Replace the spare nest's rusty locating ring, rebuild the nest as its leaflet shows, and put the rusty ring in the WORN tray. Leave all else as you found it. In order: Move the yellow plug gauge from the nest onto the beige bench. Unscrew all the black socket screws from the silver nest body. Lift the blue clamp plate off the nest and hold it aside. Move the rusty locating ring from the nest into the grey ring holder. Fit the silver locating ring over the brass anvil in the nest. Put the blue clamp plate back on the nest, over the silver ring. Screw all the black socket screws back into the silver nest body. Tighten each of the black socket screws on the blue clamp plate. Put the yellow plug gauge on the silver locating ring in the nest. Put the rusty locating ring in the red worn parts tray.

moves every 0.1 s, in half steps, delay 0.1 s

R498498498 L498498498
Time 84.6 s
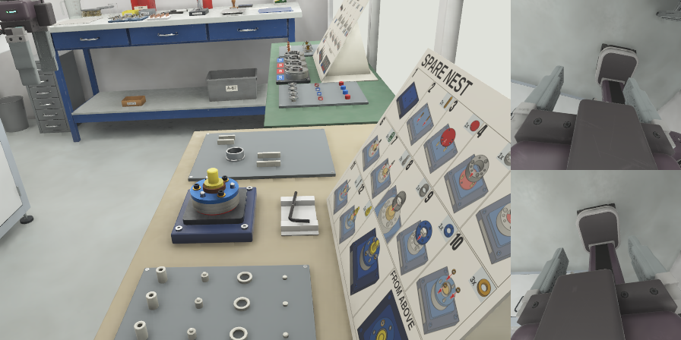C526 R393554370500600500512500401094e350454337 L399544448500600500512500401094e343453425

B502501499
B509505497
B518510495
B527516492
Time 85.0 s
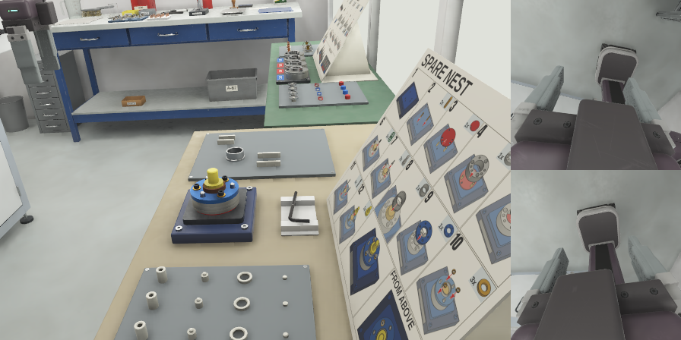C526 R396553371500600500511500401094e353454339 L402543449500600500511500401094e347453427

B535520490
B543524488
B549527486
B553530484
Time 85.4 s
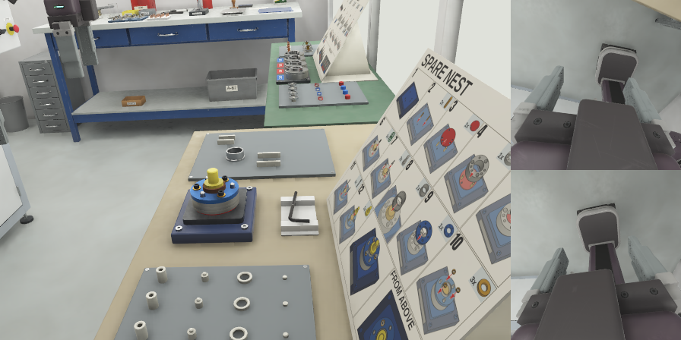C526 R410554379500600500508500400094e364454346 L419544457500600500508500400094e360453434

B557532483
B559533482
B560533482
B559533483
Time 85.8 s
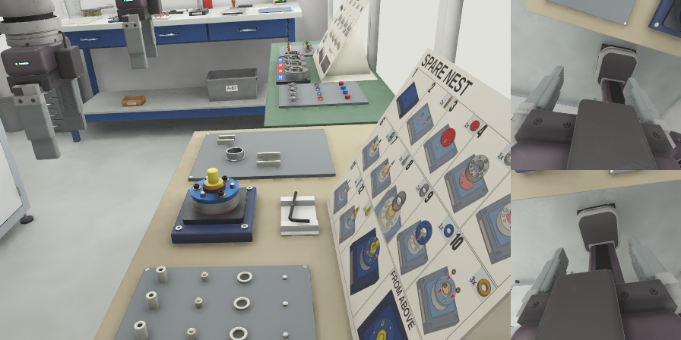C526 R434554390500600500503500400094e385454359 L447544467500600500503500400094e386453447

B557532483
B554530484
B549527486
B542524488
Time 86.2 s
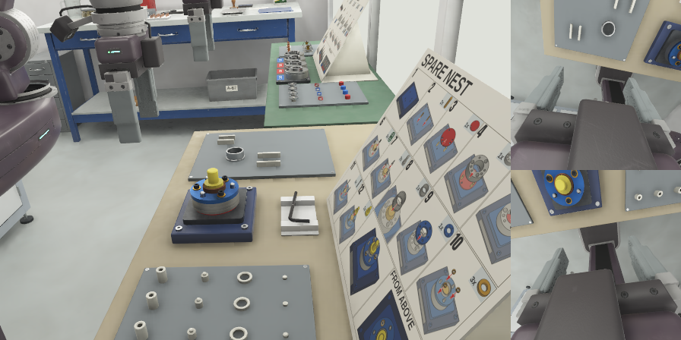C526 R461554401500600500497500400094e412454374 L477544477500600500497500400094e418453462

B534520490
B526515492
B518510494
B509505497
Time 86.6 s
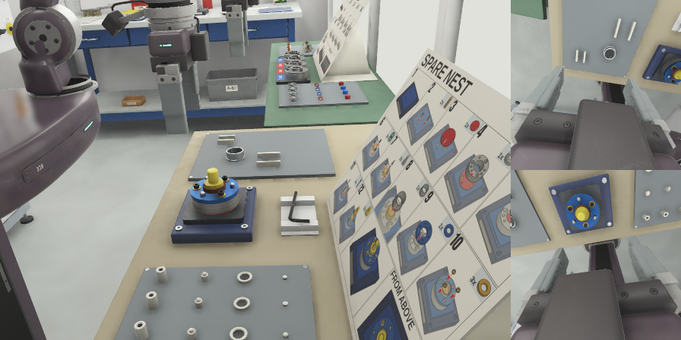C526 R472554405500600500495500400094e422454379 L490544481500600500495500400094e429453466

hold
hold
hold
hold
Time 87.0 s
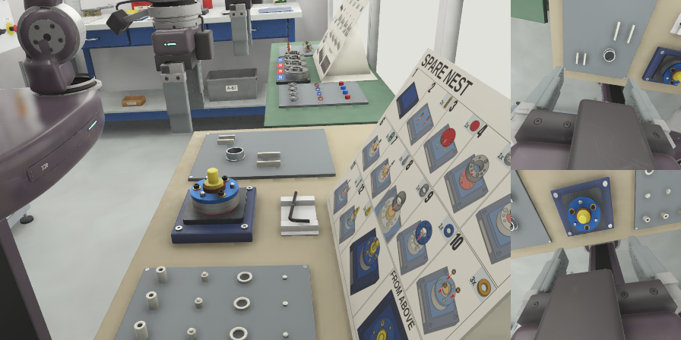C526 R472554405500600500495500400094e424454380 L491544480500600500495500400094e432453467

hold
hold
hold
hold
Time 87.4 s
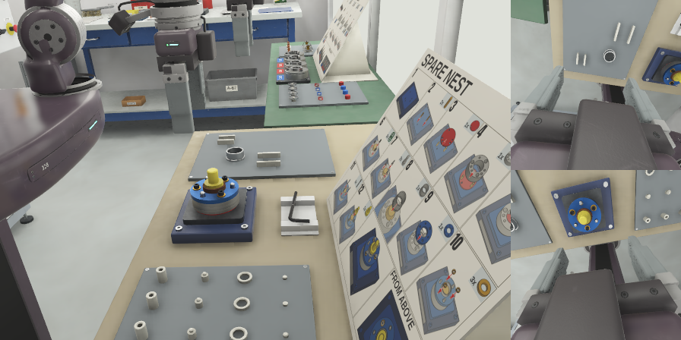C526 R473554405500600500495500400094e424454380 L492544481500600500495500400094e433453467

R500506502500486500460 L486514493500500500460
R504514504500470500460 L475534486500500500460
R506516504500464500460 L459552481500500500463
R504514504500464500477 L445564478
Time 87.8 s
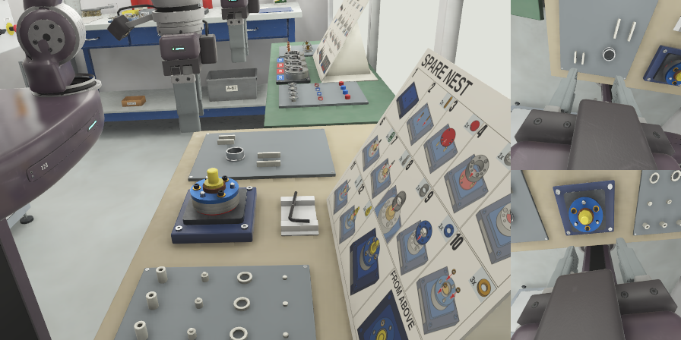C526 R474556406500600500512500401052e426455381 L487551478500600500495500400048e432453467

R502514506500464500500 L439572476
R502514506500464498500 L439572476
R504516506500464498500 L447562476
R504516504500464500500 L455550477
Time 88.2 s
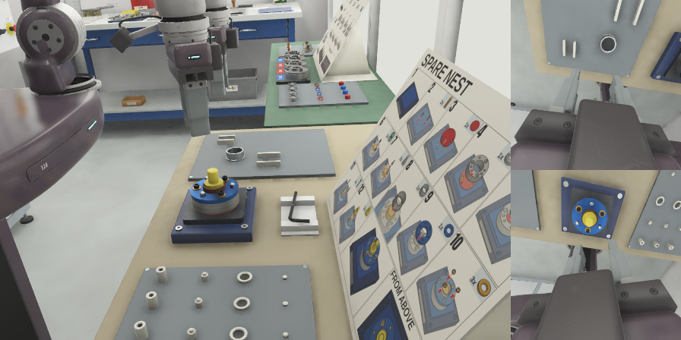C526 R475560407500600499539499408038e429457383 L475566474500600500495500400048e432455466

R504516504502464500500 L465534482
R506516506502464500500 L477520488
R504518506500464500500 L488508495
R504516504500464500500 L494502498
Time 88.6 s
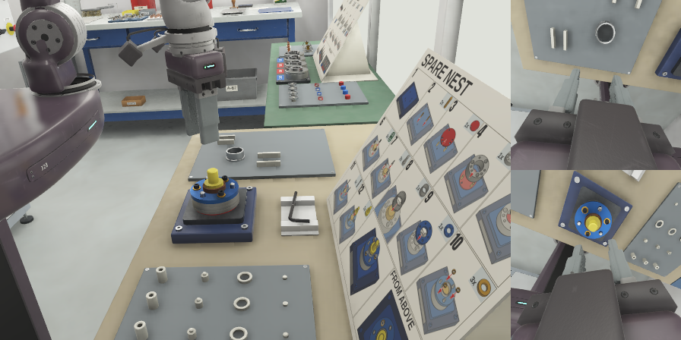C526 R476563409499600500559500420038e431458384 L470572471500600500495500400048e433456465

R504514506500464498500
R503514508500464498500
R502512506500468500500
R502510504500476500500
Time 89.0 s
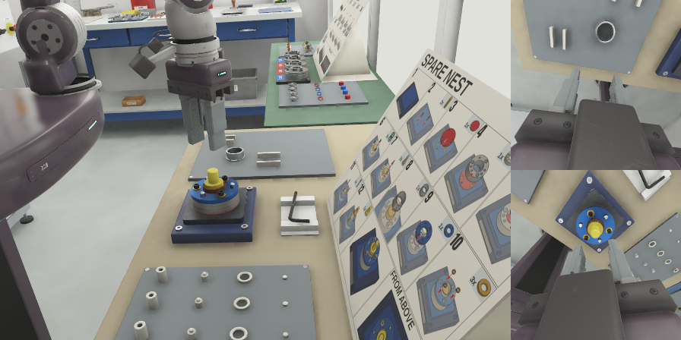C526 R477567410500600500579500439038e434460386 L470572471500600500495500400048e433456465

R500506502500486500500
hold
hold
hold
hold
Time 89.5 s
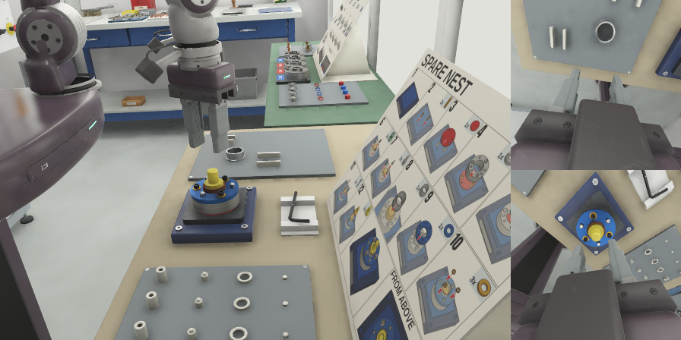C526 R478568411500600499584500446038e435461387 L470572471500600500495500400048e433456465

R496496498
L496498498
hold
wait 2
R498512498
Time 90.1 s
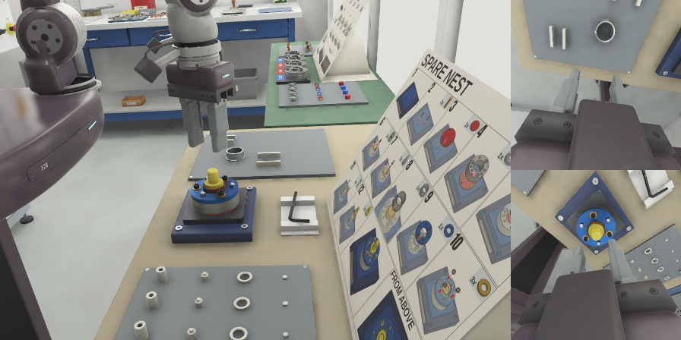C526 R477568411500600499584500446038e435461387 L470572471500600500495500400048e433456465

R498524498
R498530498
R496532498
R496534500
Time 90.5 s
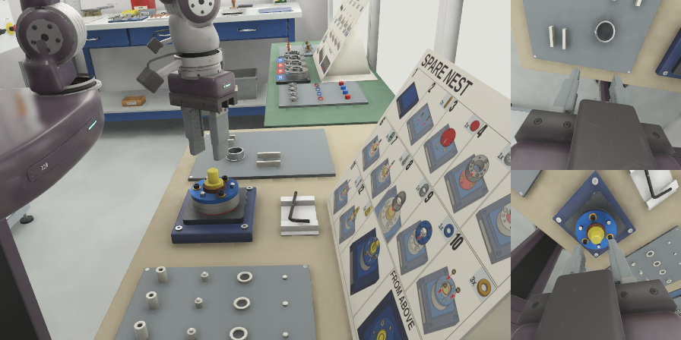C526 R477572410499600499584500446038e437463388 L470572471500600500495500400048e433456465

R498534500
R498532500
R498524500502498498500
R498512500
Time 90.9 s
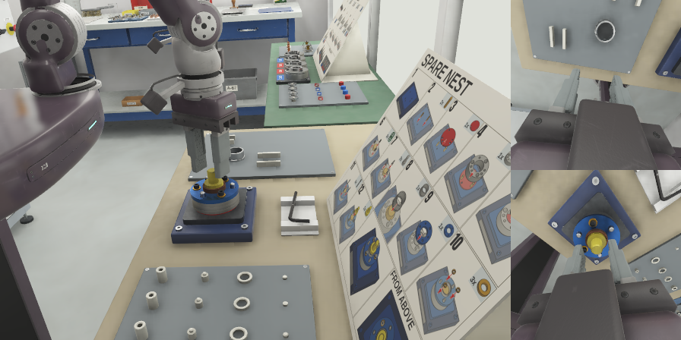C526 R477580410499600499584500446038e441467390 L470572471500600500495500400048e433456465

R498504498
hold
R498498498
R498498498500500500462
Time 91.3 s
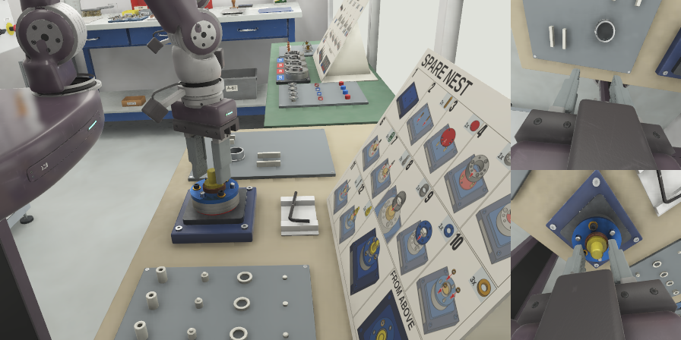C526 R477582411500600500584500446038e442468391 L470572471500600500495500400048e433456465

hold
hold
R498498500
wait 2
R496488498
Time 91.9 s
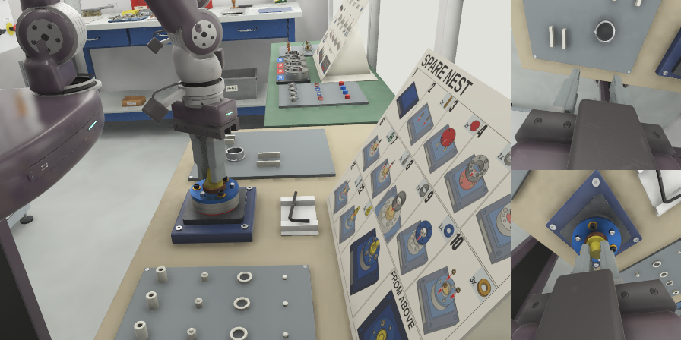C526 R477582411500600500584500446017e442468391 L470572471500600500495500400048e433456465

R496476498
R498470500
R500472500
R500482500
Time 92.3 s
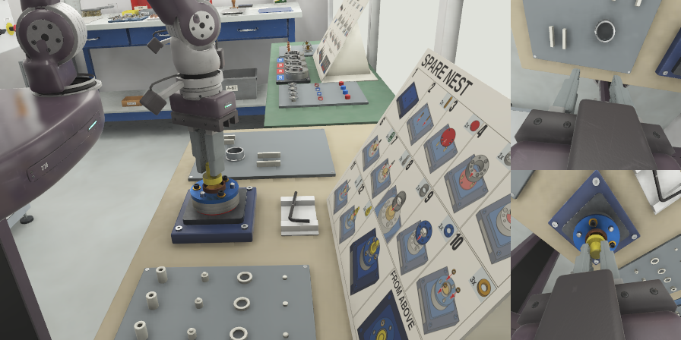C526 R477578410500600500584500446017e440466389 L470572471500600500495500400048e433456465

R498492498
hold
hold
R495498478
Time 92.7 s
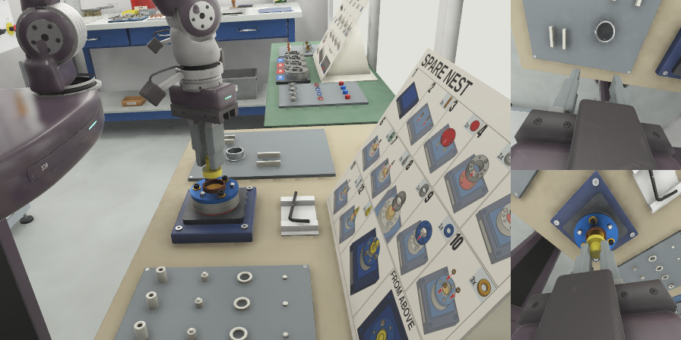C526 R478576410500600500584500446017e439465389 L470572471500600500495500400048e433456465

R491498453
R483498425
R478502406
R477510398
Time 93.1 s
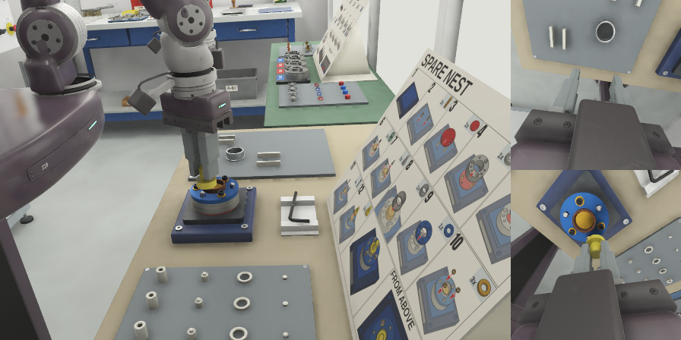C526 R475576399500600501584500446017e438463384 L470572471500600500495500400048e433456465

R478524404
R486554435
R494578470
R497576492
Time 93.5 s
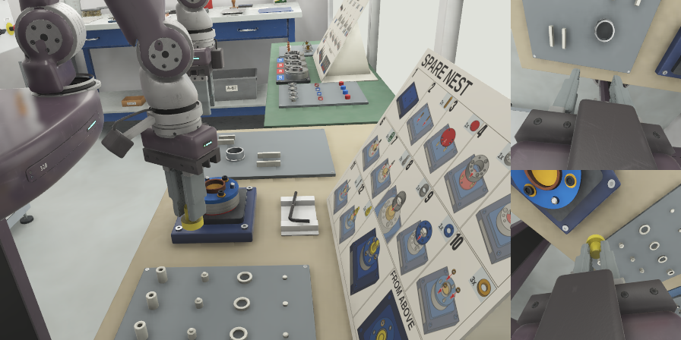C526 R472587382499600501584501446017e443467376 L470572471500600500495500400048e433456465

R498558500
R498538502
R498522502
R496510500
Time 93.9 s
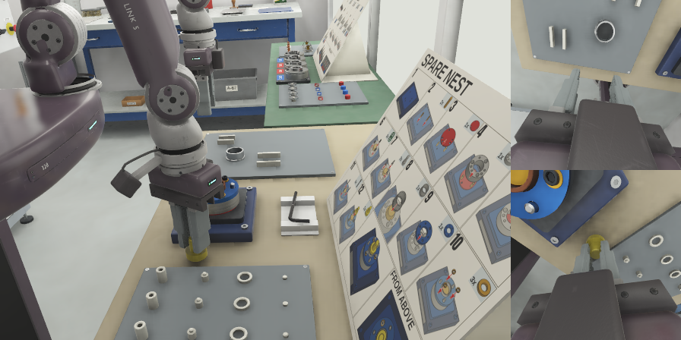C526 R472596382500600500584500446017e449473377 L470572471500600500495500400048e433456465

hold
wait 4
R500500500
hold
hold
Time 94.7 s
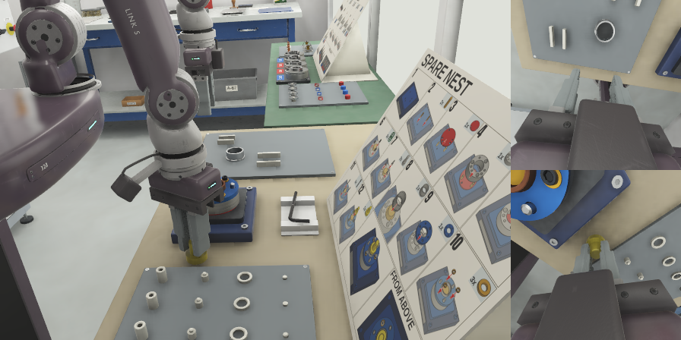C526 R472597382500600500584500446017e450474377 L470572471500600500495500400048e433456465

hold
R498500500500500500522
hold
hold
R498498500
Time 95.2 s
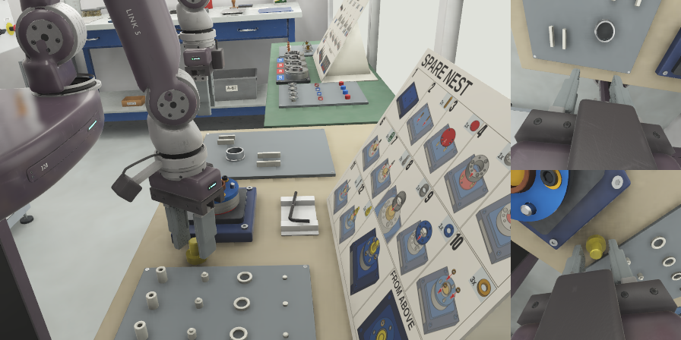C526 R472597383500600500584500446039e450474378 L470572471500600500495500400048e433456465

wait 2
R500480500
R502460502
R498448502
R496444504500500500531
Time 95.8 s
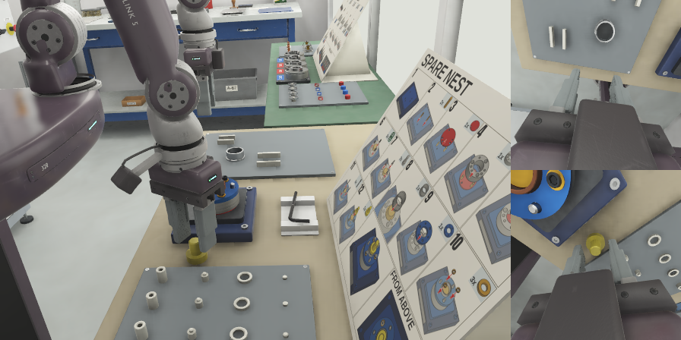C526 R472592383500600500584500446039e445469377 L470572471500600500495500400048e433456465

R497448520
R499460540
R504478566
R502494584
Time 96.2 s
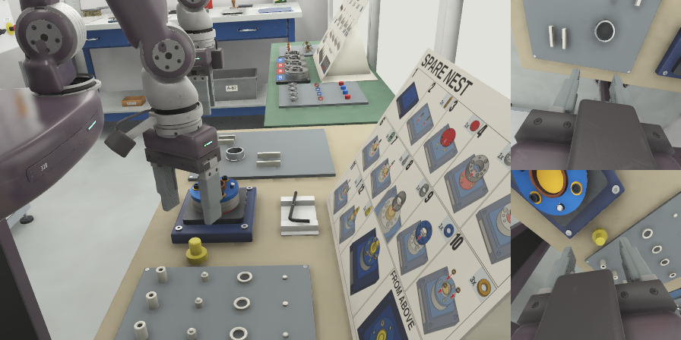C526 R472582389500600500584500446070e439464380 L470572471500600500495500400048e433456465

R503504578
R502512562
R500518534
R499520510
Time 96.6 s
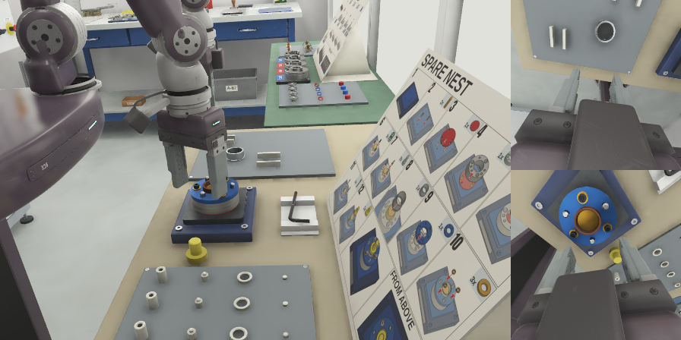C526 R473583404500600499584500446070e441467388 L470572471500600500495500400048e433456465

R498514498
R498506498
hold
hold
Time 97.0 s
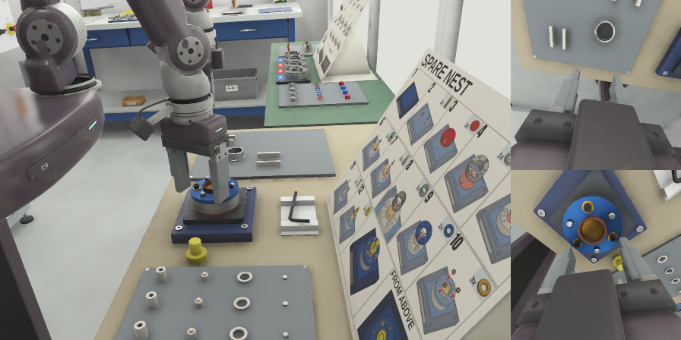C526 R473586404500600500584500446070e442468388 L470572471500600500495500400048e433456465

R493498508
R491500517
R502500532
R513498543
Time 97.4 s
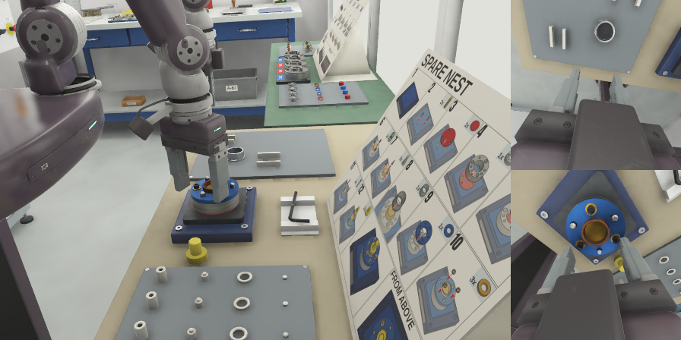C526 R474586406500600500584499446071e442469390 L470572471500600500495500400048e433456465

R520496525
R526498498 L496498504
R510500469
R487502457
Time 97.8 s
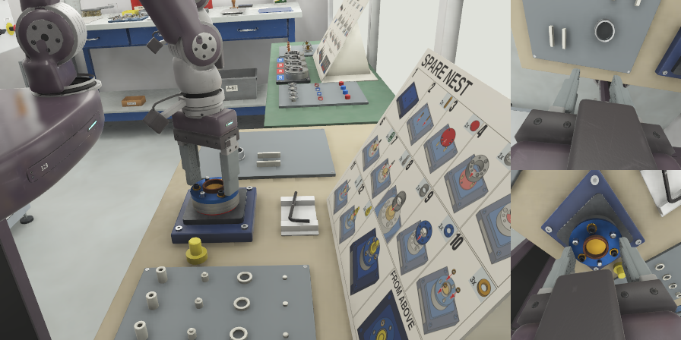C526 R478586409500600499584500446070e444470391 L469572471500600500495500400048e432456465

R471502478
R469500508
R488500533
R507500543
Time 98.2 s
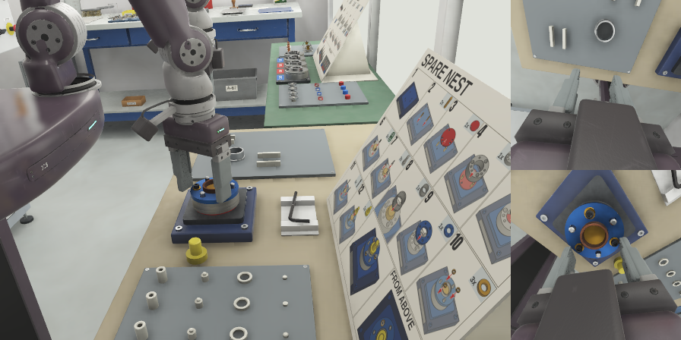C526 R474586407501600500584500446072e442469391 L470572470500600500495500400048e433456465

R520500523
R521498491
R506498464502500500500
R485498453
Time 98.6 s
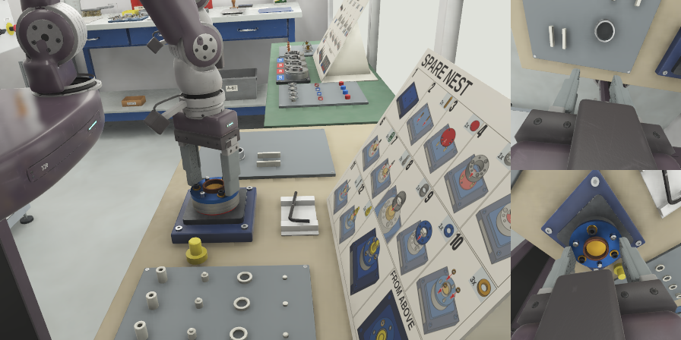C526 R478586410500600499584500446070e444471391 L470572471500600500495500400048e432456465

R472496474
R472496506
R492498536
R513498547
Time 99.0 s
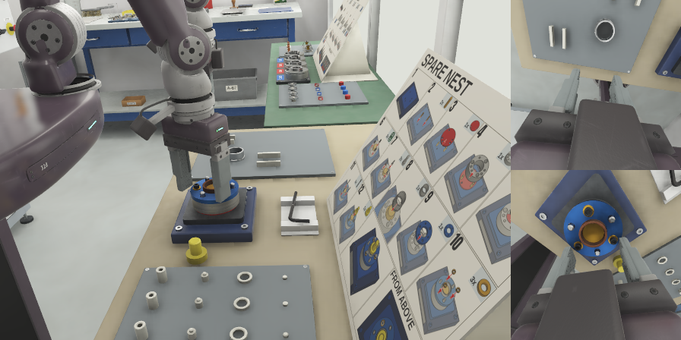C526 R474586406501600500584499446072e442469390 L470572470500600500495500400048e433456465

R522500526
R521500489
R505498462
R485498455
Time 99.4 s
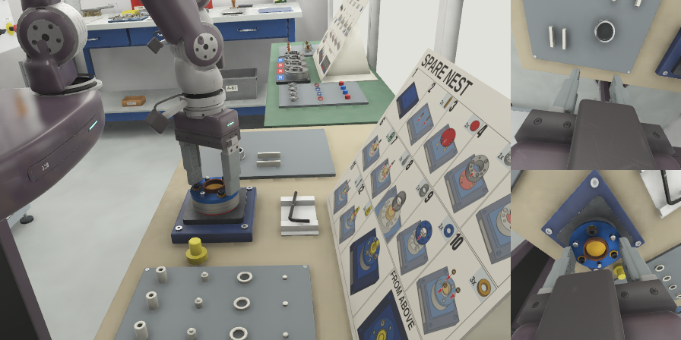C526 R478586409500600500584500446071e444470390 L470572471500600500495500400048e432456465

R476498474
R476498506
R494498536
R513498545
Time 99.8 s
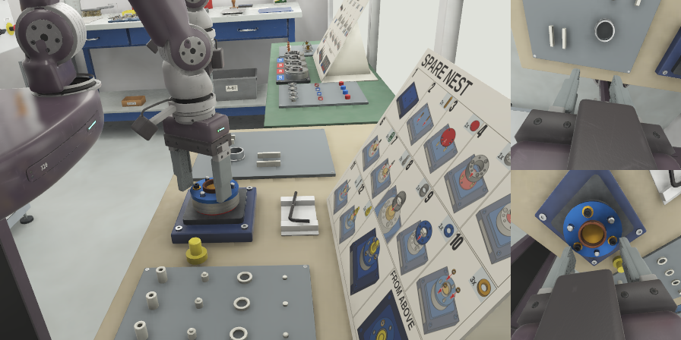C526 R474586407500600500584500446071e442469390 L470572470500600500495500400048e433456465

R525498522
R525498490
R507498462
R485498453
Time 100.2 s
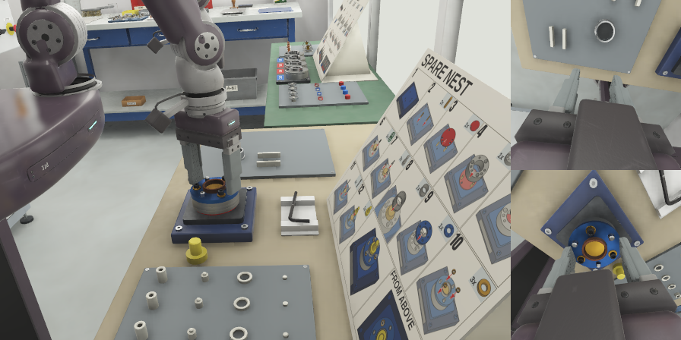C526 R479586410500600499584500446071e444471391 L470572471500600500495500400048e433456465

R476498468
R474500500
R494502536
R517500551
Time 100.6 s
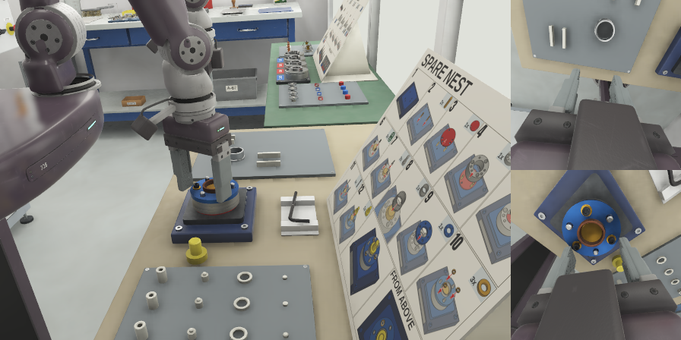C526 R474586405500600500584500446070e442469389 L470572471500600500495500400048e433456465

R528498532
R522498495
R503496460
R480496445
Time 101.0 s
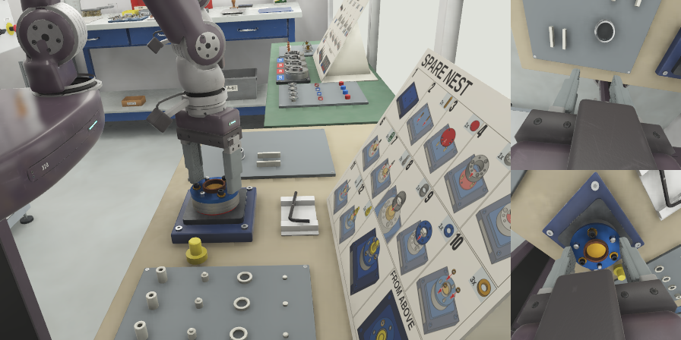C526 R479586410500600499584500446070e444471391 L470572471500600500495500400048e433456465

R468494462
R474496500
R495496538
R519496553
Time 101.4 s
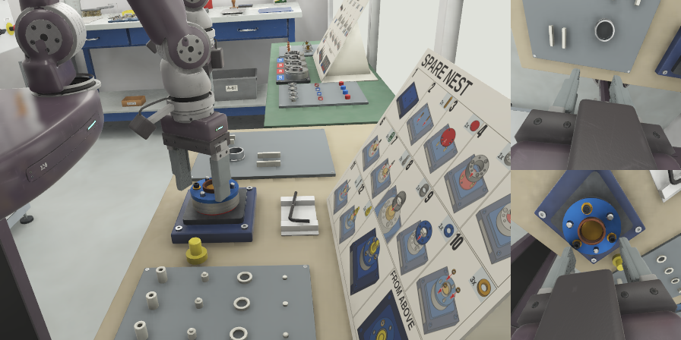C526 R473585405500600501584500446070e441468389 L470572470500600500495500400048e433456465

R526496530
R518498495
R499498460
R478498444
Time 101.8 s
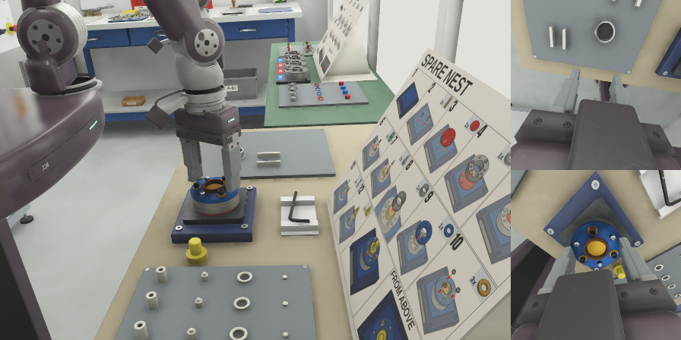C526 R478585410500600500584500446070e443470390 L470572471500600500495500400048e433456465

R470498466
R476498502
R497498538
R519498553
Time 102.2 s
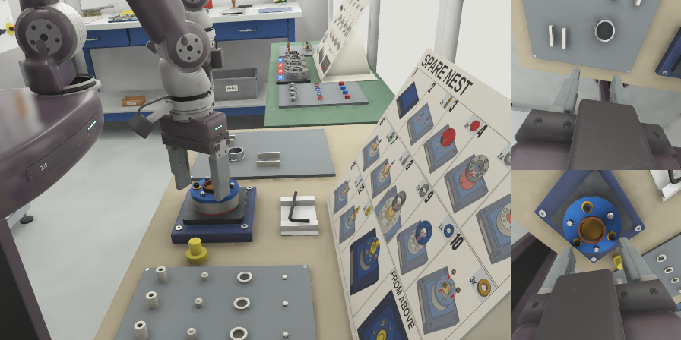C526 R473585406501600500584500446071e441468390 L470572471500600500495500400048e433456465

R524502528
R518502493
R499500460
R476500446
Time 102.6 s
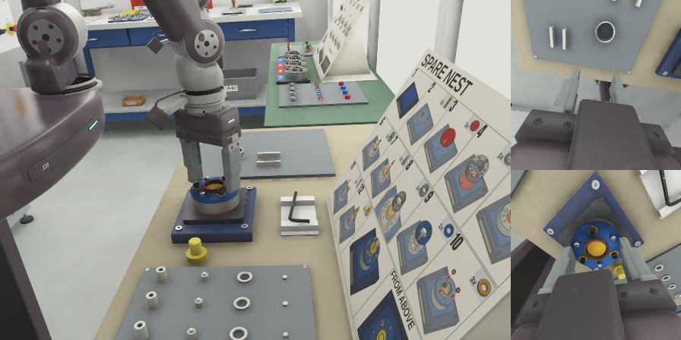C526 R478585410500600499584500446070e443470391 L470572471500600500495500400048e433456465

R472500466
R482500497
R491500509
R496498506
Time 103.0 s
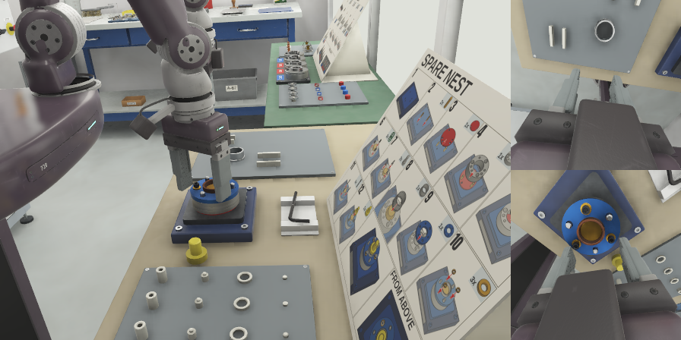C526 R474585405500600500584500446070e442468388 L470572471500600500495500400048e433456465

R496498502
hold
R500498502500500500514
R515498519
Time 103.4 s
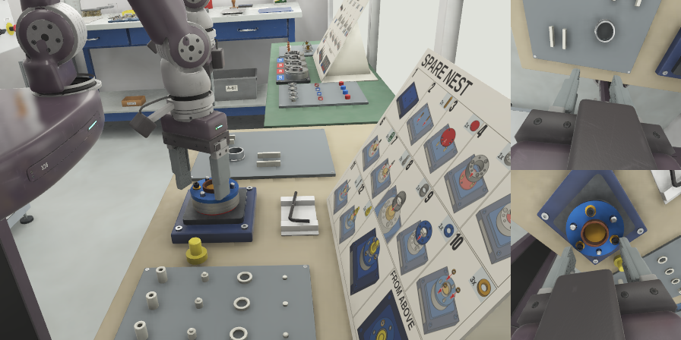C526 R474585406500600500584500446070e441468389 L470572471500600500495500400048e433456465

R528498536500506500500
R522500528500538500500
R507500511500574500500
R498498500502590498500
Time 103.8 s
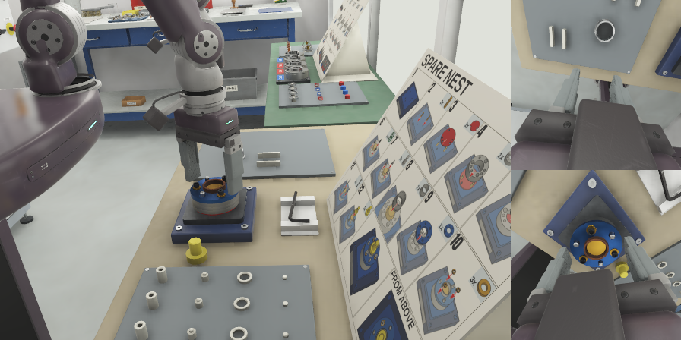C526 R478585411500600499577500437084e443471392 L470572471500600500495500400048e433456465

R496496496502592498500
R498498496500594500500
R500500498500588500486
R502500498500554500500
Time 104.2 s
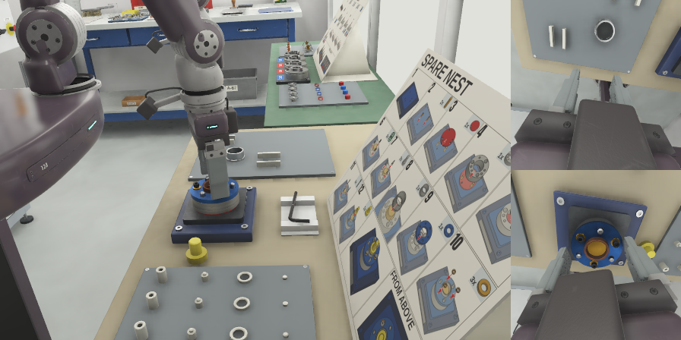C526 R478585411500600500511500401084e443471392 L470572471500600500495500400048e433456465

R504498498500520500500
R502498498
hold
hold
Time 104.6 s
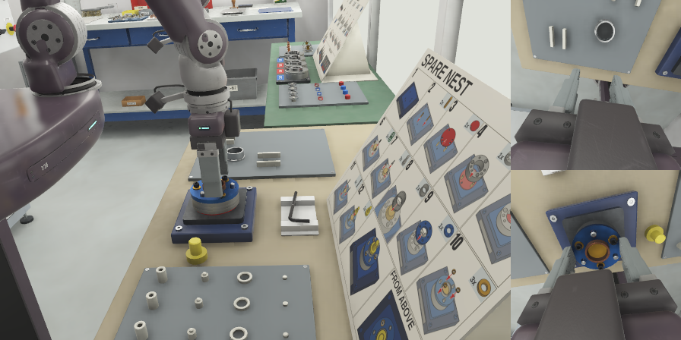C526 R479585411500600499495499400070e444471392 L470572471500600500495500400048e433456465

hold
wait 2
R500500506
R503500510
R523500510
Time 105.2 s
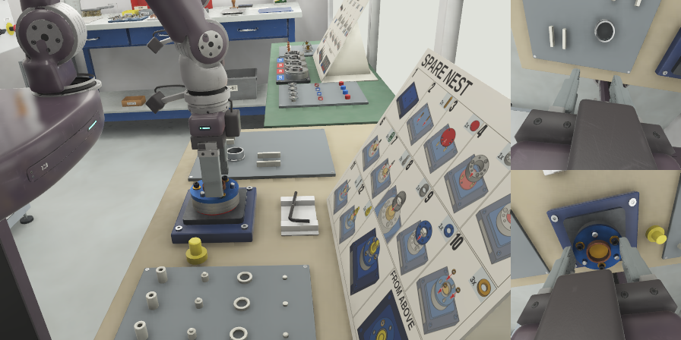C526 R479585412500600499495499400070e444471392 L470572471500600500495500400048e433456465

R544498503
R533498488
R502500474
R465500478502498498500
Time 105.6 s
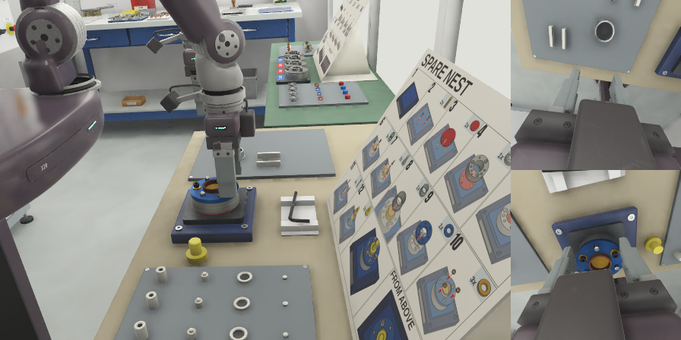C526 R485586409500600499495499400070e447473391 L470572471500600500495500400048e433456465

R448496493
R457494509
R486494523
R531496522
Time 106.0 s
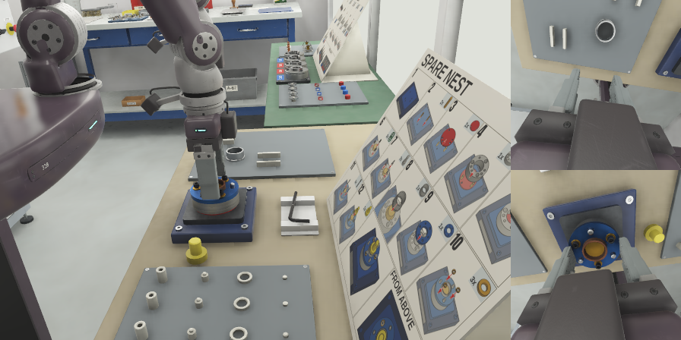C526 R478585412501600500495500400070e443471392 L469572471500600500495500400048e432456465

R555502510
R541504493
R509506479
R469504478
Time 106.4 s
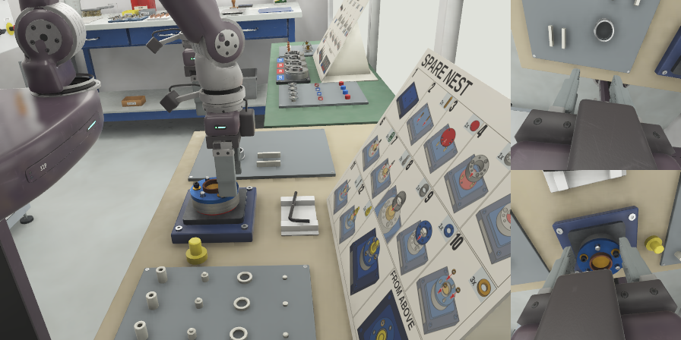C526 R485586410500600499495499400070e447473392 L470572471500600500495500400048e433456465

R451498491
R457496509
R484496523
R529496522
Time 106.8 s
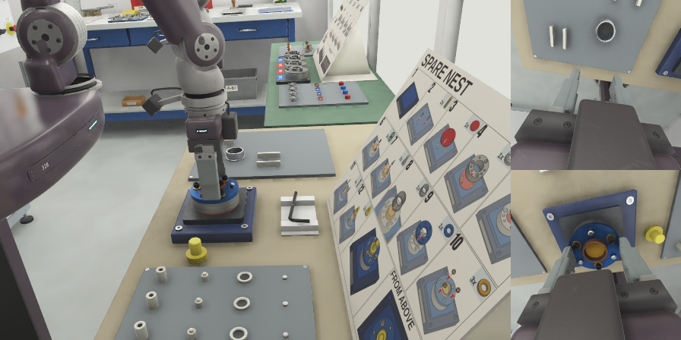C526 R478586412500600500495500400070e443471392 L469572471500600500495500400048e433456465

R554498506
R543498489
R508498476
R467500478
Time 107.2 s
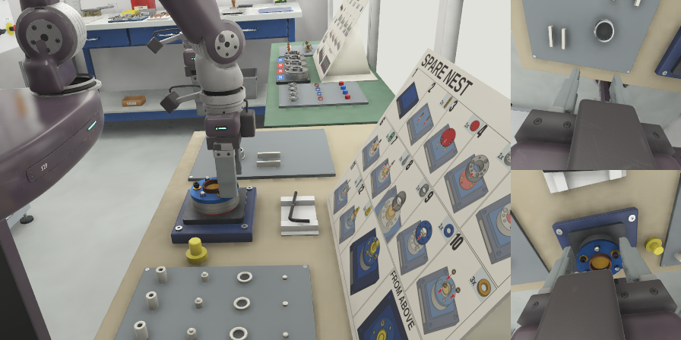C526 R485586409500600500495500400070e447473391 L470572471500600500495500400048e433456465

R451498491
R459498509
R486494523
R529494522
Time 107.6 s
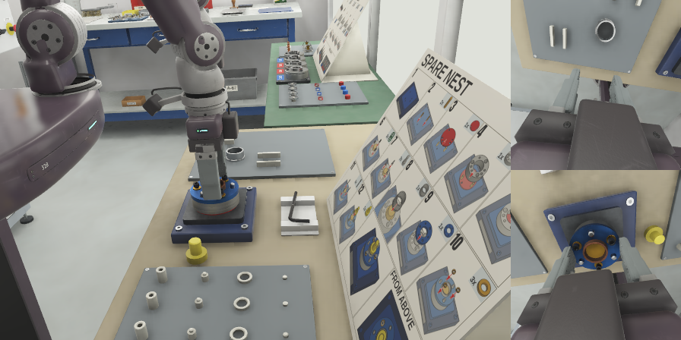C526 R478585412501600500495500400070e443471392 L469572471500600500495500400048e433456465

R555496510
R545498491
R508500476
R466502476
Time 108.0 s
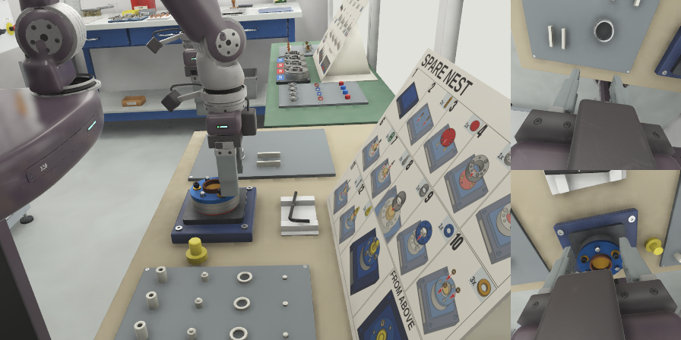C526 R486585410500600500495500400070e447473391 L470572471500600500495500400048e433456465

R447498490
R455498509
R484496523
R527498520
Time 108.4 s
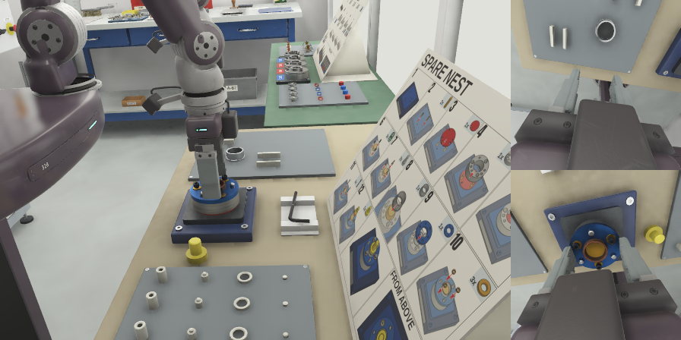C526 R478585411501600500495500400070e443471391 L469572471500600500495500400048e433456465

R554502508
R545502493
R513500481
R467500482
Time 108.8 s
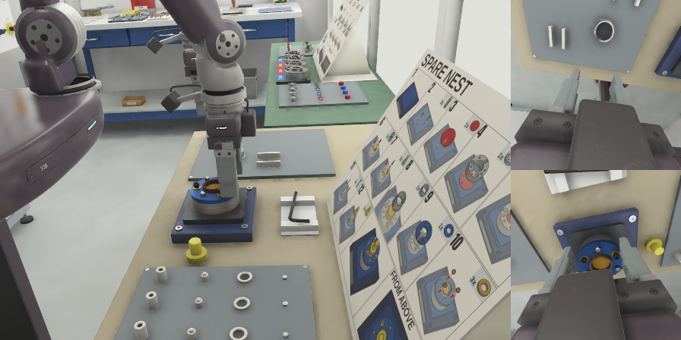C526 R485586410500600500496500400070e447473391 L470572471500600500495500400048e433456465

R440498492
R453498511
R486496523
R529496516
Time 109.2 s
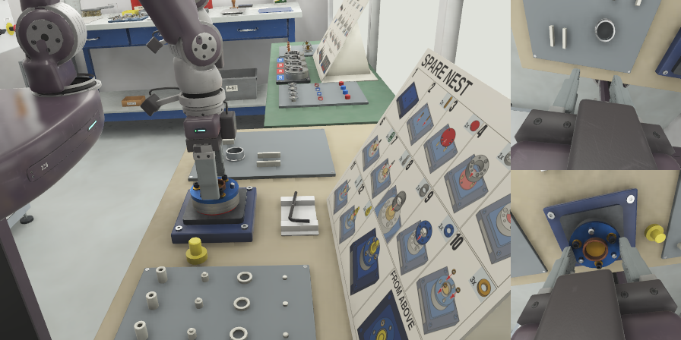C526 R478586411501600500495500400070e443471391 L469572471500600500495500400048e433456465

R554498502
R547498489
R513498479
R469496484
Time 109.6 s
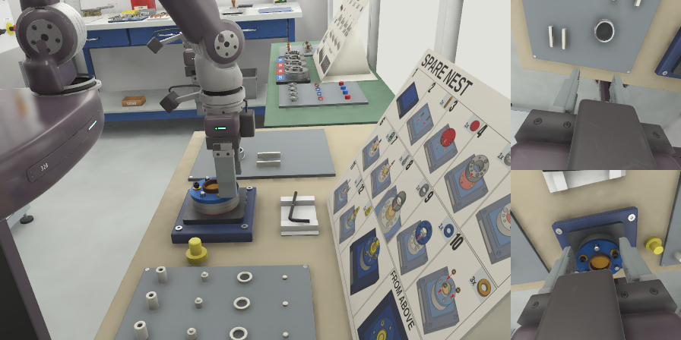C526 R485586410500600500495500400070e447473391 L470572471500600500495500400048e433456465

R440494494
R453496511
R488498523
R531500520
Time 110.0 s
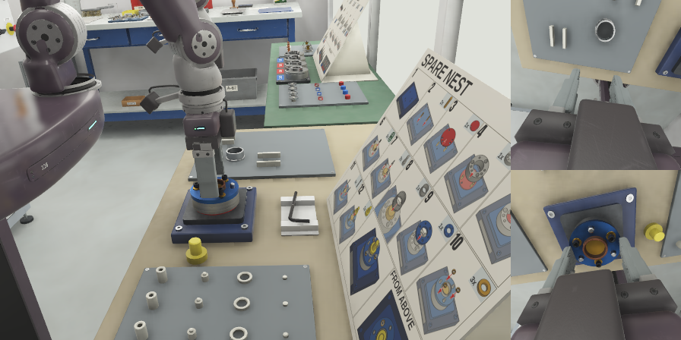C526 R478585412500600500495500400070e443471392 L469572471500600500495500400048e433456465

R554502506
R547500493
R511502481
R467502480
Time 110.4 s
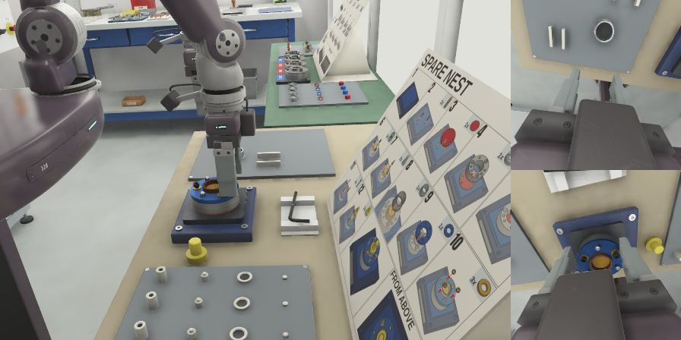C526 R485585411499600499495499400070e447473392 L470572471500600500495500400048e433456465

R445502490e482478501 Le498500500
R462500503
R491500509
R505500508
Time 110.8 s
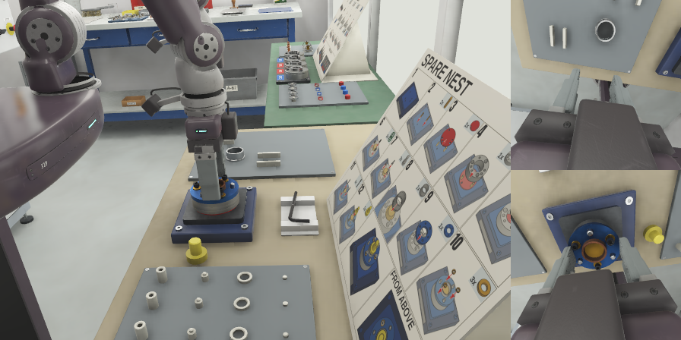C526 R478586410500600500496500400070e445471392 L469572471500600500495500400048e432456465

hold
hold
hold
hold
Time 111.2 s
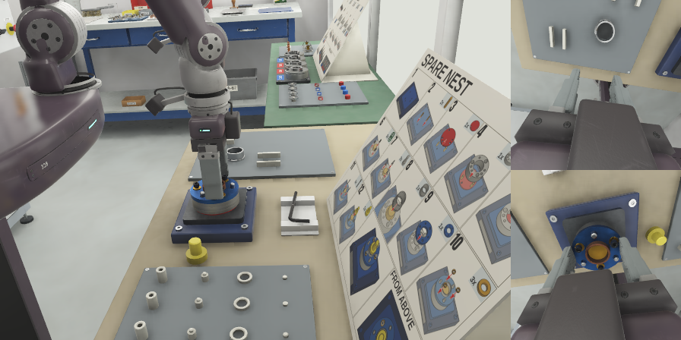C526 R479586411500600500496500400070e445471392 L470572471500600500495500400048e433456465

hold
R494496498500500500514
R490496497500506500500
R492496499500540500500
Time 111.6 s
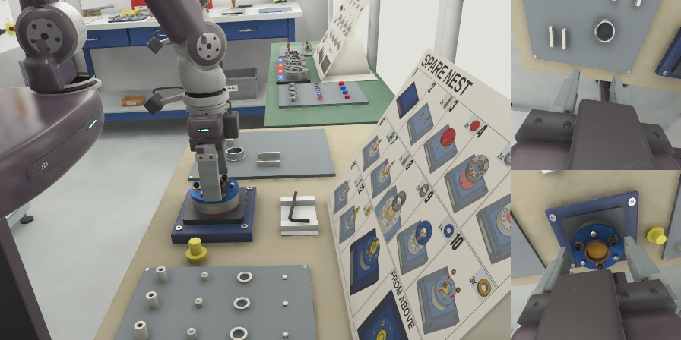C526 R479586411500600500495500400084e445471392 L470572471500600500495500400048e432456465

R496496500500574500500
R498496498500590500500
R498496498500592500500
R498496498500594500500
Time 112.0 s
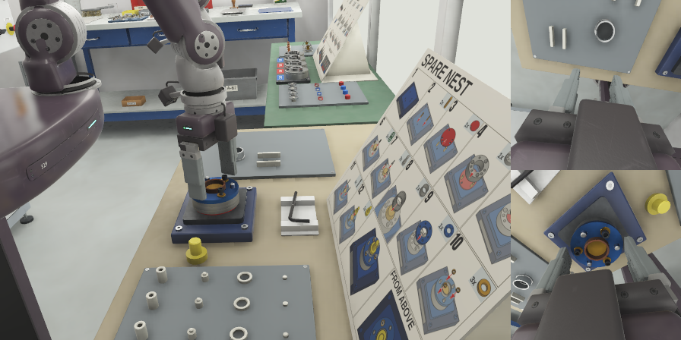C526 R478585411500600500445500417084e444470392 L470572471500600500495500400048e432456465

R496498502500588500486
R484498523500554498500
R475498540500518498500
R482498531
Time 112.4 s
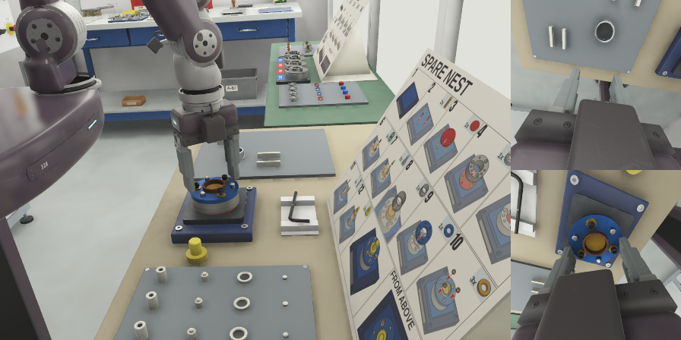C526 R475585415500600499411500454070e442470394 L470572471500600500495500400048e432456465

hold
R498498500502500500500
hold
hold
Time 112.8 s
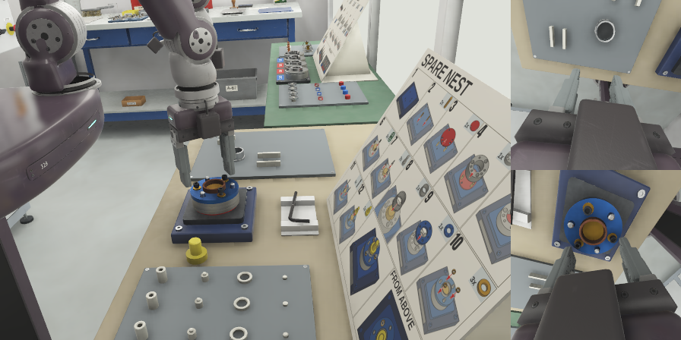C526 R475585417500600500411500454070e442470395 L470572471500600500495500400048e432456465

hold
R504498500
R512498499
R521498479
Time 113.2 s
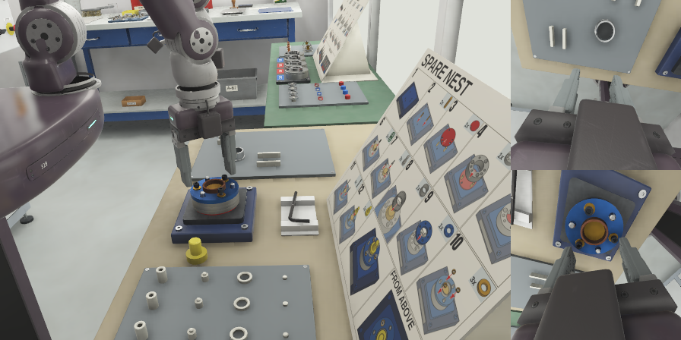C526 R476585417500600500411500454070e442470395 L470572471500600500495500400048e433456465

R527498460
R511498461
R483500479
R461500513
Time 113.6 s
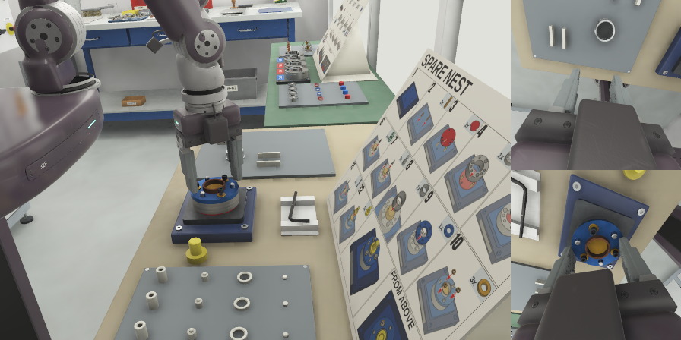C526 R478585411500600500411500455070e444470392 L470572471500600500495500400048e432456465

R459498541
R479498541
R509498521
R533498486
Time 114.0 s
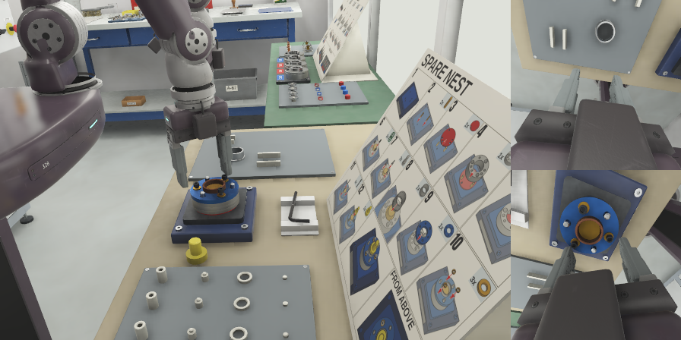C526 R474585418501600500411501454070e441470396 L469572471500600500495500400048e432456465

R537498456
R515498457
R487498477
R465498514
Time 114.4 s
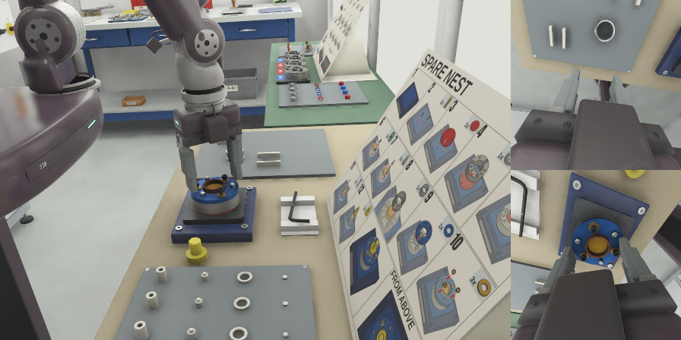C526 R478585411500600500411500455070e444470392 L470572471500600500495500400048e432456465

R461496544
R483496541
R511496517
R532496478
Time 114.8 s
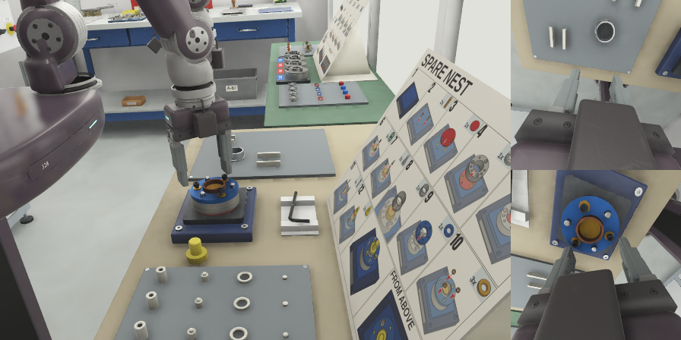C526 R475584418501600500411500454070e441470395 L469572471500600500495500400048e432456465

R534500448
R511502455
R481502479
R459500517
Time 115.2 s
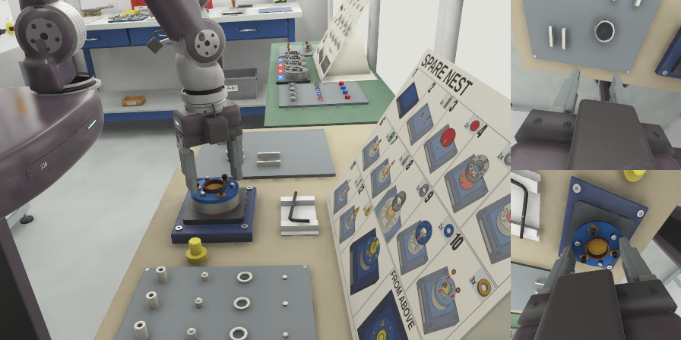C526 R478585410500600500411500454070e444470391 L470572471500600500495500400048e432456465

R459496545
R477498541
R507500516
R529498482
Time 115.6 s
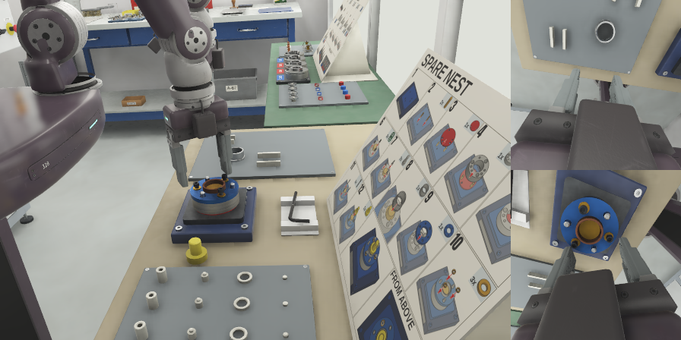C526 R474585417501600500411501454070e441470395 L469572471500600500495500400048e432456465

R533498454
R507500456
R481500479
R465500518
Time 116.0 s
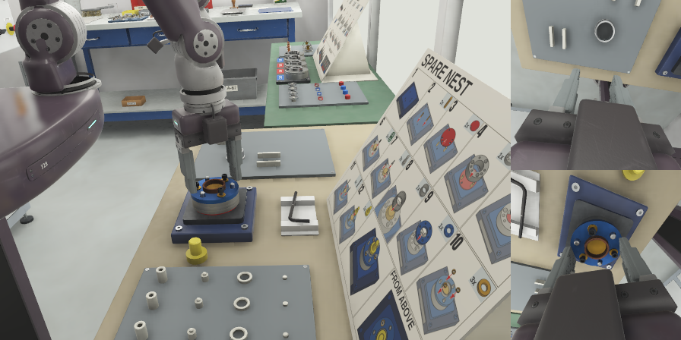C526 R477585410500600501411501454070e443469391 L470572471500600500495500400048e433456465

R463500546
R483500539
R511500515
R531500482
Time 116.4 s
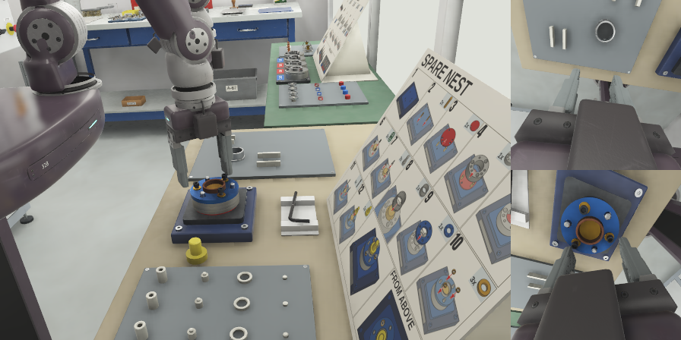C526 R474585417501600500411501454070e441470395 L470572471500600500495500400048e432456465

R531502456
R511500461
R485498481
R467500516
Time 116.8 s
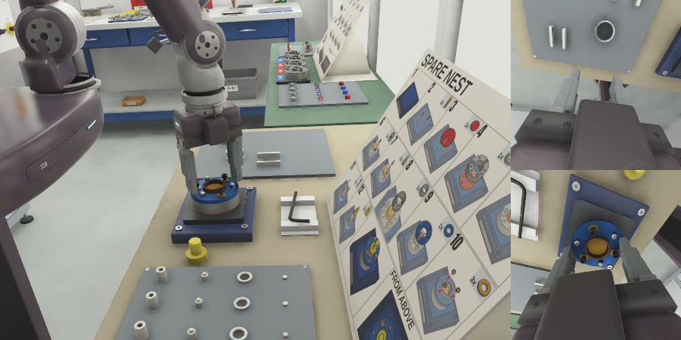C526 R478585411500600500411500454070e444470392 L470572471500600500495500400048e432456465

R465500542
R484500537
R509500517
R529496482
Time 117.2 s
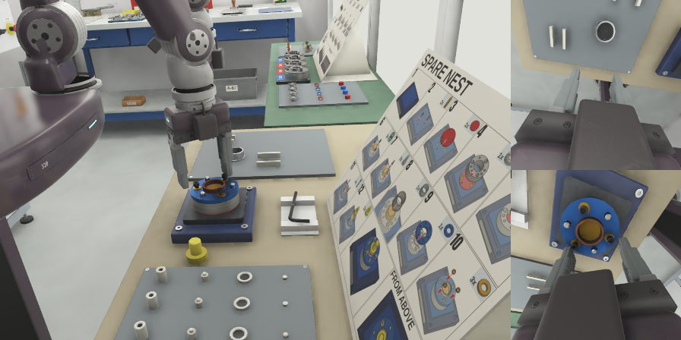C526 R474585417501600500411501454070e441470395 L470572471500600500495500400048e432456465

R529496454
R509496458
R485498481
R469500518
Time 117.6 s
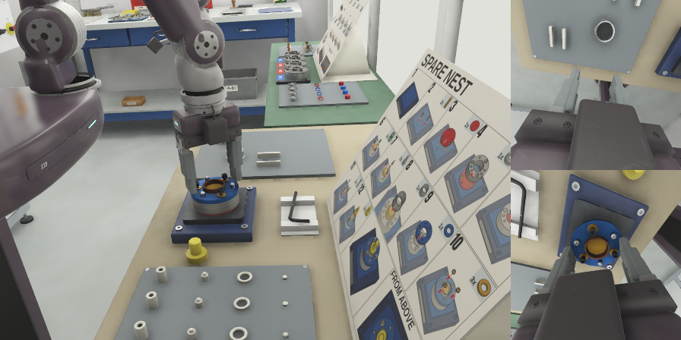C526 R477585411500600500411500454070e443470392 L470572471500600500495500400048e432456465

R469500544
R487500541
R513500519
R531498482
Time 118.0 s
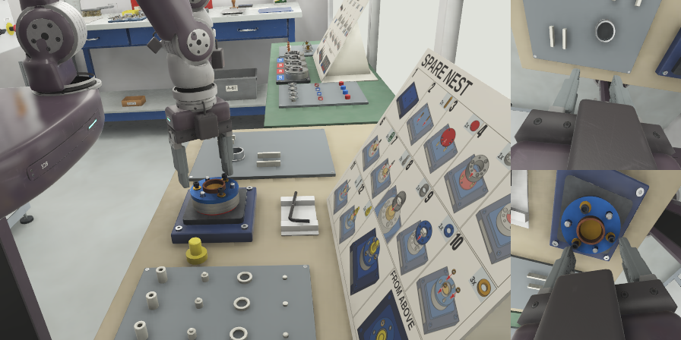C526 R474585418500600500411500454070e441470395 L470572471500600500495500400048e432456465

R531498454
R515498457
R489500479
R471500518
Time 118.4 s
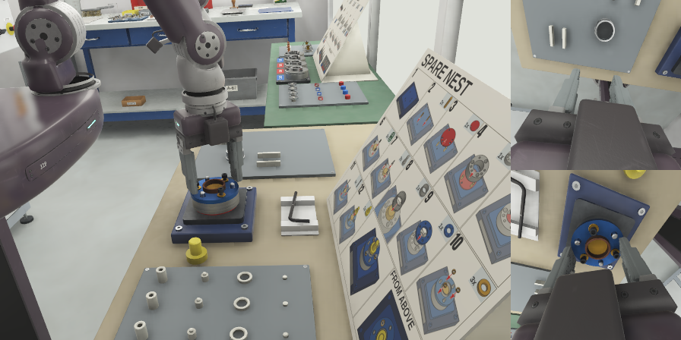C526 R478586411500600500411500455070e444471392 L470572471500600500495500400048e432456465

R467498546
R484498535
R505498510
hold
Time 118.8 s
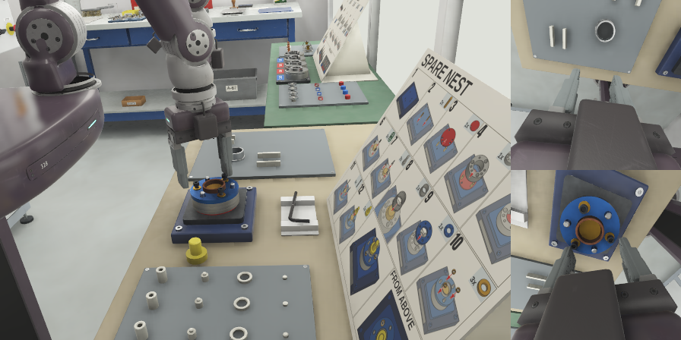C526 R474586417500600500411500454070e441470395 L470572471500600500495500400048e432456465

hold
R500498498
hold
hold
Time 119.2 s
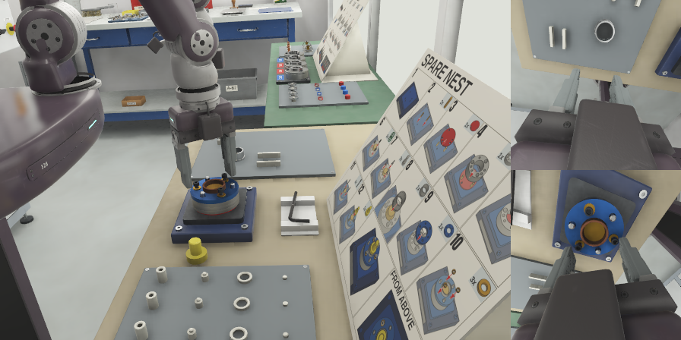C526 R475586417500600500411500454070e442471395 L470572471500600500495500400048e433456465

R504498500
R510498497
R519498479
R524498464
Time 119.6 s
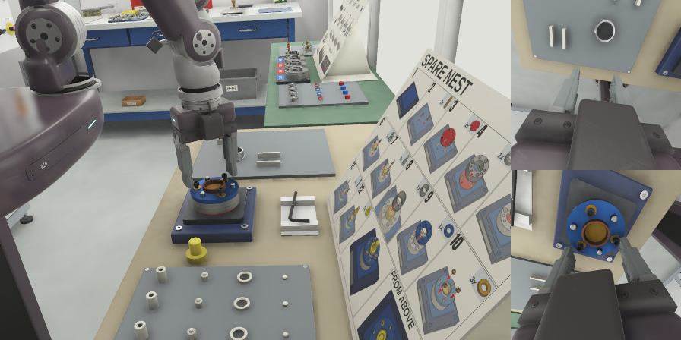C526 R476586415499600500411499455071e443471394 L469572471500600500495500400048e432456465

R508496464
R485496481
R469498514
R469498544
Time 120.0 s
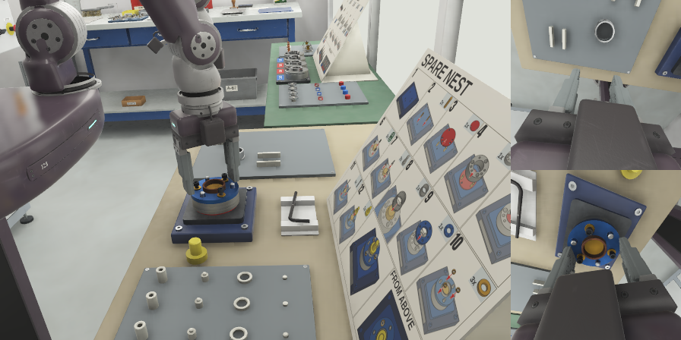C526 R476585412501600500411501455070e442470393 L470572471500600500495500400048e433456465

R487498541
R513498519
R531496480
R531496450
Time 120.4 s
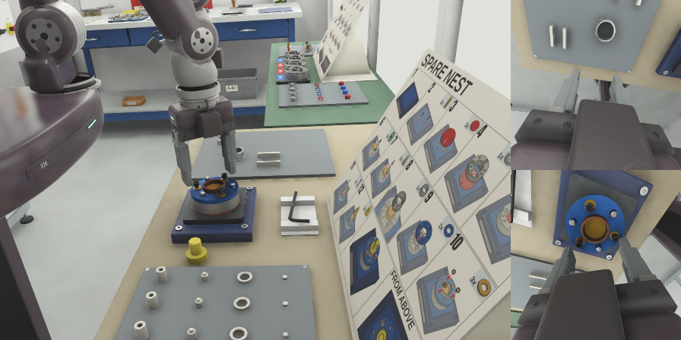C526 R476585416500600499411499455070e443471395 L469572471500600500495500400048e432456465

R515496453
R489496477
R469498516
R467498544
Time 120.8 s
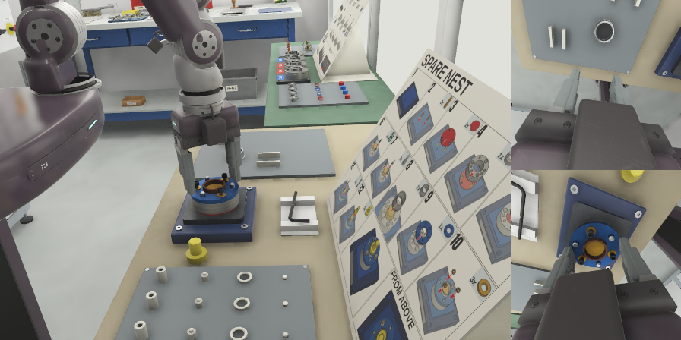C526 R477585410500600500411500454070e443470391 L470572471500600500495500400048e432456465

R486500535
R505502512
R510502499
hold
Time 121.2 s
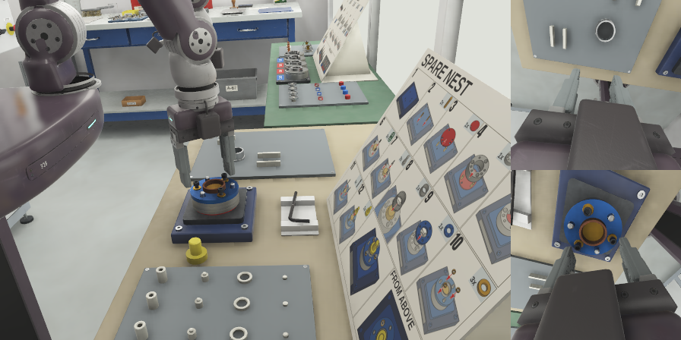C526 R475585416500600500411500454070e442471395 L470572471500600500495500400048e432456465

hold
hold
hold
R498498498
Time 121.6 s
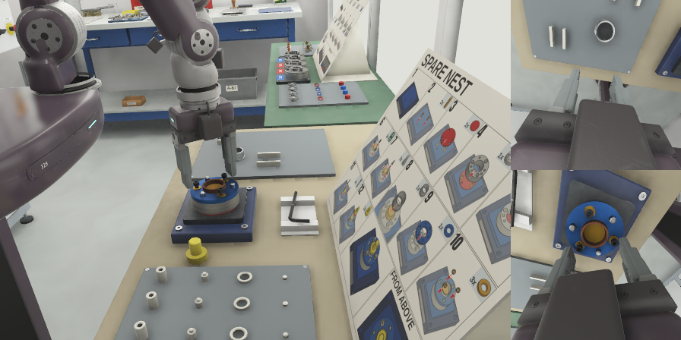C526 R475585416500600500411500454070e442471395 L470572471500600500495500400048e432456465

hold
hold
R498498498
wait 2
R508498476500500500525
R515498457
R512498465
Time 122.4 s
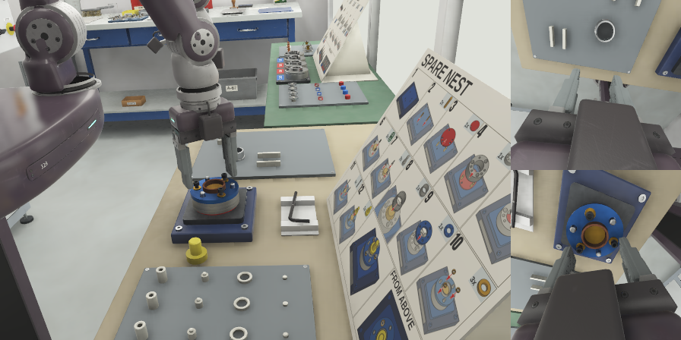C526 R476585415500600500411500454072e442470394 L470572471500600500495500400048e432456465

R503500484
R498506498
R498512500
R498514500
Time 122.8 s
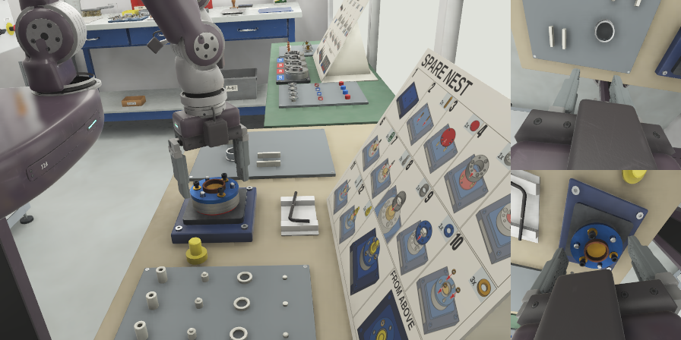C526 R478586410500600500411500454094e444471391 L470572471500600500495500400048e432456465

R498512498
R498506498
hold
hold
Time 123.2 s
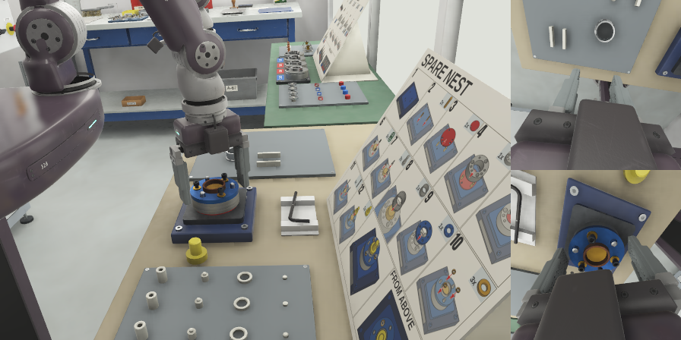C526 R478589410500600500411500454094e445472392 L470572471500600500495500400048e432456465

hold
R498498498500500500480
hold
hold
R498498500
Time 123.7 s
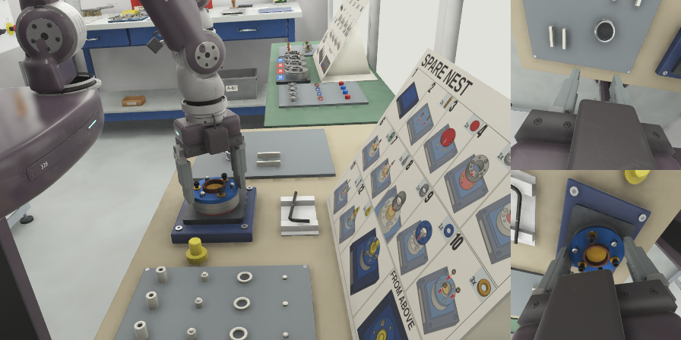C526 R478589410500600500411500454081e445472392 L470572471500600500495500400048e433456465

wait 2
R496488500500500500490
R496478500
R496476500
R498476500
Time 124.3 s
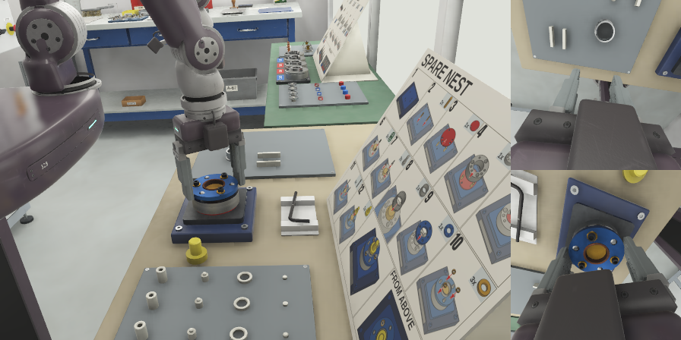C526 R478586410500600500411500454081e444471392 L470572471500600500495500400048e432456465

R500468500
R500460500
R498454500
R496456500
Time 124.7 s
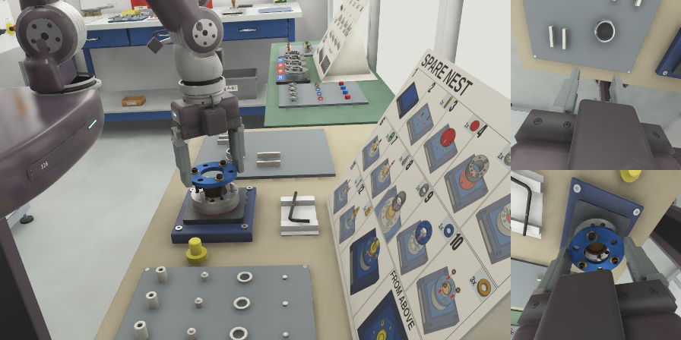C526 R478580410500600500411500454081e441467390 L470572471500600500495500400048e432456465

R496472500
hold
hold
hold
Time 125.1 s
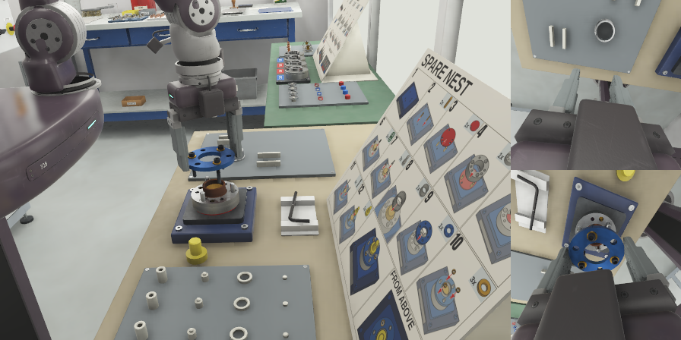C526 R478574411500600500411500454081e438464388 L470572471500600500495500400048e433456465

hold
R493498480 L501500478
R489498455 L507504452
R487498429 L511510425
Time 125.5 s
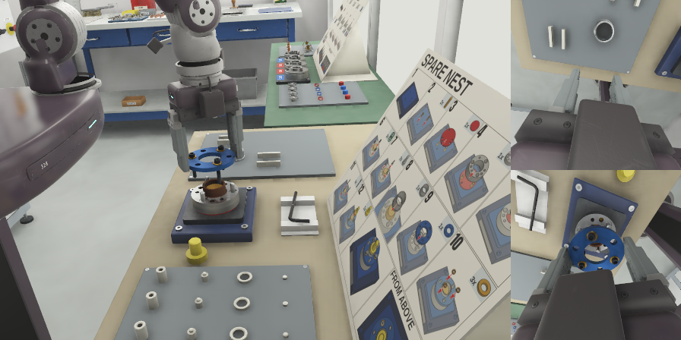C526 R477574408500600500411500454081e437463386 L470572468500600500495500400048e434456463

R484498413 L514514405
R480498404 L513514395
R478498402 L511512391
R479498400 L507512390
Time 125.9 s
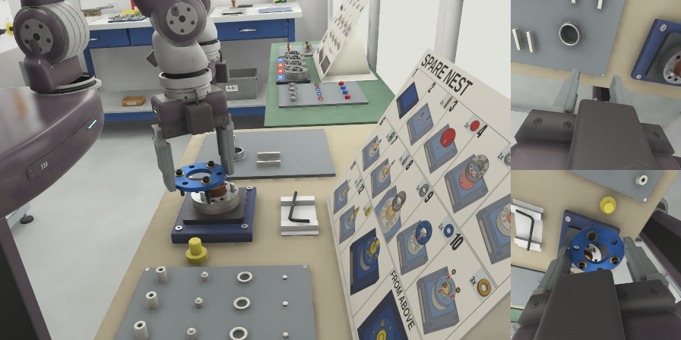C526 R475574392500600501411500454081e435461379 L473575451500600501495501400048e437458456

R479498400 L505512392
R481498400 L507512394
R482498405 L511512398
R486500415 L510510410
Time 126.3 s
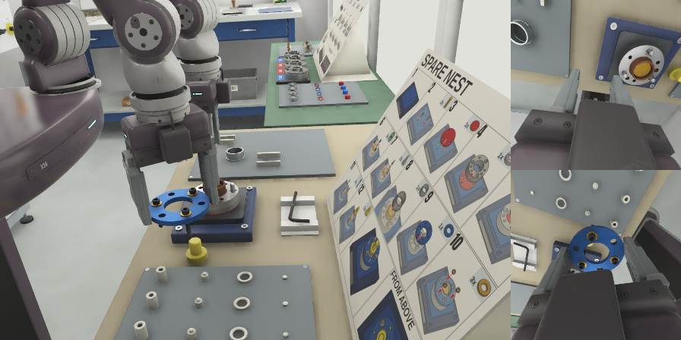C526 R470574369500600501411501454081e432458366 L476578425500600501495501400048e442464440

R489500431 L511508425498498498500
R489498453 L508504444
R492498471 L504500464
R495498488 L501498484496500500500
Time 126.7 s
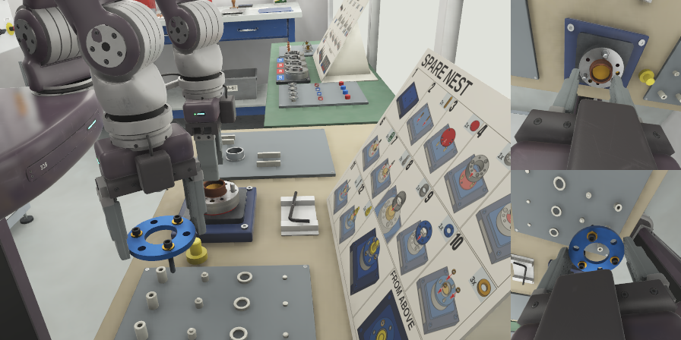C526 R468575355500600501411500454081e431458361 L478580411500600501496501400048e443467433

hold
L498500502
hold
hold
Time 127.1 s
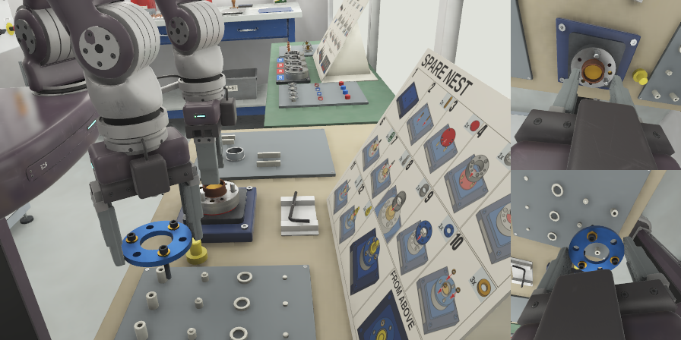C526 R468575354500600500411500454081e431458361 L478580410500600500496500400048e443467433

hold
L500498502
L500498504
hold
R498498504
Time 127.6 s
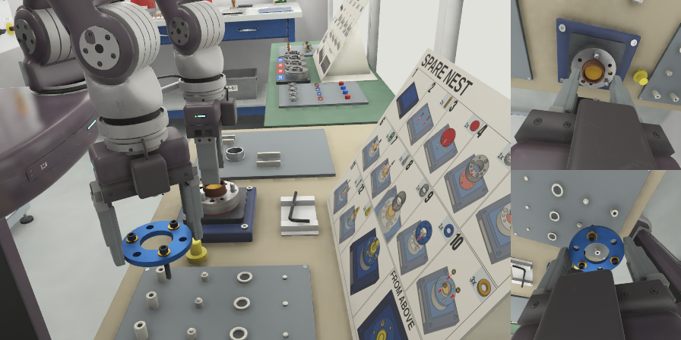C526 R468575354500600500411500454081e431458361 L478580410500600500496500400048e443467433

hold
hold
L502514504
L506530506
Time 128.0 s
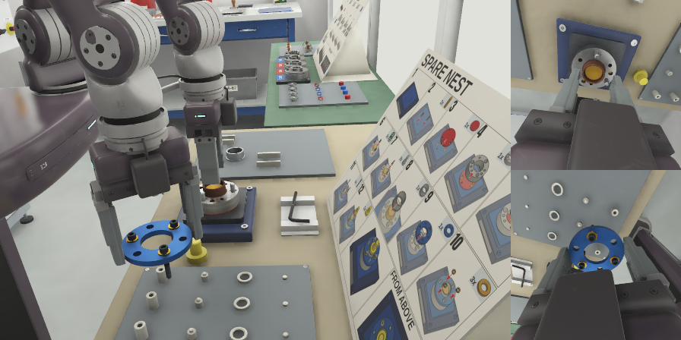C526 R468575355500600500411500454081e431458361 L478580410500600500496500400048e443467433

L504534504
L500528502
L498516500
L496504502
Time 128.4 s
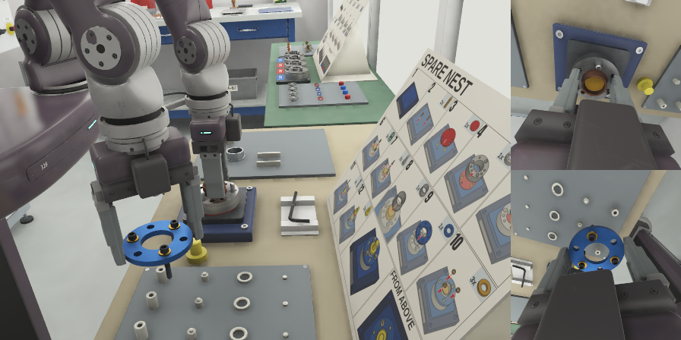C526 R468575355500600500411500454081e431458361 L479587410500600500496500400048e447471432

hold
hold
hold
L500498500500500500460
L498498500500500500460
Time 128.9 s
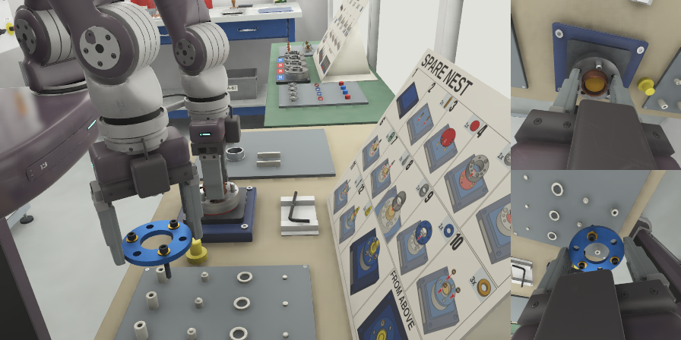C526 R468575355500600500411500454081e431458361 L479587411500600500496500400048e447472431

L498498502500500500461
hold
hold
hold
L498482502
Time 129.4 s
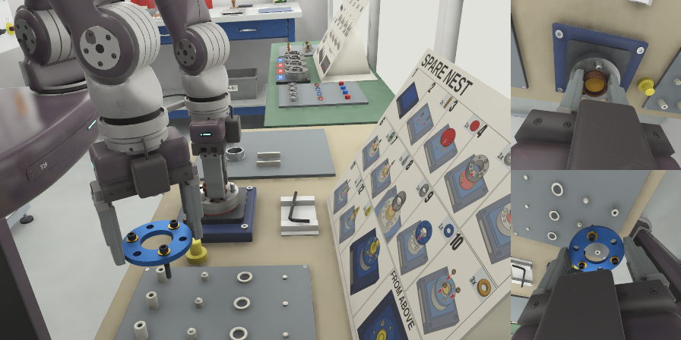C526 R468575355500600500411500454081e431458361 L479587411500600500496500400037e447472431

L498466502
L498458502
L498460504
L498474502
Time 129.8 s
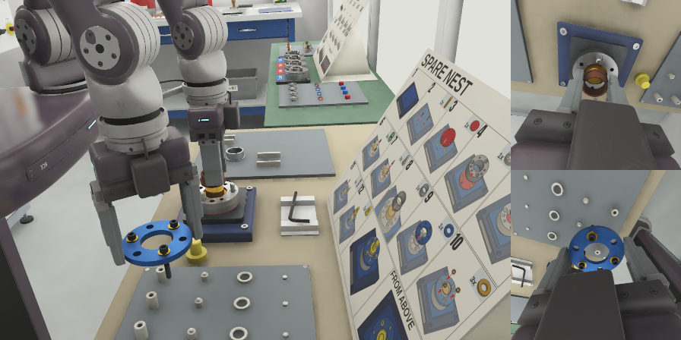C526 R468575355500600500411500454081e431458361 L479581411500600500496500400037e445468433

hold
hold
hold
hold
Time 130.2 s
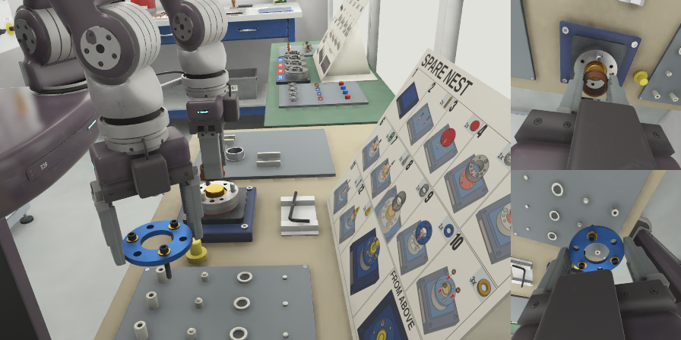C526 R468575355500600500411500454081e431458361 L479579411500600500496500400037e443467434

L513500519
L530500538
L546500557
L559498572
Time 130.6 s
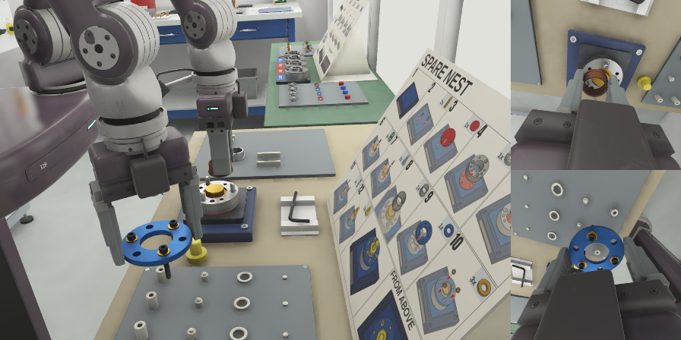C526 R468575355500600500411500454081e431458361 L484579416500600500496500400037e445467436

L569496581
L573498585
R498496500 L573498585
L569498585
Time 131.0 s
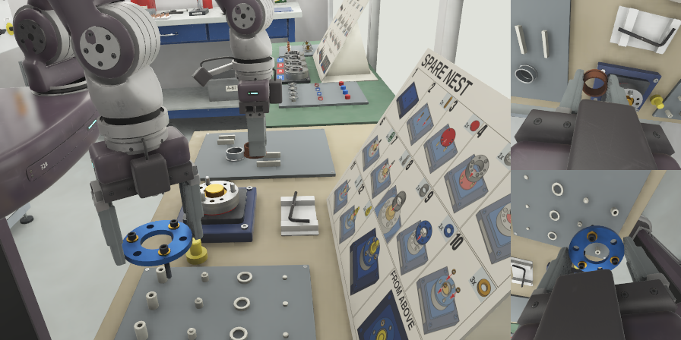C526 R468575355500600500411500454081e431458361 L499579433499600499496499400037e453470445

L567498581
L567498579
L571496581
L569502581
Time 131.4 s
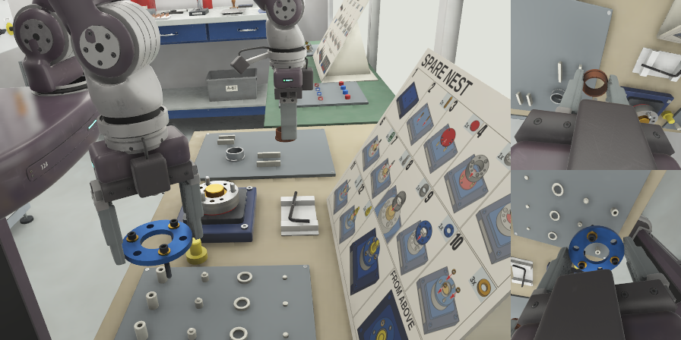C526 R468575355500600500411500454081e431458361 L514579449499600499496499400037e461475454

L550534561
L526566538
L509574517
L502562504
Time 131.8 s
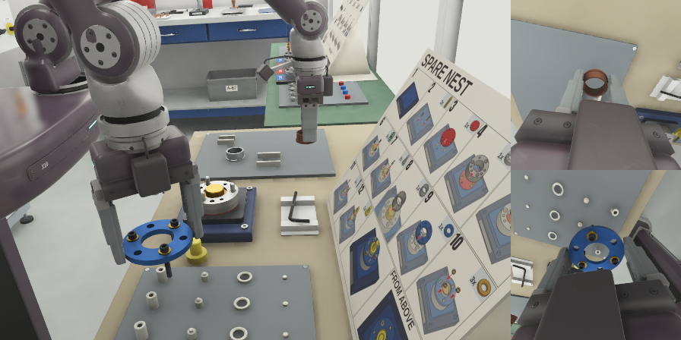C526 R468575355500600500411500454081e431458361 L523590461499600500496500400037e471487461

L498544500
L494528500
L494512502
hold
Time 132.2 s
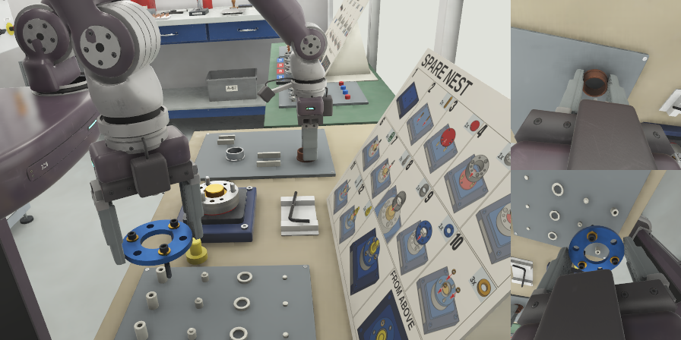C526 R468575355500600500411500454081e431458361 L523597461500600500496500400037e473491461

L498498500
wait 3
L498498500500500500514
L498498500500500500511
hold
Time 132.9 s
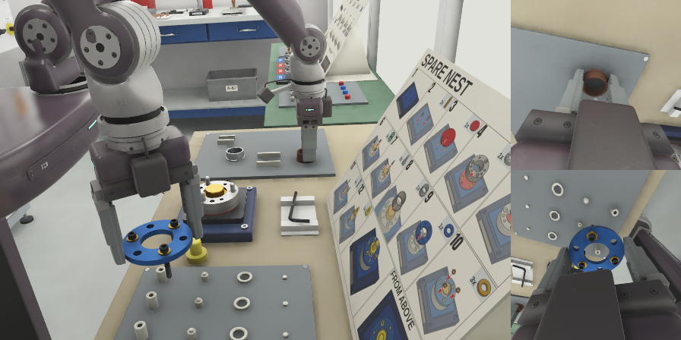C526 R468575355500600500411500454081e431458361 L523598461500600500496500400051e473492461

hold
hold
hold
L498478500
L492460501
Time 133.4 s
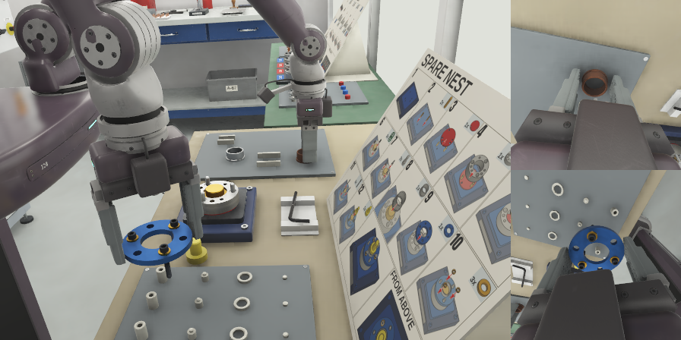C526 R468575355500600500411500454081e431458361 L523597461500600500496500400048e473492461

L468462504
L441474508
L419486515
L404494520
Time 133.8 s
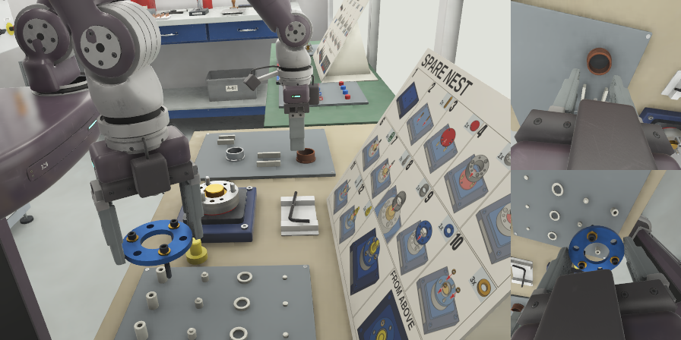C526 R468575355500600500411500454081e431458361 L512590463501600500496500400048e465481462

L400498521
L404498522
L415500518
L429500513
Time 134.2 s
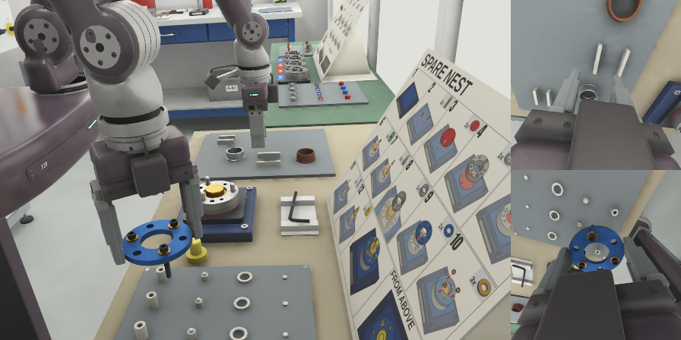C526 R468575355500600500411500454081e431458361 L495590467501600500496500400048e458474464

L449500509
L468500506
L484500503
hold
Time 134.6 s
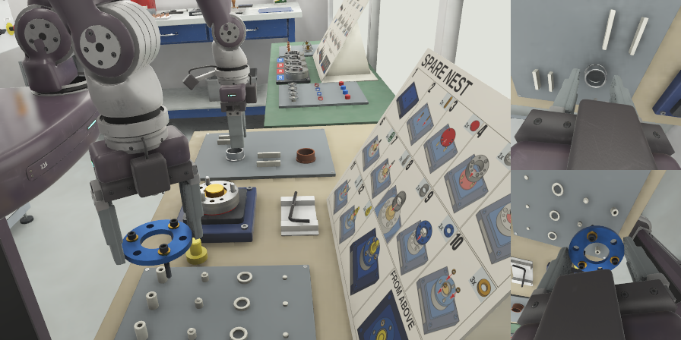C526 R468575355500600500411500454081e431458361 L485590469500600500496500400048e454471466

hold
L498498500
L498500500
L496514500
L494530498
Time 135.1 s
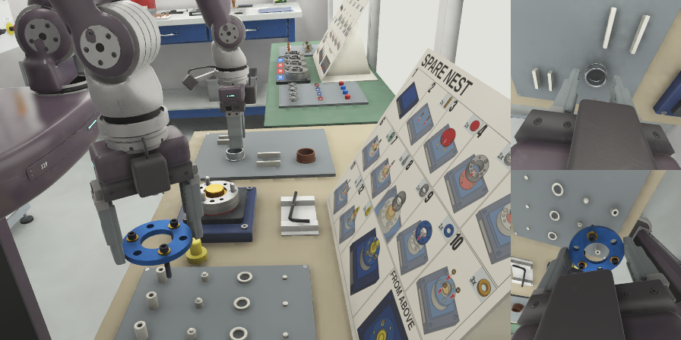C526 R468575355500600500411500454081e431458361 L485591469500600500496500400048e454471466

L494532498
Re498500500 L496526498e522516499
L496514500
L498504500
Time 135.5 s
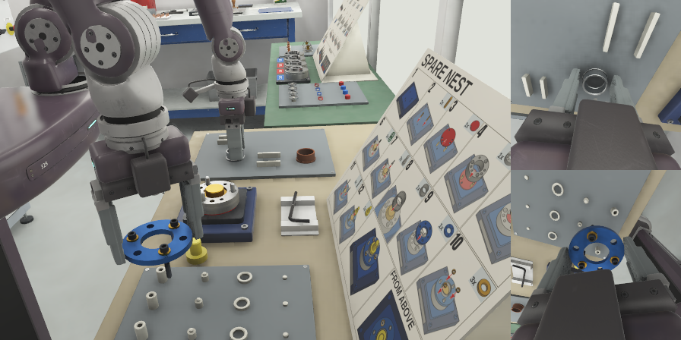C526 R468574355500600500411500454081e431458361 L484598468500600500496500400048e458475466

hold
hold
L498498500500500500460
L498498500500500500460
L498498500500500500461
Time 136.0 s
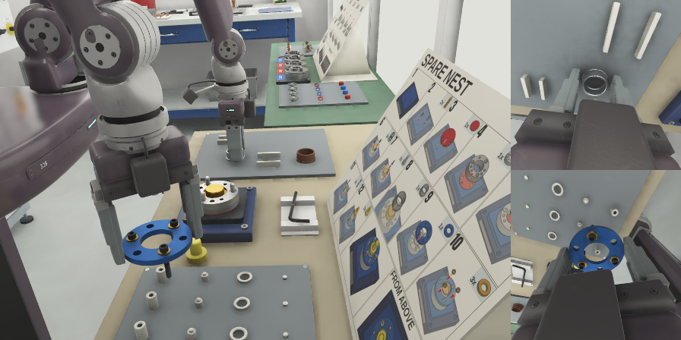C526 R468575355500600500411500454081e431458361 L484598468500600500496500400039e458476466

hold
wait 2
L500478500
L500460500
L500450500
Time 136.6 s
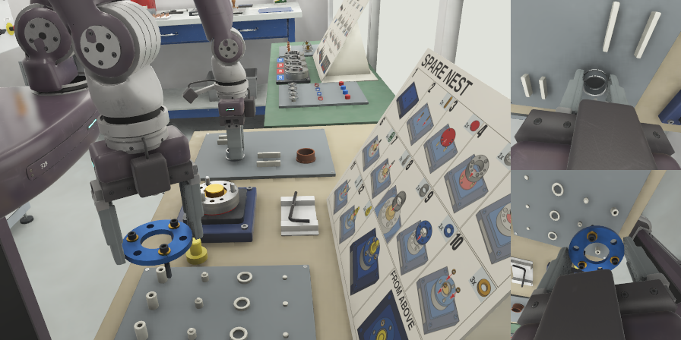C526 R468575355500600500411500454081e431458361 L484596468500600500496500400037e457474466

L500452498
L498470498
hold
hold
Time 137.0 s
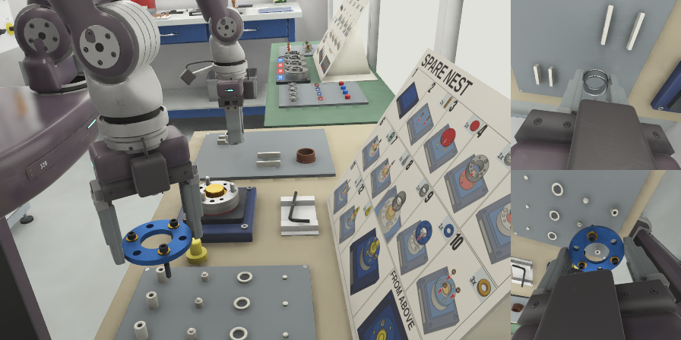C526 R468574355500600500411500454081e431458361 L484587468500600500496500400037e452468465

hold
hold
L495494480
L493488455
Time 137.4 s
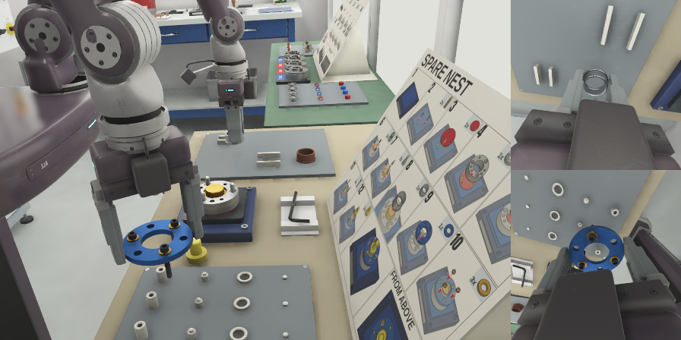C526 R468575355500600500411500454081e431458361 L485587468500600500496500400037e452468465

L491484429
L488480411
L487476399
L487474395
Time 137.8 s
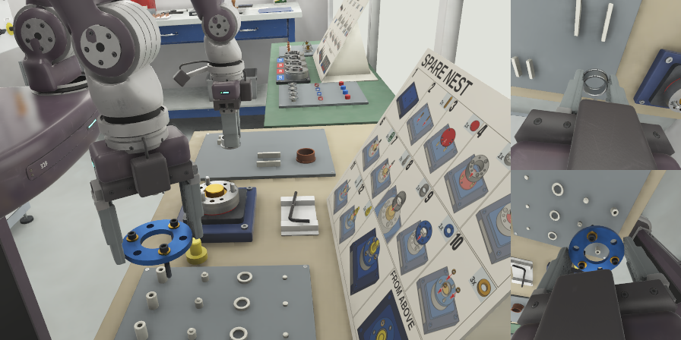C526 R468575355500600500411500454081e431458361 L483585454500600501496501400037e450466457

L487476393
L491480393
L493486393
L493492397
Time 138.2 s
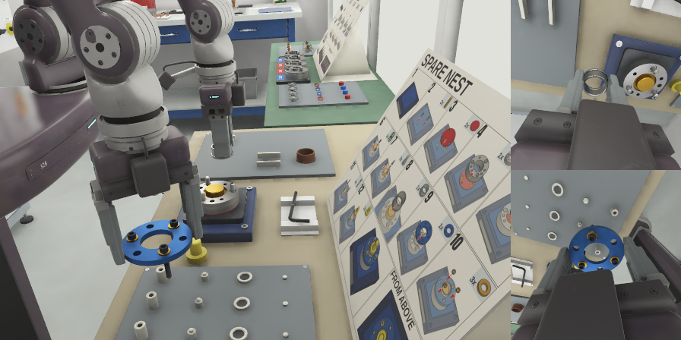C526 R468575355500600500411500454081e431458361 L481580429500600501496501400037e445465442

L492500409
R498498502 L491506427
L493516457
L495520486
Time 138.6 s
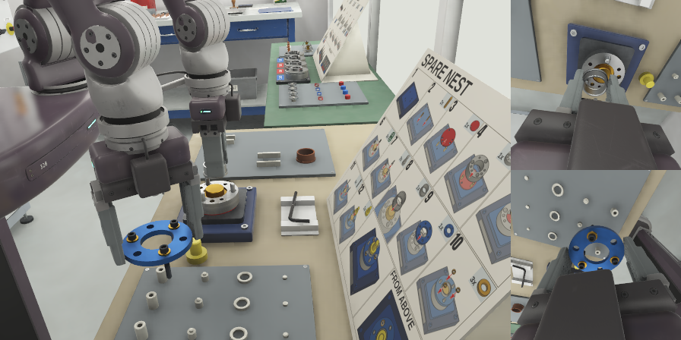C526 R468575355500600500411500454081e431458361 L480580412500600501496501400037e444467434

L498514500
L498504502
hold
hold
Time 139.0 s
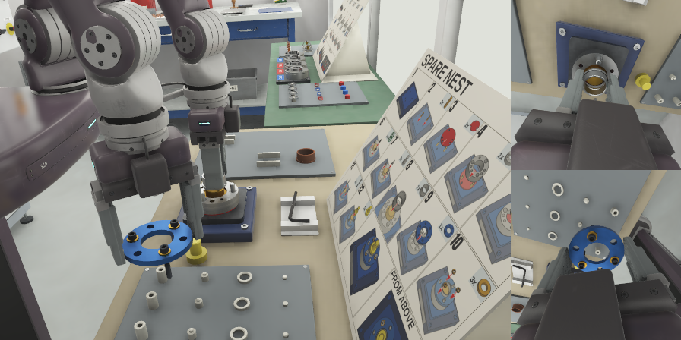C526 R468575355500600500411500454081e431458361 L479583410500600500496500400037e446469433

hold
L498502502
L498506504
L496512502
L496514502
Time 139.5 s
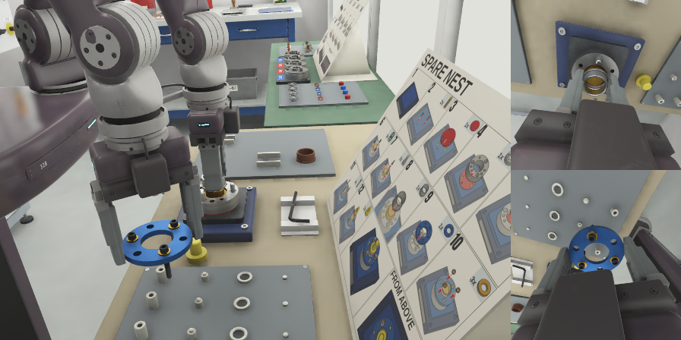C526 R468575355500600500411500454081e431458361 L479584411500600500496500400037e446470432

L498516502
L500514502
L500508500
hold
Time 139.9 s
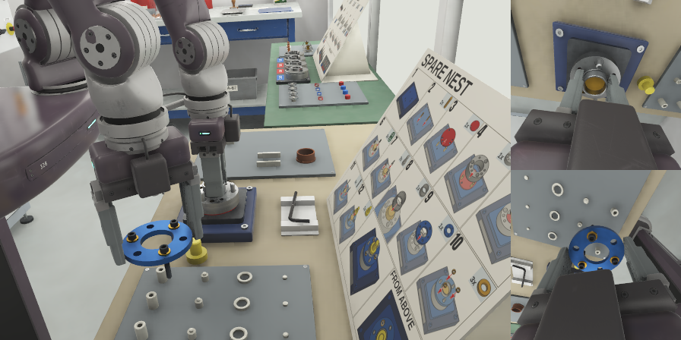C526 R468575355500600500411500454081e431458361 L479588411500600500496500400037e448472431

hold
L498502502500500500514
L498502502500500500511
hold
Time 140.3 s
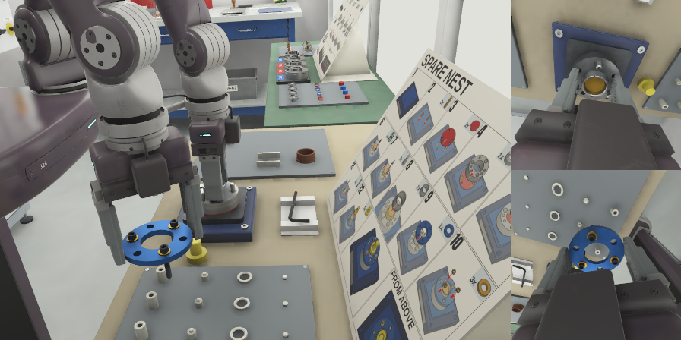C526 R468575355500600500411500454081e431458361 L479588411500600500496500400048e448472431

hold
hold
hold
R503500522 L498478502
R507500547 L500460504500500498508
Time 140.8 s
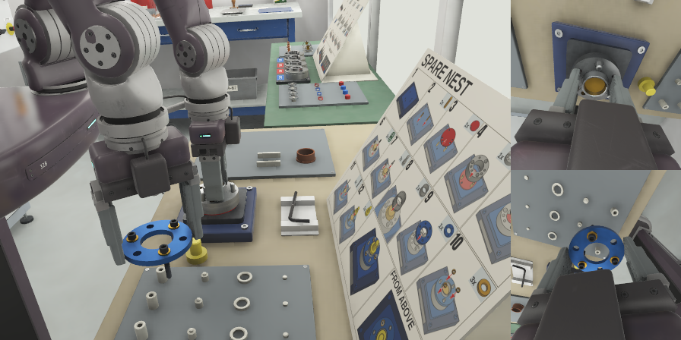C526 R468575355500600500411500454081e431458361 L479588411500600500496500400048e448472431

R509498575 L518460523500500494500
R512496593 L539472547499500488500
R515496603 L555486570499500482500
R517498603 L565496582499500480500
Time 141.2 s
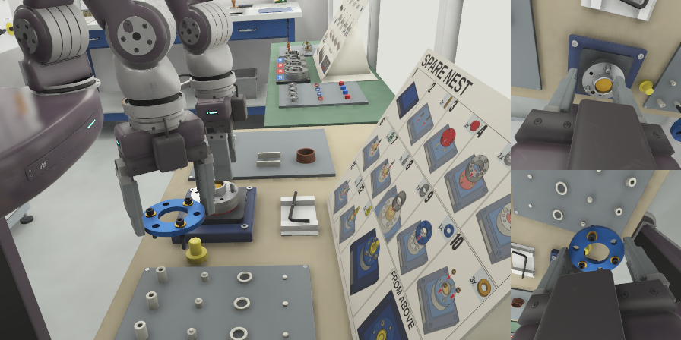C526 R471575371500600499411499454081e432459368 L485580417506600499496500400056e445467436

R515500605 L569500585499500478500
R515500607 L569502583501500478500
R515500609 L568502587501500478500
R519500605 L570502591502500476500
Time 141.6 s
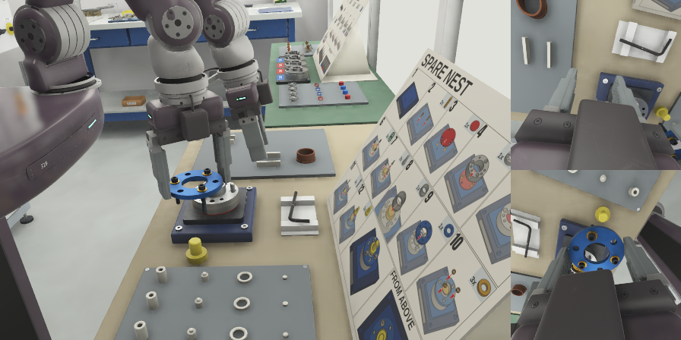C526 R475575396500600499411499454081e436462382 L501581437522597499495500400056e450468448

R516506589 L570502591500500476500
R510512565 L566500587499500478500
R504520534 L559496576501500480500
R499522510 L550494563501498482500e512514537
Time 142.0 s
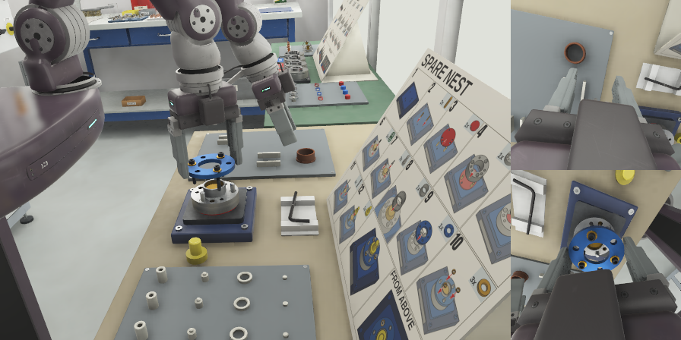C526 R478577410500600499411499454081e439465389 L514582453536593498495499400056e455469456

R496514498e512506505 L537496549501498486500e500520528
Re510498503 L522498534501500490500e491522521
L507500516e495512510
L500500504500500498500e502504502
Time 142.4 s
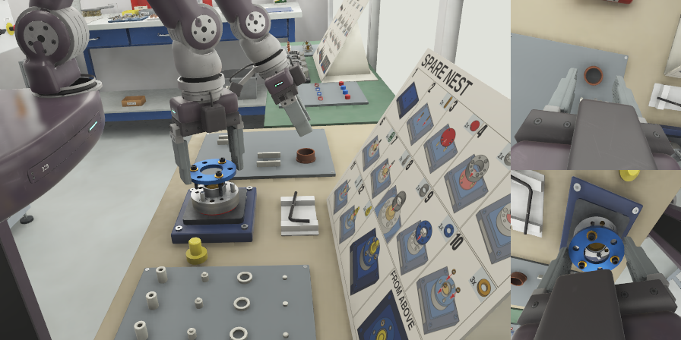C526 R478580411500600500411500454081e441467390 L521582462543590498496500400056e455473461

Le504500500
hold
hold
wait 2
R498498498 L498498498
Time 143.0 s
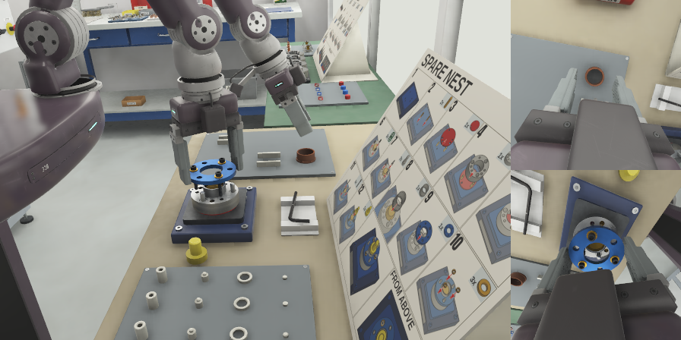C526 R478580410500600500411500454081e441467390 L521582462543590498496500400056e455474462

hold
L496498498
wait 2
L498498498
R498498498
R498500496
R500504496
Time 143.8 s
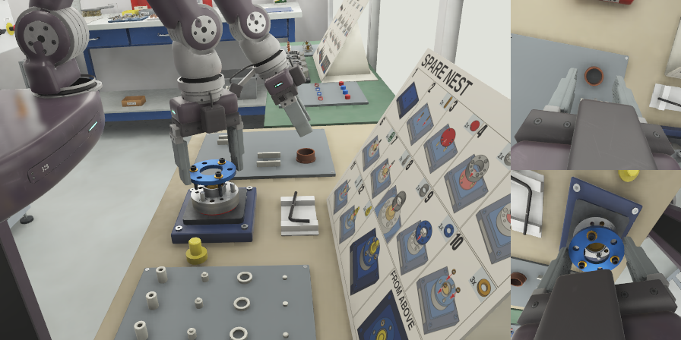C526 R478580410500600500411500454081e441467390 L521582461543590498496500400056e455473462

R500508498
R498512500
R496516498
R498512498
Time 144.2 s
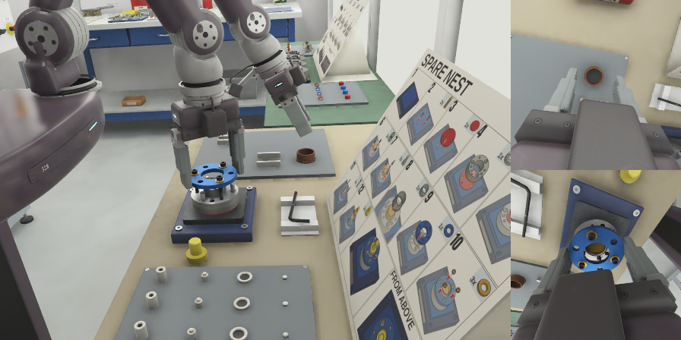C526 R478583410500600500411500454081e443469391 L521582461543590498496500400056e455473462

hold
hold
hold
R498502498
R498508496500498500500
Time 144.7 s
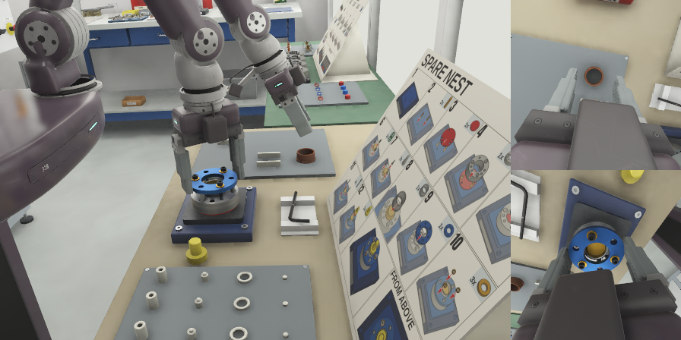C526 R478584410500600500411500454081e443469391 L521582461543590498496500400056e455473462

R498512498
R498512498
R498514498
R498512500
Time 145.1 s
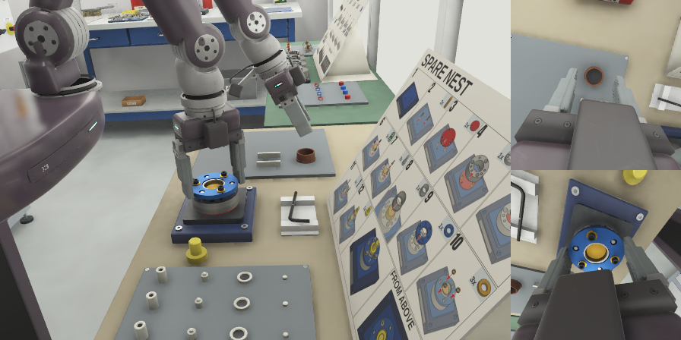C526 R478587410500600500412500453081e445471392 L521582461543590498496500400056e455473462

R496506500
hold
R498498498
hold
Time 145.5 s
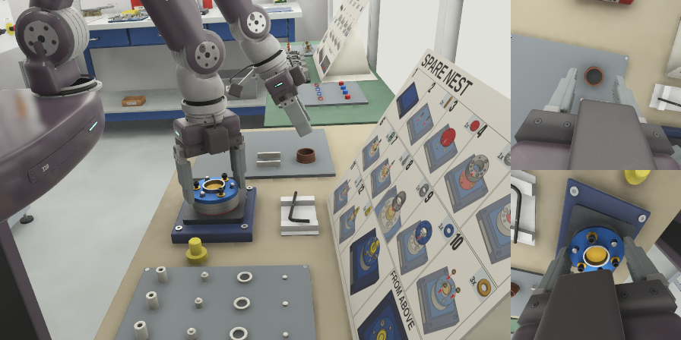C526 R478589410500600500411500453081e446472392 L521582461543590498496500400056e455473462

R498500498500500500514
hold
hold
hold
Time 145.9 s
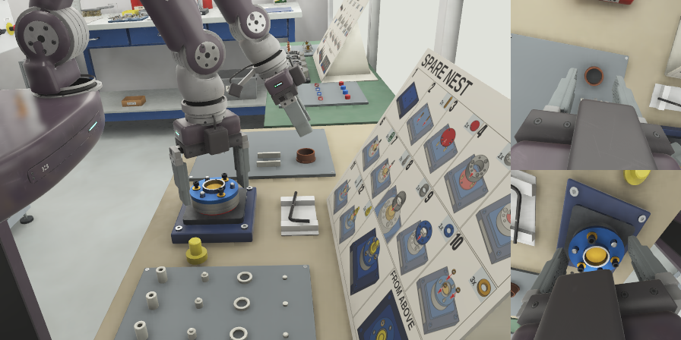C526 R478589410500600500412500453094e446472392 L521582461543590498496500400056e455473462

hold
hold
R498480500
R496466504
R486476523
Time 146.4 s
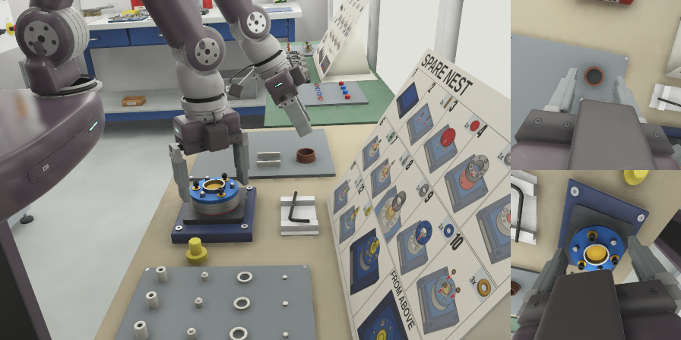C526 R478586410500600500411500453094e445471392 L521582461543590498496500400056e455473462

R475496542
R482502533
R493502512
hold
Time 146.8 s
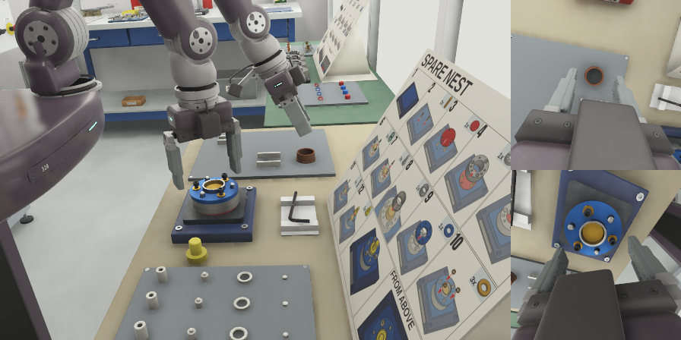C526 R475585416500600499411500453094e442470395 L521582462543590498496500400056e455473462

R498500498502500500475
R498498498
hold
hold
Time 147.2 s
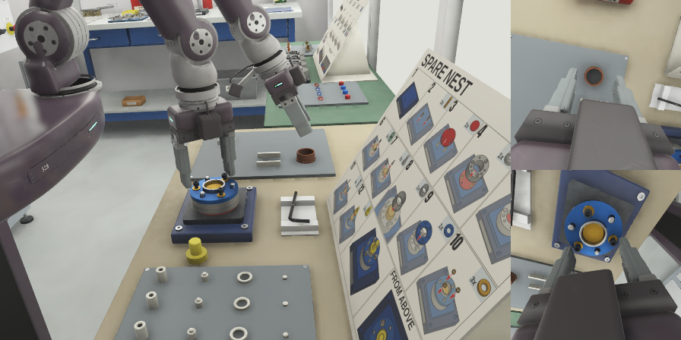C526 R475585416500600500412500453069e442470395 L521582461543590498496500400056e455473462

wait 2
R490500495
R489500487
R500498470
R515498457
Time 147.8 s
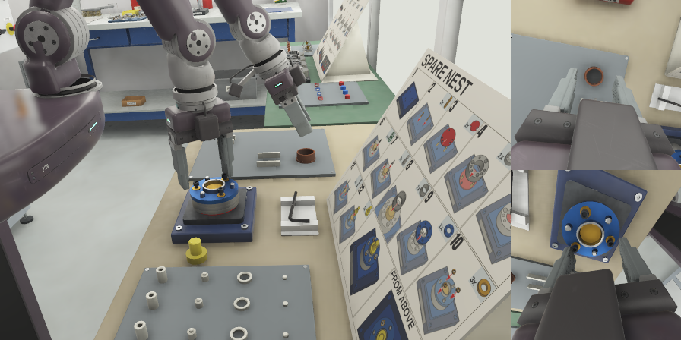C526 R474585415500600500412500453070e442470394 L521582462543590498496500400056e455473462

R522498471
R520498499498502500500
R504496534
R479498551
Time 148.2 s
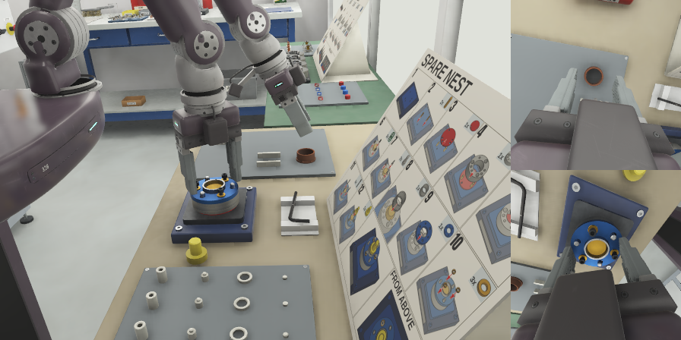C526 R478585411500600500411500454069e444470392 L521582461544590498496500400056e455473462

R472498534
R474498500
R493498461
R516500445
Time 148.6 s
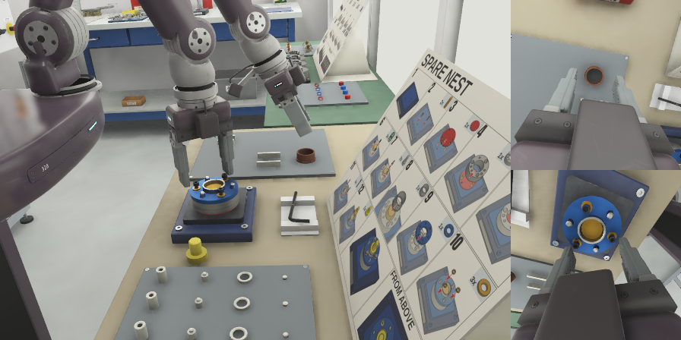C526 R474585417500600499411500454069e441470395 L521582462543590498496500400056e455473462

R523502461
R520502497
R504498536
R482500553
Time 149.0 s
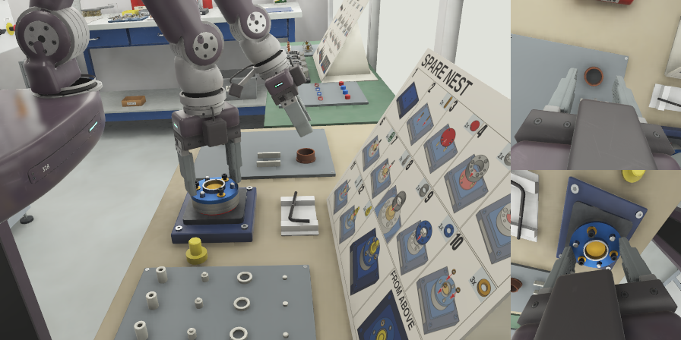C526 R478585411500600500411500454069e444470392 L521582461543590498496500400056e455473462

R474498532
R476496496
R493498459
R512498445
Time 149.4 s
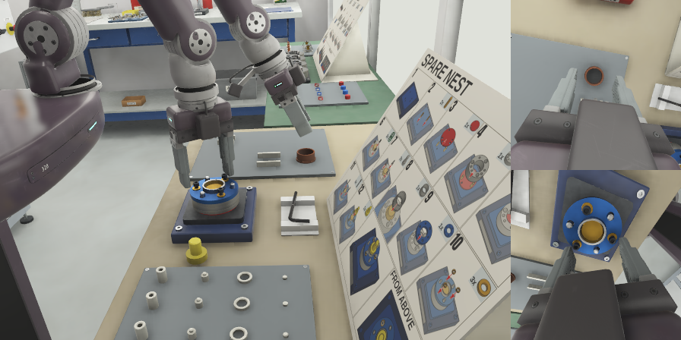C526 R474585416500600499411500454069e441470395 L521582462543590498496500400056e455473462

R520498463
R520498499
R503496538
R478496555 L498498502
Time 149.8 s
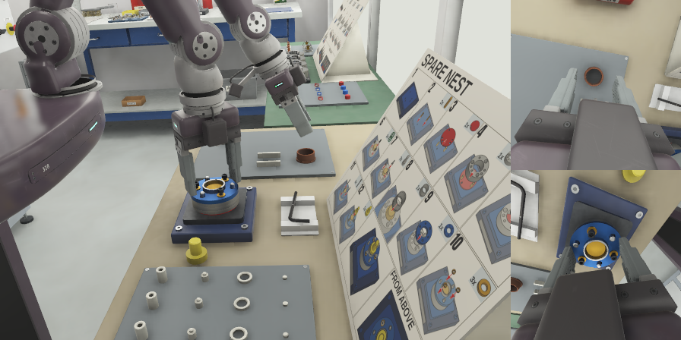C526 R478585411500600500411500454069e444470392 L521582461543590498496500400056e455473462

R472496534
R474498496
R493502457
R516502443
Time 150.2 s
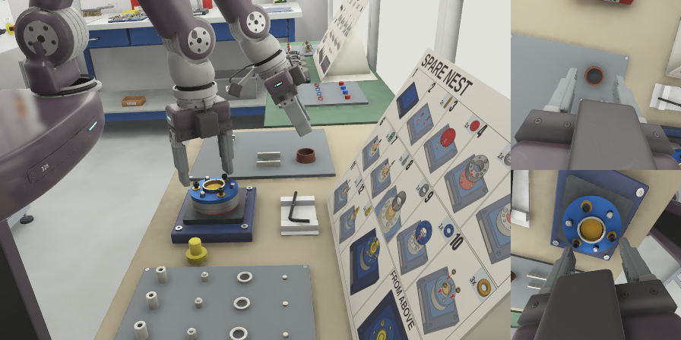C526 R474585416501600500411501454070e441469394 L521582462543590498496500400056e455473462

R523504461
R520504497
R504500536
R482498553
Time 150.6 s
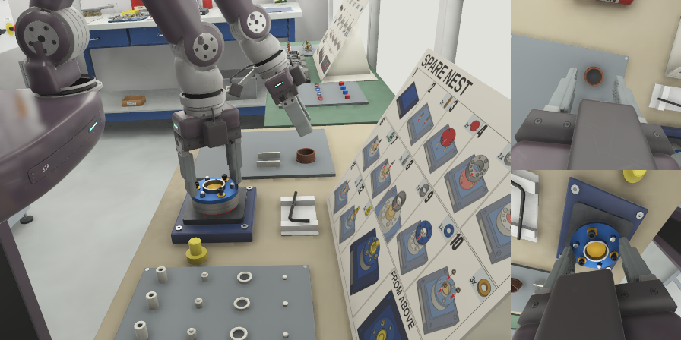C526 R478586411500600500411500454069e444471392 L521581461543590498496500400056e455473462

R474496534
R476496500
R493498461
R514500445
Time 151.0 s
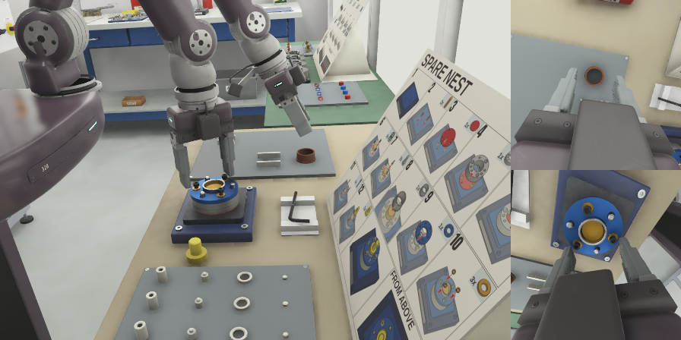C526 R474586417500600499411500454069e442470395 L521582462543590498496500400056e455473462

R523500461
R520500495
R502498536
R478498557
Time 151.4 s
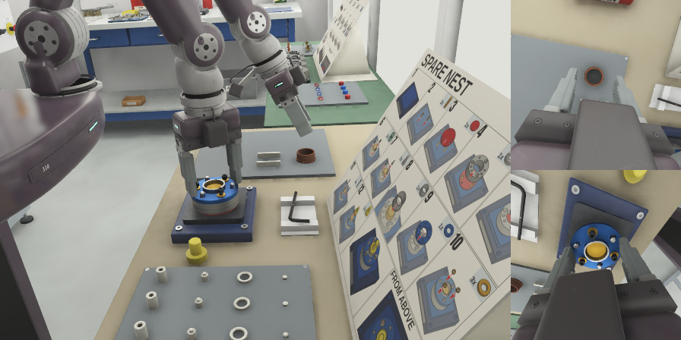C526 R479586411500600500411500454070e444471393 L521581461543590498496500400056e455473462

R470498534
R474498498
R493496459
R516494443
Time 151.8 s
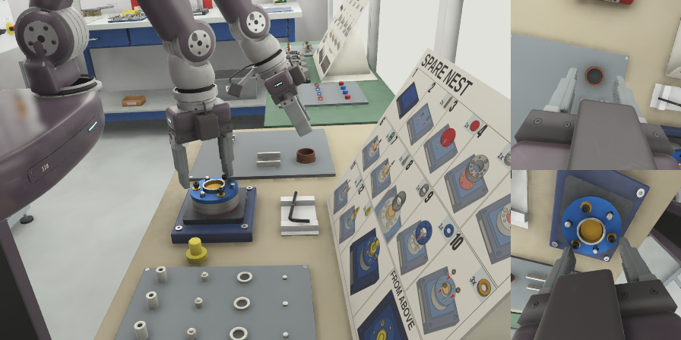C526 R474586416501600500411501454070e441470394 L521582462543590498496500400056e455473462

R523498461
R518498499
R504498536
R484500553
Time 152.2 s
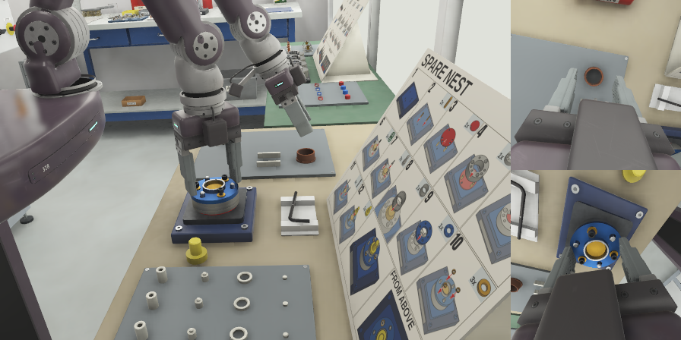C526 R478585411500600500411500454069e444470392 L521581461543590498496500400056e455473462

R474500532
R476498498
R493498461
R514498445
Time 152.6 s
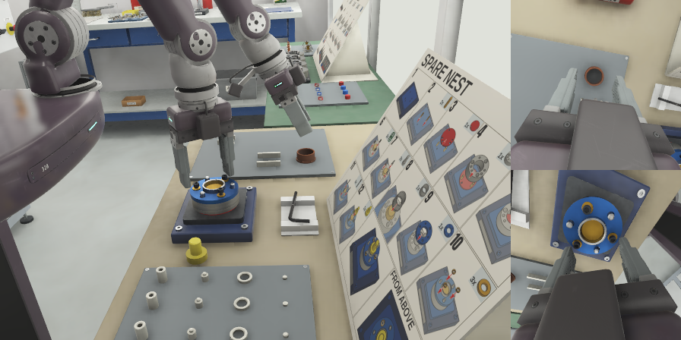C526 R474585416500600500411500454070e442470394 L521582462543590498496500400056e455473462

R522500463
R520500497
R504496536
R480496553
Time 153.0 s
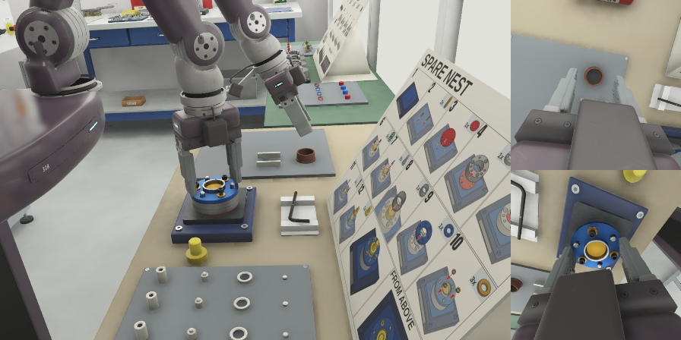C526 R478586411500600500411500454069e444471392 L521581461543590498496500400056e455473462

R478496535
R486498503
R491500489
hold
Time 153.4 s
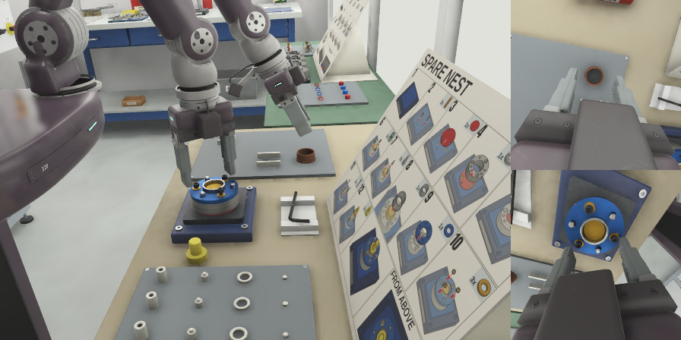C526 R475585417500600499411500454069e442471395 L521582462544590498496500400056e455473462

hold
R498498498
R500498496500500500514
R512498477
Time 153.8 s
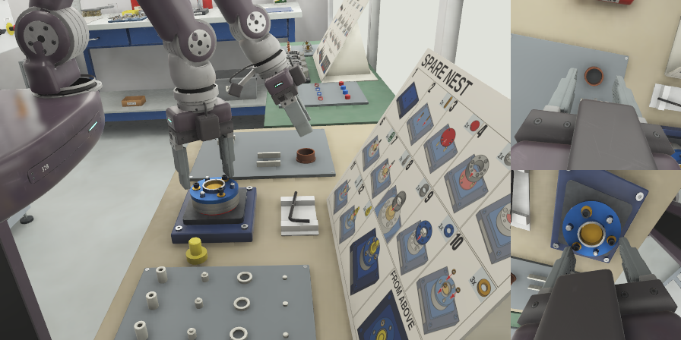C526 R474585416500600500411500454069e442470395 L521582461543590498496500400056e455473462

R521496459500494500500
R514496469500462500500
R505498488500426500500
R498500500500408500500
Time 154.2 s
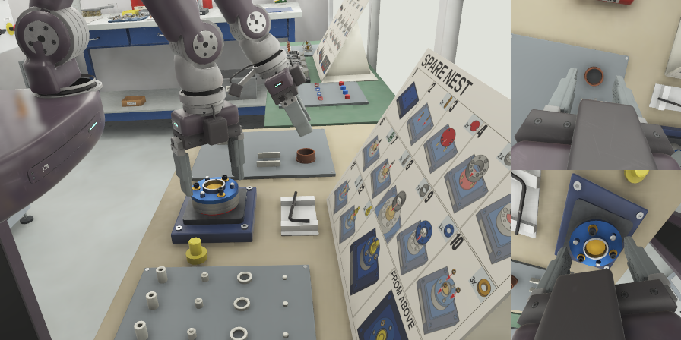C526 R478585410500600500422500438083e443470391 L521582461543590498496500400056e455473462

R498498500500406500500
R498498500500408498500
R500498500500414498486
R502498500500446500500
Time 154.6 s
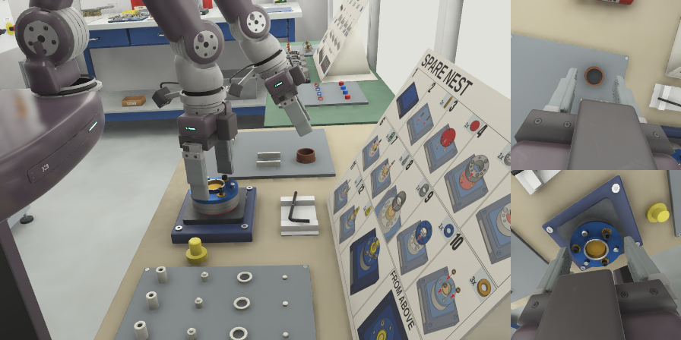C526 R478585410500600500472500404083e443470391 L521582462543590498496500400056e455473462

R506498498500480500500
R503500492
R503500484
R525498486
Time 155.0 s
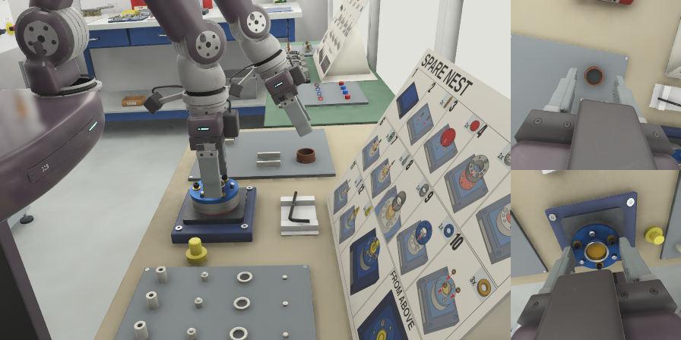C526 R479585410500600500496500400069e444470391 L521582462543590498496500400056e455473462

R547498491
R538500507
R509500523
R468498522
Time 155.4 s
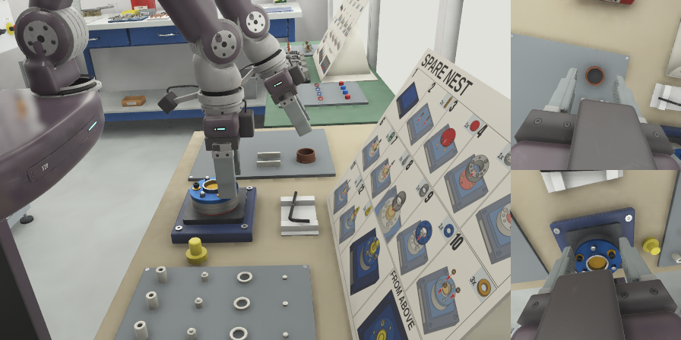C526 R485585410500600501496501400069e447473391 L521582462544590498496500400056e455473462

R441498510
R452496497
R483496483
R528500478
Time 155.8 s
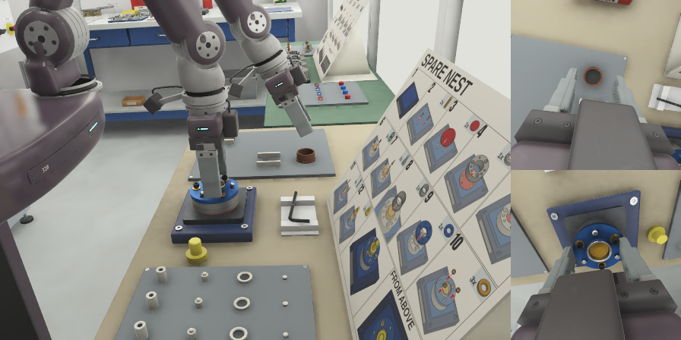C526 R478585411501600500496500400069e443470392 L521581461544590498496500400056e455473461

R553500487
R542498507
R509498523
R466496522
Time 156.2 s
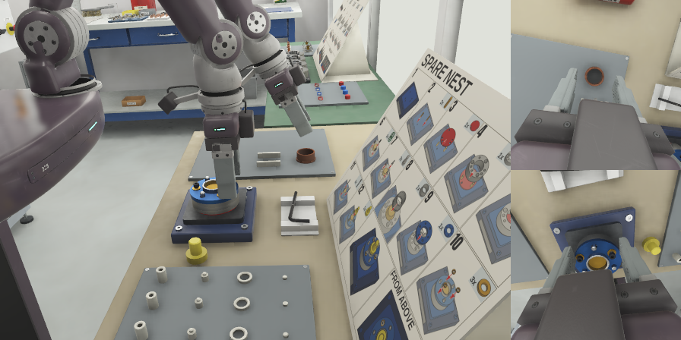C526 R486585411500600500496500400069e447473392 L522582461543590498496500400056e455473462

R443496510
R454494495
R485494479
R528496476
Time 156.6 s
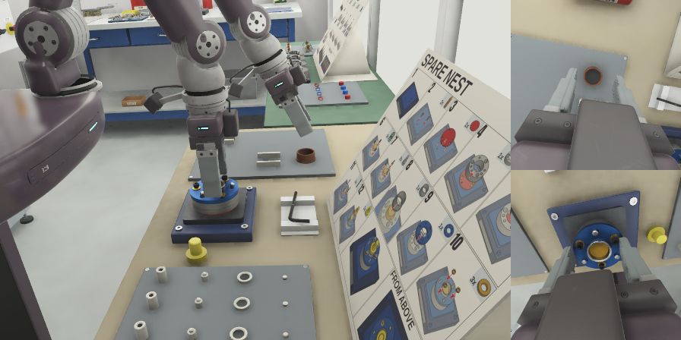C526 R478585411501600500496500400069e443470392 L521581461544590498496500400056e455473461

R553498485
R540498507
R506498526
R464500528
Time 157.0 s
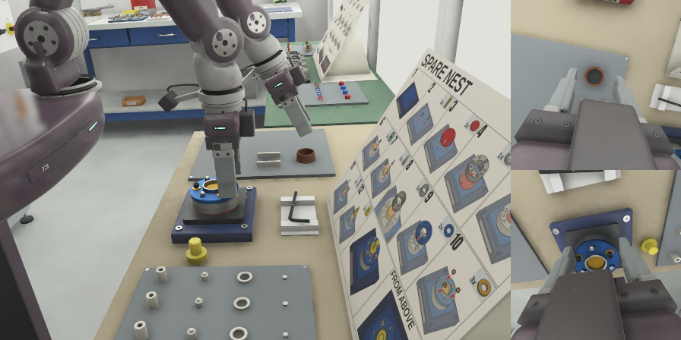C526 R486584409500600501496501400069e447472390 L522582461543590498496500400056e455473462

R441500514
R456498497
R485500479502502502500
R530500478
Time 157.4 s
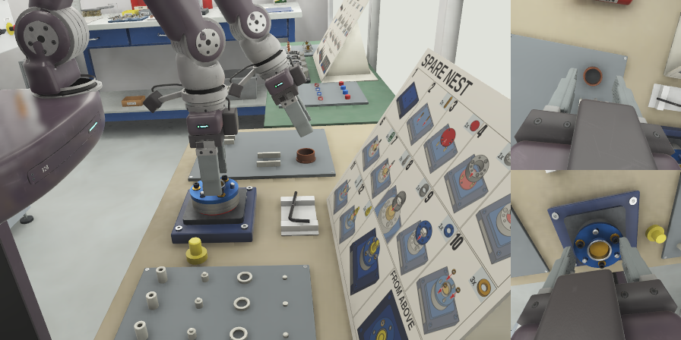C526 R478585411501600500496500400069e443470392 L521581461544590498496500400056e455473461

R557500488
R544500507
R511500521
R466496524
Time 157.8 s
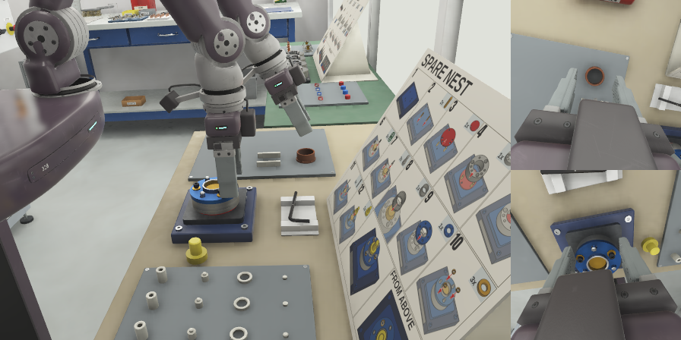C526 R486585410500600500496500400069e447473391 L521582462543590498496500400056e455473462

R441494514
R440496494
R479496481
R526500476
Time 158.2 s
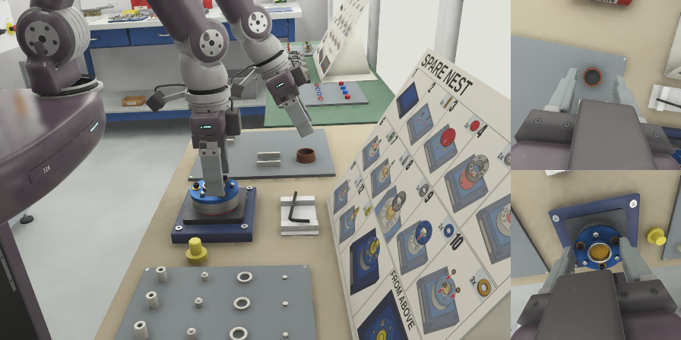C526 R478584411501600500496500400069e443470391 L521581461544590498496500400056e455473462

R553504485
R538502509
R504502526
R464502528
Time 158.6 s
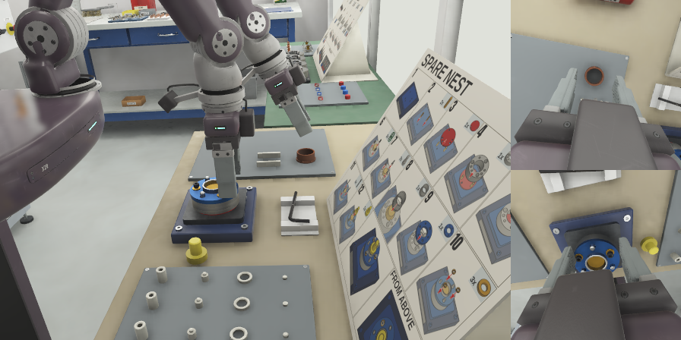C526 R486585410500600501496501400069e447473391 L522582461543590498496500400056e455473462

R439498514
R454496497
R483498483
R526498478
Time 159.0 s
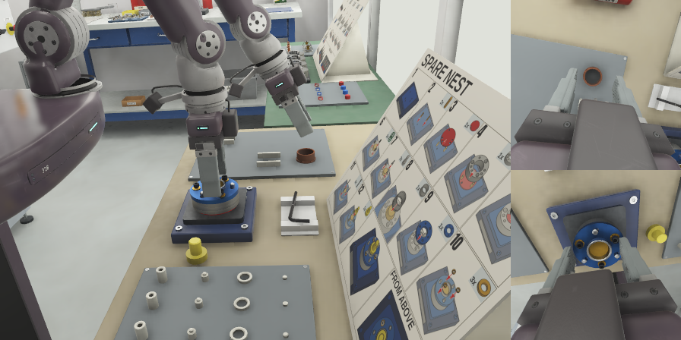C526 R478585411501600500496500400069e443470392 L521581461543590498496500400056e455473461

R551498483
R540498505
R507500520
R467498520
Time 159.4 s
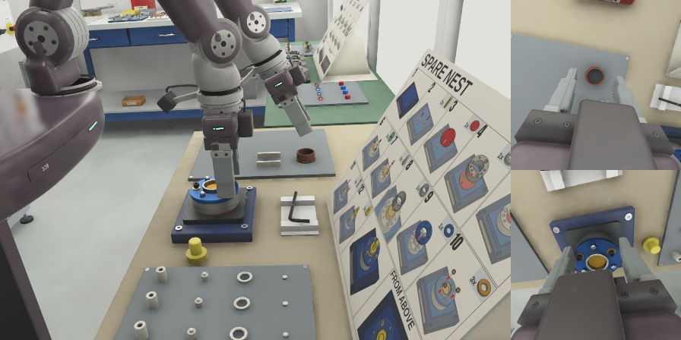C526 R485585410500600500496500400069e446473391 L522582462543590498496500400056e455473462

R443498508
R460496497
R491496487
R505498486
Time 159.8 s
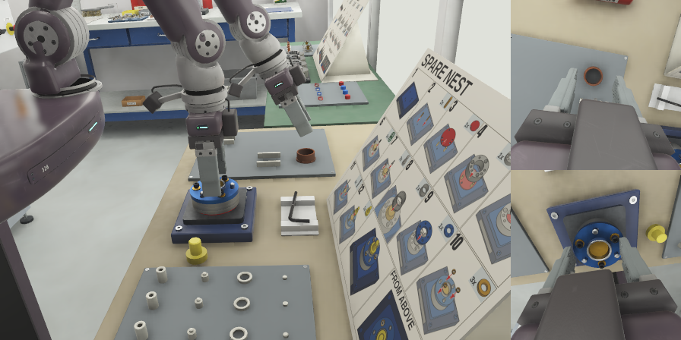C526 R478585411501600500496500400069e443470392 L521581461544590498496500400056e455473461

hold
hold
hold
R492498501500500500514
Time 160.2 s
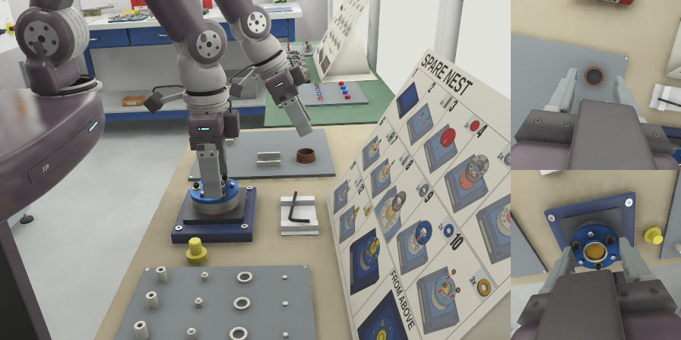C526 R479585410500600500496500400069e443470391 L522582461543590498496500400056e455473462

R492500501500494500500
R494500500500462500500
R496500500500426500500
R498500500500410500500
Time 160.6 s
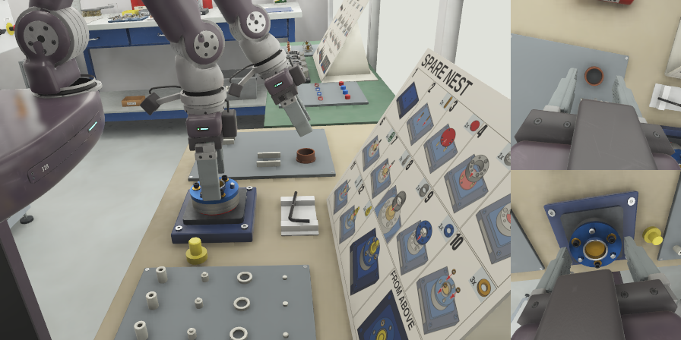C526 R478585410500600500515500401083e443470391 L521582461543590498496500400056e455473462

R498498500500406500500
R498498500500406500500
R496498498500414498486
R485500479500446498500
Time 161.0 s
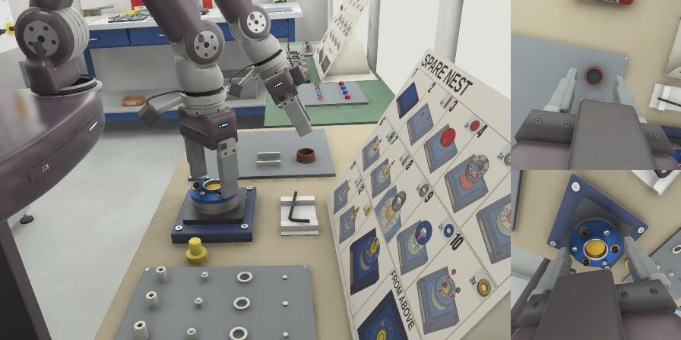C526 R478585410500600500569500428083e443470391 L521582461543590498496500400056e455473462

R474500462500480500500
R480500469
hold
hold
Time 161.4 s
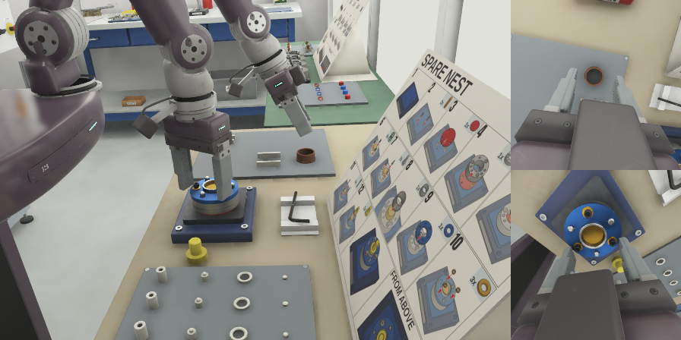C526 R475585405500600500585500447069e442469388 L521581461543590498496500400056e455473462

R498498500
hold
R502500494
R512500495
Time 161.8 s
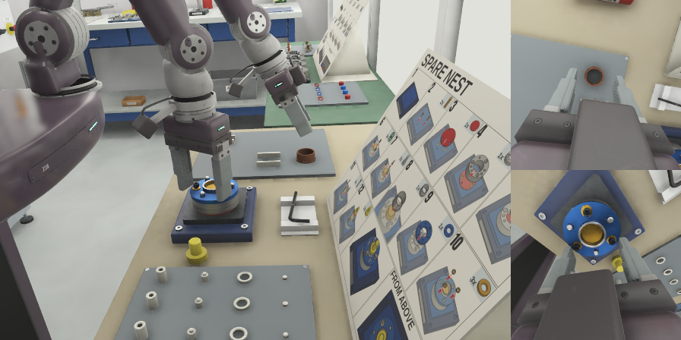C526 R475585405500600500584500446069e442469388 L521582462543590498496500400056e455473462

R523500516
R532498536
R516498535
R489498519
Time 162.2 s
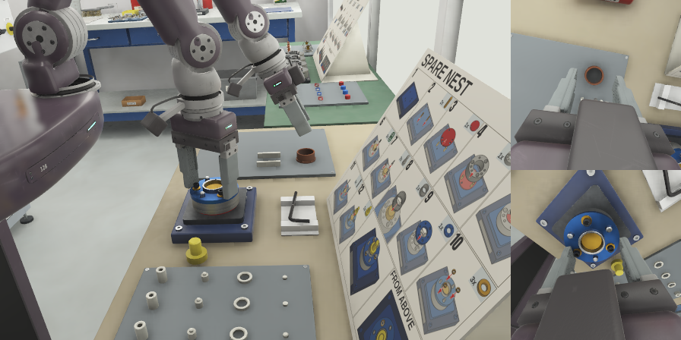C526 R477586408499600500585501447070e444471390 L521581462544590498496500400056e455473462

R463498486
R459496459
R479498455
R508496474
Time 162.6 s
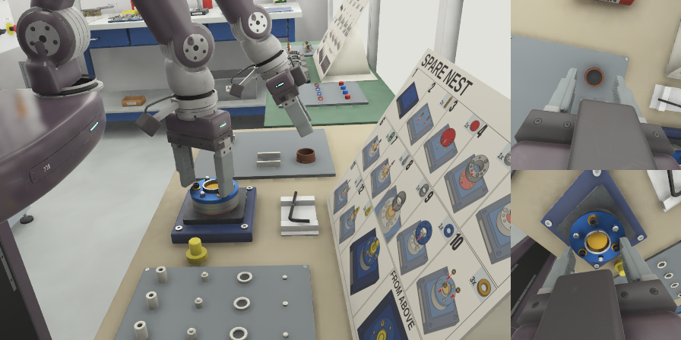C526 R473586406501600500585499447070e441468388 L522582461543590498496500400056e455473462

R535494510
R542496539
R525496544
R493498522
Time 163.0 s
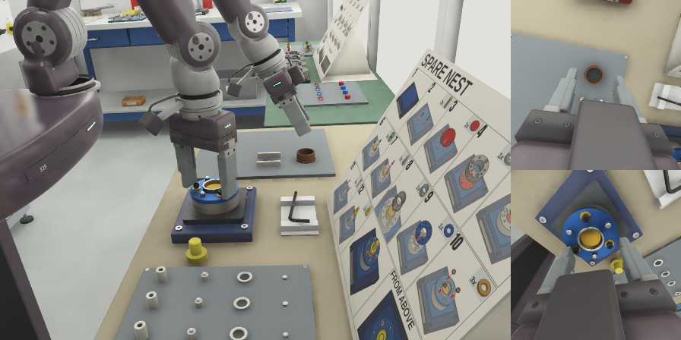C526 R478585409499600500585501447070e444471391 L521581462544590498496500400056e455473462

R467498484
R459498459
R483498459
R512500477
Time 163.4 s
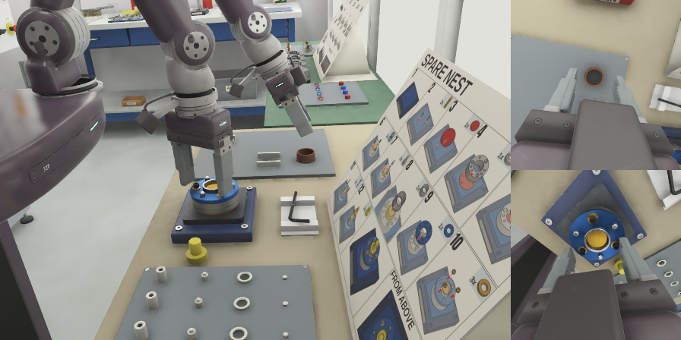C526 R473585405500600500584500446070e441468388 L521582461543590498496500400056e455473462

R535500514
R539500543
R521498543
R492498524
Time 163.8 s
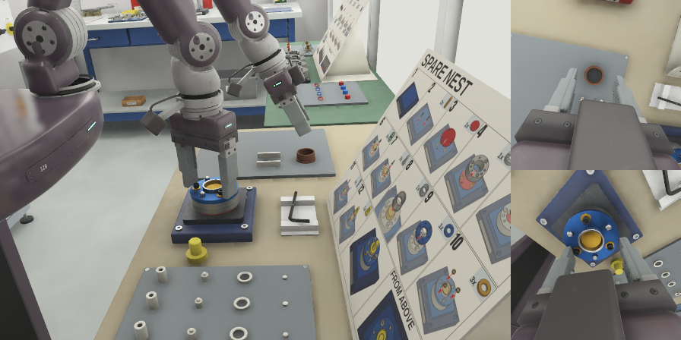C526 R477585408499600500585501447071e444471390 L521581462544590498496500400056e455473462

R467498486
R459496457
R483498455
R512496475
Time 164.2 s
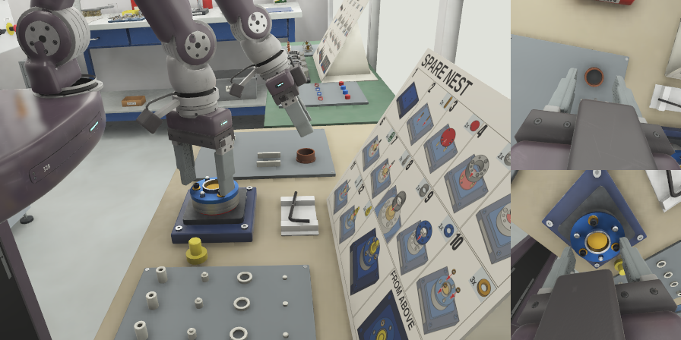C526 R474585407500600500584500446070e441468389 L522582462543590498496500400056e455473462

R535498512
R539500541
R521500543
R489500519
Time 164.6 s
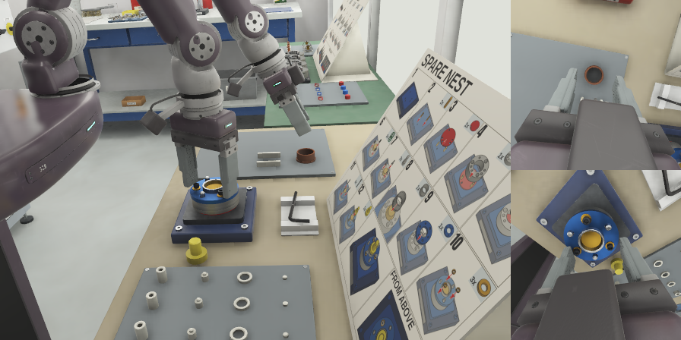C526 R478585408499600500585501447071e444471390 L521581462544590498496500400056e455473462

R463500484
R457498457e485480483
R481498459e501490482
R510498477e513502489
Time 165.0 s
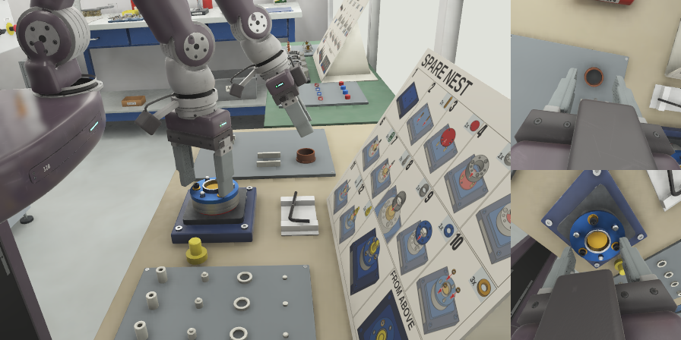C526 R473585406501600500585499447069e441468389 L522581461543590498496500400056e455473462

R533498512e520516507
R536502538e520520523
R519500541e507512522
R490500523e489498513
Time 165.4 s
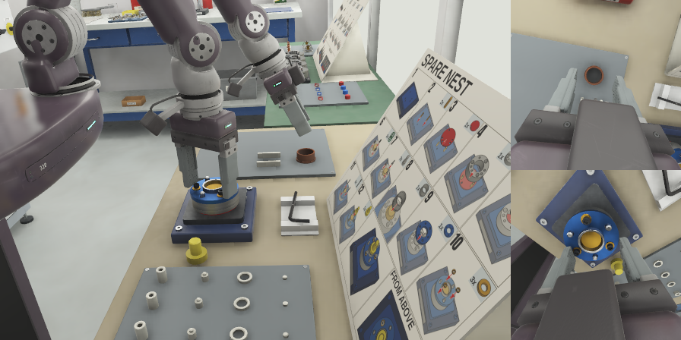C526 R478585409499600500585501447070e444471391 L521581462544590498496500400056e455473462

R465500484e482488495
R461496455e483482479
R481498455e497492478
R510498477e513506489
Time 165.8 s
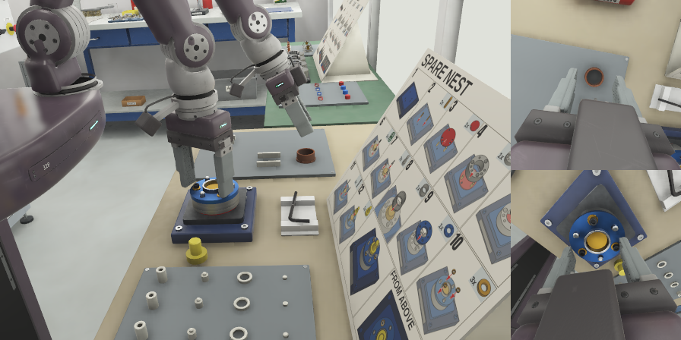C526 R474586407501600500585499447070e441468389 L522582462543590498496500400056e455473462

R535498516e520514507
R539496547e518518525
R521496545e504510524
R491498521e489498513
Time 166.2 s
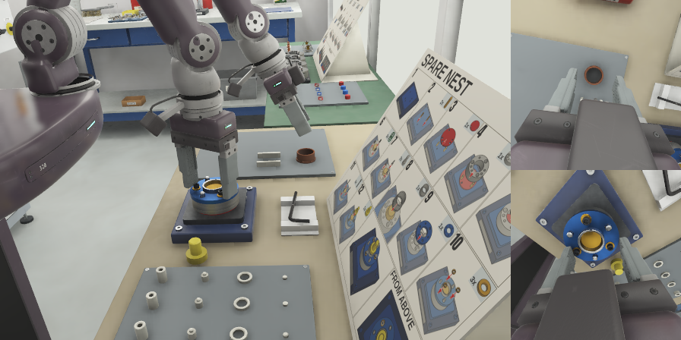C526 R479585410500600500585500447070e444471392 L521581462544590498496500400056e455473462

R461502481e482488495
R457500457e483484481
R477500454e497492480
R508498474e513504489
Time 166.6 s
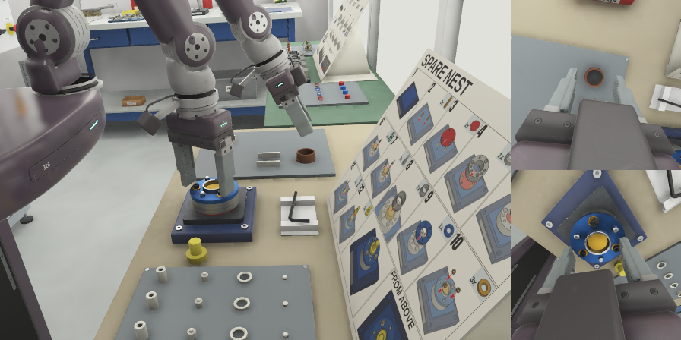C526 R474585407501600500585499447070e441468390 L522582462543590498496500400056e455473462

R535500510e522516505
R540502537e521522521
R521500540e507512520
R493500522e489498513
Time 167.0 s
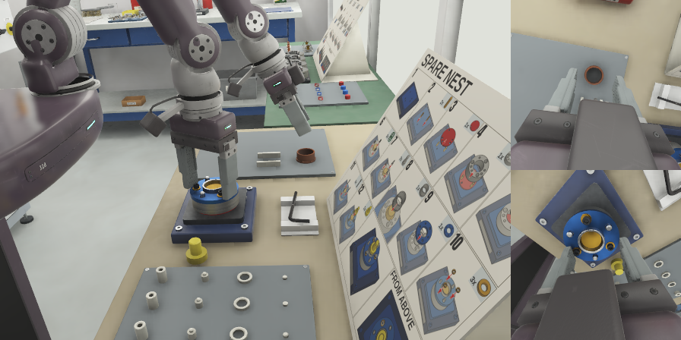C526 R478586409499600500585501447070e444471391 L521581462544590498496500400056e455473462

R463500484e480486495
R455498455e481482479
R476496462e493490482
R501496484e505500492
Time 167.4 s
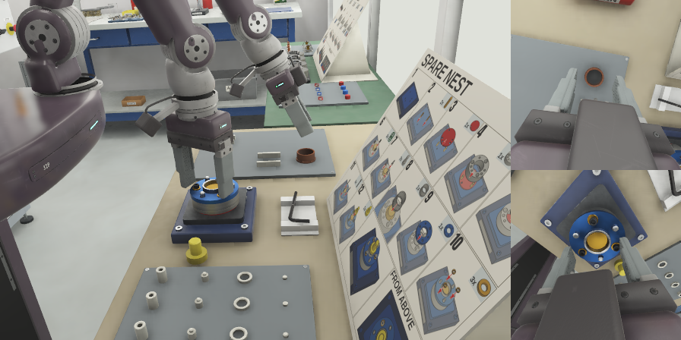C526 R474586407501600500585500447070e442468389 L522582462543590498496500400056e455473462

R510496499e508504499
Re506504500
hold
hold
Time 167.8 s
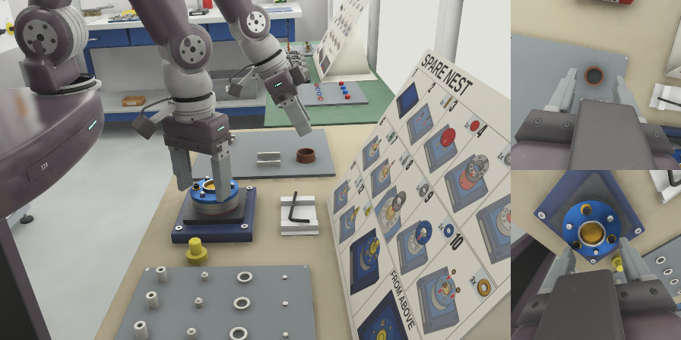C526 R475585405500600500584500446069e442468388 L521582462543590498496500400056e455473462

R496488498
R500480504500498500460
R512486527500484500460
R523494546500470500472
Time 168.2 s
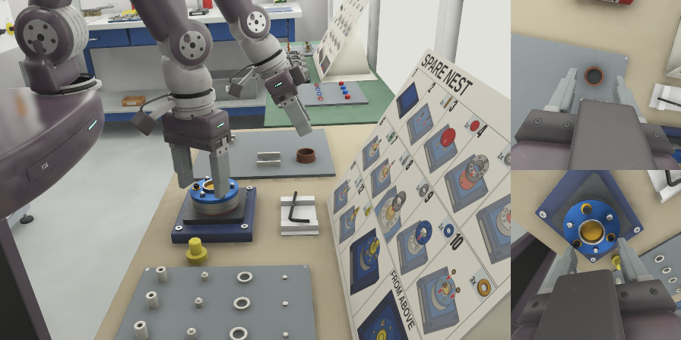C526 R475583405500600500585500447048e441467388 L521581461543590498496500400056e455473462

R520498535500470500500
R511498519500474500500
R516500529502472498500
R525502548502468498500
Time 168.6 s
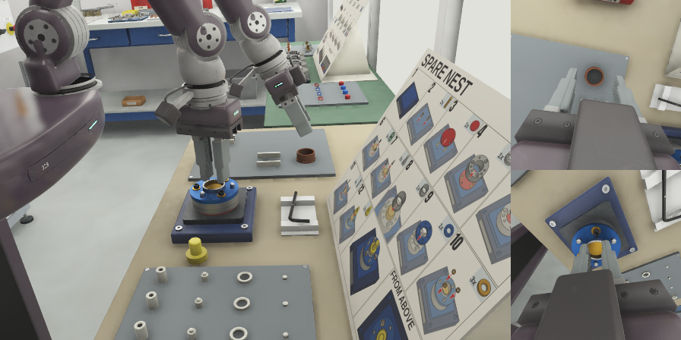C526 R479583413500600499595500468020e443470393 L521582462543590498496500400056e455473462

R520502537500478500500
hold
R498508500
R496514496
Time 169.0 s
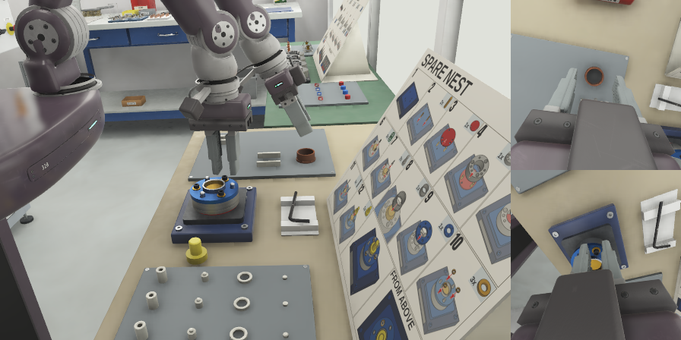C526 R483584419500600499598500480020e445473396 L521582462543590498496500400056e455473462

R498512496
hold
R498500500
R498500500500500500480
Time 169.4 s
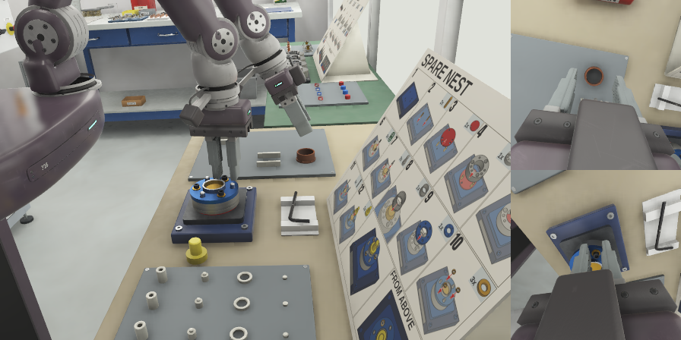C526 R483586419500600500598500480020e446474396 L521582461543590498496500400056e455473462

hold
hold
hold
R500498498500502498500
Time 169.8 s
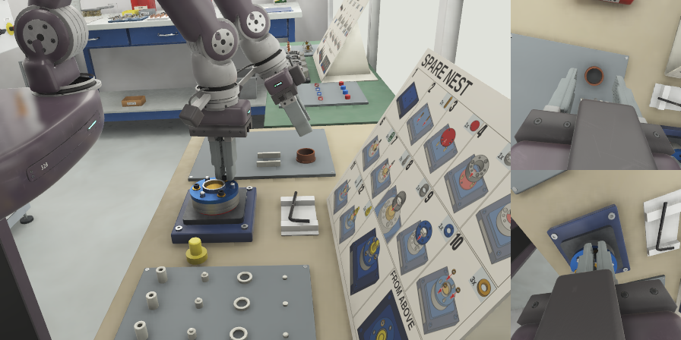C526 R482586419500600500598500480009e446474396 L521582462543590498496500400056e455473462

R502498498500516498500
R502498498500532498500
R502498498500538498500
R502498498500538498500
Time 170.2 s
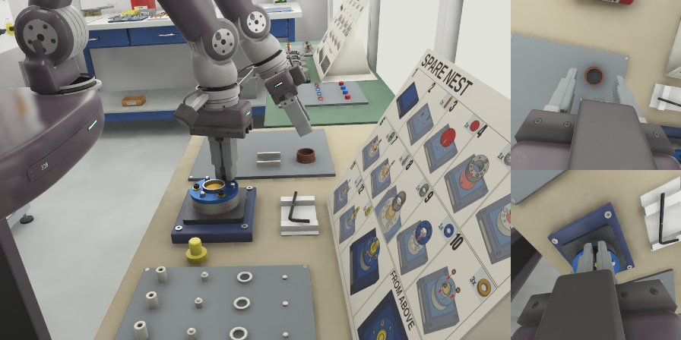C526 R483586419500600500592500462009e446474396 L521582461543590498496500400056e455473462

R502498496500538500500
R502498496500540500500
R502498496500540498500
R502496498500538498500
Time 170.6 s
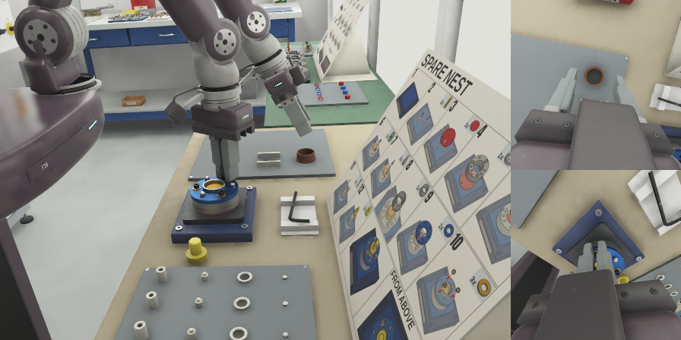C526 R483586419500600500577500437009e446474396 L521582462543590498496500400056e455473462

R500496496500538498500
R500494496500536500515
R500486498500524500512
R492478495500512500500
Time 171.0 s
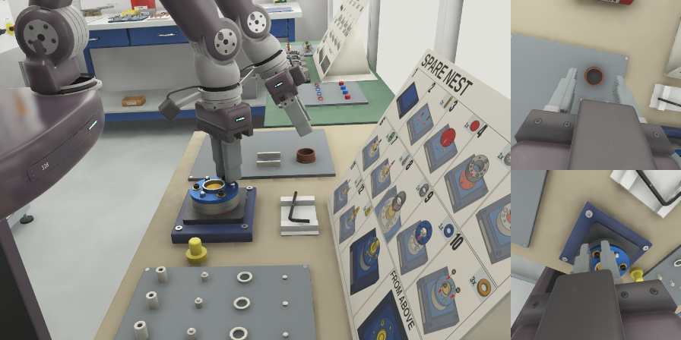C526 R484586418500600500561500421021e446474396 L521582462543590498496500400056e455473462

R467484482500516500500
R448492472500528500500
R457498477500524500500
R477498486500516500500
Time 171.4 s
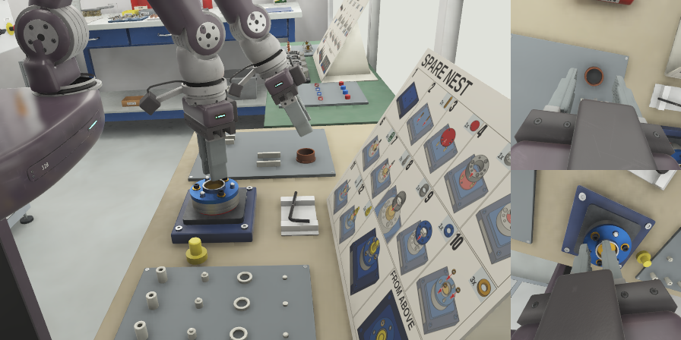C526 R477583415500600500548500412021e442470393 L521582461543590498496500400056e455473462

R469500484500520500500
R449504477500528500500
R459510481500522500500
R481516491
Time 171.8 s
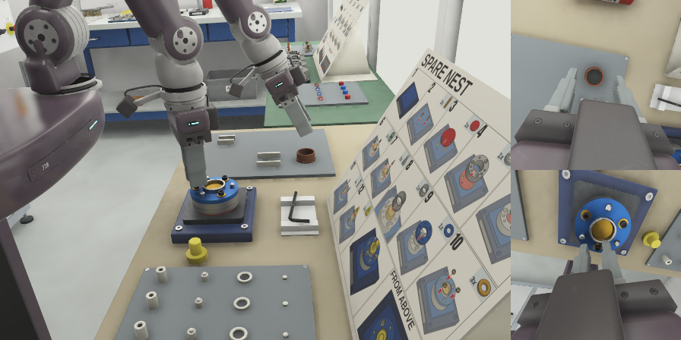C526 R469584411501600500533500406021e438467392 L521582462543590498496500400056e455473462

R494514498
R500506498
hold
hold
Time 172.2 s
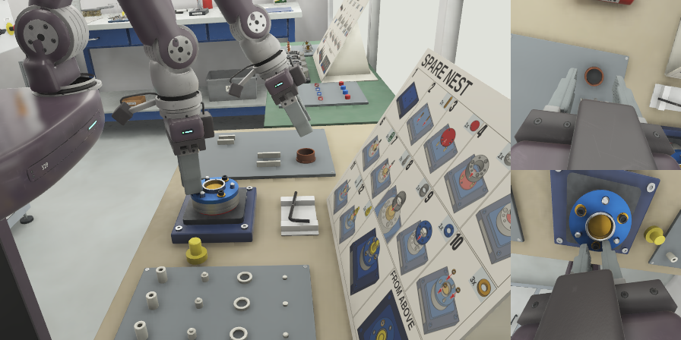C526 R469586410500600500532500405021e439468392 L521582462543590498496500400056e455473462

R496498500500500500480
hold
hold
hold
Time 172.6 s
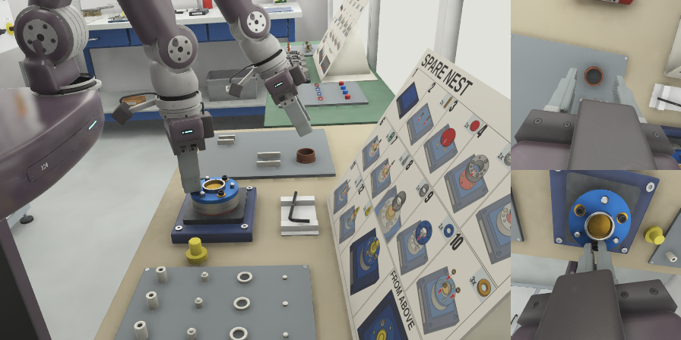C526 R468586410500600500531500405009e439468392 L521582461543590498496500400056e455473462

R498500500500502500500
R498500502500516500500
R498500502500530500500
R498500502500538500500
R498498502500540500500
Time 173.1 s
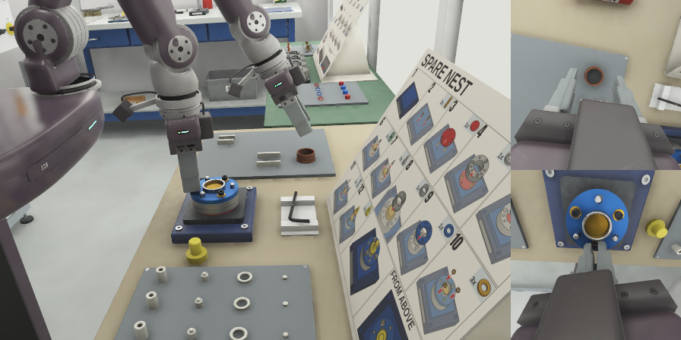C526 R468586411500600500517500401009e439468392 L521582461543590498496500400056e455473462

R500498502500538500500
R500498502500538500500
R500498502502538500500
R500498502502538498500
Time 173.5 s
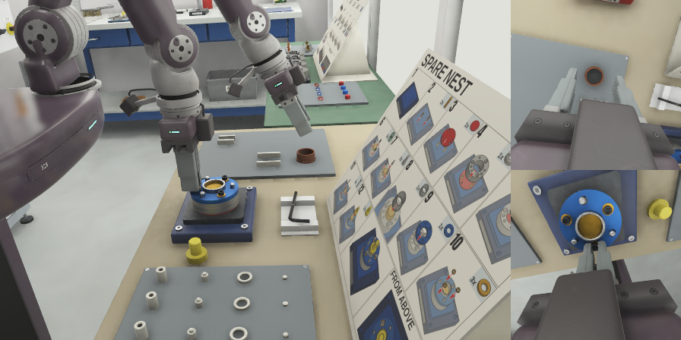C526 R468586411500600500488500401009e439468393 L521582462543590498496500400056e455473462

R500496502500540498500
R502496502500536500500
R500496502500522500500
hold
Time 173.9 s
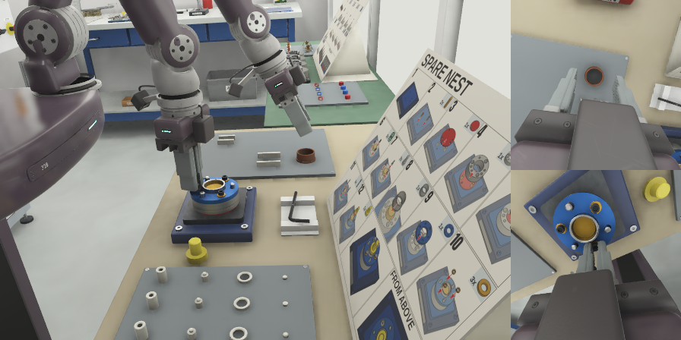C526 R468586412499600500462500408009e439469393 L521582462543590498496500400056e455473462

hold
hold
R500486500500500498514
R506476496500502498512
R525476480500516500500
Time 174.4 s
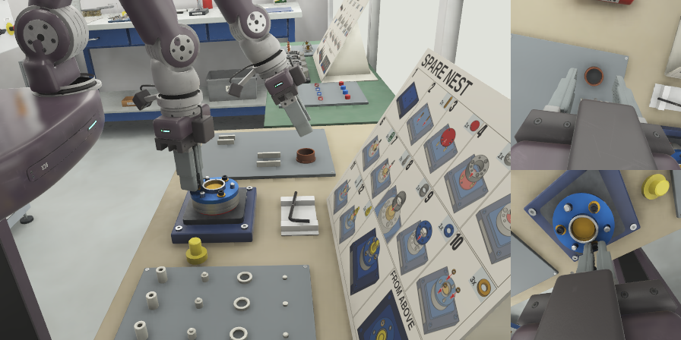C526 R469586412500600500460500408021e439468393 L521582461543590498496500400056e455473462

R544490465500528500500
R536498472500524500500
R517500487500516500500
R523500480500522500500
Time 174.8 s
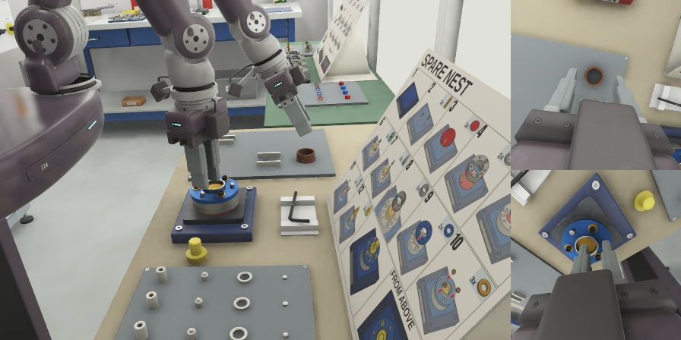C526 R476583407500600500446500416021e441468389 L522582461543590498496500400056e455473462

R542502469500530500500
R534510474500522500500
R513516489
R500514498
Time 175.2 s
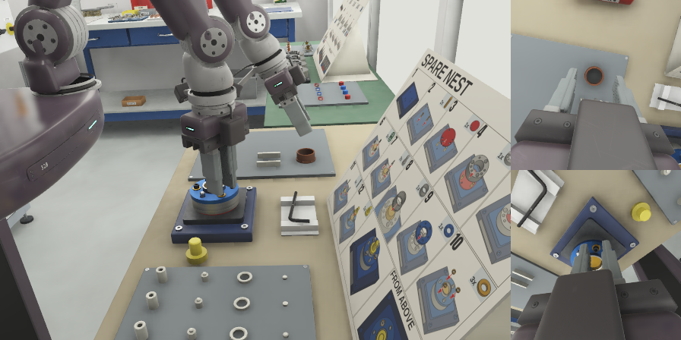C526 R483584402499600500433500425021e446470386 L521582461543590498496500400056e455473462

R496506500
hold
hold
hold
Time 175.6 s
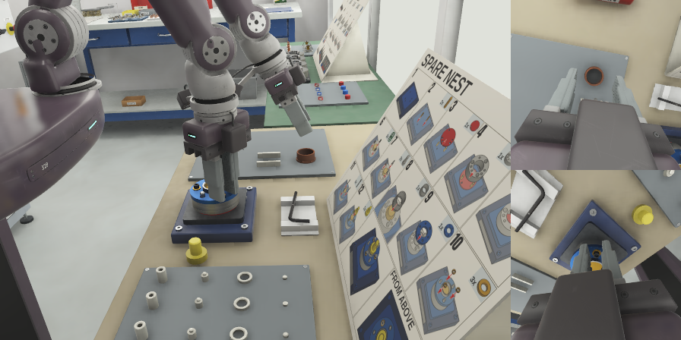C526 R483586402500600500434500425021e446471387 L521581461544590498496500400056e455473462

R498498500500500498480
R498498500
R498498500500500500500
hold
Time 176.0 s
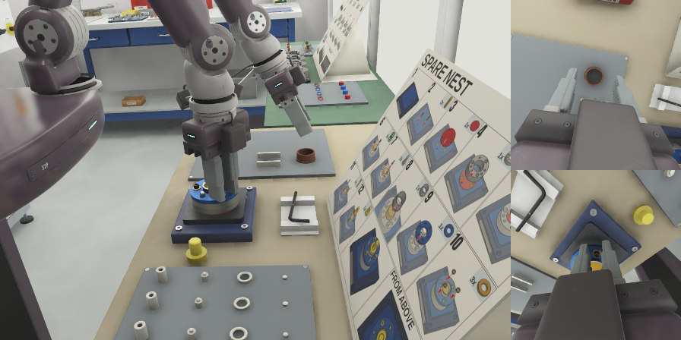C526 R483586402500600500434500425021e446471387 L521582461543590498496500400056e455473462

hold
hold
hold
hold
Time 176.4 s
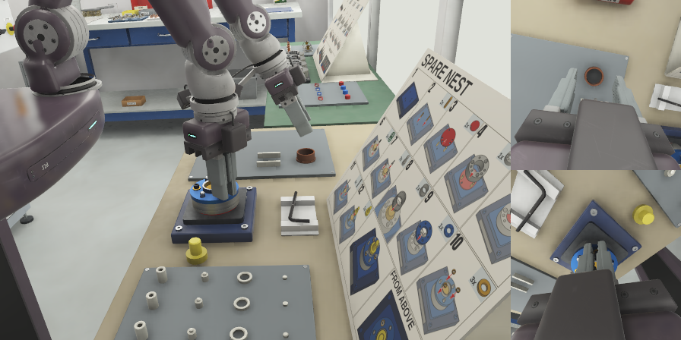C526 R483586403500600500434500425009e446471387 L521582461543590498496500400056e455473462

R496500498500508500500
R496500496500524500500
R496500496500536500500
R496500496500538500500
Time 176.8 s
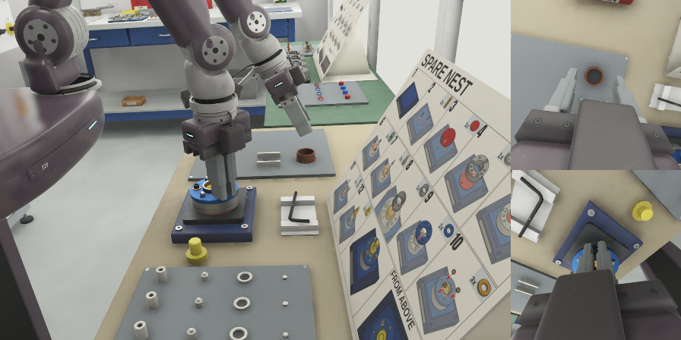C526 R483586402500600500425500433009e446471387 L521582462543590498496500400056e455473462

R496500498500538500500
R496502498500540500500
R494502498500540500500
R494502498500538500500
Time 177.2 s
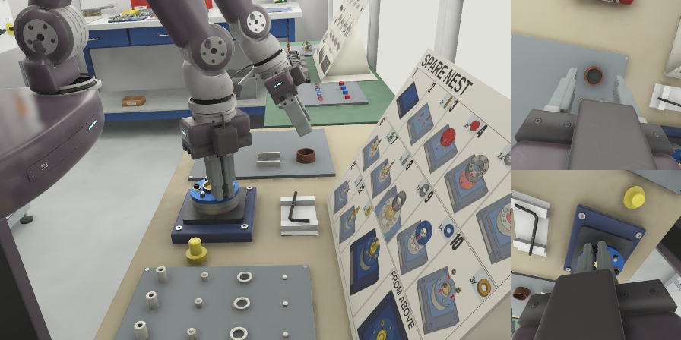C526 R482586402500600500409500458009e446471387 L521581461543590498496500400056e455473462

R494502498500538500500
R494502498500540500500
R496502498500530500500
R496502498500514500500
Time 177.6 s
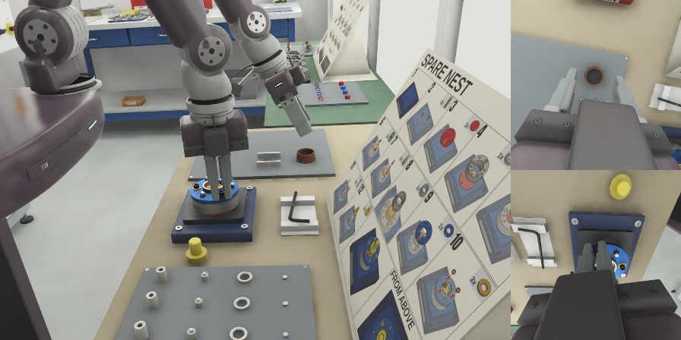C526 R482586402500600500401500485009e446470386 L521582461543590498496500400056e455473462

hold
hold
R498502498500500500515
hold
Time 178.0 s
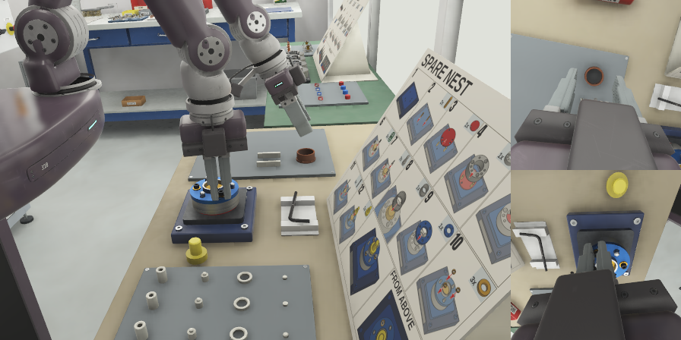C526 R481586402500600500401500489010e445470386 L521582462543590498496500400056e455473462

hold
hold
R498498500
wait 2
R498486500500500500496
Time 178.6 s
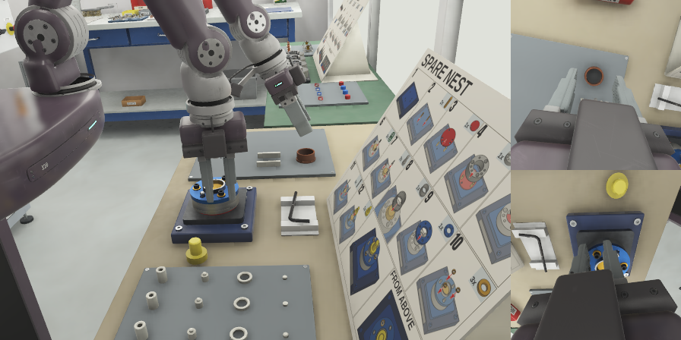C526 R481586402500600500401500489024e446471386 L521582461543590498496500400056e455473462

R498476502500498500500
R500482502500484500500
R502492502500468500500
R502498502500454500500
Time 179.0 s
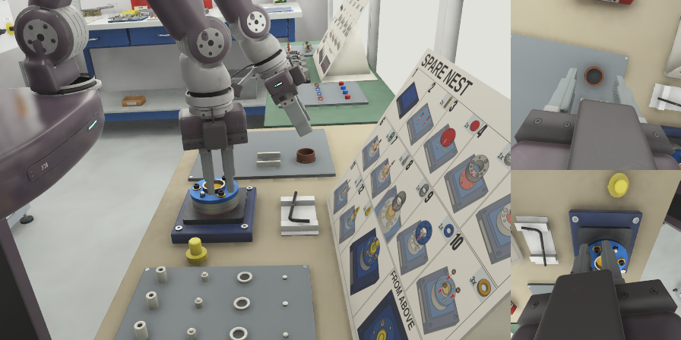C526 R482583402500600500402500481020e444469386 L521581461543590498496500400056e455473462

R500498500500444500500
R498498500500442500500
R498498500500444500500
R500500500500450500500
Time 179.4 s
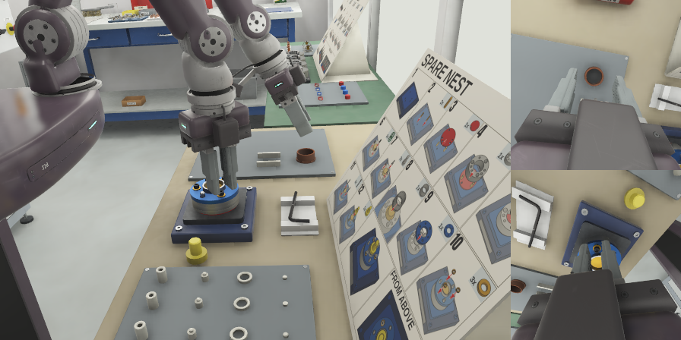C526 R482583403500600500420500439020e444469386 L521582461543590498496500400056e455473462

R502502500500460500500
R502508500500478500500
R500516500500492500500
R498514498
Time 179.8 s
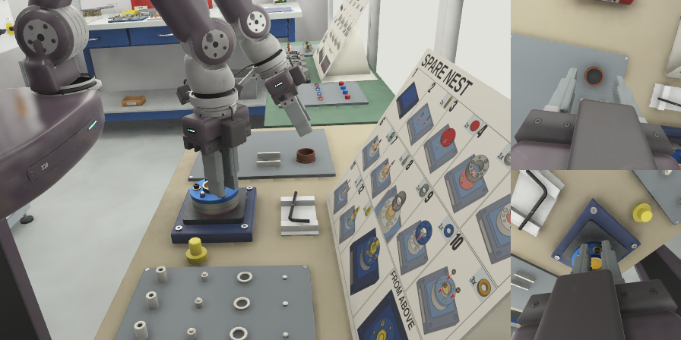C526 R483584403500600500434500425020e445470386 L521582461543590498496500400056e455473462

R498506500
hold
hold
hold
R498500498500500500480
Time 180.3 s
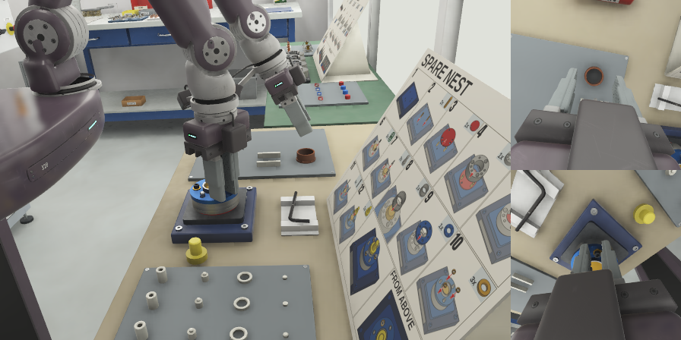C526 R483586403500600500434500425020e446471387 L521582461543590498496500400056e455473462

hold
hold
hold
R500500500500510498500
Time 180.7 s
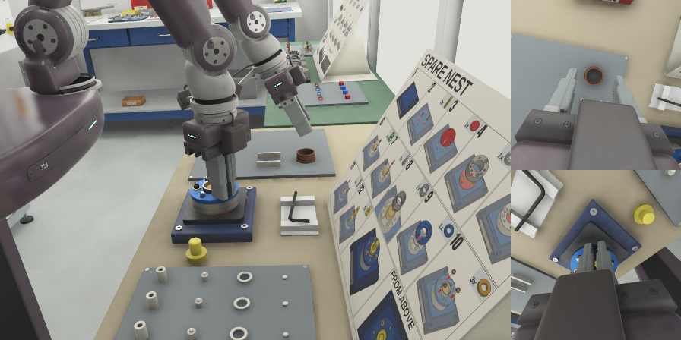C526 R483586403500600500434500425008e446471387 L521582461543590498496500400056e455473462

R498500498500524498500
R498498500500534498500
R496498500500538500500
R496498500500540500500
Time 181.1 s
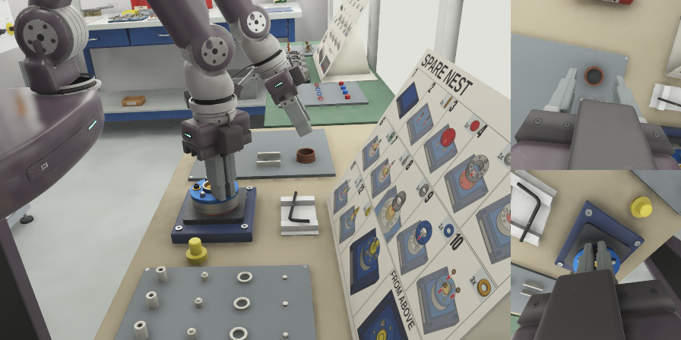C526 R482586403500600500419500442008e446471387 L521582461543590498496500400056e455473462

R496498500500540500500
R496498500500540500500
R496498500500540500500
R496498500500538500500
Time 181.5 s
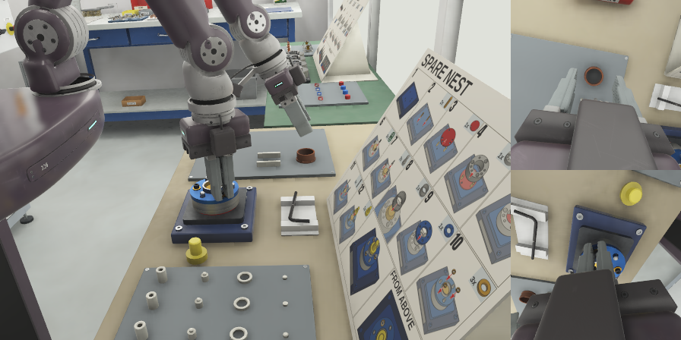C526 R482586402500600500405500468008e446471387 L521582461543590498496500400056e455473462

R494498500500538500500
R494492498500530500514
R496482498500516500512
R482476507500496500500
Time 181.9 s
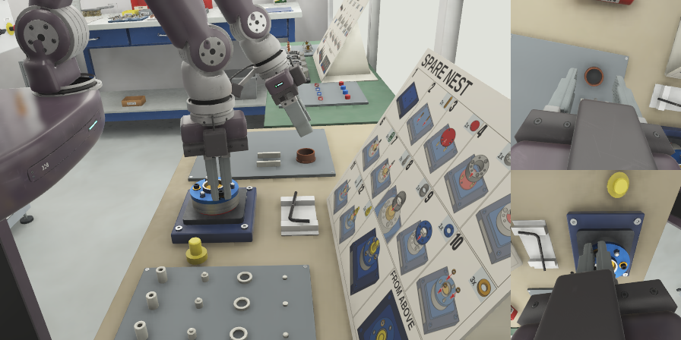C526 R481586402500600500401500488008e445471387 L522582462543590498496500400056e455473462

R458476523502476498500
R448482529502450500500
R467492520500422500500
R492500505500406502500
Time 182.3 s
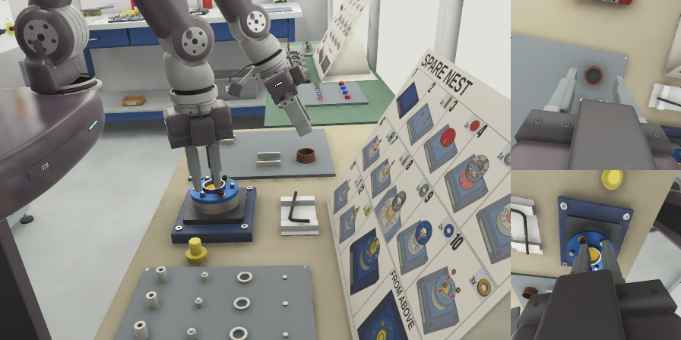C526 R475583406501600500407501463020e440467388 L521581461544590498496500400056e455473462

R504502498500400502500
R502500496500400502500
R496496496500400500500
R494496498500400500500
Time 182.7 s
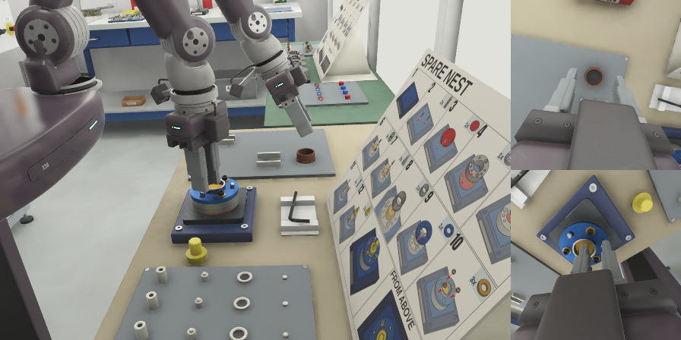C526 R475583406500600500464500407020e440467388 L522582461543590498496500400056e455473462

R496498500500400500500
R483498509500414500500
R458500523500438500500
R454504525500464500500
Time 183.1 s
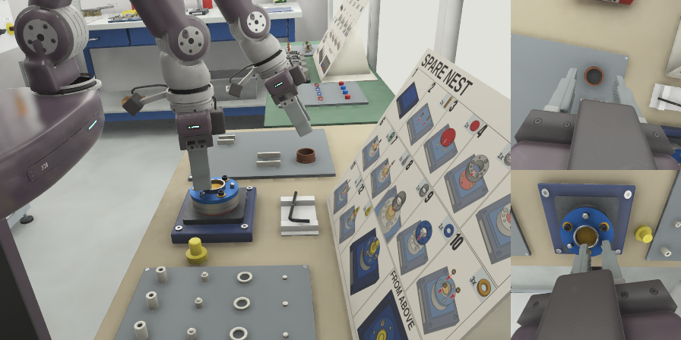C526 R472583408500600500521500402020e440467389 L521582461543590498496500400056e455473462

R473512514500486500500
R492514501
R500510498
R500504498
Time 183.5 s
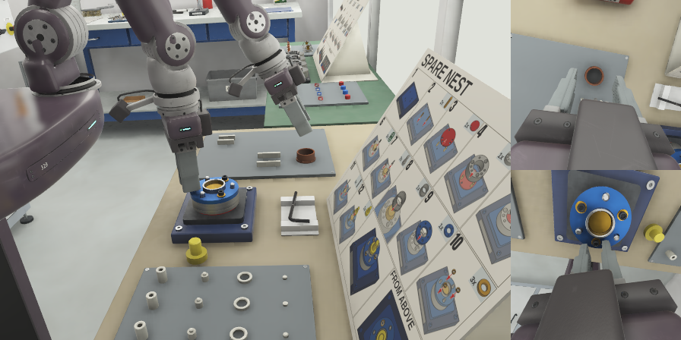C526 R468585410500600500532500405020e438468391 L521582462543590498496500400056e455473462

R498500500
hold
R496498500500500500480
hold
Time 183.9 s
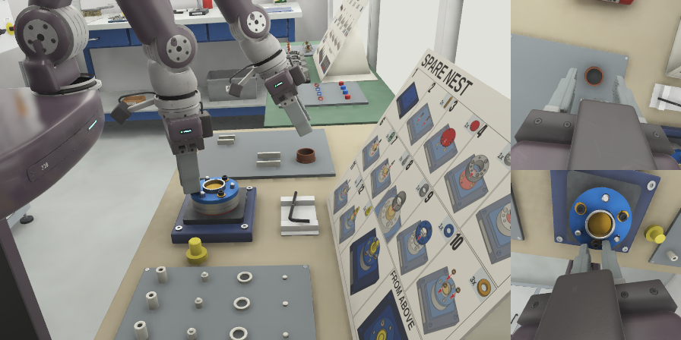C526 R468586410500600500531500405020e438468392 L521582461543590498496500400056e455473462

hold
hold
R498498502500502500500
R498498502500516500500
R500498502500530500500
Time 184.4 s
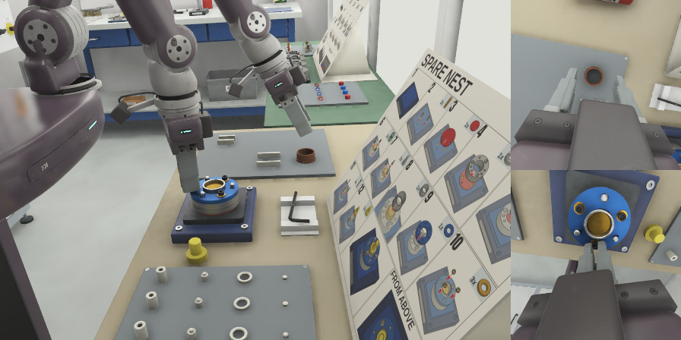C526 R468586410500600500531500405008e438468392 L521582461543590498496500400056e455473462

R500498504500538500500
R500498504500540498500
R500498504500540498500
R502498504502540500500
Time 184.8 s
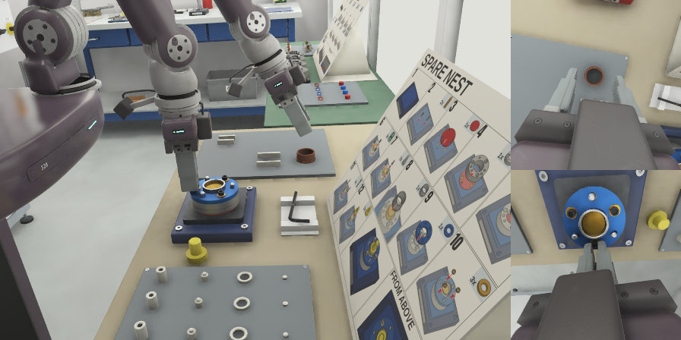C526 R468586411500600500506500400008e438468392 L521582461543590498496500400056e455473462

R502498502502540500500
R502498502500540498500
R502498502500540498500
R502498502500536498500
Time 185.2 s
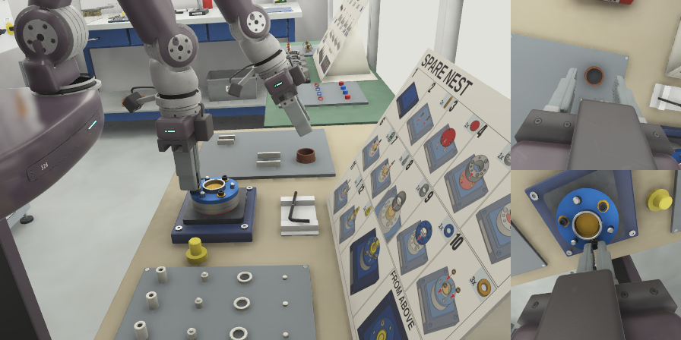C526 R468586412500600499473499404009e438469393 L521582462543590498496500400056e455473462

R502498502502522498500
hold
hold
R500500500500502500500
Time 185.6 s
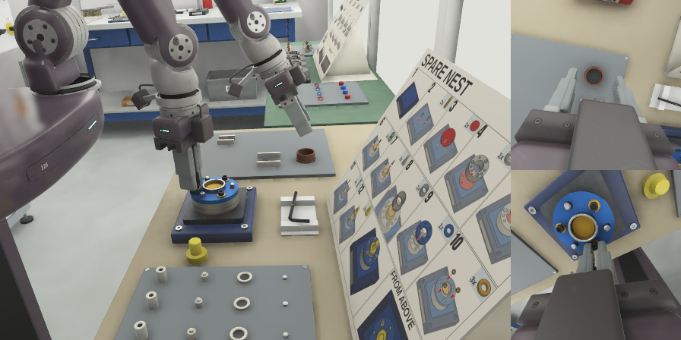C526 R468586412500600500461500408009e438469393 L521582461543590498496500400056e455473462

hold
hold
R500488500500500498514
R506480502500496498511
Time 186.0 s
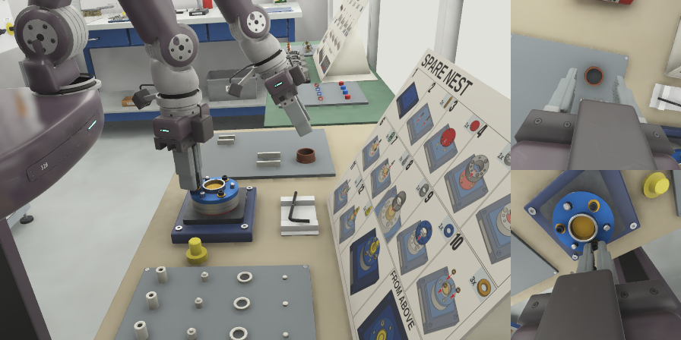C526 R468586412500600500460500408009e439469393 L521582461543590498496500400056e455473462

R525482512500484500500
R543492521500466500500
R535498518500438500500
R512498507500414500500
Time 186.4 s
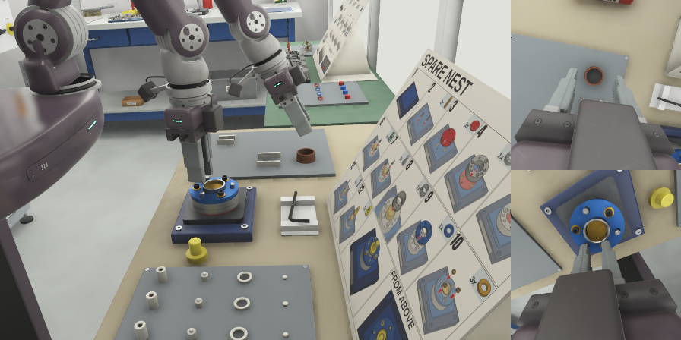C526 R475583415500600500478500403020e441469393 L521582461544590498496500400056e455473462

R500498500500402498500
R496498498500400498500
R496498500500400500500
R498498500500400500500
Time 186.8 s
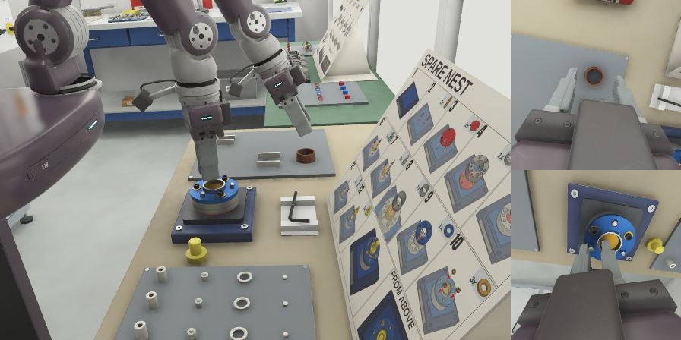C526 R475583416500600500539500408020e440469393 L521581461544590498496500400056e455473462

R498500498500400500500
R502500500500404500500
R523498512500426500500
R543500521500452500500
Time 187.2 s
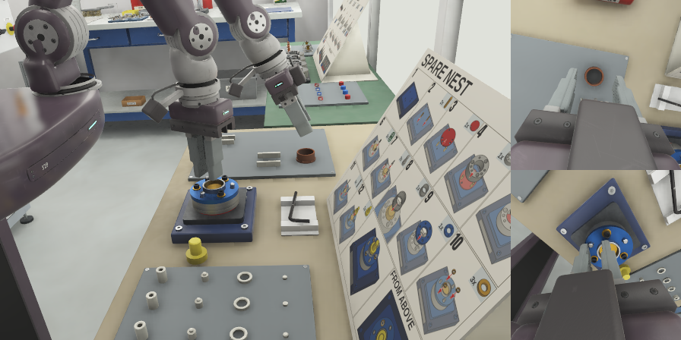C526 R476583416500600500591500458020e441470393 L521582461543590498496500400056e455473462

R533510516500476500500
R512516507
R500512500500500498500
R498506498
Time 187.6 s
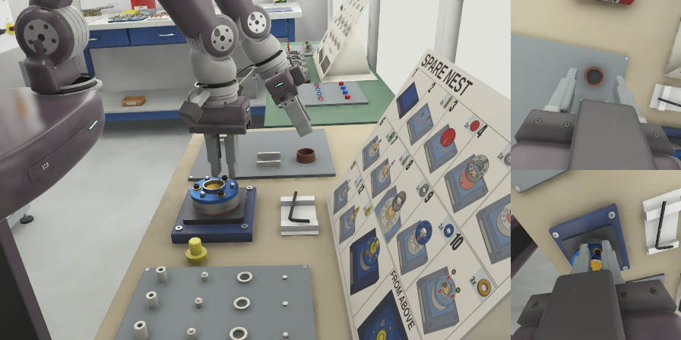C526 R482585419499600500598501480020e445474396 L522582462543590498496500400056e455473462

hold
hold
R498498498500500500480
hold
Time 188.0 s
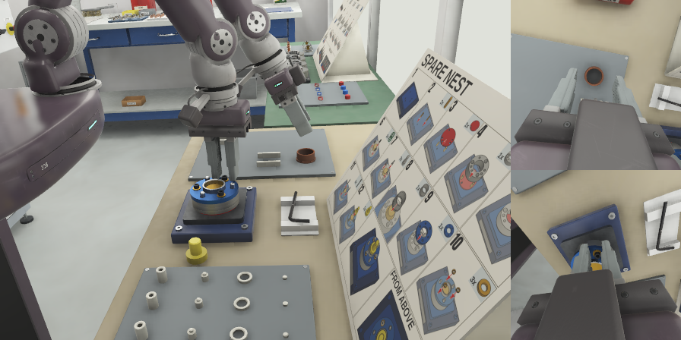C526 R482586419500600500598500480020e445474396 L521582461543590498496500400056e455473462

hold
hold
R498498500500502500500
R498498500500516500500
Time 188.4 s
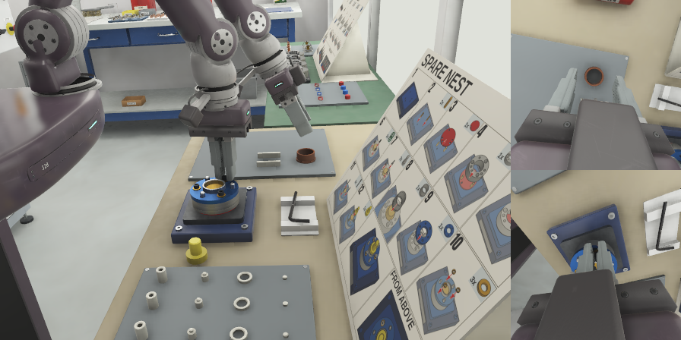C526 R482586419500600500598500480009e445474396 L521582461543590498496500400056e455473462

R500498498500532500500
R500498498500538500500
R500498500500540500500
R500498500500540500500
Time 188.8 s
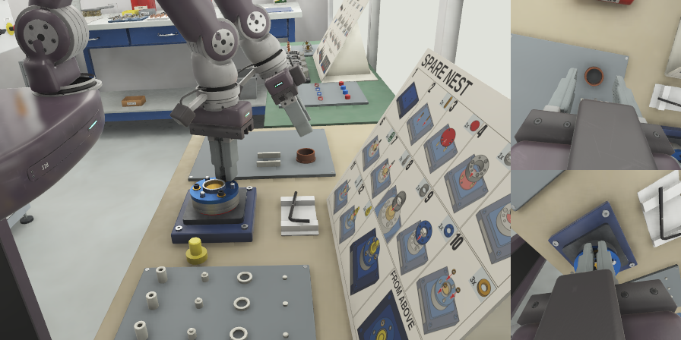C526 R483586419500600500591500458009e445474396 L521582461543590498496500400056e455473462

R500498500500538500500
R500496500500538498500
R500496500500540498500
R500498500502540500500
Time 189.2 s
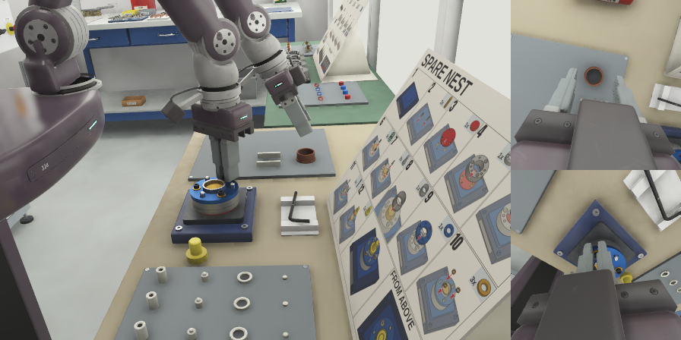C526 R483586418500600499575499434009e446474396 L521582461543590498496500400056e455473462

R500498500502536500500
R500498500500522500500
hold
hold
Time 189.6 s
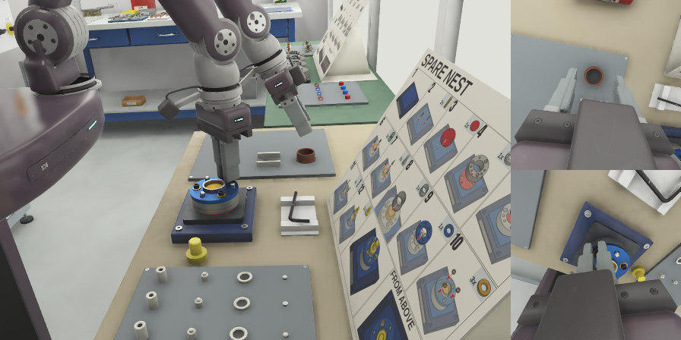C526 R483586418500600500560500420009e446475396 L521582461543590498496500400056e455473462

R498498502502500498515
hold
R498498500500500500500
hold
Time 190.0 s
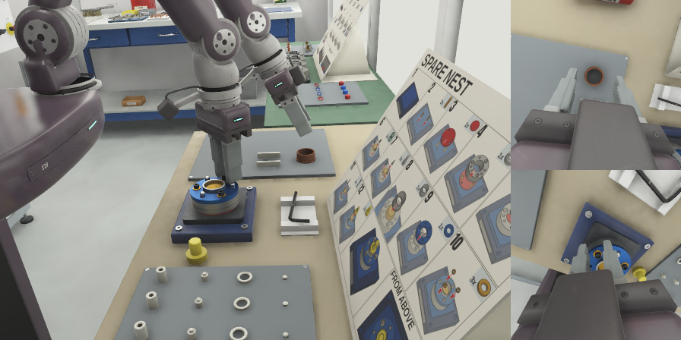C526 R483586419500600500559500420024e446474396 L521582462543590498496500400056e455473462

hold
hold
R496486498500500500496
R494476494500502500500
R494482470500516500500
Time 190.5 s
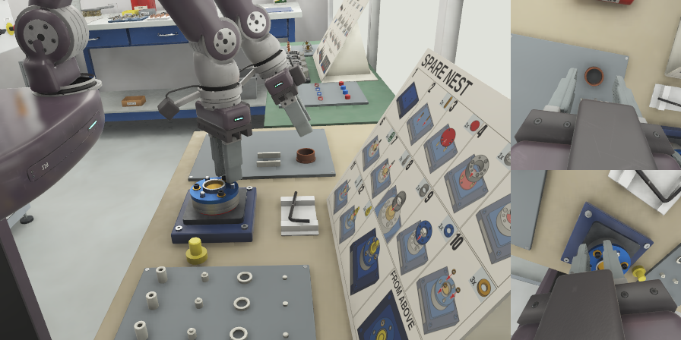C526 R483585418500600500559500419022e445474395 L521582462543590498496500400056e455473462

R495492448500534500500
R497498458500560500500
R499498482500584500500e504494494
R500498496500594500500e506498502
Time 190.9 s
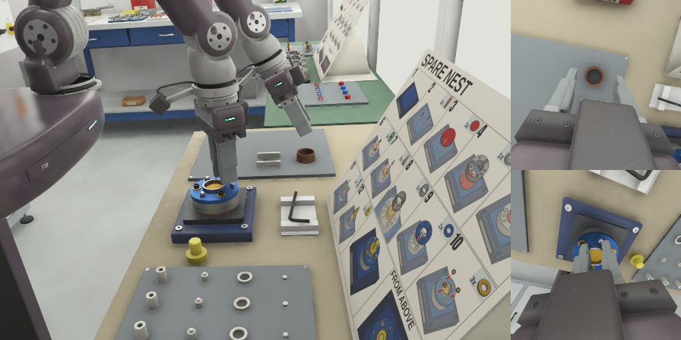C526 R483583411500600500537500407020e444471391 L521581461543590498496500400056e455473462

R500498500500596500500
R498500500500596500500
R498498494500592500500
R496498468500572500500
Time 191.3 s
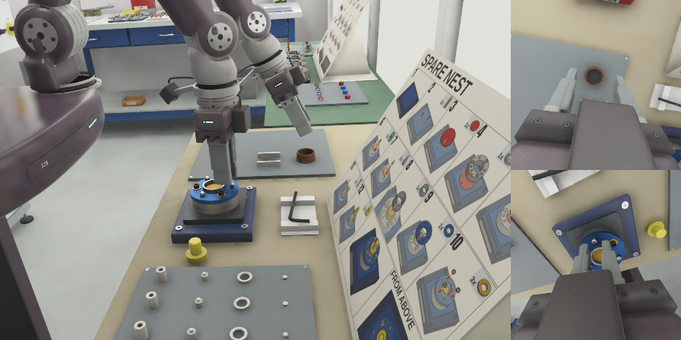C526 R483583411500600500467500405020e445471391 L521582462543590498496500400056e455473462

R496498446500548500500
R495508458500524500500
R497516484
R498514498
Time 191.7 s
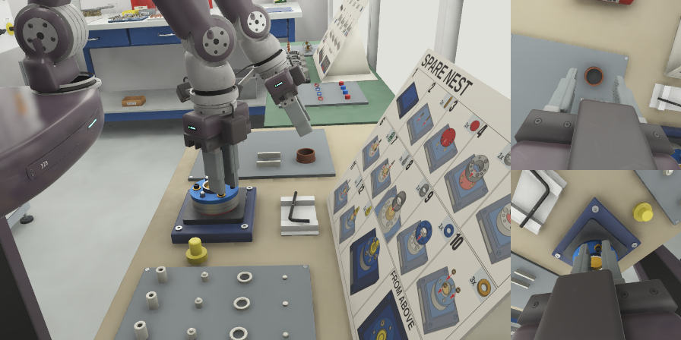C526 R483584403500600500433500425020e446470387 L521581461543590498496500400056e455473462

hold
R498500500
R498500500500500498480
hold
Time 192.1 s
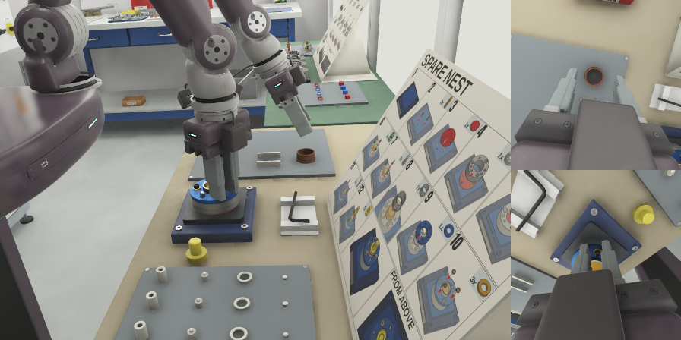C526 R483586403500600500434500425020e446471387 L521582462543590498496500400056e455473462

R500498500500500500500
hold
R500498500500504500500
R498498498500516500500
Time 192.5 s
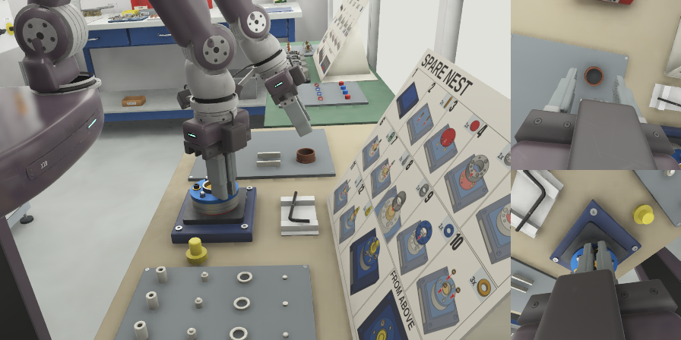C526 R483586403500600500434500425009e446471387 L521582461543590498496500400056e455473462

R498498498500530498500
R498498498500538498500
R496498498500540500500
R496498498502540500500
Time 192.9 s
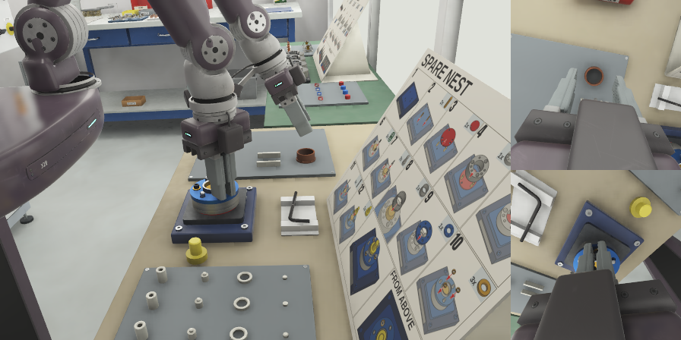C526 R482586402500600500421500439009e446471387 L521582461543590498496500400056e455473462

R496498498500540500500
R496500498500540500500
R496500500500540500500
R496500500500540500500
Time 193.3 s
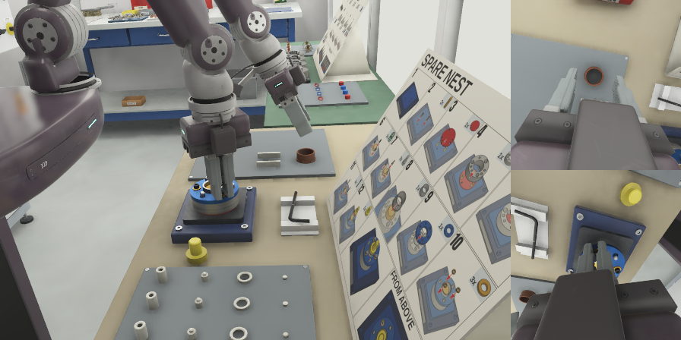C526 R482586402500600500407500464009e446471387 L521582461543590498496500400056e455473462

R496498500500536500514
R498488498500522498512
R498480502500506500500
R498484530500484500500
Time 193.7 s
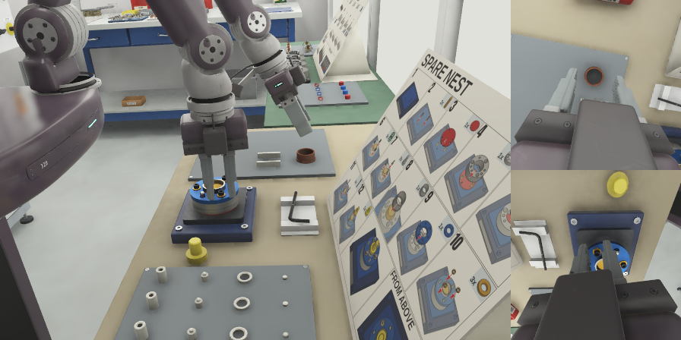C526 R482585402500600500401500488021e445470387 L521582461543590498496500400056e455473462

R498494556500472500500
R497498544500478500500
hold
R498498500
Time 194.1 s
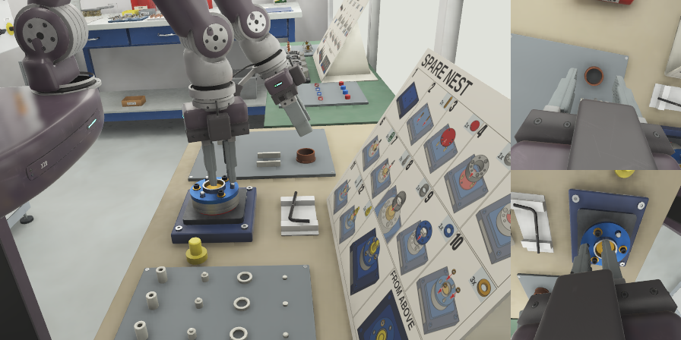C526 R482583410500600500403500475021e444470391 L521582462543590498496500400056e455473462

hold
hold
R498500500
R498500500500478500500
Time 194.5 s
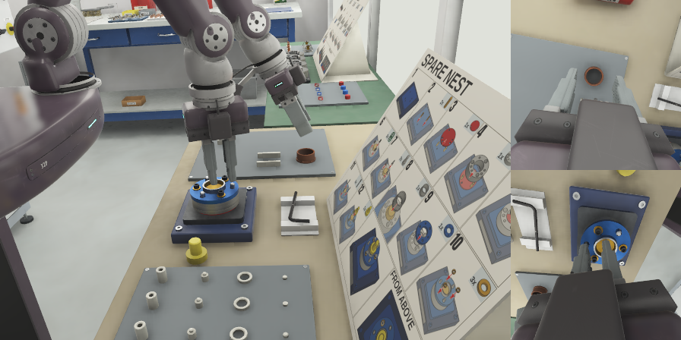C526 R482583410500600500403500475021e444470391 L521582461543590498496500400056e455473462

R498500500500440500500
R500500500500412500500
R500498500500404500500
R498498500500404500500
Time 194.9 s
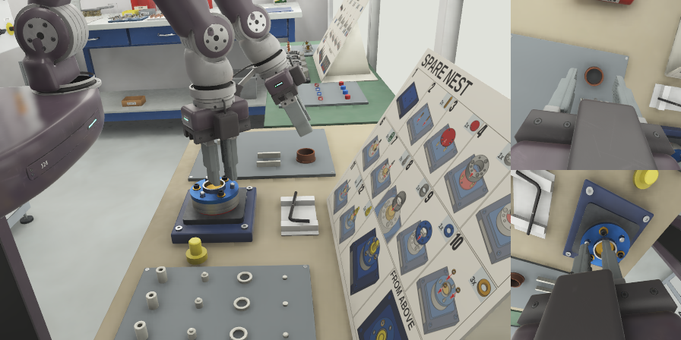C526 R482583411500600500426500433021e444470391 L521582461543590498496500400056e455473462

R498498500500404500500
R498500500500402500500
R498500500500402500500
R498500500500404500500
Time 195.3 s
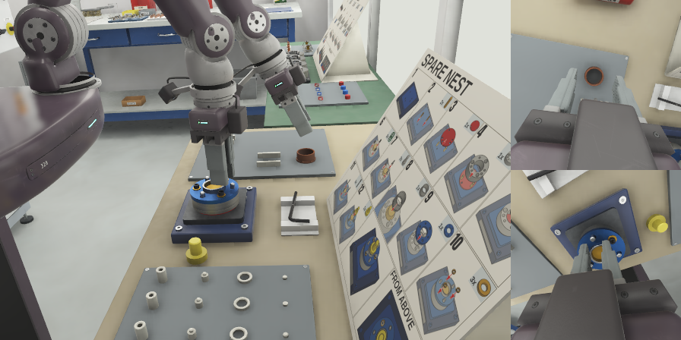C526 R482583411500600500488500401021e444471391 L521582461543590498496500400056e455473462

R498498500500404500500
R498498498500404500500
R498498498500404500500
R498496498500402500500
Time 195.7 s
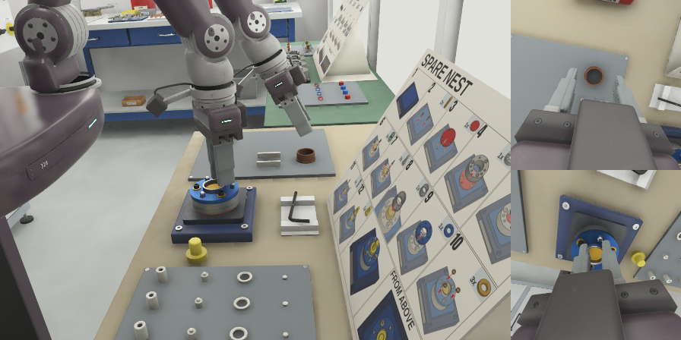C526 R482583411500600500549500413021e444471391 L521582461543590498496500400056e455473462

R498496500500402500500
R501498516500416500500
R505500548500440498500
R504504554500464498500
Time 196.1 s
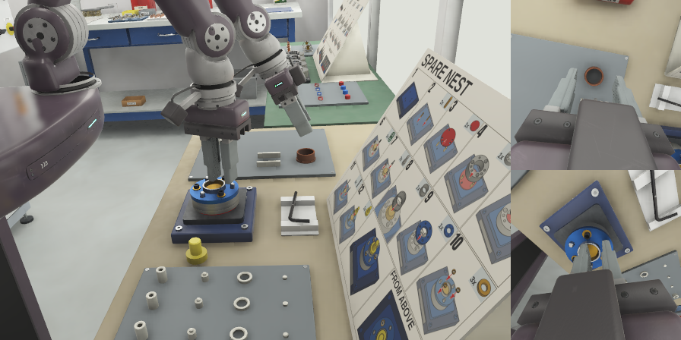C526 R482583412500600500593500464021e444471392 L521581461543590498496500400056e455473462

R500514528
R498516504
hold
R496502496
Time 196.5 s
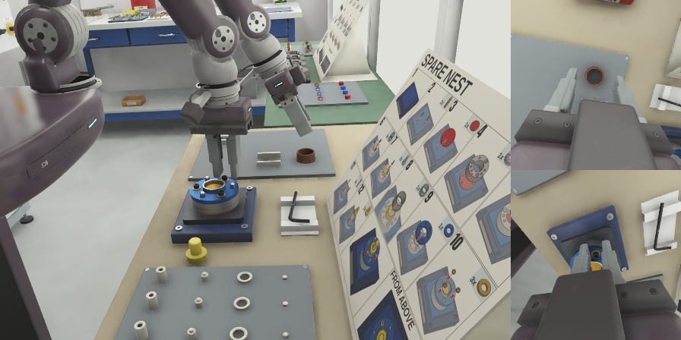C526 R483586419500600500598500480021e445474396 L521582462543590498496500400056e455473462

hold
R498500500500500500500
R498498500500500500480
hold
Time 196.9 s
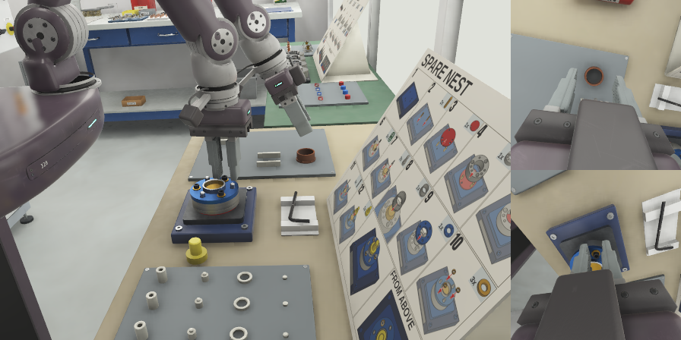C526 R483586419500600500598500480021e446474396 L521582461543590498496500400056e455473462

hold
hold
R502498498500502500500
R502498498500516500500
R502498496500530498500
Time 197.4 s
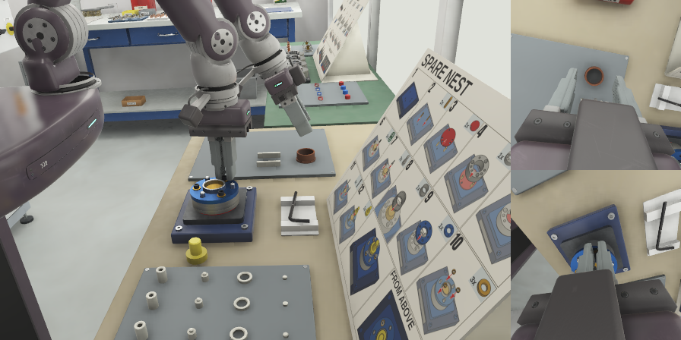C526 R482586419500600500598500479009e446474396 L521582462543590498496500400056e455473462

R502498496500538498500
R504498496500540500500
R502498496500540500500
R502496496500540498500
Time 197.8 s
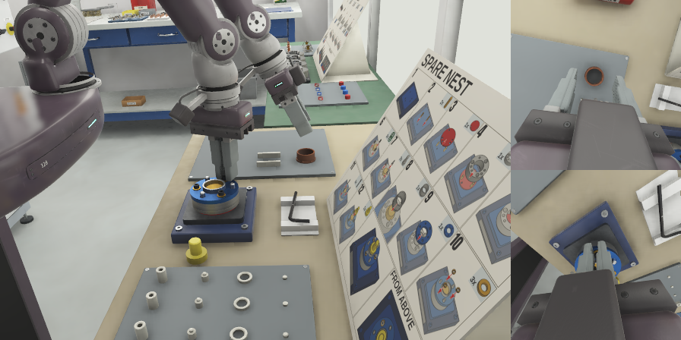C526 R483586419499600500588500452009e446474396 L521582462543590498496500400056e455473462

R502496496500540498500
R502496496500538498500
R502496498500538498500
R500496498500536500500
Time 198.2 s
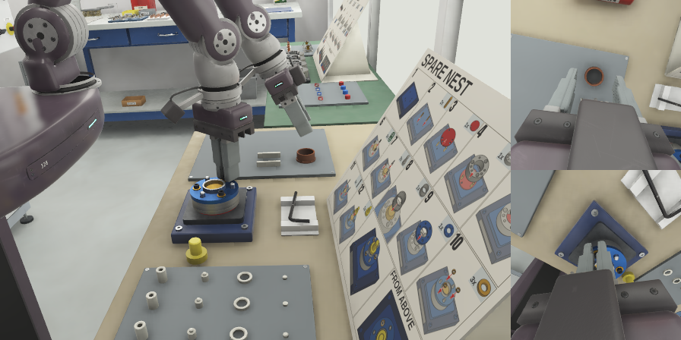C526 R483586419500600500570500429009e446474396 L521582462543590498496500400056e455473462

R500496498500524500500
hold
hold
R498496500500500498516
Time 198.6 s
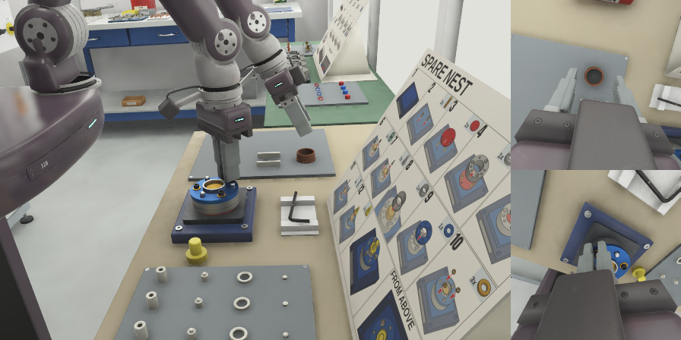C526 R484586418500600500559500420009e446474396 L521582461543590498496500400056e455473462

hold
hold
hold
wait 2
R500486498500500500496
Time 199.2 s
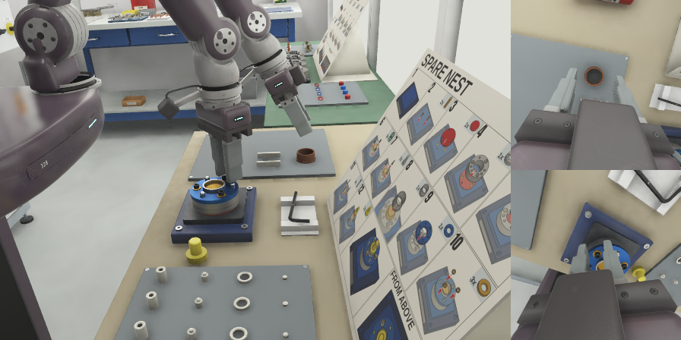C526 R484586418501600500559500420025e446474396 L521582462543590498496500400056e455473462

R500476498500498500500
R496482500500484500500
R494494502500468500500
R494498502500454500500
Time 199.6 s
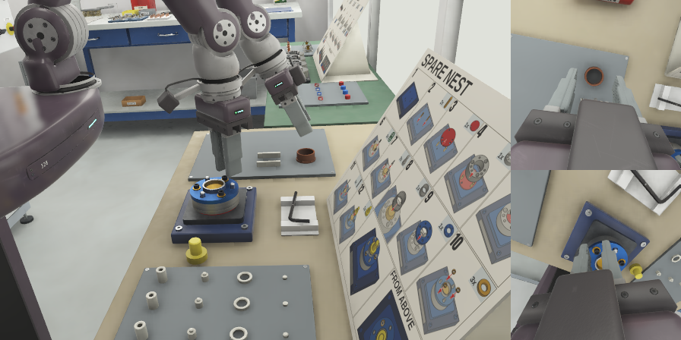C526 R484583418500600500563500422021e445472395 L521582461543590498496500400056e455473462

R496500500500446500500
R498500500500442500500
R498498498500442500500
R494498500500450500500
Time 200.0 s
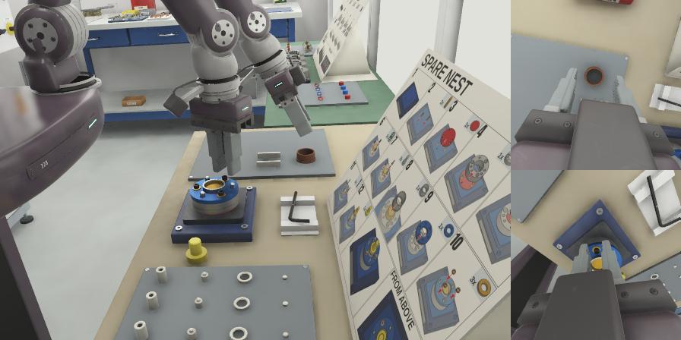C526 R483583419500600500588500452021e445472395 L521582462543590498496500400056e455473462

R492500499500460500500
R494510500500478500500
R498518498500492500500
R498514498
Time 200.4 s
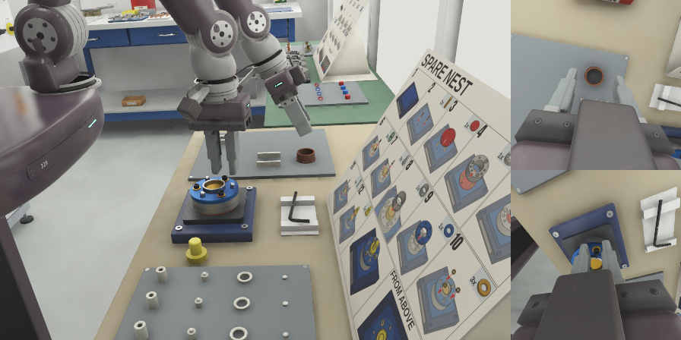C526 R482584419500600500598500479021e445473395 L521581461543590498496500400056e455473462

R498506498
hold
hold
R498498500500500500480
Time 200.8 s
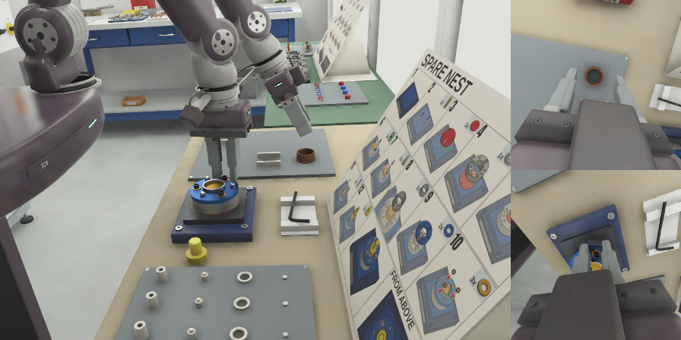C526 R482586419500600500598500480021e446474396 L521582461543590498496500400056e455473462

hold
hold
hold
R500498498500504498500
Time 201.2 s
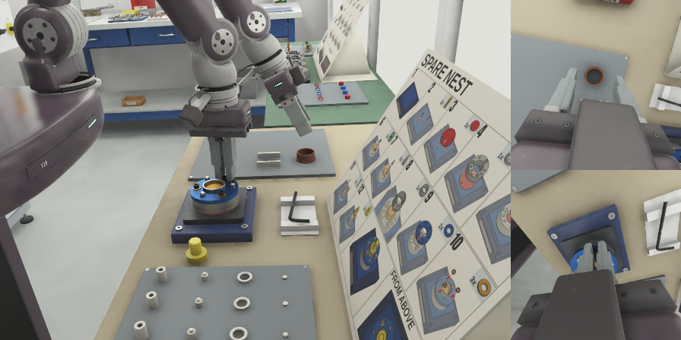C526 R482586419500600500598500480009e446474396 L521582461543590498496500400056e455473462

R500498498500518498500
R500498498500530500500
R502498498500538500500
R502496498500540500500
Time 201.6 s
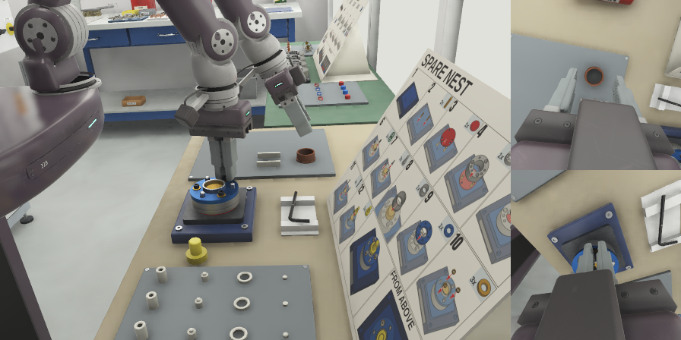C526 R482586419500600500595500468009e446474396 L521582462543590498496500400056e455473462

R502496498500538498500
R502496498500538498500
R502496498500538500500
R502496498500538500500
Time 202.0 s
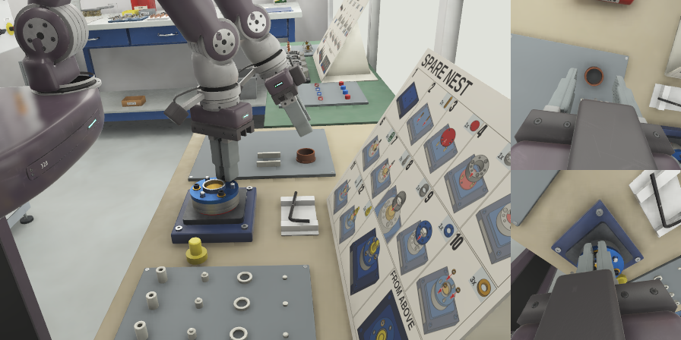C526 R483586419500600500579500439009e446474396 L521582461543590498496500400056e455473462

R502496498500538498500
R502496498500536498500
R502496500500524498500
R500496500
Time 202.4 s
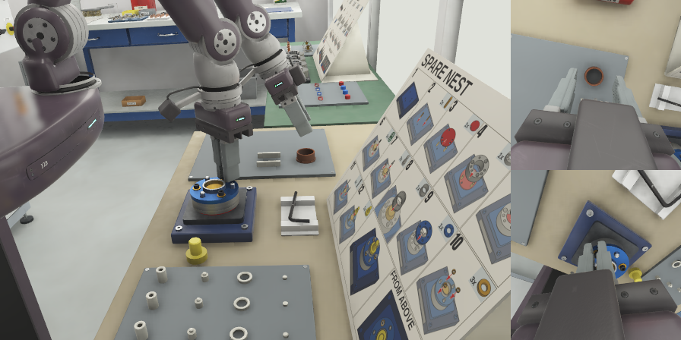C526 R483586418500600500562500422009e446474396 L521582461543590498496500400056e455473462

hold
hold
R500496500502498500516
hold
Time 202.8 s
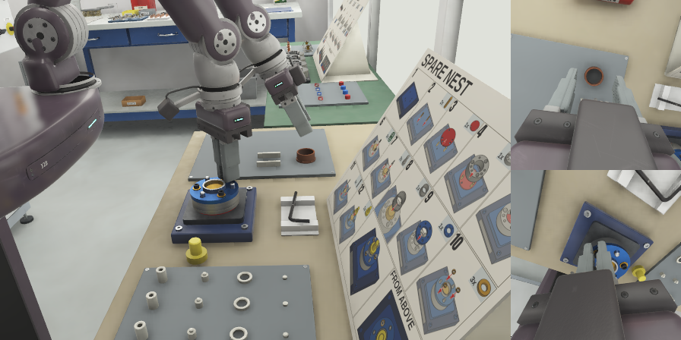C526 R483586418500600500559500419010e446474395 L521582461543590498496500400056e455473462

R498498500500500500500
hold
hold
hold
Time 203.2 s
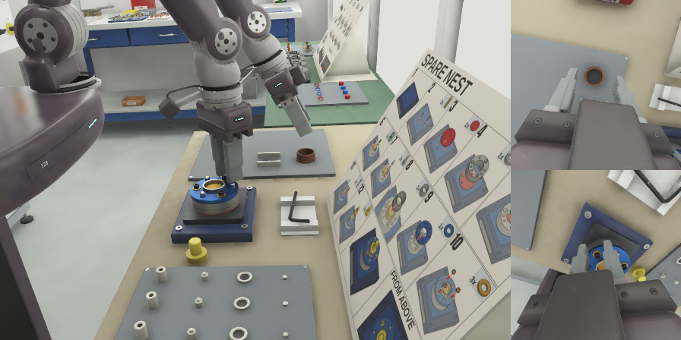C526 R484586418500600500559500419025e446474396 L521582462543590498496500400056e455473462

R498486498500500500496
R498476498500496500500
R496482500500484500500
R492492499500468500500
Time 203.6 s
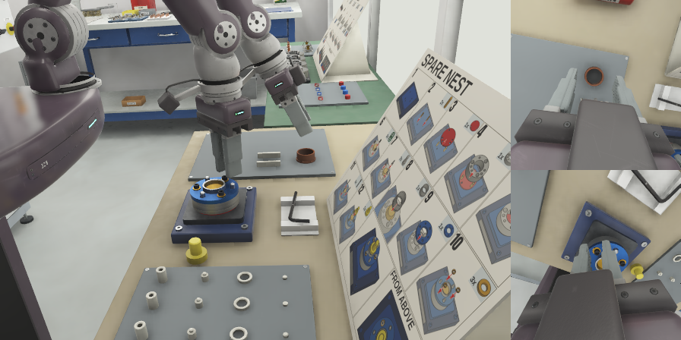C526 R484583418500600500561500421021e445473395 L521582461543590498496500400056e455473462

R494498500500454500500
R496500500500446500500
R496500500500442500500
R496498498500442500500
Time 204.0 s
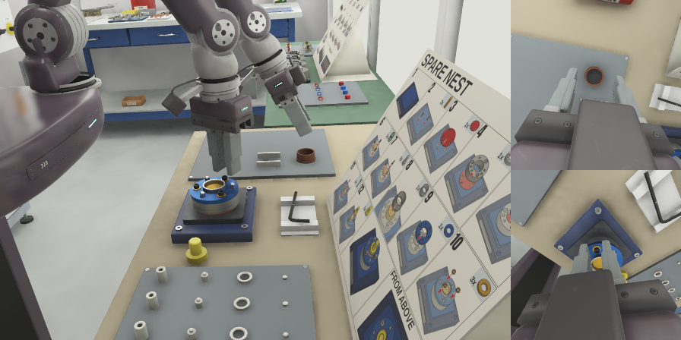C526 R483583419500600500585500447021e445472395 L521582461543590498496500400056e455473462

R496498500500450500500
R494502502500460500500
R494510500500478498500
R496518498
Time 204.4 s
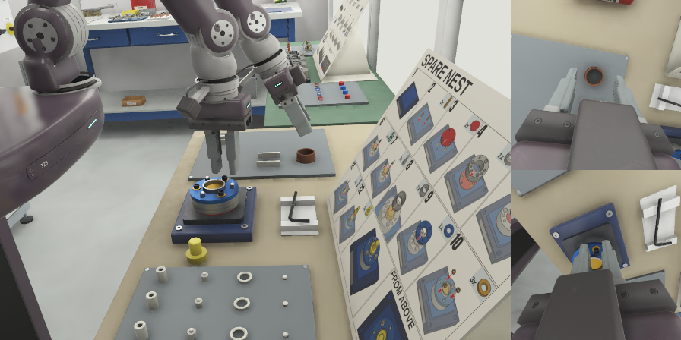C526 R482583419500600500598500479021e444472395 L521582461543590498496500400056e455473462

R500514498500500500500
hold
hold
hold
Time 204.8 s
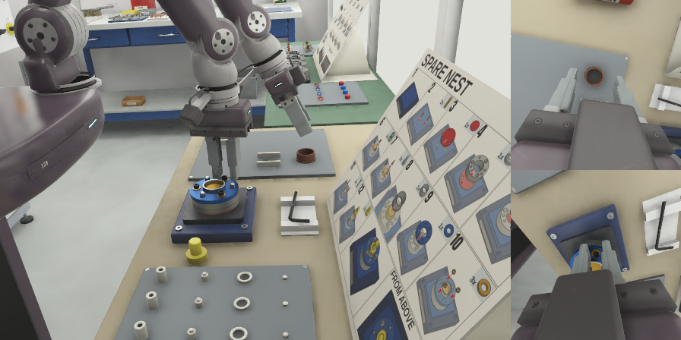C526 R483586419500600500598500480021e445474396 L521582461543590498496500400056e455473462

R496500500500500500480
hold
hold
hold
R500498498500508498500
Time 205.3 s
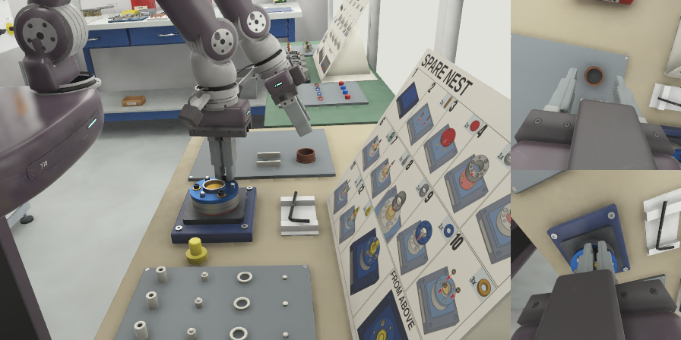C526 R482586419500600500598500480009e445474396 L521582461543590498496500400056e455473462

R500498498500524498500
R502498498500536500500
R502498496500538500500
R502498496500538500500
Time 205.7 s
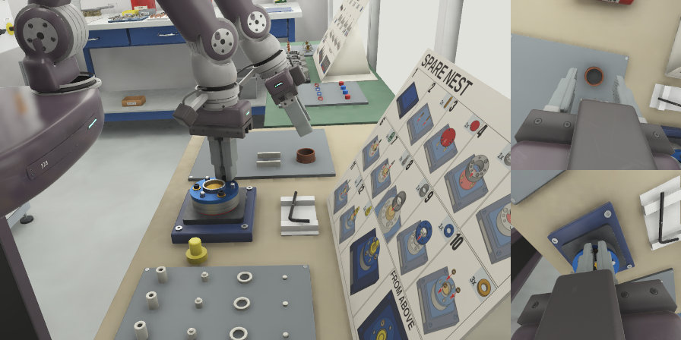C526 R483586419500600500594500465009e445474396 L521582462543590498496500400056e455473462

R500498496500540498500
R500498496500540498500
R500498496500538500500
R500498496500538500500
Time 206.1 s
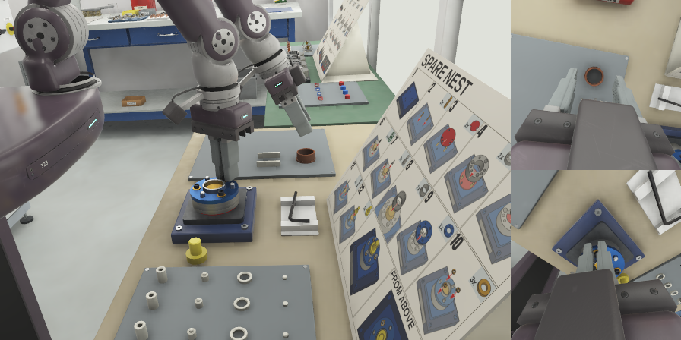C526 R483586418500600500577500436009e446474396 L521582462543590498496500400056e455473462

R500498496500538500500
R500498498500530500500
R500498498500514500500
hold
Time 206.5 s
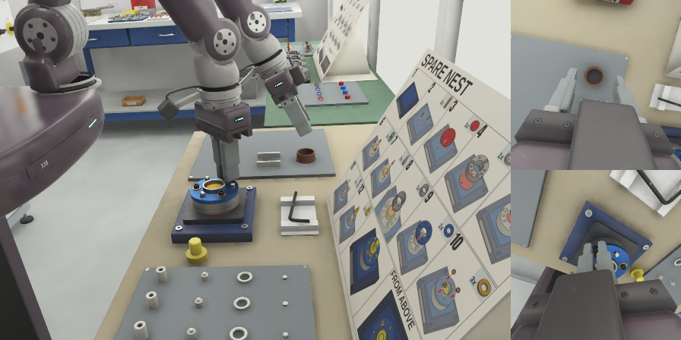C526 R483586418500600500561500420009e446474395 L521582462543590498496500400056e455473462

hold
R500498498500500500515
hold
hold
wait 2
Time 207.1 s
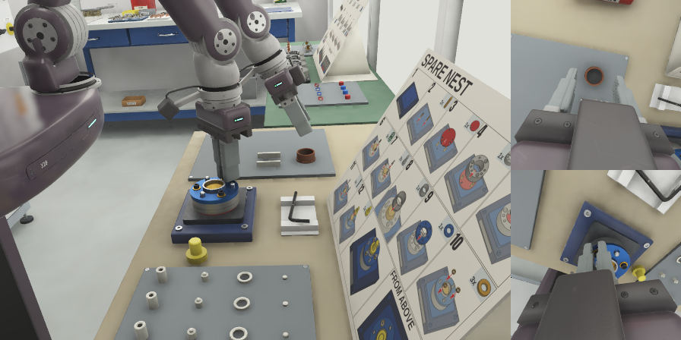C526 R483586418500600500559500419009e446474395 L521582462543590498496500400056e455473462

hold
hold
hold
R498488502500500500496
R498478504500498500500
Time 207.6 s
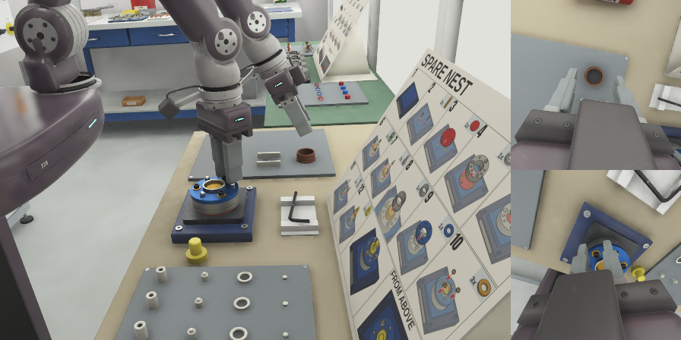C526 R484586418500600500559500419024e446474395 L521582461543590498496500400056e455473462

R496482504500484498500
R494494502500468500500
R494498500500454500500
R498498498500446500500
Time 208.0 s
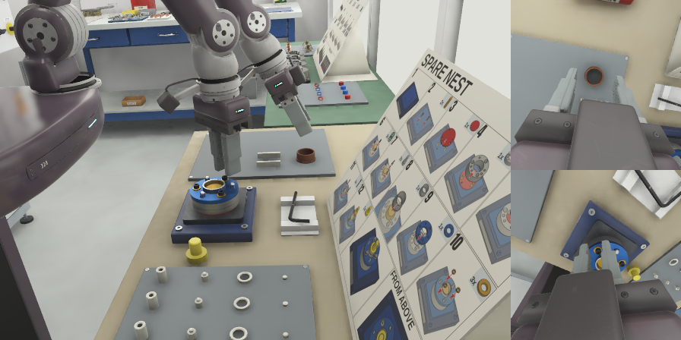C526 R483583419500600500572500430020e444473395 L521582461543590498496500400056e455473462

R498498498500442500500
R496498498500442500500
R494498500500450500500
R494500500500460500500
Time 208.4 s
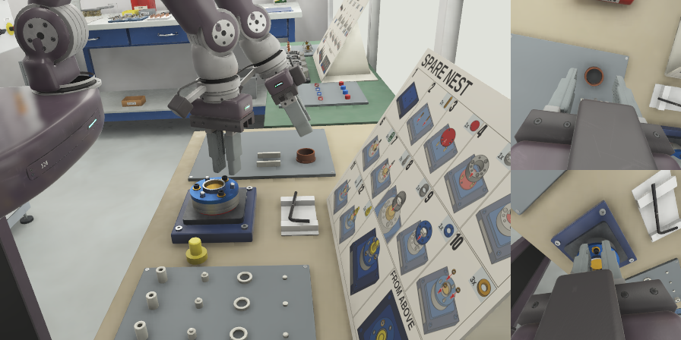C526 R483583419500600500594500466020e444472395 L521582461543590498496500400056e455473462

R494510500500476500500
R494518500
R496514498
R498504498
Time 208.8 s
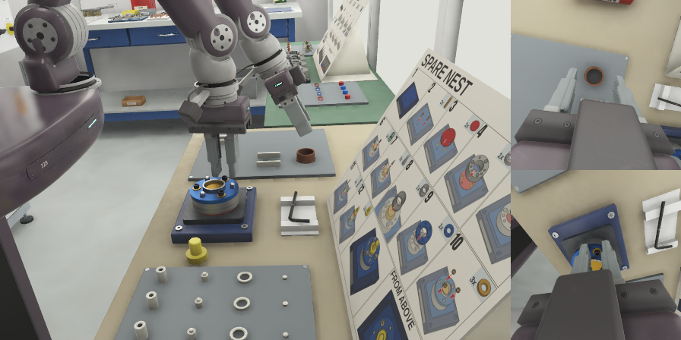C526 R482586419500600500598500480020e445474396 L521582462543590498496500400056e455473462

R498500498
R498498498500500500480
hold
hold
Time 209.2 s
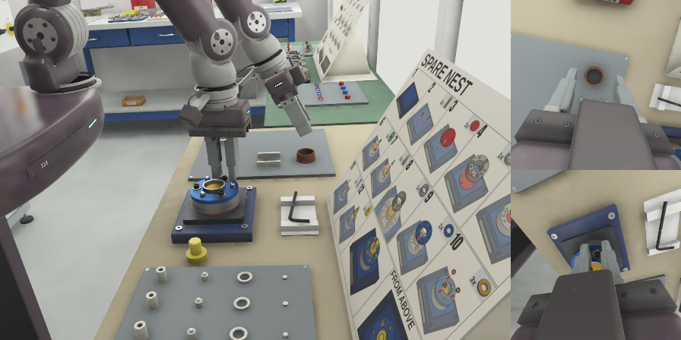C526 R482586419500600500598500480009e445474396 L521582461543590498496500400056e455473462

hold
R498498498500504500500
R498498498500518500500
R500498498500530500500
R500498496500538500500
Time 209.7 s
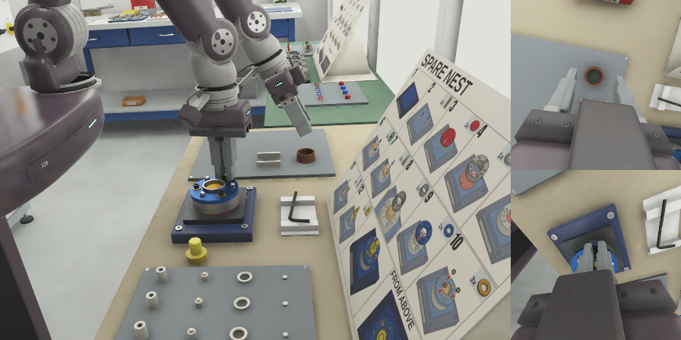C526 R482586419500600500597500475009e445474396 L521582462543590498496500400056e455473462

R500498496500540498500
R500498496500538498500
R500498496500538500500
R500498496500538500500
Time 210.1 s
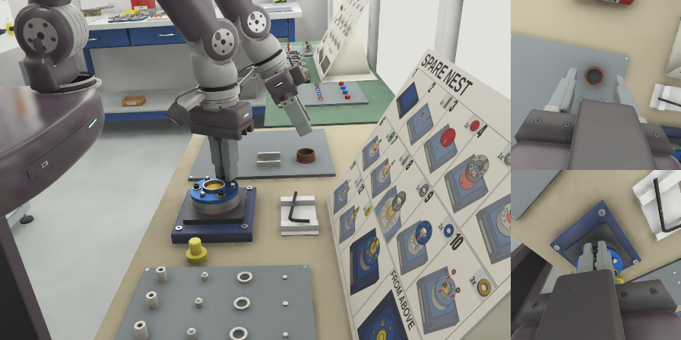C526 R483586419500600500584500445009e446474396 L521582462543590498496500400056e455473462

R500498496500538500500
R500498496500540500500
R500498496500536500500
R498498498500522500500
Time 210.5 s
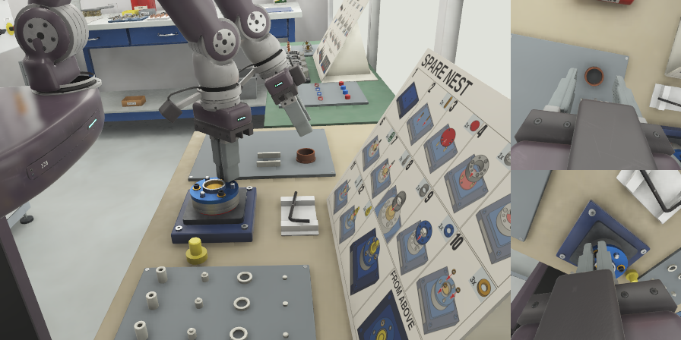C526 R483586418500600500564500424009e446474395 L521582462543590498496500400056e455473462

hold
hold
R498498498500500500516
hold
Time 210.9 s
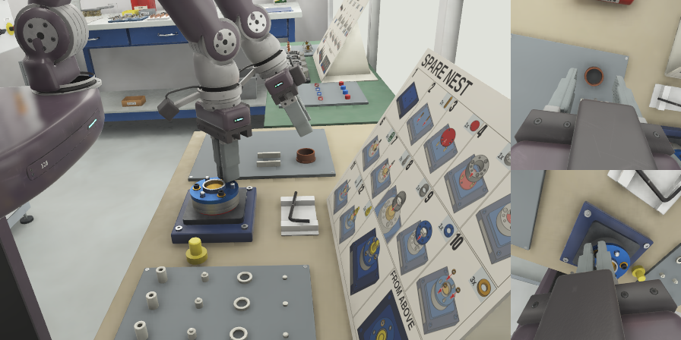C526 R483586418500600500560500420009e446474395 L521582461543590498496500400056e455473462

hold
R498498500
hold
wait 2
R498488498500500500496
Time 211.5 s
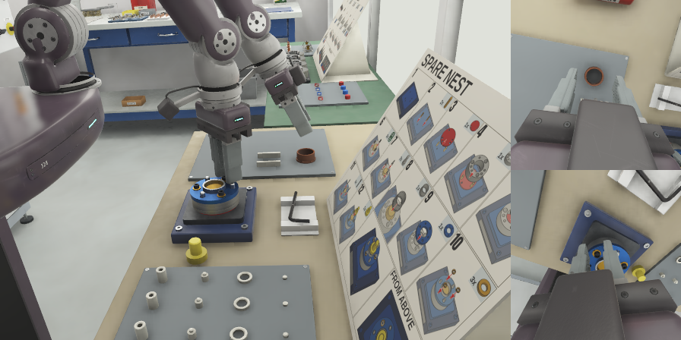C526 R483586418500600500559500420025e446474395 L521582461543590498496500400056e455473462

R498478498500498500500
R496482500500484500500
R494492502500468500500
R496498502500454500500
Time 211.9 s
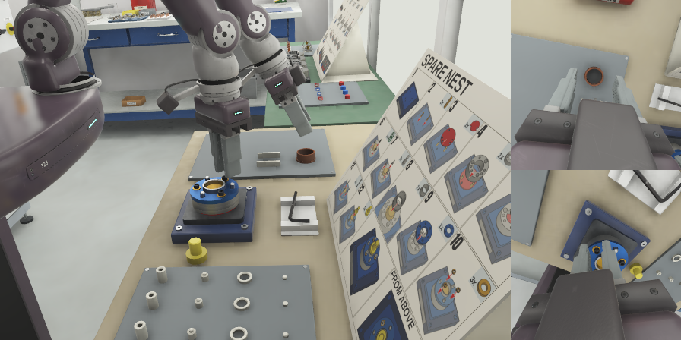C526 R483583418500600500566500425021e444473395 L521582461543590498496500400056e455473462

R498498500500446500500
R498498500500442500500
R498498500500442500500
R496498500500450500500
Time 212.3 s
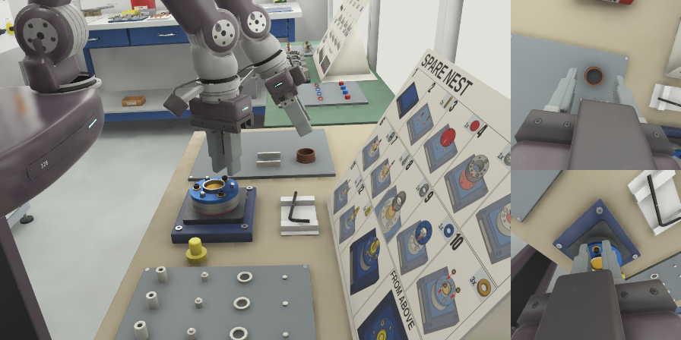C526 R483583419500600500588500452021e444473395 L521582462543590498496500400056e455473462

R494500500500460500500
R494508500500478500500
R496516500
R498514500
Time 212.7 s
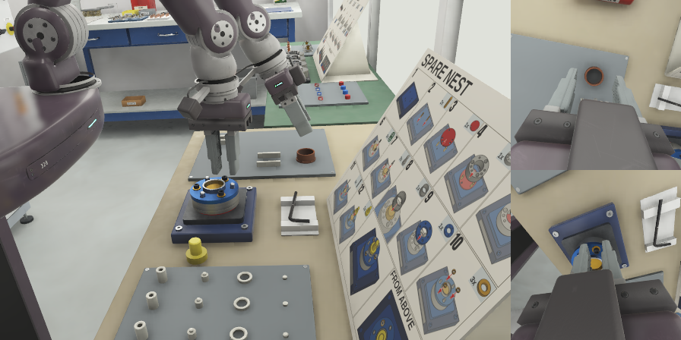C526 R482584419500600499598500479021e444473395 L521582461543590498496500400056e455473462

R500506500502500498500
R498500498
hold
hold
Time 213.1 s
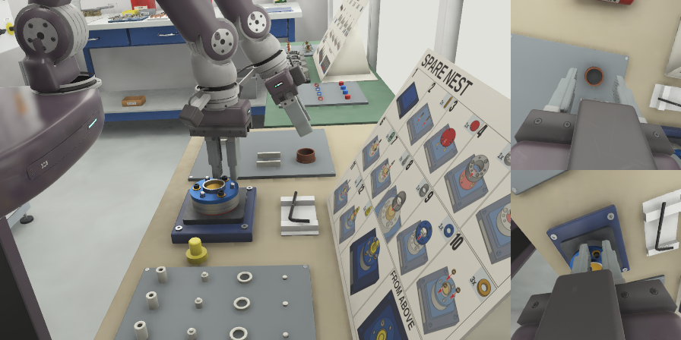C526 R482586419500600500598500480021e445474396 L521582462543590498496500400056e455473462

R498498500500500500480
hold
hold
hold
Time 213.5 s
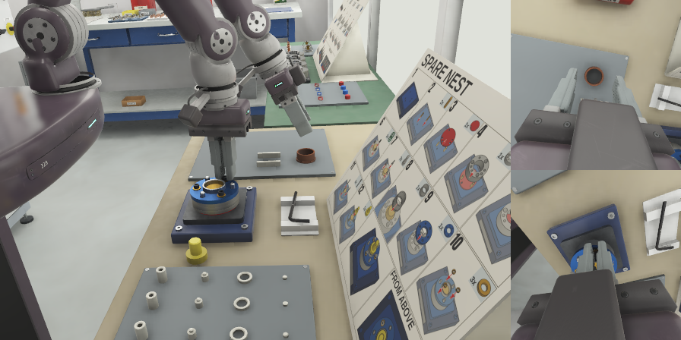C526 R482586419500600500598500480009e445474396 L521582461543590498496500400056e455473462

R500500498500502500500
R500500498500516500500
R502498500500532500500
R502500498500538500500
R500498498500540500500
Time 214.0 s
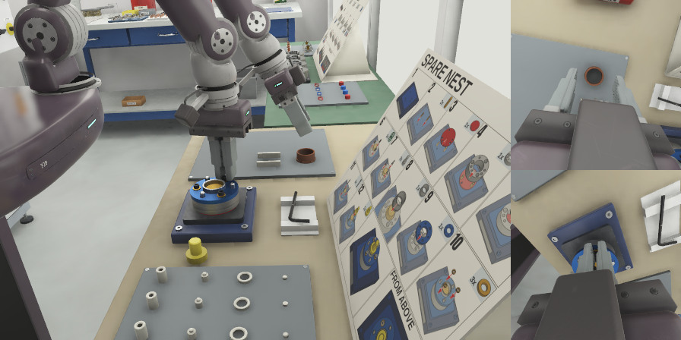C526 R483586419500600500594500465008e445474396 L521582461543590498496500400056e455473462

R500498498500540500500
R500498498500540500500
R500498498500540498500
R500498498500540498500
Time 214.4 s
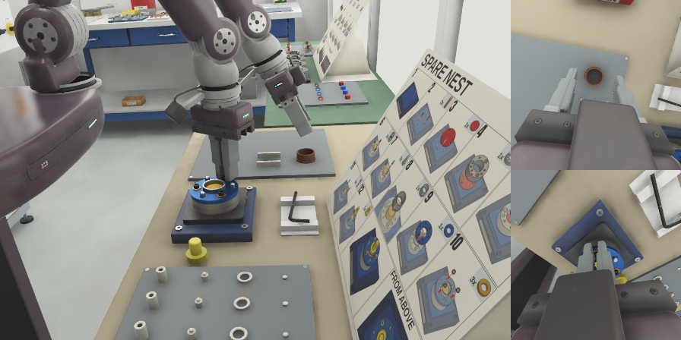C526 R483586419500600500580500440009e446474396 L521582461543590498496500400056e455473462

R500498496500540500500
R498498494500538500500
R498498496500524500500
hold
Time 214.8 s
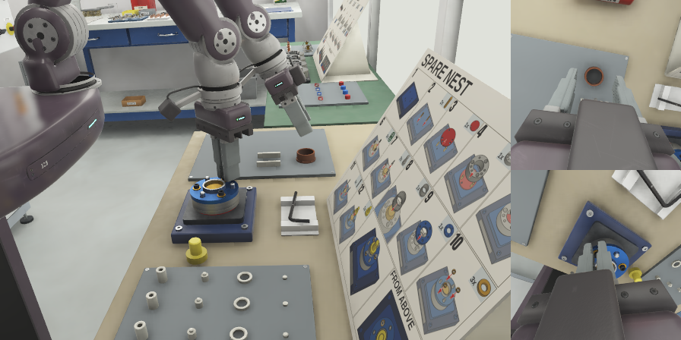C526 R484586418500600500562500422009e446474395 L521582462543590498496500400056e455473462

hold
R498498498500500500515
hold
hold
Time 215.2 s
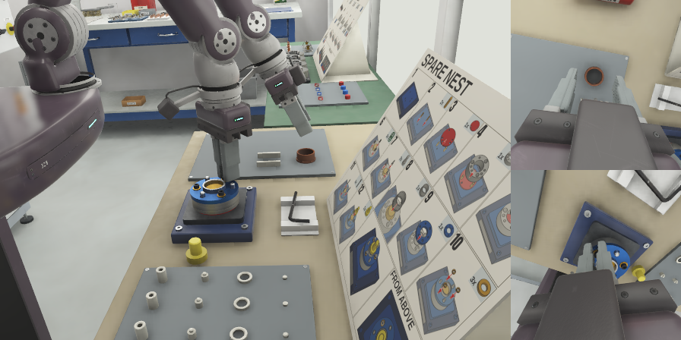C526 R484586418500600500559500419021e446474395 L521582462543590498496500400056e455473462

hold
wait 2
R498488498500500500496
R494478496500502500500
R471480482502516500500
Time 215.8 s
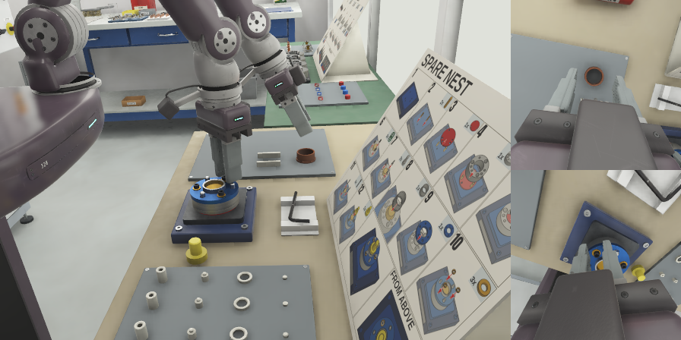C526 R484585418500600500559500419020e446474395 L521582462543590498496500400056e455473462

R450490471502528500500
R459498477500524500500
R479500489498516500500
R469500484500522500500
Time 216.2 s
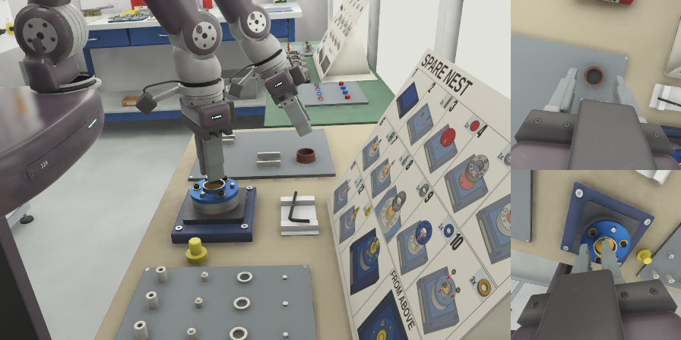C526 R477583414500600500547500412020e441469392 L521581461544590498496500400056e455473462

R450500475500530500500
R459506481500522500500
R480516493
R494514498
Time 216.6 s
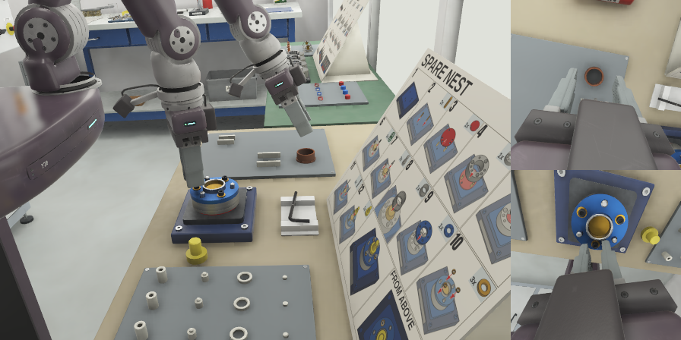C526 R469583410501600500531500405020e437467391 L521581461543590498496500400056e455473462

R498508498
hold
hold
R498498500500500500480
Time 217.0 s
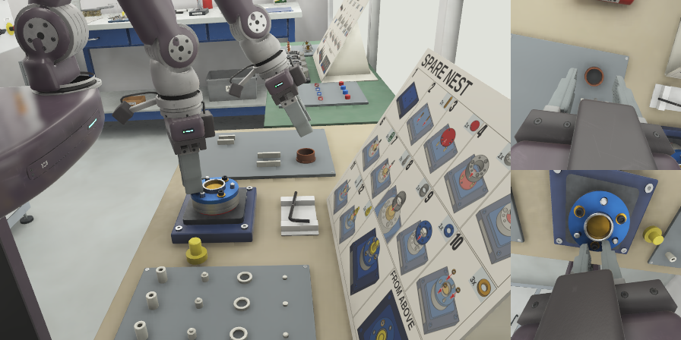C526 R469586410500600500531500405020e438468391 L521582462543590498496500400056e455473462

R498498500
hold
hold
R498498498500502500500
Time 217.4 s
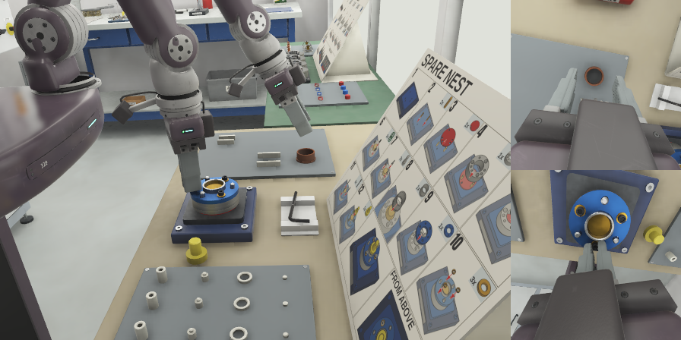C526 R469586410500600500531500405009e438468391 L521582462543590498496500400056e455473462

R498498498500516500500
R498498500500532500500
R498498500500538500500
R498498500500538500500
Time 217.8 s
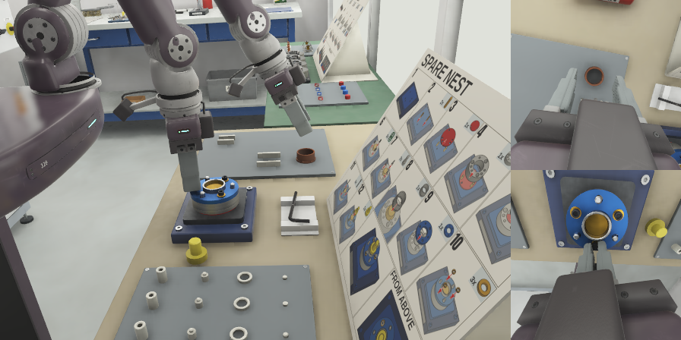C526 R468586411500600500516500401009e438468392 L521582462543590498496500400056e455473462

R498500502500540500500
R498500502500540498500
R498500502500540498500
R498500502502538500500
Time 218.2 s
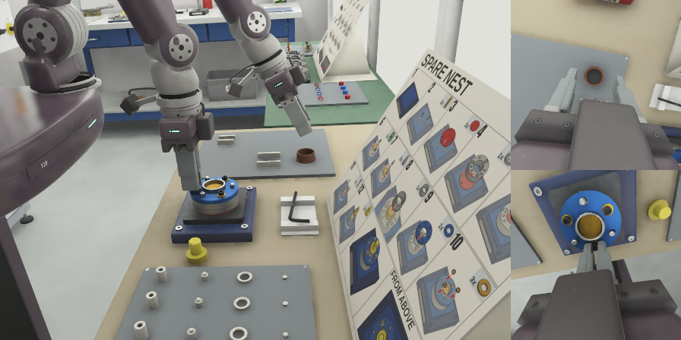C526 R469586411501600500484500401009e438469392 L521582461543590498496500400056e455473462

R498500502502538500500
R500500502500538500500
R500500502500524500500
hold
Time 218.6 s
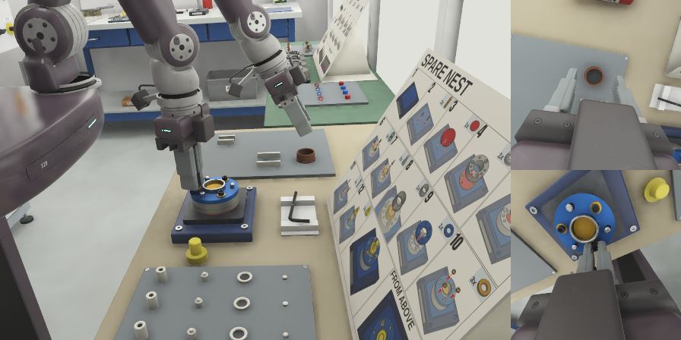C526 R469586412500600500461500408009e438469392 L521582461543590498496500400056e455473462

hold
hold
R498500500500500500515
hold
hold
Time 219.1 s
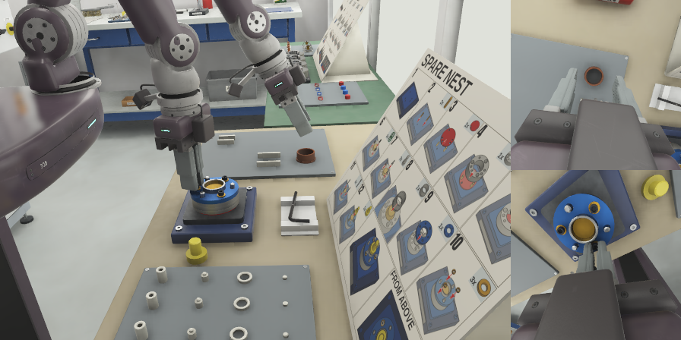C526 R469586412500600500460500408024e438469392 L521582461543590498496500400056e455473462

hold
hold
hold
R500484496500502500514
R501472490500506500500
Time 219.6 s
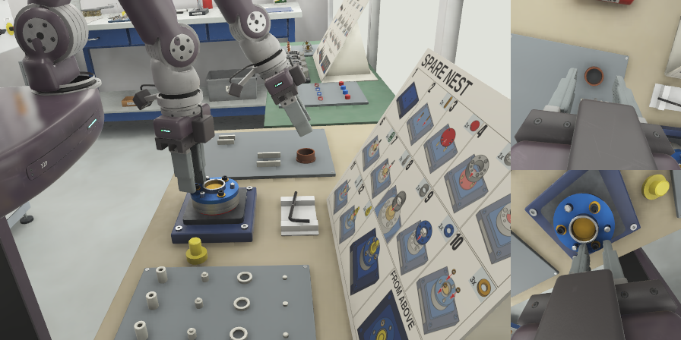C526 R469586412500600500460500408024e438469392 L521582461543590498496500400056e455473462

R502476476500516500500
R503486462500526500500
R503494452500532500500
R503498450500534500500
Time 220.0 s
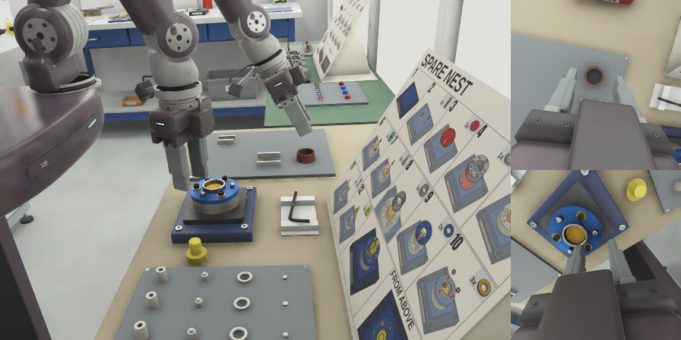C526 R470582406500600500447500415038e437466388 L521581461543590498496500400056e455473462

R505500450500534500500
R505498450500534500500
R503498448498534500500
R501500448498534500500
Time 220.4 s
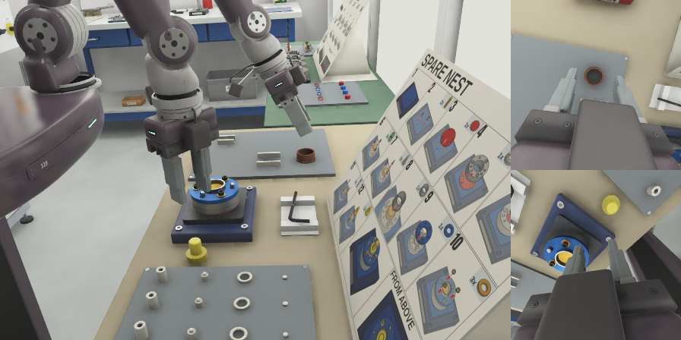C526 R471581395500600501427500431038e437465382 L521582461543590498496500400056e455473462

R503502454498534498500
R503508460498532498500
R502520468498524500500
R502530476500514500500
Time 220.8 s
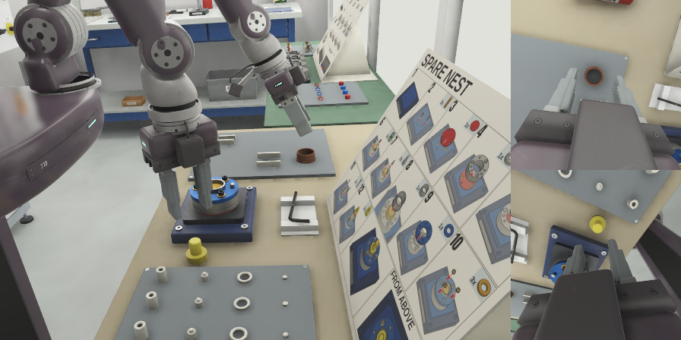C526 R472583386500600500413500451038e438464377 L521581461543590498496500400056e455473462

R501530486
R501524492
hold
R498502500
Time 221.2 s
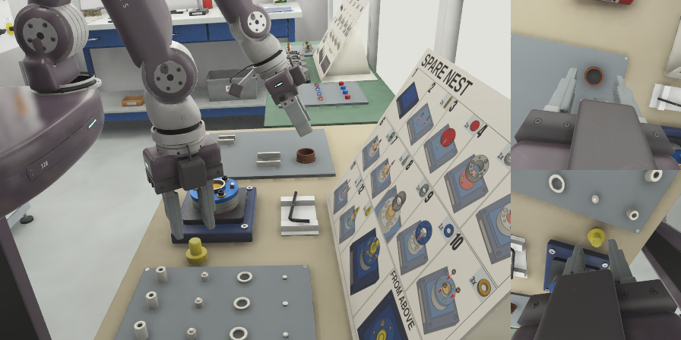C526 R472589383500600500411500454038e443468376 L521582461543590498496500400056e455473462

hold
hold
R498516500
R496532498
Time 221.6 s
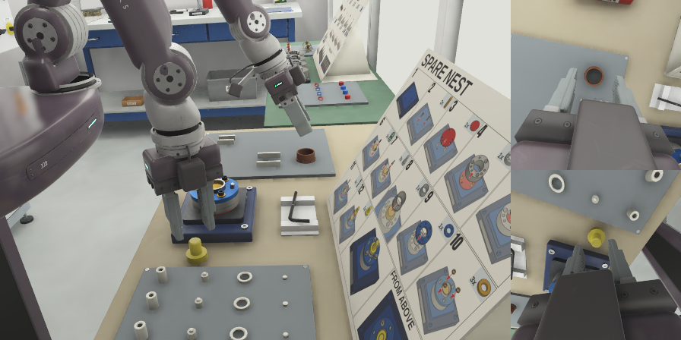C526 R472591383500600500411500454038e444470377 L521581461543590498496500400056e455473462

R496536498
R498528500
R498516500
hold
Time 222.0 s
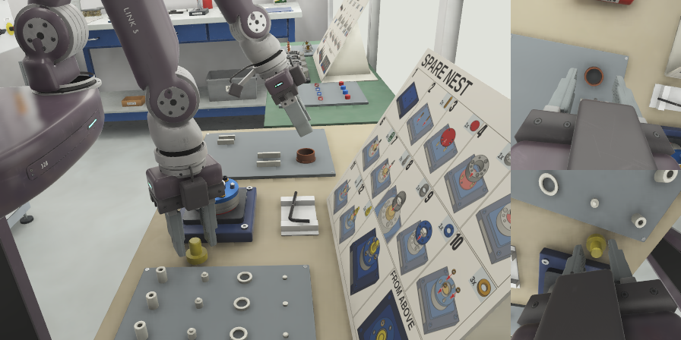C526 R472597383500600500411500454038e448474378 L521582461543590498496500400056e455473462

hold
R498498500500500500463
hold
hold
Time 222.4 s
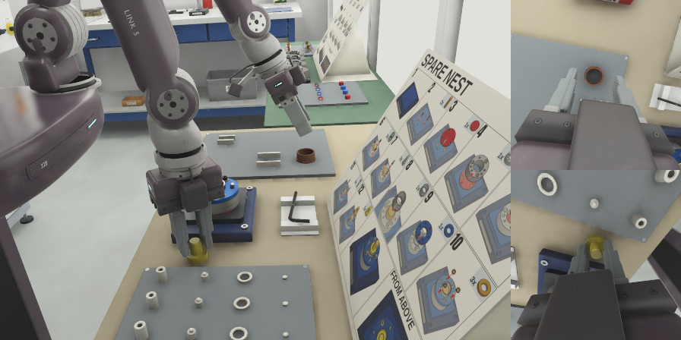C526 R472597383500600500411500454017e448474378 L521581461543590498496500400056e455473462

hold
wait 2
R498478498
R498456498
R494434496
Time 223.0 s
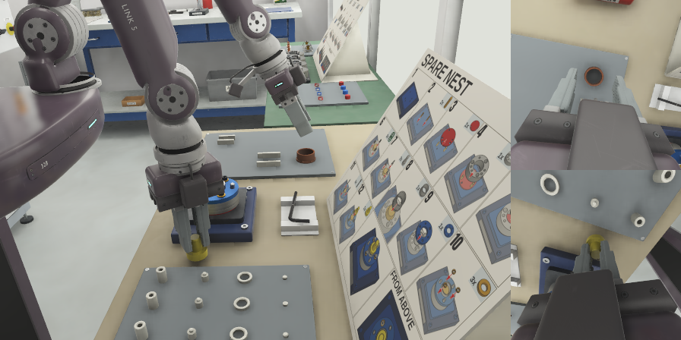C526 R472594383500600500411500454017e447473377 L521582461543590498496500400056e455473462

R492424493
R494430494
R498446496
R500470498
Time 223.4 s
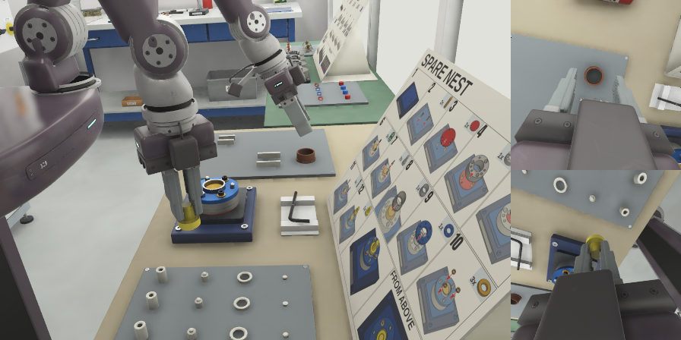C526 R471580382501600500411501454017e437463375 L521581461543590498496500400056e455473462

hold
hold
R498498500
R498498504
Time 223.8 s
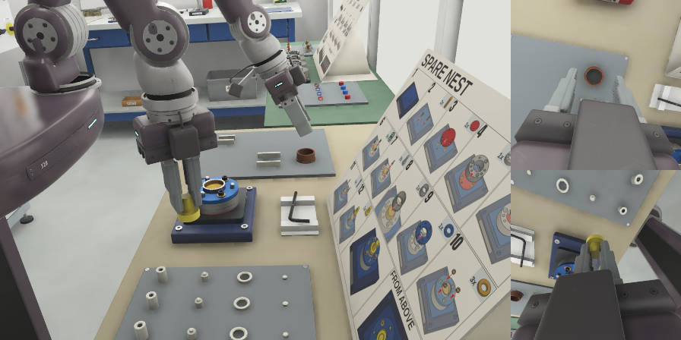C526 R472577382500600500411500454017e435461374 L521582461543590498496500400056e455473462

R502496526
R509496551
R513498577
R516498593
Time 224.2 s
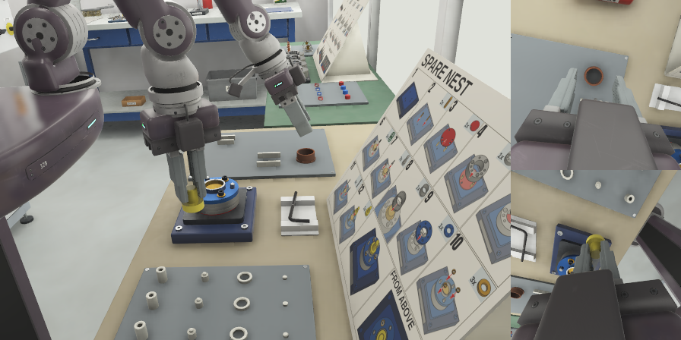C526 R473577389500600500411500454017e435462377 L521581461543590498496500400056e455473462

R516498595
R515498583
R510504557
R506510530
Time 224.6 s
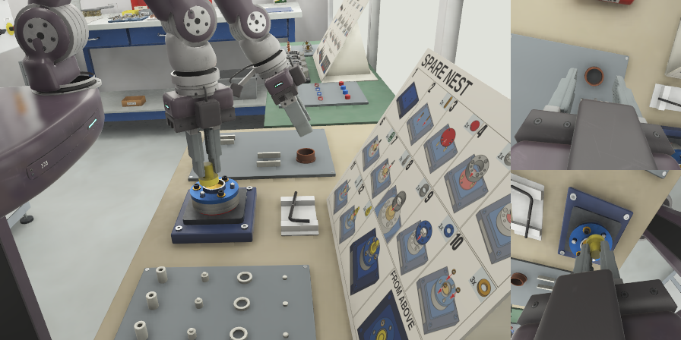C526 R477577408500600499411500454017e438465387 L521582462543590498496500400056e455473462

R501508512
hold
hold
R498498498
hold
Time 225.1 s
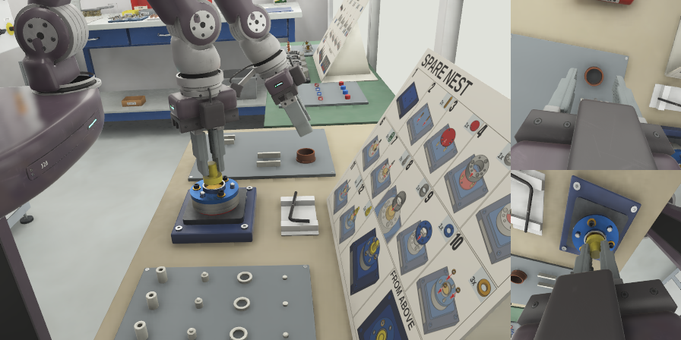C526 R477579411500600500411500454017e439467389 L521582461543590498496500400056e455473462

R500500502
R500500504
R500504502
R498510500
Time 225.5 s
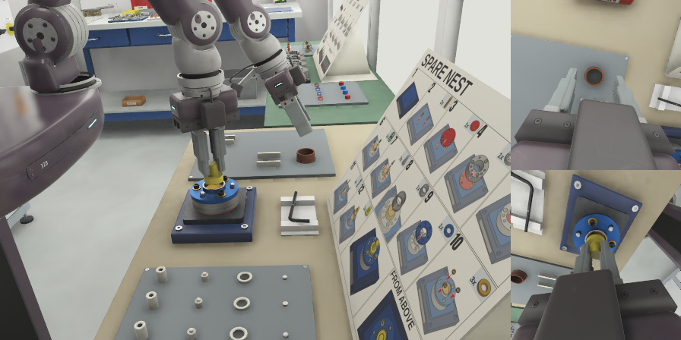C526 R478579411500600500411500454017e440467390 L521582461543590498496500400056e455473462

R498512500
R500510500
R500508500
hold
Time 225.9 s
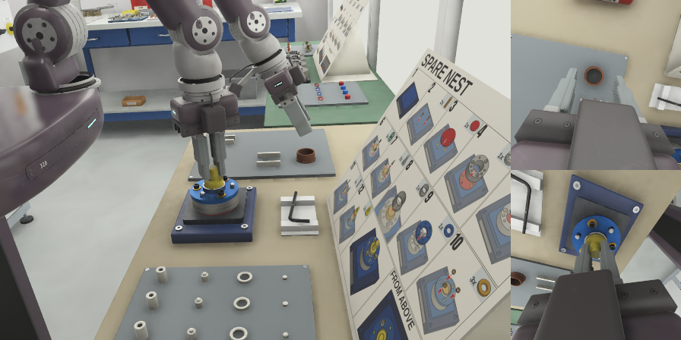C526 R478581411500600500411500454017e441469391 L521581461544590498496500400056e455473462

hold
hold
R500496502500500498522
hold
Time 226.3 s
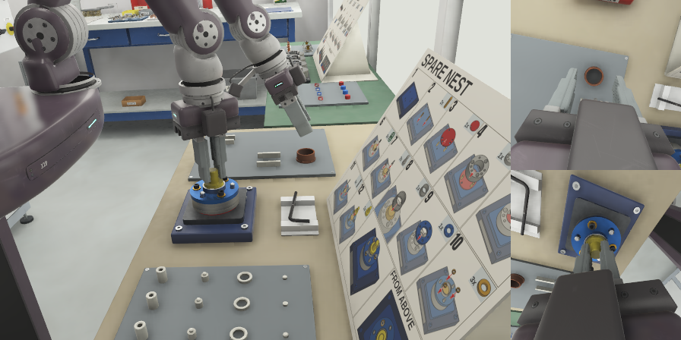C526 R478582411499600500411499454017e441469391 L521582461543590498496500400056e455473462

hold
hold
hold
hold
R498482500 L498520498
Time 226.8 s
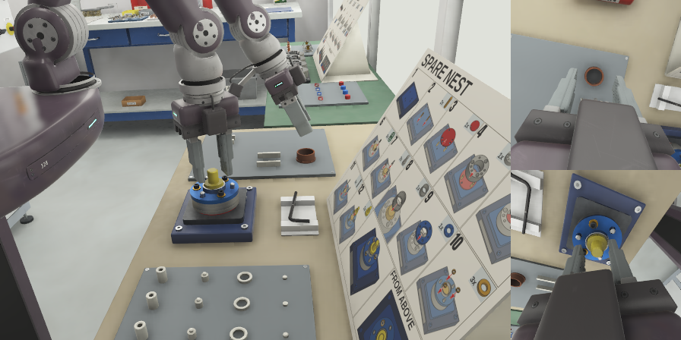C526 R478582411500600500411500454039e441469391 L521582461543590498496500400056e455473462

R496464500 L500542496
R489454489 L502552494
R480452475 L502550494
R465460450 L502542494
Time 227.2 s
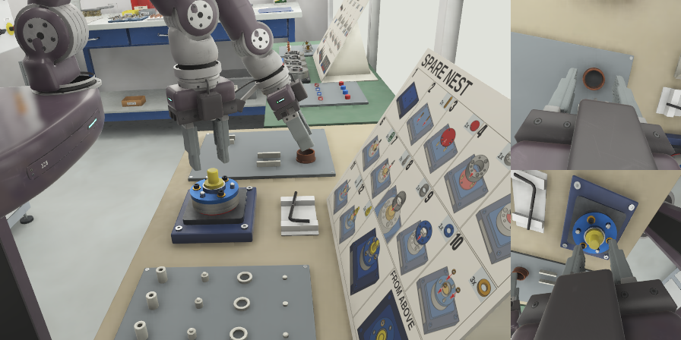C526 R476573409501600500411500454039e435463387 L522592461543590498496500400056e457483461

R449472426 L500530496
R444480414 L498514498
R446480412 L498502500
R448482414
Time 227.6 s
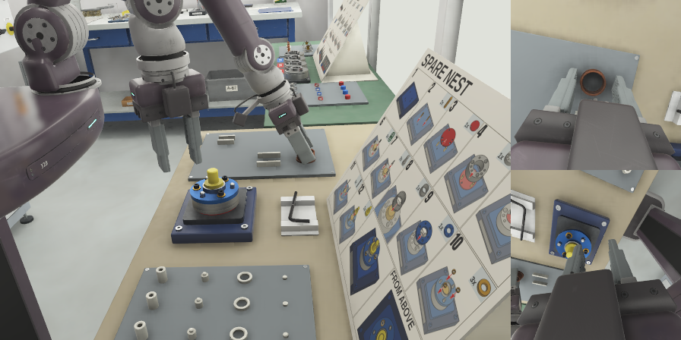C526 R467568395501600501411501454039e427457379 L522596460543590498496500400056e457487461

R451486421
R454486431e460482471
R460486441
R471490458
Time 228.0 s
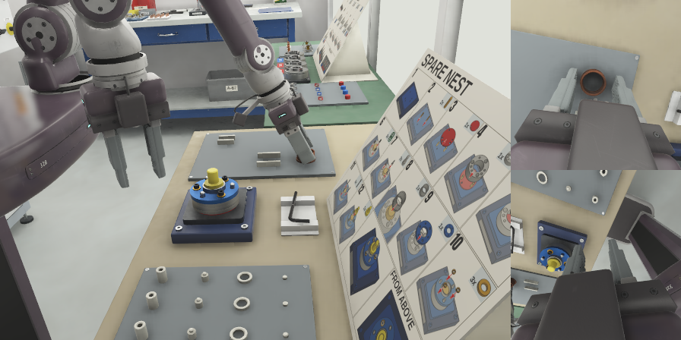C526 R456565378501600501411501454039e415452369 L522596460543590498496500400056e457487461

R480494473
R489496485
hold
hold
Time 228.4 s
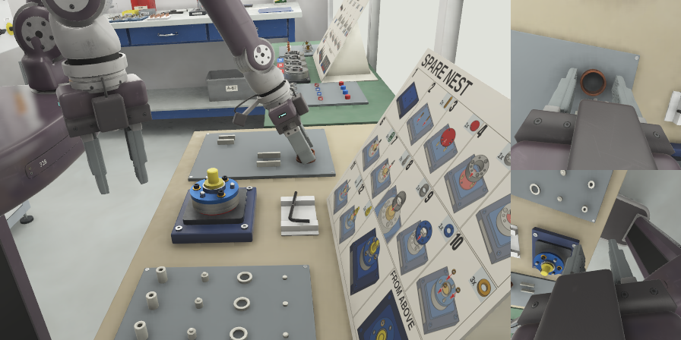C526 R454564374500600500411500454039e412451368 L522596460543590498496500400056e457488461

hold
L498498500500500500460
L498498500500500500460
L498498500500500500460
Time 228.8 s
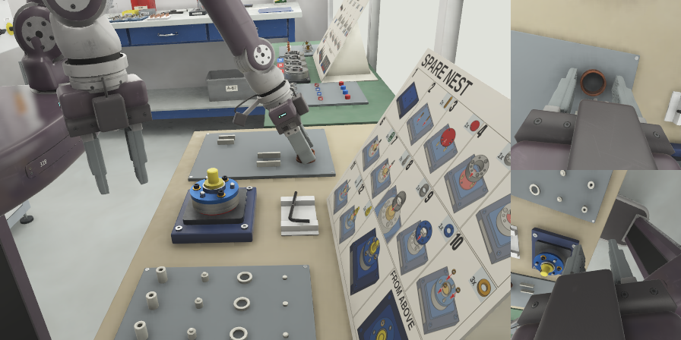C526 R454564374500600500411500454039e412451368 L522596460543590498496500400041e458487461

L498498500500500500490
L498498500500500500490
L498498500500500500490
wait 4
L498482500
L498464500
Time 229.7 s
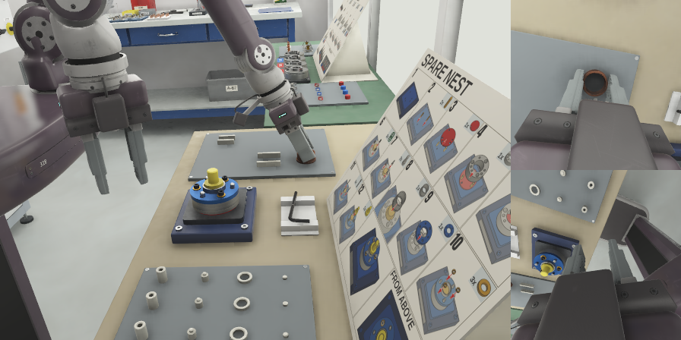C526 R454564374500600500411500454039e412451368 L523596460543590498496500400037e458487461

L498454500
L496454502
L496470502
hold
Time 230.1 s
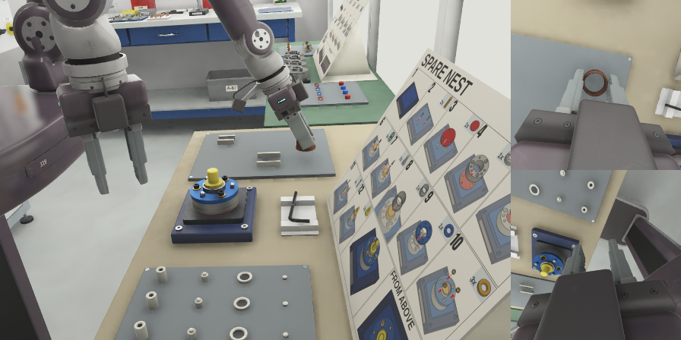C526 R454564374500600500411500454039e412451368 L522588460543590498496500400037e457479461

hold
hold
hold
L520496501
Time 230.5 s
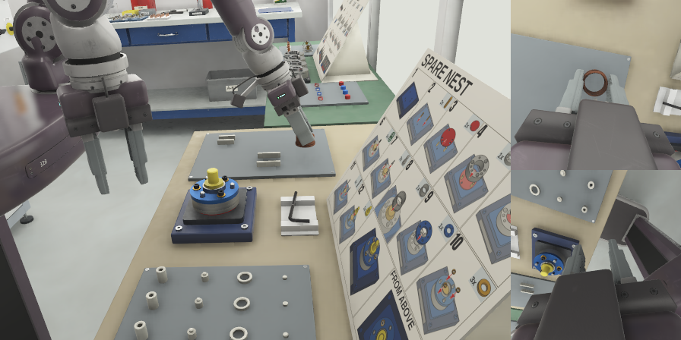C526 R454564374500600500411500454039e412451368 L522587461543590498496500400037e457478461

L546496503
L572498503
L592496504500500498500
L602494503
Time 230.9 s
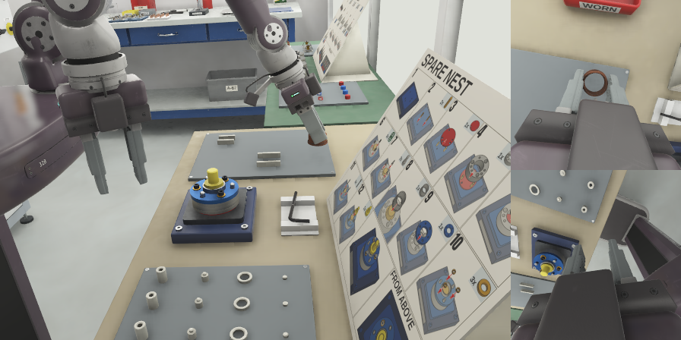C526 R454564374500600500411500454039e412451368 L531587461543590498496500400037e465479462

L604492501
L604492499
L604496499
L598500501
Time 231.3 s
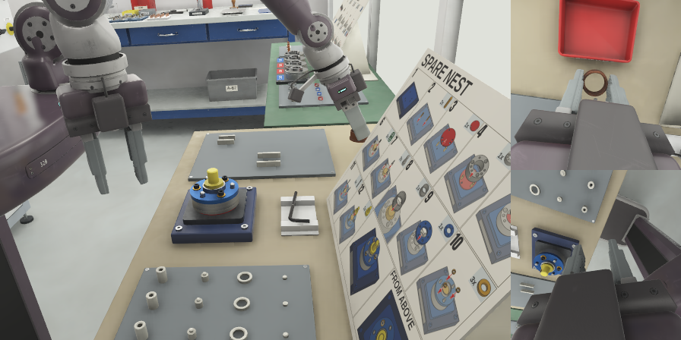C526 R454564374500600500411500454039e412451368 L554586462542591498496500400037e475491462

L584500502
L554506502
L524512500
L506510498
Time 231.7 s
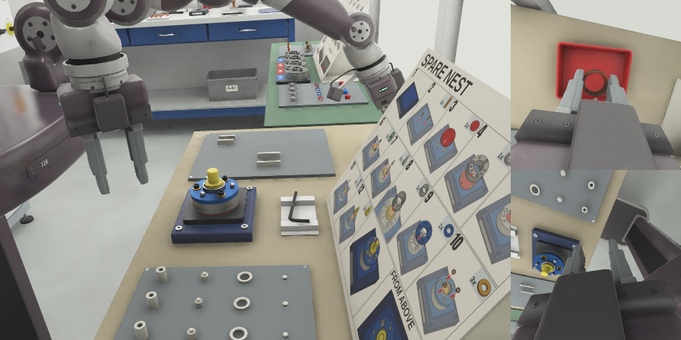C526 R454564374500600500411500454039e412451368 L571588462543590498496500400037e482510462

R496498500
hold
L498496500
hold
hold
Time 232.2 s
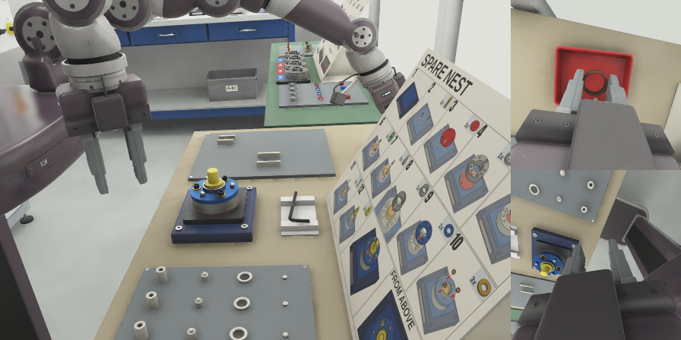C526 R454564374500600500411500454039e412451368 L572589462544590498496500400037e482512462

L498512500
L496526500
L496532502
L498530502
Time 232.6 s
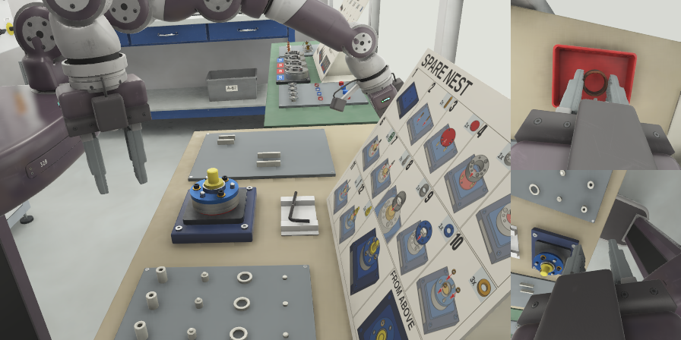C526 R454564374500600500411500454039e412451368 L572594462543590498496500400037e483516462

L498522500
L496514498
hold
L496502500
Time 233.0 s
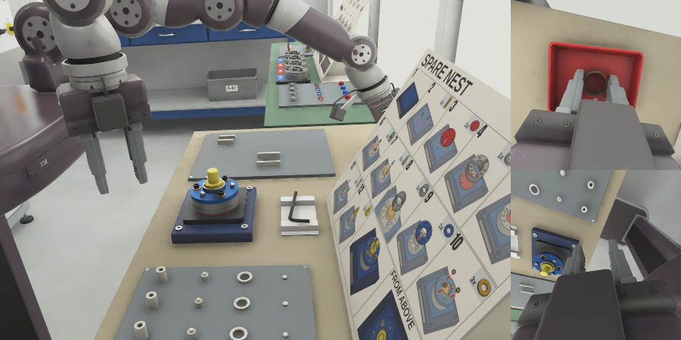C526 R453564374500600500411500454039e412451368 L572597462544590498496500400037e483518462

hold
hold
L498502500500500500515
hold
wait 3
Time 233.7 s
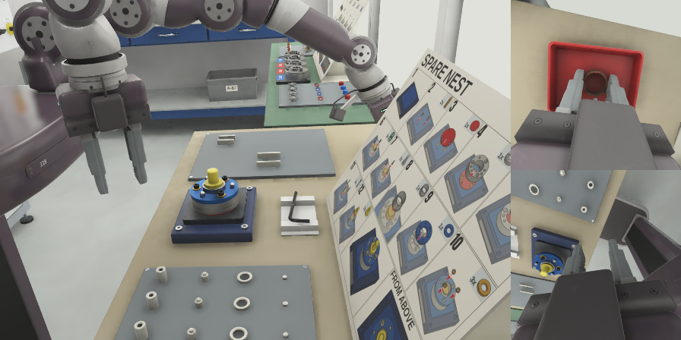C526 R453564374500600500411500454039e412451368 L572597462544590498496500400037e483518462

hold
hold
hold
hold
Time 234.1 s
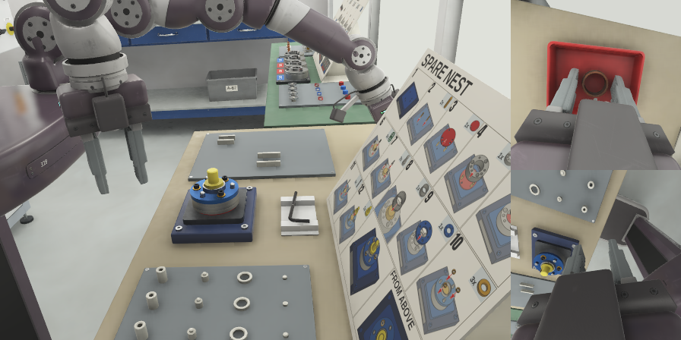C526 R454564374500600500411500454039e412451368 L572598462544590498496500400052e483519462

L498478500
L498458500
L492442501
L482438501
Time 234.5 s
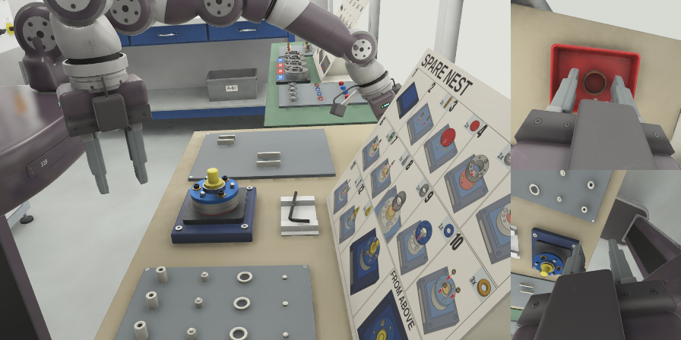C526 R454564374500600500411500454039e412451368 L572594462544590498496500400052e483515462

L460438501
L438444504
L432452503
L438462504
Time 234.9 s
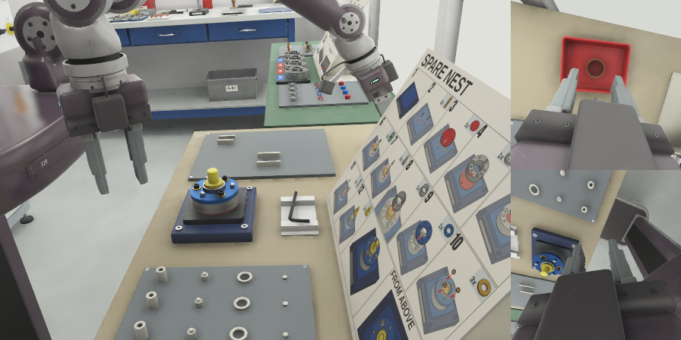C526 R454564374500600500411500454039e412451368 L565582463544590498496500400052e478497462

L456474503
L472482500
hold
L494496500
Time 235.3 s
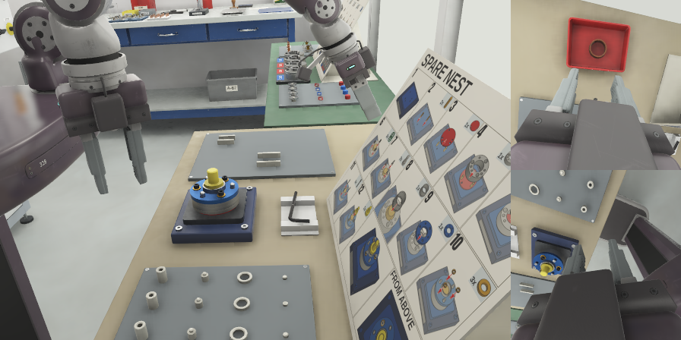C526 R454564374500600500411500454039e412451368 L555576463544590498496500400052e472485463

hold
hold
hold
hold
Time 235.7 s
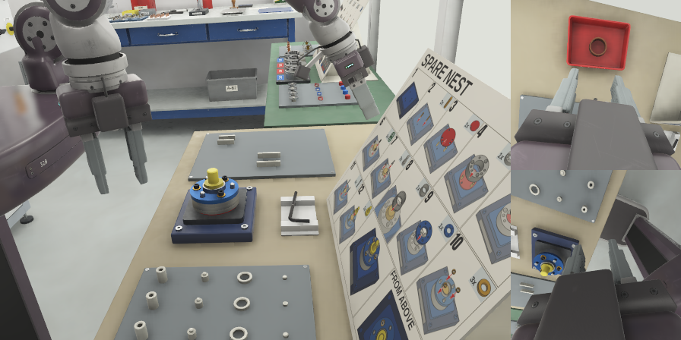C526 R454564374500600500411500454039e412451368 L554575463544590498496500400052e471485463

hold
hold
hold
hold
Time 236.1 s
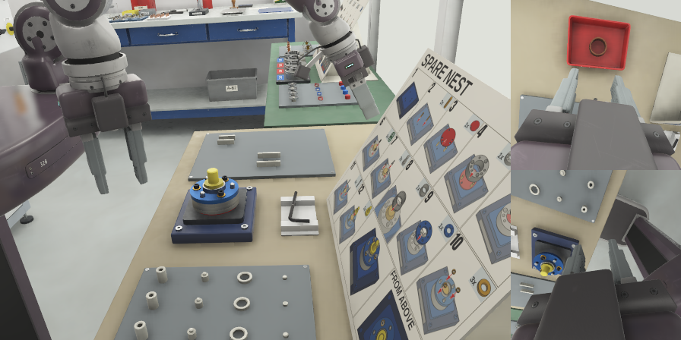C526 R454564374500600500411500454039e412451368 L555575463544590498496500400052e471485463

done
